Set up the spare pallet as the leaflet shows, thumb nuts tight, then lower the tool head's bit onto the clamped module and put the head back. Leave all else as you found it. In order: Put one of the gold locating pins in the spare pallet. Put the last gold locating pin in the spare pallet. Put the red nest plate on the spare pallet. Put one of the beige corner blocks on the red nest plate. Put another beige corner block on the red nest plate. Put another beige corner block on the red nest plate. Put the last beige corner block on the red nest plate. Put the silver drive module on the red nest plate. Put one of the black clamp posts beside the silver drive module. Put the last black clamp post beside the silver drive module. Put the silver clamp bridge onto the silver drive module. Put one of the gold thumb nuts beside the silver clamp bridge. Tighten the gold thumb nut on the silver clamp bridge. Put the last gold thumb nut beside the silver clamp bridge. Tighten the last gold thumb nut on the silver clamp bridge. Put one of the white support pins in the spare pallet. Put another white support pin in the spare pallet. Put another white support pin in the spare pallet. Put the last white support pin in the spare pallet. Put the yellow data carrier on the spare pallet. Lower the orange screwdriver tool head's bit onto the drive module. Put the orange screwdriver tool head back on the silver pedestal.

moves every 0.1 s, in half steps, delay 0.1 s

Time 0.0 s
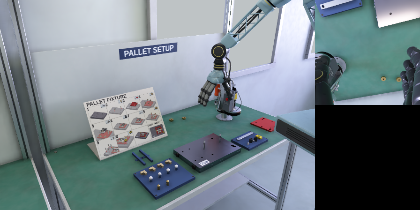C523 R583628577500600500405500469152t500408676i530590678m500590678r470590678e655480534

hold
B495500500
B482500500
B468500500
B463500500
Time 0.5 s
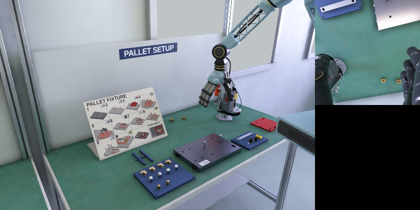C523 R584629573500600500405500469152t500408676i530590678m500590678r470590678e656480531

B469500500
B483500500
hold
hold
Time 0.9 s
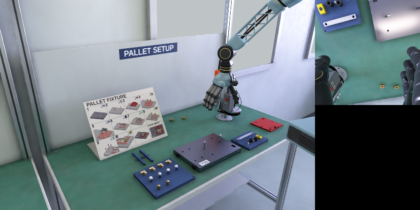C523 R588628563500600500405500469152t500408676i530590678m500590678r470590678e660480519

hold
hold
hold
hold
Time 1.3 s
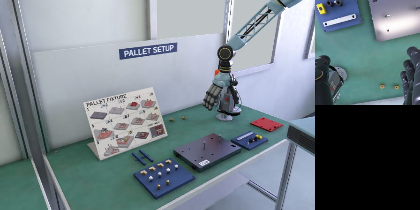C523 R588628563500600500405500469152t500408676i530590678m500590678r470590678e660480519

Ri500502499r500502499
Ri500510495r500510495
Ri500520490r500520490
Ri500523487r500523487
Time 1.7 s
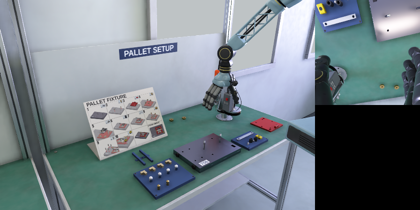C523 R588628563500600500405500469152t500408676i530596676m500590678r470596676e660480519

Ri500524484r500524484
hold
Ri500510492r500510492
hold
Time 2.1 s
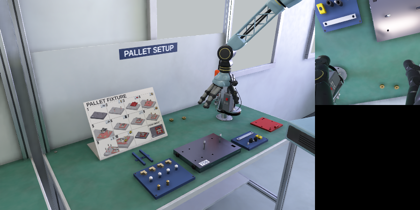C523 R588628563500600500405500469152t500407676i530622659m500590678r470622659e660480519

hold
R495500493t500503500m500497500
R488502486t500507500m500494500
R482504477t500509500m500491500
R477506470500502500500t500510500m500490500
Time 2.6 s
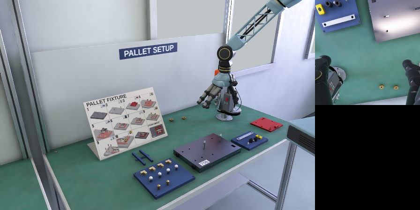C523 R587629562500600500405500469152t500411676i530625657m500587679r470625657e659480519

R470508461t500510499m500490499
R463510453500502502500t500508499m500490499
R462510449t500507500m500490500
R462510449500502502500t500506500m500490500
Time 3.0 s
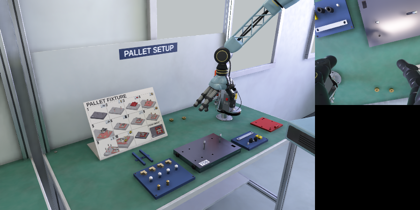C523 R581630554500600500404500470127t500423676i530625657m500573678r470625657e655480517

R460510449t500507500m500489500
R460510449500502500500t500507500m500488500
R460510449500504502500t500508500m500488500
R460510449t500508500m500489500
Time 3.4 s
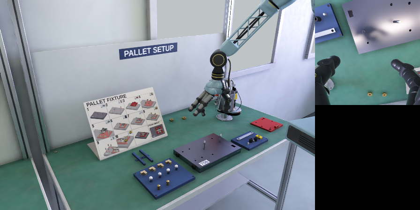C523 R572632543499600500404500472107t500430676i530625657m500560678r470625657e649481514

R460510449498502502500t500509500m500489500
R460510449498502502500t500509499m500489500
R460510449500504502500t500509499m500488500
R460508449t500509500m500488500
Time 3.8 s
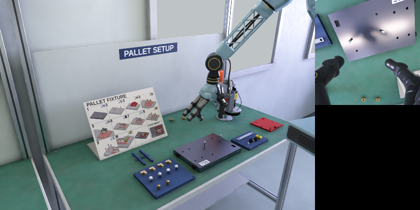C523 R564635532499600499403498474084t500439676i530625657m500547678r470625657e643482512

R460508449500502502500t500509500m500488500
R460510449500502502500t500510500m500488500
R462510449500504502500t500511500m500488500
R460510447t500512500m500489500
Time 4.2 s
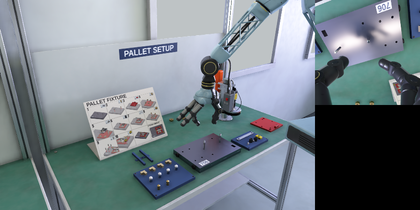C523 R556637521498600500403498476060t500449676i530625657m500532678r470625657e636484508

R460510449500502502500t500512500m500495500
R460510449500504502500t500512500m500496500
R460510449t500512500
R462510449500502502500t500512500
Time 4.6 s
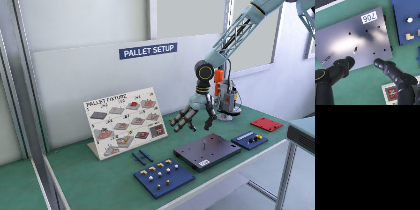C523 R547639510497600500402497479038t500462676i530625657m500523678r470625657e629486504

R462510449500502502500t500501500m500498500
R460508449500504502500t500504499i500498501m500491497r500498501
R460510449500504502500t500502500i500500499m500501500r500500499
R460510449498504502500t500505500i500501499m500502500r500501499
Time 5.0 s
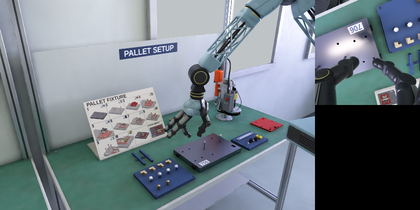C523 R539641499496600500402496481026t500470676i530624658m500519678r470624658e622489499

R460510449t500504500
R460510449500502502500t500501500m500498500
R460510449500504502500t500505498i500495505m500490497r500495505
R462510449500504502500t500502500i500500501m500501500r500500501
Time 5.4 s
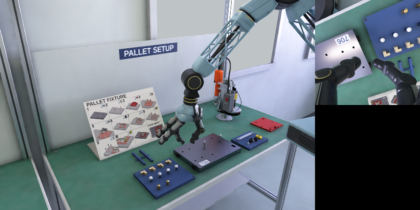C523 R530643488496600499402496483023t500474676i530625656m500521678r470625656e616493494

R462508449m500504501
R462510449500502502500
R460510449499504504500
R460510449
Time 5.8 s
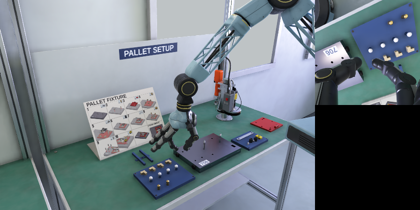C523 R522645478495600499401495486021t500476675i530624658m500521678r470624658e609497489

R460510449500502502500
R460510449
R462510449500502502500
R462510449500504502500
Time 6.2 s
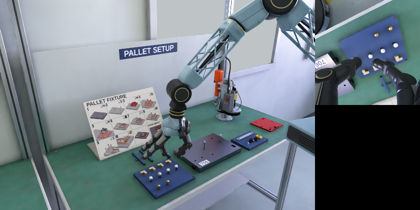C523 R514648467494600499401494487022t500476676i530624658m500521678r470624658e603501483

R460510449
R460512449500502502500
R463512453
R468512458
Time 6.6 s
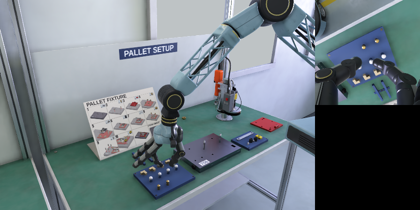C523 R505650456493600499401493490022t500476676i530624658m500521678r470624658e597507476

R473512465502502502500
R478514472
R487514482
R491512490
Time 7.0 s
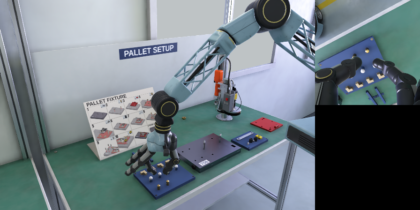C523 R500653448493600500401493491022t500476676i530624658m500521678r470624658e592512471

R497508495
hold
hold
hold
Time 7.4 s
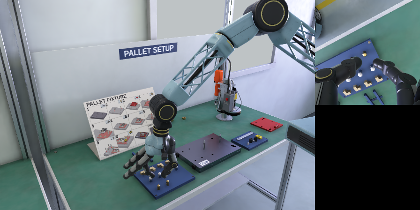C523 R498655446492600500401492491022t500476676i530624658m500521678r470624658e591513470

hold
R501516504
R504536511498502500500
R504552511
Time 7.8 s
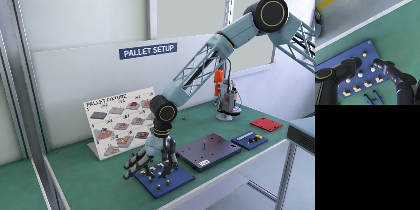C523 R498657447492600500401492491022t500476676i530624658m500521678r470624658e591514470

R503554507
R502546502
R500536500
R500524500
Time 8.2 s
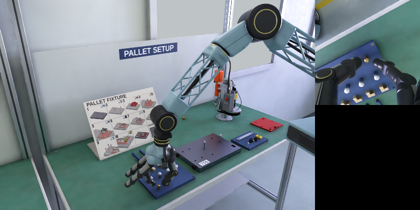C523 R499667448493600499401493492022t500476676i530624658m500521678r470624658e587520471

R500514500
hold
hold
Rt500501500m500499500
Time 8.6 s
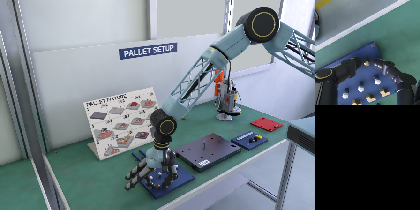C523 R499670448492600499401492492022t500476676i530624658m500521678r470624658e585522471

Rt500504500m500496500
hold
Rt500504500m500495500
Rt500504500m500495500
Rt500504500m500495500
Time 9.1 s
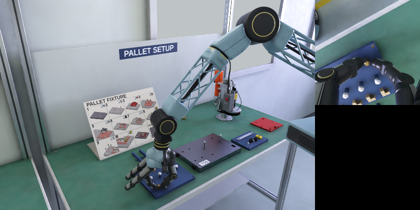C523 R499670448492600499401492491013t500480675i530624658m500517678r470624658e586522471

Rt500504500m500495500
Rt500499500m500499500
Rt500507497i500499500m500488495r500499500
Rt500515493i500496504m500476488r500496504
Rt500521490i500493506m500469483r500493506
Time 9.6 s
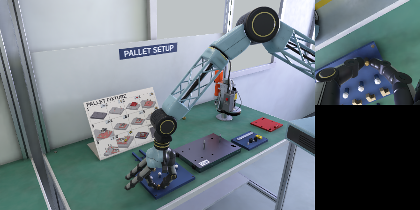C523 R499670448492600499401492491008t500482676i530623659m500513678r470623659e586522471

Ri500492506m500471484r500492506
Rt500520491i500492506m500470484r500492506
Ri500493505r500493505
Ri500493505r500493505
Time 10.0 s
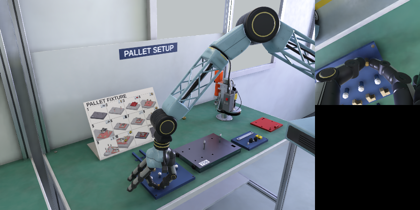C523 R499670448492600499401492491005t500484675i530613666m500512677r470613666e586522471

hold
R502492500
R502484500i500500499r500500499
R502476500
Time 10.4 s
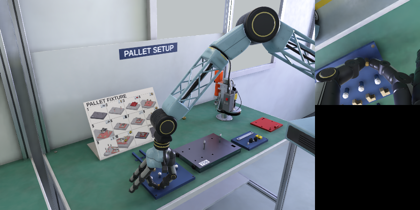C523 R499670448492600499401492491005t500484675i530607671m500512677r470607671e586521471

R506474503i500500499r500500499
R519464517i500494504r500494503
R541456533i500492505r500492505
R566460555r500492504
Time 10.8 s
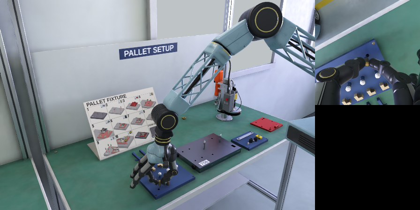C523 R500664450492600499401492491005t500484675i530606671m500512677r470605671e589517472

R586476569i500498501r500494503
R595492576
R597498579i500499500r500497501
R596500579
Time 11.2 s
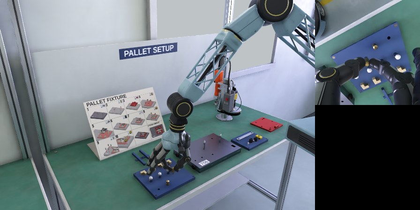C523 R516659463492600499401492492005t500484675i530600675m500512677r470597675e599505480

R595500578
R595500578i500498501
R594498578
R596500579
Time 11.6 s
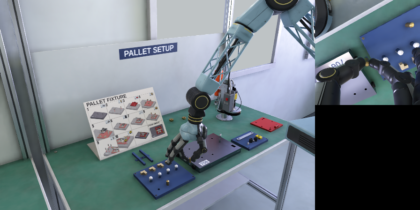C523 R536659480492600499401492492005t500484675i530598675m500512677r470595676e610496489

R595500576
R591504574500500500500
R582506566
R563512551
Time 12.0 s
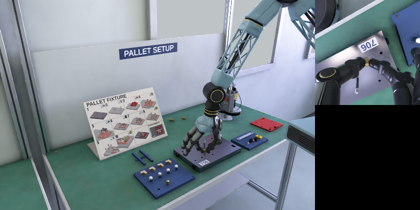C523 R555659497491600499401491491005t500484675i530597676m500512677r470595676e620491498

R541516533
R520514515
R507504507500500498500
hold
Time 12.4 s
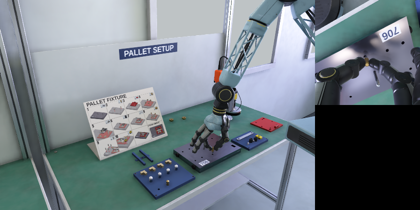C523 R565662505491600499401491491005t500484675i530597676m500512677r470595676e624490504

hold
R500508500
R502516500
R502516500
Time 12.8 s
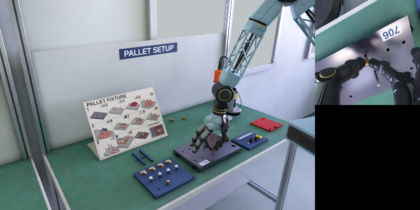C523 R565662505492600499401492491005t500484675i530597676m500512677r470595676e623490504

R500510500500502502500
R500506500
R502506500
hold
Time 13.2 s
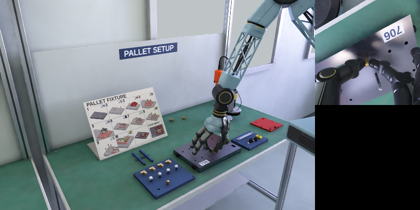C523 R565665505491600499401491492005t500484675i530597676m500512677r470595676e622492504

hold
hold
R500506500
R500508500
R500510500
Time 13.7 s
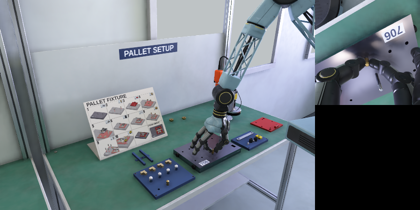C523 R565665505491600499401491492005t500484675i530597676m500512677r470595676e621492504

R500510500t500515494i500499500m500477489
Rt500505498m500492497
R500508500t500499500i500501500m500500501
Ri500501500m500501500
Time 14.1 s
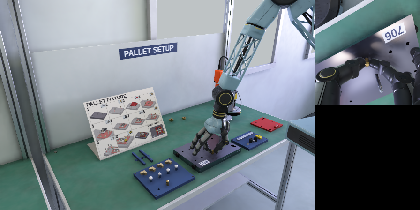C523 R565666505491600499401491492005t500484675i530596676m500513677r470595676e621493504

Rt500499500
Rt500499500
Rt500497500m500501499
hold
R500498500
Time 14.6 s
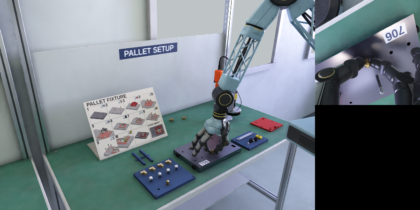C523 R565667505491600499401491492011t500481675i530597676m500515677r470595676e620493504

R500488500t500499500
R502478500t500499501i500528481m500501501r500530481
R502474500t500502501m500499501
R500478500
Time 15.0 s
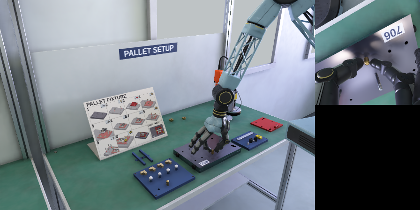C523 R565664505491600499401491492013t500479675i530611668m500516678r470611668e622492504

R500488500t500504500
R500496500t500503499i500501499m500495498r500501499
Rt500501500i500501499m500499500r500501499
Rt500501500m500497499
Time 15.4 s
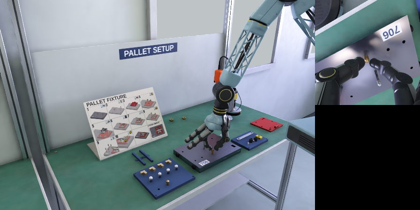C523 R565662505491600499401491492007t500483675i530624658m500513677r470624658e624490504

Rt500507498i500498502m500489496r500498502
Rt500502501i500500499m500499501r500500499
Rt500503501m500499502
Rt500502501i500501499m500500502
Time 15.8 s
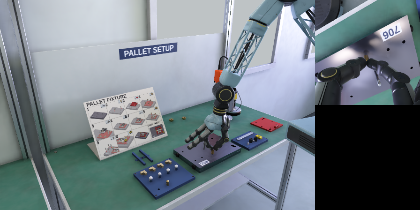C523 R565662505491600499401491492000t500486675i530623659m500509677r470622659e624490504

Rt500504500m500497500
Rt500505500m500497500
R500506500t500508497i500501499m500488495r500503497
R500512500t500510495i500494505m500483492r500497502
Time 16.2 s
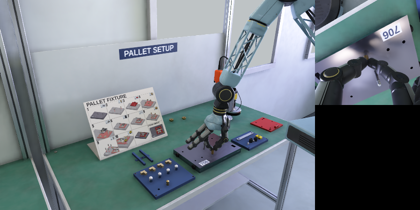C523 R565662505491600499401491492000t500488676i530622659m500509678r470619662e624490504

R500516500t500504498i500489508m500492497r500491507
R502518500t500504499i500494505r500497503
R502522500i500501499r500503497
R502520500i500507495r500507495
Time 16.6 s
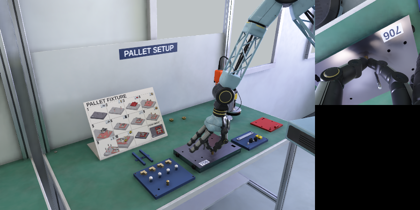C523 R565664505491600499401491492000t500490675i530611668m500507677r470611668e622491504

R502518500i500507495r500504497
Rt500503499i500504497m500494498r500499500
R500508502t500501500i500499501m500498500r500497502
R500500502t500499500i500496503m500500501
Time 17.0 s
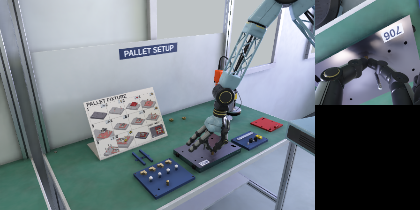C523 R565664505491600499401491492000t500490675i530617664m500507677r470614665e622491504

R500490502i500496503m500501500
R500484500t500499500
R500486500t500498500i500501499m500503500r500501499
Rt500494500i500506495m500506500r500506495
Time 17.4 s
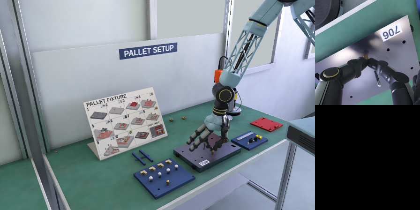C523 R565662505491600499401491492000t500488675i530613667m500509678r470614666e624490504

Rt500492500i500509493m500508500r500508494
Rt500494500i500509493r500508494
Ri500506495r500505496
R498498498i500503497r500502498
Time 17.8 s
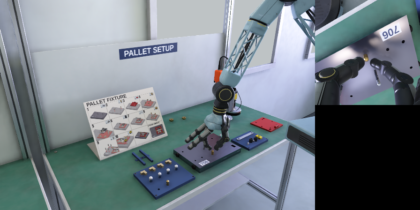C523 R565662505491600499401491492011t500481676i530622659m500516678r470623659e624490504

R487492490500502500500t500496500m500504500r500501499
R474484475500506500500t500495500i500502498m500505500r500502498
R451484455500510500500t500496500i500504496m500504500
R431490440500516500500
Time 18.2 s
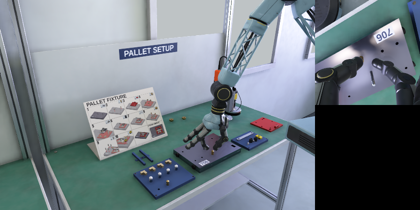C523 R561659501491600499401491495019t500478676i530621660m500520678r470622659e624489502

R418496430500520498500
R415500427502522498500
R415500427502524500500i500503497
R415500425500524500500e453526444
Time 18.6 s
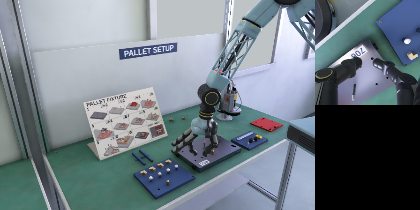C523 R544659487492600501401492510022t500476676i530622660m500521678r470622659e615492490

R415500427500524500500e454528446
R415500427500524500500e455530442
R413500425502524502500e455532438
R415502427502522502500i500503497e457536440
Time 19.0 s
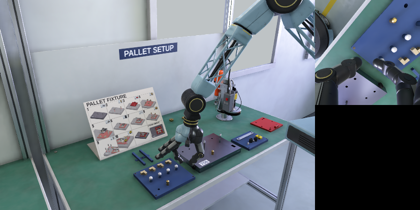C523 R527659471493600502404493528022t500476676i530621660m500522678r470622659e605498477

R420508432500520502500
R431514440500516500500
R450522459500510500500i500503497
R470524475500506502500
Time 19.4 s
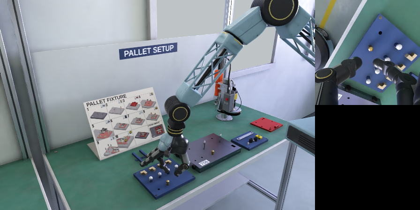C523 R511661457494600503409493540022t500476676i530620661m500522678r470622659e596507466

R487516490i500503497
Ri500503497
Ri500503497
Ri500503497
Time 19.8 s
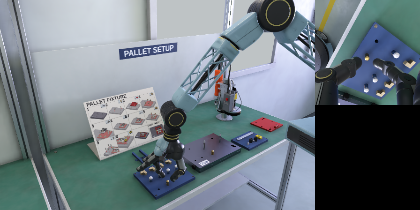C523 R508664455493600503410492542022t500476676i530618663m500522678r470622659e592511463

R500502500i500503497
R500512500
R500522502500502500500i500505496
R500526502i500506495
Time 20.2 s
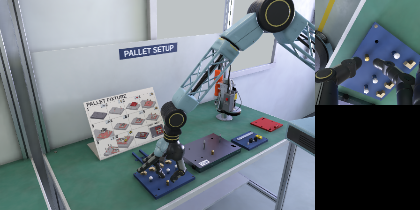C523 R508665455493600503410492542022t500476676i530615665m500522678r470622659e592512463

R500524502
R502518500i500505496
R500510500i500505496
R500504500i500505496
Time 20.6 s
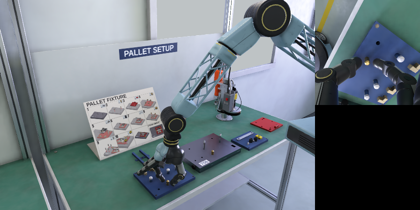C523 R508670455493600503410492543022t500476676i530620661m500522678r470622659e590515463

Ri500503497
Rt500501500m500499500
Rt500504500m500495500
hold
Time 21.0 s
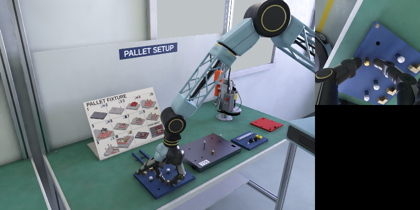C523 R508670455493600503410492543021t500477676i530624658m500521678r470622659e589515463

Rt500504500m500495500
Rt500504500m500495500
Rt500504500m500495500
Rt500504500m500495500
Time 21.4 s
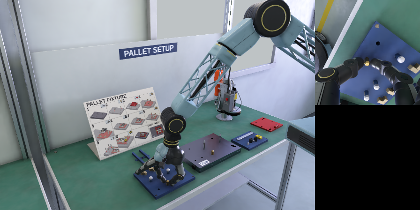C523 R508670455493600503410492543010t500481676i530624657m500515678r470622659e589515463

Rt500503499m500495498r500502498
Rt500510496i500495504m500483492r500499501
Rt500518492i500493506m500472485r500496504
Rt500520490i500492506m500469483r500492506
Rt500521490i500492506r500491507
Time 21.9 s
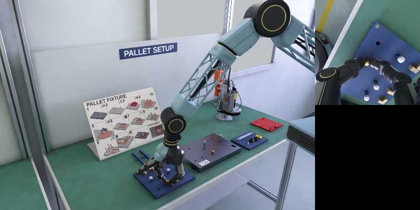C523 R508670455493600503410492543006t500483675i530621660m500513677r470620661e589515463

Ri500492506r500492506
Rt500520491i500492505r500492505
Ri500492505r500494504
R500498500i500492505r500495503
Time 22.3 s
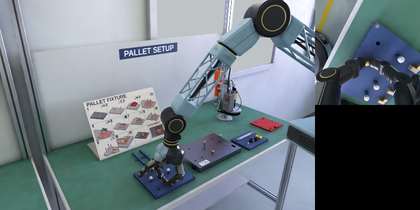C523 R508670455493600503410492543005t500484675i530611667m500513677r470610669e589515463

R500492500i500492505m500469483r500494504
R500484500i500492505r500495503
R502478500i500492504
R502472500
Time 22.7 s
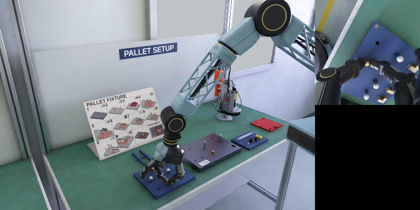C523 R508669455493600503410492543005t500484675i530601673m500513677r470603673e590514463

R505454507
R514436516i500498501r500499500
R530424539
R548430563
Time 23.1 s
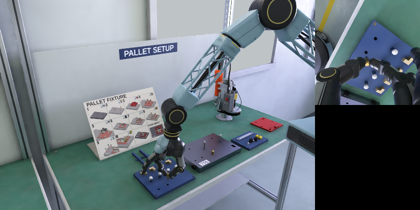C523 R509660457493600503410492543005t500484675i530596676m500513677r470601674e595508464

R563452583i500499500r500497501
R572476593
R573494597r500496502
R573500597r500496501
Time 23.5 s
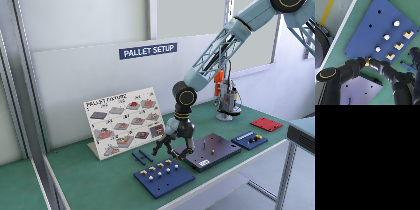C523 R521649472492600503410492543005t500484675i530594676m500513677r470598675e606496473

R573500597
R573498597
R573498597
R575500598
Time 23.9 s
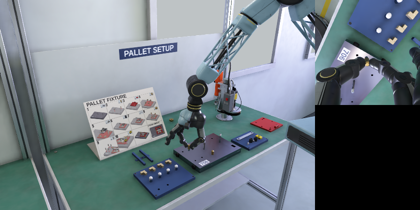C523 R536649493492600503410492543005t500484675i530594676m500513677r470594676e614491485

R573500595500500500500
R573500595
R573498597
R573500597
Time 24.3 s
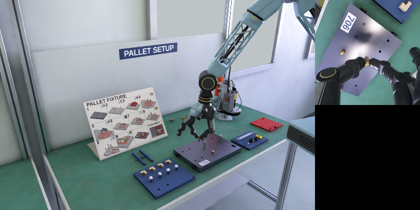C523 R551649513492600503410492543005t500484675i530594676m500513677r470594676e623487496

R573506597
R572514593
R562532581
R550552565
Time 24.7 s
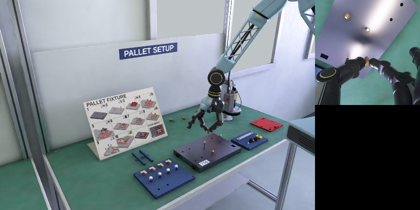C523 R566650534492600503410492543005t500484675i530594676m500513677r470594676e632486508

R530558539
R515548519
R503526505
R500508500
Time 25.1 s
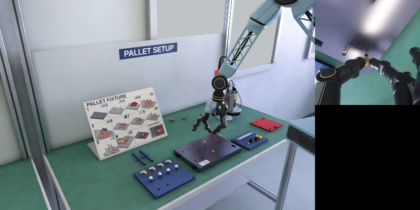C523 R573661544493600503410492543005t500484675i530594676m500513677r470594676e631492517

hold
hold
hold
hold
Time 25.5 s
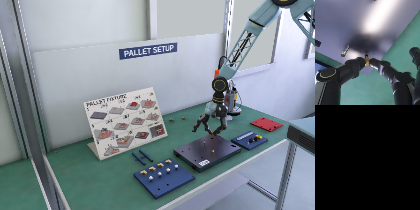C523 R573662544493600503410492543005t500484675i530594676m500513677r470594676e630493517

R500506500
R500512500
R500514500
R500508500
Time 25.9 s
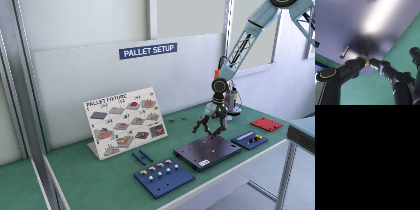C523 R573664544493600503410492543005t500484675i530594676m500513677r470594676e629494517

R500506500
R500506502
hold
hold
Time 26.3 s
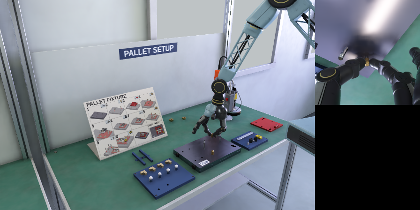C523 R573665544493600503410492543005t500484675i530594676m500513677r470594676e628495518

hold
R500506500
R502508500502502502500
R502510500
R500510500500500500500t500515494m500476489
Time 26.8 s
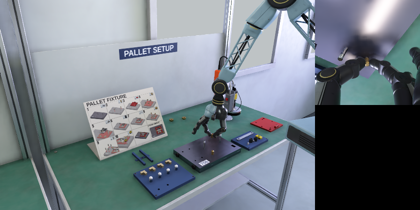C523 R573666544492600504410491543005t500484675i530594676m500513677r470594676e628495518

Rt500505498m500492497
Rt500499500m500500501
Rm500501500
R502506500t500499500
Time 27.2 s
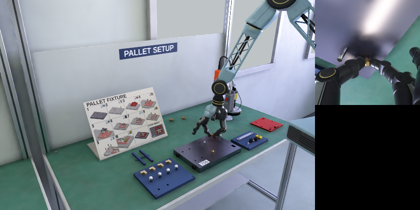C523 R573666544492600504410491543008t500483675i530594676m500514678r470594676e627495518

Rt500499500m500500499
Rt500497500i500504498m500502499r500504498
Rt500497500m500502499
Rm500502500
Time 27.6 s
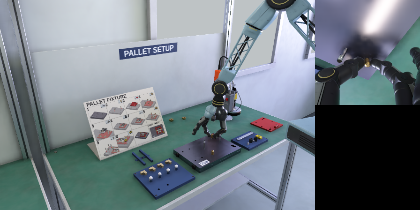C523 R573667544492600504410492543012t500481675i530596675m500516677r470596675e627496518

Rt500499500i500508496r500508496
R500498500i500517491m500502501r500517491
R500488500t500500501i500519488r500516491
R500478500i500520486m500499501r500520486
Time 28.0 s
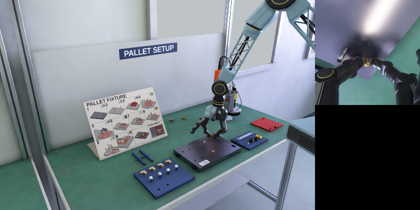C523 R573667544492600504410492543015t500480675i530609669m500518678r470609669e627496518

R502474500t500504500m500496500
R500478500t500504499i500506495m500493498r500507494
R500486500t500501500i500502498m500498500r500503497
Rt500501500m500498500
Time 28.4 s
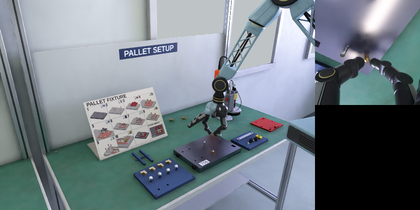C523 R573662544492600504410491543008t500482675i530624658m500514677r470623658e630493517

Rt500506498i500497503m500492497r500497503
Rt500500501i500501499m500499500r500501500
Rt500503501i500501499m500498501
Rt500503501m500499502
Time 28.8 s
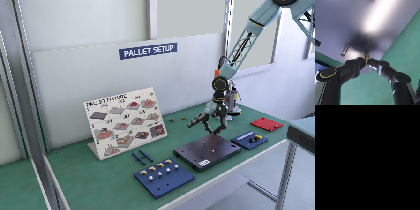C523 R573662544492600504410492543003t500484675i530623658m500510677r470624658e630492516

Rt500505500m500497501
Rt500505500m500496500
R500506500t500501499m500498499
R500512500t500508497i500501499m500487494r500497502
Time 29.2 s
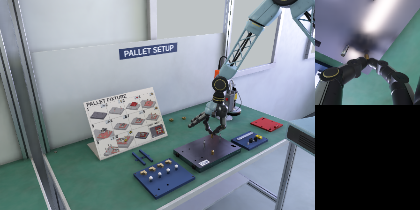C523 R573662544492600504410492543000t500488676i530622660m500509679r470625657e630492516

R500518500t500510495i500495504m500483492r500493506
R500518500t500505498i500491507m500493497r500493506
R502520498i500496503m500493498r500492506
R502518500t500504499i500503498
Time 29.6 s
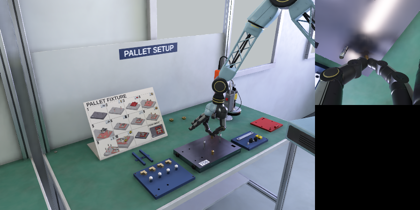C523 R573664544492600504410491543000t500489675i530612667m500507677r470618662e629494517

R502516500i500507494r500497502
Rt500503499i500505496m500495498
R502508500t500501500i500499500m500498500r500501499
R502498500t500499500i500498502m500501500
R502488500
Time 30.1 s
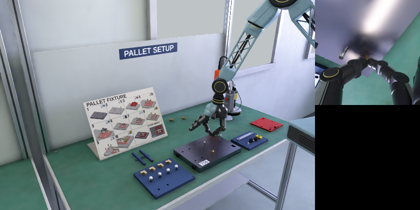C523 R573664544492600504410491543000t500489675i530612667m500508677r470614665e629494517

R500482500t500499500m500501500
R500486500t500497500i500504497m500503500r500503498
R500494500t500493500i500509493m500507500r500506496
Ri500510492m500508501r500507494
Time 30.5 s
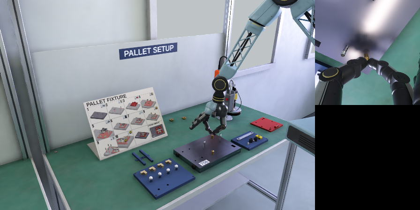C523 R573661544492600504410491543000t500487675i530611668m500509677r470615664e630492516

Ri500509492r500506495
R500496500t500500501i500506495m500501501
R500484500i500504496r500503498
R500472500
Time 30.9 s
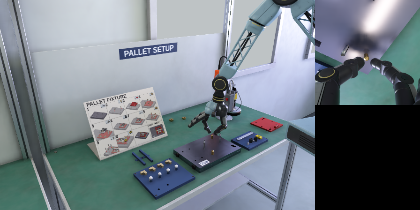C523 R573661544492600504410492543011t500481676i530622659m500516678r470623658e630492516

R502464500t500501500
R502466500i500505496
R500480500i500505496
hold
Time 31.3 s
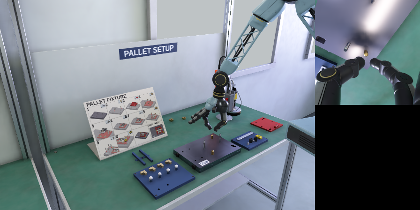C523 R573655544492600504410491543009t500483676i530620661m500515678r470625657e634488514

hold
hold
Rt500499500m500501500
Rt500489504i500496504m500511504r500496504
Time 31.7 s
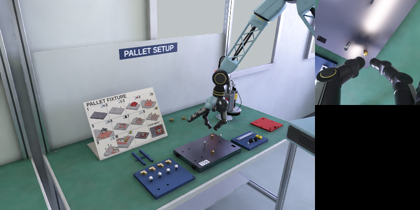C523 R573654544492600503410492543009t500483676i530625657m500515678r470624657e635488514

Rt500469508i500485511m500533507r500488510
Rt500439504i500479515m500559503r500476516
Rt500436496i500474515m500559497r500471516
Rt500454493i500486507m500541494r500478511
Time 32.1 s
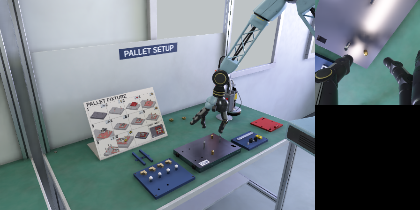C523 R573654544492600503410492543091t500444685i530605672m500558685r470607670e635488514

Rm500522494
Rt500487495i500496501
Ri500496501
R504498501t500498498i500495501m500500499r500497500
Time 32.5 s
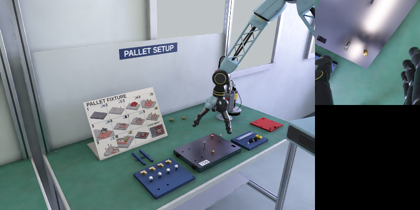C523 R573654544492600503410492543152t500410677i530593677m500589679r470591678e635488514

R521490506500502500500t500501500i500497501m500499500r500498501
R543484511500504500500t500506502i500497501m500497501r500496501
R574484518500506500500t500501500i500499500m500500499r500499500
R599490525500510498500t500499500m500500499
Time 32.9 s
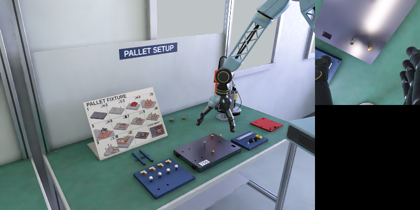C523 R579652545492600504411491545152t500411677i530588679m500588679r470588679e638486514

R615494529498512498500t500498499m500501499
R619498530498514498500m500501500
R620500532498514498500r500501500
R618500534499516496500
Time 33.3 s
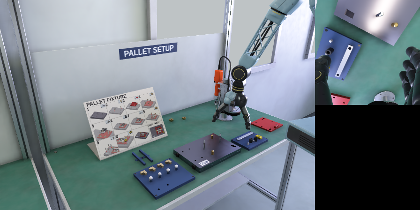C523 R602651552493600504415492553152t500410676i530588678m500589678r470588678e650481515

R617500540497516495500
R614500547497516495500
R611500555499518496500
R606500560499518496500
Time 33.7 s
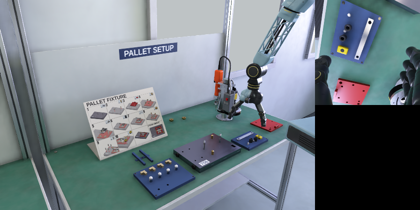C523 R627651561496600503422495562152t500410676i530588678m500589678r470589678e663479519

R597500565498516498500
R588500567498514498500
R584500569498514498500
R582502570499514496500
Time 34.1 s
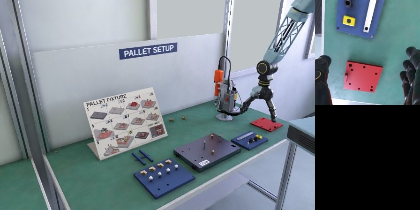C523 R647651575498600502429497571152t500410676i530588678m500589678r470589678e674480525

R584510571498514498500
R582520568498512498500
R571544560498512498500
R555564548500510498500
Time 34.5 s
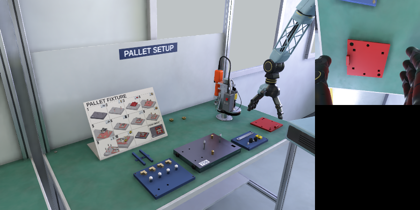C523 R664654589499600500436499577152t500410676i530588678m500589678r470589678e683484533

R532566528500508498500
R514552510
R502528502
R498510500
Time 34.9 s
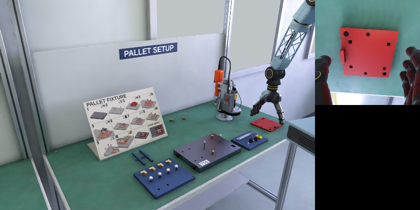C523 R670666594500600499440501580152t500410676i530588678m500589678r470589678e684493545

hold
hold
hold
hold
R502510502500502500500
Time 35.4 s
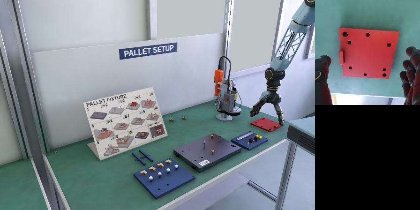C523 R670666595500600500440500580152t500410676i530588678m500589678r470589678e684494545

R503522505
R503530505
R502532502
R502528500
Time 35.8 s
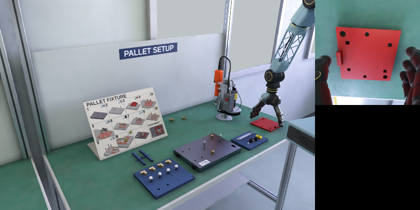C523 R670670595500600500441500581152t500410676i530588678m500589678r470589678e683496548

R500522498
R500514500
R500506500
R500502500
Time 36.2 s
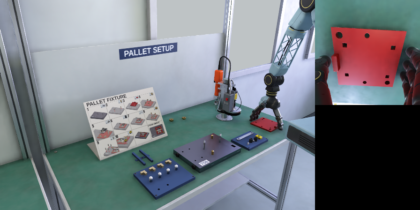C523 R670675595500600500441500581152t500410676i530588678m500589678r470589678e682500552

Rt500502500i500499500m500498500r500498500
Rt500505500i500495500m500494500r500495500
Rt500508500i500492500m500491500r500492500
Rt500510500i500490500m500490500r500490500
Rt500510500i500490500m500490500r500489500
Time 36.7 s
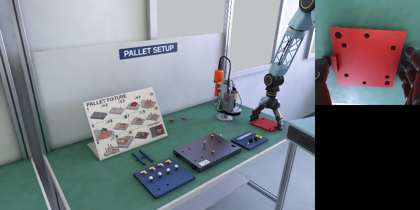C523 R670675595500600500441500581145t500414676i530583678m500583678r470584678e682500552

Rt500504500i500490500m500495500r500490500
Rt500498500i500501500m500499500r500500501
Rt500507503i500497501m500495501r500497501
Rt500519505i500493502m500491502r500493502
Rt500526505i500488502m500487502r500488502
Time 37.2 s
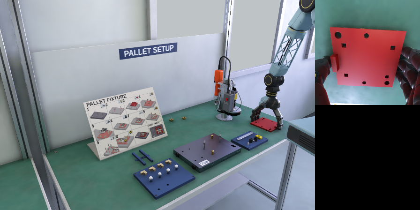C523 R670675595500600500441500581138t500416676i530578678m500577678r470578678e682500552

R500502500r500488502
Rt500525503i500485502m500484502r500485502
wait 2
R500480500498492500500i500486502
R500454500498482500500
R492420497500466500500
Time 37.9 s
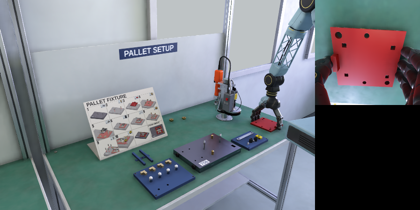C523 R670674595500600500439500579134t500419676i530577678m500576678r470577678e683499551

R482396487500452500500
R458398471500440500500
R434418457500434500500
R420452446500432500500
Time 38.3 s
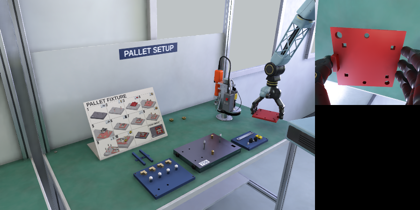C523 R666656592500600500417500556134t500419676i530577678m500576678r470577678e688487538

R416476446500434500500
R422490447498436500500
R427494451498440502500
R427498449500438502500
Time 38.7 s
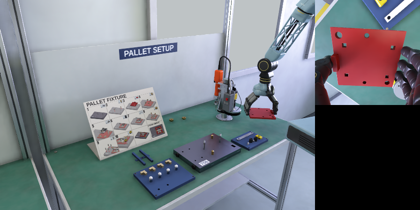C523 R649650581501600500401501510134t500419676i530577678m500576678r470577678e684482531

R423498449500432502500
R418496446500428500500
R418496444500428500500
R418496444500428500500
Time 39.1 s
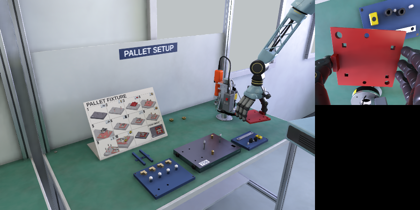C523 R634650570500600500407500462134t500419676i530577678m500576678r470577678e680482530

R418496444500426502500
R418496446500426502500
R418496444500428500500
R416498444500428500500
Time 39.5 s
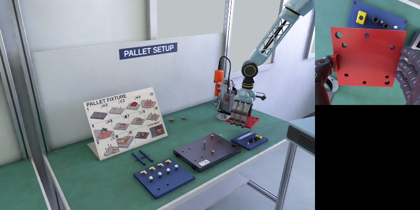C523 R616650558500600500441501419134t500419676i530577678m500576678r470577678e674484531

R412498441498428502500
R411496439498428502500
R407496436500428502500
R403496435500430502500
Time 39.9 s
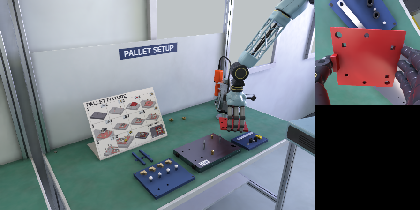C523 R599650545501600500490500400134t500419676i530577678m500576678r470577678e667488535

R404498433500432500500
R407500436500440500500
R414504441500450502500e444538517
R436508457500464502500e455534515
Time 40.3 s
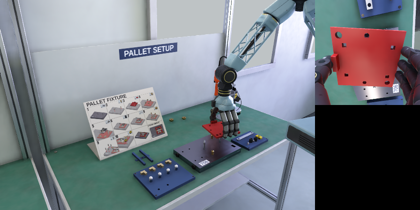C523 R579650531501600500539500408134t500419676i530577678m500576678r470577678e655495538

R460512471500476502500e466526511
R482508485e481514505
Re496504501
R502496500500500502500
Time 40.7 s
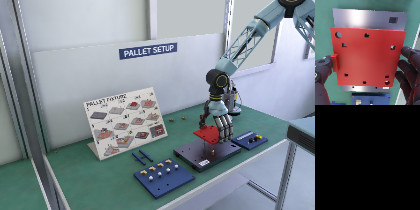C523 R569653524501600500556500417134t500419676i530577678m500576678r470577678e647500541

R502496500
hold
R500498500
R504502499
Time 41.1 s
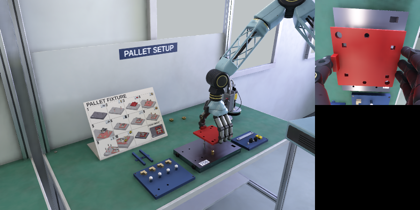C523 R569653524500600500557500418134t500419676i530577678m500576678r470577678e648500541

R509506497
R506506499
R504504501500498498500
R502504500
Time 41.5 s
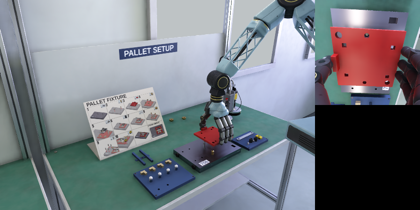C523 R570654524500600500556500417134t500419676i530577678m500576678r470577678e647501541

R500504498500500500500
R500502498
R500502500
R500500500
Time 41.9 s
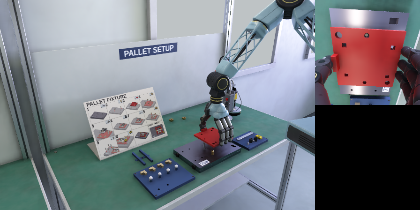C523 R570656524501600500557500418134t500419676i530577678m500576678r470577678e646502542

hold
hold
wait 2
R500508500
R500520500
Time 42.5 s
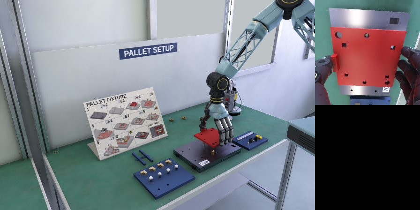C523 R570656524501600500557500418134t500419676i530577678m500576678r470577678e646502542

R500526500
R502526500
R502524500
R500524500
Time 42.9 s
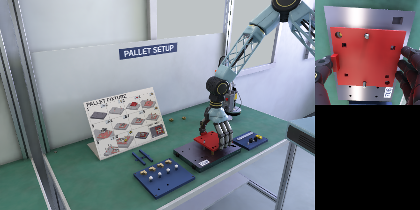C523 R570662524501600500557499418134t500419676i530577678m500576678r470577678e643505543

R500520500
R500518498
R500516500
R500516500t500518503i500489502m500488502r500490502
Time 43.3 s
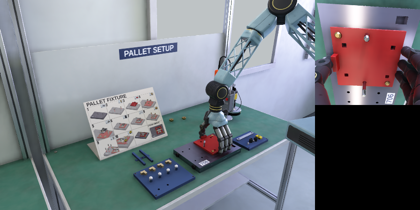C523 R570667524501600500557499418134t500419676i530577678m500576678r470577678e640508544

R500508500t500506502i500496501m500496501r500497501
Rt500499500i500501500m500501500r500501500
hold
Ri500501500m500501500r500501500
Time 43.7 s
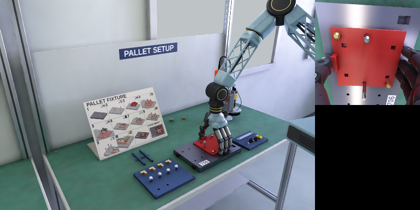C523 R570669524501600500557500418138t500417676i530578678m500578677r470578678e638509544

Rt500500501
Rt500498500i500503500m500503500r500503500
Rt500496500i500506500m500505500r500506500
Rt500494499i500507500m500506500r500507500
Ri500504500r500504500
Ri500500501m500501501r500500501
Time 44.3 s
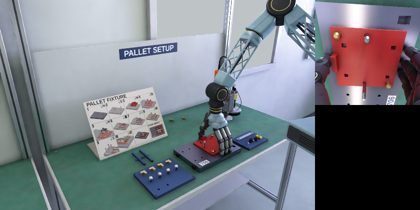C523 R570669524501600500557500418149t500412676i530586678m500585677r470586678e638509544

Rr500499500
Ri500498500r500499500
Rt500500501r500499500
Rm500499500
Rt500501501
hold
R500498500t500501500i500502500m500501500r500501500
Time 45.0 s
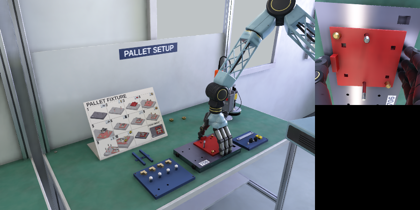C523 R570669524501600500557500418151t500410676i530584678m500585678r470585678e638509544

R502482500
R502466500t500501500
R500456500
R500462500
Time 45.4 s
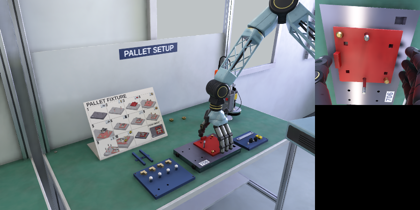C523 R570664524501600500557500418151t500412676i530586678m500586678r470586678e640507543

R500476500
hold
R500500500
hold
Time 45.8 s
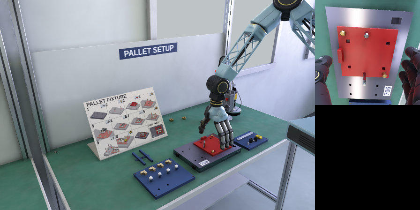C523 R570660524501600500557500418151t500412676i530586678m500586678r470586678e644504542

hold
Rt500499500i500506498m500501500r500506498
Rt500498500i500518493m500502500r500518493
Rt500497500i500529486m500504500r500529486
Rt500497500i500524487r500524487
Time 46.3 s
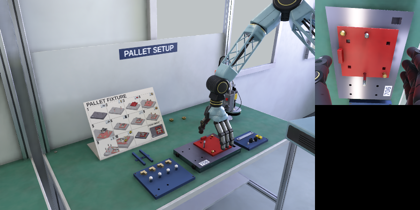C523 R570660524501600500557500418152t500411676i530593676m500587678r470593676e643504542

Ri500517489m500502500r500517489
Rt500499500i500511492r500511492
Ri500508494r500508494
Ri500505496r500505496
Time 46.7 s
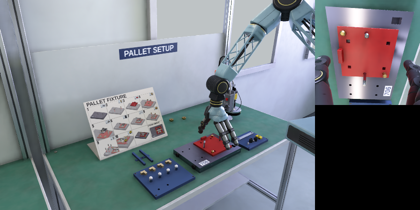C523 R570660524501600500557500418152t500408676i530619661m500590678r470619661e644504542

Rt500502500m500497500
R494494497500506500500t500505500m500494500
R487488492500512500500t500508500m500491500
R476486486500520500500t500510500m500490500
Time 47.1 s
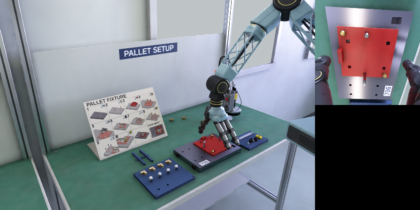C523 R569660524501600500555500417152t500410676i530624657m500587678r470624657e643504542

R466490482500528500500t500511500m500490500
R459494479500534500500t500509500m500490500
R455496476500538500500t500507500m500490500
R455496476500542500500t500506499m500489500
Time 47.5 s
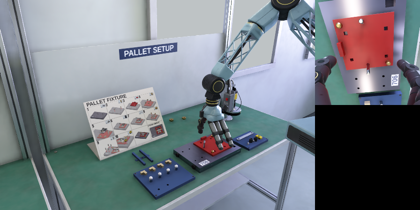C523 R563658520501600500539500408128t500422677i530624657m500574678r470624657e638503538

R457498477498544500500t500506499m500489500
R461498477498544500500t500507499m500489500
R461498477500542500500t500508500m500489500
R463500478500542500500t500508500m500489500
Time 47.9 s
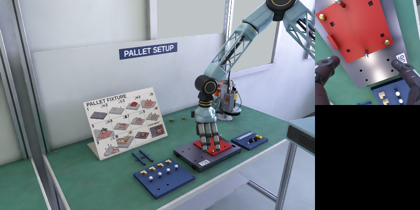C523 R554657515501600499508499400108t500429676i530624657m500561678r470624657e631503532

R463500480500542502500t500509500m500488500
R464500482500542502500t500509500m500488500
R465498480500542500500t500509500m500488500
R465500480500544500500t500509500m500488500
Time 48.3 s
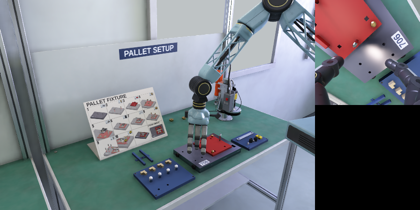C523 R546657511500600499477499403085t500439676i530624657m500547678r470624657e624503526

R464500482500544500500t500509500m500488500
R466498482500542502500t500509500m500488500
R469500481500542502500t500510500m500494500
R469500481500542502500t500511500m500495500
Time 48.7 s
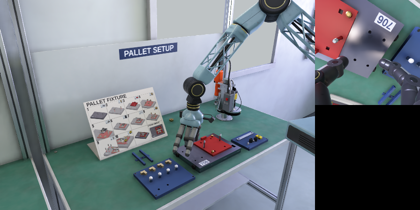C523 R538657507500600499447499415061t500448676i530624657m500533678r470624657e618504520

R466500482500542500500t500512500m500496500e478506476
R466498482500542500500t500512500
R468500483500542500500t500512500
R469500481500542502500t500502499m500496499
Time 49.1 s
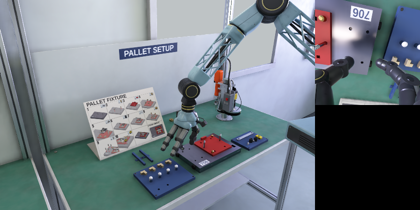C523 R532657503499600499423498436043t500461676i530624657m500527678r470624657e613505514

R469500481500542502500t500507498i500496503m500487496r500496503
R466500482500544502500t500503500i500501499m500501500r500501499
R468500483500544500500t500504500m500504501
R466500482500542500500t500503501
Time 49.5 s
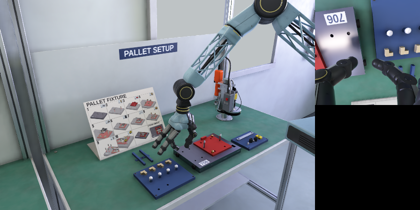C523 R525657499498600499407498463028t500468675i530622659m500519676r470622659e608506507

R467500480500542500500t500503499i500498502m500495498r500498502
R466500482500542502500t500500501i500501500m500501500r500501500
R467498480500542502500t500501500m500502501
R466498482502542500500i500501499r500501499
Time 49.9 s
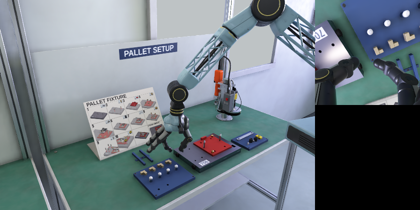C523 R518657495498600500400498494028t500471675i530624658m500522677r470624658e603508500

R465500480502544500500t500501500
R463500478500544502500
R463500480500542502500r500502498
R463502480500542500500
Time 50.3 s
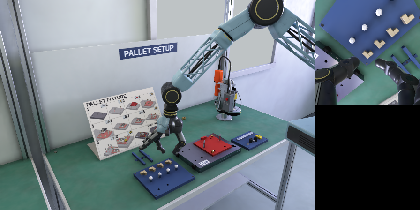C523 R510657491497600501403497526032t500471676i530623659m500526678r470623659e598510492

R461504477500542500500
R459506477502542500500
R459508479502542500500
R459512477502540502500
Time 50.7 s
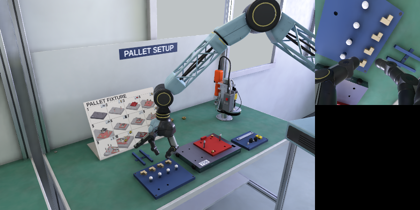C523 R502658486498600502416497554032t500471676i530623659m500526678r470623659e592515484

R463518480500538502500
R470522483500532500500
R478524488502526500500
R487524494502520502500
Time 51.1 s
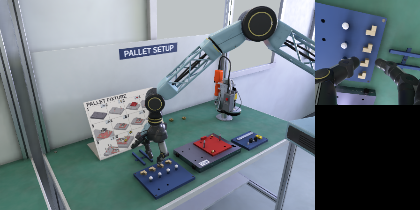C523 R494661482498600502434497575032t500471676i530623659m500526678r470623659e587521477

R495520495500514502500
R498512500
hold
hold
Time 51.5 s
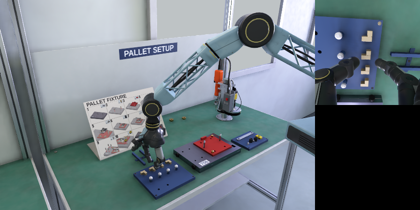C523 R492666481498600503443496582032t500471676i530623659m500526678r470623659e584525475

R502498500
hold
hold
R502508500
R502518498
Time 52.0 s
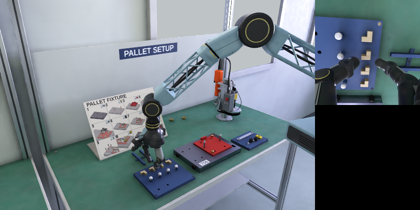C523 R492666480498600503443496582032t500471676i530623659m500526678r470623659e584525475

R500524498
R500522498
R502516500
R502510500
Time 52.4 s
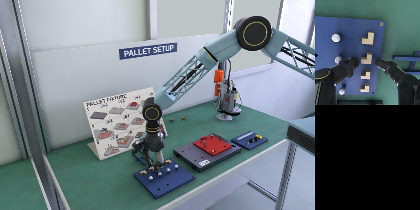C523 R492670480498600503443496582032t500471676i530623659m500526678r470623659e583527475

hold
Rt500501500i500502498m500498500r500502498
Rt500504500m500495500
Rm500495500
Rt500504500m500495500
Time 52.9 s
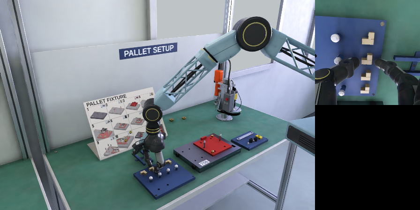C523 R492671480498600503443497582029t500472676i530622659m500525678r470623659e583528475

Rt500504500m500495500
Rt500504500m500495500
Rt500504500m500495500
Rt500501500i500502498m500497499r500502498
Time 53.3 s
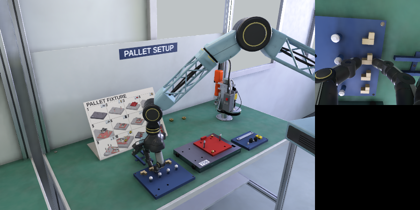C523 R492671480498600503443497582020t500476676i530622659m500519679r470622659e583528475

Rt500504499i500500499m500492497r500499500
Rt500507498i500496504m500488495r500496504
Rt500507497i500493506r500493506
Rt500509497i500493506m500488496r500493505
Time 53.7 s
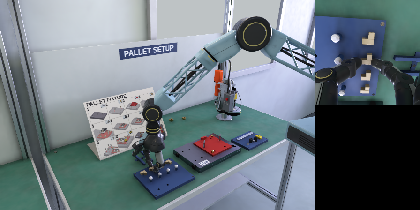C523 R492671480498600503443497582018t500476676i530618663m500517678r470618663e583528475

Rt500508497i500493505r500493505
Ri500494504r500493505
Rr500493505
R500500500
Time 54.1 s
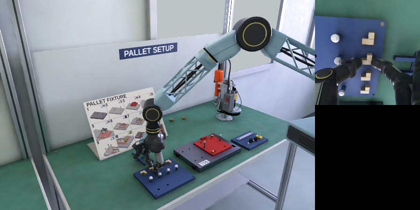C523 R492671480498600503443497582017t500477675i530607671m500517678r470610669e583528475

R500494500i500502498r500498501
R500486500r500501499
R500478500
R502470502r500498501
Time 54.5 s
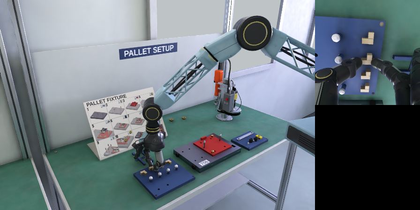C523 R492669480498600503443496582017t500477675i530602674m500517678r470606671e583527475

R509452506
R520434513r500496502
R545430532
R571442550r500497502
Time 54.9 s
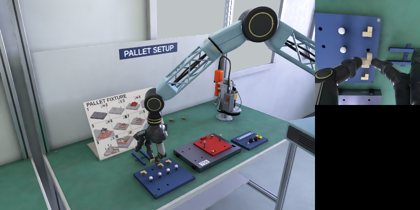C523 R495658482497600503443496582017t500477675i530602674m500517678r470603673e587520475

R587462563r500496502
R594480566
R596496567498500498500r500499500
R596500569r500499500
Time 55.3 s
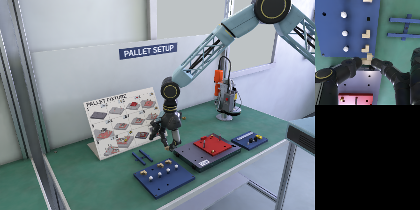C523 R513652495497600503443496582017t500477675i530602674m500517678r470599675e598506481

R596498569r500498501
R596498569
R598500569r500497501
R598500569
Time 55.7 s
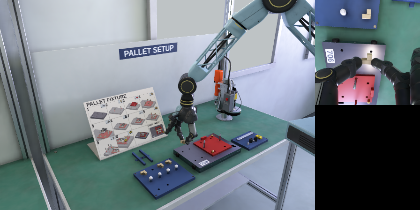C523 R533652510497600502443497582017t500477675i530602674m500517678r470598675e609497490

R596498569
R596500569498500500500
R596502569
R594506568
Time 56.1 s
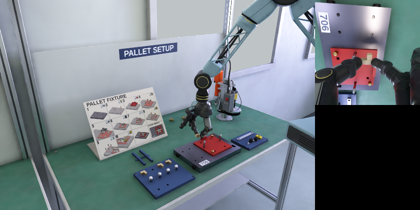C523 R553652525497600502443497582017t500477675i530602674m500517678r470595676e619491498

R585518561
R575532551
R549540534
R526538516
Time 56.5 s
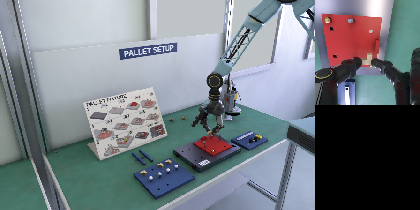C523 R570657537497600501443497582017t500477675i530602674m500517678r470595676e627490507

R507524505500500498500
hold
R500500500
hold
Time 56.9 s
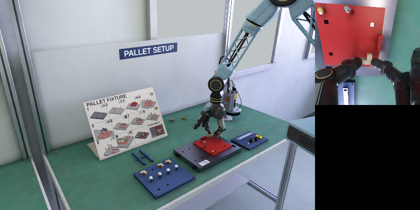C523 R572661538498600501443498582017t500477675i530602674m500517678r470595676e625492510

hold
R495504503496502497500
R493508505495504495500
R493508503496504497500e497512518
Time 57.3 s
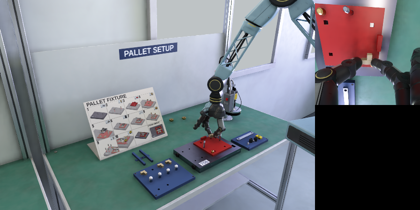C523 R571661539499600500444500583017t500477675i530602674m500517678r470595676e625493511

R498504500498502500500e502506512
R502504498
R502508500
R500508500
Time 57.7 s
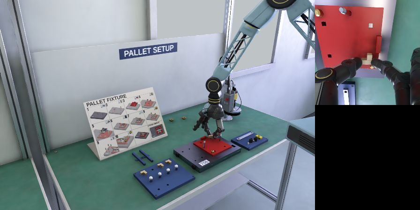C523 R571663539500600499445501583017t500477675i530602674m500517678r470595676e624495513

R500506500
hold
hold
hold
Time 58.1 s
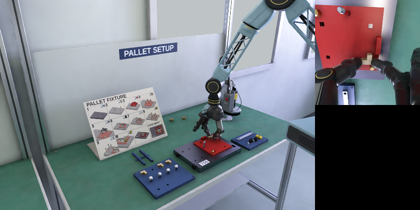C523 R570664539500600499445501583017t500477675i530602674m500517678r470595676e624496514

R502502500504498503500
R502506498505498505500
R502508498506498503500
R500508500t500506499i500505497m500491497r500499500
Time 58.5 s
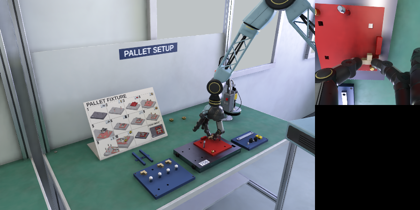C523 R571665539498600501444498583017t500477675i530602674m500517678r470595676e623495513

Rt500502499i500502499m500497499
Rt500499500i500501500m500501500r500501500
Ri500499500r500501500
Rt500499500m500501500
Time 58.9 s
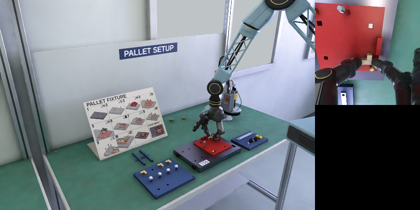C523 R571665539498600502443498582019t500476675i530602674m500519678r470596676e622495512

Rt500498500m500501500
R502504500t500496501i500505497m500504500r500505497
Rt500493501i500511494m500508500r500513493
Rt500492501i500515490m500508500r500517490
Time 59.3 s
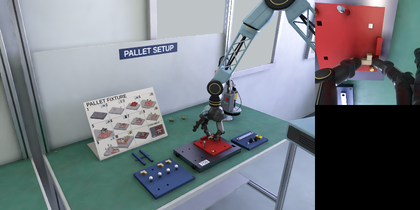C523 R571665539498600502443498582023t500475675i530604672m500521678r470598675e622495512

Rt500491501i500515490m500504500r500516490
Rt500492501i500512490r500514490
Rt500492502i500508493r500511492
Rm500499500r500508493
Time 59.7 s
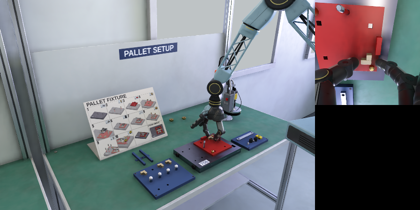C523 R571665539498600502444498582034t500470675i530619662m500527678r470618662e622495512

Rr500505496
Ri500505496
R500502498t500498501m500501500
R495484495t500499500m500499499
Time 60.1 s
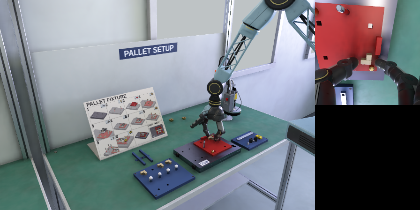C523 R570665539499600502444498582034t500469676i530622659m500526678r470625657e623495512

R481466491t500504499i500499500m500494498r500498502
R449462479t500506498i500494505m500491497r500493506
R414470468t500507498i500493506m500491497r500492507
R391484460t500501501i500503497m500505502r500502498
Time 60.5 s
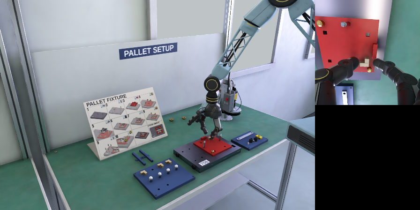C523 R563659536498600502444498583025t500471675i530620660m500520676r470621660e623493509

R386494455
R388500451
R389500447r500505496
R397500438502498502500
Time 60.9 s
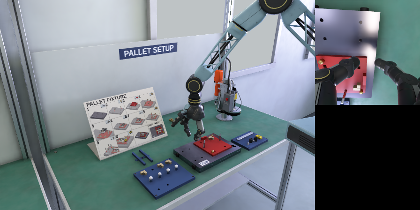C523 R540658526499600502444498583031t500471676i530624657m500526678r470622660e612499502

R405500428r500502498
R415500415
R426502407502500500500
R438512407
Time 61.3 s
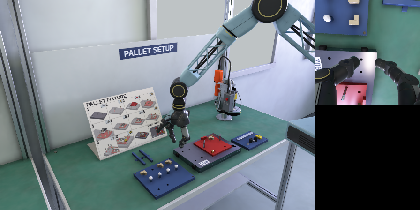C523 R521658509498600502443497582031t500471676i530624657m500526678r470624657e602505492

R449524415
R467536442
R483538469
R496524489
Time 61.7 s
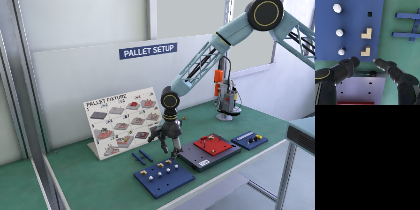C523 R511663494499600503443497582031t500471676i530624657m500526678r470624657e594512482

hold
hold
hold
R500510502
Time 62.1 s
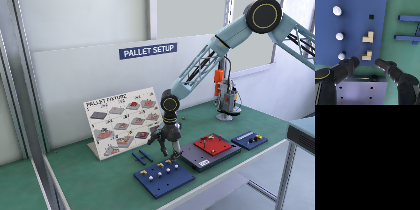C523 R511665493498600503443496582031t500471676i530624657m500526678r470624657e592514481

R500520502
R502524500
R502520500500500502500
R502514500
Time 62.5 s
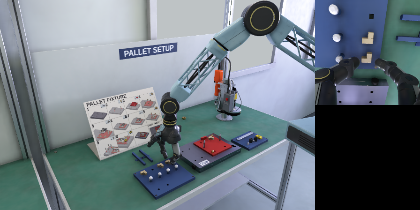C523 R511669493498600503443497582031t500471676i530624657m500526678r470624657e591516482

R500510500
R500504500
hold
Rt500502500m500498500
Rt500505500m500494500
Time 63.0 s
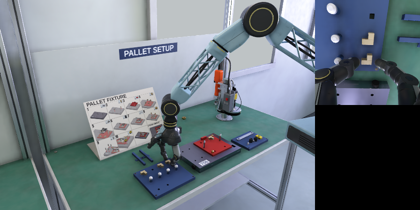C523 R511671493498600503443496582031t500472676i530624657m500526678r470624657e590517482

hold
Rt500505500m500494500
Rt500505500m500494500
Rt500502500m500494500
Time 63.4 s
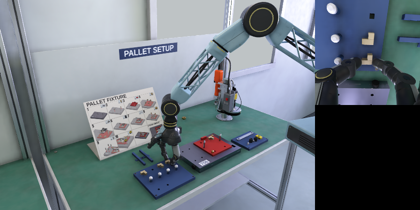C523 R511671493498600503443496582021t500476676i530624657m500520679r470624657e590517482

Rt500502499i500500501m500496498
Rt500505498i500498502m500492496r500496503
Rt500508497i500493506m500489495r500493506
Ri500493506r500492506
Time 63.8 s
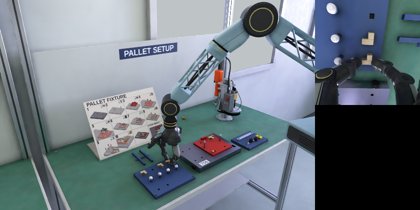C523 R511671493498600503443496582018t500476676i530624658m500518678r470622659e591517482

Rt500509497i500492506m500489496r500492506
Ri500492506r500492506
Ri500492506r500492505
Rt500508498i500492505r500492505
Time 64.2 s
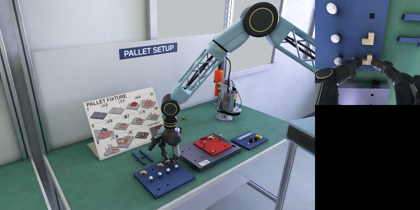C523 R511671493498600503443496582017t500477676i530614665m500518678r470613666e590517482

Ri500492505r500492505
Ri500492505r500492505
R500494500i500492505r500492505
R500486500500502500500i500492504r500492504
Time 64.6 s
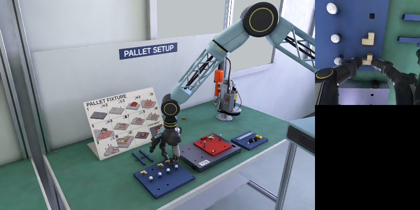C523 R511671493498600503443496582017t500477676i530604672m500518678r470603673e590517482

R502478500
R504470503500506500500t500508497i500495502
R512450504500516500500i500496502r500498501
R525430508500528500500
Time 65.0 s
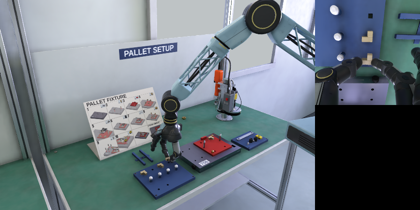C523 R511666494498600503446496584017t500477676i530597675m500518678r470596676e592514482

R556428517500542500500
R585440528498554500500
R604466535498562500500
R612484537498566498500
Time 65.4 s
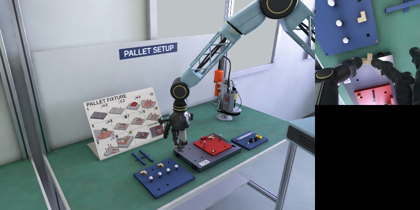C523 R524652498498600503476497597017t500477676i530594677m500518678r470595676e602501479

R616498535498570498500
R615500537500570498500
R615500537500570500500
R613500537500570500500
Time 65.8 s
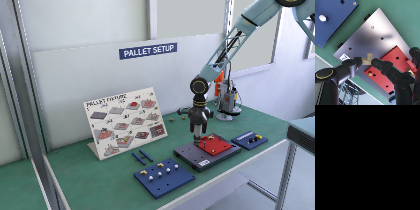C523 R548651506499600503526498596017t500477676i530594677m500518678r470595676e612491477

R615502539498568498500
R613506537498562498500
R604520535500554500500
R590532529500546500500
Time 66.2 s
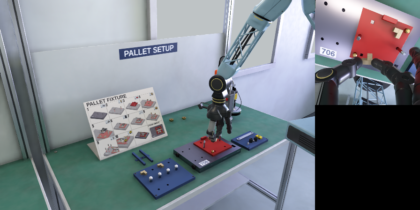C523 R572652515499600502568499573017t500477676i530594677m500518678r470595676e620485478

R560540520500532498500
R531540509500520498500
R512526502500510498500
hold
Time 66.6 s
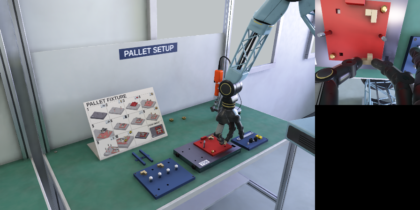C523 R583661518500600502582499557017t500477676i530594677m500518678r470595676e619486483

hold
hold
R498506502
R500510502
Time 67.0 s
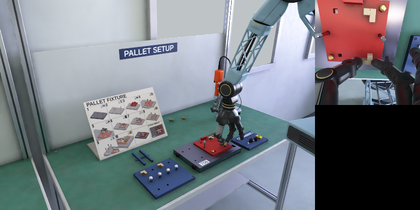C523 R583661518500600502582499557017t500477676i530594677m500518678r470595676e618487483

R500510500500500502500
R500508500
R500506500
R500506502
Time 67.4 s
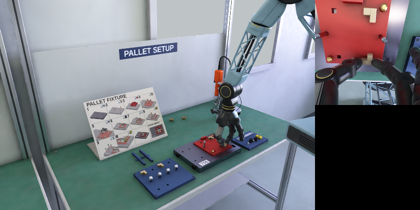C523 R583663519500600502582499557017t500477676i530594677m500518678r470595676e617488484

R500504500
hold
hold
R502502500
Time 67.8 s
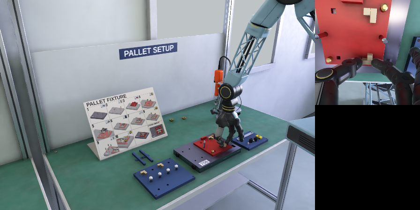C523 R583664519499600502582499557017t500477676i530594677m500518678r470595676e617489485

R502506500500500502500
R502508500
R502508500t500506498m500492498
Rt500502499m500497499
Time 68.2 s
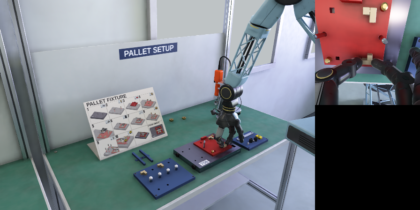C523 R583665519499600502582500557017t500477676i530594677m500518678r470595676e617489486

Rt500499500m500501500
R500504500
Rt500499500m500501500
Rt500498500
Rt500496500m500503500
Rt500493500i500510495m500507500r500510495
Rt500493500i500517491m500508500r500517491
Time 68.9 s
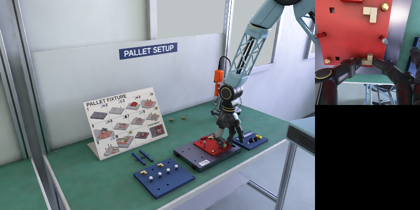C523 R583665519499600502582500557022t500475675i530594677m500520678r470595676e617490487

Rt500493501i500517490m500508501r500519489
Rt500494501i500516489m500506501r500515490
Rt500497501i500516488m500503501r500514488
Rt500500501m500499500r500510492
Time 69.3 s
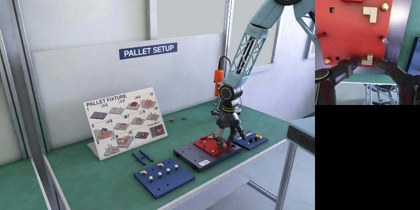C523 R583665519499600502582500557034t500469675i530615665m500527678r470616664e617490487

Rt500504499i500503498m500493498r500503497
Rt500507498i500495504m500489497r500492506
R500498500t500507498i500491507m500490497r500492506
R498478500t500499501i500503497m500505502r500504496
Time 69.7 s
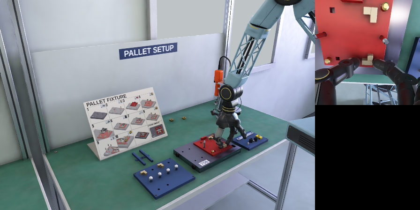C523 R583665519499600501582500557023t500473674i530620661m500519676r470618662e617490487

R487458496t500497502m500509503
R454448482m500509503r500507495e513480460
R418454470500498498500m500504501
R393472462m500501500r500501500
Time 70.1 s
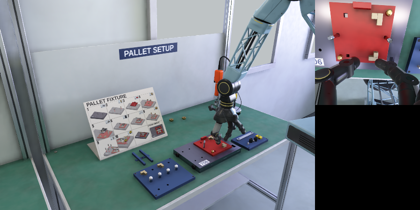C523 R577657516498600502582501557031t500472676i530624658m500527678r470625657e620486482

R385488459
R383498458500500498500
R383500458500500498500r500501499
R382500456
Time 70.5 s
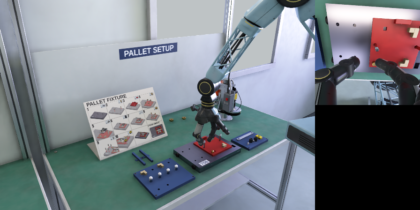C523 R553654507501600502582499557032t500471676i530624657m500527678r470623658e612491471

R382500456500500500500
R383500458500500500500
R383502458
R383504460500500500500
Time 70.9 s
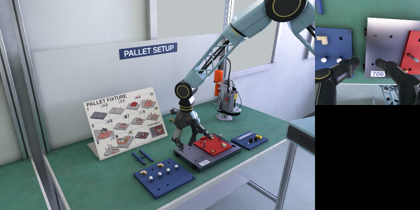C523 R528654498502600502582497557032t500471676i530624657m500527678r470623658e601501462

R385510459
R397526463500500500500
R412544469
R442550480
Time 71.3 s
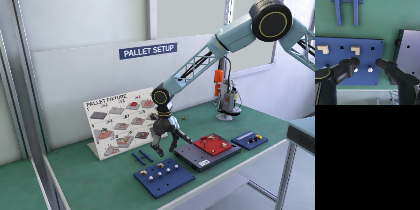C523 R505658489504600502582496557032t500471676i530624657m500527678r470623658e590515457

R473546491
R494528499
hold
R502500500
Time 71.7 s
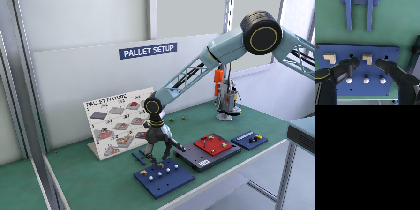C523 R499666487503600502582496557032t500471676i530624657m500527678r470623658e583525457

hold
hold
hold
R502508500
R502518500
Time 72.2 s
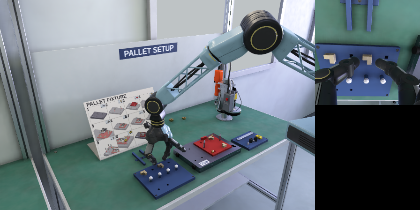C523 R499666487503600502582497557032t500471676i530624657m500527678r470623658e583525457

R502522500
R502520500
R502514500
R500508500
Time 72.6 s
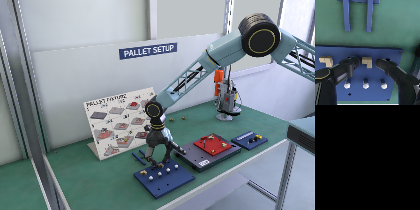C523 R500670487503600502582497557032t500471676i530624657m500527678r470623658e582527457

R500502500
Rt500502500m500498500
Rt500505500m500495500
Rm500495500
Rt500505500m500495500
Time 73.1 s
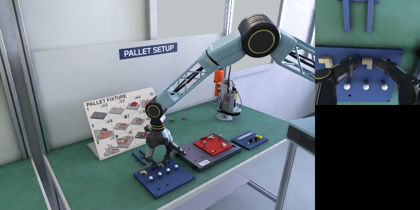C523 R500670487502600502582497557029t500473676i530624657m500525678r470623658e582527457

Rt500505500m500495500
Rt500505500m500495500
Rt500501500m500499500
Rt500503499i500499501m500495498r500500499
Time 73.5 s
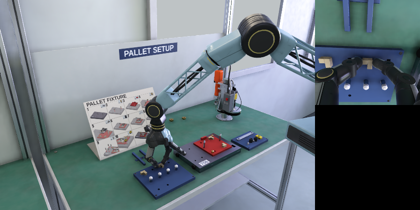C523 R500670487502600502582497557019t500477676i530624657m500520679r470623658e582527457

Rt500506498i500493506m500491496r500497502
Rt500508497m500488495r500493506
Ri500492506r500493505
Rt500508497i500492506r500494504
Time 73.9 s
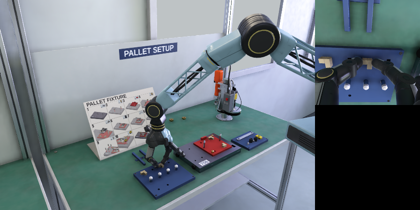C523 R500670487502600502582497557018t500478676i530618662m500519677r470616665e582527457

Ri500492506r500495504
Ri500492505r500492505
Ri500492505r500492505
Ri500492505r500495503
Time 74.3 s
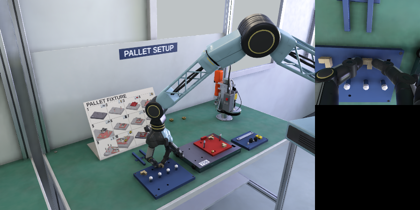C523 R500671487502600502582497557017t500478676i530609669m500519678r470607670e582527457

R502494500i500492505r500495503
R502486500i500492504
R500478500500498500500
R502470502500494500500
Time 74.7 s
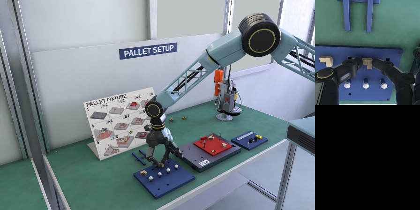C523 R500669487502600502582497557017t500478676i530599675m500519678r470602674e582527457

R507450505500484498500i500497501
R514428510500472498500
R535416524500458500500
R558422540498446500500
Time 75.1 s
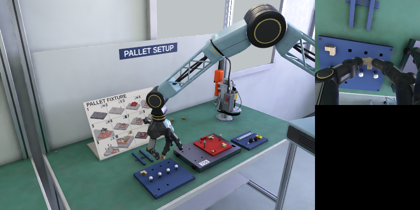C523 R502657489502600503572496569017t500478676i530595676m500519677r470601674e586520458

R580444558498438500500
R591470566498434500500
R596490567498430500500
R596496569498428500500
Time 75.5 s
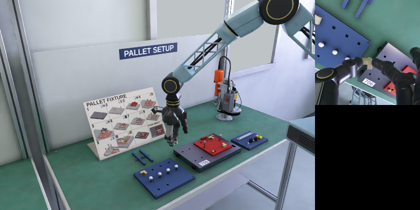C523 R518648501501600503534497594017t500478676i530595676m500519677r470601674e598504468

R598498569500428500500
R598498569500430500500
R598504569500434498500
R594514568498438498500
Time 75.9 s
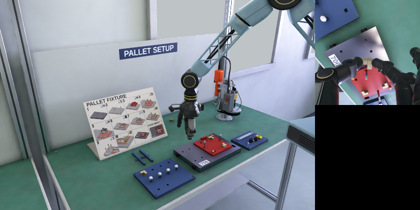C523 R539648516499600503483497598017t500478676i530595676m500519677r470601674e610494483

R582534558498446500500
R566550545498454500500
R540554527500468498500
R518548513500480498500
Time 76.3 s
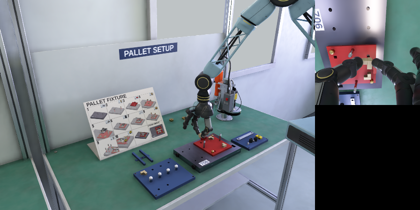C523 R554655527498600502448498585017t500478676i530595676m500519677r470601674e618492498

R506528503
hold
R500498500
hold
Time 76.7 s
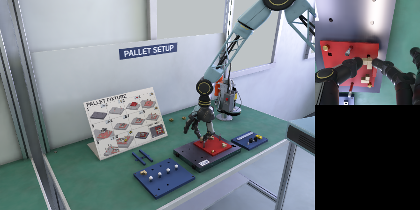C523 R556661528499600502443498582017t500478676i530595676m500519677r470601674e616496502

hold
hold
R500504498
R499510496500500498500
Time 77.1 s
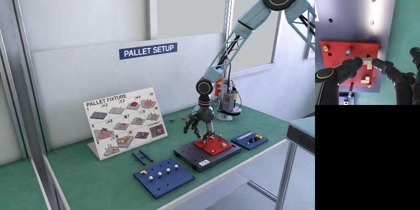C523 R555660528499600502443498582017t500478676i530595676m500519677r470601674e616495502

R498510498
R500506500
R502506500
R502506500
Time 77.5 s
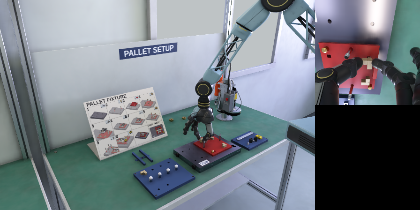C523 R555662528500600502443498582017t500478676i530595676m500519677r470601674e614497501

R500506498
R500506500
R500506500
hold
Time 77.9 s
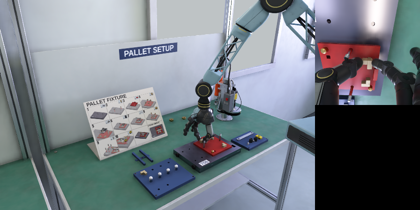C523 R555664528500600502443498582017t500478676i530595676m500519677r470601674e613497502

hold
hold
R500502500498502502500
R500506502
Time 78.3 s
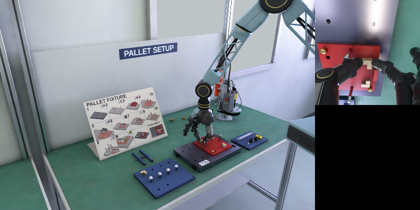C523 R555664528500600502443498582017t500478676i530595676m500519677r470601674e613498502

R502508502498502500500
R500508500t500506498m500492498
Rt500502499m500497499
Rt500499500m500501500
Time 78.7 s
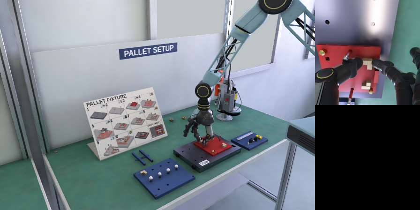C523 R555665528500600501444499583017t500478676i530595676m500519678r470601674e613499503

hold
Rt500499500m500501500
Rt500499500m500501500
Rt500496500m500503500
Rt500494501m500504500
Rt500494501
Rt500494501
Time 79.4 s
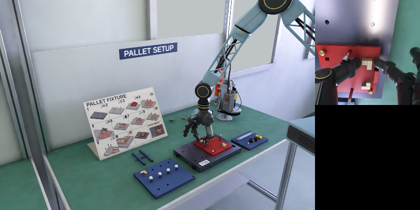C523 R555665528500600500444499583025t500475675i530595676m500524678r470601674e613499503

Rt500494501
hold
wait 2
R502480500t500496501i500514493m500501500r500511493
R502454500i500520489r500514491
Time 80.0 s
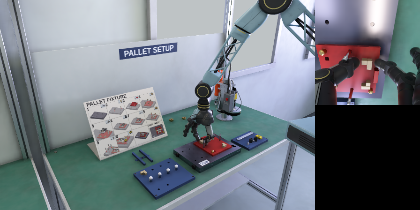C523 R555665528500600500444500583030t500471675i530595676m500525678r470601674e613499503

R500418500t500499500i500520488r500514491
R500396500t500502500i500515489m500501500r500512491
R500382500500500498500i500511491r500509492
R502380500r500507493
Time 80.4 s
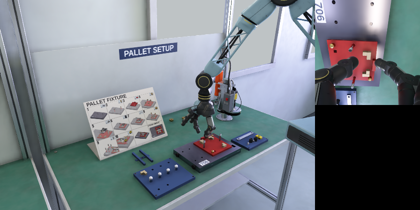C523 R555650528499600501444499583033t500469676i530617664m500526678r470617664e621490499

R500378500502500498500r500505495
R500378500503500496500i500502498
R498378500
R496380499501498496500
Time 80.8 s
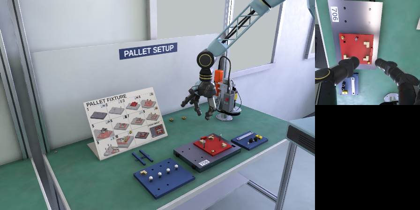C523 R555625528500600502444498583032t500471676i530624658m500526678r470624657e635479492

R489382492
R475386482
R451406466501500496500
R427432449503500496500
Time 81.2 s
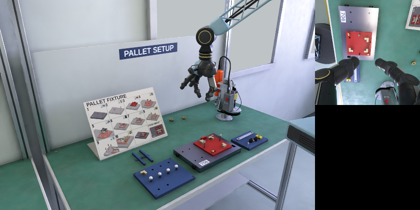C523 R553600526501600503444498583032t500471676i530624657m500526678r470624657e644473486

R409462436503500496500
R402484429
R400498429500500498500
R401502427502498498500
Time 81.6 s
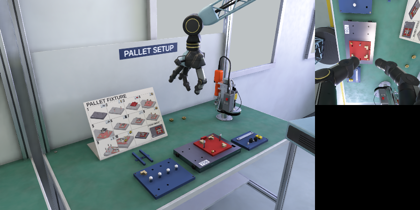C523 R536590513503600504444498583032t500471676i530624657m500526678r470624657e637476482

R401500427502498498500
R403500427
R402500429502500498500
R402502429
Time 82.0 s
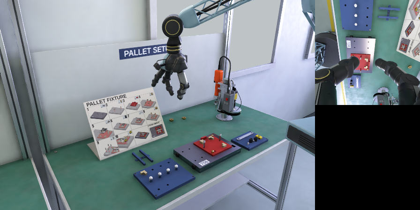C523 R516590498505600506443498582032t500471676i530624657m500526678r470624657e621484479

R402504429
R404512431502500500500
R411534437
R422562443502498500500
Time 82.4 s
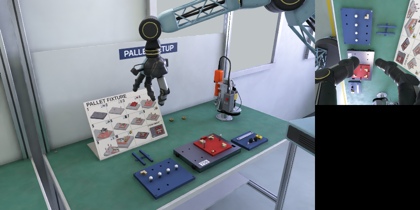C523 R496591483506600507443498582032t500471676i530624657m500526678r470624657e604498473

R448590461502498498500
R471608479
R487620492
R496622499502500502500
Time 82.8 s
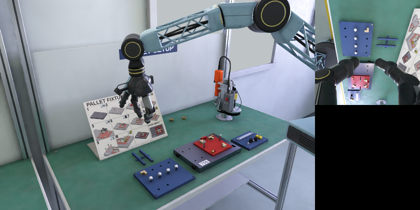C523 R484608473508599509442497582032t500471676i530624657m500526678r470624657e591513469

R502622502502500500500
R502620500
R502622500
R502620500502500500500
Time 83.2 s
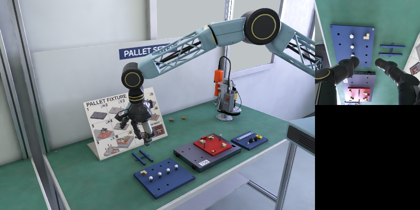C523 R483633473509599510442497582032t500471676i530624657m500526678r470624657e585523468

R502614500
R500602500
R502580502
R502554500
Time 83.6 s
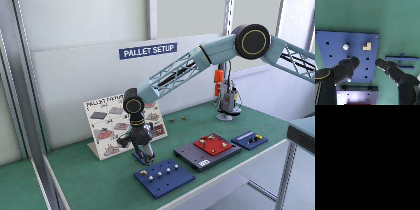C523 R483657473509599511442497582032t500471676i530624657m500526678r470624657e579535467

R500528500
hold
hold
hold
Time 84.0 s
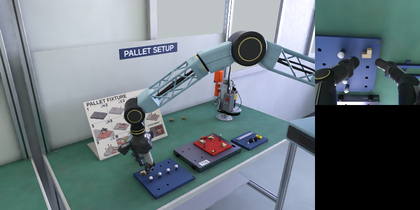C523 R483665473509599511442496582032t500471676i530624657m500526678r470624657e577539467

hold
R500508498
R500518498500500498500
R498524498
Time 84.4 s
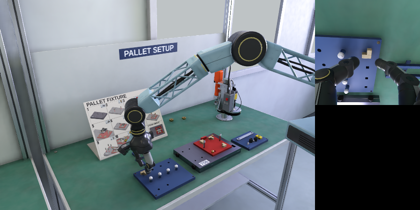C523 R483666473509599511442496582032t500471676i530624657m500526678r470624657e577539467

R498524500
R500516500
R502510500
hold
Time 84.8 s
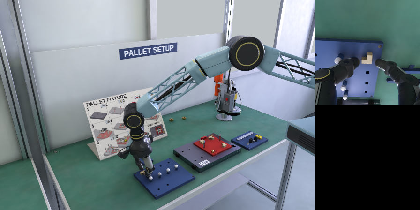C523 R482670473510599511442497582032t500471676i530624657m500526678r470624657e575543467

hold
Rt500502500m500499500
Rt500505500m500495500
hold
Rt500505500m500495500
Rt500505500m500495500
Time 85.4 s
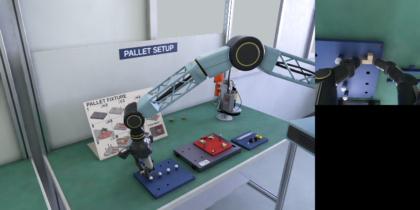C523 R483670473510599511442497582026t500474676i530624657m500523678r470624657e575543467

Rt500505500m500496500
Rt500505500m500495500
Rt500502499i500500501m500497499r500500501
Rt500505498i500496504m500492497r500497503
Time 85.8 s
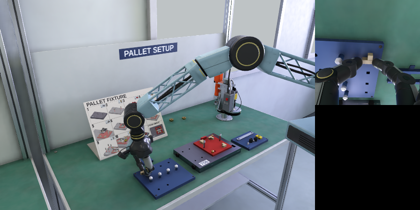C523 R483670473510599511442497582019t500477676i530624657m500520678r470624657e575543467

Rt500507497i500493506m500488495r500493506
Ri500493506m500489496r500493506
Rt500508497i500492506m500489496r500492506
Ri500492506r500492506
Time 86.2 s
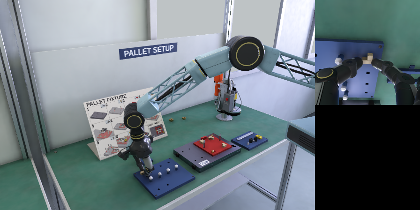C523 R483671473510599511442497582017t500478676i530619662m500518678r470619662e575543467

Ri500492506r500492506
Ri500492505r500492505
R500500500i500492505r500492505
R500494500i500492505r500492505
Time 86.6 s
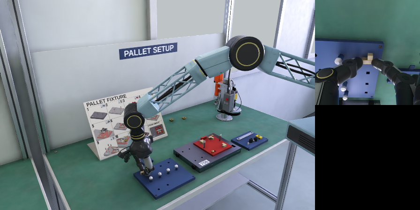C523 R483671473510599511442497582017t500478676i530610669m500518678r470610668e575543467

R502486500i500492504r500492505
R502478500500498500500
R502472500500492500500
R508454503500476500500i500495502r500498501
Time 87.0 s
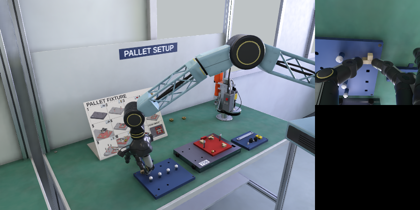C523 R483668473510599511442497581017t500478676i530599674m500518678r470600674e576541467

R519436507500460500500
R540428515500444502500
R561438522500434500500
R572458530500430500500
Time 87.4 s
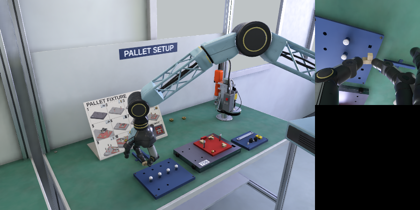C523 R487657475506599513422496563017t500478676i530595676m500518678r470599675e582529469

R576476531498428498500e556424552
R576490531498428498500e554438555
R574494530500430498500e552446553
R570498528500430500500e550452551
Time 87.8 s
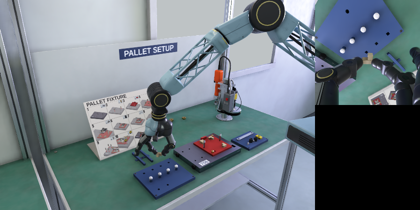C523 R502651481499599514401496515017t500478676i530595676m500518678r470599675e594511479

R568498527500428500500
R568500529498428498500
R568498529498430498500
R568498529500430500500
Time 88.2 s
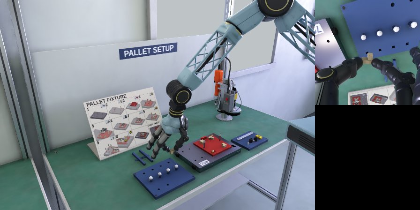C523 R516651487492599512407497463017t500478676i530595676m500518678r470599675e604502490

R568498529500430500500
R566500527500430498500
R566500529498430498500
R568500529498428500500
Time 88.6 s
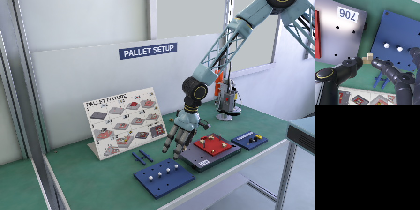C523 R530651493487599507437497422017t500478676i530595676m500518678r470599675e615496502

R570498532500428500500
R570498532500430500500
R570500532500432498500
R573502534498434498500
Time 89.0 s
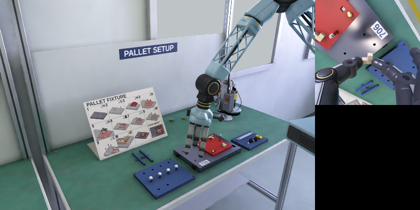C523 R544651499486599500485498401017t500478676i530595676m500518678r470599675e628495518

R575506535498434500500
R575518535500434500500
R572530532500438500500
R553538523500452498500
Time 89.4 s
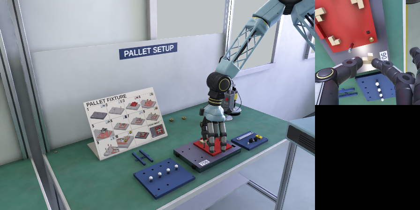C523 R560652507488599494533498406017t500478675i530595676m500518678r470599675e642497534

R530540515500468498500
R512530504500482500500
hold
hold
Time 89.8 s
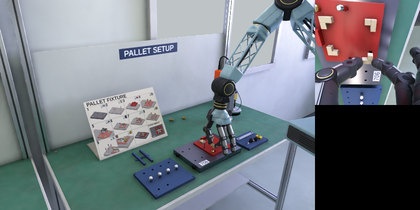C523 R567660510490599491557498418017t500478676i530595676m500518678r470599675e645503543

hold
R504506501498502498500
R508512501497502495500
R508512501
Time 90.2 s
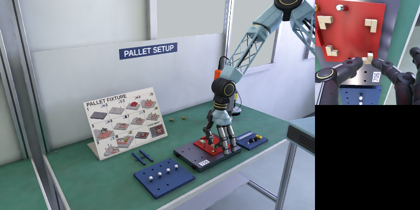C523 R568660510491599490557497418017t500478676i530595676m500518678r470599675e645504543

R502506500
R500504498
R500506498
R500508500
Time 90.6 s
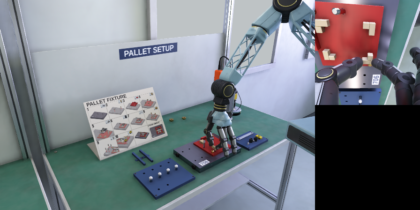C523 R569662510492599489557496418017t500478675i530595676m500518678r470599675e644506545

R500506500
hold
hold
hold
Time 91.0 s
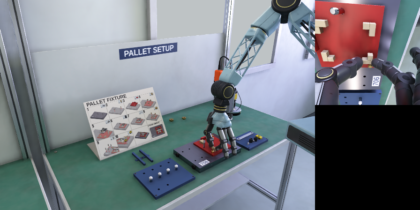C523 R569664510492599489557496418017t500478676i530595676m500518678r470599675e643506545

R500504500
R500510498500498498500
R500512498
R500510500t500506498m500491497r500499500
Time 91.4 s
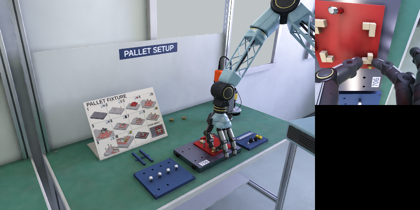C523 R569665510493599489557495418017t500478676i530595676m500518678r470599675e643507545

Rt500502499m500497499r500499500
Rt500499500m500501500r500501500
Rr500501500
Rt500498501
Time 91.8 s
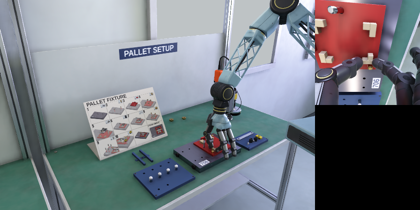C523 R569665510493599489557495418019t500478675i530595676m500520678r470599675e642507545

Rm500501500
Rt500495501m500503500
Rt500493501i500510495m500506500r500508495
Rt500491501i500519489r500514491
Rt500491501i500520488m500503500r500515490
Rt500491501i500518488r500516489
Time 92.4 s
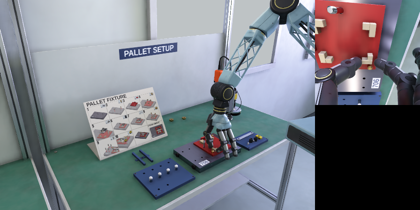C523 R569665510493599490557495418026t500475675i530603672m500525678r470605671e642507545

Rt500492501i500511492r500513490
Ri500508494r500509493
Rt500494502i500505496
Rr500504496
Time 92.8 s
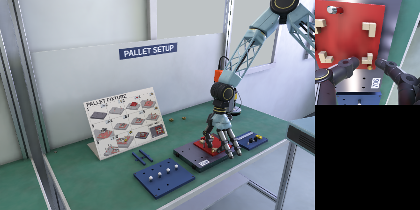C523 R569665510493599490557496418032t500470675i530622660m500526678r470621660e642507545

R502500502t500491502m500504500r500502498
R505486509498502500500t500487501m500507500r500502498
R511472522498504500500t500484501m500510500r500504497
R526468553500508500500t500490500m500511500
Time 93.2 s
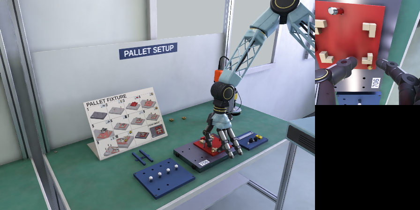C523 R569664510493599489557495418042t500464676i530625657m500529678r470622659e643507545

R542474580500512500500t500493499m500512500r500502498
R557480597500516500500t500495499m500511500e587490526
R567482598500518498500e589488523
R576482590500520498500e587482510
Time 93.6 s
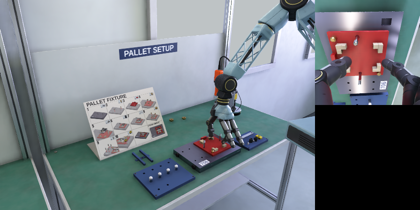C523 R577659525492599490550495414066t500453676i530625657m500542678r470625656e657504549

R584484581500522498500e585478502
R591486576502522498500
R593486576502522498500
R591486574500522498500
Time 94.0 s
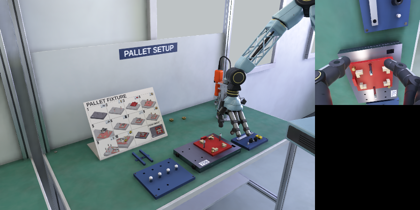C523 R594655543492599492536495407072t500451676i530625657m500546678r470625657e676499550

R591486576501522496500
R591486578501522496500
R589484575503522496500
R590484572503522496500
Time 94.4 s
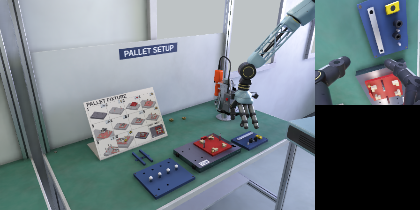C523 R612652559492599493521495402072t500451676i530625657m500546678r470625657e692496548

R584486567501522496500
R573488563501518496500
R561488561500516498500
R550488563500510498500
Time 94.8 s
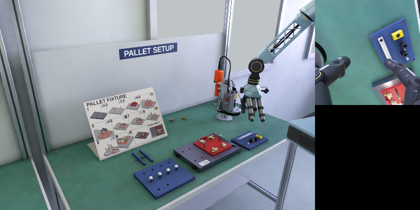C523 R630649574493600495506495400072t500451676i530625657m500546678r470625657e705494545

R542488568501506496500
R532488574
R526490577
R522492579502500498500
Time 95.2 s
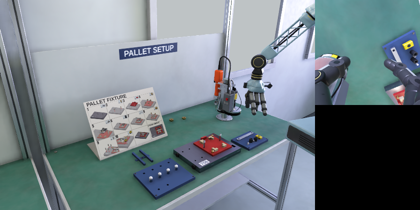C523 R639646588494600495500495400072t500451676i530625657m500546678r470625657e712496547

R519496580503500496500
R513500579503498496500
R511504579
R509510581500498498500
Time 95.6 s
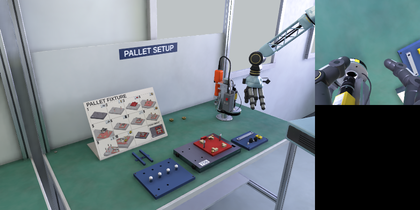C523 R642645605496600496501496400072t500451676i530625657m500546678r470625657e715502552

R505512580
R499514581502498498500e494546537
R499514579e492546537
R499514579502500498500e488548537
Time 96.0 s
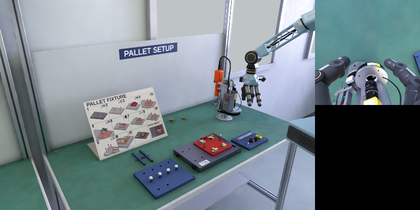C523 R643648622497600495503496400072t500451676i530625657m500546678r470625657e715512560

R497514581e482548536
R493514580502502498500e478548535
R493512582503504496500e474548532
R489512581503508496500
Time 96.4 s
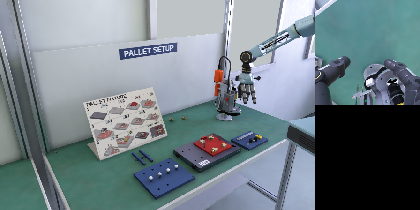C523 R642651638497600496502496400072t500451676i530625657m500546678r470625657e712523568

R483512580502512498500
R477514577502516498500
R474518575502520498500
R470526574502522498500
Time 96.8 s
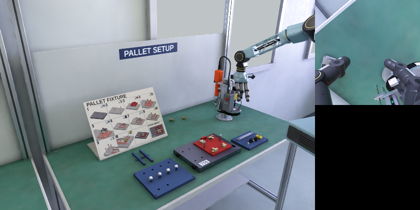C523 R639653655499600496495496400072t500451676i530625657m500546678r470625657e703534575

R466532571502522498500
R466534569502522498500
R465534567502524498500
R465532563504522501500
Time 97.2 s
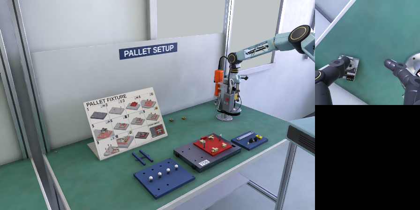C523 R632659670499600496479496402072t500451676i530625657m500546678r470625657e690550581

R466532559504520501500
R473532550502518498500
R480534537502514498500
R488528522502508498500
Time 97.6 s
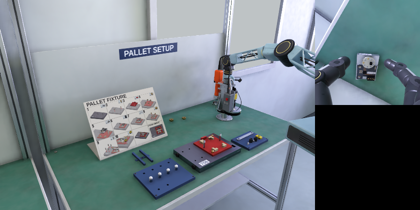C523 R625665682499600496465496407072t500451676i530625657m500546678r470625657e676568584

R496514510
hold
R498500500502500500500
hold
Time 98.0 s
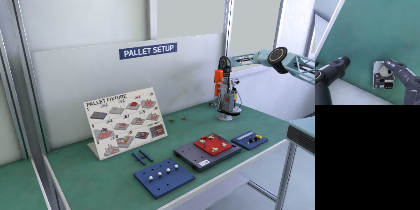C523 R624669685499600497461497408072t500451676i530625657m500546678r470625657e671576584

hold
R501488496500512500500t500497500m500504500
R501478492500526500500t500493500m500507500
R502480488500544500500t500491500m500509500
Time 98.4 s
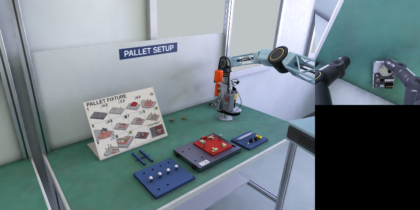C523 R623669685499600497459497409073t500451676i530625657m500547678r470625657e671574584

R501494484500556500500
R499498484500560500500e521466497
R501496482500558500500
R501494484500554502500
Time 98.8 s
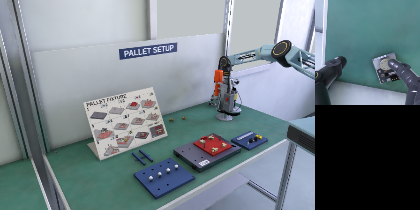C523 R624666682498600499428498430089t500443676i530625657m500555678r470625657e675566583

R500496486500548502500
R500496490500530500500
hold
hold
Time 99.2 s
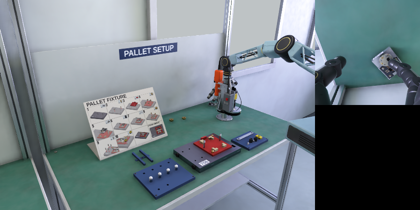C523 R624666679498600500409498458090t500442676i530625657m500555678r470625657e677560583

hold
R501500494500524500500
R500500486500548500500
R499498482500562500500
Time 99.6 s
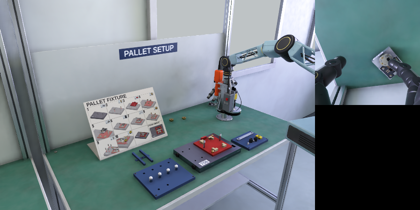C523 R624666679498600500407498464090t500442676i530625657m500555678r470625657e677559582

R499498482500564500500
R501498484500560500500
R501498484500554498500
R499498484500550498500
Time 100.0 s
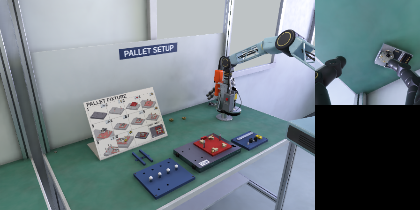C523 R624666675498600501400498508090t500442676i530625657m500556678r470625657e676552580

R499498484500546500500
R502498488500544500500e497482493
R500498490500544498500e493488495
R498502489500542498500e487490496
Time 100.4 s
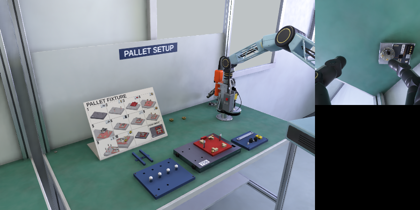C523 R624665672499600502409498542090t500442676i530625657m500556678r470625657e674547579

R495500491500542498500
R497498493500542500500
R497498495500542500500
R496500497498542498500
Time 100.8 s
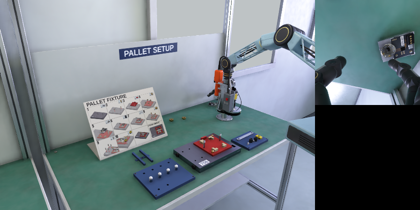C523 R623665671501600503427499569090t500442676i530625657m500556678r470625657e671544577

R494498497498542498500
R494500497500542498500
R494498497500542500500
R492498497500542500500
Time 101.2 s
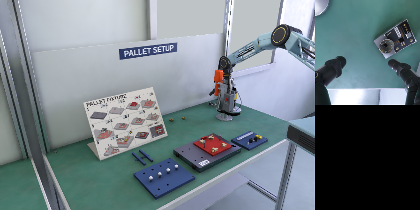C523 R623665670503600502452500588090t500442676i530625657m500556678r470625657e667544576

R492500499498540498500
R494500499498540498500
R492500501498542498500
R493498503500544498500
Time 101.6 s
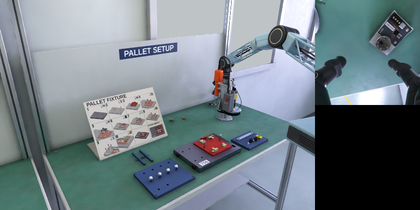C523 R621665669504600500481501598090t500442676i530625657m500556678r470625657e663545576

R491500503500544500500
R489498502498548500500
R491498503498550500500
R489500502498548500500
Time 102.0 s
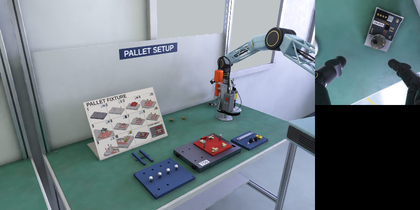C523 R619664670504600498514501599090t500442676i530625657m500556678r470625657e659547575

R491500503498546498500
R491500503498546498500
R491498503500546500500
R492498501500542500500
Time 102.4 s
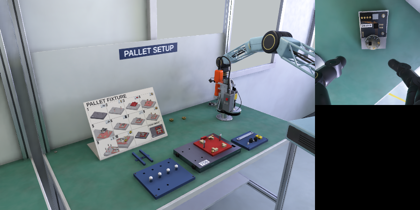C523 R617664671504600496548502588090t500442676i530625657m500556678r470625657e655550575

R493498503500540500500
R491500503498540500500
R493500503498542500500
R493500503500540500500e500508502
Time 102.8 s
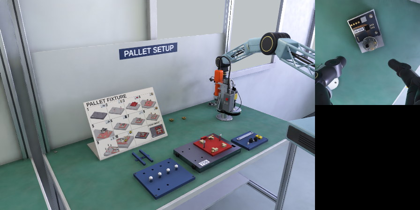C523 R615664671502600494572502569090t500442676i530625657m500556678r470625657e653552575

R492498501500538500500
R491498503500538500500
R491498505500538500500
R491500505498536502500
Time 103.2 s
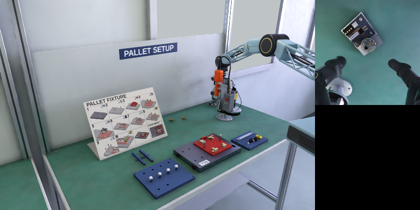C523 R614664671501600493589502545090t500442676i530625657m500556678r470625657e652554575

R491500505498536502500
R491502507500536500500
R487500508500536500500
R488498510500536500500
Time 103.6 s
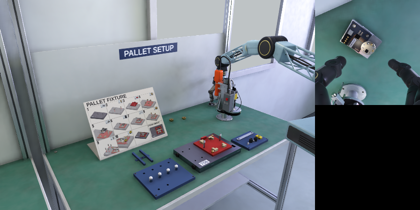C523 R612664673498600493598503519090t500442676i530625657m500556678r470625657e651556575

R488498512500536500500
R486496514500536500500
R483498515500536500500
R488508514500530500500
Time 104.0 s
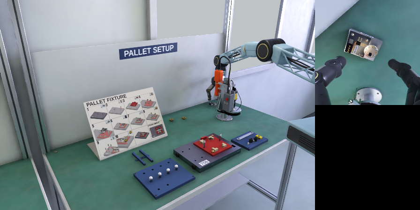C523 R608663675496600494600503492090t500442676i530625657m500556678r470625657e649560575

R488516510500522500500
R493516505500512500500
hold
hold
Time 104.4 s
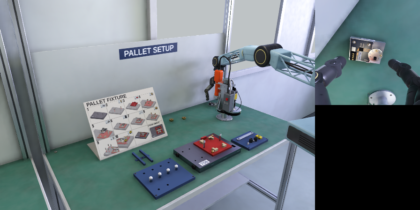C523 R606666677496600494597503475090t500442676i530625657m500556678r470625657e648567576

hold
R498508502500502502500
R497516504500504502500
R499524504500504500500
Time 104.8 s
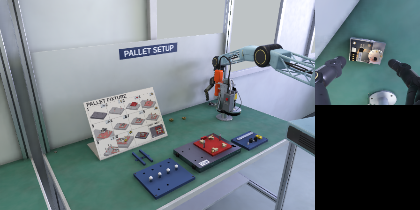C523 R606666677495600494597503475090t500442676i530625657m500556678r470625657e648567576

R500524502
R500522500
R500518500
R500512500
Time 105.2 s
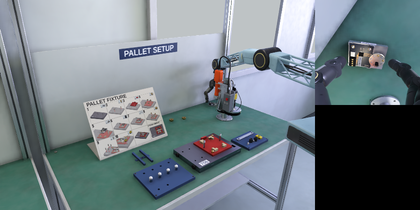C523 R606671678495600494596503473090t500442676i530625657m500556678r470625657e648572577

hold
R500500500
Rt500502500m500498500
Rt500506500m500495500
Rt500509500m500491500
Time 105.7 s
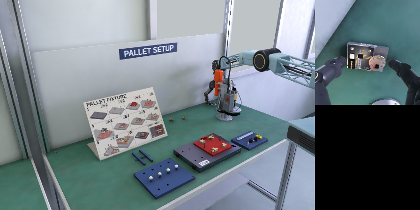C523 R606673678495600494596503473090t500442676i530625657m500555678r470625657e648573577

R500500500t500511500m500489500
Rt500501500m500499500
Rt500503500i500499501m500494500r500497503
Rt500507500i500495505m500488499r500493506
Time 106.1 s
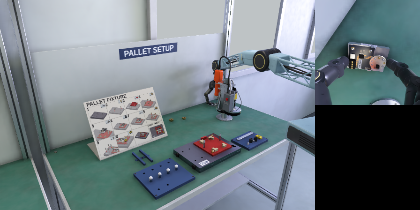C523 R606673678495600494596503473079t500448676i530625657m500550678r470625657e648573577

Rt500510499i500491508m500484498r500493506
Ri500491507r500492506
Rt500511499i500492506m500483498r500492506
Ri500492506r500492506
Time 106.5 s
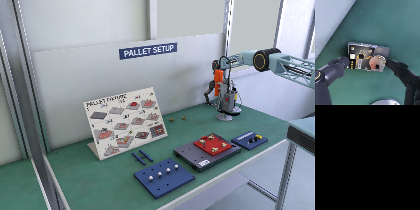C523 R606673678495600494596504473076t500449676i530615665m500549678r470616664e648573577

Ri500492505r500492505
Ri500492505r500492505
R502498498r500492505
R510484491500492500500i500494503r500492505
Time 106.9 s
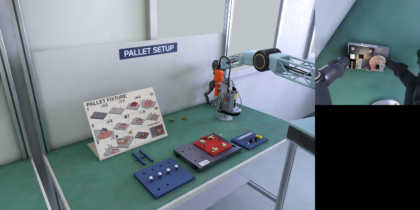C523 R606673678495600494596504473076t500449676i530606671m500548678r470607670e648573577

R521472481500480500500
R538468466500466500500i500494503r500496502
R555474450500452500500i500494503
R567478438500440500500
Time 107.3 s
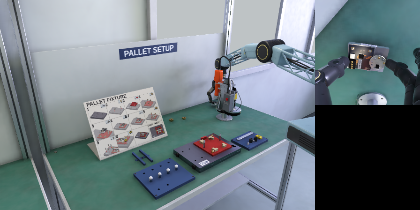C523 R612668673496600494600504491076t500449676i530600674m500548678r470599675e649561576

R576476431500434500500i500496502r500498501
R572476431498436500500
R567474436498440500500e552414478
R559474437500442500500e550422478
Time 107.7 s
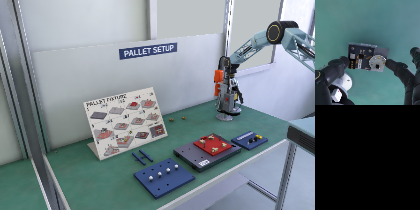C523 R627664659499600493593504536076t500449676i530596676m500548678r470598675e658537571

R559476439500442500500e547430475
R555478436498442498500e543436473
R553480434498442498500
R552480430498442500500
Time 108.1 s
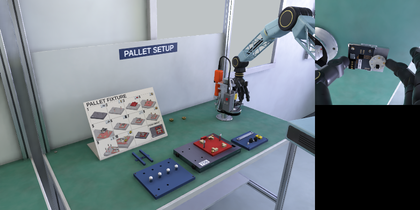C523 R639660646502600494569503572076t500449676i530595676m500548678r470597676e668521566

R553480426498442500500
R551478421498440500500
R552478415500438500500
R550480415500438500500
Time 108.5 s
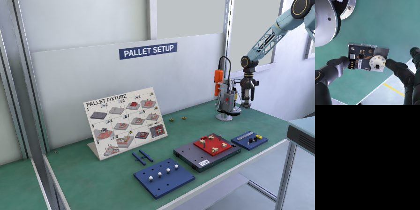C523 R651656631505600495532503595076t500449676i530595676m500548678r470597676e678508558

R546482418498440500500
R539486423498444500500
R533490424498446500500e537462461
R524492415498442498500e533462459
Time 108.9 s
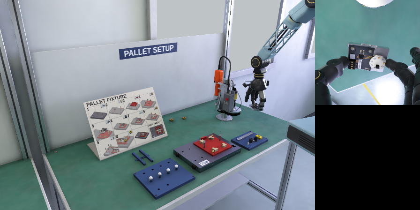C523 R660653614506600498489502599076t500449676i530595676m500548678r470597676e687496549

R518494406498436498500e528462456
R506496402500434500500
R497498406500434500500
R489498417498438500500
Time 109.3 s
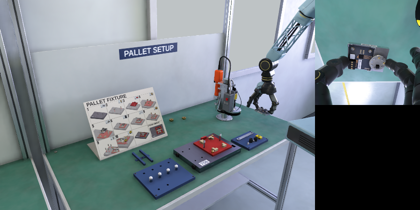C523 R663652594507600502445502584076t500449676i530595676m500548678r470597676e692488539

R483498428498444500500
R472496437498444500500
R461496443498442500500
R444496448498440500500
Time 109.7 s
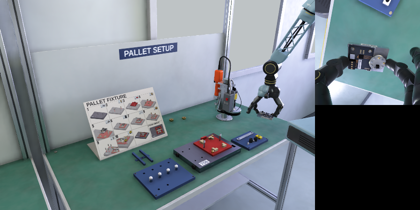C523 R659651580506600505415503553076t500449676i530595676m500548678r470597676e693483532

R433498450500436500500
R417498450500428500500
R405496448500422500500e479504507
R403498448500420500500
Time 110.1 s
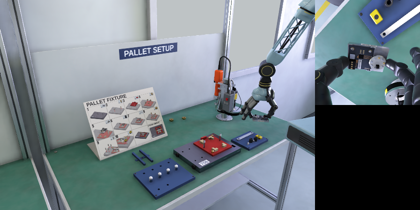C523 R644651569504600507400503505076t500449676i530595676m500548678r470597676e688481530

R406498446500420502500
R404496444500420502500
R404494444500420500500
R404496444500420500500
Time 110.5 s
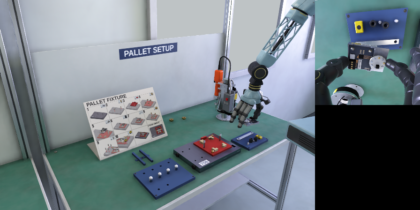C523 R624650557499600508414504449076t500449676i530595676m500548678r470597676e683483532

R404498444500418502500
R406500444500418502500e482532538
R406500444500420502500
R404496444500420502500
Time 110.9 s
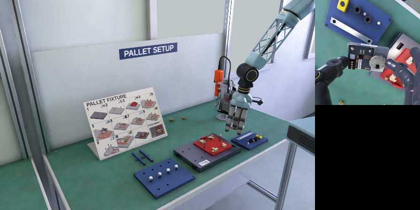C523 R604650545495600507459504409076t500449676i530595676m500548678r470597676e677487537

R402490441500420502500
R402494441500420500500
R406500444500420500500
R415518450500422502500e451568553
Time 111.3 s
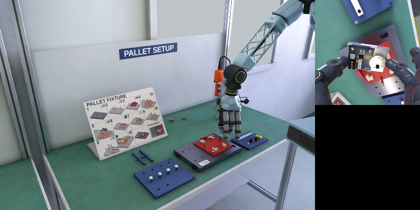C523 R583649532493600503516504401076t500449676i530595676m500548678r470597676e669496546

R428532456500426502500e449574550
R449544467500444502500e453566539
R467544478500464502500
R487528490500482502500
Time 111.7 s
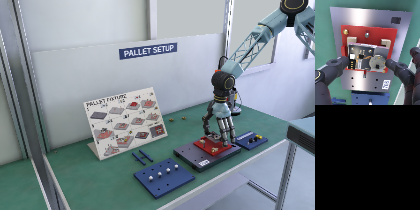C523 R570657524493600499560503420076t500449676i530595676m500548678r470597676e658511555

R498510498
hold
hold
R502504498502502500500
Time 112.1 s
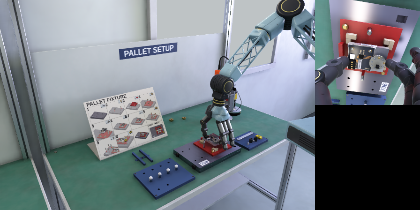C523 R569659523492600498564503423076t500449676i530595676m500548678r470597676e656514557

R502508498504504499500
R500508498
R500506500
R502506500
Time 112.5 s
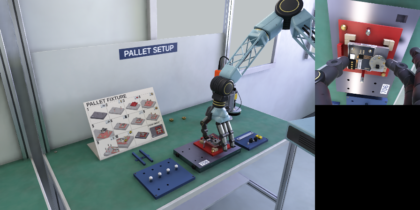C523 R569661523493600500562505422076t500449676i530595676m500548678r470597676e653514556

R502506500
R500506500
R500504500
R500502500
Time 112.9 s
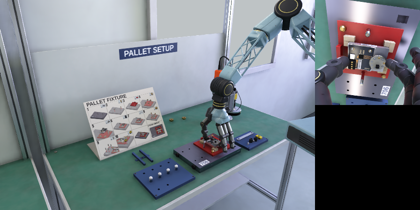C523 R569662523493600500562505422076t500449676i530595676m500548678r470597676e653514556

hold
hold
R500504500
R502510500
R502512500
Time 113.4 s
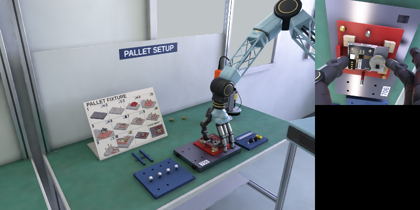C523 R569663523493600500562505422076t500449676i530595676m500548678r470597676e652515556

R502510500t500509499m500488499
Rt500503500m500496500
Rt500499500m500501500
hold
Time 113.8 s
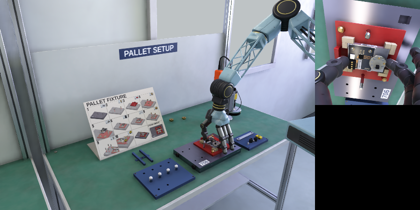C523 R569665523493600500562504422077t500448676i530595676m500549678r470597676e651516556

Rt500499500m500501500
Rm500501500
Rt500497501m500503500
Rt500496501m500504500
Rt500496501m500503500
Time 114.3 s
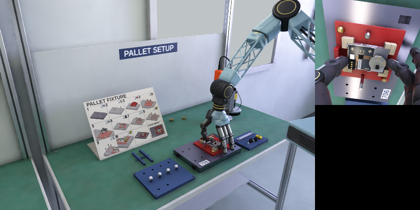C523 R570665523493600500562505422082t500446676i530595676m500552678r470597676e651516556

Rt500496501
Rt500496500
Rt500495500
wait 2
R502482502498502498500t500484499i500529480m500497500r500527481
R508464503498510498500t500488499m500493500
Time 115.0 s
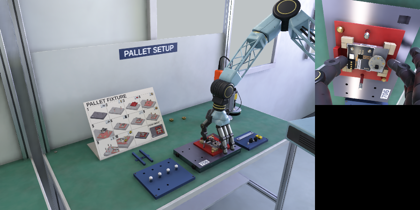C523 R570665523493600500562505422085t500445677i530595676m500554678r470597676e651516556

R533464511500532498500t500494499m500490500r500522484e531462485
R556478515501554496500t500501499i500509493m500489500e532454477
R566490519499566494500t500504499m500488500e529454472
R564494519497570493500t500507499m500488500
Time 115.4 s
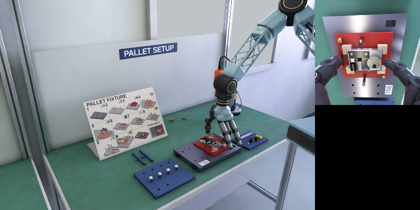C523 R576659525495600502544504410086t500435676i530624657m500545678r470624657e657508553

R560498516495572493500t500509500m500488500
R558500518495572493500t500511500m500488500
R554500515495570493500t500512500m500495500
R552500515495570495500t500512500m500495500
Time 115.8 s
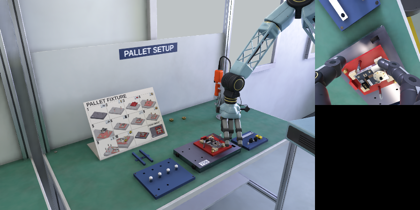C523 R589658529499600501493501400063t500443676i530625657m500530678r470624657e662501547

R552500517495570495500t500512500m500497500e525478486
R552500517495570495500t500512500m500497500e526482490
R552500517494572497500t500512500
R550500514494572499500t500512500
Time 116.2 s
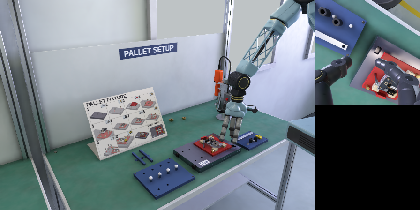C523 R600658532502600497444498417045t500457676i530625657m500525678r470624657e666496544

R552500515492570499500t500512500
R552500515492570499500t500501499i500499501m500496499
R554500515494570501500t500503499i500496504m500492498r500496504
R556500515494570501500t500502500i500501500m500501500r500501500
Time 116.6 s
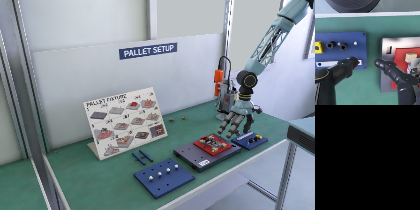C523 R610658535499600492410496456032t500469676i530625657m500524678r470624657e672491541

R560502518494570501500t500504501i500501499m500503501
R562506518493570503500t500504500
R562512516495566503500t500501500m500499500r500501499
R559516514495560503500t500502500i500503497m500501500
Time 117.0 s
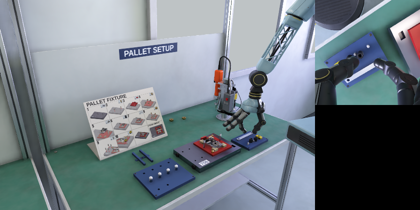C523 R622658539493599490400493507030t500471676i530623659m500524678r470624658e680487537

R545522511496546501500t500502500i500504496
R529524509498532502500r500502498
R512516504500516500500
Ri500503497
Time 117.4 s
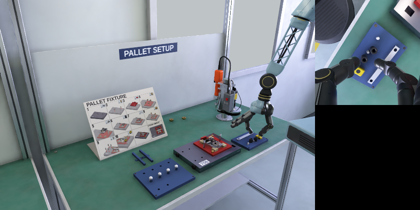C523 R632663542487599490409492542028t500473676i530622660m500524678r470623659e683487538

hold
hold
R504512501500500500500
R504526501i500503497
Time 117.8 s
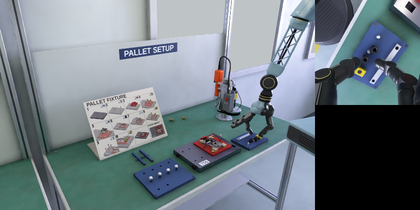C523 R632663542487599491410492544028t500473676i530621660m500525678r470623659e681487538

R504532501
R502526498
R500518498i500503497
R500512500
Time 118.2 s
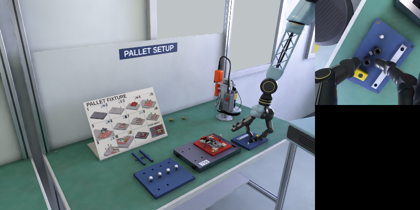C523 R633669542487599491410492544028t500473676i530620661m500525678r470623659e677491541

Ri500503497
R500502500i500503497
Ri500506494
Rt500503500m500496500r500502498
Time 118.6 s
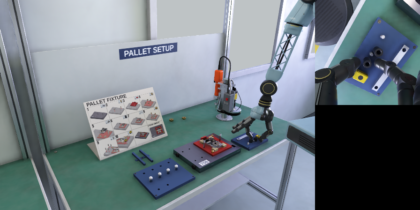C523 R633671542487599491410492544028t500473676i530618663m500525678r470623659e675492542

Rt500505500m500495500
Rm500495500
Rt500505500m500495500
Rt500505500m500495500
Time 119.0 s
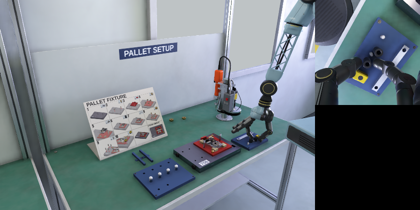C523 R633671542487599491410492544020t500477676i530619662m500521678r470622659e675492542

Rt500505500m500495500
Rt500501500m500498499
Rt500507497i500504497m500487494r500501499
Rt500515493i500501500m500475488r500497502
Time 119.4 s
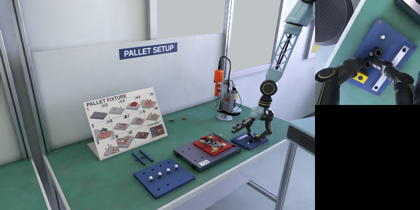C523 R633671542487599491410492544014t500480676i530619662m500518678r470622660e675492542

Rt500521490i500496503m500468484r500493505
Ri500491507r500492506
Ri500492506r500495504
Ri500495503r500498501
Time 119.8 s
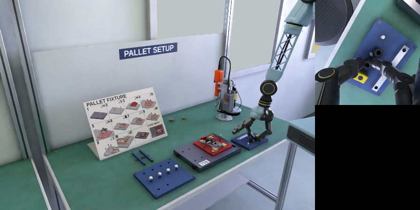C523 R633671542487599491410492544011t500482675i530612667m500516677r470610669e675492542

Ri500498501
hold
R500490500500502500500i500503498r500502498
R498470500500504500500
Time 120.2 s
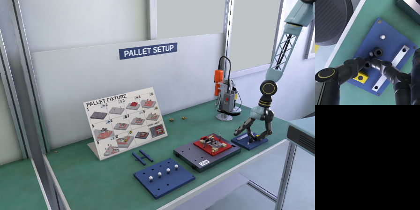C523 R633671542487599491410492544011t500482675i530604673m500516677r470604673e675492542

R490444498500508500500
R476422496500516500500
R453422492500522500500e528454442
R427436488500526500500e494466450
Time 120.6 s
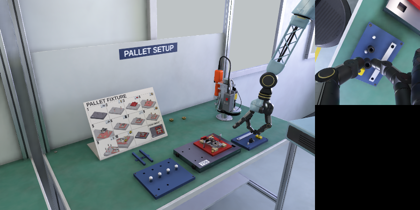C523 R629658541486599493415492551011t500482675i530605672m500516677r470602674e681485534

R405458486498528502500e463482468
R391478482498530502500e445498487
R389492482498530500500e439512502
R389500482500530500500e438518510
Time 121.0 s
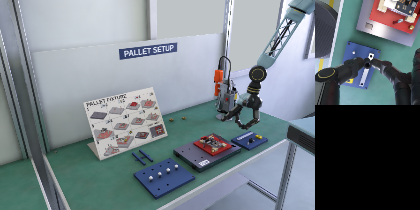C523 R609650538485599495427492568011t500482675i530605672m500516677r470602674e675480526

R393502482500526502500e434518505
R404506482500522502500e430516497
R421510487500518502500e431512487
R443514491502512502500
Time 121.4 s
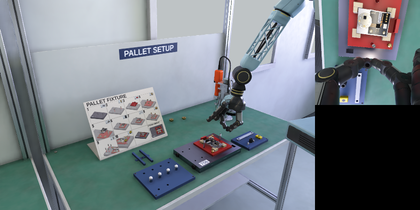C523 R588651534485599497441493580011t500482675i530605672m500516677r470602674e661484527

R466512494502506502500
hold
hold
hold
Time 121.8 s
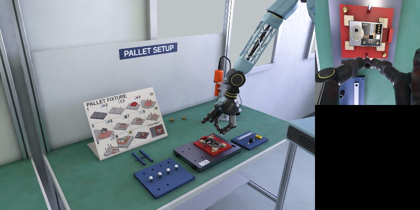C523 R582653533484599499444492583011t500482675i530605672m500516677r470602674e652486525

R500500500
R498502502
R495504503498500502500
R494506501496500501500
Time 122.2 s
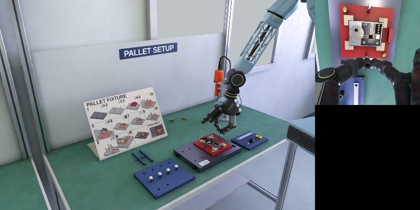C523 R582653533483599499444492582011t500482675i530605672m500516677r470602674e652486525

R498506502
R500506500
R500506500
R500506500
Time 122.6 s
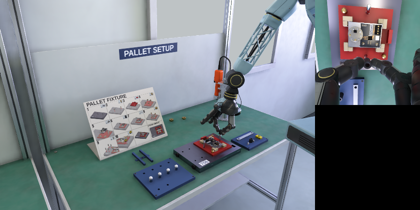C523 R581655533483599497444493583011t500482675i530605672m500516677r470602674e652487527

R502506500
R502506500
hold
R500500500
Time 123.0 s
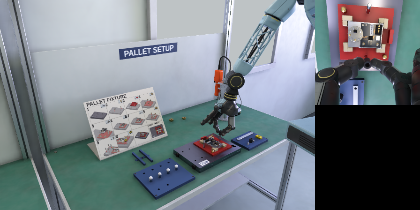C523 R581656533483599497444493583011t500482675i530605672m500516677r470602674e651488528

hold
hold
R500512500503500496500
R500524500505500495500
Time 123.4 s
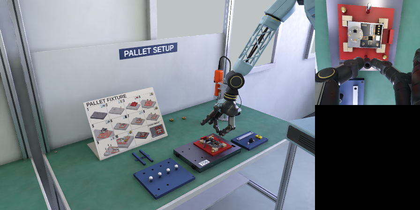C523 R581656533483599497444493583011t500482675i530605672m500516677r470602674e651488528

R498530498
R500528498
R502524500
R500522500
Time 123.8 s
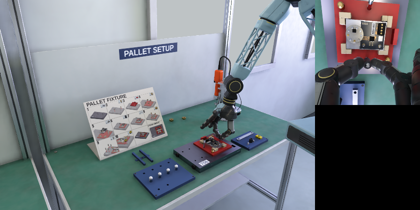C523 R581662533485599499444493582011t500482675i530605672m500516677r470602674e644491526

R502518500
R502514500t500515494i500502499m500477490r500505497
Rt500505498i500501500m500492497r500502499
Rt500499500m500499500r500501500
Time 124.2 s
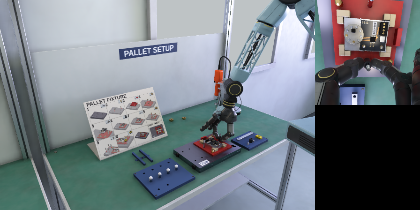C523 R581665533485599499444492582011t500482675i530606672m500516677r470603674e641493527

Rm500500499
Rt500499500m500500499
Rt500498500m500500499r500498501
Rt500496500i500504497m500503500r500503499
Rt500494501m500504501
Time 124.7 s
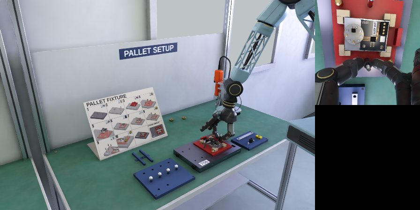C523 R581665533485599499444493582014t500481674i530605672m500519677r470602674e641493527

Rt500493501r500503498
R500502500t500493502m500502500r500502499
Rt500493502i500505497r500502499
Rt500493502
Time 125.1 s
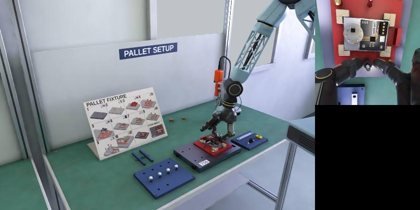C523 R581665533485599499444493582020t500478674i530604673m500522678r470603673e641493527

Rt500493502
Rt500493502
Rt500493503m500499500
R502500498t500491503i500505497m500501500r500505496
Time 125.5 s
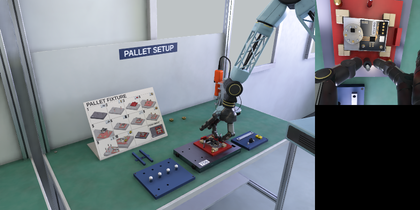C523 R581665533485599499444493582022t500477674i530608670m500522677r470606672e641493527

R504486499t500490503i500508494r500510493
R512472500500502498500t500490503i500506495m500502501r500514489
R542468505503506496500t500498501i500505496r500511491
R574476506503512494500t500504499i500512490
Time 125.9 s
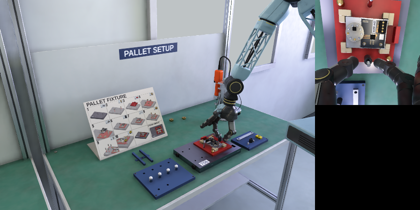C523 R583661533486599499445493583032t500468677i530612668m500524678r470617664e643491526

R596488508503516494500i500514489r500504497
R604496509505518493500t500504499
R604500511506520491500i500505496r500505496
R602502509506520491500i500502498r500505496
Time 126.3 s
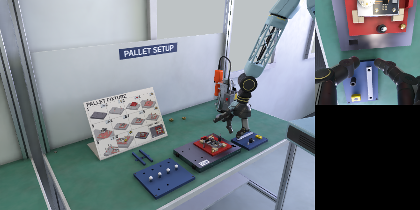C523 R603659536490599504455492589029t500472676i530624658m500524678r470619662e649484519

R596508510504516490500r500505495
R582514507503514492500
R558520505501510492500i500503497r500504496
R534522502501506494500r500503497
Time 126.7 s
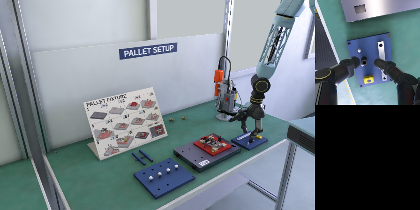C523 R622661538496600507465492593028t500473676i530622659m500524678r470620661e650481514

R516516503r500503497
hold
Rr500503497
Rr500503497
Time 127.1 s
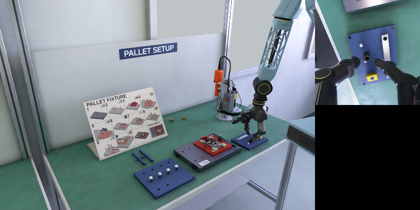C523 R625664538498600507466492594028t500473676i530622659m500524678r470619662e646482515

R500502500r500506494
R500512500r500507494
R498522502
R498526502r500504497
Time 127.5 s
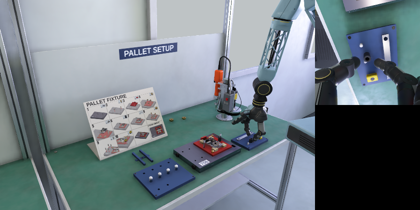C523 R625665538498600507466492594028t500473676i530622659m500524678r470621661e645483515

R500524502r500503497
R500518500500500502500
R498510502
R500504500
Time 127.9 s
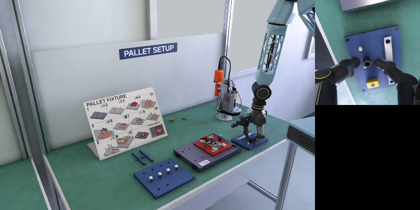C523 R624670538497600507466492594028t500473676i530622659m500524678r470624657e639487517

hold
hold
Rt500502500i500502498m500498500
Rt500506500m500495500
Rm500495500
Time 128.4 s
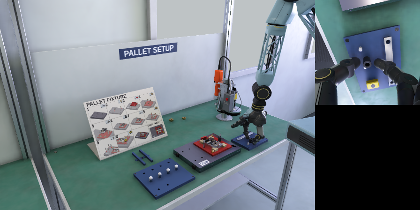C523 R624670538497600507466492594027t500473676i530622660m500523678r470625657e639488517

Rt500506500i500503497m500495500
Rt500506500m500495500
Rt500506500m500495500
Rt500501499m500498499
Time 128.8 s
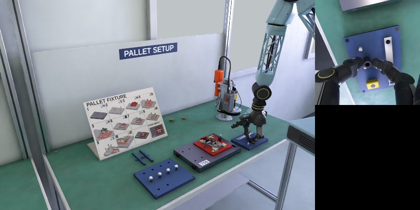C523 R624670538497600507466492594015t500480676i530621661m500518679r470625657e639487517

Rt500508496i500502498m500486494r500496503
Rt500516493i500498501m500474488r500493506
Rt500521490i500495504m500468483r500493506
Ri500494505m500469484r500492506
Rt500521490i500495503m500469484r500492506
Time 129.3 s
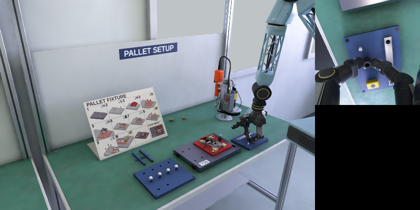C523 R624670538497600507466492594011t500481675i530615665m500516677r470619661e639488517

Rt500520491i500496502r500492506
Ri500497502r500492505
Ri500492505r500492505
R500498500i500492505r500492505
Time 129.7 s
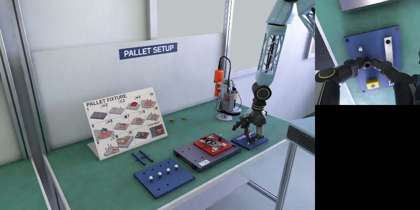C523 R624670538497600507466492594011t500482675i530609669m500516677r470610668e639488517

R500478500i500495503r500492505
R496452499500498500500i500497501r500492504
R481424495502494500500
R460412487500492500500i500497501
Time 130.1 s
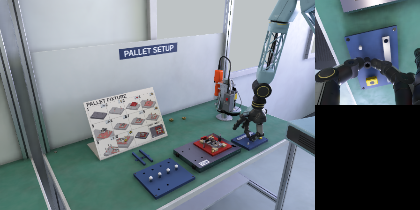C523 R624666538497600507466492594011t500482675i530602673m500516677r470600674e644484515

R429424478500490500500i500496502r500497501
R405448472498488500500i500495502
R388476465498486500500
R382492464498486500500
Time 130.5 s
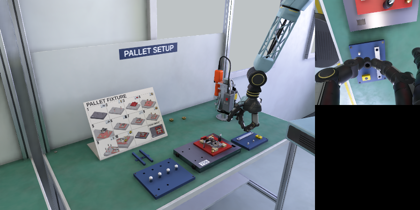C523 R611650534497600508459491591011t500482675i530598675m500516677r470595676e655476507

R382500464498488502500
R382500464500488502500e446524505
R385500463500488502500e446526505
R386500463500488502500
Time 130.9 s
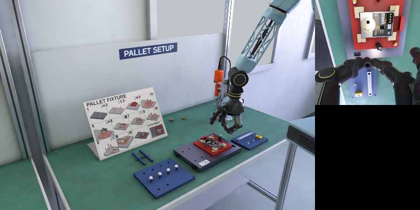C523 R586649526496600507451492587011t500482675i530595676m500516677r470595676e644480507

R392504466500490502500
R402508470500492502500
R425512477500494502500
R450516486500496502500
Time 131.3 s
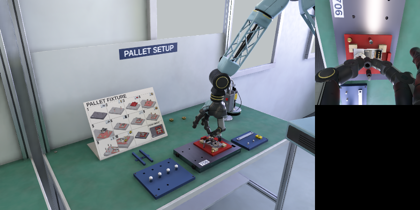C523 R563650519496600506445493583011t500482675i530595676m500516677r470595676e632486507

R477512492
R492504497
R500498500
hold
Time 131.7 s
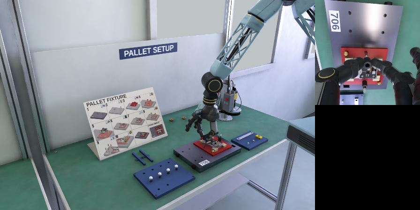C523 R557653516495600506443492582011t500482675i530595676m500516677r470595676e627489507

hold
hold
R502506500
R500512500502498500500
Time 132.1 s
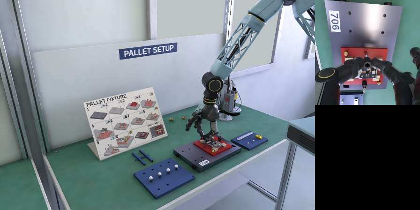C523 R557652516495600506444492582011t500482675i530595676m500516677r470595676e627489507

R500512500
R500508500
R502506500
R500506500
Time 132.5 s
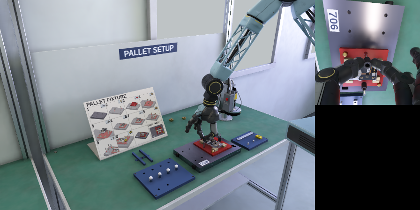C523 R557655517495600507443491582011t500482675i530595676m500516677r470595676e625490506

hold
hold
hold
R500512500500502498500
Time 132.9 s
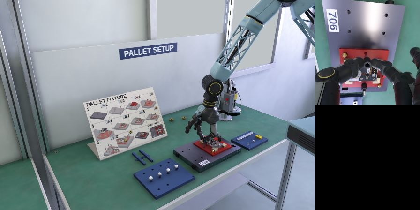C523 R557655516495600507443491582011t500482675i530595676m500516677r470595676e625491506

R500524500
R500530500500500498500
R502528500
R502524500
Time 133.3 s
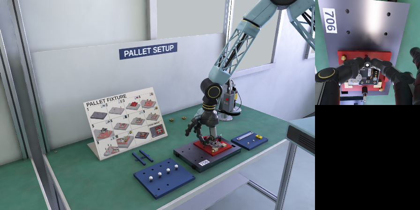C523 R556660516496600507443492582011t500482675i530595676m500516677r470595676e622493506

R502522500
R502518500
R502514500t500515494i500499500m500476489
Rt500505498i500499500m500491497
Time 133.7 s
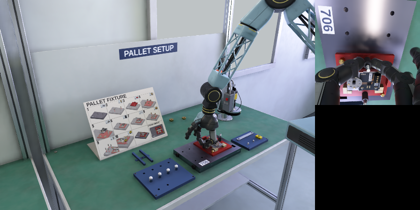C523 R557665516496600507443492582011t500482675i530595676m500516677r470595676e618496507

Rt500499500i500501500m500500501
Ri500501500m500501500
Rt500499500
R500502500m500500499
Rt500497500m500502499
Rt500495500m500504500
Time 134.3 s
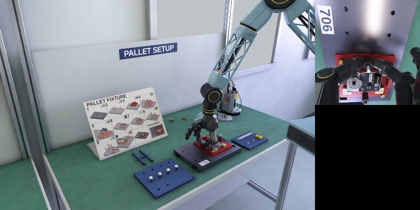C523 R557665516496600507443492582015t500480675i530596676m500518678r470595676e618496506

Rt500495500m500504500
Rt500495500m500502500
Rt500495501
hold
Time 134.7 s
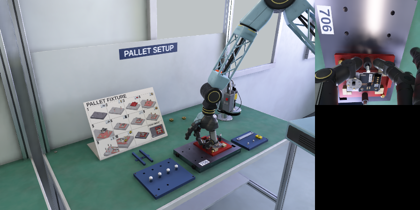C523 R557665516496600507443492582022t500477675i530596676m500522678r470595676e618496507

hold
R502480500t500496501i500514492m500501500r500514493
R500458500t500495501i500517491m500502500r500520489
R500448500t500499501i500517490r500522486e536472500
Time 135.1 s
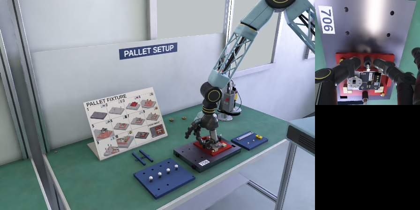C523 R557662516496600507443492582026t500473675i530602672m500522677r470602673e619495506

R500454500t500501500i500515489r500515489
R500472502t500502500i500512490r500511492
Ri500509493r500507495
Ri500505496m500500501
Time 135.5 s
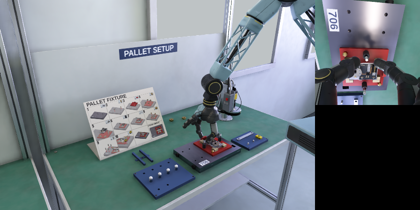C523 R557655516496600507443492582027t500473676i530621660m500524677r470622659e625490506

Rr500501499
Ri500501499m500501500r500501499
Rt500491504m500510503
Rt500472507m500531506r500503497
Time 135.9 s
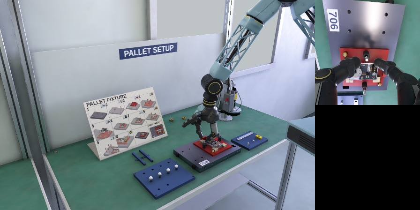C523 R557655516496600507443492582028t500473676i530624657m500524678r470623659e625491506

Rt500447504m500546504
Rt500444497m500554497
Rt500461494m500539494r500503497
hold
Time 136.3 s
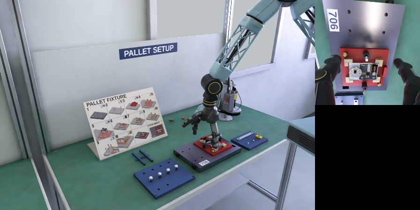C523 R557655516496600507443492582132t500423681i530624657m500578682r470622659e625491506

Rt500488496
Rm500502499
Rt500498499m500499500r500502498
R502496500t500505500m500495500
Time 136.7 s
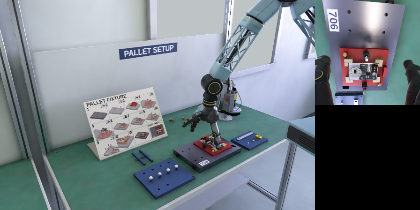C523 R557655516496600507443492582152t500407676i530624657m500590678r470622659e625491506

R506492503t500509500m500492500
R511490506t500510499m500490499r500503497
R515492509t500510499m500490499
R520494511t500509499m500490499
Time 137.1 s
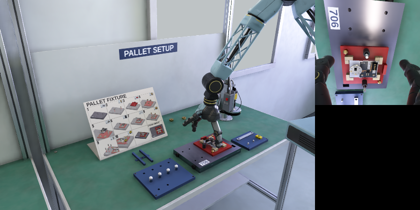C523 R558653517496600507443492582138t500418676i530624657m500580679r470621660e626489506

R524494512t500507500m500490500
R530494515t500506500m500490500
R532496517t500506500m500489500
R535498520t500507500m500489500
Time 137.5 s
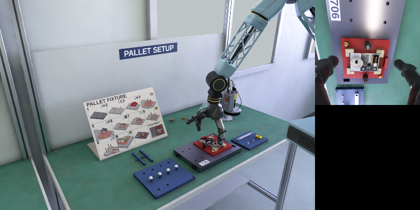C523 R563652520496600507443492582117t500426676i530624657m500567678r470621661e630488507

R537498520t500508499m500489500
R537498520t500508499m500489500
R539498521t500508500m500488500
R539498521t500508500m500488495
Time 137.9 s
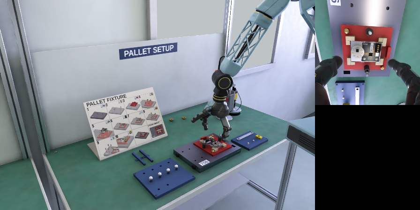C523 R571652524496600507443492582095t500435676i530624657m500553678r470621661e634485509

R537498520t500509500m500488490
R537500520498500498500t500510500m500489486
R537500520t500510500m500490487
R537500520t500509498m500491492
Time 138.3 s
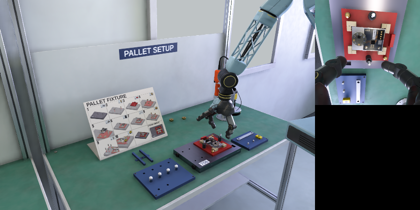C523 R579652529496600506443493582069t500445676i530624657m500537666r470621661e639484510

R537500520t500510493m500490496
R537500520t500511488m500491499
R539500523t500511485m500494500
R539500521t500510488m500496500
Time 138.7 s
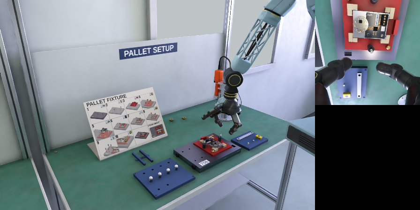C523 R586652533497600506443493582044t500458668i530624657m500526660r470621661e643483512

R537500520498500500500t500509493e529496519
R535500520t500507498e529498519
R537500520t500506500e526496514
R538500518t500505501
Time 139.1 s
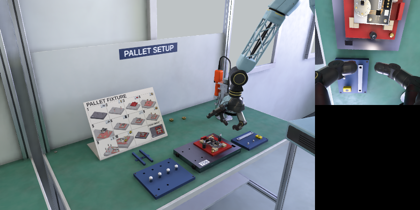C523 R594652538497600505443494582031t500469657i530624657m500523660r470621661e649482516

R537500520t500503500m500499499
R539500523t500504499i500496503m500496498r500502498
R537498520t500502500i500501500m500501500r500504496
R537500520t500501500i500500501m500499500r500504497
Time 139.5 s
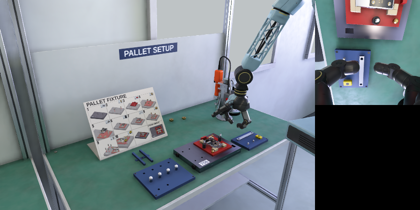C523 R602652542497600505443494582025t500473658i530622659m500521659r470620661e654481518

R537500520t500501500i500502498m500502501r500503497
R537502520r500505496
R537504520498502498500i500501499
R537508520i500505496r500502498
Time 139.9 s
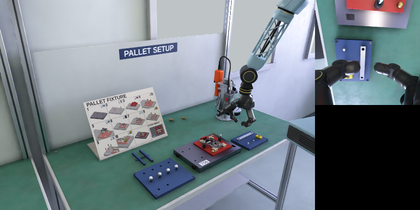C523 R610652547497600505443494582025t500474658i530621661m500523660r470624658e659480519

R537512520i500505496
R536516518i500502498
R532518517500500500500
R528524515i500501499
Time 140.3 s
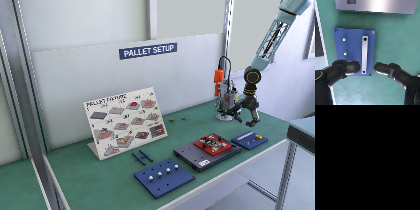C523 R617655551498600504443495582025t500474658i530624658m500523660r470625657e662481523

R524526512
R519528509
R513528508500500500500
R509526506
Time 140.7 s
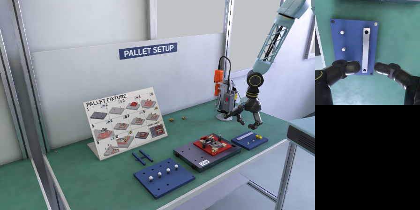C523 R622660553498600504443495582025t500474658i530623658m500523660r470625657e661484527

R506524503
R504520501
R502518500
R500514500
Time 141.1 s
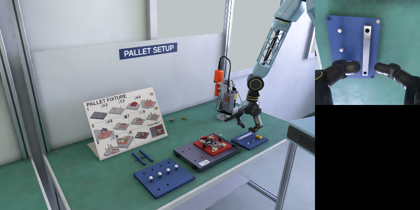C523 R623665554497600504443495582025t500474658i530624658m500523660r470625657e658487530

R500510500
R500506500
hold
hold
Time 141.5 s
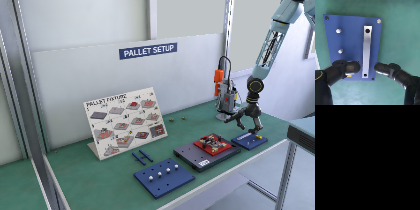C523 R623667554498600504443495582025t500474658i530624658m500523660r470625657e655489531

hold
R500512500
R500528500498500500500
R500534500
R502532500
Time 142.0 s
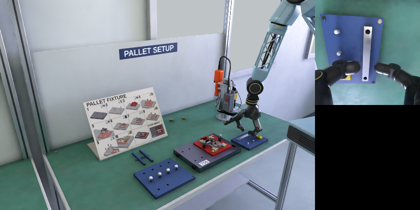C523 R623671554498600503443496582025t500474658i530624658m500523660r470625657e653491533

R502522498
R500514498
R500506500
hold
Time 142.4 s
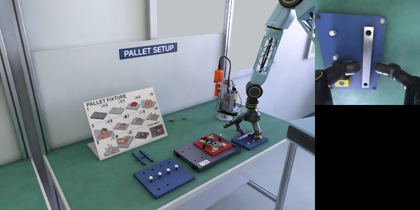C523 R623675554498600503443496582025t500474658i530624658m500523660r470625657e649494535

hold
Rt500502500i500501499m500498500
Rt500505500m500495500
hold
Rt500504500m500495500
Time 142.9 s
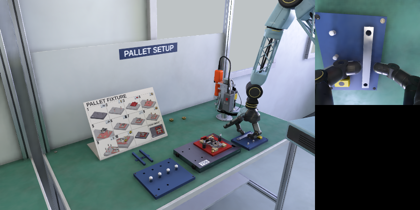C523 R623675554498600503443496582020t500477658i530623659m500520660r470625657e649494535

Rt500503500m500495500
Rt500503500m500495500
Rt500503500m500495500
Rt500504500m500495500
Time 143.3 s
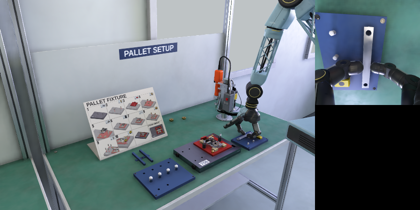C523 R623675554498600503443496582011t500480658i530623659m500515660r470625657e648494535

Rt500500499m500499500
Rt500502498i500501499m500496497r500497502
Ri500498502m500495497r500494505
Rt500503499i500497503m500495498r500494505
Ri500496503m500495498r500495504
Rr500495504
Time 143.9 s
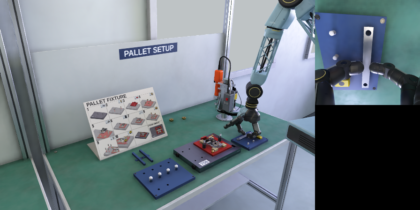C523 R623675554498600503443496582009t500481658i530620661m500513660r470620661e649494535

Ri500498502r500495504
Ri500496503r500495504
R500494500r500495504
R500486500
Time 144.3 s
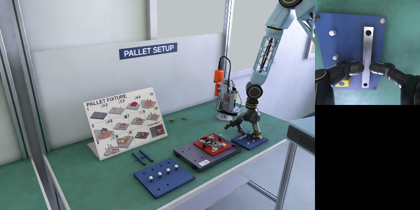C523 R623675554498600503443496582009t500481658i530617664m500513660r470614665e649494535

R500480500t500504498i500498501m500494497r500497502
R500474500i500496502r500497502
R494456497t500505498i500495503m500493497r500496502
R487436494t500505497i500493505m500492496r500495503e555460473
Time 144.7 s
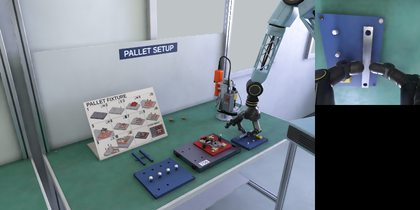C523 R623672554498600503443496582008t500481658i530612667m500513660r470610668e652492533

R464422482t500506497i500492505m500491496r500494503e551456462
R440424472i500492504m500490495r500493504
R415446460t500507497i500495503r500492504
R405472452t500507496i500494503r500493504
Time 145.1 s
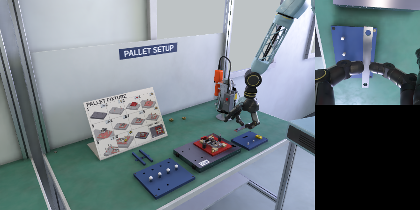C523 R616657550498600504444495582008t500481658i530603672m500513660r470603672e660483525

R399492449i500494503r500495503
R395498448
R397500449498500500500
R399500449
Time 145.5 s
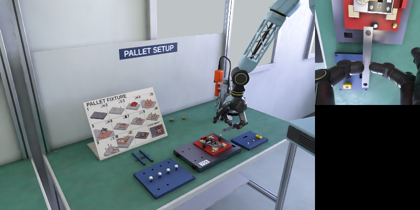C523 R595653540498600503443496582008t500481658i530597675m500513660r470597676e650483519

R405504452e447522491
R414506455e450522494
R434512469e458520495
R457516479e466518496
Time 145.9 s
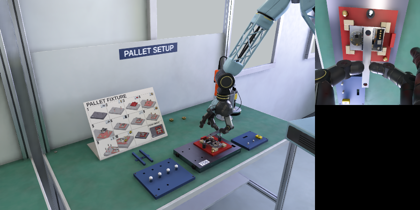C523 R575654529499600503444497583008t500481658i530596676m500513660r470596676e638488516

R481512491e482510499
R494502497e496502499
R502498500e502498500
Re502498500
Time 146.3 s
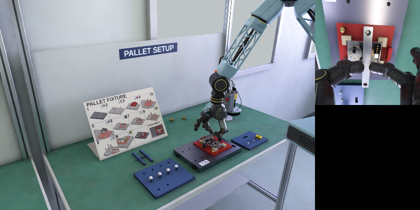C523 R569656526498600503443497582008t500481658i530596676m500513660r470596676e633490516

hold
hold
R500506500
R500514500500500498500
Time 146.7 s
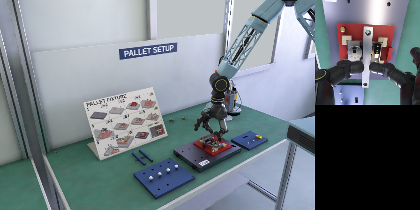C523 R570656526498600503443497582008t500481658i530596676m500513660r470596676e633490516

R500514500
R500510500
R502506500
R502506500
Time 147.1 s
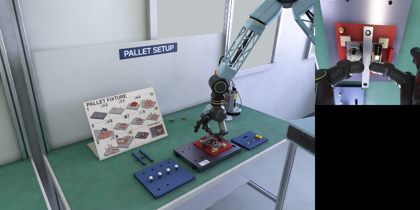C523 R570659526499600503443497582008t500481658i530596676m500513660r470596676e631492516

hold
hold
hold
R500506500
R500512500
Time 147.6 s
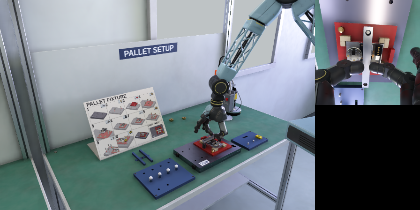C523 R570660526499600503443497582008t500481658i530596676m500513660r470596676e631492516

R500516500
R500514500
R500512500
R500510500t500505497i500499500m500492496r500499500
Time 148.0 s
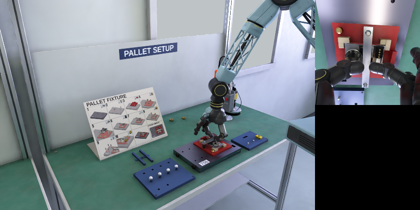C523 R570663526499600503443497582008t500481658i530596676m500513660r470596676e629494517

Rt500502499m500497499
Rt500499500i500501500m500501500r500501500
Ri500501500r500501500
Rt500498500
Rm500502500
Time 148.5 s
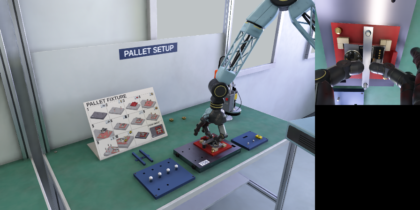C523 R570664526499600503443497582009t500481658i530596676m500513660r470597676e628494517

Rt500496500m500504500
Rt500494500i500509495m500509500r500509495
Ri500517490r500516491
Rt500497500i500519489m500505500r500520487
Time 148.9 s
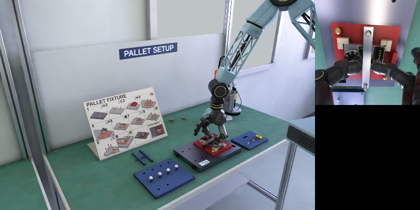C523 R570664526499600503443497582020t500476658i530600674m500520660r470601674e628494517

Ri500518488r500518487
Ri500512491
Ri500507494r500508493
Rt500501500i500504496
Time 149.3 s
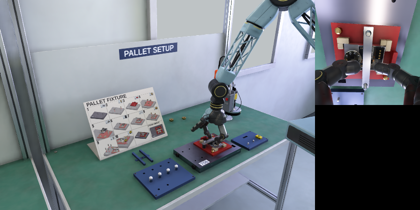C523 R570664526499600503443497582025t500474658i530621660m500523660r470621660e628494517

hold
Ri500503497r500502499
Ri500503497
R502498500
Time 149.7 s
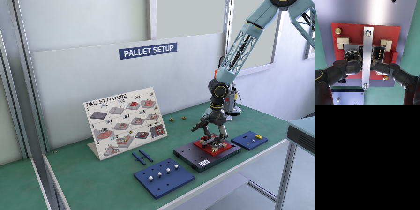C523 R570664526499600503443497582024t500475658i530621660m500523660r470625657e628494517

R502486500
R500470500i500503497
R500462500
R502466500i500503497
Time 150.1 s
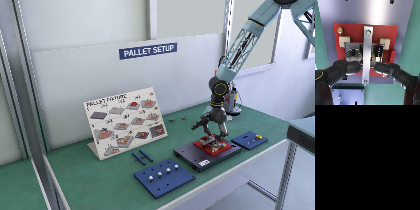C523 R570660526499600503443497582024t500475658i530620661m500523660r470625657e629493516

R500482500i500503497
Ri500503497
Ri500506494
Ri500507494
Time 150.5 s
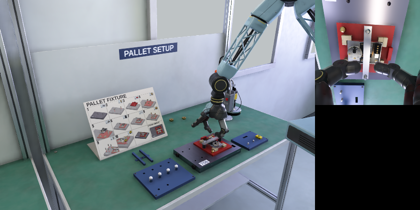C523 R570657526499600503443497582024t500475658i530618663m500523660r470625657e632490515

R502498500i500505496
Rt500492508m500508507
Rt500473519i500502498m500529518
Rt500448520i500502498m500546519
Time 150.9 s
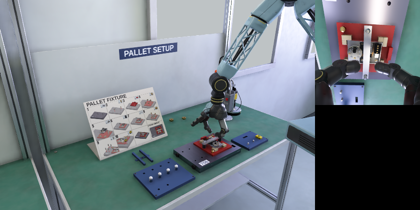C523 R570657526499600503443497582032t500472662i530622659m500527665r470625657e633490515

Rt500443510m500552510
Rt500460501i500504496
Rt500479497i500504496m500523497
Rt500489497
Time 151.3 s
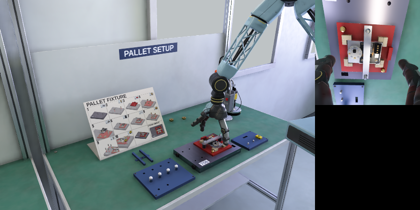C523 R570657526499600503443497582144t500415678i530622659m500582680r470625657e633490515

Ri500504496
R500498500t500499499i500503497m500499500
R500488502t500505500m500494500
R499476504t500508500m500491500
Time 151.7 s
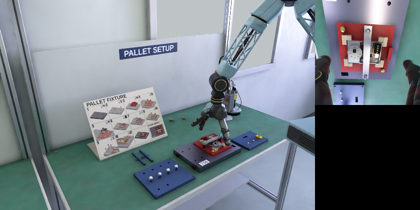C523 R570656526499600503443497582152t500409676i530622660m500588678r470625657e633490515

R494464511t500510500m500490500
R488456522t500510499m500490499
R479456539t500509499m500490499
R473462554t500507499m500490499
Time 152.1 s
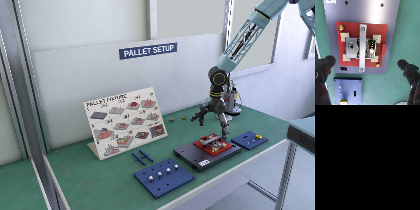C523 R568648530499600503443497582130t500421676i530621660m500575678r470625657e637487515

R467476564t500506500m500490500
R464486569t500507500m500489500
R466494571t500508500m500488501
R466498571t500508500m500488500
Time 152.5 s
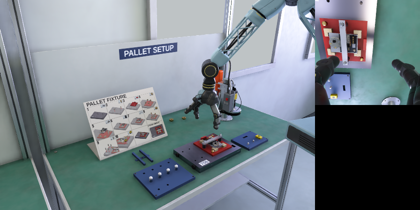C523 R561644543499600503443497582110t500429676i530621660m500562678r470625657e638489520

R464500571t500509500m500489500e491534541
R464500571t500509500m500489500
R464500571t500509500m500489500
R464500569t500509500m500488500
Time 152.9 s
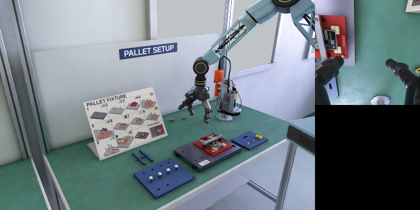C523 R553644558499600502443498582087t500438676i530621660m500548678r470625657e636496528

R464502569500498500500t500509500m500488500
R464500571500492500500t500509500m500488500
R464500571502478502500t500509500m500495500
R464500569502464502500t500510500m500495500
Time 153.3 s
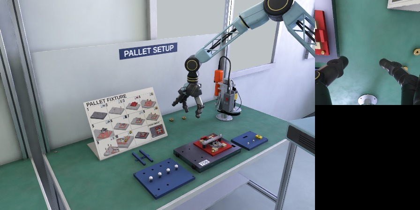C523 R545644572500600502440498580063t500448676i530621660m500534678r470625657e633505536

R469500566500456500500t500511500m500496500
R469500564500454500500t500512500
R470500558500452502500t500512500
R472500556500452502500t500502499i500503497m500497499e499554540
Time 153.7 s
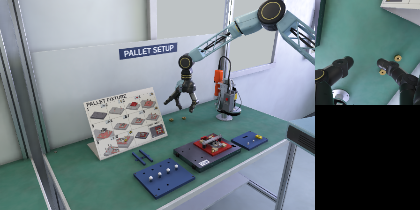C523 R538644586499600501417499556047t500460676i530621660m500530678r470625657e631515544

R475500555500456500500t500504499i500501499m500492498r500498502e496554536
R476500549502458500500t500503500i500504496m500500501r500500499
R477500543502460500500t500505500m500502501
R479502541502464500500t500500501m500503501r500501499
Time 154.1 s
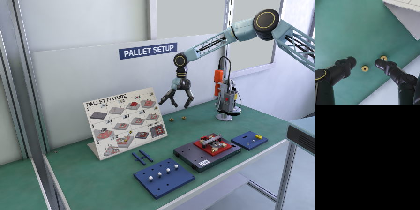C523 R533644596499600500404499527038t500465676i530620661m500527678r470623659e630526552

R481506539500466500500t500503500i500503497m500502500
R482508538500468500500t500502500r500503497
R482510536500470500500r500504497
R482512534502472500500i500503497
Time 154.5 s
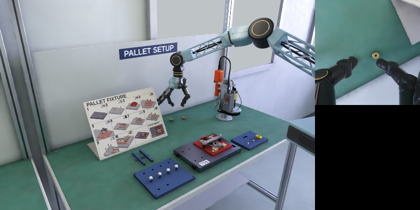C523 R528645604499600499400499502039t500467676i530619662m500529678r470622660e627536555

R485518532502472500500i500503497r500503497
R485524530502472500500i500503497
R487532528500474500500i500503497
R488534524500476500500i500504496
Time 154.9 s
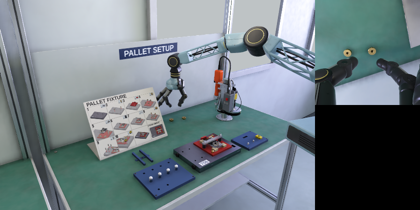C523 R525649611500600500402500481038t500468676i530616664m500530678r470625657e623546557

R491538519502478500500
R491540515502482500500i500506495
R494542511502490500500
R497544508
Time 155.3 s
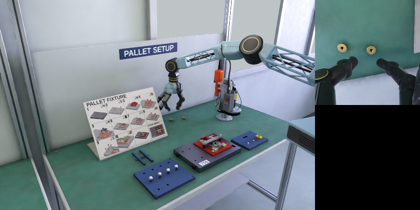C523 R523657615500600499406500467038t500468676i530616664m500530678r470625657e619556558

R500544502i500505496
R500540500500500500500i500505496
R500534500i500505496
R500526500i500504496
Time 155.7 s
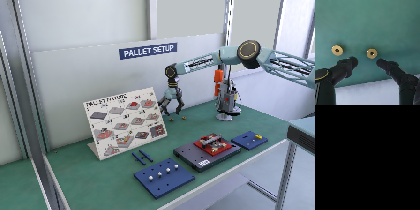C523 R522666615500600499406500466038t500468676i530621660m500530678r470625657e617562558

R500514500i500503497
hold
hold
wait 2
R495506493
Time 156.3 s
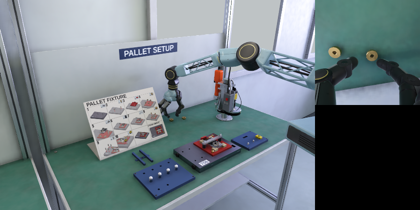C523 R522669615500600500406500466038t500468676i530624657m500530678r470625657e617565558

R488514486e496510497
R486520484e494514497
R491520490e496516499
R496516497e498510498
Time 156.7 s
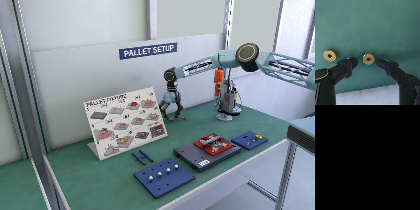C523 R520671613500600500406500466038t500468676i530625657m500530678r470625657e616566558

R500514500e500506498
R500510498e500502498
R500506498e502500498
Re502502500
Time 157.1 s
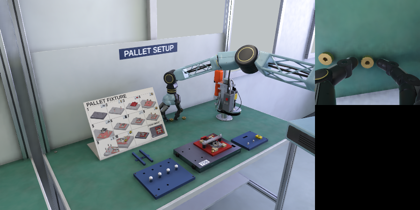C523 R520674613500600500406500466038t500468676i530625657m500530678r470625657e615568558

hold
hold
Rt500502500m500498500
Rt500505500m500495500
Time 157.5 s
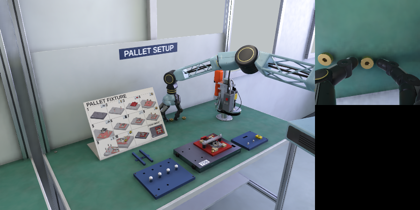C523 R520675612500600500406500466038t500468676i530625657m500530678r470625657e615569558

Rt500505500m500495500
Rt500505500m500495500
Rt500505500m500495500
Rt500505500m500495500
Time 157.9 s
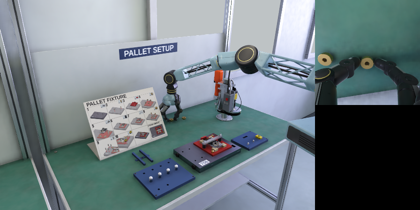C523 R520675612500600500406500466028t500473676i530625657m500524678r470625657e615569558

Rt500502500m500495500
Rt500503499i500499501m500495498r500499501
Rt500508497i500494505m500487495r500494505
Rt500513495i500493506m500480492r500493506
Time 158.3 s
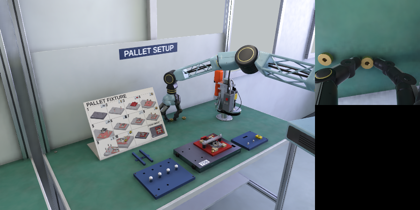C523 R520675612500600500406500466024t500475676i530624657m500522678r470624657e615569558

Rt500513495i500492506m500480492r500492506
Rt500514495i500492506m500480492r500492506
Ri500492506r500492506
Ri500492505r500492505
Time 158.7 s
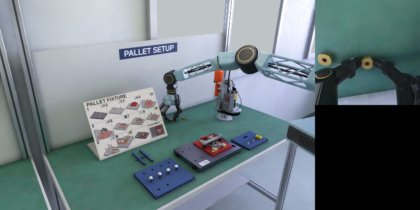C523 R520675612500600500406500466022t500476675i530614665m500521678r470615665e615569558

Ri500492505r500492505
R500496500i500492505m500479492r500492505
R507484493500502500500i500492505r500492505
R515470484500504500500i500492505r500492505
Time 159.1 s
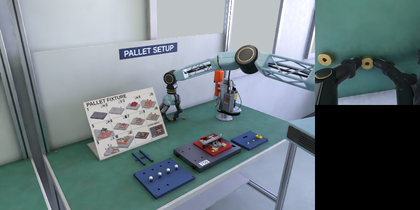C523 R520674612500600500406500466021t500476675i530605671m500521678r470605671e615569558

R527470472500506500500i500493503r500493504
R537480461500508500500
R540486456500510500500
R542482456500510500500t500513496i500498501
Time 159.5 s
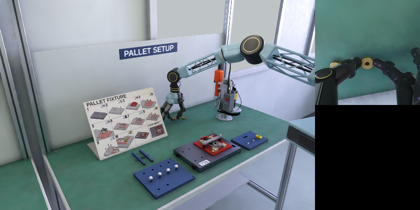C523 R526670606500600500404500471021t500476675i530596675m500521678r470598676e621557559

R542484456498510500500
R542486454498510500500
R544484453498512500500
R547482447498512500500e535440494
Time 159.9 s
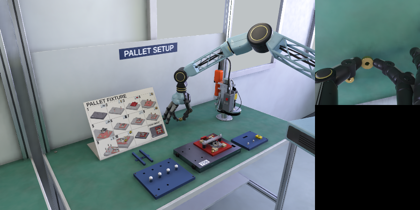C523 R535667597500600501402500479021t500476676i530595676m500521678r470597676e628542559

R550482443498512500500e536440492
R551482439498512500500e533438485
R550478429498512500500e528432476
R554478420498514500500e527428470
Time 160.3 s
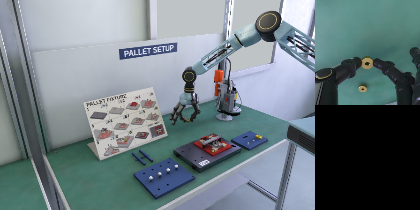C523 R546663585499600500401499488021t500476676i530595676m500521678r470597676e635529557

R560476408498516498500e527424462
R563474401498516498500e528424456
R565474399498516500500
R565474399498516500500
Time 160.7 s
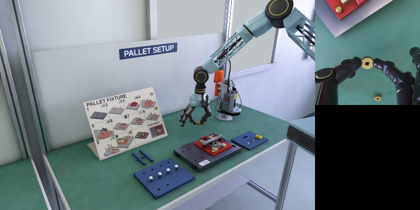C523 R559658566499600501400499499021t500476676i530595676m500521678r470597676e641512549

R565474399498516498500
R563474399498516498500
R562474405498516498500
R557478414498514500500
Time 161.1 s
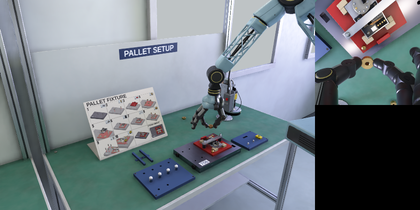C523 R573653545499600501401499511021t500476676i530595676m500521678r470597676e646497535

R541494436498510500500
R525508460498506498500
R511512484
hold
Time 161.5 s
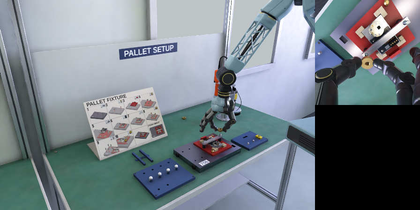C523 R581652534499600501402499518021t500476676i530595676m500521678r470597676e648489526

R500500500498500500500
hold
hold
R500504498502500500500
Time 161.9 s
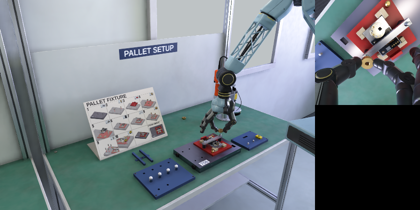C523 R581653533500600500402500518021t500476676i530595676m500521678r470597676e647489526

R501508496502500502500
R501508496502500502500
R500506500
R500506500
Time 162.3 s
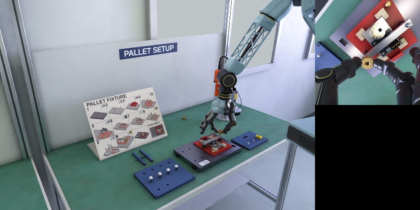C523 R581654533499600501402498518021t500476676i530595676m500521678r470597676e646489526

R500506500e499504506
R502506500e499504506
R502506500e497502504
Re498502502
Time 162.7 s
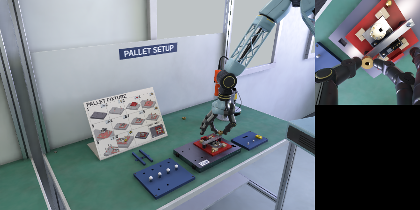C523 R581656533499600501402498518021t500476676i530595676m500521678r470597676e646490527

hold
hold
hold
R500502500t500515494m500476490
R502504500500506500500t500518493m500471487
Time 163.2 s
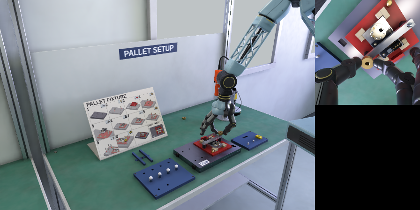C523 R581656533499600501402498518021t500476676i530595676m500521678r470597676e645490527

R502504500500542500500t500517493m500473488
R500502500500582500500t500516494m500475489r500499500
R500500500500604500500t500515495m500475490
R500502500500608500500r500499500
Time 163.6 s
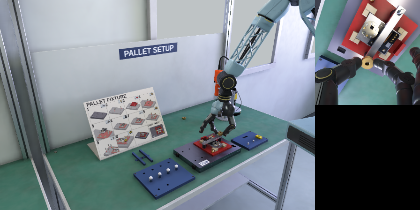C523 R581657533499600501416498554021t500477675i530595676m500521678r470596676e642489523

R500502500500610500500m500476490r500499500
R502502500500612498500e467494456
R502502498500614498500t500514495r500499500
R502502498500618498500
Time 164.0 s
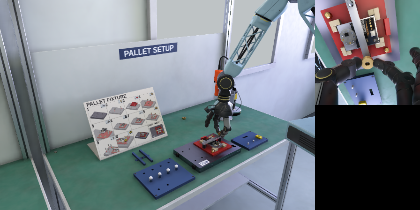C523 R580657533500600502482498598021t500477675i530595676m500521678r470595676e635487513

R502502498500620500500
R502502498500620500500
R502502498500596500500
R502502498500550498500
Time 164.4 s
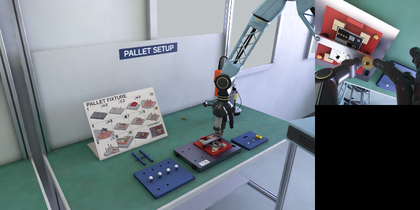C523 R580657533501600501563499578021t500477675i530595676m500521678r470594676e629487503

R503502496500514498500
hold
hold
R504500501498540502500e500500500
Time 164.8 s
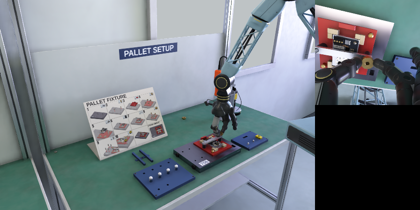C523 R580657533502600501573498568021t500477675i530595676m500521678r470594676e626487500

R506500503497582504500
R506500503500602502500
R504500501500602500500
R502500500500602500500m500478491
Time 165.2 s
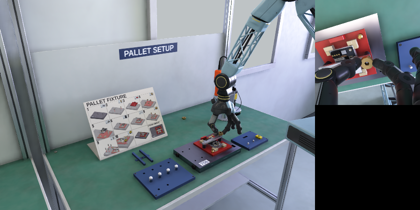C523 R581657534500600500598500519021t500475676i530595676m500520677r470594676e625487497

R502500502500604500500t500512496m500483494e476504464
R502500502500604498500t500504499m500494498
R502500502500588498500t500499500m500501500
R500500502502514500500
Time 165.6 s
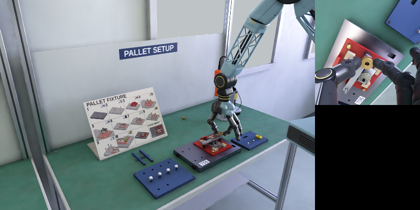C523 R581656534500600499585500447023t500475676i530595676m500521678r470594676e619488489

R502498502502432500500t500499500
R502498502500390500500t500499500m500500499
R498498500500384500500t500497500m500502500
R499498496500382502500t500494500i500510495m500505500r500510495e536492551
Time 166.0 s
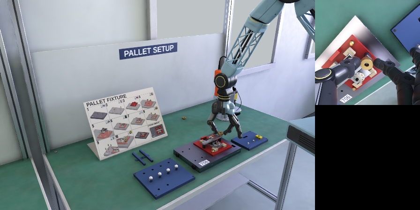C523 R581656534500600500599500489026t500473676i530595676m500522677r470594676e621488491

R501498496500380502500t500494500i500519490m500505501r500520489
R500498500500380500500t500497500i500523486r500520489
R498500500500380500500t500500499m500502500r500515490
R498500500498380500500t500501500r500512491
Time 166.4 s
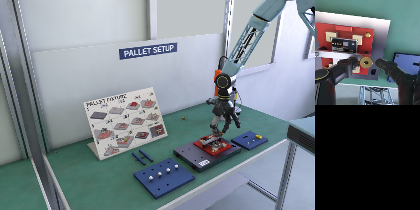C523 R581656534500600501572499570036t500468676i530616665m500527678r470614666e627486501

R500500500498382502500i500505496m500501500r500509493e538504555
R500500500500384502500i500505496r500506495
R500500498500384500500i500505496
R500500498500386500500i500505495
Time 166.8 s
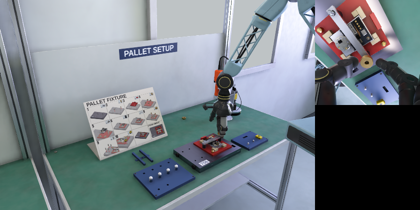C523 R581656534500600501493499600036t500469676i530620661m500528678r470623658e634487511

R500502500500386500500r500502498e534512554
R500502500500388500500t500504500m500496500
R500500500498390500500t500505500m500495500
R500500498498392500500t500505500m500495500
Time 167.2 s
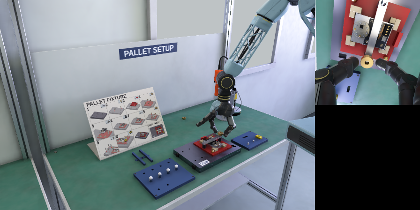C523 R581657533500600501421499562033t500471676i530620661m500527678r470622660e640489520

R500502498500392502500t500505500m500495500
R500502498500404502500t500505500m500495500
R500502500500444500500t500503499m500495499
Rt500510496i500502499m500484494r500499500
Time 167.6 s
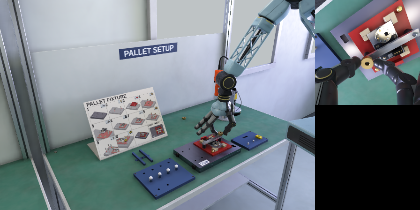C523 R581657533500600500400500494024t500474676i530620661m500522679r470622660e646492530

Rt500517493i500498502m500475489r500496503
Ri500494505r500493506
R500498502500514500500t500517494i500492506r500494504
R500498500500554500500i500492506m500476490r500495503
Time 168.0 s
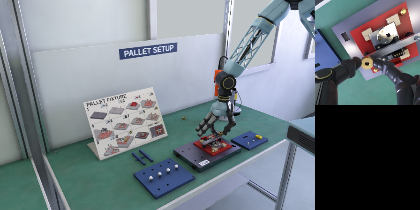C523 R581657533500600500400500492021t500476675i530617664m500521678r470614666e647493531

R500498500500592500500i500494504r500496503
R500498502500608500500i500493504r500492505e472484459
R502498502500610500500
R502498502500612500500i500494504r500497502
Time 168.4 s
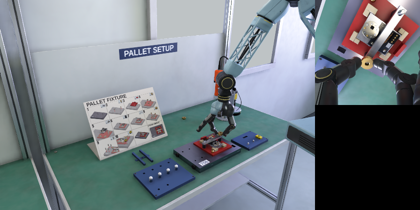C523 R581657533500600500416500554021t500476675i530607670m500521678r470606671e642490525

R502498500500614500500i500493504r500497501
R504498503498614500500
R504498503498614500500i500498501r500498501
R504498501500616498500i500498501r500496502
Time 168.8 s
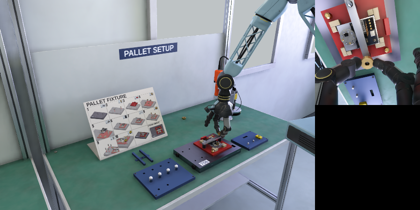C523 R581657533499600500483500598021t500476676i530600674m500521678r470602673e636488515

R504498501500618498500
R504498501500620498500e473496455
R504498501500620498500t500516494i500498501m500477490r500497501
R504498501500620498500m500477491
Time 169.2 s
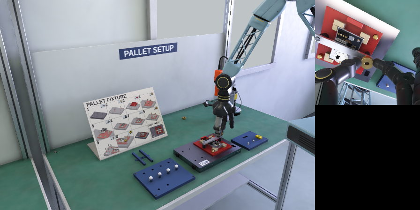C523 R581657534500600500564500577021t500475676i530599675m500520678r470598675e630487505

R504498501500620500500m500478491r500497501
R504498501500618500500
R504498501500616498500t500516494
R502498502500616498500t500508497m500489496e469506454
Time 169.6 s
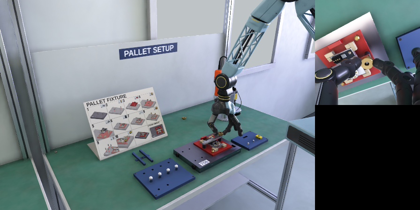C523 R581657534499600500600501500021t500475676i530598675m500520678r470595676e624487496

R502498502500614498500t500499500m500499500r500501500
R502496502500572500500m500501500
R500496500502484500500t500499500
R500498500502414500500t500499500
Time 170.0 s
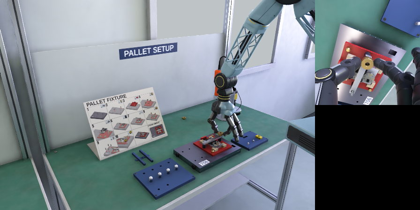C523 R581656534499600500581500442025t500474676i530598675m500523678r470596676e618488488

R500498500500386500500t500498500m500500499
R500498498500382500500t500494500i500502499m500505500r500501499
R500498498500382500500t500494500i500514492m500506500r500514492e534494550
R500500498500380500500i500520487r500520488
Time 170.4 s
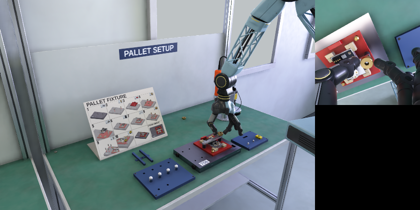C523 R581656534500600500598500519031t500471676i530599675m500525678r470597675e623487494

R500500500500380500500t500499500i500518487r500519488
R498500500498380502500t500501500i500511491r500515489
R498498498498380502500i500508493r500510492
R500500500500382502500i500506495
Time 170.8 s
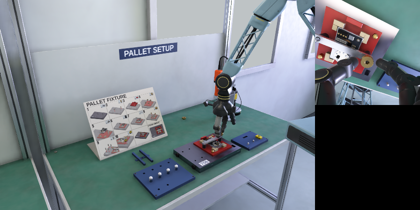C523 R581656534500600500547500588036t500469676i530619661m500528678r470620661e630486504

R500500498500384500500r500503497
R500500498500386500500
R500500500500386500500i500501499r500501499e534510552
R500502500500386500500t500502500m500498500
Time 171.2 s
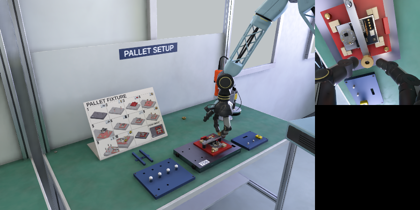C523 R581656533500600501464499593036t500469676i530624657m500528678r470624657e636487513

R500502500500388500500t500505500m500495500
R500502498498392500500t500505500
R500502498498392500500t500505500m500495500
R500500500500392502500t500505500m500495500
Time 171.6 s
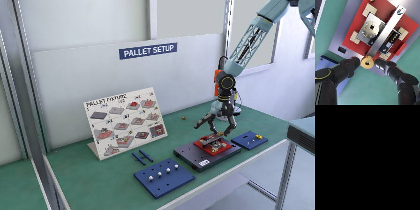C523 R581657533500600500407500538028t500473676i530624657m500524678r470625657e642490524

R500500500500420502500t500502500m500495500
R500500500500462500500t500505499i500499501m500493498r500499501
Rt500512495i500496504m500482492r500493506
Rt500516494i500493506m500477490
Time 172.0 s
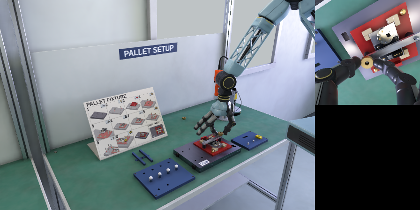C523 R581657533500600500400500491023t500475676i530624657m500521678r470624657e647492531

Rt500510496i500492506m500487495r500492506
R500500500500530500500t500507498i500492506m500491497r500492506
R500500500500572500500i500492506r500492506
R500500500500600500500t500508497i500492505m500489496r500492505e476486464
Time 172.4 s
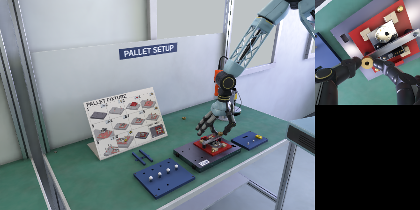C523 R581657533500600500400500506022t500475676i530615664m500521677r470614665e646492530

R500500502500610500500t500510497i500492505m500485495r500492505
R502500502498610500500t500513495i500492505m500482493r500492505
R502500502500612500500t500514495i500492505m500479492r500492505
R502500502500614500500t500516494i500492505m500476490r500492505
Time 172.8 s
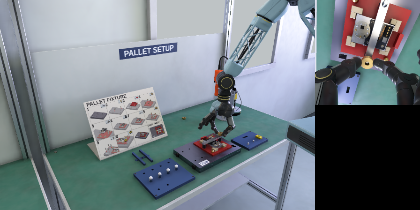C523 R581657533500600500434500575022t500476675i530605671m500521677r470605672e640489522

R502498500500614500500t500517493i500492504m500475489r500494503
R504500501500614498500i500494503
R504500501500616498500i500496502
R502498500500618500500i500497501r500498501
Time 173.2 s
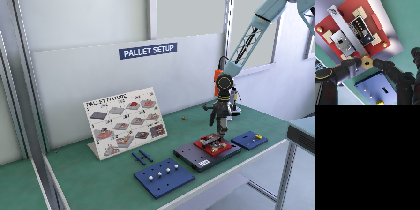C523 R581657533500600500513500599021t500476675i530597676m500521677r470597675e634487511

R504498501500620500500e475498457
R504498501500620498500
R504498503500620498500
R502498500500620500500t500519493m500475489r500499500
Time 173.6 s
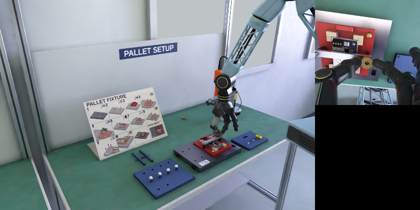C523 R581657534500600500584500554021t500476675i530594676m500520677r470596676e628487502

R502498502500618500500m500474489
R502498502500616498500t500515495m500479492e471504457
R502498502500614498500t500506498m500492497
R502498502500608498500t500499500m500499500r500501500
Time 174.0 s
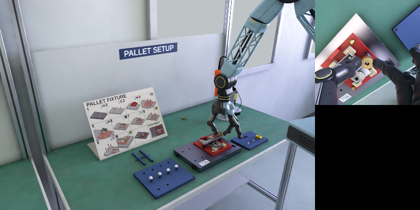C523 R581657534500600500596500470021t500476675i530594676m500521677r470595676e621488492

R502498502502538500500m500500499
R502498502502450500500t500499500m500500499
R502498502500396500500t500499500m500500499
R498498500500384500500t500497500m500502500
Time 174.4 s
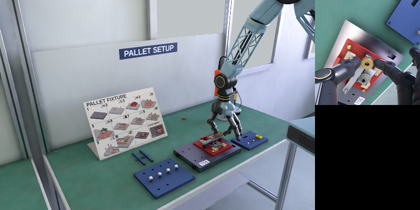C523 R581657534500600500593500464025t500474676i530594676m500522677r470596676e619488489

R499498496500382500500t500495499m500503500
R500498498500380500500t500496500
R500500500500380502500t500498500i500513494m500503500r500512494e536496553
R498500500498380502500i500517491m500503501r500517490
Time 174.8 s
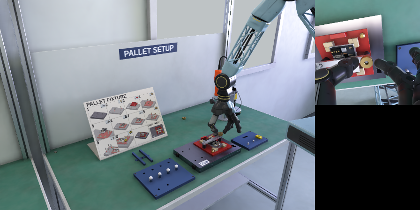C523 R581656534500600501588500548032t500470675i530594676m500525677r470596676e625487497

R500500498498380500500i500517490m500503501r500516490
R500498498500380500500i500516489r500513491
R500500498500382502500i500514490r500513490
R500500500500384502500i500510492r500510492e536506553
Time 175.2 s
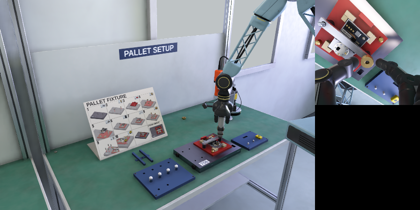C523 R581656533500600501518499598035t500470675i530616664m500528678r470616664e631487507

R500500500500386500500i500505495
R500500500500388500500r500503497
R498502498498388500500t500502500i500502498m500497500r500502498
R500502500498390500500t500505500m500495500
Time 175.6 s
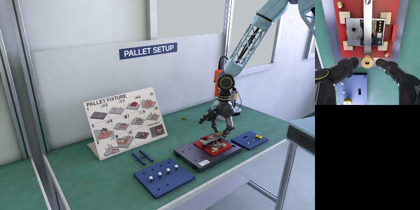C523 R581657533500600501439499579035t500470675i530623658m500528678r470624658e638488517

R500502500500390500500t500509500
R500502498500392502500t500504500m500495500e534518552
R500500498500400502500t500499500m500495500
R500500502500436500500t500500501m500499500
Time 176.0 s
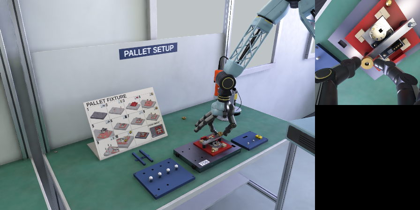C523 R581657533500600500401500511025t500474676i530625657m500523678r470625657e644491527

R498500500500476500500t500508498i500497503m500489496r500497503
Rt500517494i500494505m500477490r500493506
Rt500522491i500493506m500471486
R500500502500508500500t500518493i500492506m500477490r500492506
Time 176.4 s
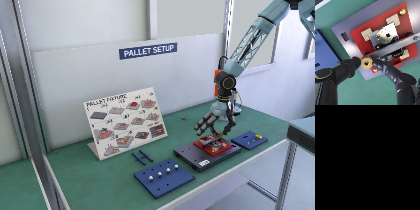C523 R581657533500600500400500492022t500475676i530621660m500520677r470620661e646493531

R500500502500544500500t500514495i500492506m500481493r500492506
R500500502500586500500t500517494i500492506m500477491r500492506
R502500502500608500500t500519493i500492505m500474489r500492505
R502500502500612500500i500492505r500492505e472488459
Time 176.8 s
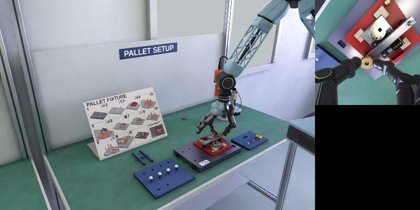C523 R580657533500600500405500532021t500475675i530612667m500520677r470611668e644491527

R502500502498612500500t500518493i500492505r500492505
R502500502498612500500i500492505r500492505
R502500500500614498500i500492504m500475489r500493504
R504500501500614498500i500493503
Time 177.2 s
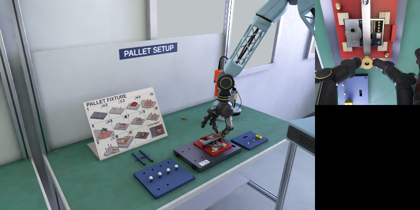C523 R580657533499600500459500591021t500475675i530602673m500520677r470602673e638489519

R504500501500616498500
R504500501500618500500i500496502r500498501
R504500501500618500500
R504500501500620498500
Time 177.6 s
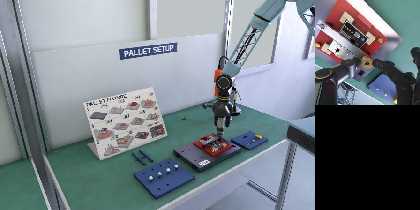C523 R580657534499600500542500591021t500475675i530595676m500520677r470598675e631487508

R504500501500620498500e471500457
R502500500500620498500
R504500501500618500500
R502500500500616500500
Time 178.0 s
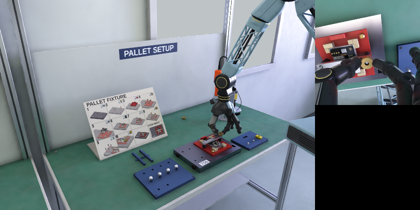C523 R581657534500600500597500525021t500475675i530594677m500520677r470598676e625487499

R502500502500614498500t500511496m500484494
R502500502500614498500t500502499m500497499
R500498502502586498500t500499500m500501500
R500498502502504500500
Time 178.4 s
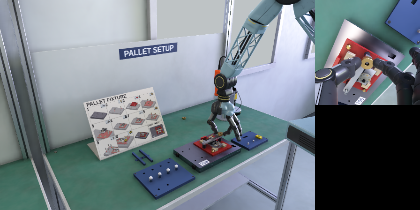C523 R581657534500600500584500446023t500475675i530594677m500522677r470598676e619488489

R500498502500424500500t500499500m500499500
R500498502500388500500t500498500m500499499e534490550
R500498498500382502500t500495500m500503499
R501498496500382502500t500495500
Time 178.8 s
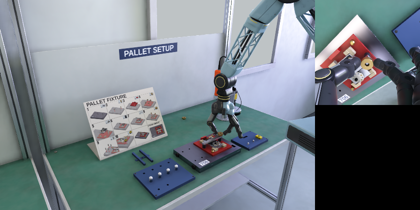C523 R581657534500600500600500494026t500473675i530594677m500523677r470598676e621488492

R500498498500382500500t500497500m500503500
R498500500500380500500t500499500i500515492m500503501r500513492
R498500500500380500500i500517491r500520487
R500500500498380502500i500520488m500502501r500520487
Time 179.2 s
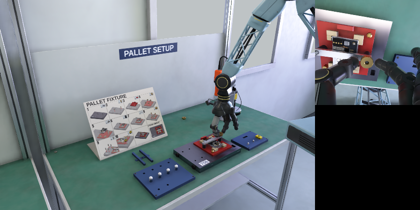C523 R581657534500600501569499573033t500470676i530601673m500526677r470604672e627487501

R500500498498380502500i500516489r500514490
R500500500500382500500i500513490m500501500r500509493
R500500498500386500500m500501500e532508550
R498500498500388500500i500505496r500503497
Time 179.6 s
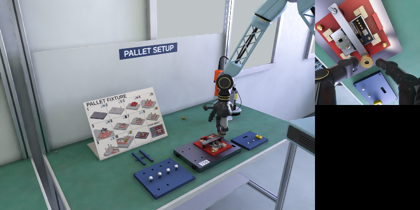C523 R581657534500600501488499599035t500470676i530621660m500528678r470623659e633487511

R500502500500388500500m500499500
R500502500500388500500t500504500m500496500r500501499
R500502498498390500500t500507500m500492500
R502500500498392500500t500504500m500496500
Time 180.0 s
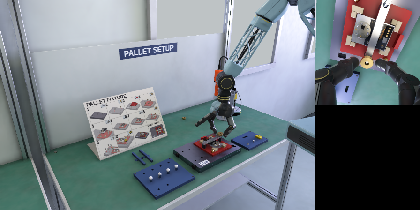C523 R580657533500600501419500559031t500471676i530625657m500526678r470624657e639489521

R500500500500392502500t500504500m500496500e536520553
R498500500500412502500m500496499
R500502500500454500500t500511496i500497503m500484494r500496504
R500500500500486500500t500518493i500493506m500473488r500493506
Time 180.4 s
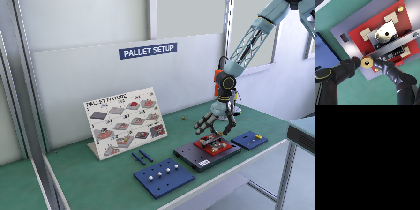C523 R581657533500600500400500493024t500474676i530625657m500522678r470625657e646493531

Rt500521492i500491507m500471487r500493506
R500500500i500492506r500492506
R500500500500522500500i500492506r500492506
R500498500500564500500t500519493i500492505r500492506
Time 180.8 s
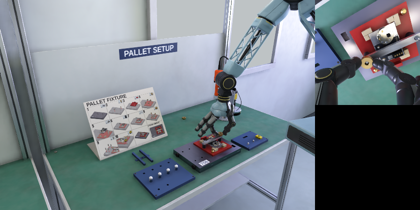C523 R581658533500600500400500493021t500476675i530615665m500520677r470616664e646493531

R500498500498596500500i500492505m500473488r500492505
R500498500498608500500i500492505r500492505
R500500500500610500500t500518493i500492505r500493504
R502498500500612498500i500492505m500474489r500493504
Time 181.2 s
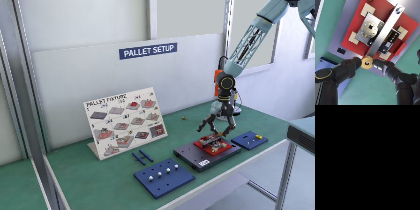C523 R580658533500600500418500557021t500476675i530605671m500520677r470606671e642490524

R502498500500614498500i500494503r500494503e473490457
R502500500500614500500r500495502
R502498500500614500500
R502498500500616500500i500497501r500496502
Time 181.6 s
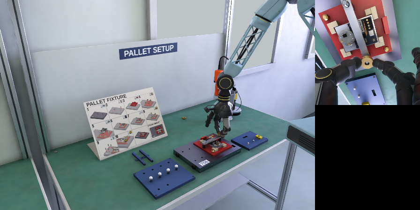C523 R581657533499600500487500599021t500476675i530598675m500520677r470599675e636488515

R502500502500618498500
R502498500500620498500
R502498500500620500500
R502498502500620500500
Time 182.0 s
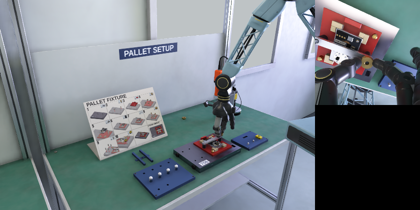C523 R581657534500600500568500574021t500476675i530596676m500520677r470596676e629487504

R502498502500620500500e470502459
R502500502500618498500
R502498502500616498500t500516494i500499500m500477490r500499500
R501498504500614498500t500507498m500489497
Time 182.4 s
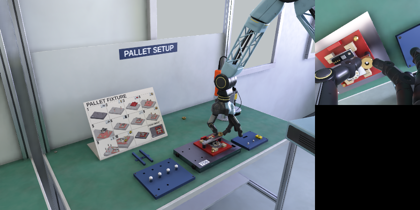C523 R581657534500600500600500495021t500476675i530595676m500520677r470595676e623487495

R501498504502612500500t500499500i500501500m500500501r500501500e473508455
R501498504502556500500i500501500m500501500r500501500
R502498502502466500500t500499500
R500500502500404500500t500499500m500499499
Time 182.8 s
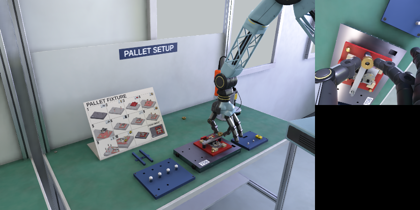C523 R581657534499600500583500444025t500474675i530596676m500523678r470596676e618489487

R500498500500384500500t500498500m500500499
R498498498500382500500t500495500m500503499
R498498498500380500500t500495500m500504500
R500500498500380500500t500497500i500503498r500503498e536496553
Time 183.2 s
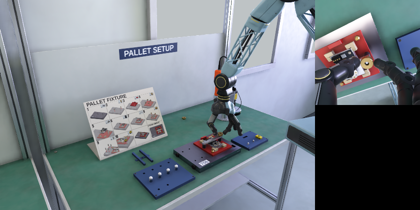C523 R581657534500600500597500524029t500471676i530596676m500524677r470596676e623487495

R500500500500380502500t500499500i500516491m500503501r500515491
R500500500498380502500i500517490r500520487
R500498498498380500500i500516490r500519488
R500500498500382500500i500514490m500501500r500515489
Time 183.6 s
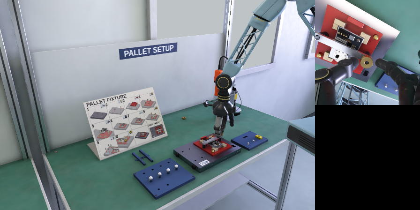C523 R581657534500600500543500590034t500469676i530610668m500527678r470611667e630487505

R500500498500384502500i500511492m500501500r500510493
R500500500500386502500i500508494r500506495
R500500500500386500500i500504496
R500502498500388500500t500502500i500502498m500498500r500501499
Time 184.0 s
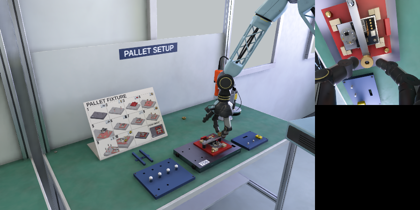C523 R581657533499600501460499592035t500469676i530624658m500528678r470623658e636488514

R498502498500390500500t500505500m500495500r500501499e534516554
R500502500500392500500t500509500
R500502500500392500500t500504500m500495500
R498500500500394500500t500499500m500495500
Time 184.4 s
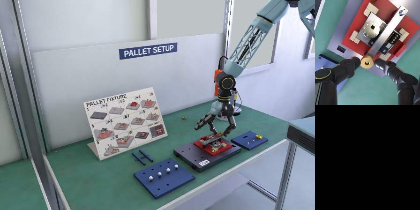C523 R581657533500600501406500534026t500474676i530621660m500524678r470624657e642490525

R500500502500428500500t500501500m500499500
R500500502498470500500t500508498i500502498m500491497r500498502
Rt500517495i500498501m500480492r500493506
Rt500522492i500494504m500471487r500493506
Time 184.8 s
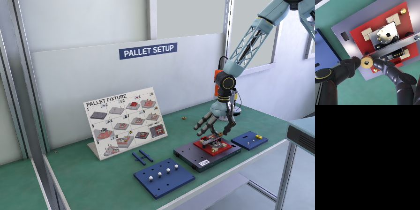C523 R580657533500600500400500491024t500474676i530621661m500521678r470624658e646493531

R500500500500504500500t500520492i500493505m500474488r500492506
R500500500500536500500t500519493i500495504m500475489r500492506
R500500500500578500500t500518493i500498501m500476490r500492506
R500500500500604500500r500492505
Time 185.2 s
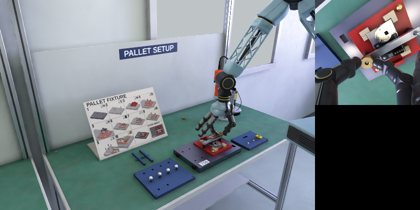C523 R581658533500600500400500509021t500475676i530608670m500520677r470614666e646493531

R500500500500610500500t500517494i500500499m500477491r500492505
R500500500500612500500r500492505
R500500500500614500500i500504497r500492505e471490457
R500500500500614500500i500505497m500478491r500492504
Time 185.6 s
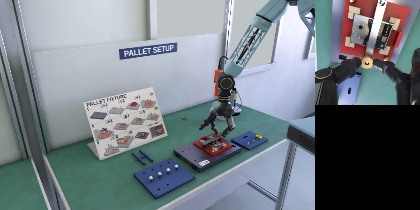C523 R581658533500600500438500578022t500475676i530603673m500521678r470604672e639489520

R502500502500614498500
R502500500500614498500
R500500502500616500500t500516494r500496501
R502500502500620500500
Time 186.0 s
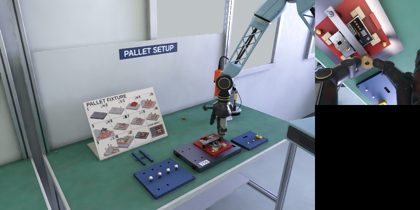C523 R581657533500600500517500599022t500476676i530607671m500521678r470597675e633488511

R502500502500620500500
R502500502500620498500e471500457
R502500502500620498500
R502500502500618500500
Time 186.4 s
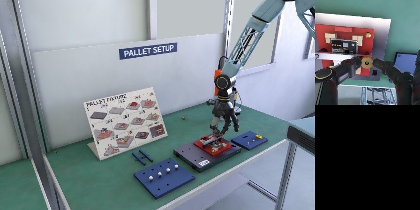C523 R581657534500600500587500550022t500475676i530608670m500520678r470594676e627487501

R502500502500616500500
R502500502500616498500t500512496m500484494
R501500504500614498500t500503499m500495499
R501500504502598498500t500499500m500501500
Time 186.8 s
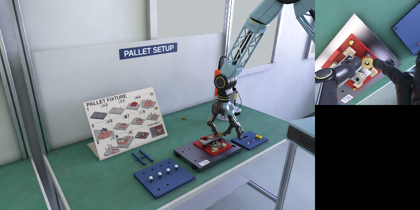C523 R581657533500600499594500467022t500475676i530608670m500521678r470594676e620488492

R501500504502522500500e495500493
R500500500500436500500t500498500
R500498500500392500500t500498500m500499499
R500498498500384500500t500496500i500502499m500503500r500504498
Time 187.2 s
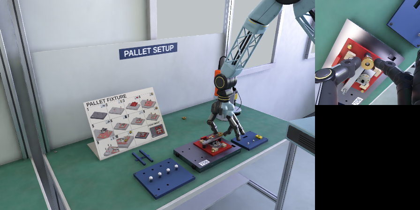C523 R581657534500600500595500468026t500474676i530608670m500523678r470594676e619488489

R498498498500382500500t500494500i500507495m500506500r500513494
R500498500500380502500t500496500i500511492r500520489
R500498500500380502500t500498500i500508494m500503500e538496553
R500500498500380500500i500505496r500515490
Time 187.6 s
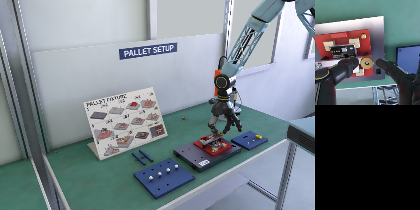C523 R581657534500600501585500552036t500469676i530615666m500528678r470609668e625487498

R500500498500380500500i500505496r500511492
R498500498498380500500r500509493
R500500500498382500500i500505496
R500500500500386502500i500505495r500503497
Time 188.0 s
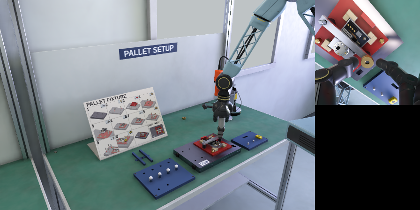C523 R580657533500600501514499599036t500469676i530619662m500528678r470623659e631487508

R500502498500386502500i500505496e536508553
R500500498500386500500
R500500502500388500500t500504500m500496500
R498502500500390500500t500507500m500493500
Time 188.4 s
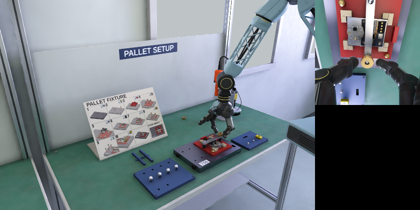C523 R580657533500600501435499576036t500469676i530622660m500528678r470624657e638489518

R500502498500392500500t500505500m500495500
R500502498500392500500t500505500m500495500
R500500500500406500500t500499500m500495500
R500500502498446500500t500505498i500501499m500494498r500499501e521514534
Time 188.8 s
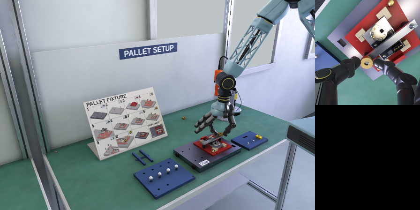C523 R580658533500600501400500507025t500474676i530622659m500522678r470625657e643491527

R500500502498482500500t500512495i500498501m500483493r500495505
Rt500520492i500494505m500474488r500493506
Rt500520493i500492506r500493506
R500500500500514500500t500520493i500494505m500473488r500492506
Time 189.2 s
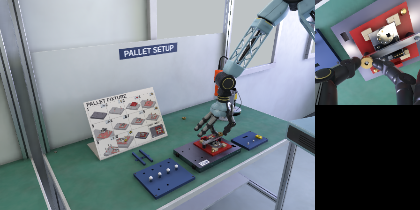C523 R580658533500600500400500491021t500475675i530616665m500520677r470619662e646493532

R500498500500554500500i500496503r500492506
R500498500500592500500i500498501r500492506
R500498500500610500500i500498501r500492505
R500498500500612500500m500474488r500492505e471486455
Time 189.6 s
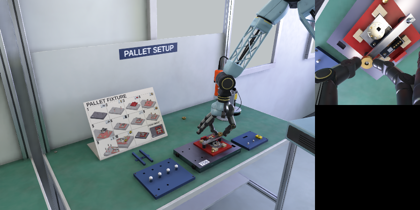C523 R580658533500600500407500536021t500475675i530609670m500520677r470611668e643491527

R500498500500614498500i500496502r500493504
R502498500500614498500t500518493i500495503m500474489r500493504
R502498500500616500500i500494503
R502498500500618500500i500495503r500496502
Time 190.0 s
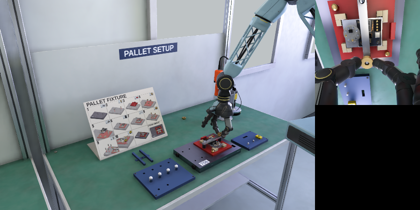C523 R580658533500600500464500593021t500475675i530605672m500520677r470602673e637489517

R502498500500618500500
R502498500500618498500i500496502r500497501
R502498502500618500500e472498459
R502498502500618500500m500475489r500497501
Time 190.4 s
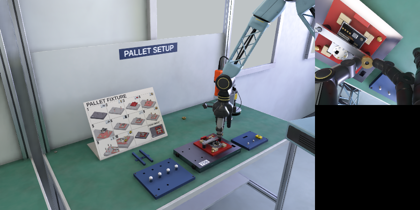C523 R581658534500600500548500587021t500475675i530599675m500520677r470598675e630487507

R502498502500620500500
R500498502500620498500i500498501r500498501
R500498502500618498500
R502498502500618498500t500515495m500478491e471506455
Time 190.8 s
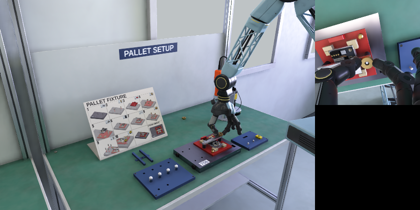C523 R581658534500600500598500519021t500475675i530597676m500520677r470595676e624487498

R501498504502618500500t500506498i500500499m500491497
R501498504502612500500t500499500i500501499m500499500r500501500
R499496504500550500500m500500499
R498498500500464500500t500498500m500500499
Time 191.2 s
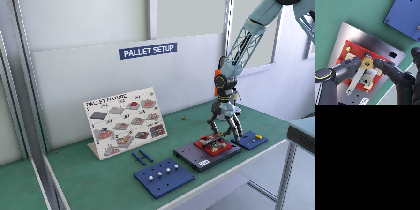C523 R581657534499600500581501442024t500475675i530597675m500522678r470596676e618489488

R500498500500408500500i500501500m500499499
R500498500500392500500t500497500m500500499
R500498500500390500500t500496500m500503500
R500498500500392500500t500500501i500513493m500501501r500515491e533494546
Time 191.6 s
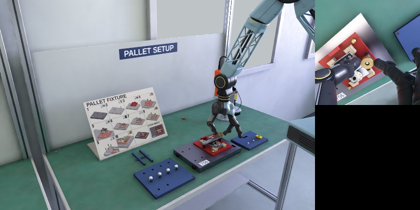C523 R581657534500600500600500501027t500473675i530598675m500523677r470596676e621488493

R500500498500394500500t500504501i500526482m500497501r500529481
R500502500500394502500t500504500
R500502498500394502500t500505500m500495500
R500502498500396500500t500505498i500504496m500493497r500503497
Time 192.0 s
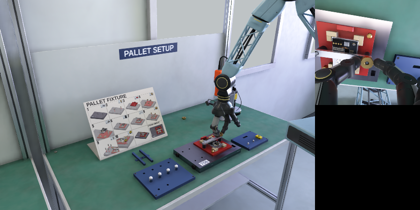C523 R580657534500600501570500572025t500474676i530621660m500522678r470622660e627487501

R500502500498426500500t500513496i500495504m500482493r500499501
R500502500498468500500t500519492i500492506m500474488r500494505
R502500500t500517493i500492506m500475489r500492506
Rt500518493i500492506m500476490r500491507
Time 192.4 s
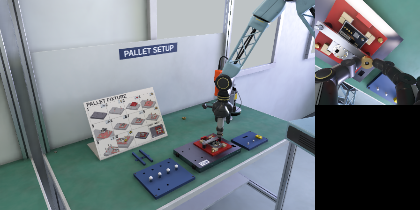C523 R580658534500600500533500594021t500475676i530618662m500520677r470618663e631487507

Rt500518493i500492505m500474489r500492506
R502500500500520500500t500521491i500492505m500470486r500493505
R500500502500546500500t500522491i500492505m500469486r500496502
R500500502500564500500i500493504
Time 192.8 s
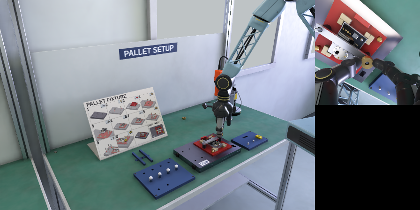C523 R580658534500600500542500591021t500476675i530608668m500520677r470609670e630487507

R502498502500568500500i500493504r500498501
R502498502500568500500i500493504r500494503
R500500502500568500500e485500479
R500500502500568500500i500494503r500494503
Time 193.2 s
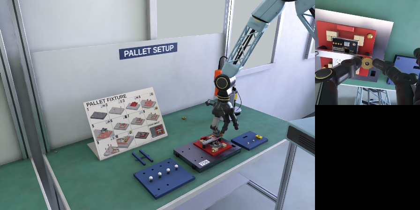C523 R580658534500600500580500560021t500476675i530600673m500520677r470604672e627487502

R500498502500568500500r500494503
R500500500500566498500
R500500500500566498500
R500500500500568500500i500499501r500497501
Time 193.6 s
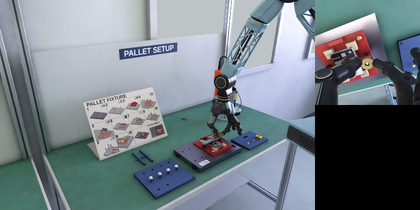C523 R580658534500600500599500515020t500477675i530596675m500520677r470597675e623488497

R500500500502568500500
R500500500500568500500
R500500500500566500500
R500500502500548500500
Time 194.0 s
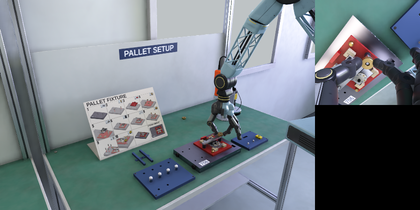C523 R581657534500600500594500467021t500477675i530595676m500521678r470595676e620488491

hold
Rt500519493m500468485
R496500497500500500500
hold
Rt500517494m500471487
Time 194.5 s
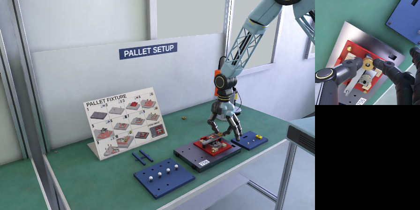C523 R581657535500600500588500452019t500478675i530595676m500521678r470595676e618489488

Rt500507497m500486495
Rt500499500m500499500
Rm500501500
Rt500499500
Rt500499500
Rt500498500m500500499
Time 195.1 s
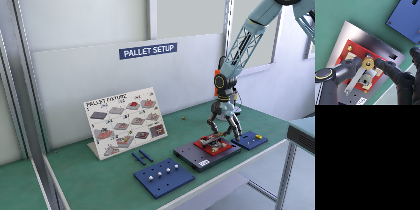C523 R581657534500600500588500452024t500477675i530595676m500524678r470595676e618489488

Rt500494500i500505497m500504499r500505497
Rt500493500i500516491m500505499r500516491
Rt500495501i500520488r500520488
Ri500519488m500502501r500519488
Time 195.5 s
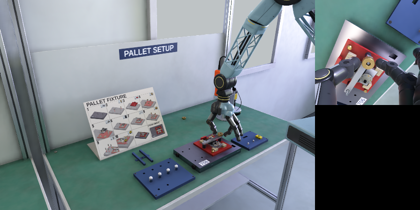C523 R580657534500600500588500453033t500471675i530604671m500528677r470604671e618489488

Ri500515489m500500501r500512492
Rr500509494
Ri500506495m500499500r500506495
Rr500504496
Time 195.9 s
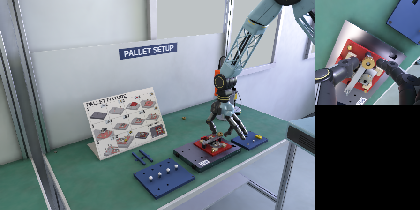C523 R580657534500600500588500453036t500470676i530622659m500529678r470621660e618489488

Rt500499500
R499488508500498500500i500501499m500501500e508494503
R493472517500492500500e516488503
R480470545500480500500t500499500e512496516
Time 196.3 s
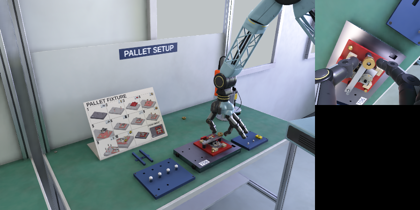C523 R580656535500600500589500454037t500469676i530624657m500529678r470624657e618489488

R467480576500466500500e499514540
R455492602500452500500e494528564
R452496610500444500500e492536574
R453498610500438500500e495540578
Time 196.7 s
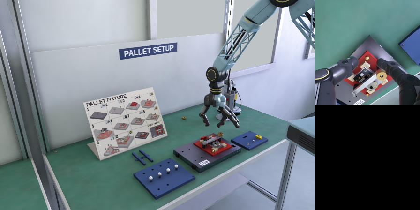C523 R572652552500600500598500480038t500468676i530624657m500530678r470624657e619491496

R452500610500434502500
R452500610500432502500
R453500610502430502500
R452500608502428502500
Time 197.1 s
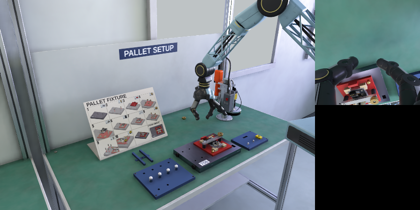C523 R562652574501600499596499528038t500468676i530624657m500530678r470624657e618500513

R452500610500428502500
R452500610500428502500
R453502610501430504500
R454510608501434504500
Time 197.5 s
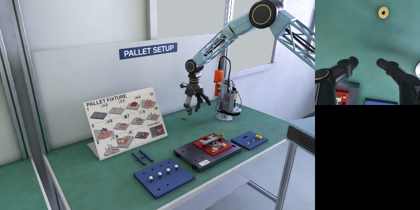C523 R552652597501600500568500573038t500468676i530624657m500530678r470624657e617513529

R454524604502440502500
R462546585502448502500
R472566562502456502500
R484568536502468502500
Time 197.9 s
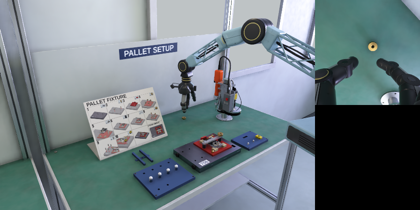C523 R543658617501600500532500595038t500468676i530624657m500530678r470624657e616532544

R491558515502478502500
R496534501502488502500
R500512498
hold
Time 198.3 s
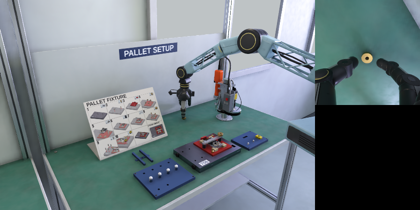C523 R541668620500600500517500598038t500468676i530624657m500530678r470624657e614544549

hold
hold
hold
R500510500
R500520502
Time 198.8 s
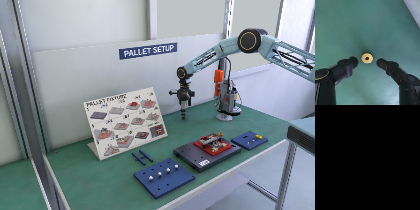C523 R541668620500600500518500598038t500468676i530624657m500530678r470624657e614544549

R500526502
R500522500
R502516498
R502510500
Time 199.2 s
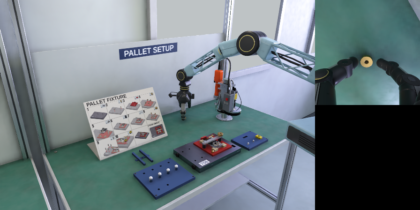C523 R541673620500600500518500598038t500468676i530624657m500530678r470624657e614547550

hold
hold
Rt500502500m500498500
R500500500t500505500m500494500
Rt500505500
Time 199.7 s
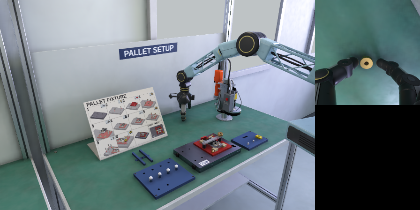C523 R541674620500600500518500598036t500469676i530624657m500529678r470624657e614548550

Rt500505500m500494500
Rt500505500m500494500
Rt500505500m500494500
Rt500501499m500498499
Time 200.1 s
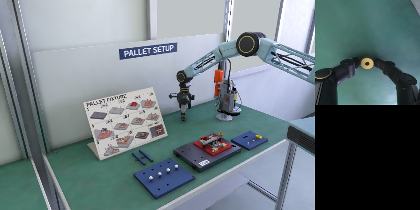C523 R541674620500600500518500598025t500474676i530624657m500522679r470624657e614548550

Rt500505498i500497503m500491496r500498502
Rt500510496i500494505m500483493r500495504
Rt500514495i500493506m500479492r500493506
Ri500492506r500492506
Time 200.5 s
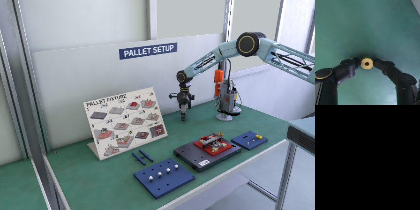C523 R541674620500600500518500598022t500475676i530621660m500521678r470621659e614548550

Ri500492506r500492506
Ri500492506r500492506
Ri500492505r500492505
Ri500492505r500492505
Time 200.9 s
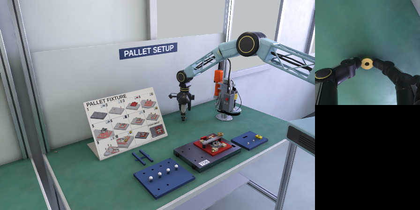C523 R541674620500600500518500598022t500475675i530611667m500520678r470612667e614548550

R500496498i500492505r500492505
R500480498i500492505r500492504
R501462494i500492504r500492504
R503446484r500493504
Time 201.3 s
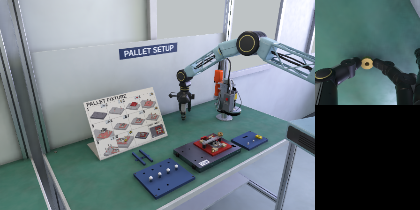C523 R541672620500600500518500598022t500475675i530602673m500520678r470602672e614547550

R505440470i500496502
R507444442i500496501r500496503e515424472
R509452418498494500500
R511466411498470500500
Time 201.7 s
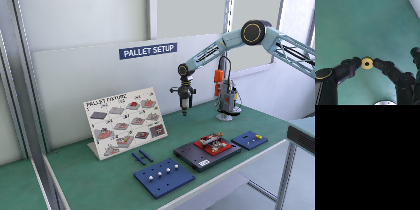C523 R543661611499600501518500598022t500475675i530595676m500520678r470596676e616534546

R512480417500444500500
R512492427500430498500
R509494433498426498500
R506494436498426500500
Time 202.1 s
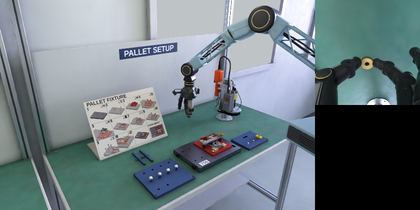C523 R545657595500600501478499597022t500475675i530594676m500520678r470595677e621520540

R507496442498428500500
R509494447500428500500
R507496446500428500500
R506496448498428500500
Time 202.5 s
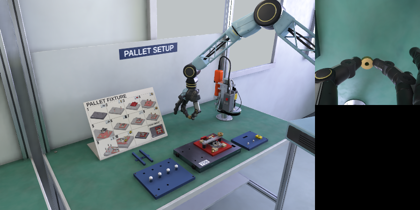C523 R547656583499600501431499572022t500475675i530594676m500520678r470595677e625515539

R508496451498428500500
R508496453500430500500e525490510
R508496453500432500500
R506496454500432500500
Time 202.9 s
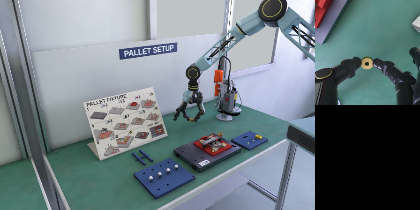C523 R548656572499600501404499528022t500475675i530594676m500520678r470595677e630511540

R506496452500430500500
R506496450500430500500
R508496451500428500500
R508496451498428500500
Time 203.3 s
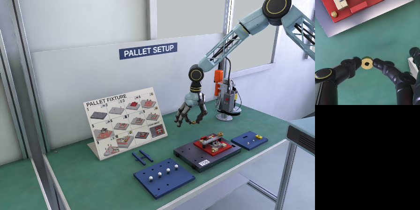C523 R550655562499600501403499477022t500475675i530594676m500520678r470595677e634509541

R507496446498428500500
R507496444500428500500
R507496442500428500500e516500511
R508496440500428500500
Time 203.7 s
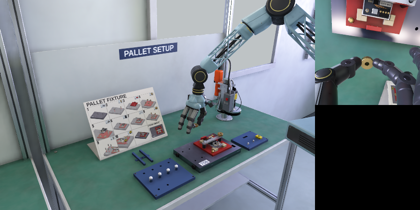C523 R552654551499600500428500430022t500475675i530594676m500520678r470595677e638508543

R510496437500430500500
R510494425500432500500
R510492414500440500500
R511494409498464500500
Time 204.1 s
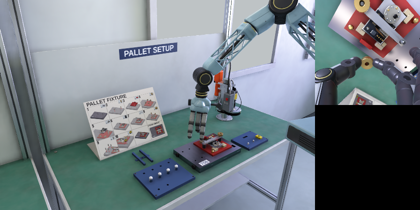C523 R554654536500600500472500404022t500475675i530594676m500520678r470595677e640507543

R513494407
R511494423500498500500
R509496445e491488480
R505498472e497498495
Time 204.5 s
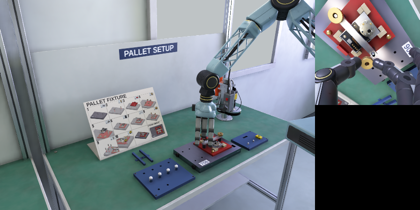C523 R556653519499600500482500402022t500475675i530594676m500520678r470595677e638503537

hold
hold
hold
R503506496498500500500
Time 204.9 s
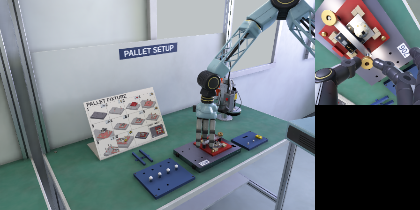C523 R557652517500600500482500402022t500475675i530594676m500520678r470595677e638502536

R505512495496502499500
R505512497
R504506499
R502504498
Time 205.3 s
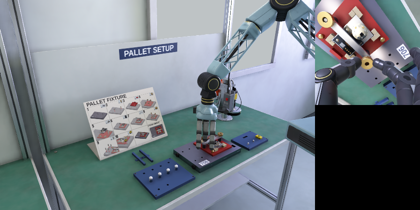C523 R557654516500600498481498402022t500475675i530594676m500520678r470595677e637504538

R500506500
R500508500
R500506500
hold
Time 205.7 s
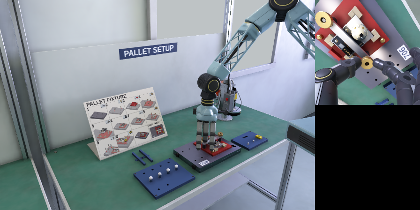C523 R558656516500600498481498402022t500475675i530594676m500520678r470595677e637504538

R500500500
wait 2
R502504500t500519493i500501500m500472488r500501499
R502506500502504500500t500520492m500471487
R500506498502538500500t500519493m500472488r500500499
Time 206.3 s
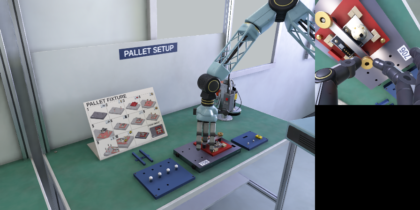C523 R558656516500600498481498402021t500476675i530594676m500520678r470595677e636505538

R500500498500574500500t500518493m500473488
R500500498500594500500t500517494m500474489r500499500
R500502498500598500500m500475490
R500500498500600500500t500516494
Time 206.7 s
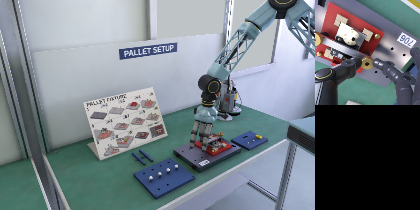C523 R558657516499600499441499419021t500476675i530595676m500521678r470595676e633500531

R500502498500602500500m500476490
R500502500500604500500
R502502500498606500500
R502502500498608498500
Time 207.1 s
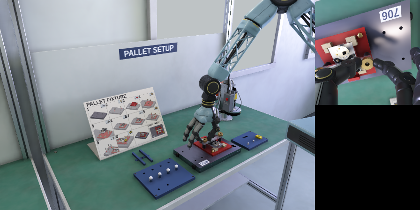C523 R557657516498600500402498481021t500476675i530595676m500521678r470594676e628495519

R502502500500608498500e476490449
R502502500500608498500
R504502501500590500500
R504502501500548500500
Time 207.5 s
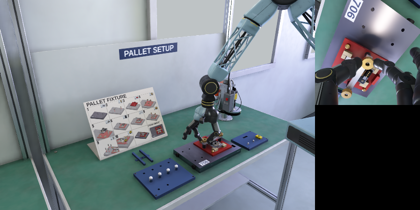C523 R557657516499600501417498556021t500477675i530595676m500522678r470594676e624493509

hold
R504502499500500498500
hold
hold
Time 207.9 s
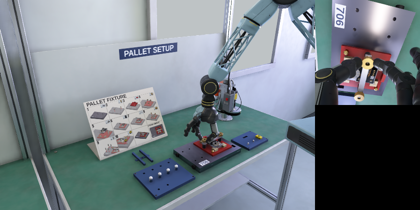C523 R557657516498600501432498573021t500477675i530595676m500522678r470594676e622492505

R502502502498542498500
R499500506496588497500
R499500506496608497500
R499502506498610500500t500511496m500481493
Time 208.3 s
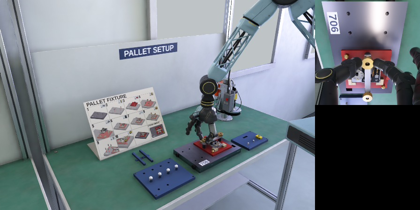C523 R556657516500600501457499590021t500477675i530595676m500521678r470594676e620492502

R499500504500610500500t500504499m500494498
R500500502500594498500t500501500m500501501
R500500500500518498500t500500499m500501500
R500500500500436500500t500500499m500501500
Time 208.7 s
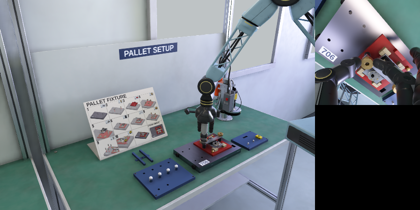C523 R556657517500600500531500595023t500475676i530595676m500522678r470594676e616492492

R502500500500392502500m500501500
R502498500500384502500t500498500i500502499m500503500r500502499e525502557
R502498500500382500500t500496500i500511495m500505500r500511495
R502498500500384500500t500494500i500520489m500505500r500516491
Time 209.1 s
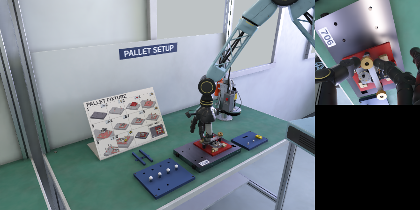C523 R556657517500600500471500596027t500473675i530595676m500524678r470595676e619492500

R502500498500386502500i500520488r500521488
R502500498500388502500t500498500i500516489r500518488
R502500498500390500500t500501501i500511491r500513491
R502500498500392500500r500506495e525516557
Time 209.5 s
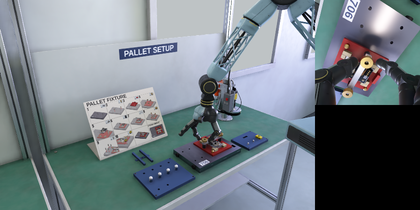C523 R557657517500600500409499542037t500468675i530617663m500528678r470618663e624493511

R500500498500394500500t500501500i500503497r500504496
R502500500500394500500i500503497
R500500500500396500500i500503497r500502498
R502500498500398500500r500505496
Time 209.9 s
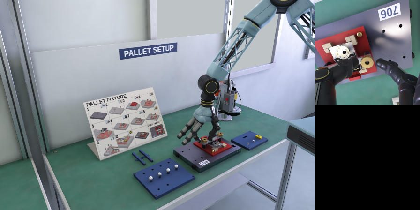C523 R557657516500600500406500465036t500469676i530620661m500528678r470622660e629497522

R502500500500400500500i500503497
R502500500500402500500i500503497r500502498
R502502500500402500500i500503497
R502502498500402500500t500502500i500507494m500497500e523532555
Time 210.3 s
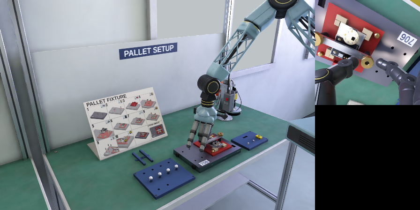C523 R557657516500600500454500411036t500469676i530618663m500528678r470625657e633501532

R502502498500402500500t500505500m500495500
R502502500500404502500t500509500m500495500
R500502500500406502500t500504500m500495500
R502500498500408500500t500499500m500495500
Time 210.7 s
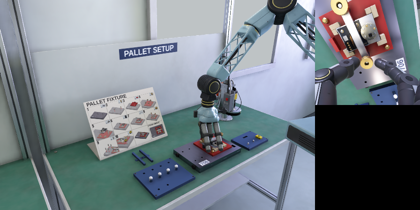C523 R558657516500600500525500403028t500473676i530623659m500525678r470625657e637508542

R500500498500416500500t500501499m500498499
R500500498500448500500t500508498i500499501m500492497r500497503
Rt500515495i500496503m500482492r500493506
Rt500522492i500492506m500472487r500493506
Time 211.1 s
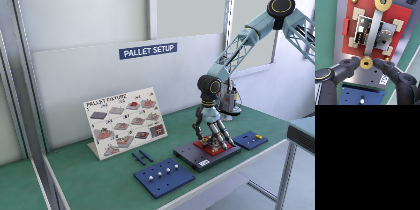C523 R558657516500600500573500431024t500473676i530623658m500521677r470624657e640513549

Rt500522492i500492506m500472487r500492506
R500500498500510500500i500492506r500492506
R498498498500544500500i500492505r500492506e492488485
R498498500500578500500i500492505m500473488r500492505
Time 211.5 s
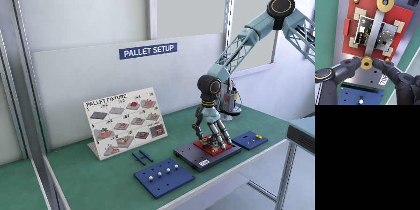C523 R558658517500600500572500430021t500475675i530614665m500519677r470615665e640513549

R498498502500596500500t500520492i500492505r500492505
R498498502498598500500t500519493i500492505m500474489r500493504
R498498502498598500500i500492505r500492504
R498498502500600500500t500518493i500492504m500475489
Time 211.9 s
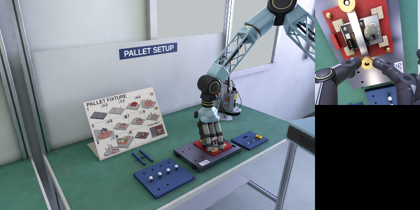C523 R558657516500600500518500402021t500476675i530605671m500520677r470605671e637508542

R496498501500602500500t500516494r500494503
R495498503500602500500i500496502m500476490r500494503e479474456
R497498504500602500500i500497501
R497498504500602498500
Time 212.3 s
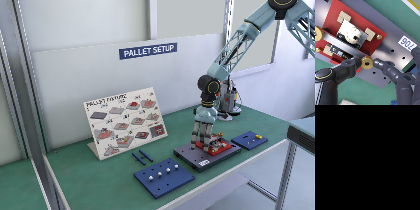C523 R557657516500600500448499414021t500476675i530597675m500521677r470598675e633502532

R497498504500604498500
R497498506500606500500
R497498506500608500500
R497498506500610498500
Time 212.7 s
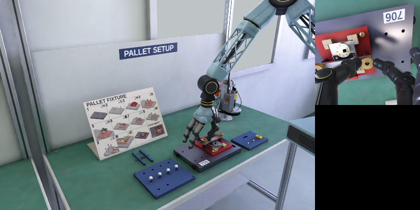C523 R557657516500600499404500472021t500476675i530595676m500521677r470595676e628497522

R497498508500612498500
R499498506502612498500e480486450
R499498506502612500500
R499498506500614500500
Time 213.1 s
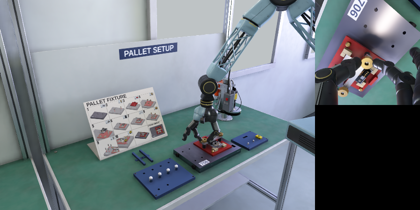C523 R556657517500600500413500549021t500475676i530595676m500520677r470595677e624494511

R499498506500616500500
R499498506500616498500
R499496506502616498500t500509497m500487495
R499498506502616498500t500501500m500499500
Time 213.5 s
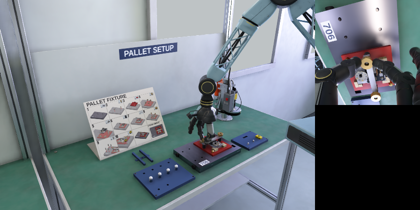C523 R556657517500600499477501597021t500475676i530595676m500520677r470595677e619492501

R497496504502582500500t500500499m500501500
R498496502500496500500t500500499m500501500
R500498502500420500500m500501500
R504498503500388502500t500499500m500501500
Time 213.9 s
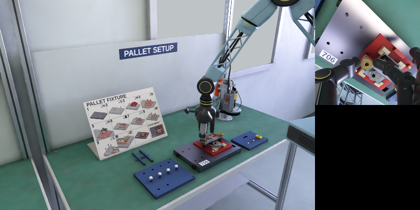C523 R556656517500600500525500597025t500474676i530595676m500522678r470595677e616492494

R504498501500384502500t500496500m500504500
R502498500500384500500t500496500i500514493m500506500r500515492
R502500500500386500500t500496500i500517491r500522487e525510557
R500500498500388500500t500499500i500517490r500522486
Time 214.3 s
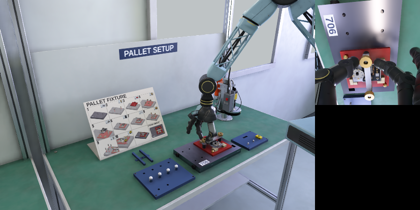C523 R556656517500600500446500584032t500470676i530597675m500525678r470598675e621492504

R502498500500390502500i500516489m500502500r500515489
R502498498500390502500t500501500i500514490r500510492
R502500498500392500500i500510492
R502502498500394500500
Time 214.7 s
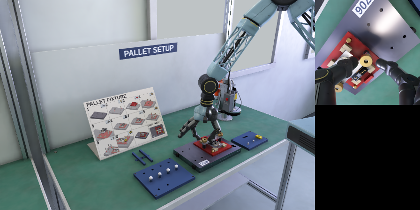C523 R556656517499600500402499518036t500468676i530620661m500528678r470621660e626494515

R502500500500396500500i500502498r500502498
R502500500500396500500i500503497r500501499e525524559
R502500498500398500500
R502502500500400500500
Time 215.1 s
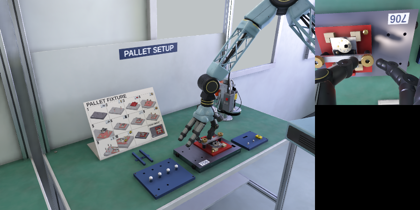C523 R557656517500600500418500443036t500469676i530622659m500528678r470624657e631498526

R502502498500402500500i500504496
R502500500500402500500
R502500500500402500500t500503500i500503497m500497500
R502502500500402500500t500507500m500494500
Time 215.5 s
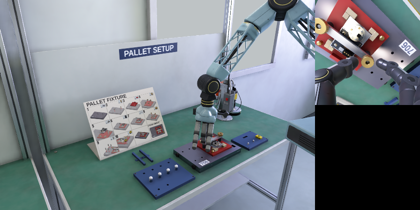C523 R557657517500600500477500403036t500469676i530622659m500528678r470624657e635504536

R502502498500404500500t500510500m500491500
R500502498500406502500t500503499i500503497m500496499r500499501e519536544
R500500500500408502500t500509497i500500499m500486495r500495504
R502502500500426500500t500516494i500497502m500476490r500493506
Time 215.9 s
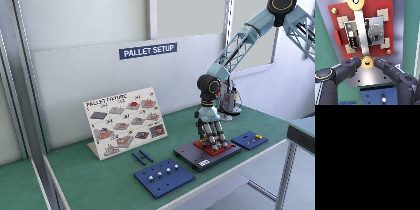C523 R557657517500600500546500411024t500475676i530621660m500523678r470624657e639510545

R500500498500462500500t500520492i500494504m500470487r500492506
R500500498t500520492i500495504r500492506
R500500498500500500500t500521492i500497502m500471487r500492506
Ri500499501r500492505
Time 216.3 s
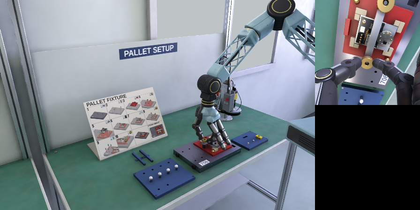C523 R558657517500600500573500432021t500476675i530611669m500520677r470616664e641514550

R500500498500518500500i500498501r500492505
R500500498500552500500t500520492i500497502m500472488r500492505
R498500500500580500500r500492505e484476471
R498500500500594500500i500496502r500492505
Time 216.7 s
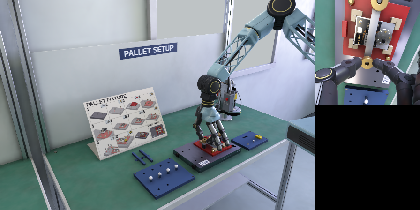C523 R558657517500600500561500421021t500476675i530608670m500520677r470606670e640512547

R498500502498596500500i500498501r500493504
R498500500498598500500t500519493i500498501
R498500502500598500500i500496502m500472488r500498501
R496500501500600500500
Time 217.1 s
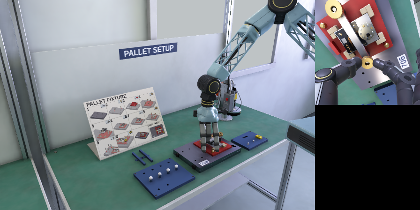C523 R558657517500600500496500400021t500477675i530605672m500521677r470598675e636506539

R496500501500600500500
R495500503500600500500t500518493i500496502m500473488r500499500e479480458
R497500504500602498500
R497500506500604500500
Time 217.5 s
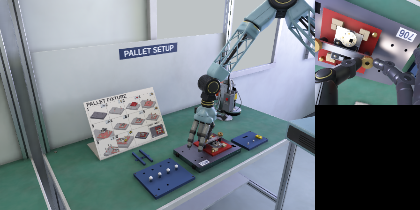C523 R557657516500600500431500428021t500477675i530601674m500521677r470597676e632500529

R497500506500604500500t500517493i500498501r500498500
R497500506500606500500
R497500508500610500500
R497500508500610500500
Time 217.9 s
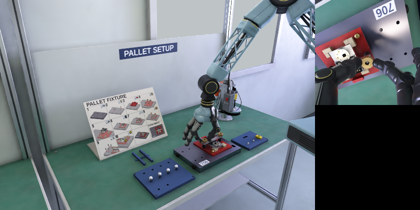C523 R557657516500600500400500496021t500476675i530598675m500521677r470594676e627496519

R497500506500610500500t500519493i500498500
R499500508500612498500
R499500506500614498500
R499500506502614500500i500499501
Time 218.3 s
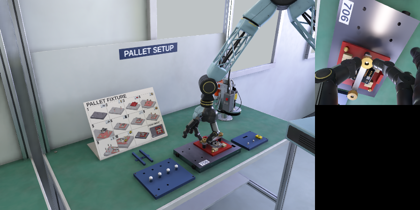C523 R556657517500600499428500569021t500476675i530596676m500520677r470594676e622493508

R499500506502614500500t500519493m500475489
R499500506502616500500t500509497i500499500m500488496e480498452
R499500506500616498500t500500499i500500499m500500501
R499500506500564500500t500499500i500501499m500501500
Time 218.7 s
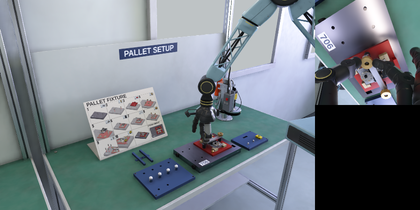C523 R556657517500600500503500600021t500475675i530595676m500520677r470594676e618492497

R497500504502476500500
R500498502502410500500t500499500m500501499
R502498500500386500500i500502499m500502500r500502499
R504498501500382500500t500497499m500505500
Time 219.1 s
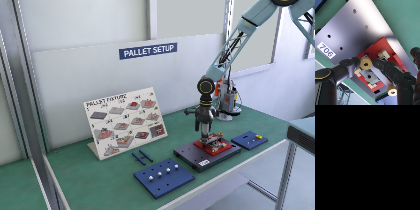C523 R556656518500600500502500600025t500472676i530596675m500521677r470594676e618492497

R504500501500384500500m500504500
R502500500500384500500
R502500498500386500500t500499500
R502498500498390500500t500500501i500511494m500501501r500511494
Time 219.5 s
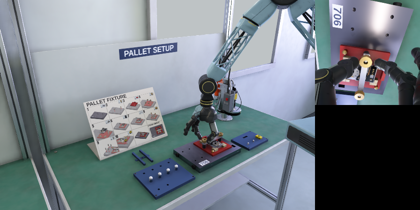C523 R556656517500600501427500568032t500470675i530597675m500525677r470596675e623493507

R502500498498392500500i500515491m500502501r500519490
R502500500500392502500i500520487m500502501r500517490e527518559
R502500498500394502500i500516490r500516489
R502498500500396500500i500512492m500501500r500512491
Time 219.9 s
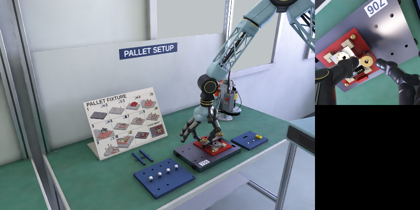C523 R557657517500600500400500494034t500470676i530611666m500527678r470612667e627496519

R502502498500396500500i500506495m500501500
R500502498500398500500i500503498r500504496
R502500500500400500500r500501499
R502500500500402500500i500503497r500501499
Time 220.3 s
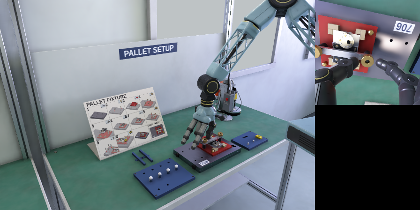C523 R557657517500600500432500426035t500470676i530622660m500528678r470623658e632500529

R502502500500402500500t500501500
R502502498500402500500t500504500i500501499m500496500e522532550
R502502498500404502500t500505500m500495500
R502502500500406502500t500505500
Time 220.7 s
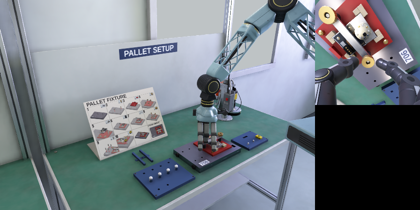C523 R557657517500600500498500400034t500471676i530625657m500528678r470624657e636506539

R502502500500406500500t500505500m500495500
R500500500502408500500t500505500m500495500
R500500500502432500500t500499500m500495500
R500500498500468500500t500508497i500497503m500488495r500497503
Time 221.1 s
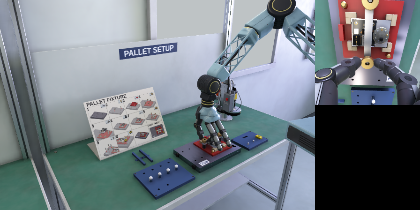C523 R558657517500600500562500422024t500475676i530625657m500523678r470624657e640513548

Rt500515494i500493506m500478490r500493506
Rt500516494i500493506r500493506
Rt500517494i500492506m500478491r500492506
R500500498500524500500i500492506m500477491r500492506e497496495
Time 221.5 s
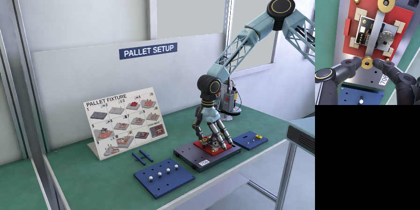C523 R558657517500600500573500432021t500476676i530619662m500521677r470619662e641514550

R498500498500560500500i500492506r500492506
R498500498500586500500i500492505r500492505
R498500500500594500500i500492505r500492505
R498500500498596500500t500515494i500492505m500477490r500492505
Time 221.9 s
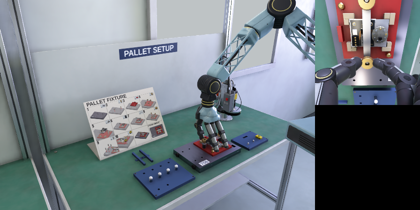C523 R558657517500600500544500410021t500476675i530610668m500521678r470610669e639511546

R496500501498598500500i500492505r500492505
R496500501500600500500i500493504m500478491e481474458
R496500501500600500500
R495500503500602500500
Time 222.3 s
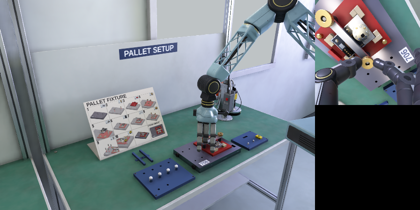C523 R558657517500600500475500403021t500477675i530601674m500521678r470601674e635504537

R495500503500602500500m500476490
R495500505500602500500
R495500505500604500500
R495500505500606500500
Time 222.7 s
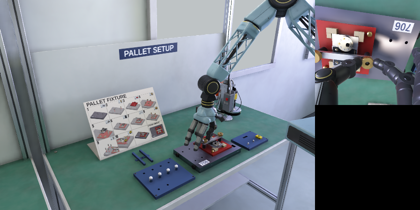C523 R557657516500600500417500445021t500477675i530599675m500521678r470599675e631499527

R497500508500608498500
R497500508500610498500t500517494i500499500m500475490
R497500508500612500500e478486452
R499500508502612500500e479486454
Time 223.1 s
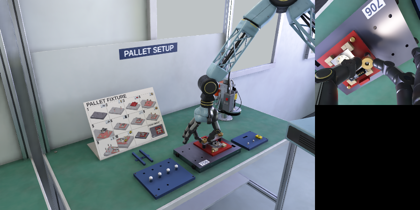C523 R557657516500600499402501519021t500476675i530598675m500521677r470599675e626495516

R499500508502612500500i500497501m500476490e478490452
R499500508500614498500e476490447
R501500508500616498500t500516494m500478491e477492445
R501500508502616500500t500514495m500481492e477494445
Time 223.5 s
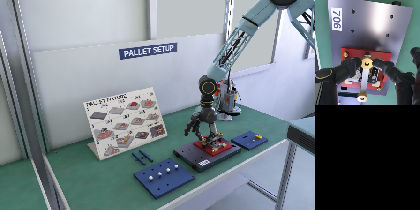C523 R556657517500600499447501585021t500476676i530596676m500520677r470599675e621493506

R499500506502616500500t500506498i500501500m500492497
R499500506502612500500t500501500m500501500
R499498506500550498500t500499500
R499498504500460500500m500501500
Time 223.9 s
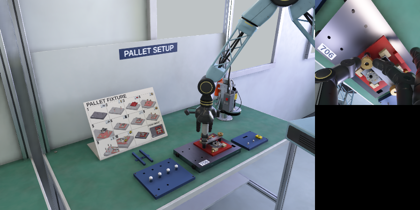C523 R556657517500600500527500596023t500475676i530596676m500521677r470599675e617492495

R501498504500402500500t500499500
R504498501502384500500t500499500m500502500
R504498499502382502500t500497499i500506497m500506500r500506497
R504500501500384502500t500497499i500516491r500514491
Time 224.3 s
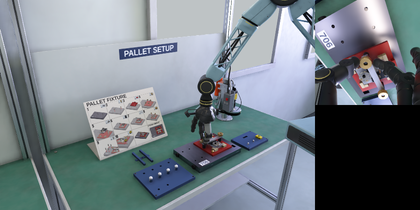C523 R556657517500600500477500597027t500471676i530596676m500522677r470599675e619492500

R502500502500386500500t500496499i500517490r500514491
R500500500500388500500t500498500i500516489m500502501r500512492e525514559
R500498498500390500500t500500501i500513490r500512490
R504500501500392500500t500501500i500511491r500510492
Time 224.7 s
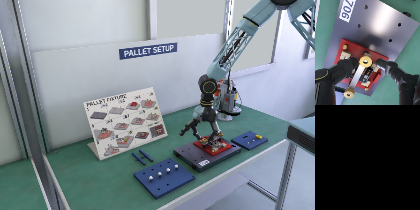C523 R556657517500600501412499548036t500468675i530613666m500527678r470614666e624494511

R502500498500392500500t500501500
R502500498500394500500r500504497
R502500500500396500500r500501499
R502502498500398500500i500501499
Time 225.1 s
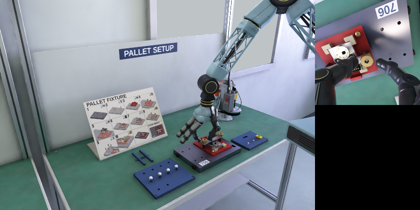C523 R557657517500600501404500471036t500469676i530624658m500528678r470624657e629497522

R500500498500400500500r500501499
R502500500500400500500r500502498e525530557
R502500500500400500500
R502502500500402500500t500501500m500498500r500502498
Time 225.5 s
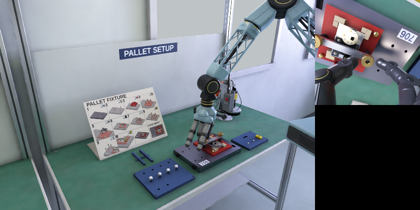C523 R557657517500600500450500414036t500469676i530624657m500528678r470623659e633502533

R500502498500402500500t500505500m500494500
R502502498500404500500t500508500
R502502500500406500500t500505500m500494500
R502502500500408500500t500505500m500498499
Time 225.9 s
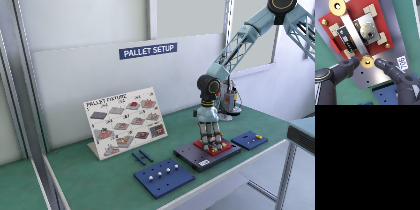C523 R557657517500600500520500402028t500472676i530625657m500524679r470622659e637508543

R500502498500410502500t500505500m500499499e519536542
R500500500500438502500t500506498i500498502m500490496r500501499
R502500500500474500500t500512495i500494505m500479492r500498502
Rt500517493i500493506m500471488r500494505
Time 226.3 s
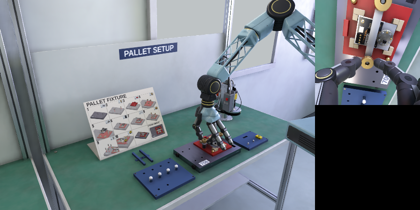C523 R558658517500600500572500430024t500476676i530624657m500523678r470622660e641515550

Ri500492506m500474489r500492506
R500500498500504500500i500492506m500475490r500492506
R498500498500532500500i500492506r500494504
R498500498500566500500i500492505m500476490r500498501
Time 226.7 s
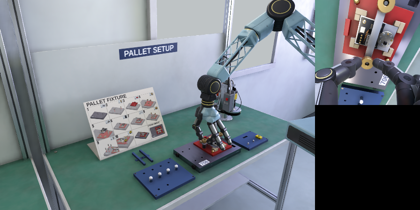C523 R558658517500600500573500431021t500476675i530615664m500521677r470611668e641515550

R498500498500588500500t500516494i500492505
R498500500500596500500i500492505r500502498e482470463
R498500502500598500500i500492505m500476491
R496500501498598500500i500492504
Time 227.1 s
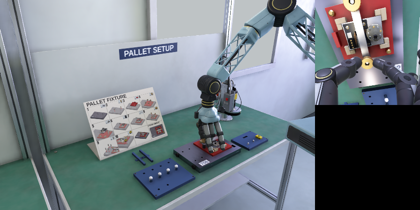C523 R558658517500600500525500403021t500476675i530606671m500521677r470603673e638509543

R496500501500598500500i500493503
R495500503500598500500t500515494i500495502
R495500503500600500500i500496502
R495500503500602500500m500476491
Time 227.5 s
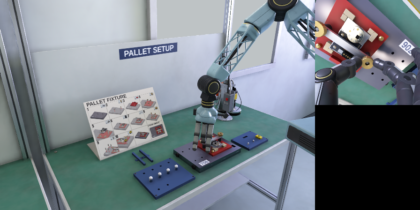C523 R557658516500600500456500410021t500477675i530597675m500521678r470602674e634503534

R497500506500604500500
R495500505500604500500e479480456
R497500506500606500500
R497500508500610498500
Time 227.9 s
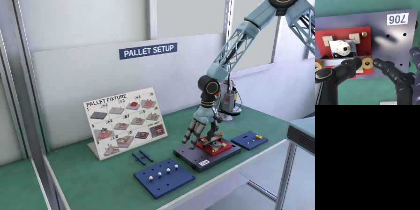C523 R557657516500600500407500463021t500476675i530594676m500521678r470602674e629498524

R497500508500610498500
R499500508500610500500
R499498508502612500500
R499500508502614498500m500478491
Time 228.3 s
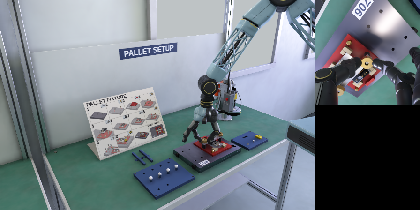C523 R556657516500600499408500540021t500476675i530594676m500520678r470602674e625495514

R499500508500616498500
R501498508500616500500e481494454
R501498506502616500500t500513496m500483494r500506497e482494452
R499500506502616500500t500505499m500493498r500502499
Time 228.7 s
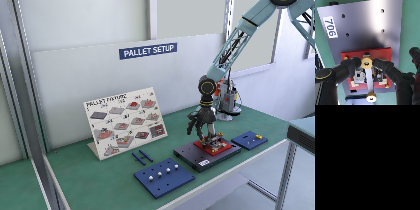C523 R556657517500600499467501594021t500475675i530594677m500520678r470602674e620493503

R499500506500612500500t500500499m500501500r500499500
R499498504500542500500t500500499
R500498502502452500500t500500499m500501500r500498501
R502498502502398500500t500499500m500501500
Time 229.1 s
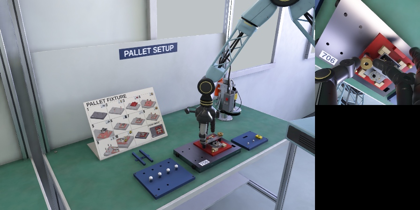C523 R556657517500600500531501595025t500473675i530594677m500521678r470602674e617492495

R502498500500386500500t500498500i500506497m500504500r500505498
R502498500500386500500t500496500i500513494m500507500r500508495
R502498500500388500500t500495500i500517491r500513491
R502498500500388500500i500516490r500507495
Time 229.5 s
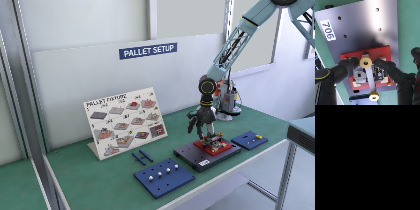C523 R556657517500600500456500590031t500470676i530600674m500525678r470607671e621493504

R502500500500390500500t500499500i500516488r500513490
R502500500498392500500t500501500i500512490e526516561
R502500498498392500500t500502500i500509493r500507494
R502500500500392500500i500505496r500505496
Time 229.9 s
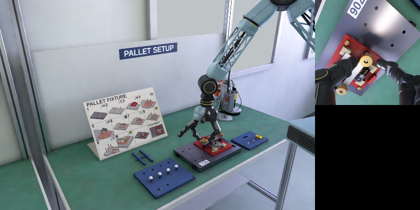C523 R556657517500600500404500529037t500467676i530619661m500528678r470616664e625495514

R500500498500394502500r500508493
R500500498500396502500
R504500501500398500500i500501499r500505496
R502500498500400500500
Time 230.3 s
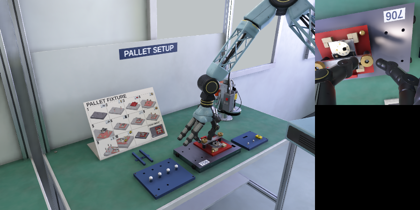C523 R557657517500600500412500453036t500469676i530623658m500528678r470623658e630498525

R502502498500400500500e523530555
R502502500500400500500
R502502500500400500500t500501500m500499500
R500500498500402500500t500504500m500495500
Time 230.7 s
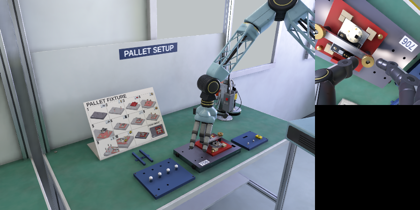C523 R557657517500600500466500406036t500469676i530623659m500528678r470624657e635504536

R500502498500404500500t500508500
R502502500500406502500t500506500m500495500
R502502500500408502500t500504500m500495500e521534544
R502500498500410500500t500504500m500500501
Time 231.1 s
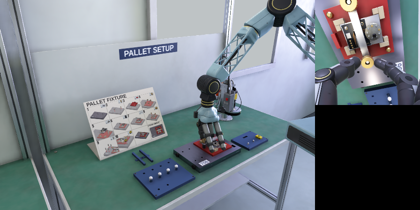C523 R557658517500600500536500407026t500475676i530623659m500524678r470625657e638510545

R500500498500438500500t500506498i500501499m500491497r500498501
Rt500514495i500497502m500480492r500495505
Rt500519492i500493506m500471487r500493506
R500500498t500518493i500492507m500474489r500492506
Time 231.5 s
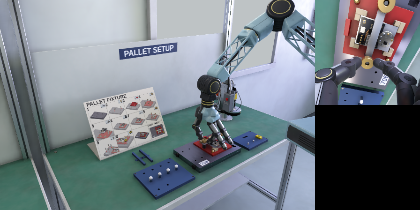C523 R558658517500600500573500432022t500476676i530621660m500521678r470622659e641515551

Ri500493505r500492506
R500500498500530500500t500517494i500494504m500475490r500492506
R498502498500568500500i500494504m500476490r500492505e488478476
R498502498500590500500i500494504r500492505
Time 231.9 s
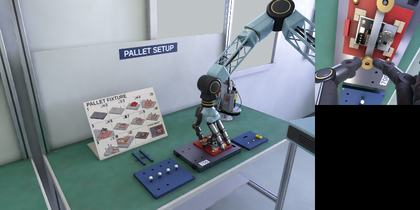C523 R558658517500600500568500426021t500476675i530611668m500521678r470613666e641514550

R498500500500596500500t500516494i500494504r500492505
R496500499498598500500i500496502r500492505
R496500499498598500500m500476490r500492504
R496500501500598500500
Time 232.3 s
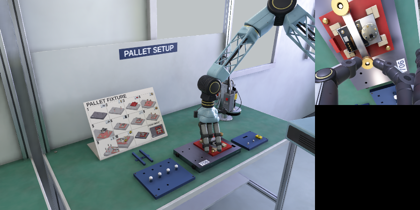C523 R558658517500600500507500400021t500477675i530604672m500521678r470603673e637508542

R496500501500598500500i500497502e479474458
R495500503500600500500i500496502r500496501
R495500505500600500500
R495500505500602500500
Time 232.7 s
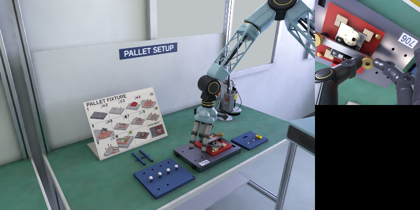C523 R558658516500600500441500420021t500477675i530601674m500521678r470597675e633502533

R495500505500606500500i500498501m500475490
R495500507500608500500
R495500507500610500500
R494500509500610500500
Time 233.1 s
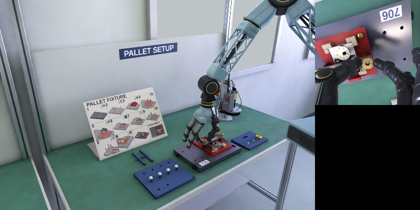C523 R557658516500600500402500482021t500477675i530598675m500521678r470594676e628497522

R496500510500610500500e478488452
R496500510500612498500e480490452
R498500510502614498500e478490450
R498500510502616500500e476490447
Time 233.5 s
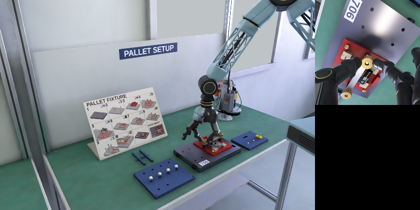C523 R556657516500600499418501558021t500476675i530598676m500520677r470594676e624494511

R501500508502616500500i500499500m500478491
R501500508500616500500t500514495m500482493
R501500508500616498500t500505499m500493498
R501500506502610498500t500499500i500501500m500501500
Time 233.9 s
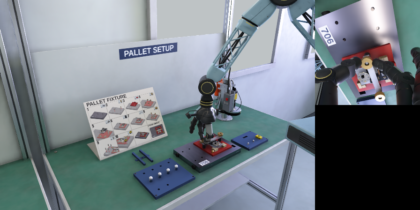C523 R556657517500600499487501599021t500475675i530597676m500520677r470594676e619493501

R499500504502542500500
R500498502502454502500m500501500
R501498504502398500500t500499500m500501500
R502498500502384500500t500498500i500503498m500503500r500504498
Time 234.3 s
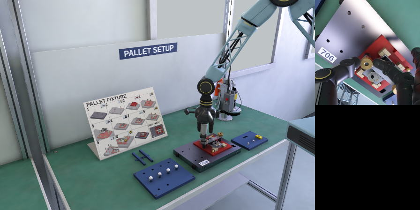C523 R556657518500600500516500599025t500473676i530598676m500521678r470594676e617492497

R502498500500384500500t500497499i500510494m500506500r500511495e527506559
R504498503500388500500t500496499i500515491r500519490
R502498502500390500500i500516490m500504500r500517490
R501500496500390500500t500498500i500515489r500515490
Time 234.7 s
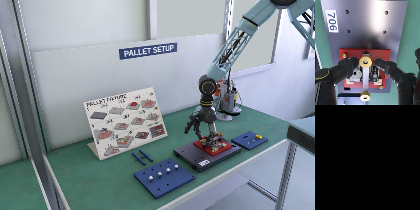C523 R556657518500600501438500578034t500469676i530606671m500526678r470605671e622493507

R500500498498392500500t500501500i500512491r500512491
R502500500498392500500i500508493r500509493
R502500500500392502500r500506495
R502500498500394502500i500502498
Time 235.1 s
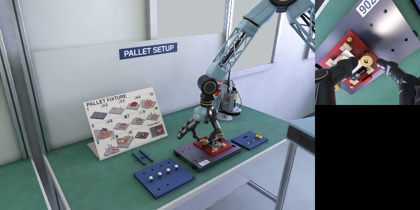C523 R556657517500600500401500510036t500468675i530622659m500528678r470621660e626496518

R502500498500396500500e525524557
R502500500500398500500
R502500500500400500500
R502502498500400500500
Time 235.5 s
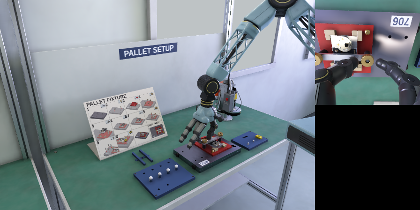C523 R557657517500600500422500438036t500469675i530624657m500528678r470624657e632500529

R502502498500400500500
R502502500500402500500m500499500
R502500500500402500500t500504500m500496500
R500502498500404502500t500507500m500492500e521534546
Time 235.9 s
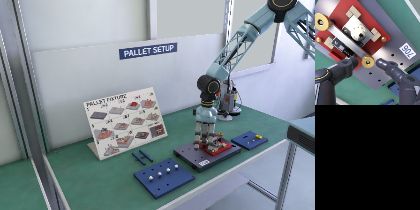C523 R557657517500600500484500401036t500469675i530624657m500528678r470624657e636506539

R500502498500406502500t500510500m500496500
R502502500500408500500t500504500m500496500
R502500500502410500500t500499500m500499500e516534537
R500502498500438500500t500505498i500498502m500489496r500498502
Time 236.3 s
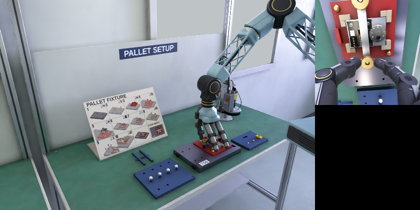C523 R558658517500600500551500414024t500475676i530624657m500523678r470624657e640513548

R500500498500474500500t500514495i500493506m500478491r500493506
Rt500521492m500469486
Ri500492506r500492506
R500500500500504500500i500492506m500471487r500492506
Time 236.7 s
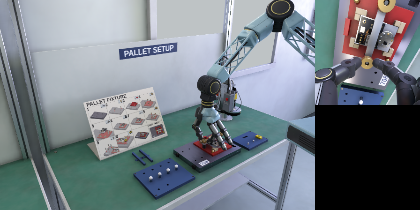C523 R558658517500600500573500432021t500476675i530619662m500520677r470619662e641516551

R500500500500532500500i500492506m500472488r500492506
R498500500500566500500t500519493i500492505r500492505
R498500500500588500500i500492505m500473488r500492505
R498500500498594500500t500518493i500492505r500492505
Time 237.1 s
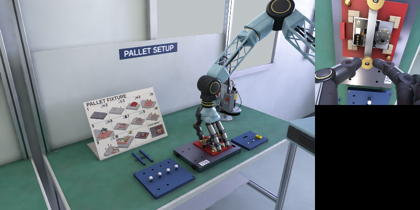C523 R558658517500600500556500417021t500476675i530610668m500521677r470610668e639513548

R498500500498596500500i500492505r500492505e484472465
R496500501500596500500t500517494i500493504m500473489r500493504
R496500501500598500500i500496502r500496502
R495500503500598500500t500516494i500498501m500473489
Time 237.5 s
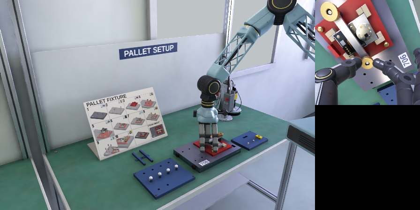C523 R558658517500600500490500401021t500477675i530600674m500521677r470601674e636507540

R495500503500600500500i500498501m500474489r500498500
R495500505500600500500e479478458
R495500505500600500500t500516494r500497501
R495500505500602500500
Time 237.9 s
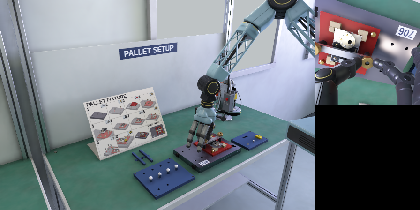C523 R557658516500600500427500432021t500477675i530598675m500521677r470597675e631501530

R495500505500604500500
R497500508500606500500i500499500m500475490r500499501
R497500508500610500500
R497500508500612500500t500510497m500485495
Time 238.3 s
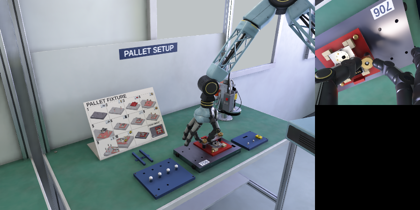C523 R557658516500600500400500501021t500476675i530597676m500520677r470595676e627497520

R499500508500612498500t500502499i500501500m500497499
R499500508500586498500t500500499m500501500r500500499e484492465
R499498506502522500500t500500499e499498494
R499498504502466502500m500501500
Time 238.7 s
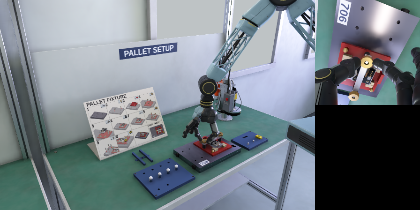C523 R556657517500600499427501569024t500473676i530598676m500521678r470595676e623494510

R500498502502442500500t500501500m500502500r500501500
R500500502500438500500t500499500i500527481m500498500r500530481
R500502500500438500500t500502499i500527482m500496499r500529482
R502502502500438500500t500511497i500517489m500484495r500517489
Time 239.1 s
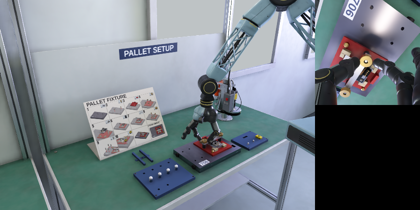C523 R556657517500600500409500542027t500472676i530603673m500522678r470602673e625495514

R502502500500440500500t500519494i500496503m500474489r500496502
R502502500500450500500t500521492i500492506m500470485r500492506
R502502500500472500500t500521492i500492506m500470485r500492506
Rt500519493i500492505m500470486r500492505
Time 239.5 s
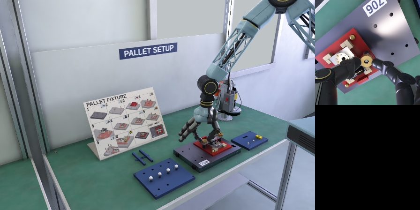C523 R556657517500600500400500502021t500475675i530615665m500519677r470615665e627497520

Ri500492505r500492505
Ri500492505r500492505
R502502500500510500500t500519493i500492505m500469486r500492505
R500502498500534500500t500520493i500492505m500469485r500492505
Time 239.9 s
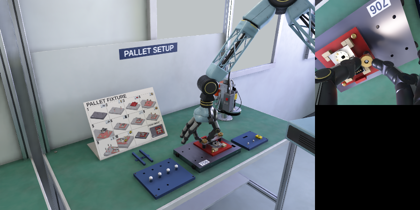C523 R556658517500600500400500498021t500475675i530606670m500519677r470606670e627497520

R501504496500556500500
R501504496500566500500
R501502496500568500500
R499502496500570500500
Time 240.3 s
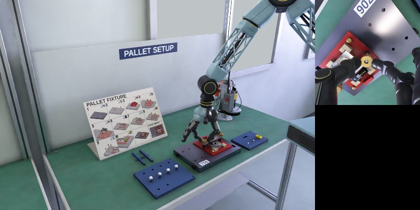C523 R557658517500600500405500531021t500475675i530599675m500519677r470599675e625495515

R499502496500570500500
R497502495500568500500
R495502495500568502500
R495502495500570502500e486498473
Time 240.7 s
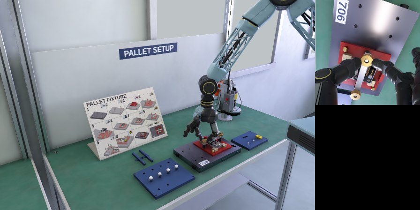C523 R557658518501600500430500572020t500475675i530599675m500519677r470598675e622494509

R494502497500560500500
R496502499500534500500
hold
hold
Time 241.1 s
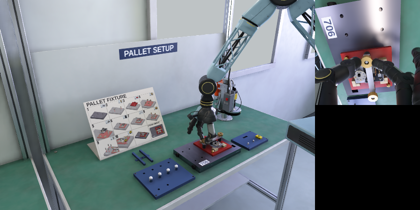C523 R557657517500600500462501592021t500475675i530599675m500519677r470598675e620493505

Rt500517494m500473488
Rt500507498m500488496
Rt500499500m500500501
Rm500501500
hold
Rt500499500m500500499
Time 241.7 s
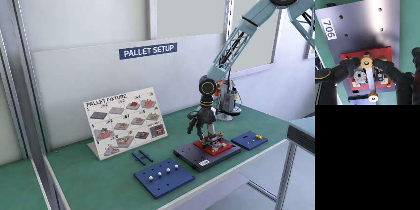C523 R556657517500600500462500593024t500473675i530599675m500521678r470598675e620493504

Rt500498500m500501500
Rt500496500m500504500
Rt500496500
Rt500498500i500505497m500504500r500505497
Ri500514491m500504500r500515491
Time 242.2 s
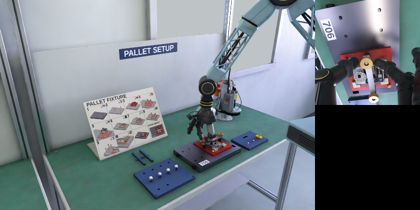C523 R556658517500600500463500593031t500470675i530599675m500524678r470598675e620493504

Rt500501500i500515490r500520487
Ri500516489
Ri500514490r500512491
Ri500510492r500508494
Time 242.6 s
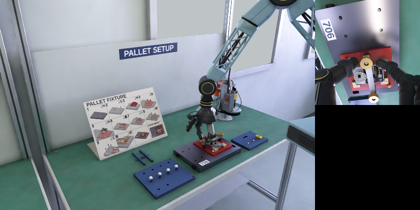C523 R556658517500600500463500593035t500469675i530614666m500528678r470616664e620493504

Ri500506495r500506495
R495486493t500503500m500496500
R485472483502498500500t500504500
R460470461502494500500
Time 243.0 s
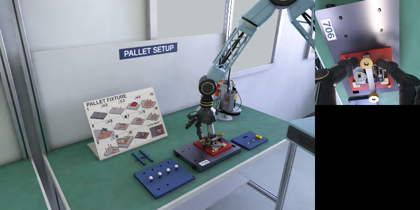C523 R556657517500600500463500593034t500470675i530624657m500527678r470624658e620493504

R433482436504490501500t500501500m500501500
R416492421504486501500t500503500i500499501m500495499r500499501
R411498414506484503500t500499501i500500499m500500501r500500499
R411502414506484503500t500499500m500501500
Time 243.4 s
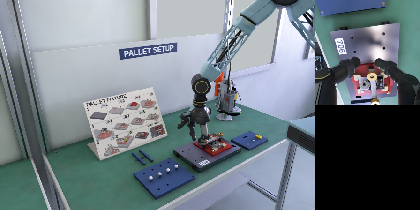C523 R543652505499600502457498590028t500473675i530625657m500524677r470625657e616493495

R411506414506484503500t500505499i500499501m500493498r500499501
R418518422504486503500t500501500i500503497m500499500r500503497
R428534431503488505500t500501500m500498500e448544469
R451544453501490504500t500505499i500500499m500494499r500501499e457542481
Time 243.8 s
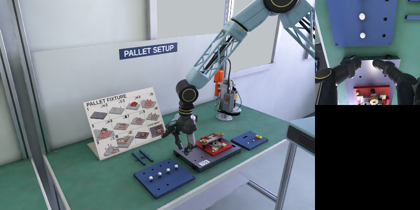C523 R525654487498600505447494585021t500476675i530621660m500520677r470621660e605499485

R476546476502492502500t500500501i500505496m500502501r500503497e468534487
R493530493i500505496
R500512498t500498501i500505496r500505496
Ri500503497
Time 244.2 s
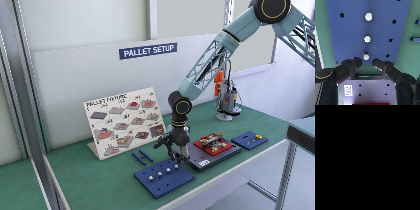C523 R518663480496600507443493582021t500476676i530622660m500521678r470620661e598507481

hold
hold
R502510502i500503497
R502522502i500504496
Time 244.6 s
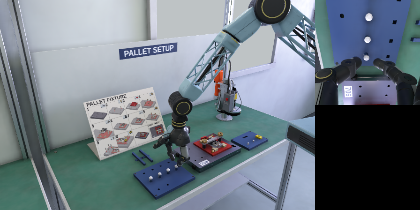C523 R518663480496600507443492582023t500476676i530622660m500523678r470624657e598507481

R502530502
R500528500500502502500
R500520500
R502514500
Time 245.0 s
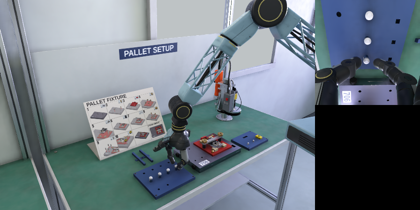C523 R518668481496600506443492582024t500476676i530622659m500523678r470625657e595510481

hold
hold
Rt500502500i500503497m500499500
R500500500t500505500m500495500
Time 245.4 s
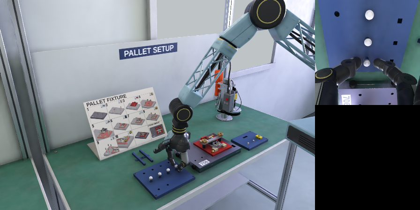C523 R519670481495600506443492582024t500476676i530622659m500523678r470625657e594511481

Rt500505500
Rt500505500m500495500
Rt500505500m500495500
Rt500505500m500495500
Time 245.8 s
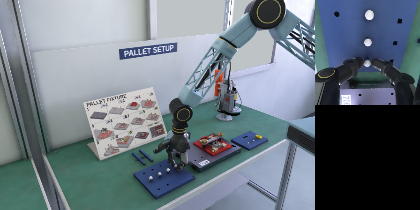C523 R518670481495600506443492582013t500481676i530621660m500517678r470625657e594511481

Rt500501500m500499500
Rt500507497i500502498m500489495r500498502
Rt500515493i500499501m500477489r500494505
Rt500522489i500495504m500468482r500493506
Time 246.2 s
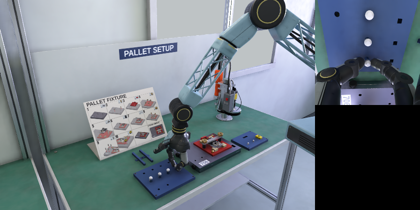C523 R518670481495600506443492582009t500483676i530620661m500515678r470624658e594511481

Rt500521490i500493506m500469484r500493506
Ri500492506m500469484r500492506
Rt500519491i500493505m500470485r500492506
Rt500514494i500494504m500478490r500492506
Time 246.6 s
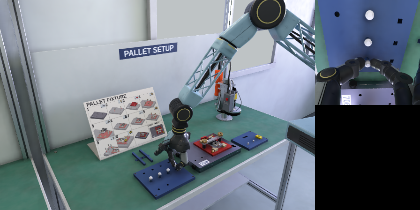C523 R518670481495600506443492582007t500484675i530611668m500514677r470614666e594511481

Rt500509497m500486495r500492505
hold
R500494500r500497502
R500486500r500496502
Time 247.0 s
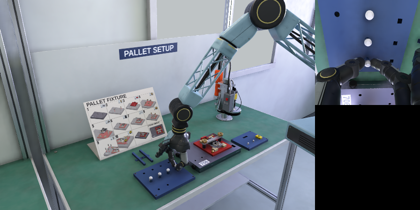C523 R518670481495600506444492582008t500483676i530604673m500515678r470605672e594511481

R500482500
R502480500r500498501
R512472504r500497501
R523462510
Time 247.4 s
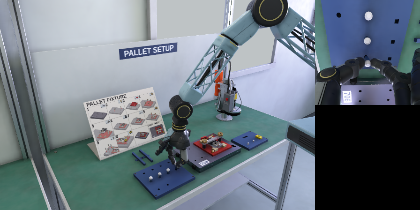C523 R519666481495600506444492582008t500483676i530604673m500515678r470602673e596509481

R549462524
R575474537r500496502
R586488543t500510496m500484494r500495502
R583500540m500485494
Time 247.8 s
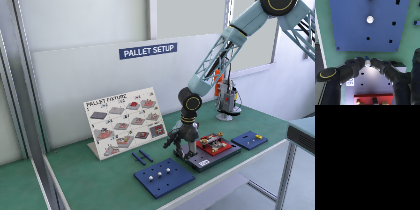C523 R530660486495600507444492582008t500483676i530604673m500515678r470598675e604501483

R564512529498500500500
R543518519
R523512510
hold
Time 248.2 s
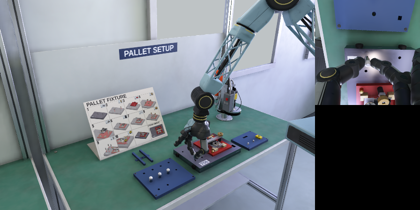C523 R542662492494600506444492582008t500483676i530604673m500515678r470594676e609496487

R502500500
hold
hold
R500502502504500501500
R500506502510500504500
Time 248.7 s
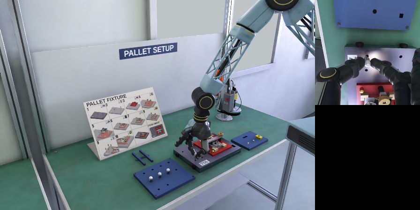C523 R542662492495600506444492582008t500483676i530604673m500515678r470594676e609496487

R500508500510500504500
R500504500t500512495m500482492
R500504502
R500506500t500510496m500485494
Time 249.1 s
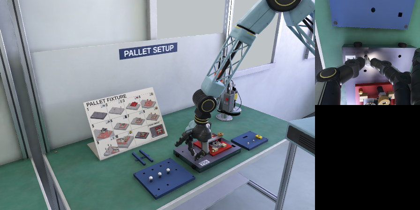C523 R542664493493599511444487582008t500483676i530604673m500515678r470594676e607496482

R500506498
R500508500t500511496m500483493
R500508500t500514494m500479491
Rt500516493m500476489
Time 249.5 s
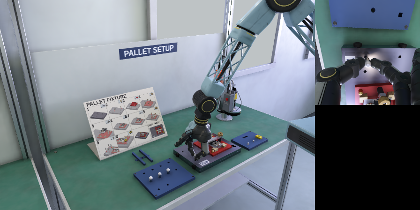C523 R542664493493599511444487582008t500483676i530604673m500515677r470594676e607497481

Rt500518492m500473487
Rt500519491m500470485
Rt500520490m500469484
R502500500
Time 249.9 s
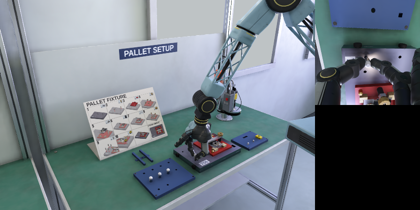C523 R542664493493599511444487582007t500484675i530604673m500515677r470594676e607497481

R502492500t500520491
R500490500t500519492m500470485
Rt500513495i500503498m500478491r500498501
R500498500t500508497m500486495
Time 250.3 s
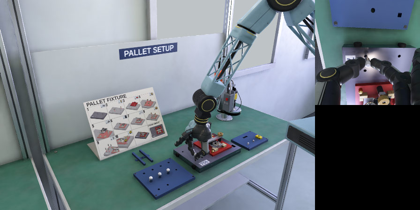C523 R542663493493599511444487582007t500484675i530604673m500515677r470594676e608496481

Rr500499500
hold
R500500500498500500500i500504497m500485494r500501499
R500504500496500501500
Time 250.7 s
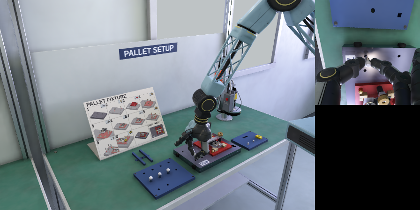C523 R542663493493599511444487582008t500483675i530604673m500515678r470593677e608496481

R500506500
R500506500
R500506500
R500506500
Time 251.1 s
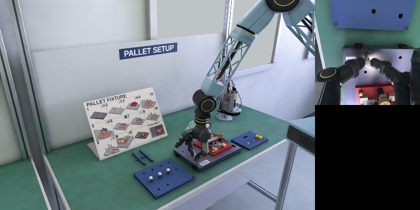C523 R542664492492599509444488582008t500483675i530602674m500515678r470594676e607497483

R502506500
Rt500510496m500484493r500501500
Rt500512495m500480491
Rt500515494m500477490
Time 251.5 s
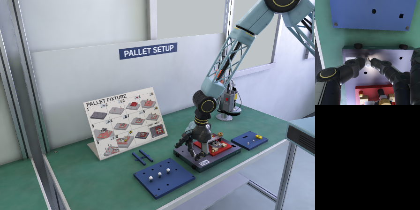C523 R542665492492599509444488582008t500484675i530602674m500515678r470594676e607497483

Rt500517492m500473487
R502504500t500520491m500470485
R502508500500500502500t500520490m500469483
R502510500
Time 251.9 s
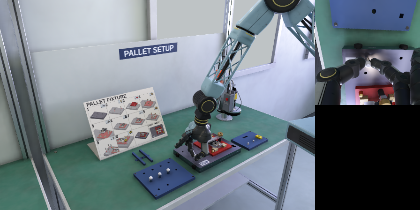C523 R542665493492599509444488582007t500484675i530602674m500515677r470595676e607497483

R502510500t500517493m500473487
R500508500t500507498i500502499m500488496
Rt500499500i500501500m500500501
hold
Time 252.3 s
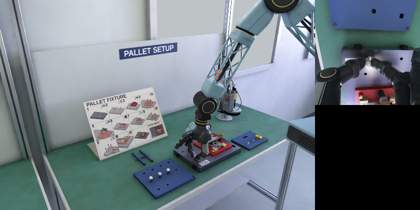C523 R542666493491599509444488582008t500484675i530602674m500516678r470595676e606498483

Rt500499500m500500499
Rt500499500i500499500m500500499
Rt500497500i500504498m500502499r500505497
Rt500496500i500503498m500503500
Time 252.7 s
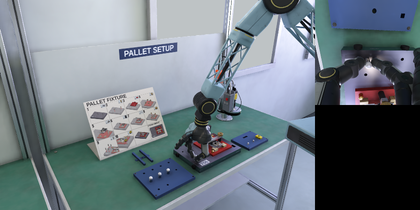C523 R542667493491599509444488582011t500482675i530601674m500517678r470595676e606498483

Ri500504498r500505498
Ri500508495m500501500r500510495
Ri500513491r500513492
R502492500i500508494r500516490e507494505
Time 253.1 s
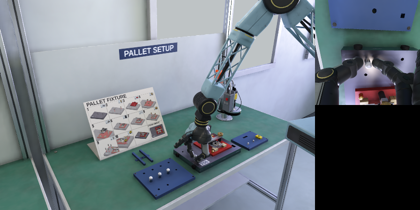C523 R542667493491599509444488582017t500479675i530609670m500520678r470604671e606498483

R502480500i500513489r500518487e513488506
R502472500t500503500i500510491m500496500e517482505
R500470500e520482501
R500480500500500500500m500496500e514488500
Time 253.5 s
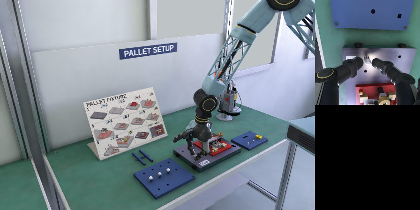C523 R542663493491599509444488582014t500480675i530622659m500518678r470623658e608496484

Rt500501500i500501499m500498499e506496501
Rt500505499i500496503m500492497r500497503
Rt500501501i500501500m500499501r500501499
Rt500503501m500498501r500501499
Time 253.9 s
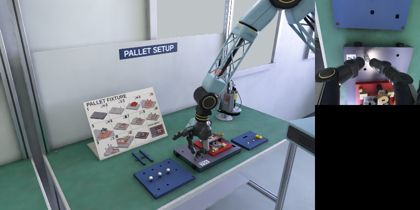C523 R542661493491599509444488582005t500483675i530622658m500512676r470623658e610494484

Rt500503501m500499502
Rt500504500m500496500
Rt500505500m500495500
Rt500505500m500495500
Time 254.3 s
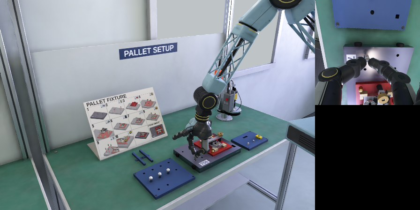C523 R542661493491599509444488582001t500486676i530625656m500510678r470625657e610495484

Rt500502499i500499501m500497499
R500504500t500508496i500496503m500487494r500496504
R500512500t500507497i500493506m500490495r500493506
R500516500t500503499i500493506m500495498r500493506
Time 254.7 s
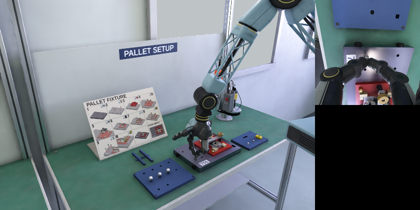C523 R542661493491599509444488582000t500489675i530622659m500508678r470623658e610495484

R502520498t500505498i500492506m500492497r500493506
R502520498t500503499i500495504r500495504
R502522498m500491497r500498501
R502516500t500503499r500502498
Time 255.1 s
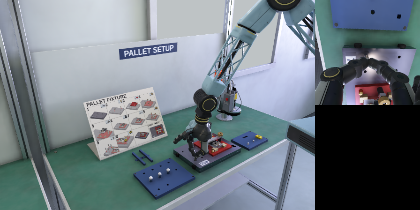C523 R542663493491599509444488582000t500490675i530615665m500508678r470615665e608496483

Ri500500499m500493498r500502498
R502510500t500501500i500500499m500497499r500500501
R502500500t500499500i500501500m500500501r500498502
R502490500m500501500
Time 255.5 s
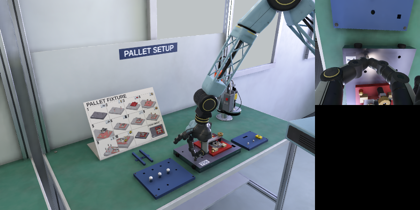C523 R542663492491599509444487582000t500491674i530614665m500509678r470616664e608496483

R502484502t500499500
R502484500t500498500i500500499m500502499r500501500
R500492500t500493501i500504496m500506500r500505496
Rt500492501i500507494m500507500r500507494
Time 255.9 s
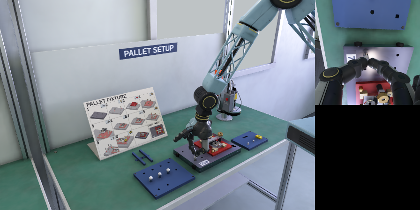C523 R542661493491599509444488582000t500489675i530615665m500511678r470616664e610494484

Rt500493501i500508494r500505496
Ri500506496r500505496
Rr500505496
R489494494t500496500i500501499m500504500r500504496
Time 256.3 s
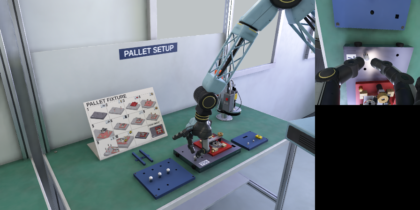C523 R542661493491599509444488582012t500481676i530624658m500517678r470621660e610494484

R474486486t500494500m500506500
R448484471500500498500m500505500
R426488459498500498500i500502498
R410496453499500496500
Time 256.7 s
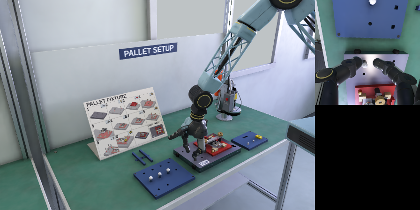C523 R535658488492599509444488582022t500476676i530623659m500522678r470624657e609495482

R405500450499500496500e453546490
R409506450498498498500e451550490
R420514458498500498500i500503497
R442522468498500500500
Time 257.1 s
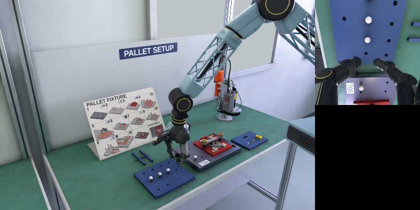C523 R516659478495600507443491582024t500475676i530623659m500523678r470624657e600504480

R465526478
R485518491
hold
R500500500
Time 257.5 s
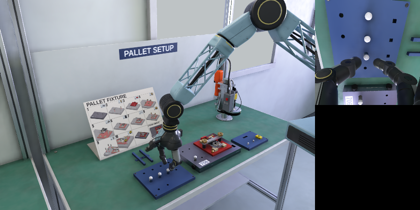C523 R509663474496600507443492582024t500475676i530622659m500523678r470624657e593512477

hold
hold
R500508500
R500520500
R500528500
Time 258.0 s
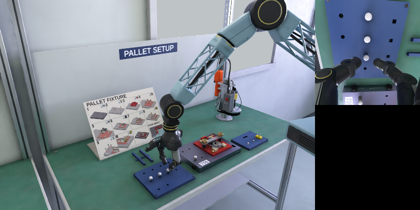C523 R509663474495600507443492582024t500475676i530622659m500523678r470624657e593512477

R500528500
R502520502
R502512502
R502506500
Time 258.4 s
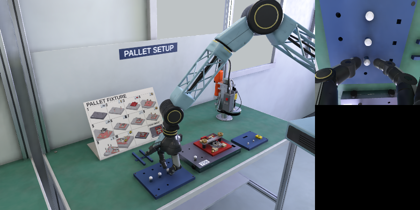C523 R509669474495600507443492582024t500475676i530622659m500523678r470624657e591515477

hold
R500500500
Rt500501500i500502498m500499500
Rt500505500m500496500
Rm500495500
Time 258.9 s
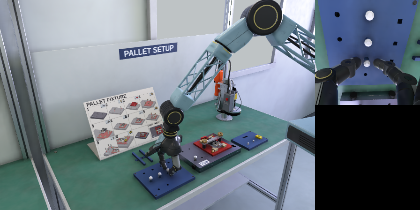C523 R509670474495600507443492582023t500475676i530622660m500522678r470624657e590516477

Rt500505500i500503497
Rt500505500m500495500
Rt500505500m500495500
Rt500505500m500495500
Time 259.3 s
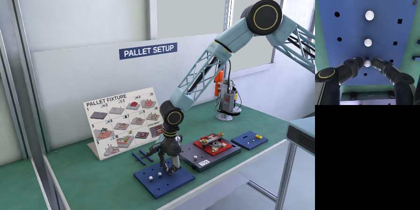C523 R509670474495600507443492582012t500481676i530621660m500517678r470624657e590516477

Rt500503499m500496498
Rt500510495i500501499m500484492r500495504
Rt500518491i500497502m500472486r500493506
Rt500521490i500494505m500469484r500492506
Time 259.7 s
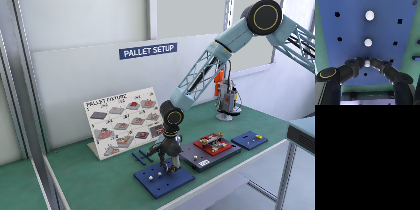C523 R509670474495600507443492582008t500483676i530620661m500515677r470622659e590516477

Ri500493505r500492506
Ri500495504r500492506
Ri500496503r500492505
Ri500494504r500492505
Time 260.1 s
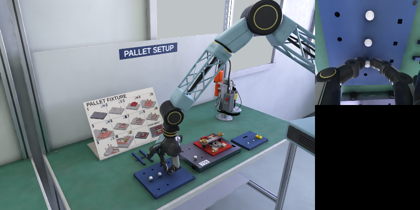C523 R509670474495600507443492582007t500484675i530611668m500514677r470612666e590516477

Ri500497502r500492505
R500494500r500492505
R502486500i500499501r500492504
R502480500r500491504
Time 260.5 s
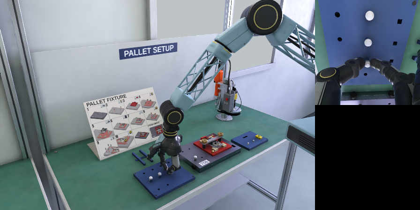C523 R509669474495600507443492582007t500484675i530608671m500514677r470603672e590515477

R502476502i500499500r500493503
R507462505
R517444509
R543438523
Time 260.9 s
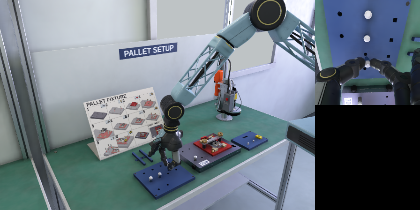C523 R510663475495600507443491582007t500484675i530602674m500514677r470595676e593512477

R569442538
R591462553
R600480557
R602498559e552460539
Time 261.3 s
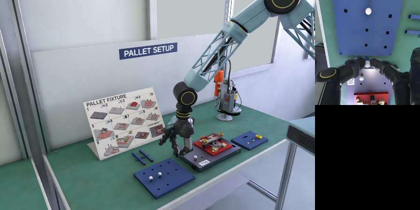C523 R525653484494600507444491582007t500484675i530601675m500514677r470595676e604499481

R600504557e548466538
R594516554e538478531
R583530548
R557540534
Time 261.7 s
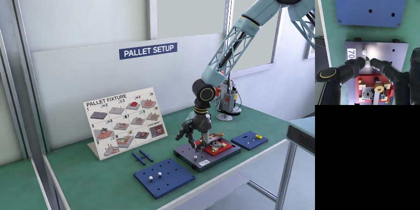C523 R545655495494600507443491582007t500484675i530601675m500514677r470595676e615492488

R531540519
R513528506
R504512501
hold
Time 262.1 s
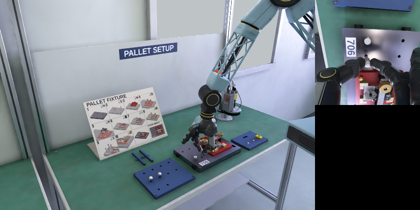C523 R551662499495600507443492582007t500484675i530601675m500514677r470595676e614493491

hold
hold
hold
R500506498
R500512498502500500500
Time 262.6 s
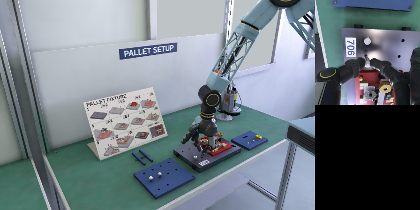C523 R551662499495600507444492582007t500484675i530601675m500514677r470595676e613493490

R500514498
R500510498502500500500
R502506502
R502506500
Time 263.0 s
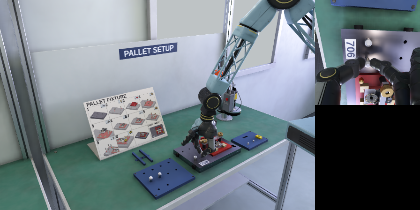C523 R551664499495600508444491582007t500484675i530601675m500514677r470595676e611495489

hold
hold
R500502500
hold
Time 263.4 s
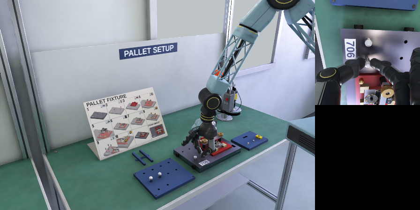C523 R551665499495600508444491582007t500484675i530601675m500514677r470595676e611495489

hold
R500504500
R500508500
R500510500
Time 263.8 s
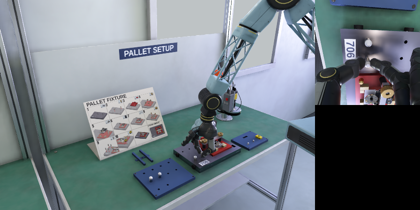C523 R551665499495600508444491582007t500484675i530601675m500514677r470595676e611495489

R502510500t500515493i500506497m500477489
R502508500t500505498i500502499m500492497
Rt500499500i500499500m500499500
Rm500499500
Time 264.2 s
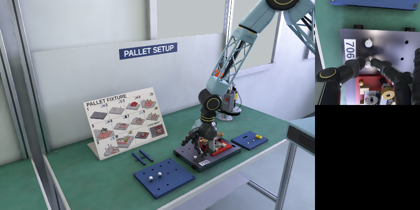C523 R551666499495600508444490582008t500484675i530604673m500516677r470595676e610496488

Rt500499500i500498501m500500499
Rt500499500m500500499
Rt500496500i500506497m500502500r500507497
Rm500502500
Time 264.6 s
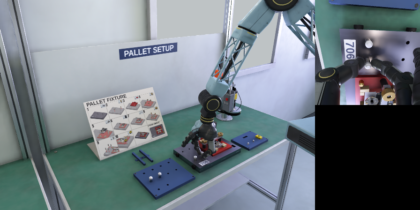C523 R551667499495600508444491582011t500482675i530601674m500517677r470595676e610496488

R500498500m500502500
R500488500i500507495r500510495
R500478500t500500501i500519485m500500501r500524484
R500472500t500503501m500497501
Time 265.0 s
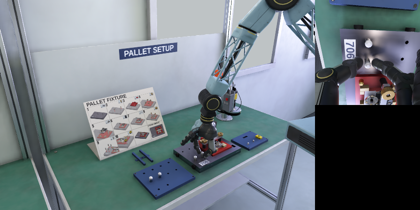C523 R551665499495600508444490582016t500479675i530609670m500519677r470606671e610496488

R500472500
R500482500t500501500m500499500
Rt500505498i500499501m500493497r500500499
Rt500502500i500501500m500498500r500501499
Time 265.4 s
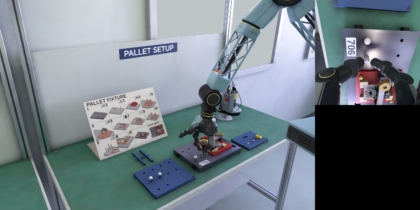C523 R551661499495600508444490582012t500481676i530624657m500516678r470624658e614493488

Rt500503499i500499500m500496499r500500499
Rt500508497i500497502m500488495r500495504
Rt500501501i500501499m500499501r500501500
Rt500502501m500500502
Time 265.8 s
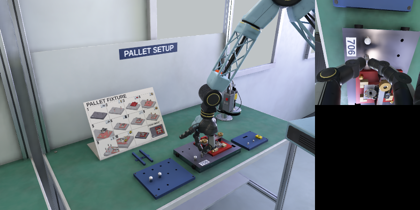C523 R551661499495600508444491582000t500486674i530619662m500508675r470621659e614493488

Rt500501502m500501503
Rt500504501m500497501
Rt500504500m500496500
R500506500t500505498i500502498m500492497r500499501
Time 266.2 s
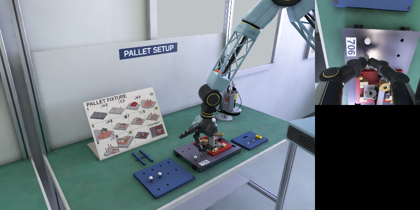C523 R551661499495600508444491582000t500488676i530622659m500509678r470625657e614493488

R500512500t500513494i500498501m500480490r500493506
R500516500t500509496i500490508m500487494
R502518498t500505498i500493506m500491496r500492506
R502520498i500499500m500491497r500492506
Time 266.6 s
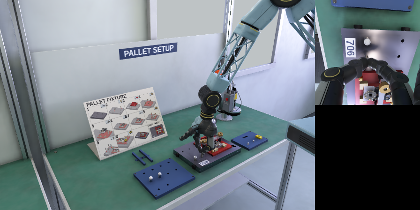C523 R551662499495600508444490582000t500491675i530614666m500508678r470619662e613493488

R502522498t500503500i500505496m500491497
Rt500503499m500492497r500498502
Rt500502500i500500499m500494498r500501499
R502506500500500498500t500501499i500497502m500498499r500501499
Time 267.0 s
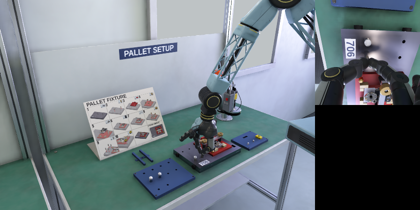C523 R551663499495600508444490582000t500491675i530617664m500508678r470613666e611494488

R502498500t500499500m500500501
R502488500m500501500
R502482500t500499500
R502484500t500497500i500502499m500503499r500503498
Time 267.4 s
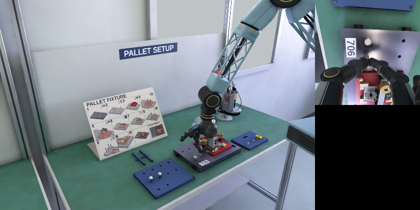C523 R551662499495600509444490582000t500490675i530614666m500510678r470614665e612494488

R500494500t500493501i500506495m500506500r500506495
Rt500491501i500508494m500507500r500508494
Ri500507494r500507494
Ri500505496r500505496
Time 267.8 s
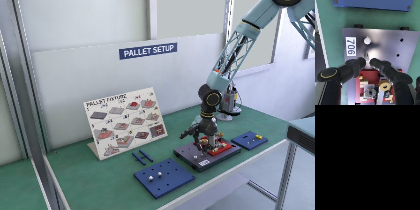C523 R551660499495600509444490582009t500483676i530620661m500516678r470621660e614493488

R498498498i500503497m500501500
R487492492t500496500m500504500
R470484483t500495500m500505500
R446484469t500495500
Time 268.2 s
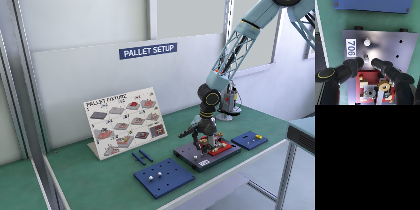C523 R549659498495600508444490582016t500479676i530621660m500519678r470624657e613492487

R426490455i500503497
R411496447498500500500
R408498444i500503497
R408500446e456538483
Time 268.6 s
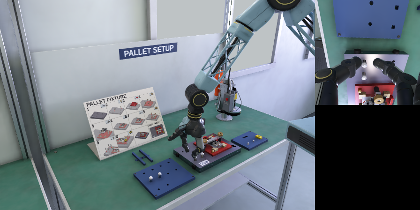C523 R533657488496600508444491582023t500475676i530620662m500522678r470624657e608496483

R406500444i500503497
R406500444i500503497
R408502444498498502500i500506494
R415510450
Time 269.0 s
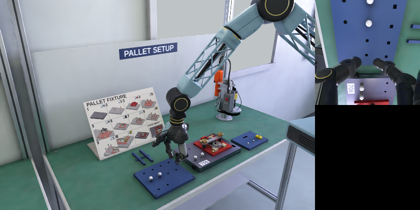C523 R514657476496600507443492582023t500475676i530617663m500522678r470624657e599505479

R428518460
R450524470
R470524483
R487516494
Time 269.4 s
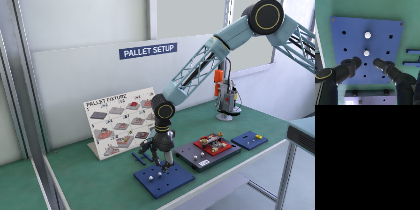C523 R501661468496600507443493582023t500475676i530619662m500522678r470624657e590515474

hold
hold
hold
hold
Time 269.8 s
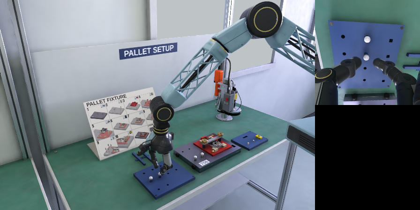C523 R500663467496600507443492582023t500475676i530619662m500522678r470624657e589517474

hold
R502510500
R502522500
R500530500
R500526500
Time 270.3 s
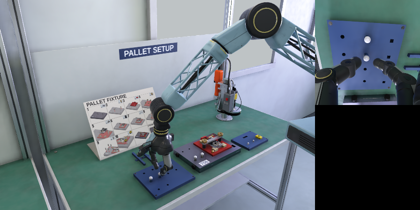C523 R500665467496600507443492582023t500475676i530619662m500522678r470624657e588518473

R500520498
R500512500
hold
hold
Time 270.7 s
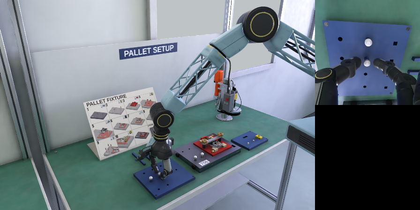C523 R499670467496600507443492582023t500475676i530619662m500522678r470624657e586521473

Rt500502500m500498500
Rt500505500m500495500
Rm500495500
Rt500505500m500495500
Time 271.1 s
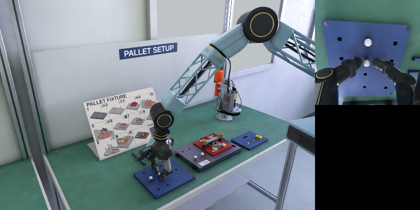C523 R499670467496600507443492582018t500478676i530619662m500519678r470624657e586521473

Rt500505500m500494500
Rt500505500m500495500
Rt500501500m500498500
Rt500508497i500504497m500487494r500497502
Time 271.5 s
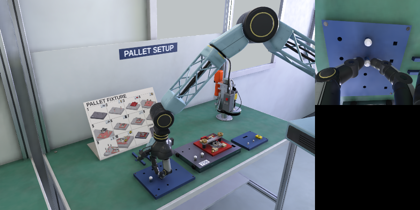C523 R499670467496600507443492582011t500482676i530619662m500516679r470624657e586521473

Rt500515493i500501500m500475488r500493506
Rt500521489i500496503m500468482r500493506
Ri500492507m500469483r500492506
Rt500521490i500492506m500468483r500492506
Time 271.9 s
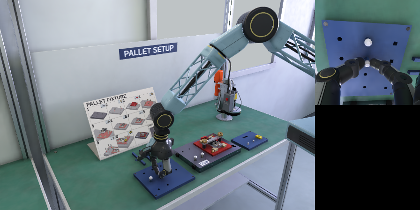C523 R500670467496600507443492582007t500483675i530616664m500514678r470618663e586521473

Rt500520491i500495504r500492506
Ri500495503r500492505
Rr500492505
Ri500498501r500493504
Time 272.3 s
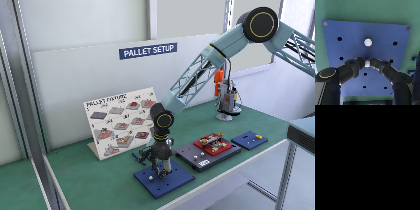C523 R500670467496600507443492582007t500484675i530607671m500514678r470608670e586521473

R500492500r500492504
R502486500
R502480500r500494503
R502478502r500495502
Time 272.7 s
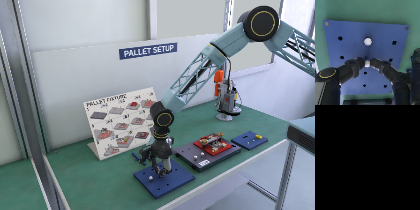C523 R500668467496600507443492582007t500483675i530603674m500514678r470599674e587520473

R510468514
R521460530
R540462555
R554474578
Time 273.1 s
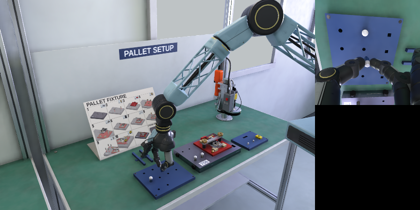C523 R502661472495600507443492582007t500483675i530603674m500514678r470595676e590515475

R562488591e541464559
R564494594
R564498594
R564500594
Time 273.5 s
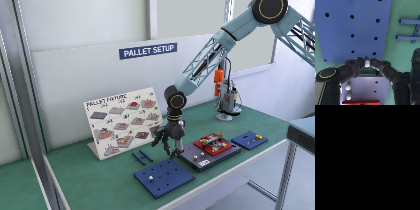C523 R515659491495600507443492582007t500484675i530603674m500514678r470595676e598508486

R561504587
R554508578
R541512559
R528514539
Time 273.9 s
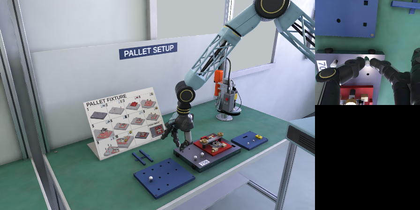C523 R527660508495600506443492582007t500484675i530603674m500514678r470595676e605504496

R513510518
hold
R500500500
hold
R500502500
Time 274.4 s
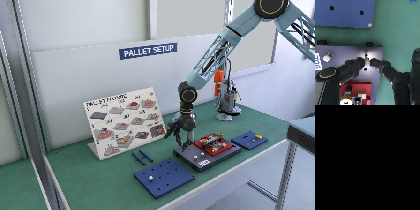C523 R529662512496600506443492582007t500484675i530603674m500514678r470595676e606504499

R500506498502500502500
R500512498506500503500
R500512498
R500510498
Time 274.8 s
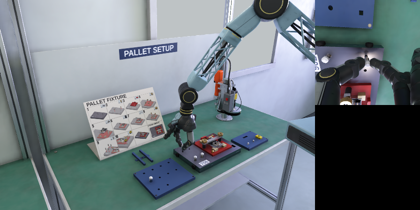C523 R529663512494600508443490582007t500484675i530603674m500514678r470595676e605504497

R502506502
R502506500
hold
hold
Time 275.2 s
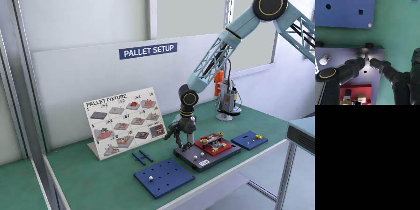C523 R529665512494599509443489582007t500484675i530603674m500514678r470595676e604505497

R500502500
hold
hold
R500506500500500498500
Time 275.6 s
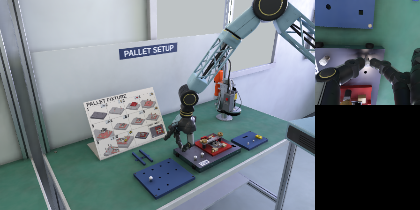C523 R529665511494599509443489582007t500484675i530603674m500514678r470595676e604505496

R500508500503500496500
R500510500
R500510500t500515494i500504497m500475488
Rt500505498i500502499m500491497
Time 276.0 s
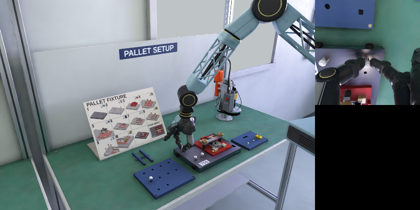C523 R529665511496599510443489581007t500484675i530603674m500514678r470595676e603506495

Rt500499500i500501500m500500501
Rm500501500
Rt500499500
Rt500499500i500499500m500500499
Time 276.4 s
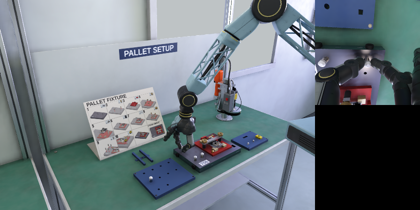C523 R529666511496599510443489581010t500482675i530602674m500516679r470595676e602506495

Rt500496500i500504498m500503499r500505497
Rt500496500i500503499m500504499
Rt500497500i500501500m500503500
Rt500499500i500509493r500513493
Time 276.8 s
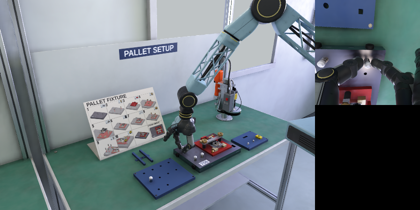C523 R529667512496599510443489581015t500479675i530605672m500518677r470598674e602506495

Ri500508494r500517490
R500490500t500500501i500515489
R500478500i500515488m500499501r500516488
R502470500t500504500m500496500
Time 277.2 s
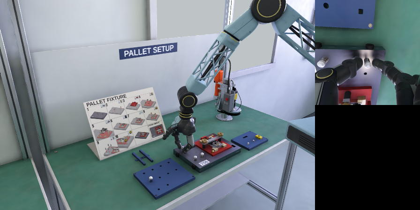C523 R529666512496599510443489581018t500478675i530614666m500520678r470614665e602506495

R502472500t500505500m500495500
R500482500t500502500i500503497m500497499r500502498
Rt500506498i500501499m500489496r500497503
Rt500502500i500503497m500499500r500501500
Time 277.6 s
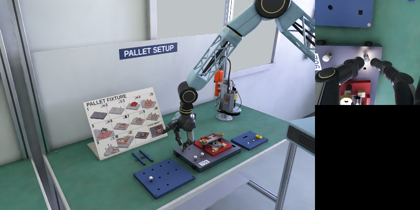C523 R529661512496599510443489581011t500482676i530622660m500516678r470624657e605503495

Rt500504499i500502498m500495499r500499501
Rt500499501i500504496m500503502r500501499
Rt500502501m500499501r500501499
Rt500503501m500498501
Rt500504500m500496500
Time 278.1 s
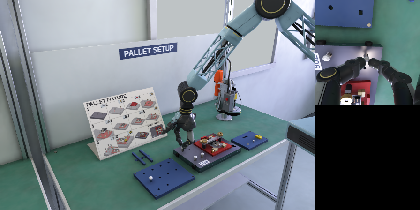C523 R529661512496599510443489581005t500484675i530620661m500512678r470624658e605503495

Rt500505500m500496500
R500502500t500501499i500504496m500498499
R500506500t500509496i500502498m500487494r500496503
R500512500t500517492i500498501m500475487r500493506
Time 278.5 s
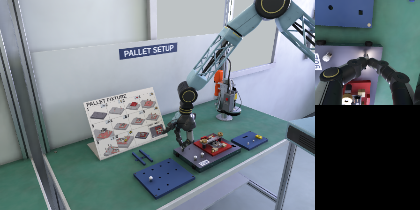C523 R529661512496599510443489581000t500488676i530620661m500509678r470625657e605503495

R500516500t500518491i500493505m500473485r500493506
R502520498t500513494i500494505m500479490r500492506
R502522498t500509496i500499501m500484493r500492506
R503524496t500505498i500504497m500490496r500492506
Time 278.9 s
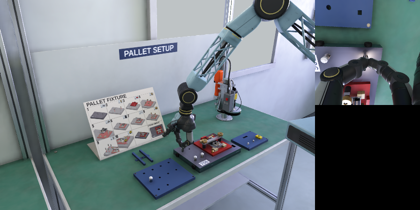C523 R528662512495599510443489581000t500490674i530610669m500508677r470617663e604504495

R502518498t500501500i500506495m500494498r500495503
R502516500t500501500i500505496r500499501
R502508502t500498501i500509493m500496498r500504497
R502498502t500492502i500509493m500504500r500511492
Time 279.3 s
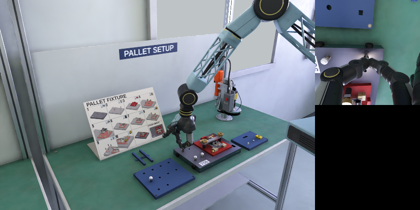C523 R529663511496599510443489581000t500492673i530611668m500509677r470610668e603505495

R502488500t500489503i500507495m500508501r500513490
R502482500t500489502i500505496m500509501r500511491
R500486500i500505495
R500494500i500505495
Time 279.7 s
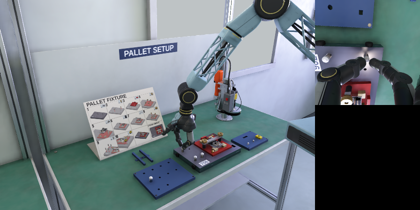C523 R529661511496599510443489581008t500483675i530619662m500515678r470623658e605503495

Rt500499500i500504496r500503498
hold
Rr500502498
hold
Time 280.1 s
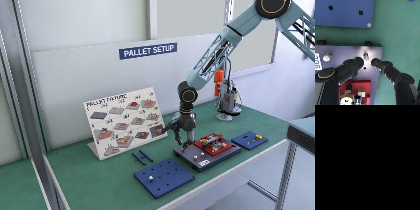C523 R529660511496599510443489581014t500480676i530624657m500518678r470624658e605503495

R495496493t500496500m500504500
R485488479t500495500m500505500
R468484458
R450486437498500500500e482510477
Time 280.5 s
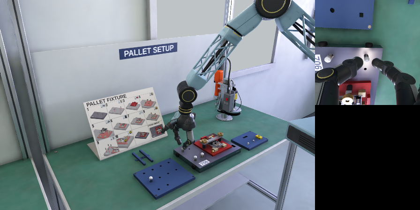C523 R528660510496599510443489582019t500478676i530624657m500520678r470625657e605503494

R436492421e470520471
R431498414498500500500
R430498409498500502500
R430498409
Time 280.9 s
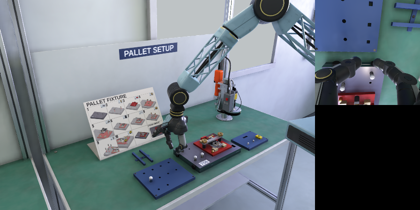C523 R516658494496600509443491582024t500475676i530624657m500522678r470625657e599506487

R429498413498500502500
R429502411
R433506416
R440512421
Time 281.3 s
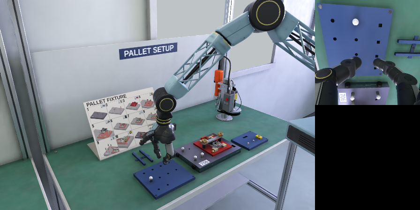C523 R501657475496600507443492582024t500475676i530624657m500522678r470625657e592514478

R452518437498500502500
R468526460
R485524481
R495512493
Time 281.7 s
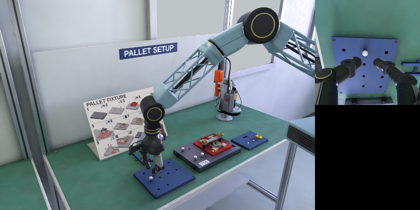C523 R491661461496600507443492582024t500475676i530624657m500522678r470625657e585523470

hold
hold
hold
R502512500
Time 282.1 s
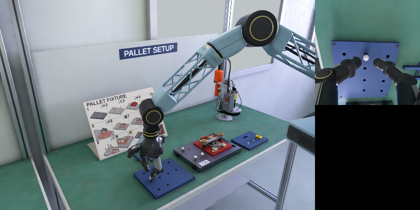C523 R490663461496600506443492582024t500475676i530624657m500522678r470625657e584524470

R502522500
R502528500
R502526500
R502520500
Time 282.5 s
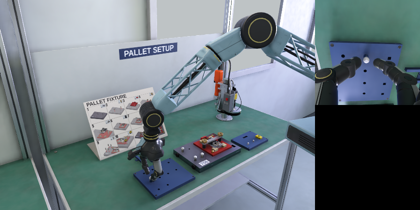C523 R490667461496600506443492582024t500475676i530624657m500522678r470625657e583526469

R500512500
hold
hold
Rt500502500m500499500
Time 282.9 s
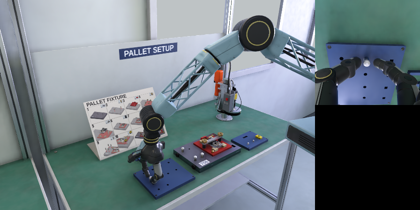C523 R490670461496600506443492582024t500475676i530624657m500522678r470625657e582528469

Rt500505500m500495500
hold
Rt500505500m500495500
Rt500505500m500495500
Rt500505500m500495500
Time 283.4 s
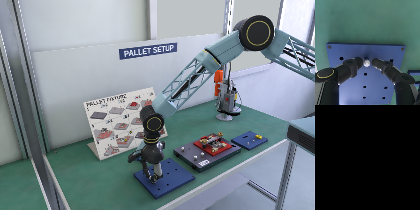C523 R490670461496600506443492582015t500480676i530624657m500518678r470625657e582528469

Rt500500501m500499500
Rt500507497i500497502m500489495r500497503
Rt500515493i500494505m500477489r500493506
Rt500521489i500492506m500469483r500493506
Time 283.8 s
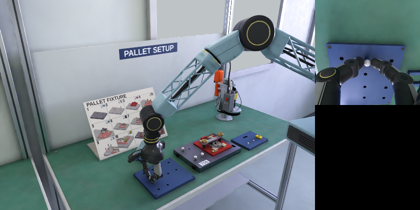C523 R490670461496600506443492582010t500482676i530624657m500515678r470625657e582528469

Rt500520490i500492506m500470484r500492506
Rt500520491i500492506m500469484r500492506
Ri500492505r500492506
Ri500492505r500492505
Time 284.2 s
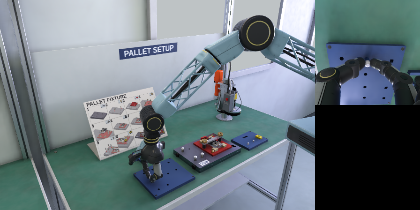C523 R490670461496600506443492582007t500484675i530614664m500514677r470615665e582528469

Ri500492505r500492505
Ri500494504r500492505
R502492500i500494504r500492505
R502484500i500493504r500493504
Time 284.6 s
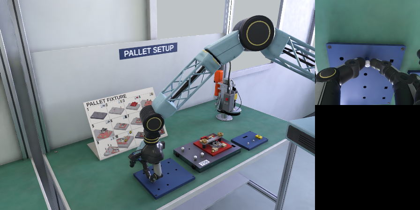C523 R490670461496600506443492582007t500484675i530605670m500514677r470605671e582528469

R500478500i500493504r500496502
R502476502i500493504
R507460507r500498501
R517442519
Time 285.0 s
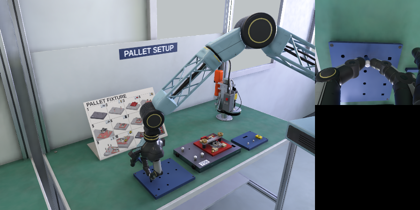C523 R490666461495600506443492582007t500484675i530597675m500514677r470599675e583525469

R538434543e541440533
R560446567
R571468585
R577486588
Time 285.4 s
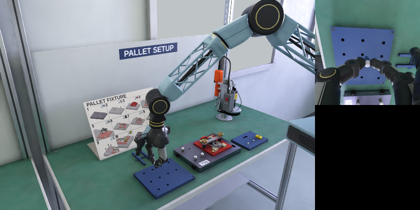C523 R497654469495600507443492582007t500484675i530595677m500514677r470598675e591514475

R578496590
R578498592
R578498592
R578500590
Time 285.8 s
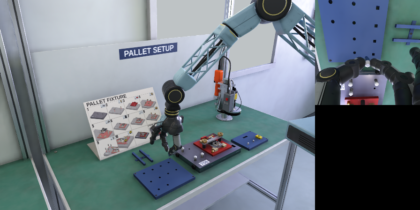C523 R513652488495600506443492582007t500484675i530595677m500514677r470598676e601504485

R578502590
R576506590
R571520583
R562532569
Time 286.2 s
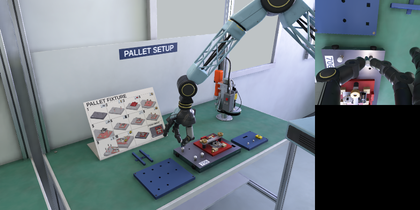C523 R529653507495600506443492582007t500484675i530595677m500514677r470598676e610498495

R541540545
R520538524
R507526507
R502510500500500500500
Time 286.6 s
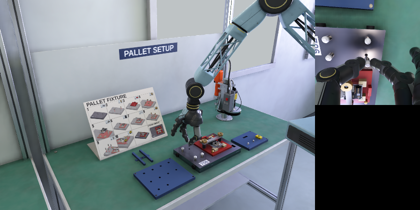C523 R538660518496600506443492582007t500484675i530595677m500514677r470598676e611500502

hold
hold
R498504498504500501500
R498510498506500503500e494504489
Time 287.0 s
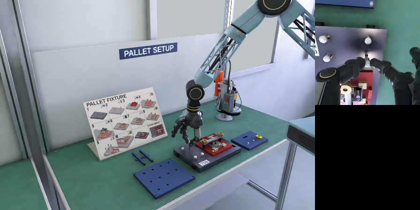C523 R538662518496600506443492582007t500484675i530595677m500514677r470598676e610501502

R500512498e493504493
R502510502e494504497
R500506500e494504499
R500506498e496504499
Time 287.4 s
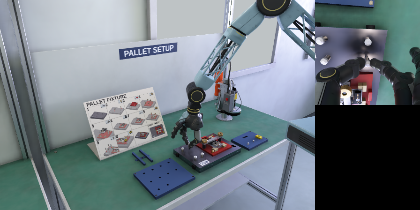C523 R538664518494599508444490582007t500484675i530595677m500514677r470598676e609501500

Re498504500
hold
hold
hold
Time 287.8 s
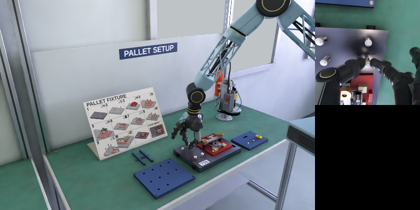C523 R538665518494599509444490582007t500484675i530595677m500514677r470598676e608502500

R500504500
R500508500
R500510500
R500510500t500515494m500476489
Rt500505498m500492497
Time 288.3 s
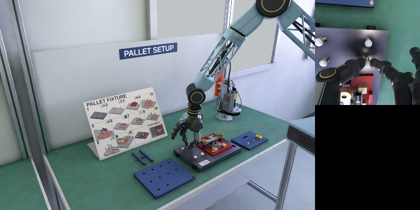C523 R538665518494599509444490582007t500484675i530595677m500514677r470598676e608502500

Rt500499500m500500501
Rm500501500
R502506500t500499500
Rt500499500m500500499
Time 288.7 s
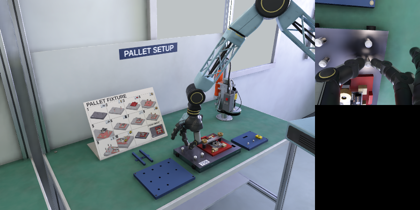C523 R538666518494599509444490582010t500483675i530595677m500517678r470598676e608503500

Rt500498500m500501499
Rt500497500
R500498500t500498500
R500488500t500499500
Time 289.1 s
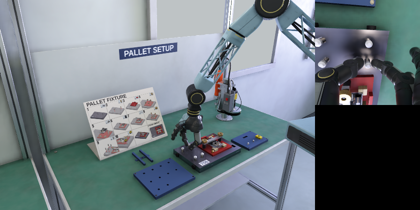C523 R538666518494599508444490582014t500480675i530595677m500518677r470598676e607503500

R500478500t500500501i500530480m500501501r500527481
R502472500t500503501m500498501
R502474500
R500484500t500501500m500500501
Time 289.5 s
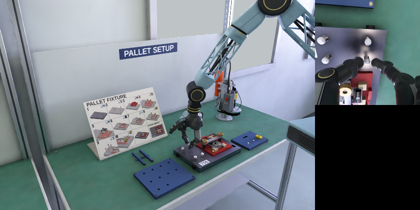C523 R538662518494599509444489582013t500481676i530620661m500518678r470620661e610501500

R500494500t500504498i500501500m500494498r500501500
Rt500501500i500501499m500499500r500501499
Rt500502500i500500501m500496499r500500501
Rt500508497i500496504m500489495r500496504
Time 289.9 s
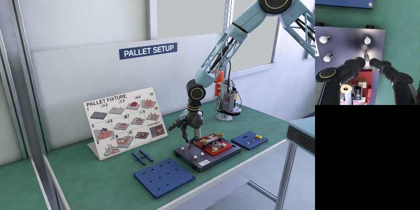C523 R538661518494599508444490582008t500483675i530624657m500514677r470624657e611499500

Rt500501501i500500499m500499501r500501499
Rt500503501m500499502r500501499
Ri500503497m500501503
Rt500504501m500497501
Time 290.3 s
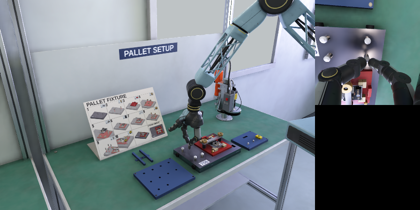C523 R538661518494599508444490582001t500486676i530620661m500511678r470624657e611499500

R500500500t500503499i500504496m500495498
R500506500t500512495i500501499m500482492r500495504
R500512500t500519490i500497502m500471484r500493506
R500518500t500514494i500490507m500479490r500492506
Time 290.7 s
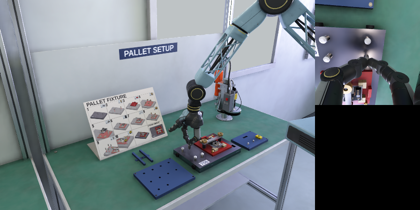C523 R538661518494599508444490582000t500490675i530619662m500508677r470622659e610500500

R502520500t500509496i500494505m500485494r500492506
R502522498t500505498i500501500m500491497r500492506
R502520498t500504499i500508494m500493498
R502516498i500508494r500498501
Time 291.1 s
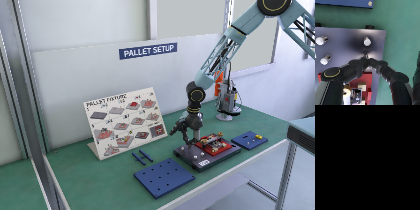C523 R538663518494599509444489582000t500491675i530611668m500508678r470613666e609501500

Rt500502500i500504497m500494498r500501499
R502508500t500501500i500498502m500498499
R502498500t500499500i500495504m500500499
R502488500m500501500
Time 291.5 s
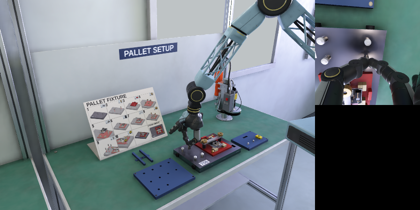C523 R538663518494599509444489582000t500491675i530615665m500509678r470612666e609501500

R502482500t500498500i500497502
R500486500t500495500i500504497m500503500r500505497
R500494500t500491501i500507494m500507500r500508494
Ri500508493r500509493
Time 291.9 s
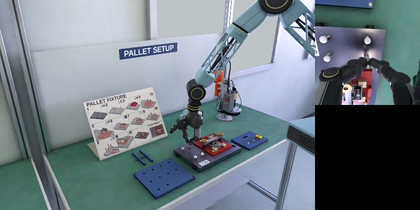C523 R538660518494599509444490582000t500488675i530613666m500511678r470616664e611499499

Ri500508493r500507494
R502496500t500498500i500511491m500501500
R504478501t500496500m500503500r500503498
R515456505t500493500m500507500
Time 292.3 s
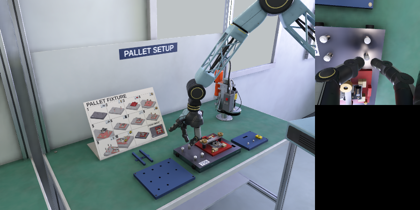C523 R538660518494599508444490582012t500481676i530620661m500517678r470623658e611499500

R544442513t500490500i500503497m500510500
R575444523t500488500m500511500
R600460531498500500500t500490500m500509500
R612480533i500503497
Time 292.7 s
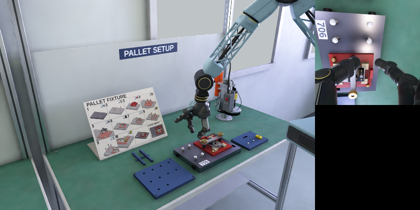C523 R549649521494599509444489582033t500471676i530622659m500527678r470625657e621490499

R616496533496500497500i500504496e567468525
R616500533e563472525
R618500536e563474523
R618500534498500498500i500503497
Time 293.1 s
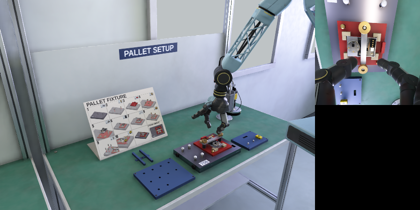C523 R573648529494600507443491582042t500466676i530622660m500531678r470625657e635483503

R618500534497500495500
R618500536
R618500536
R618500534498500498500i500503497
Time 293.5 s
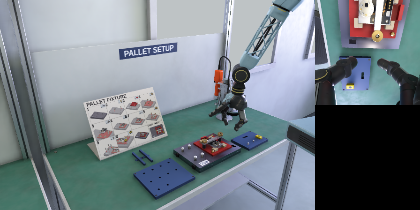C523 R598648536496600506443493582042t500466676i530621660m500531678r470625657e649478507

R616500535
R616504535498500498500
R614514533498500498500i500503497
R606530532498500498500
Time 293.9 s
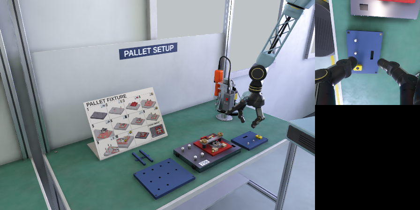C523 R622648544496600505443494582042t500466676i530620661m500531678r470625657e663475511

R585556526i500503497
R560576518498502498500i500503497
R531572507i500503497
R512554502i500507494
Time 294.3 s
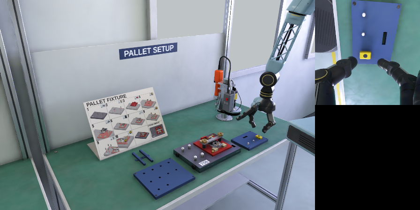C523 R639661549497600503443496582042t500466676i530618663m500531678r470625657e666479522

R502528500
Ri500508493
Ri500503497
hold
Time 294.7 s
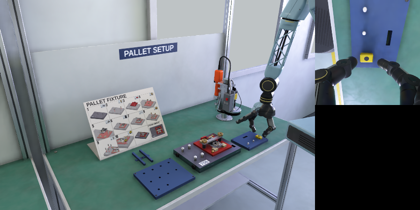C523 R639666549497600503444496582042t500466676i530625657m500531678r470625657e660484527

R500500500
hold
R500504500
R500514500498498500500
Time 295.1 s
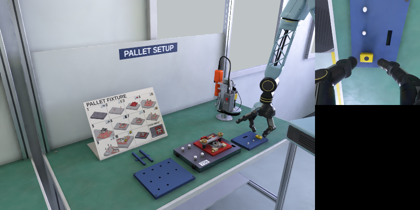C523 R639666549498600504444496582042t500466676i530625657m500531678r470625657e659484527

R500520502
R502522502
R500516500
R500512498
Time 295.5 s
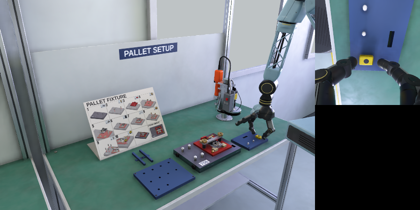C523 R639670549498600503443497582042t500466676i530625657m500531678r470625657e657487530

R500506500
hold
hold
Rt500503500m500497500
Rt500505500m500495500
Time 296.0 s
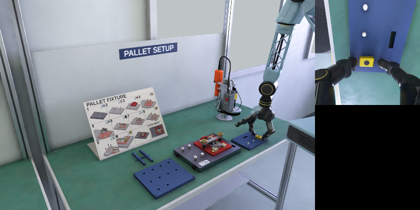C523 R639671549498600503443497582042t500466676i530625657m500531678r470625657e656488531

hold
Rt500505500m500495500
Rt500505500m500495500
Rt500505500m500495500
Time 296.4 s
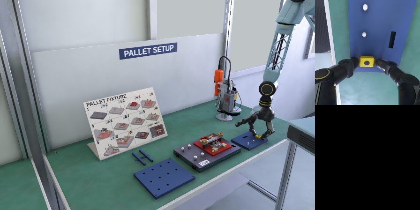C523 R639671549498600503443497582031t500471676i530625657m500526678r470625657e656488531

Rt500499500m500499500
Rt500502499i500499501m500496498
Rt500505498i500494505m500491497r500496503
Rt500509497i500493506m500489496r500493506
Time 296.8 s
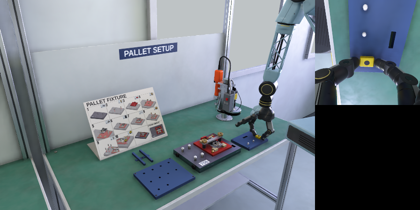C523 R639671549498600503443497582029t500472676i530624657m500524678r470624657e656488531

Ri500492506r500493506
Ri500492506r500492506
Ri500492506r500492506
Ri500492505r500492506
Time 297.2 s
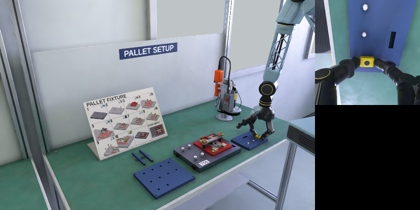C523 R639671549498600503443497582027t500473675i530615665m500523677r470615665e656488531

Ri500492505r500492505
R500496500i500492505r500492505
R500488500i500492505
R500482500500498500500i500492505r500494503
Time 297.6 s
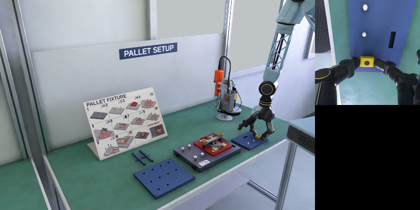C523 R639671549498600503443497582027t500473675i530605671m500523677r470606671e656488531

R500480500500492500500i500493504r500495503
R494476497500480500500r500495502
R487468492500460500500i500498501r500496502
R476466486500442500500
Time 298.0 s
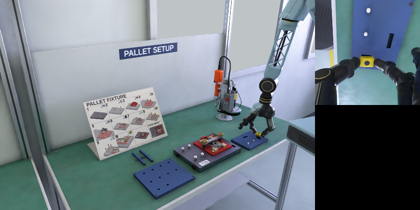C523 R638666549497600503435496576027t500473675i530597676m500523677r470599674e660485528

R467474480500430500500i500499500r500496501
R461482479500426500500
R461490479500424500500
R465492480498424502500i500498500e531508523
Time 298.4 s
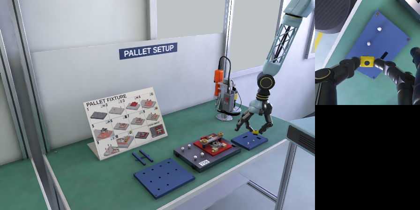C523 R631661545497600502406497534027t500473675i530596676m500523677r470595676e665482526

R465496480498424502500e532512530
R464498482500424502500e524514528
R463498480500424502500
R465498480500424500500
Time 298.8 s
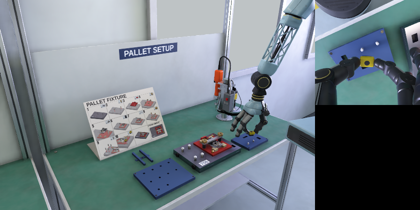C523 R624660540497600499402497478027t500473675i530594676m500523677r470595676e670484530

R468500483500426500500
R467500480500426502500
R467500480498424502500
R466500482500424500500
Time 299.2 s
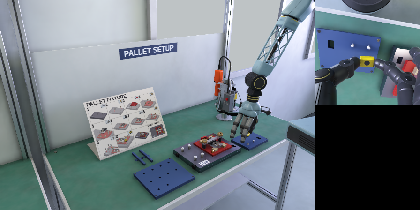C523 R617660536498600497429497430027t500473675i530594676m500523677r470595676e672487536

R464500482500424500500
R463500478500424500500
R463500480500426502500
R461502479500426502500e496536538
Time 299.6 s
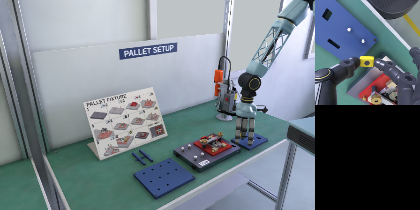C523 R610660532500600496477497403027t500473675i530594676m500523677r470595676e672493543

R461502477500424500500e492538537
R459504477500426500500e482538534
R457506477500430500500e475536528
R463510478500442500500e474534524
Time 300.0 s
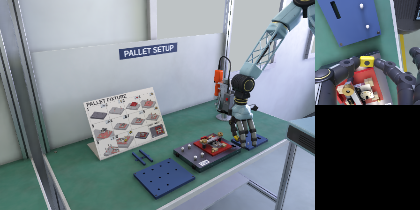C523 R601660527502600496531496405027t500473675i530594676m500523677r470595676e670500550

R472512483500456502500e477528516
R484510489500474502500e484520512
hold
R500502498500498500500
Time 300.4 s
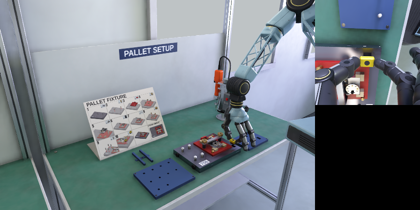C523 R596663524503600497557496418027t500473675i530594676m500523677r470595676e665506554

hold
R500500500
R502504500
R508512499502498498500
R508514499
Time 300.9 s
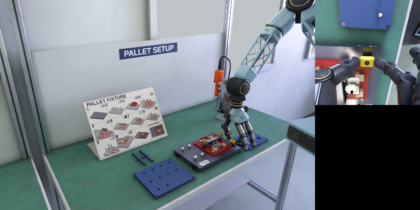C523 R596663524503600497557496418027t500473675i530594676m500523677r470595676e665507554

R504510501
R502506500
R502506500
R500506500
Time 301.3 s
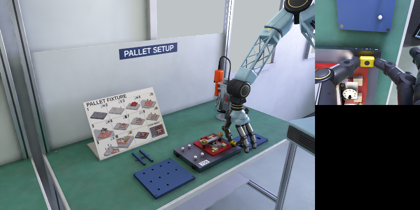C523 R597665524504600498557496418027t500473675i530594676m500523677r470595676e663508555

R500506500
R500506500
hold
hold
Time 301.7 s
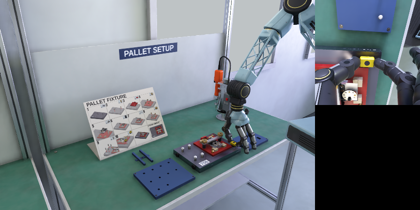C523 R597666524504600498558496418027t500473675i530594676m500523677r470595676e663508555

hold
R500506500500500498500
R500510500503500496500
R500514500
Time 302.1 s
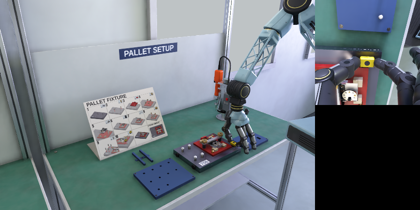C523 R597667524504600498558496418027t500473675i530594676m500523677r470595676e662509555

R500516500t500505499m500492498
Rt500501500m500497500
Rt500499500m500500501
hold
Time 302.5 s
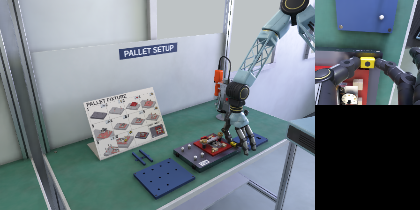C523 R597668524505600499557497418027t500474675i530594676m500525677r470595676e660509555

Rt500498500m500500499
Rt500497501m500500499
R500506498t500494501i500502499m500503499r500502499
Rt500493502
Rt500492502
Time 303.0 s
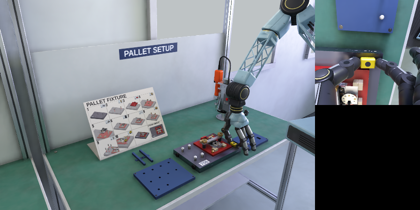C523 R597668524505600500557497418030t500473674i530594676m500527677r470595676e660509555

Rt500492502
Rt500492502
Rt500492502
Rt500492502
Rt500491502
hold
R500504502t500491503
R500490502t500491503
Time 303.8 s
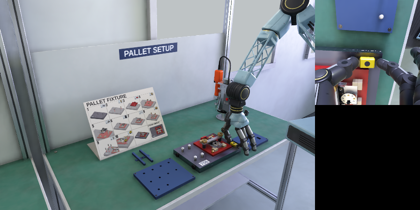C523 R597668524505600500558497418036t500469674i530596675m500529677r470596675e660509554

R500476500498502500500t500495502i500529482m500500501r500529482
R502474498499500508500t500505500m500497501
R507478497497500516500t500511499m500493501
Rt500514499m500490500
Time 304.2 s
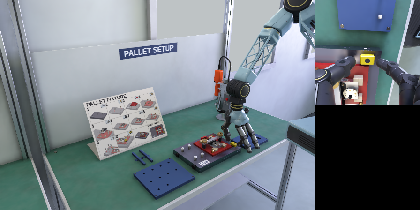C523 R597665524503600499557498418041t500464677i530618663m500529678r470618663e663506553

R502496500499500506500t500513500m500489500
Rt500511500m500495500
Rt500505500m500495500
Rt500506500m500495500
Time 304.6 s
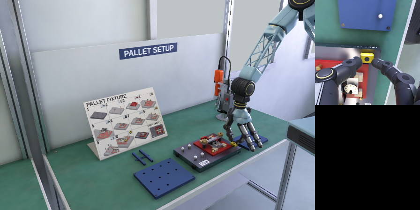C523 R597663523497600498557500418016t500478676i530624657m500518678r470625657e667504552

Rt500506500m500495500
Rm500495500
Rt500506500m500495500
Rt500506500m500495500
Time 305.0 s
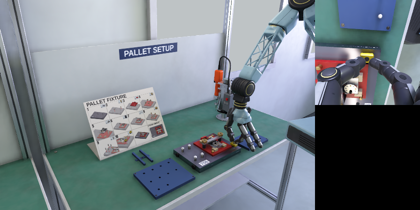C523 R598663523497600498557500418005t500485676i530624657m500513678r470625657e667504552

Rt500501499m500499499
R500504500t500506497i500499501m500490496r500498501
R500510500t500513494i500496504m500479490r500495504
R500516500t500520490i500492507m500470483r500493506
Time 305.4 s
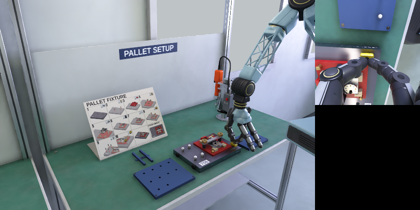C523 R598664523497600498557500418000t500488675i530624657m500509678r470624658e667504552

R500516500t500516493i500491507m500477488r500492506e492514511
R500520500t500521490i500492506m500470483r500492506
R500518502i500492506r500492506
R502518500i500492505r500492505
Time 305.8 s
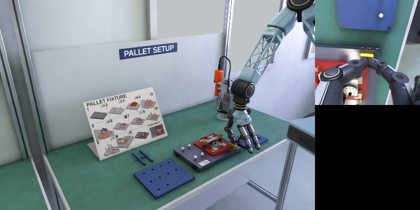C523 R597665523497600499557501418000t500491674i530614665m500507677r470615665e665505554

Rt500519491m500470483r500493504
R502514500t500512494i500500499m500478489r500500499
R502508500t500500499i500512492m500495497r500511492
R502502502t500491501i500516489m500508501r500517488
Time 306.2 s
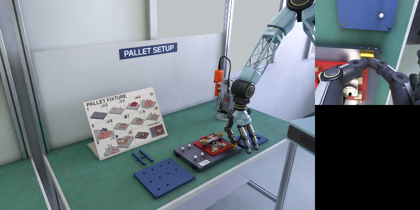C523 R597665523497600499557501418000t500491674i530607670m500507677r470607669e665505553

R502496502i500513489m500509501
R502492502t500492502
R500490500r500503498
R500492500
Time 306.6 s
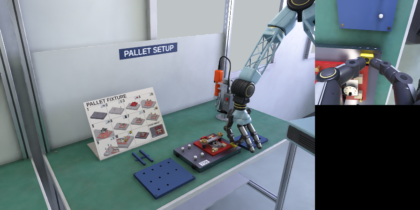C523 R597665524497600498557500418008t500483675i530622659m500515678r470623658e666505553

hold
hold
hold
R500478500r500502498
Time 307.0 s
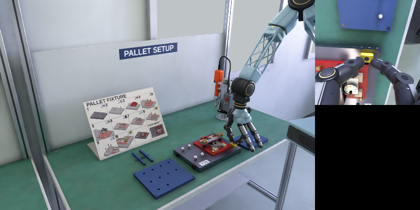C523 R598664524497600498557500418011t500481676i530624657m500516678r470623658e667504553

R500458500
R502448500
R502456500
R500474500
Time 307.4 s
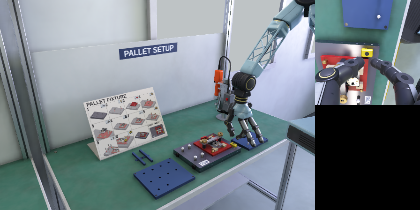C523 R598655524497600499557501418012t500481676i530624657m500516678r470623659e671500550

hold
hold
R500500500
Ri500500501
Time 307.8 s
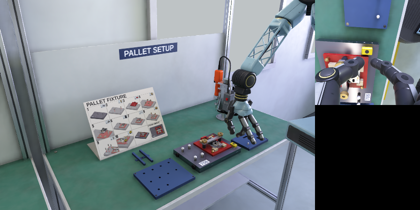C523 R597653524497600498557500418012t500481676i530624657m500516678r470623659e673498549

Rt500489504i500496505m500511504r500498502
Rt500466508i500484513m500529506r500491508
Rt500446505i500473518m500552505r500480514
Rt500441498i500476515m500551501r500472516
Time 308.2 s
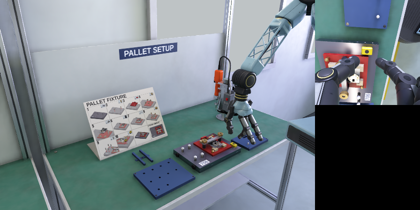C523 R597653523497600498557500418048t500463682i530615665m500535683r470617663e673498549

Rt500454493i500481510m500542496
Ri500489505m500527493r500487506
Rt500486495r500495502
hold
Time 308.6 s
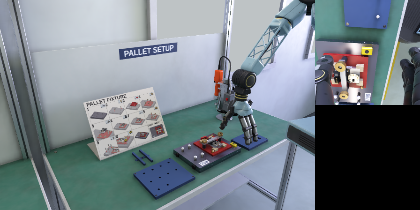C523 R597653523497600498557500418151t500412678i530592678m500586680r470592677e673498549

R500496500500502498500t500499498i500497500m500501498r500497500
R500480500502514498500t500504499i500494500m500496499r500494500
R500458500503530496500t500507499i500492500m500492500r500492500
R500434498505548493500t500509500i500491500m500490500r500490500e509450445
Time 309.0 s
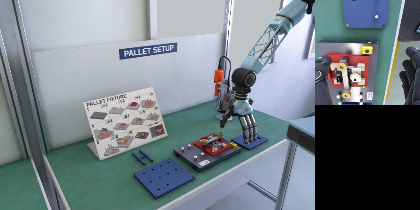C523 R597650524498600499552501414151t500412676i530586678m500587678r470586678e673496547

R500420500506562489500t500510500i500490500m500490500r500490500
R498416500504570487500t500509500i500490500m500490500r500490500
R498420500503574484500t500507500i500489500m500490500r500490500
R498424502501576484500t500506500i500489500m500489500r500489500
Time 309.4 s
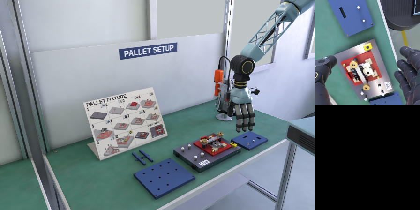C523 R597634523505600502509502400127t500423676i530574679m500574678r470574678e676485533

R498428502501574484500t500506500i500489500m500489500r500489500
R500430502498574486500t500507499i500489500m500489500r500489500
R499432504496574485500t500508499i500489500m500489500r500489500
R501436508492576487500t500508499i500489500m500488500r500488500e508488479
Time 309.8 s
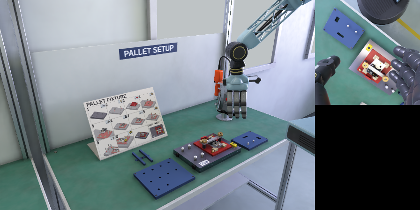C523 R597619524515599497456504410107t500430676i530560678m500560678r470560678e676477521

R502438514492576487500t500509500i500490500m500490500r500495500e510492486
R506442525490574488500t500510500i500496500m500495500r500495500
R509448532488574488500t500511500i500497500m500497500r500496500
R514458541487576490500t500511500
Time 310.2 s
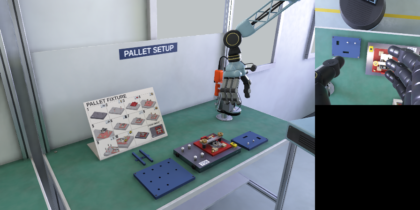C523 R598606527518597482416505446087t500440676i530550678m500550678r470552678e678474516

R516466549487576492500t500501500i500497500m500497500r500498500
R519474556485574493500t500507500i500494500m500494500r500494500
R519484558484574497500t500502500i500499500m500499500r500499500
R520494560484574499500t500503500i500499500m500499500r500499500
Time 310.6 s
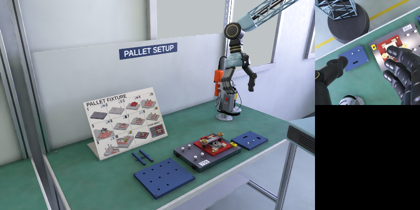C523 R601599536508593465400508497075t500447676i530546678m500546678r470547678e682473516

R521496558486574500500t500501500i500502500m500503500r500502500
R521500558486574502500
R521500558487574504500
R523502558489574506500
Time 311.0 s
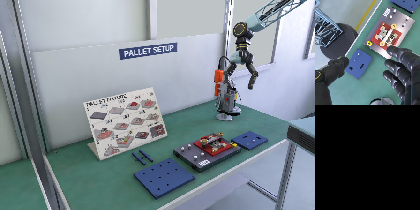C523 R604598549486589457413510548076t500449676i530548678m500548678r470548678e688474517

R523500557489574508500
R521502554488574510500
R521502556490574511500e536488476
R521502556494576511500
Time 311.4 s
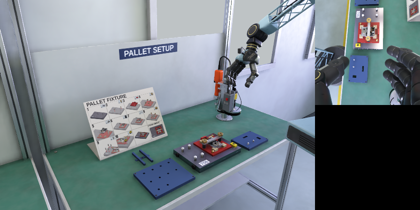C523 R608598561460584464449512585076t500449676i530548678m500549678r470548678e695472515

R521500556496576513500
R521500556497574516500
R521500556498574514500
R519502556500572514500
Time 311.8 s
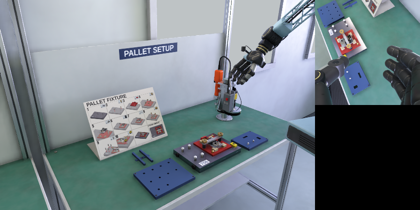C523 R611598574439578489500514599076t500449676i530548678m500549678r470548678e701470508

R517502556502570512500
R516502551504564511500
R515500547507556509500
R510500536505542507500
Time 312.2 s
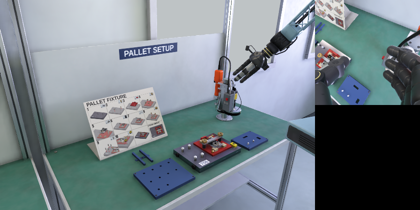C523 R615598586434573520545516588076t500449676i530548678m500549678r470548678e702467501

R508500526503530505500e518502501
R505500521503524505500e525504506
R507500521503522505500e519504505
R505500521504522503500e500502500
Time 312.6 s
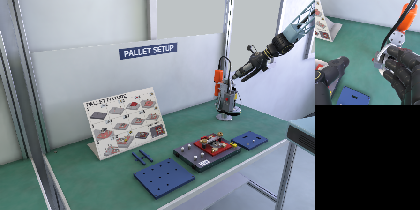C523 R617598592438570536563517576076t500449676i530548678m500549678r470548678e706467501

R503500521504522503500e479496494
R503502519504520503500e465494492
R507502521504520503500e457494491
R507502521504520503500e455494491
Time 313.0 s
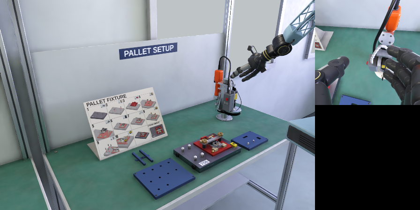C523 R618599597443567546573516566076t500449676i530548678m500549678r470548678e703467501

R505500521504520503500e457494491
R504500523504520503500
R506502523502520502500
R507506521502520502500
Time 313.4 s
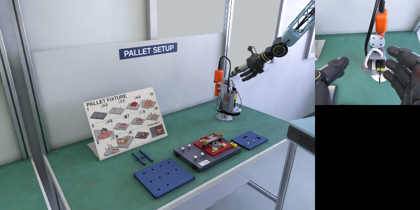C523 R619599602448565555581517556076t500449676i530548678m500549678r470548678e695466500

R507508521504520503500
R505510521504518501500
R504508515502514500500
R503504507
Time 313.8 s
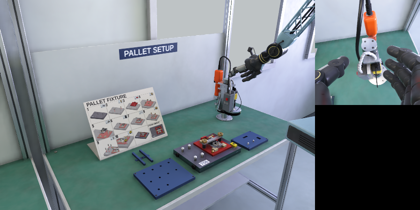C523 R620601607455564563587518545076t500449676i530548678m500549678r470548678e688467500

hold
hold
hold
hold
R494512513
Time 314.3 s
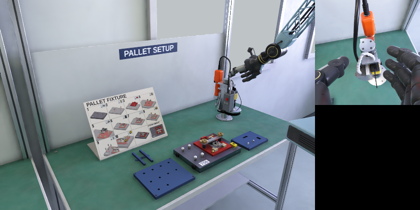C523 R620601607456563564588518544076t500449676i530548678m500549678r470548678e686467501

R487526528502502500500e472516536
R481538539e456522547
R477542541500502500500e451524549
R477540541e453528551
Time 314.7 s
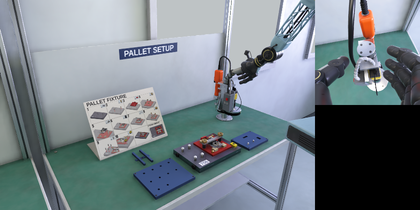C523 R617607613456563564589517543076t500449676i530548678m500549678r470548678e681470507

R475540540
R472534534
R475526526e461522530
R486516514e469512513
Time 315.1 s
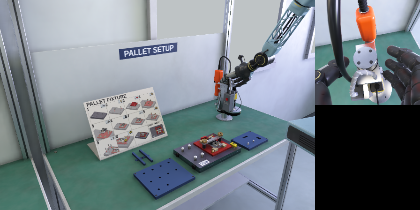C523 R612615621457563564589518543076t500449676i530548678m500549678r470548678e673475517

Re487504504
hold
Rt500502500i500498500m500498500r500498500
Rt500505500i500495500m500495500r500495500
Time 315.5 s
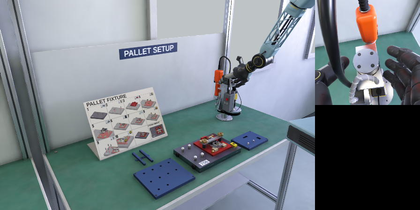C523 R611616622457563565589518543076t500449676i530548678m500549678r470548678e670477519

Rt500508500i500491500m500491500r500491500
Rt500511500i500489500m500489500r500489500
Rt500512500i500488500m500489500r500489500
Rt500512500i500488500m500489500r500489500
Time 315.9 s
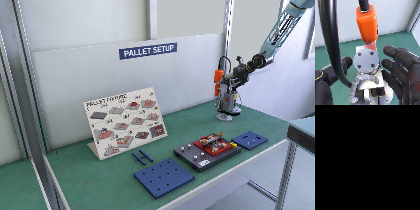C523 R610616622457563565589517543058t500457676i530538679m500539678r470539678e670477519

Rt500512500i500488500m500488500r500488500
Rt500512500i500489500m500500499r500488500
Rt500500499i500494499m500501499r500498500
Rt500503499i500498499m500496499r500498499
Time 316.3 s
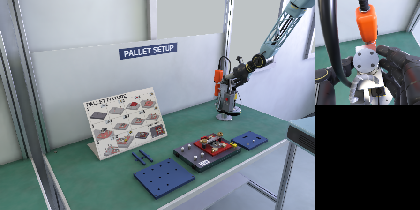C523 R610616622457563565589517543047t500466677i530525679m500536679r470529679e670477519

Rt500510497i500497499m500490499r500494498
Rt500520495i500493498m500486498r500489497
Rt500526491i500490496m500484496r500487496
Ri500492497m500484496
Rt500524492m500483496
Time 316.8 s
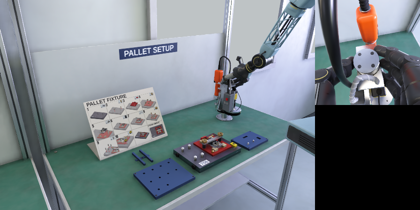C523 R610616622456563564589518543045t500467676i530521677m500535679r470528678e670477519

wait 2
R502492500
R500484500
R501468496500500498500e497484469
R500448490500496498500e500476451
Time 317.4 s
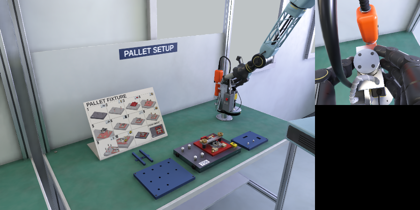C523 R610616622457563564589518543045t500467676i530521677m500536679r470527678e670477519

R496430475502492500500m500484497r500488497e518468442
R496418463502488500500
R496420453500484500500
R492426448500480500500
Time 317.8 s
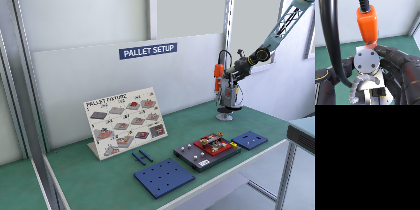C523 R609603617453563562586517548045t500468676i530521677m500536679r470528678e673472509

R489440441500476500500
R486450435500474500500
R486458427500472500500
R483464418500466502500
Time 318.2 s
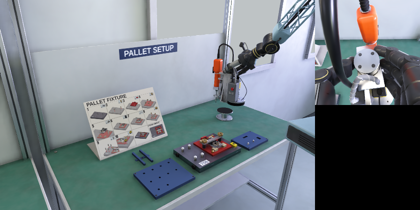C523 R607593604444563553577517562045t500468676i530521677m500536679r470528678e684466498

R480476410500462502500
R481486406498462500500
R480492401498462500500
R479492403498460500500
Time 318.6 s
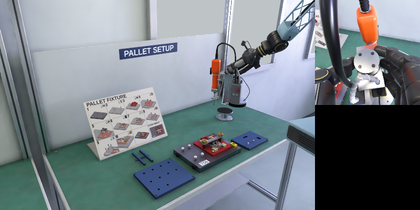C523 R602590586432563537559516579045t500468676i530521677m500536679r470528678e687464489

R481494406498460500500
R481494408500460502500
R481494406500460502500
R479492405498460500500
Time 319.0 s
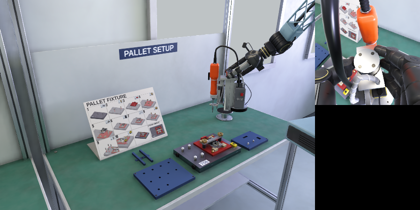C523 R598590566424563517535516592045t500468676i530521677m500536679r470528678e688462484

R481492408498462500500
R482492412498464500500
R483496420498466500500
R485502433500470502500
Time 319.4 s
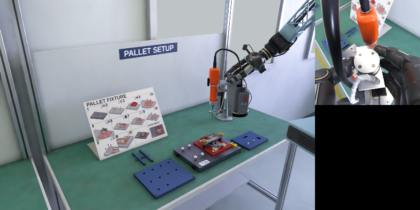C523 R594590547423564497510517598045t500468676i530521677m500536679r470528678e687462480

R487512443500476502500
R491522454498480500500
R494528464498484500500
R498524477500490500500
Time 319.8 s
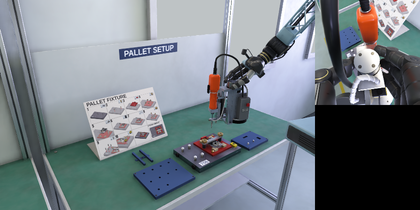C523 R591595535425564484494517598045t500468676i530521677m500536679r470528678e686462483

R500512488
R503498494500498500500
hold
hold
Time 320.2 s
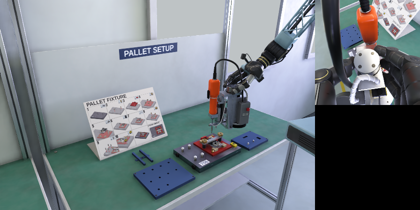C523 R590599532425563481490517598045t500468676i530521677m500536679r470528678e685464488

hold
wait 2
R504492499
hold
hold
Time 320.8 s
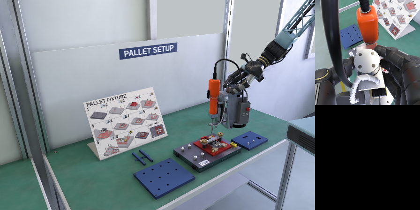C523 R590599533425564481490517598045t500468676i530521677m500536679r470528678e685464489

hold
R504494499
R504498499
R503504496
R503508496
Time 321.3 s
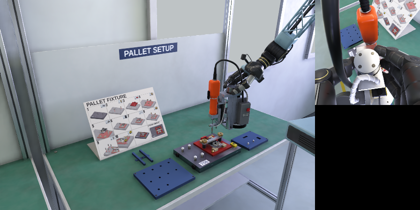C523 R590600532425564481490517598045t500468676i530521677m500536679r470528678e685464489

R503510496
R504510499
R504510499
R504508499
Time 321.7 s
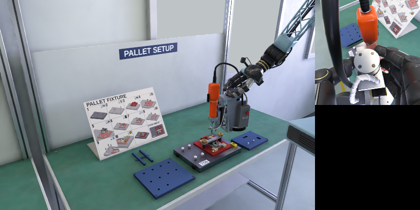C523 R590604532425563481490517598045t500468676i530521677m500536679r470528678e684465493

R504506499
R504504499
R504502501
R504500501
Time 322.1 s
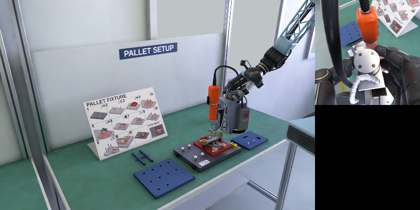C523 R590607532425563481490517598045t500468676i530521677m500536679r470528678e684466497

R502502500
R502502500500500500500
R502500500
R502500498
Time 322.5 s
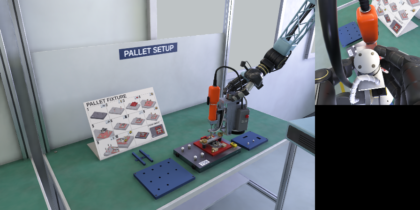C523 R590608532425563481490517598045t500468676i530521677m500536679r470528678e684466499

R500500498
hold
hold
R500486500
R500474500
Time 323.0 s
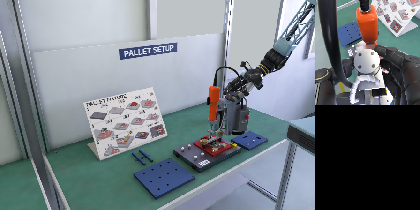C523 R590608532425563481490517598045t500468676i530521677m500536679r470528678e684467499

R500456498
R502438498
R504426499
R504430501
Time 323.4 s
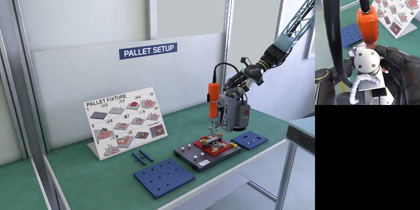C523 R590601532425563481490518598045t500468676i530521677m500536679r470528678e685464491

R503444507500502500500
R506458513500504500500
R509474522500508500500
R511486532500512502500
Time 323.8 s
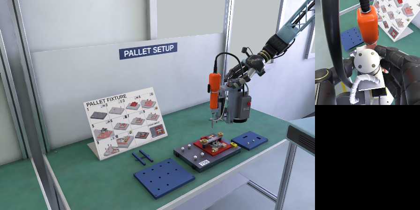C523 R590590533425564482492517598045t500468676i530521677m500536679r470528678e686462479

R513492545502518502500
R517494556502522500500
R520492566502526500500
R524492577500532500500
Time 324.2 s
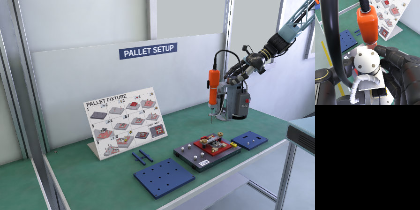C523 R592590542423563492503517598045t500468676i530521677m500536679r470528678e687462480

R524490587500536502500
R523490591502536502500
R525490591502538500500
R525492591502538500500
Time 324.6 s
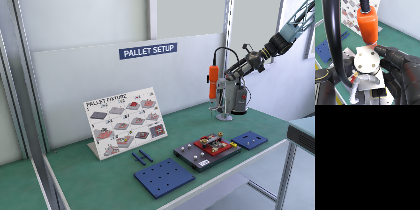C523 R596590560422562510526518595045t500468676i530521677m500536679r470528678e687462484

R525490591502538500500
R524490591502538500500
R524490591502540500500
R523490591502540500500
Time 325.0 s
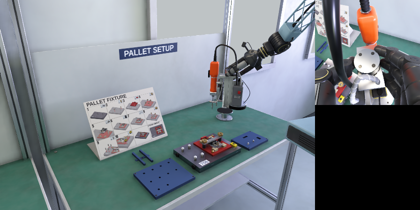C523 R600590580427562530550518584045t500468676i530521677m500536679r470528678e687463488

R523490593502538500500
R522490591502538500500
R520496586502536502500
R519502580502534500500
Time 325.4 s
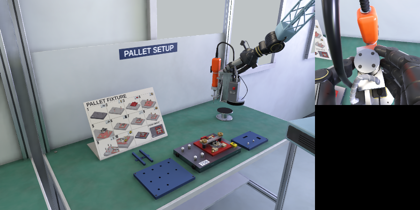C523 R605590601438562549571518568045t500468676i530521677m500536679r470528678e686465495

R517518570502530500500
R513530557502526500500
R511542544502520500500e454526545
R508548536502516500500e452528545
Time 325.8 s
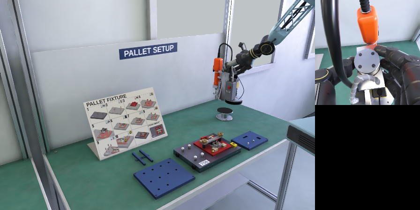C523 R608596617449561561584519551045t500468676i530521677m500536679r470528678e679469504

R508552524502512500500e445528538
R504550511502508498500e437528528
R500544500e440526521
R501534496e449524516
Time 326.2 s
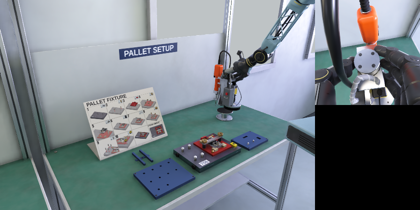C523 R609609623455561566588519543045t500468676i530521677m500536679r470528678e668475513

R503522496e464518510
R503510496500500500500e477512504
Re488506502
R501496494
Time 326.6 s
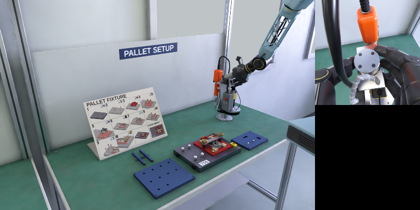C523 R609616624455560566588519543045t500468676i530521677m500536679r470528678e660478516

hold
hold
R500504498t500512497i500496499m500491499r500494499
Rt500501500i500499500m500499500r500499500
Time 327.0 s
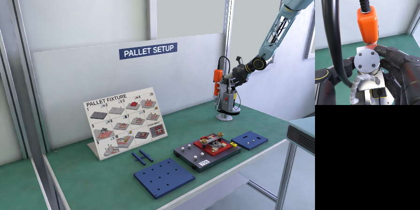C523 R609616624455560566588518543045t500468676i530521677m500536679r470528678e659478516

Rt500499500i500501500m500501500r500501500
hold
Rt500499500i500501500m500501500r500501500
Ri500501500
Rt500495500i500505500m500504500r500505500
Rt500491499i500514499m500507499r500510499
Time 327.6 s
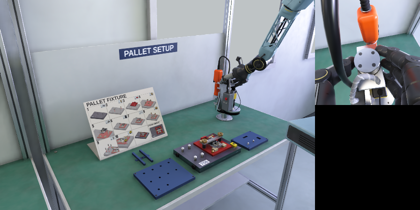C523 R609616623455560566588518543050t500465676i530524678m500539679r470530678e659478516

Rt500488500i500520500m500510499r500512500
Rt500489500i500518500m500510499r500512500
Rt500490500i500513501m500509500r500511500
Rt500494500m500504500r500507500
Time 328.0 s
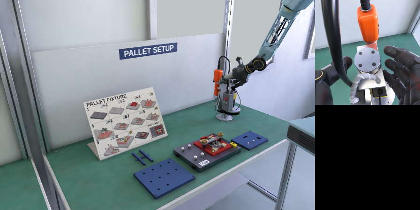C523 R609616623455560566588518543072t500454676i530544678m500550678r470543678e659478516

Rm500501500
Rm500498500
hold
Rm500497500
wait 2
R512488488
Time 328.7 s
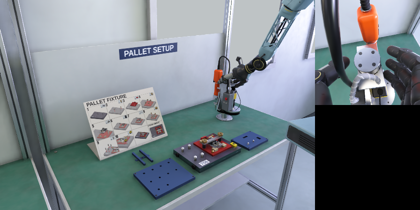C523 R609616623455560566588518543076t500450676i530548678m500550678r470548678e659478516

R525474474
R535458457
R537450447
R538446441
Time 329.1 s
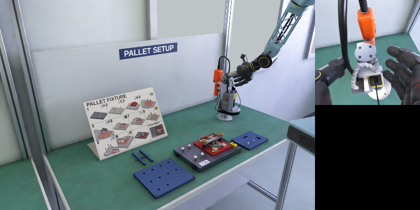C523 R615610617455560566588518543076t500450676i530548678m500549678r470548678e663474511

R540446442
R540448442
R535450445
R530458454
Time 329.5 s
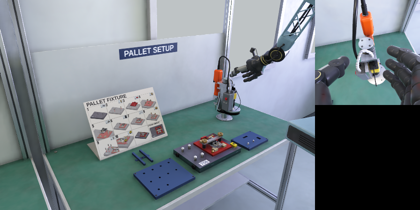C523 R623599605455560566588519543076t500450676i530548678m500549678r470548678e674466495

R524470467
R513484484
hold
hold
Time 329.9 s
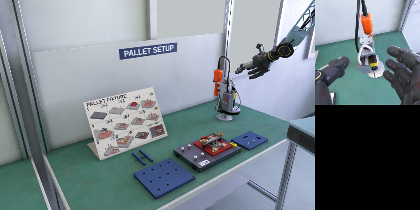C523 R627594599455560566588519543076t500450676i530548678m500549678r470548678e682463484

R498500502
hold
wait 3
R498500500
hold
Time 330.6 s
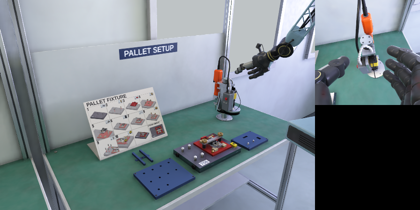C523 R627594599455560566588519543076t500450676i530548678m500549678r470548678e682463484

hold
hold
hold
hold
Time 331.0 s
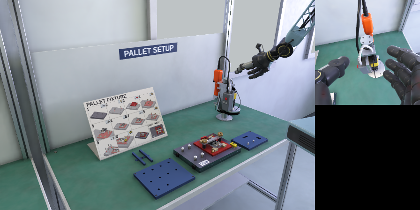C523 R627594599455560566588519543076t500450676i530548678m500549678r470548678e681463484

hold
hold
hold
hold
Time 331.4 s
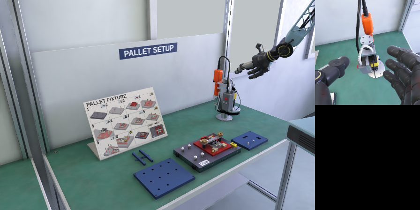C523 R627594599455560566588519543076t500450676i530548678m500549678r470548678e681463484

done
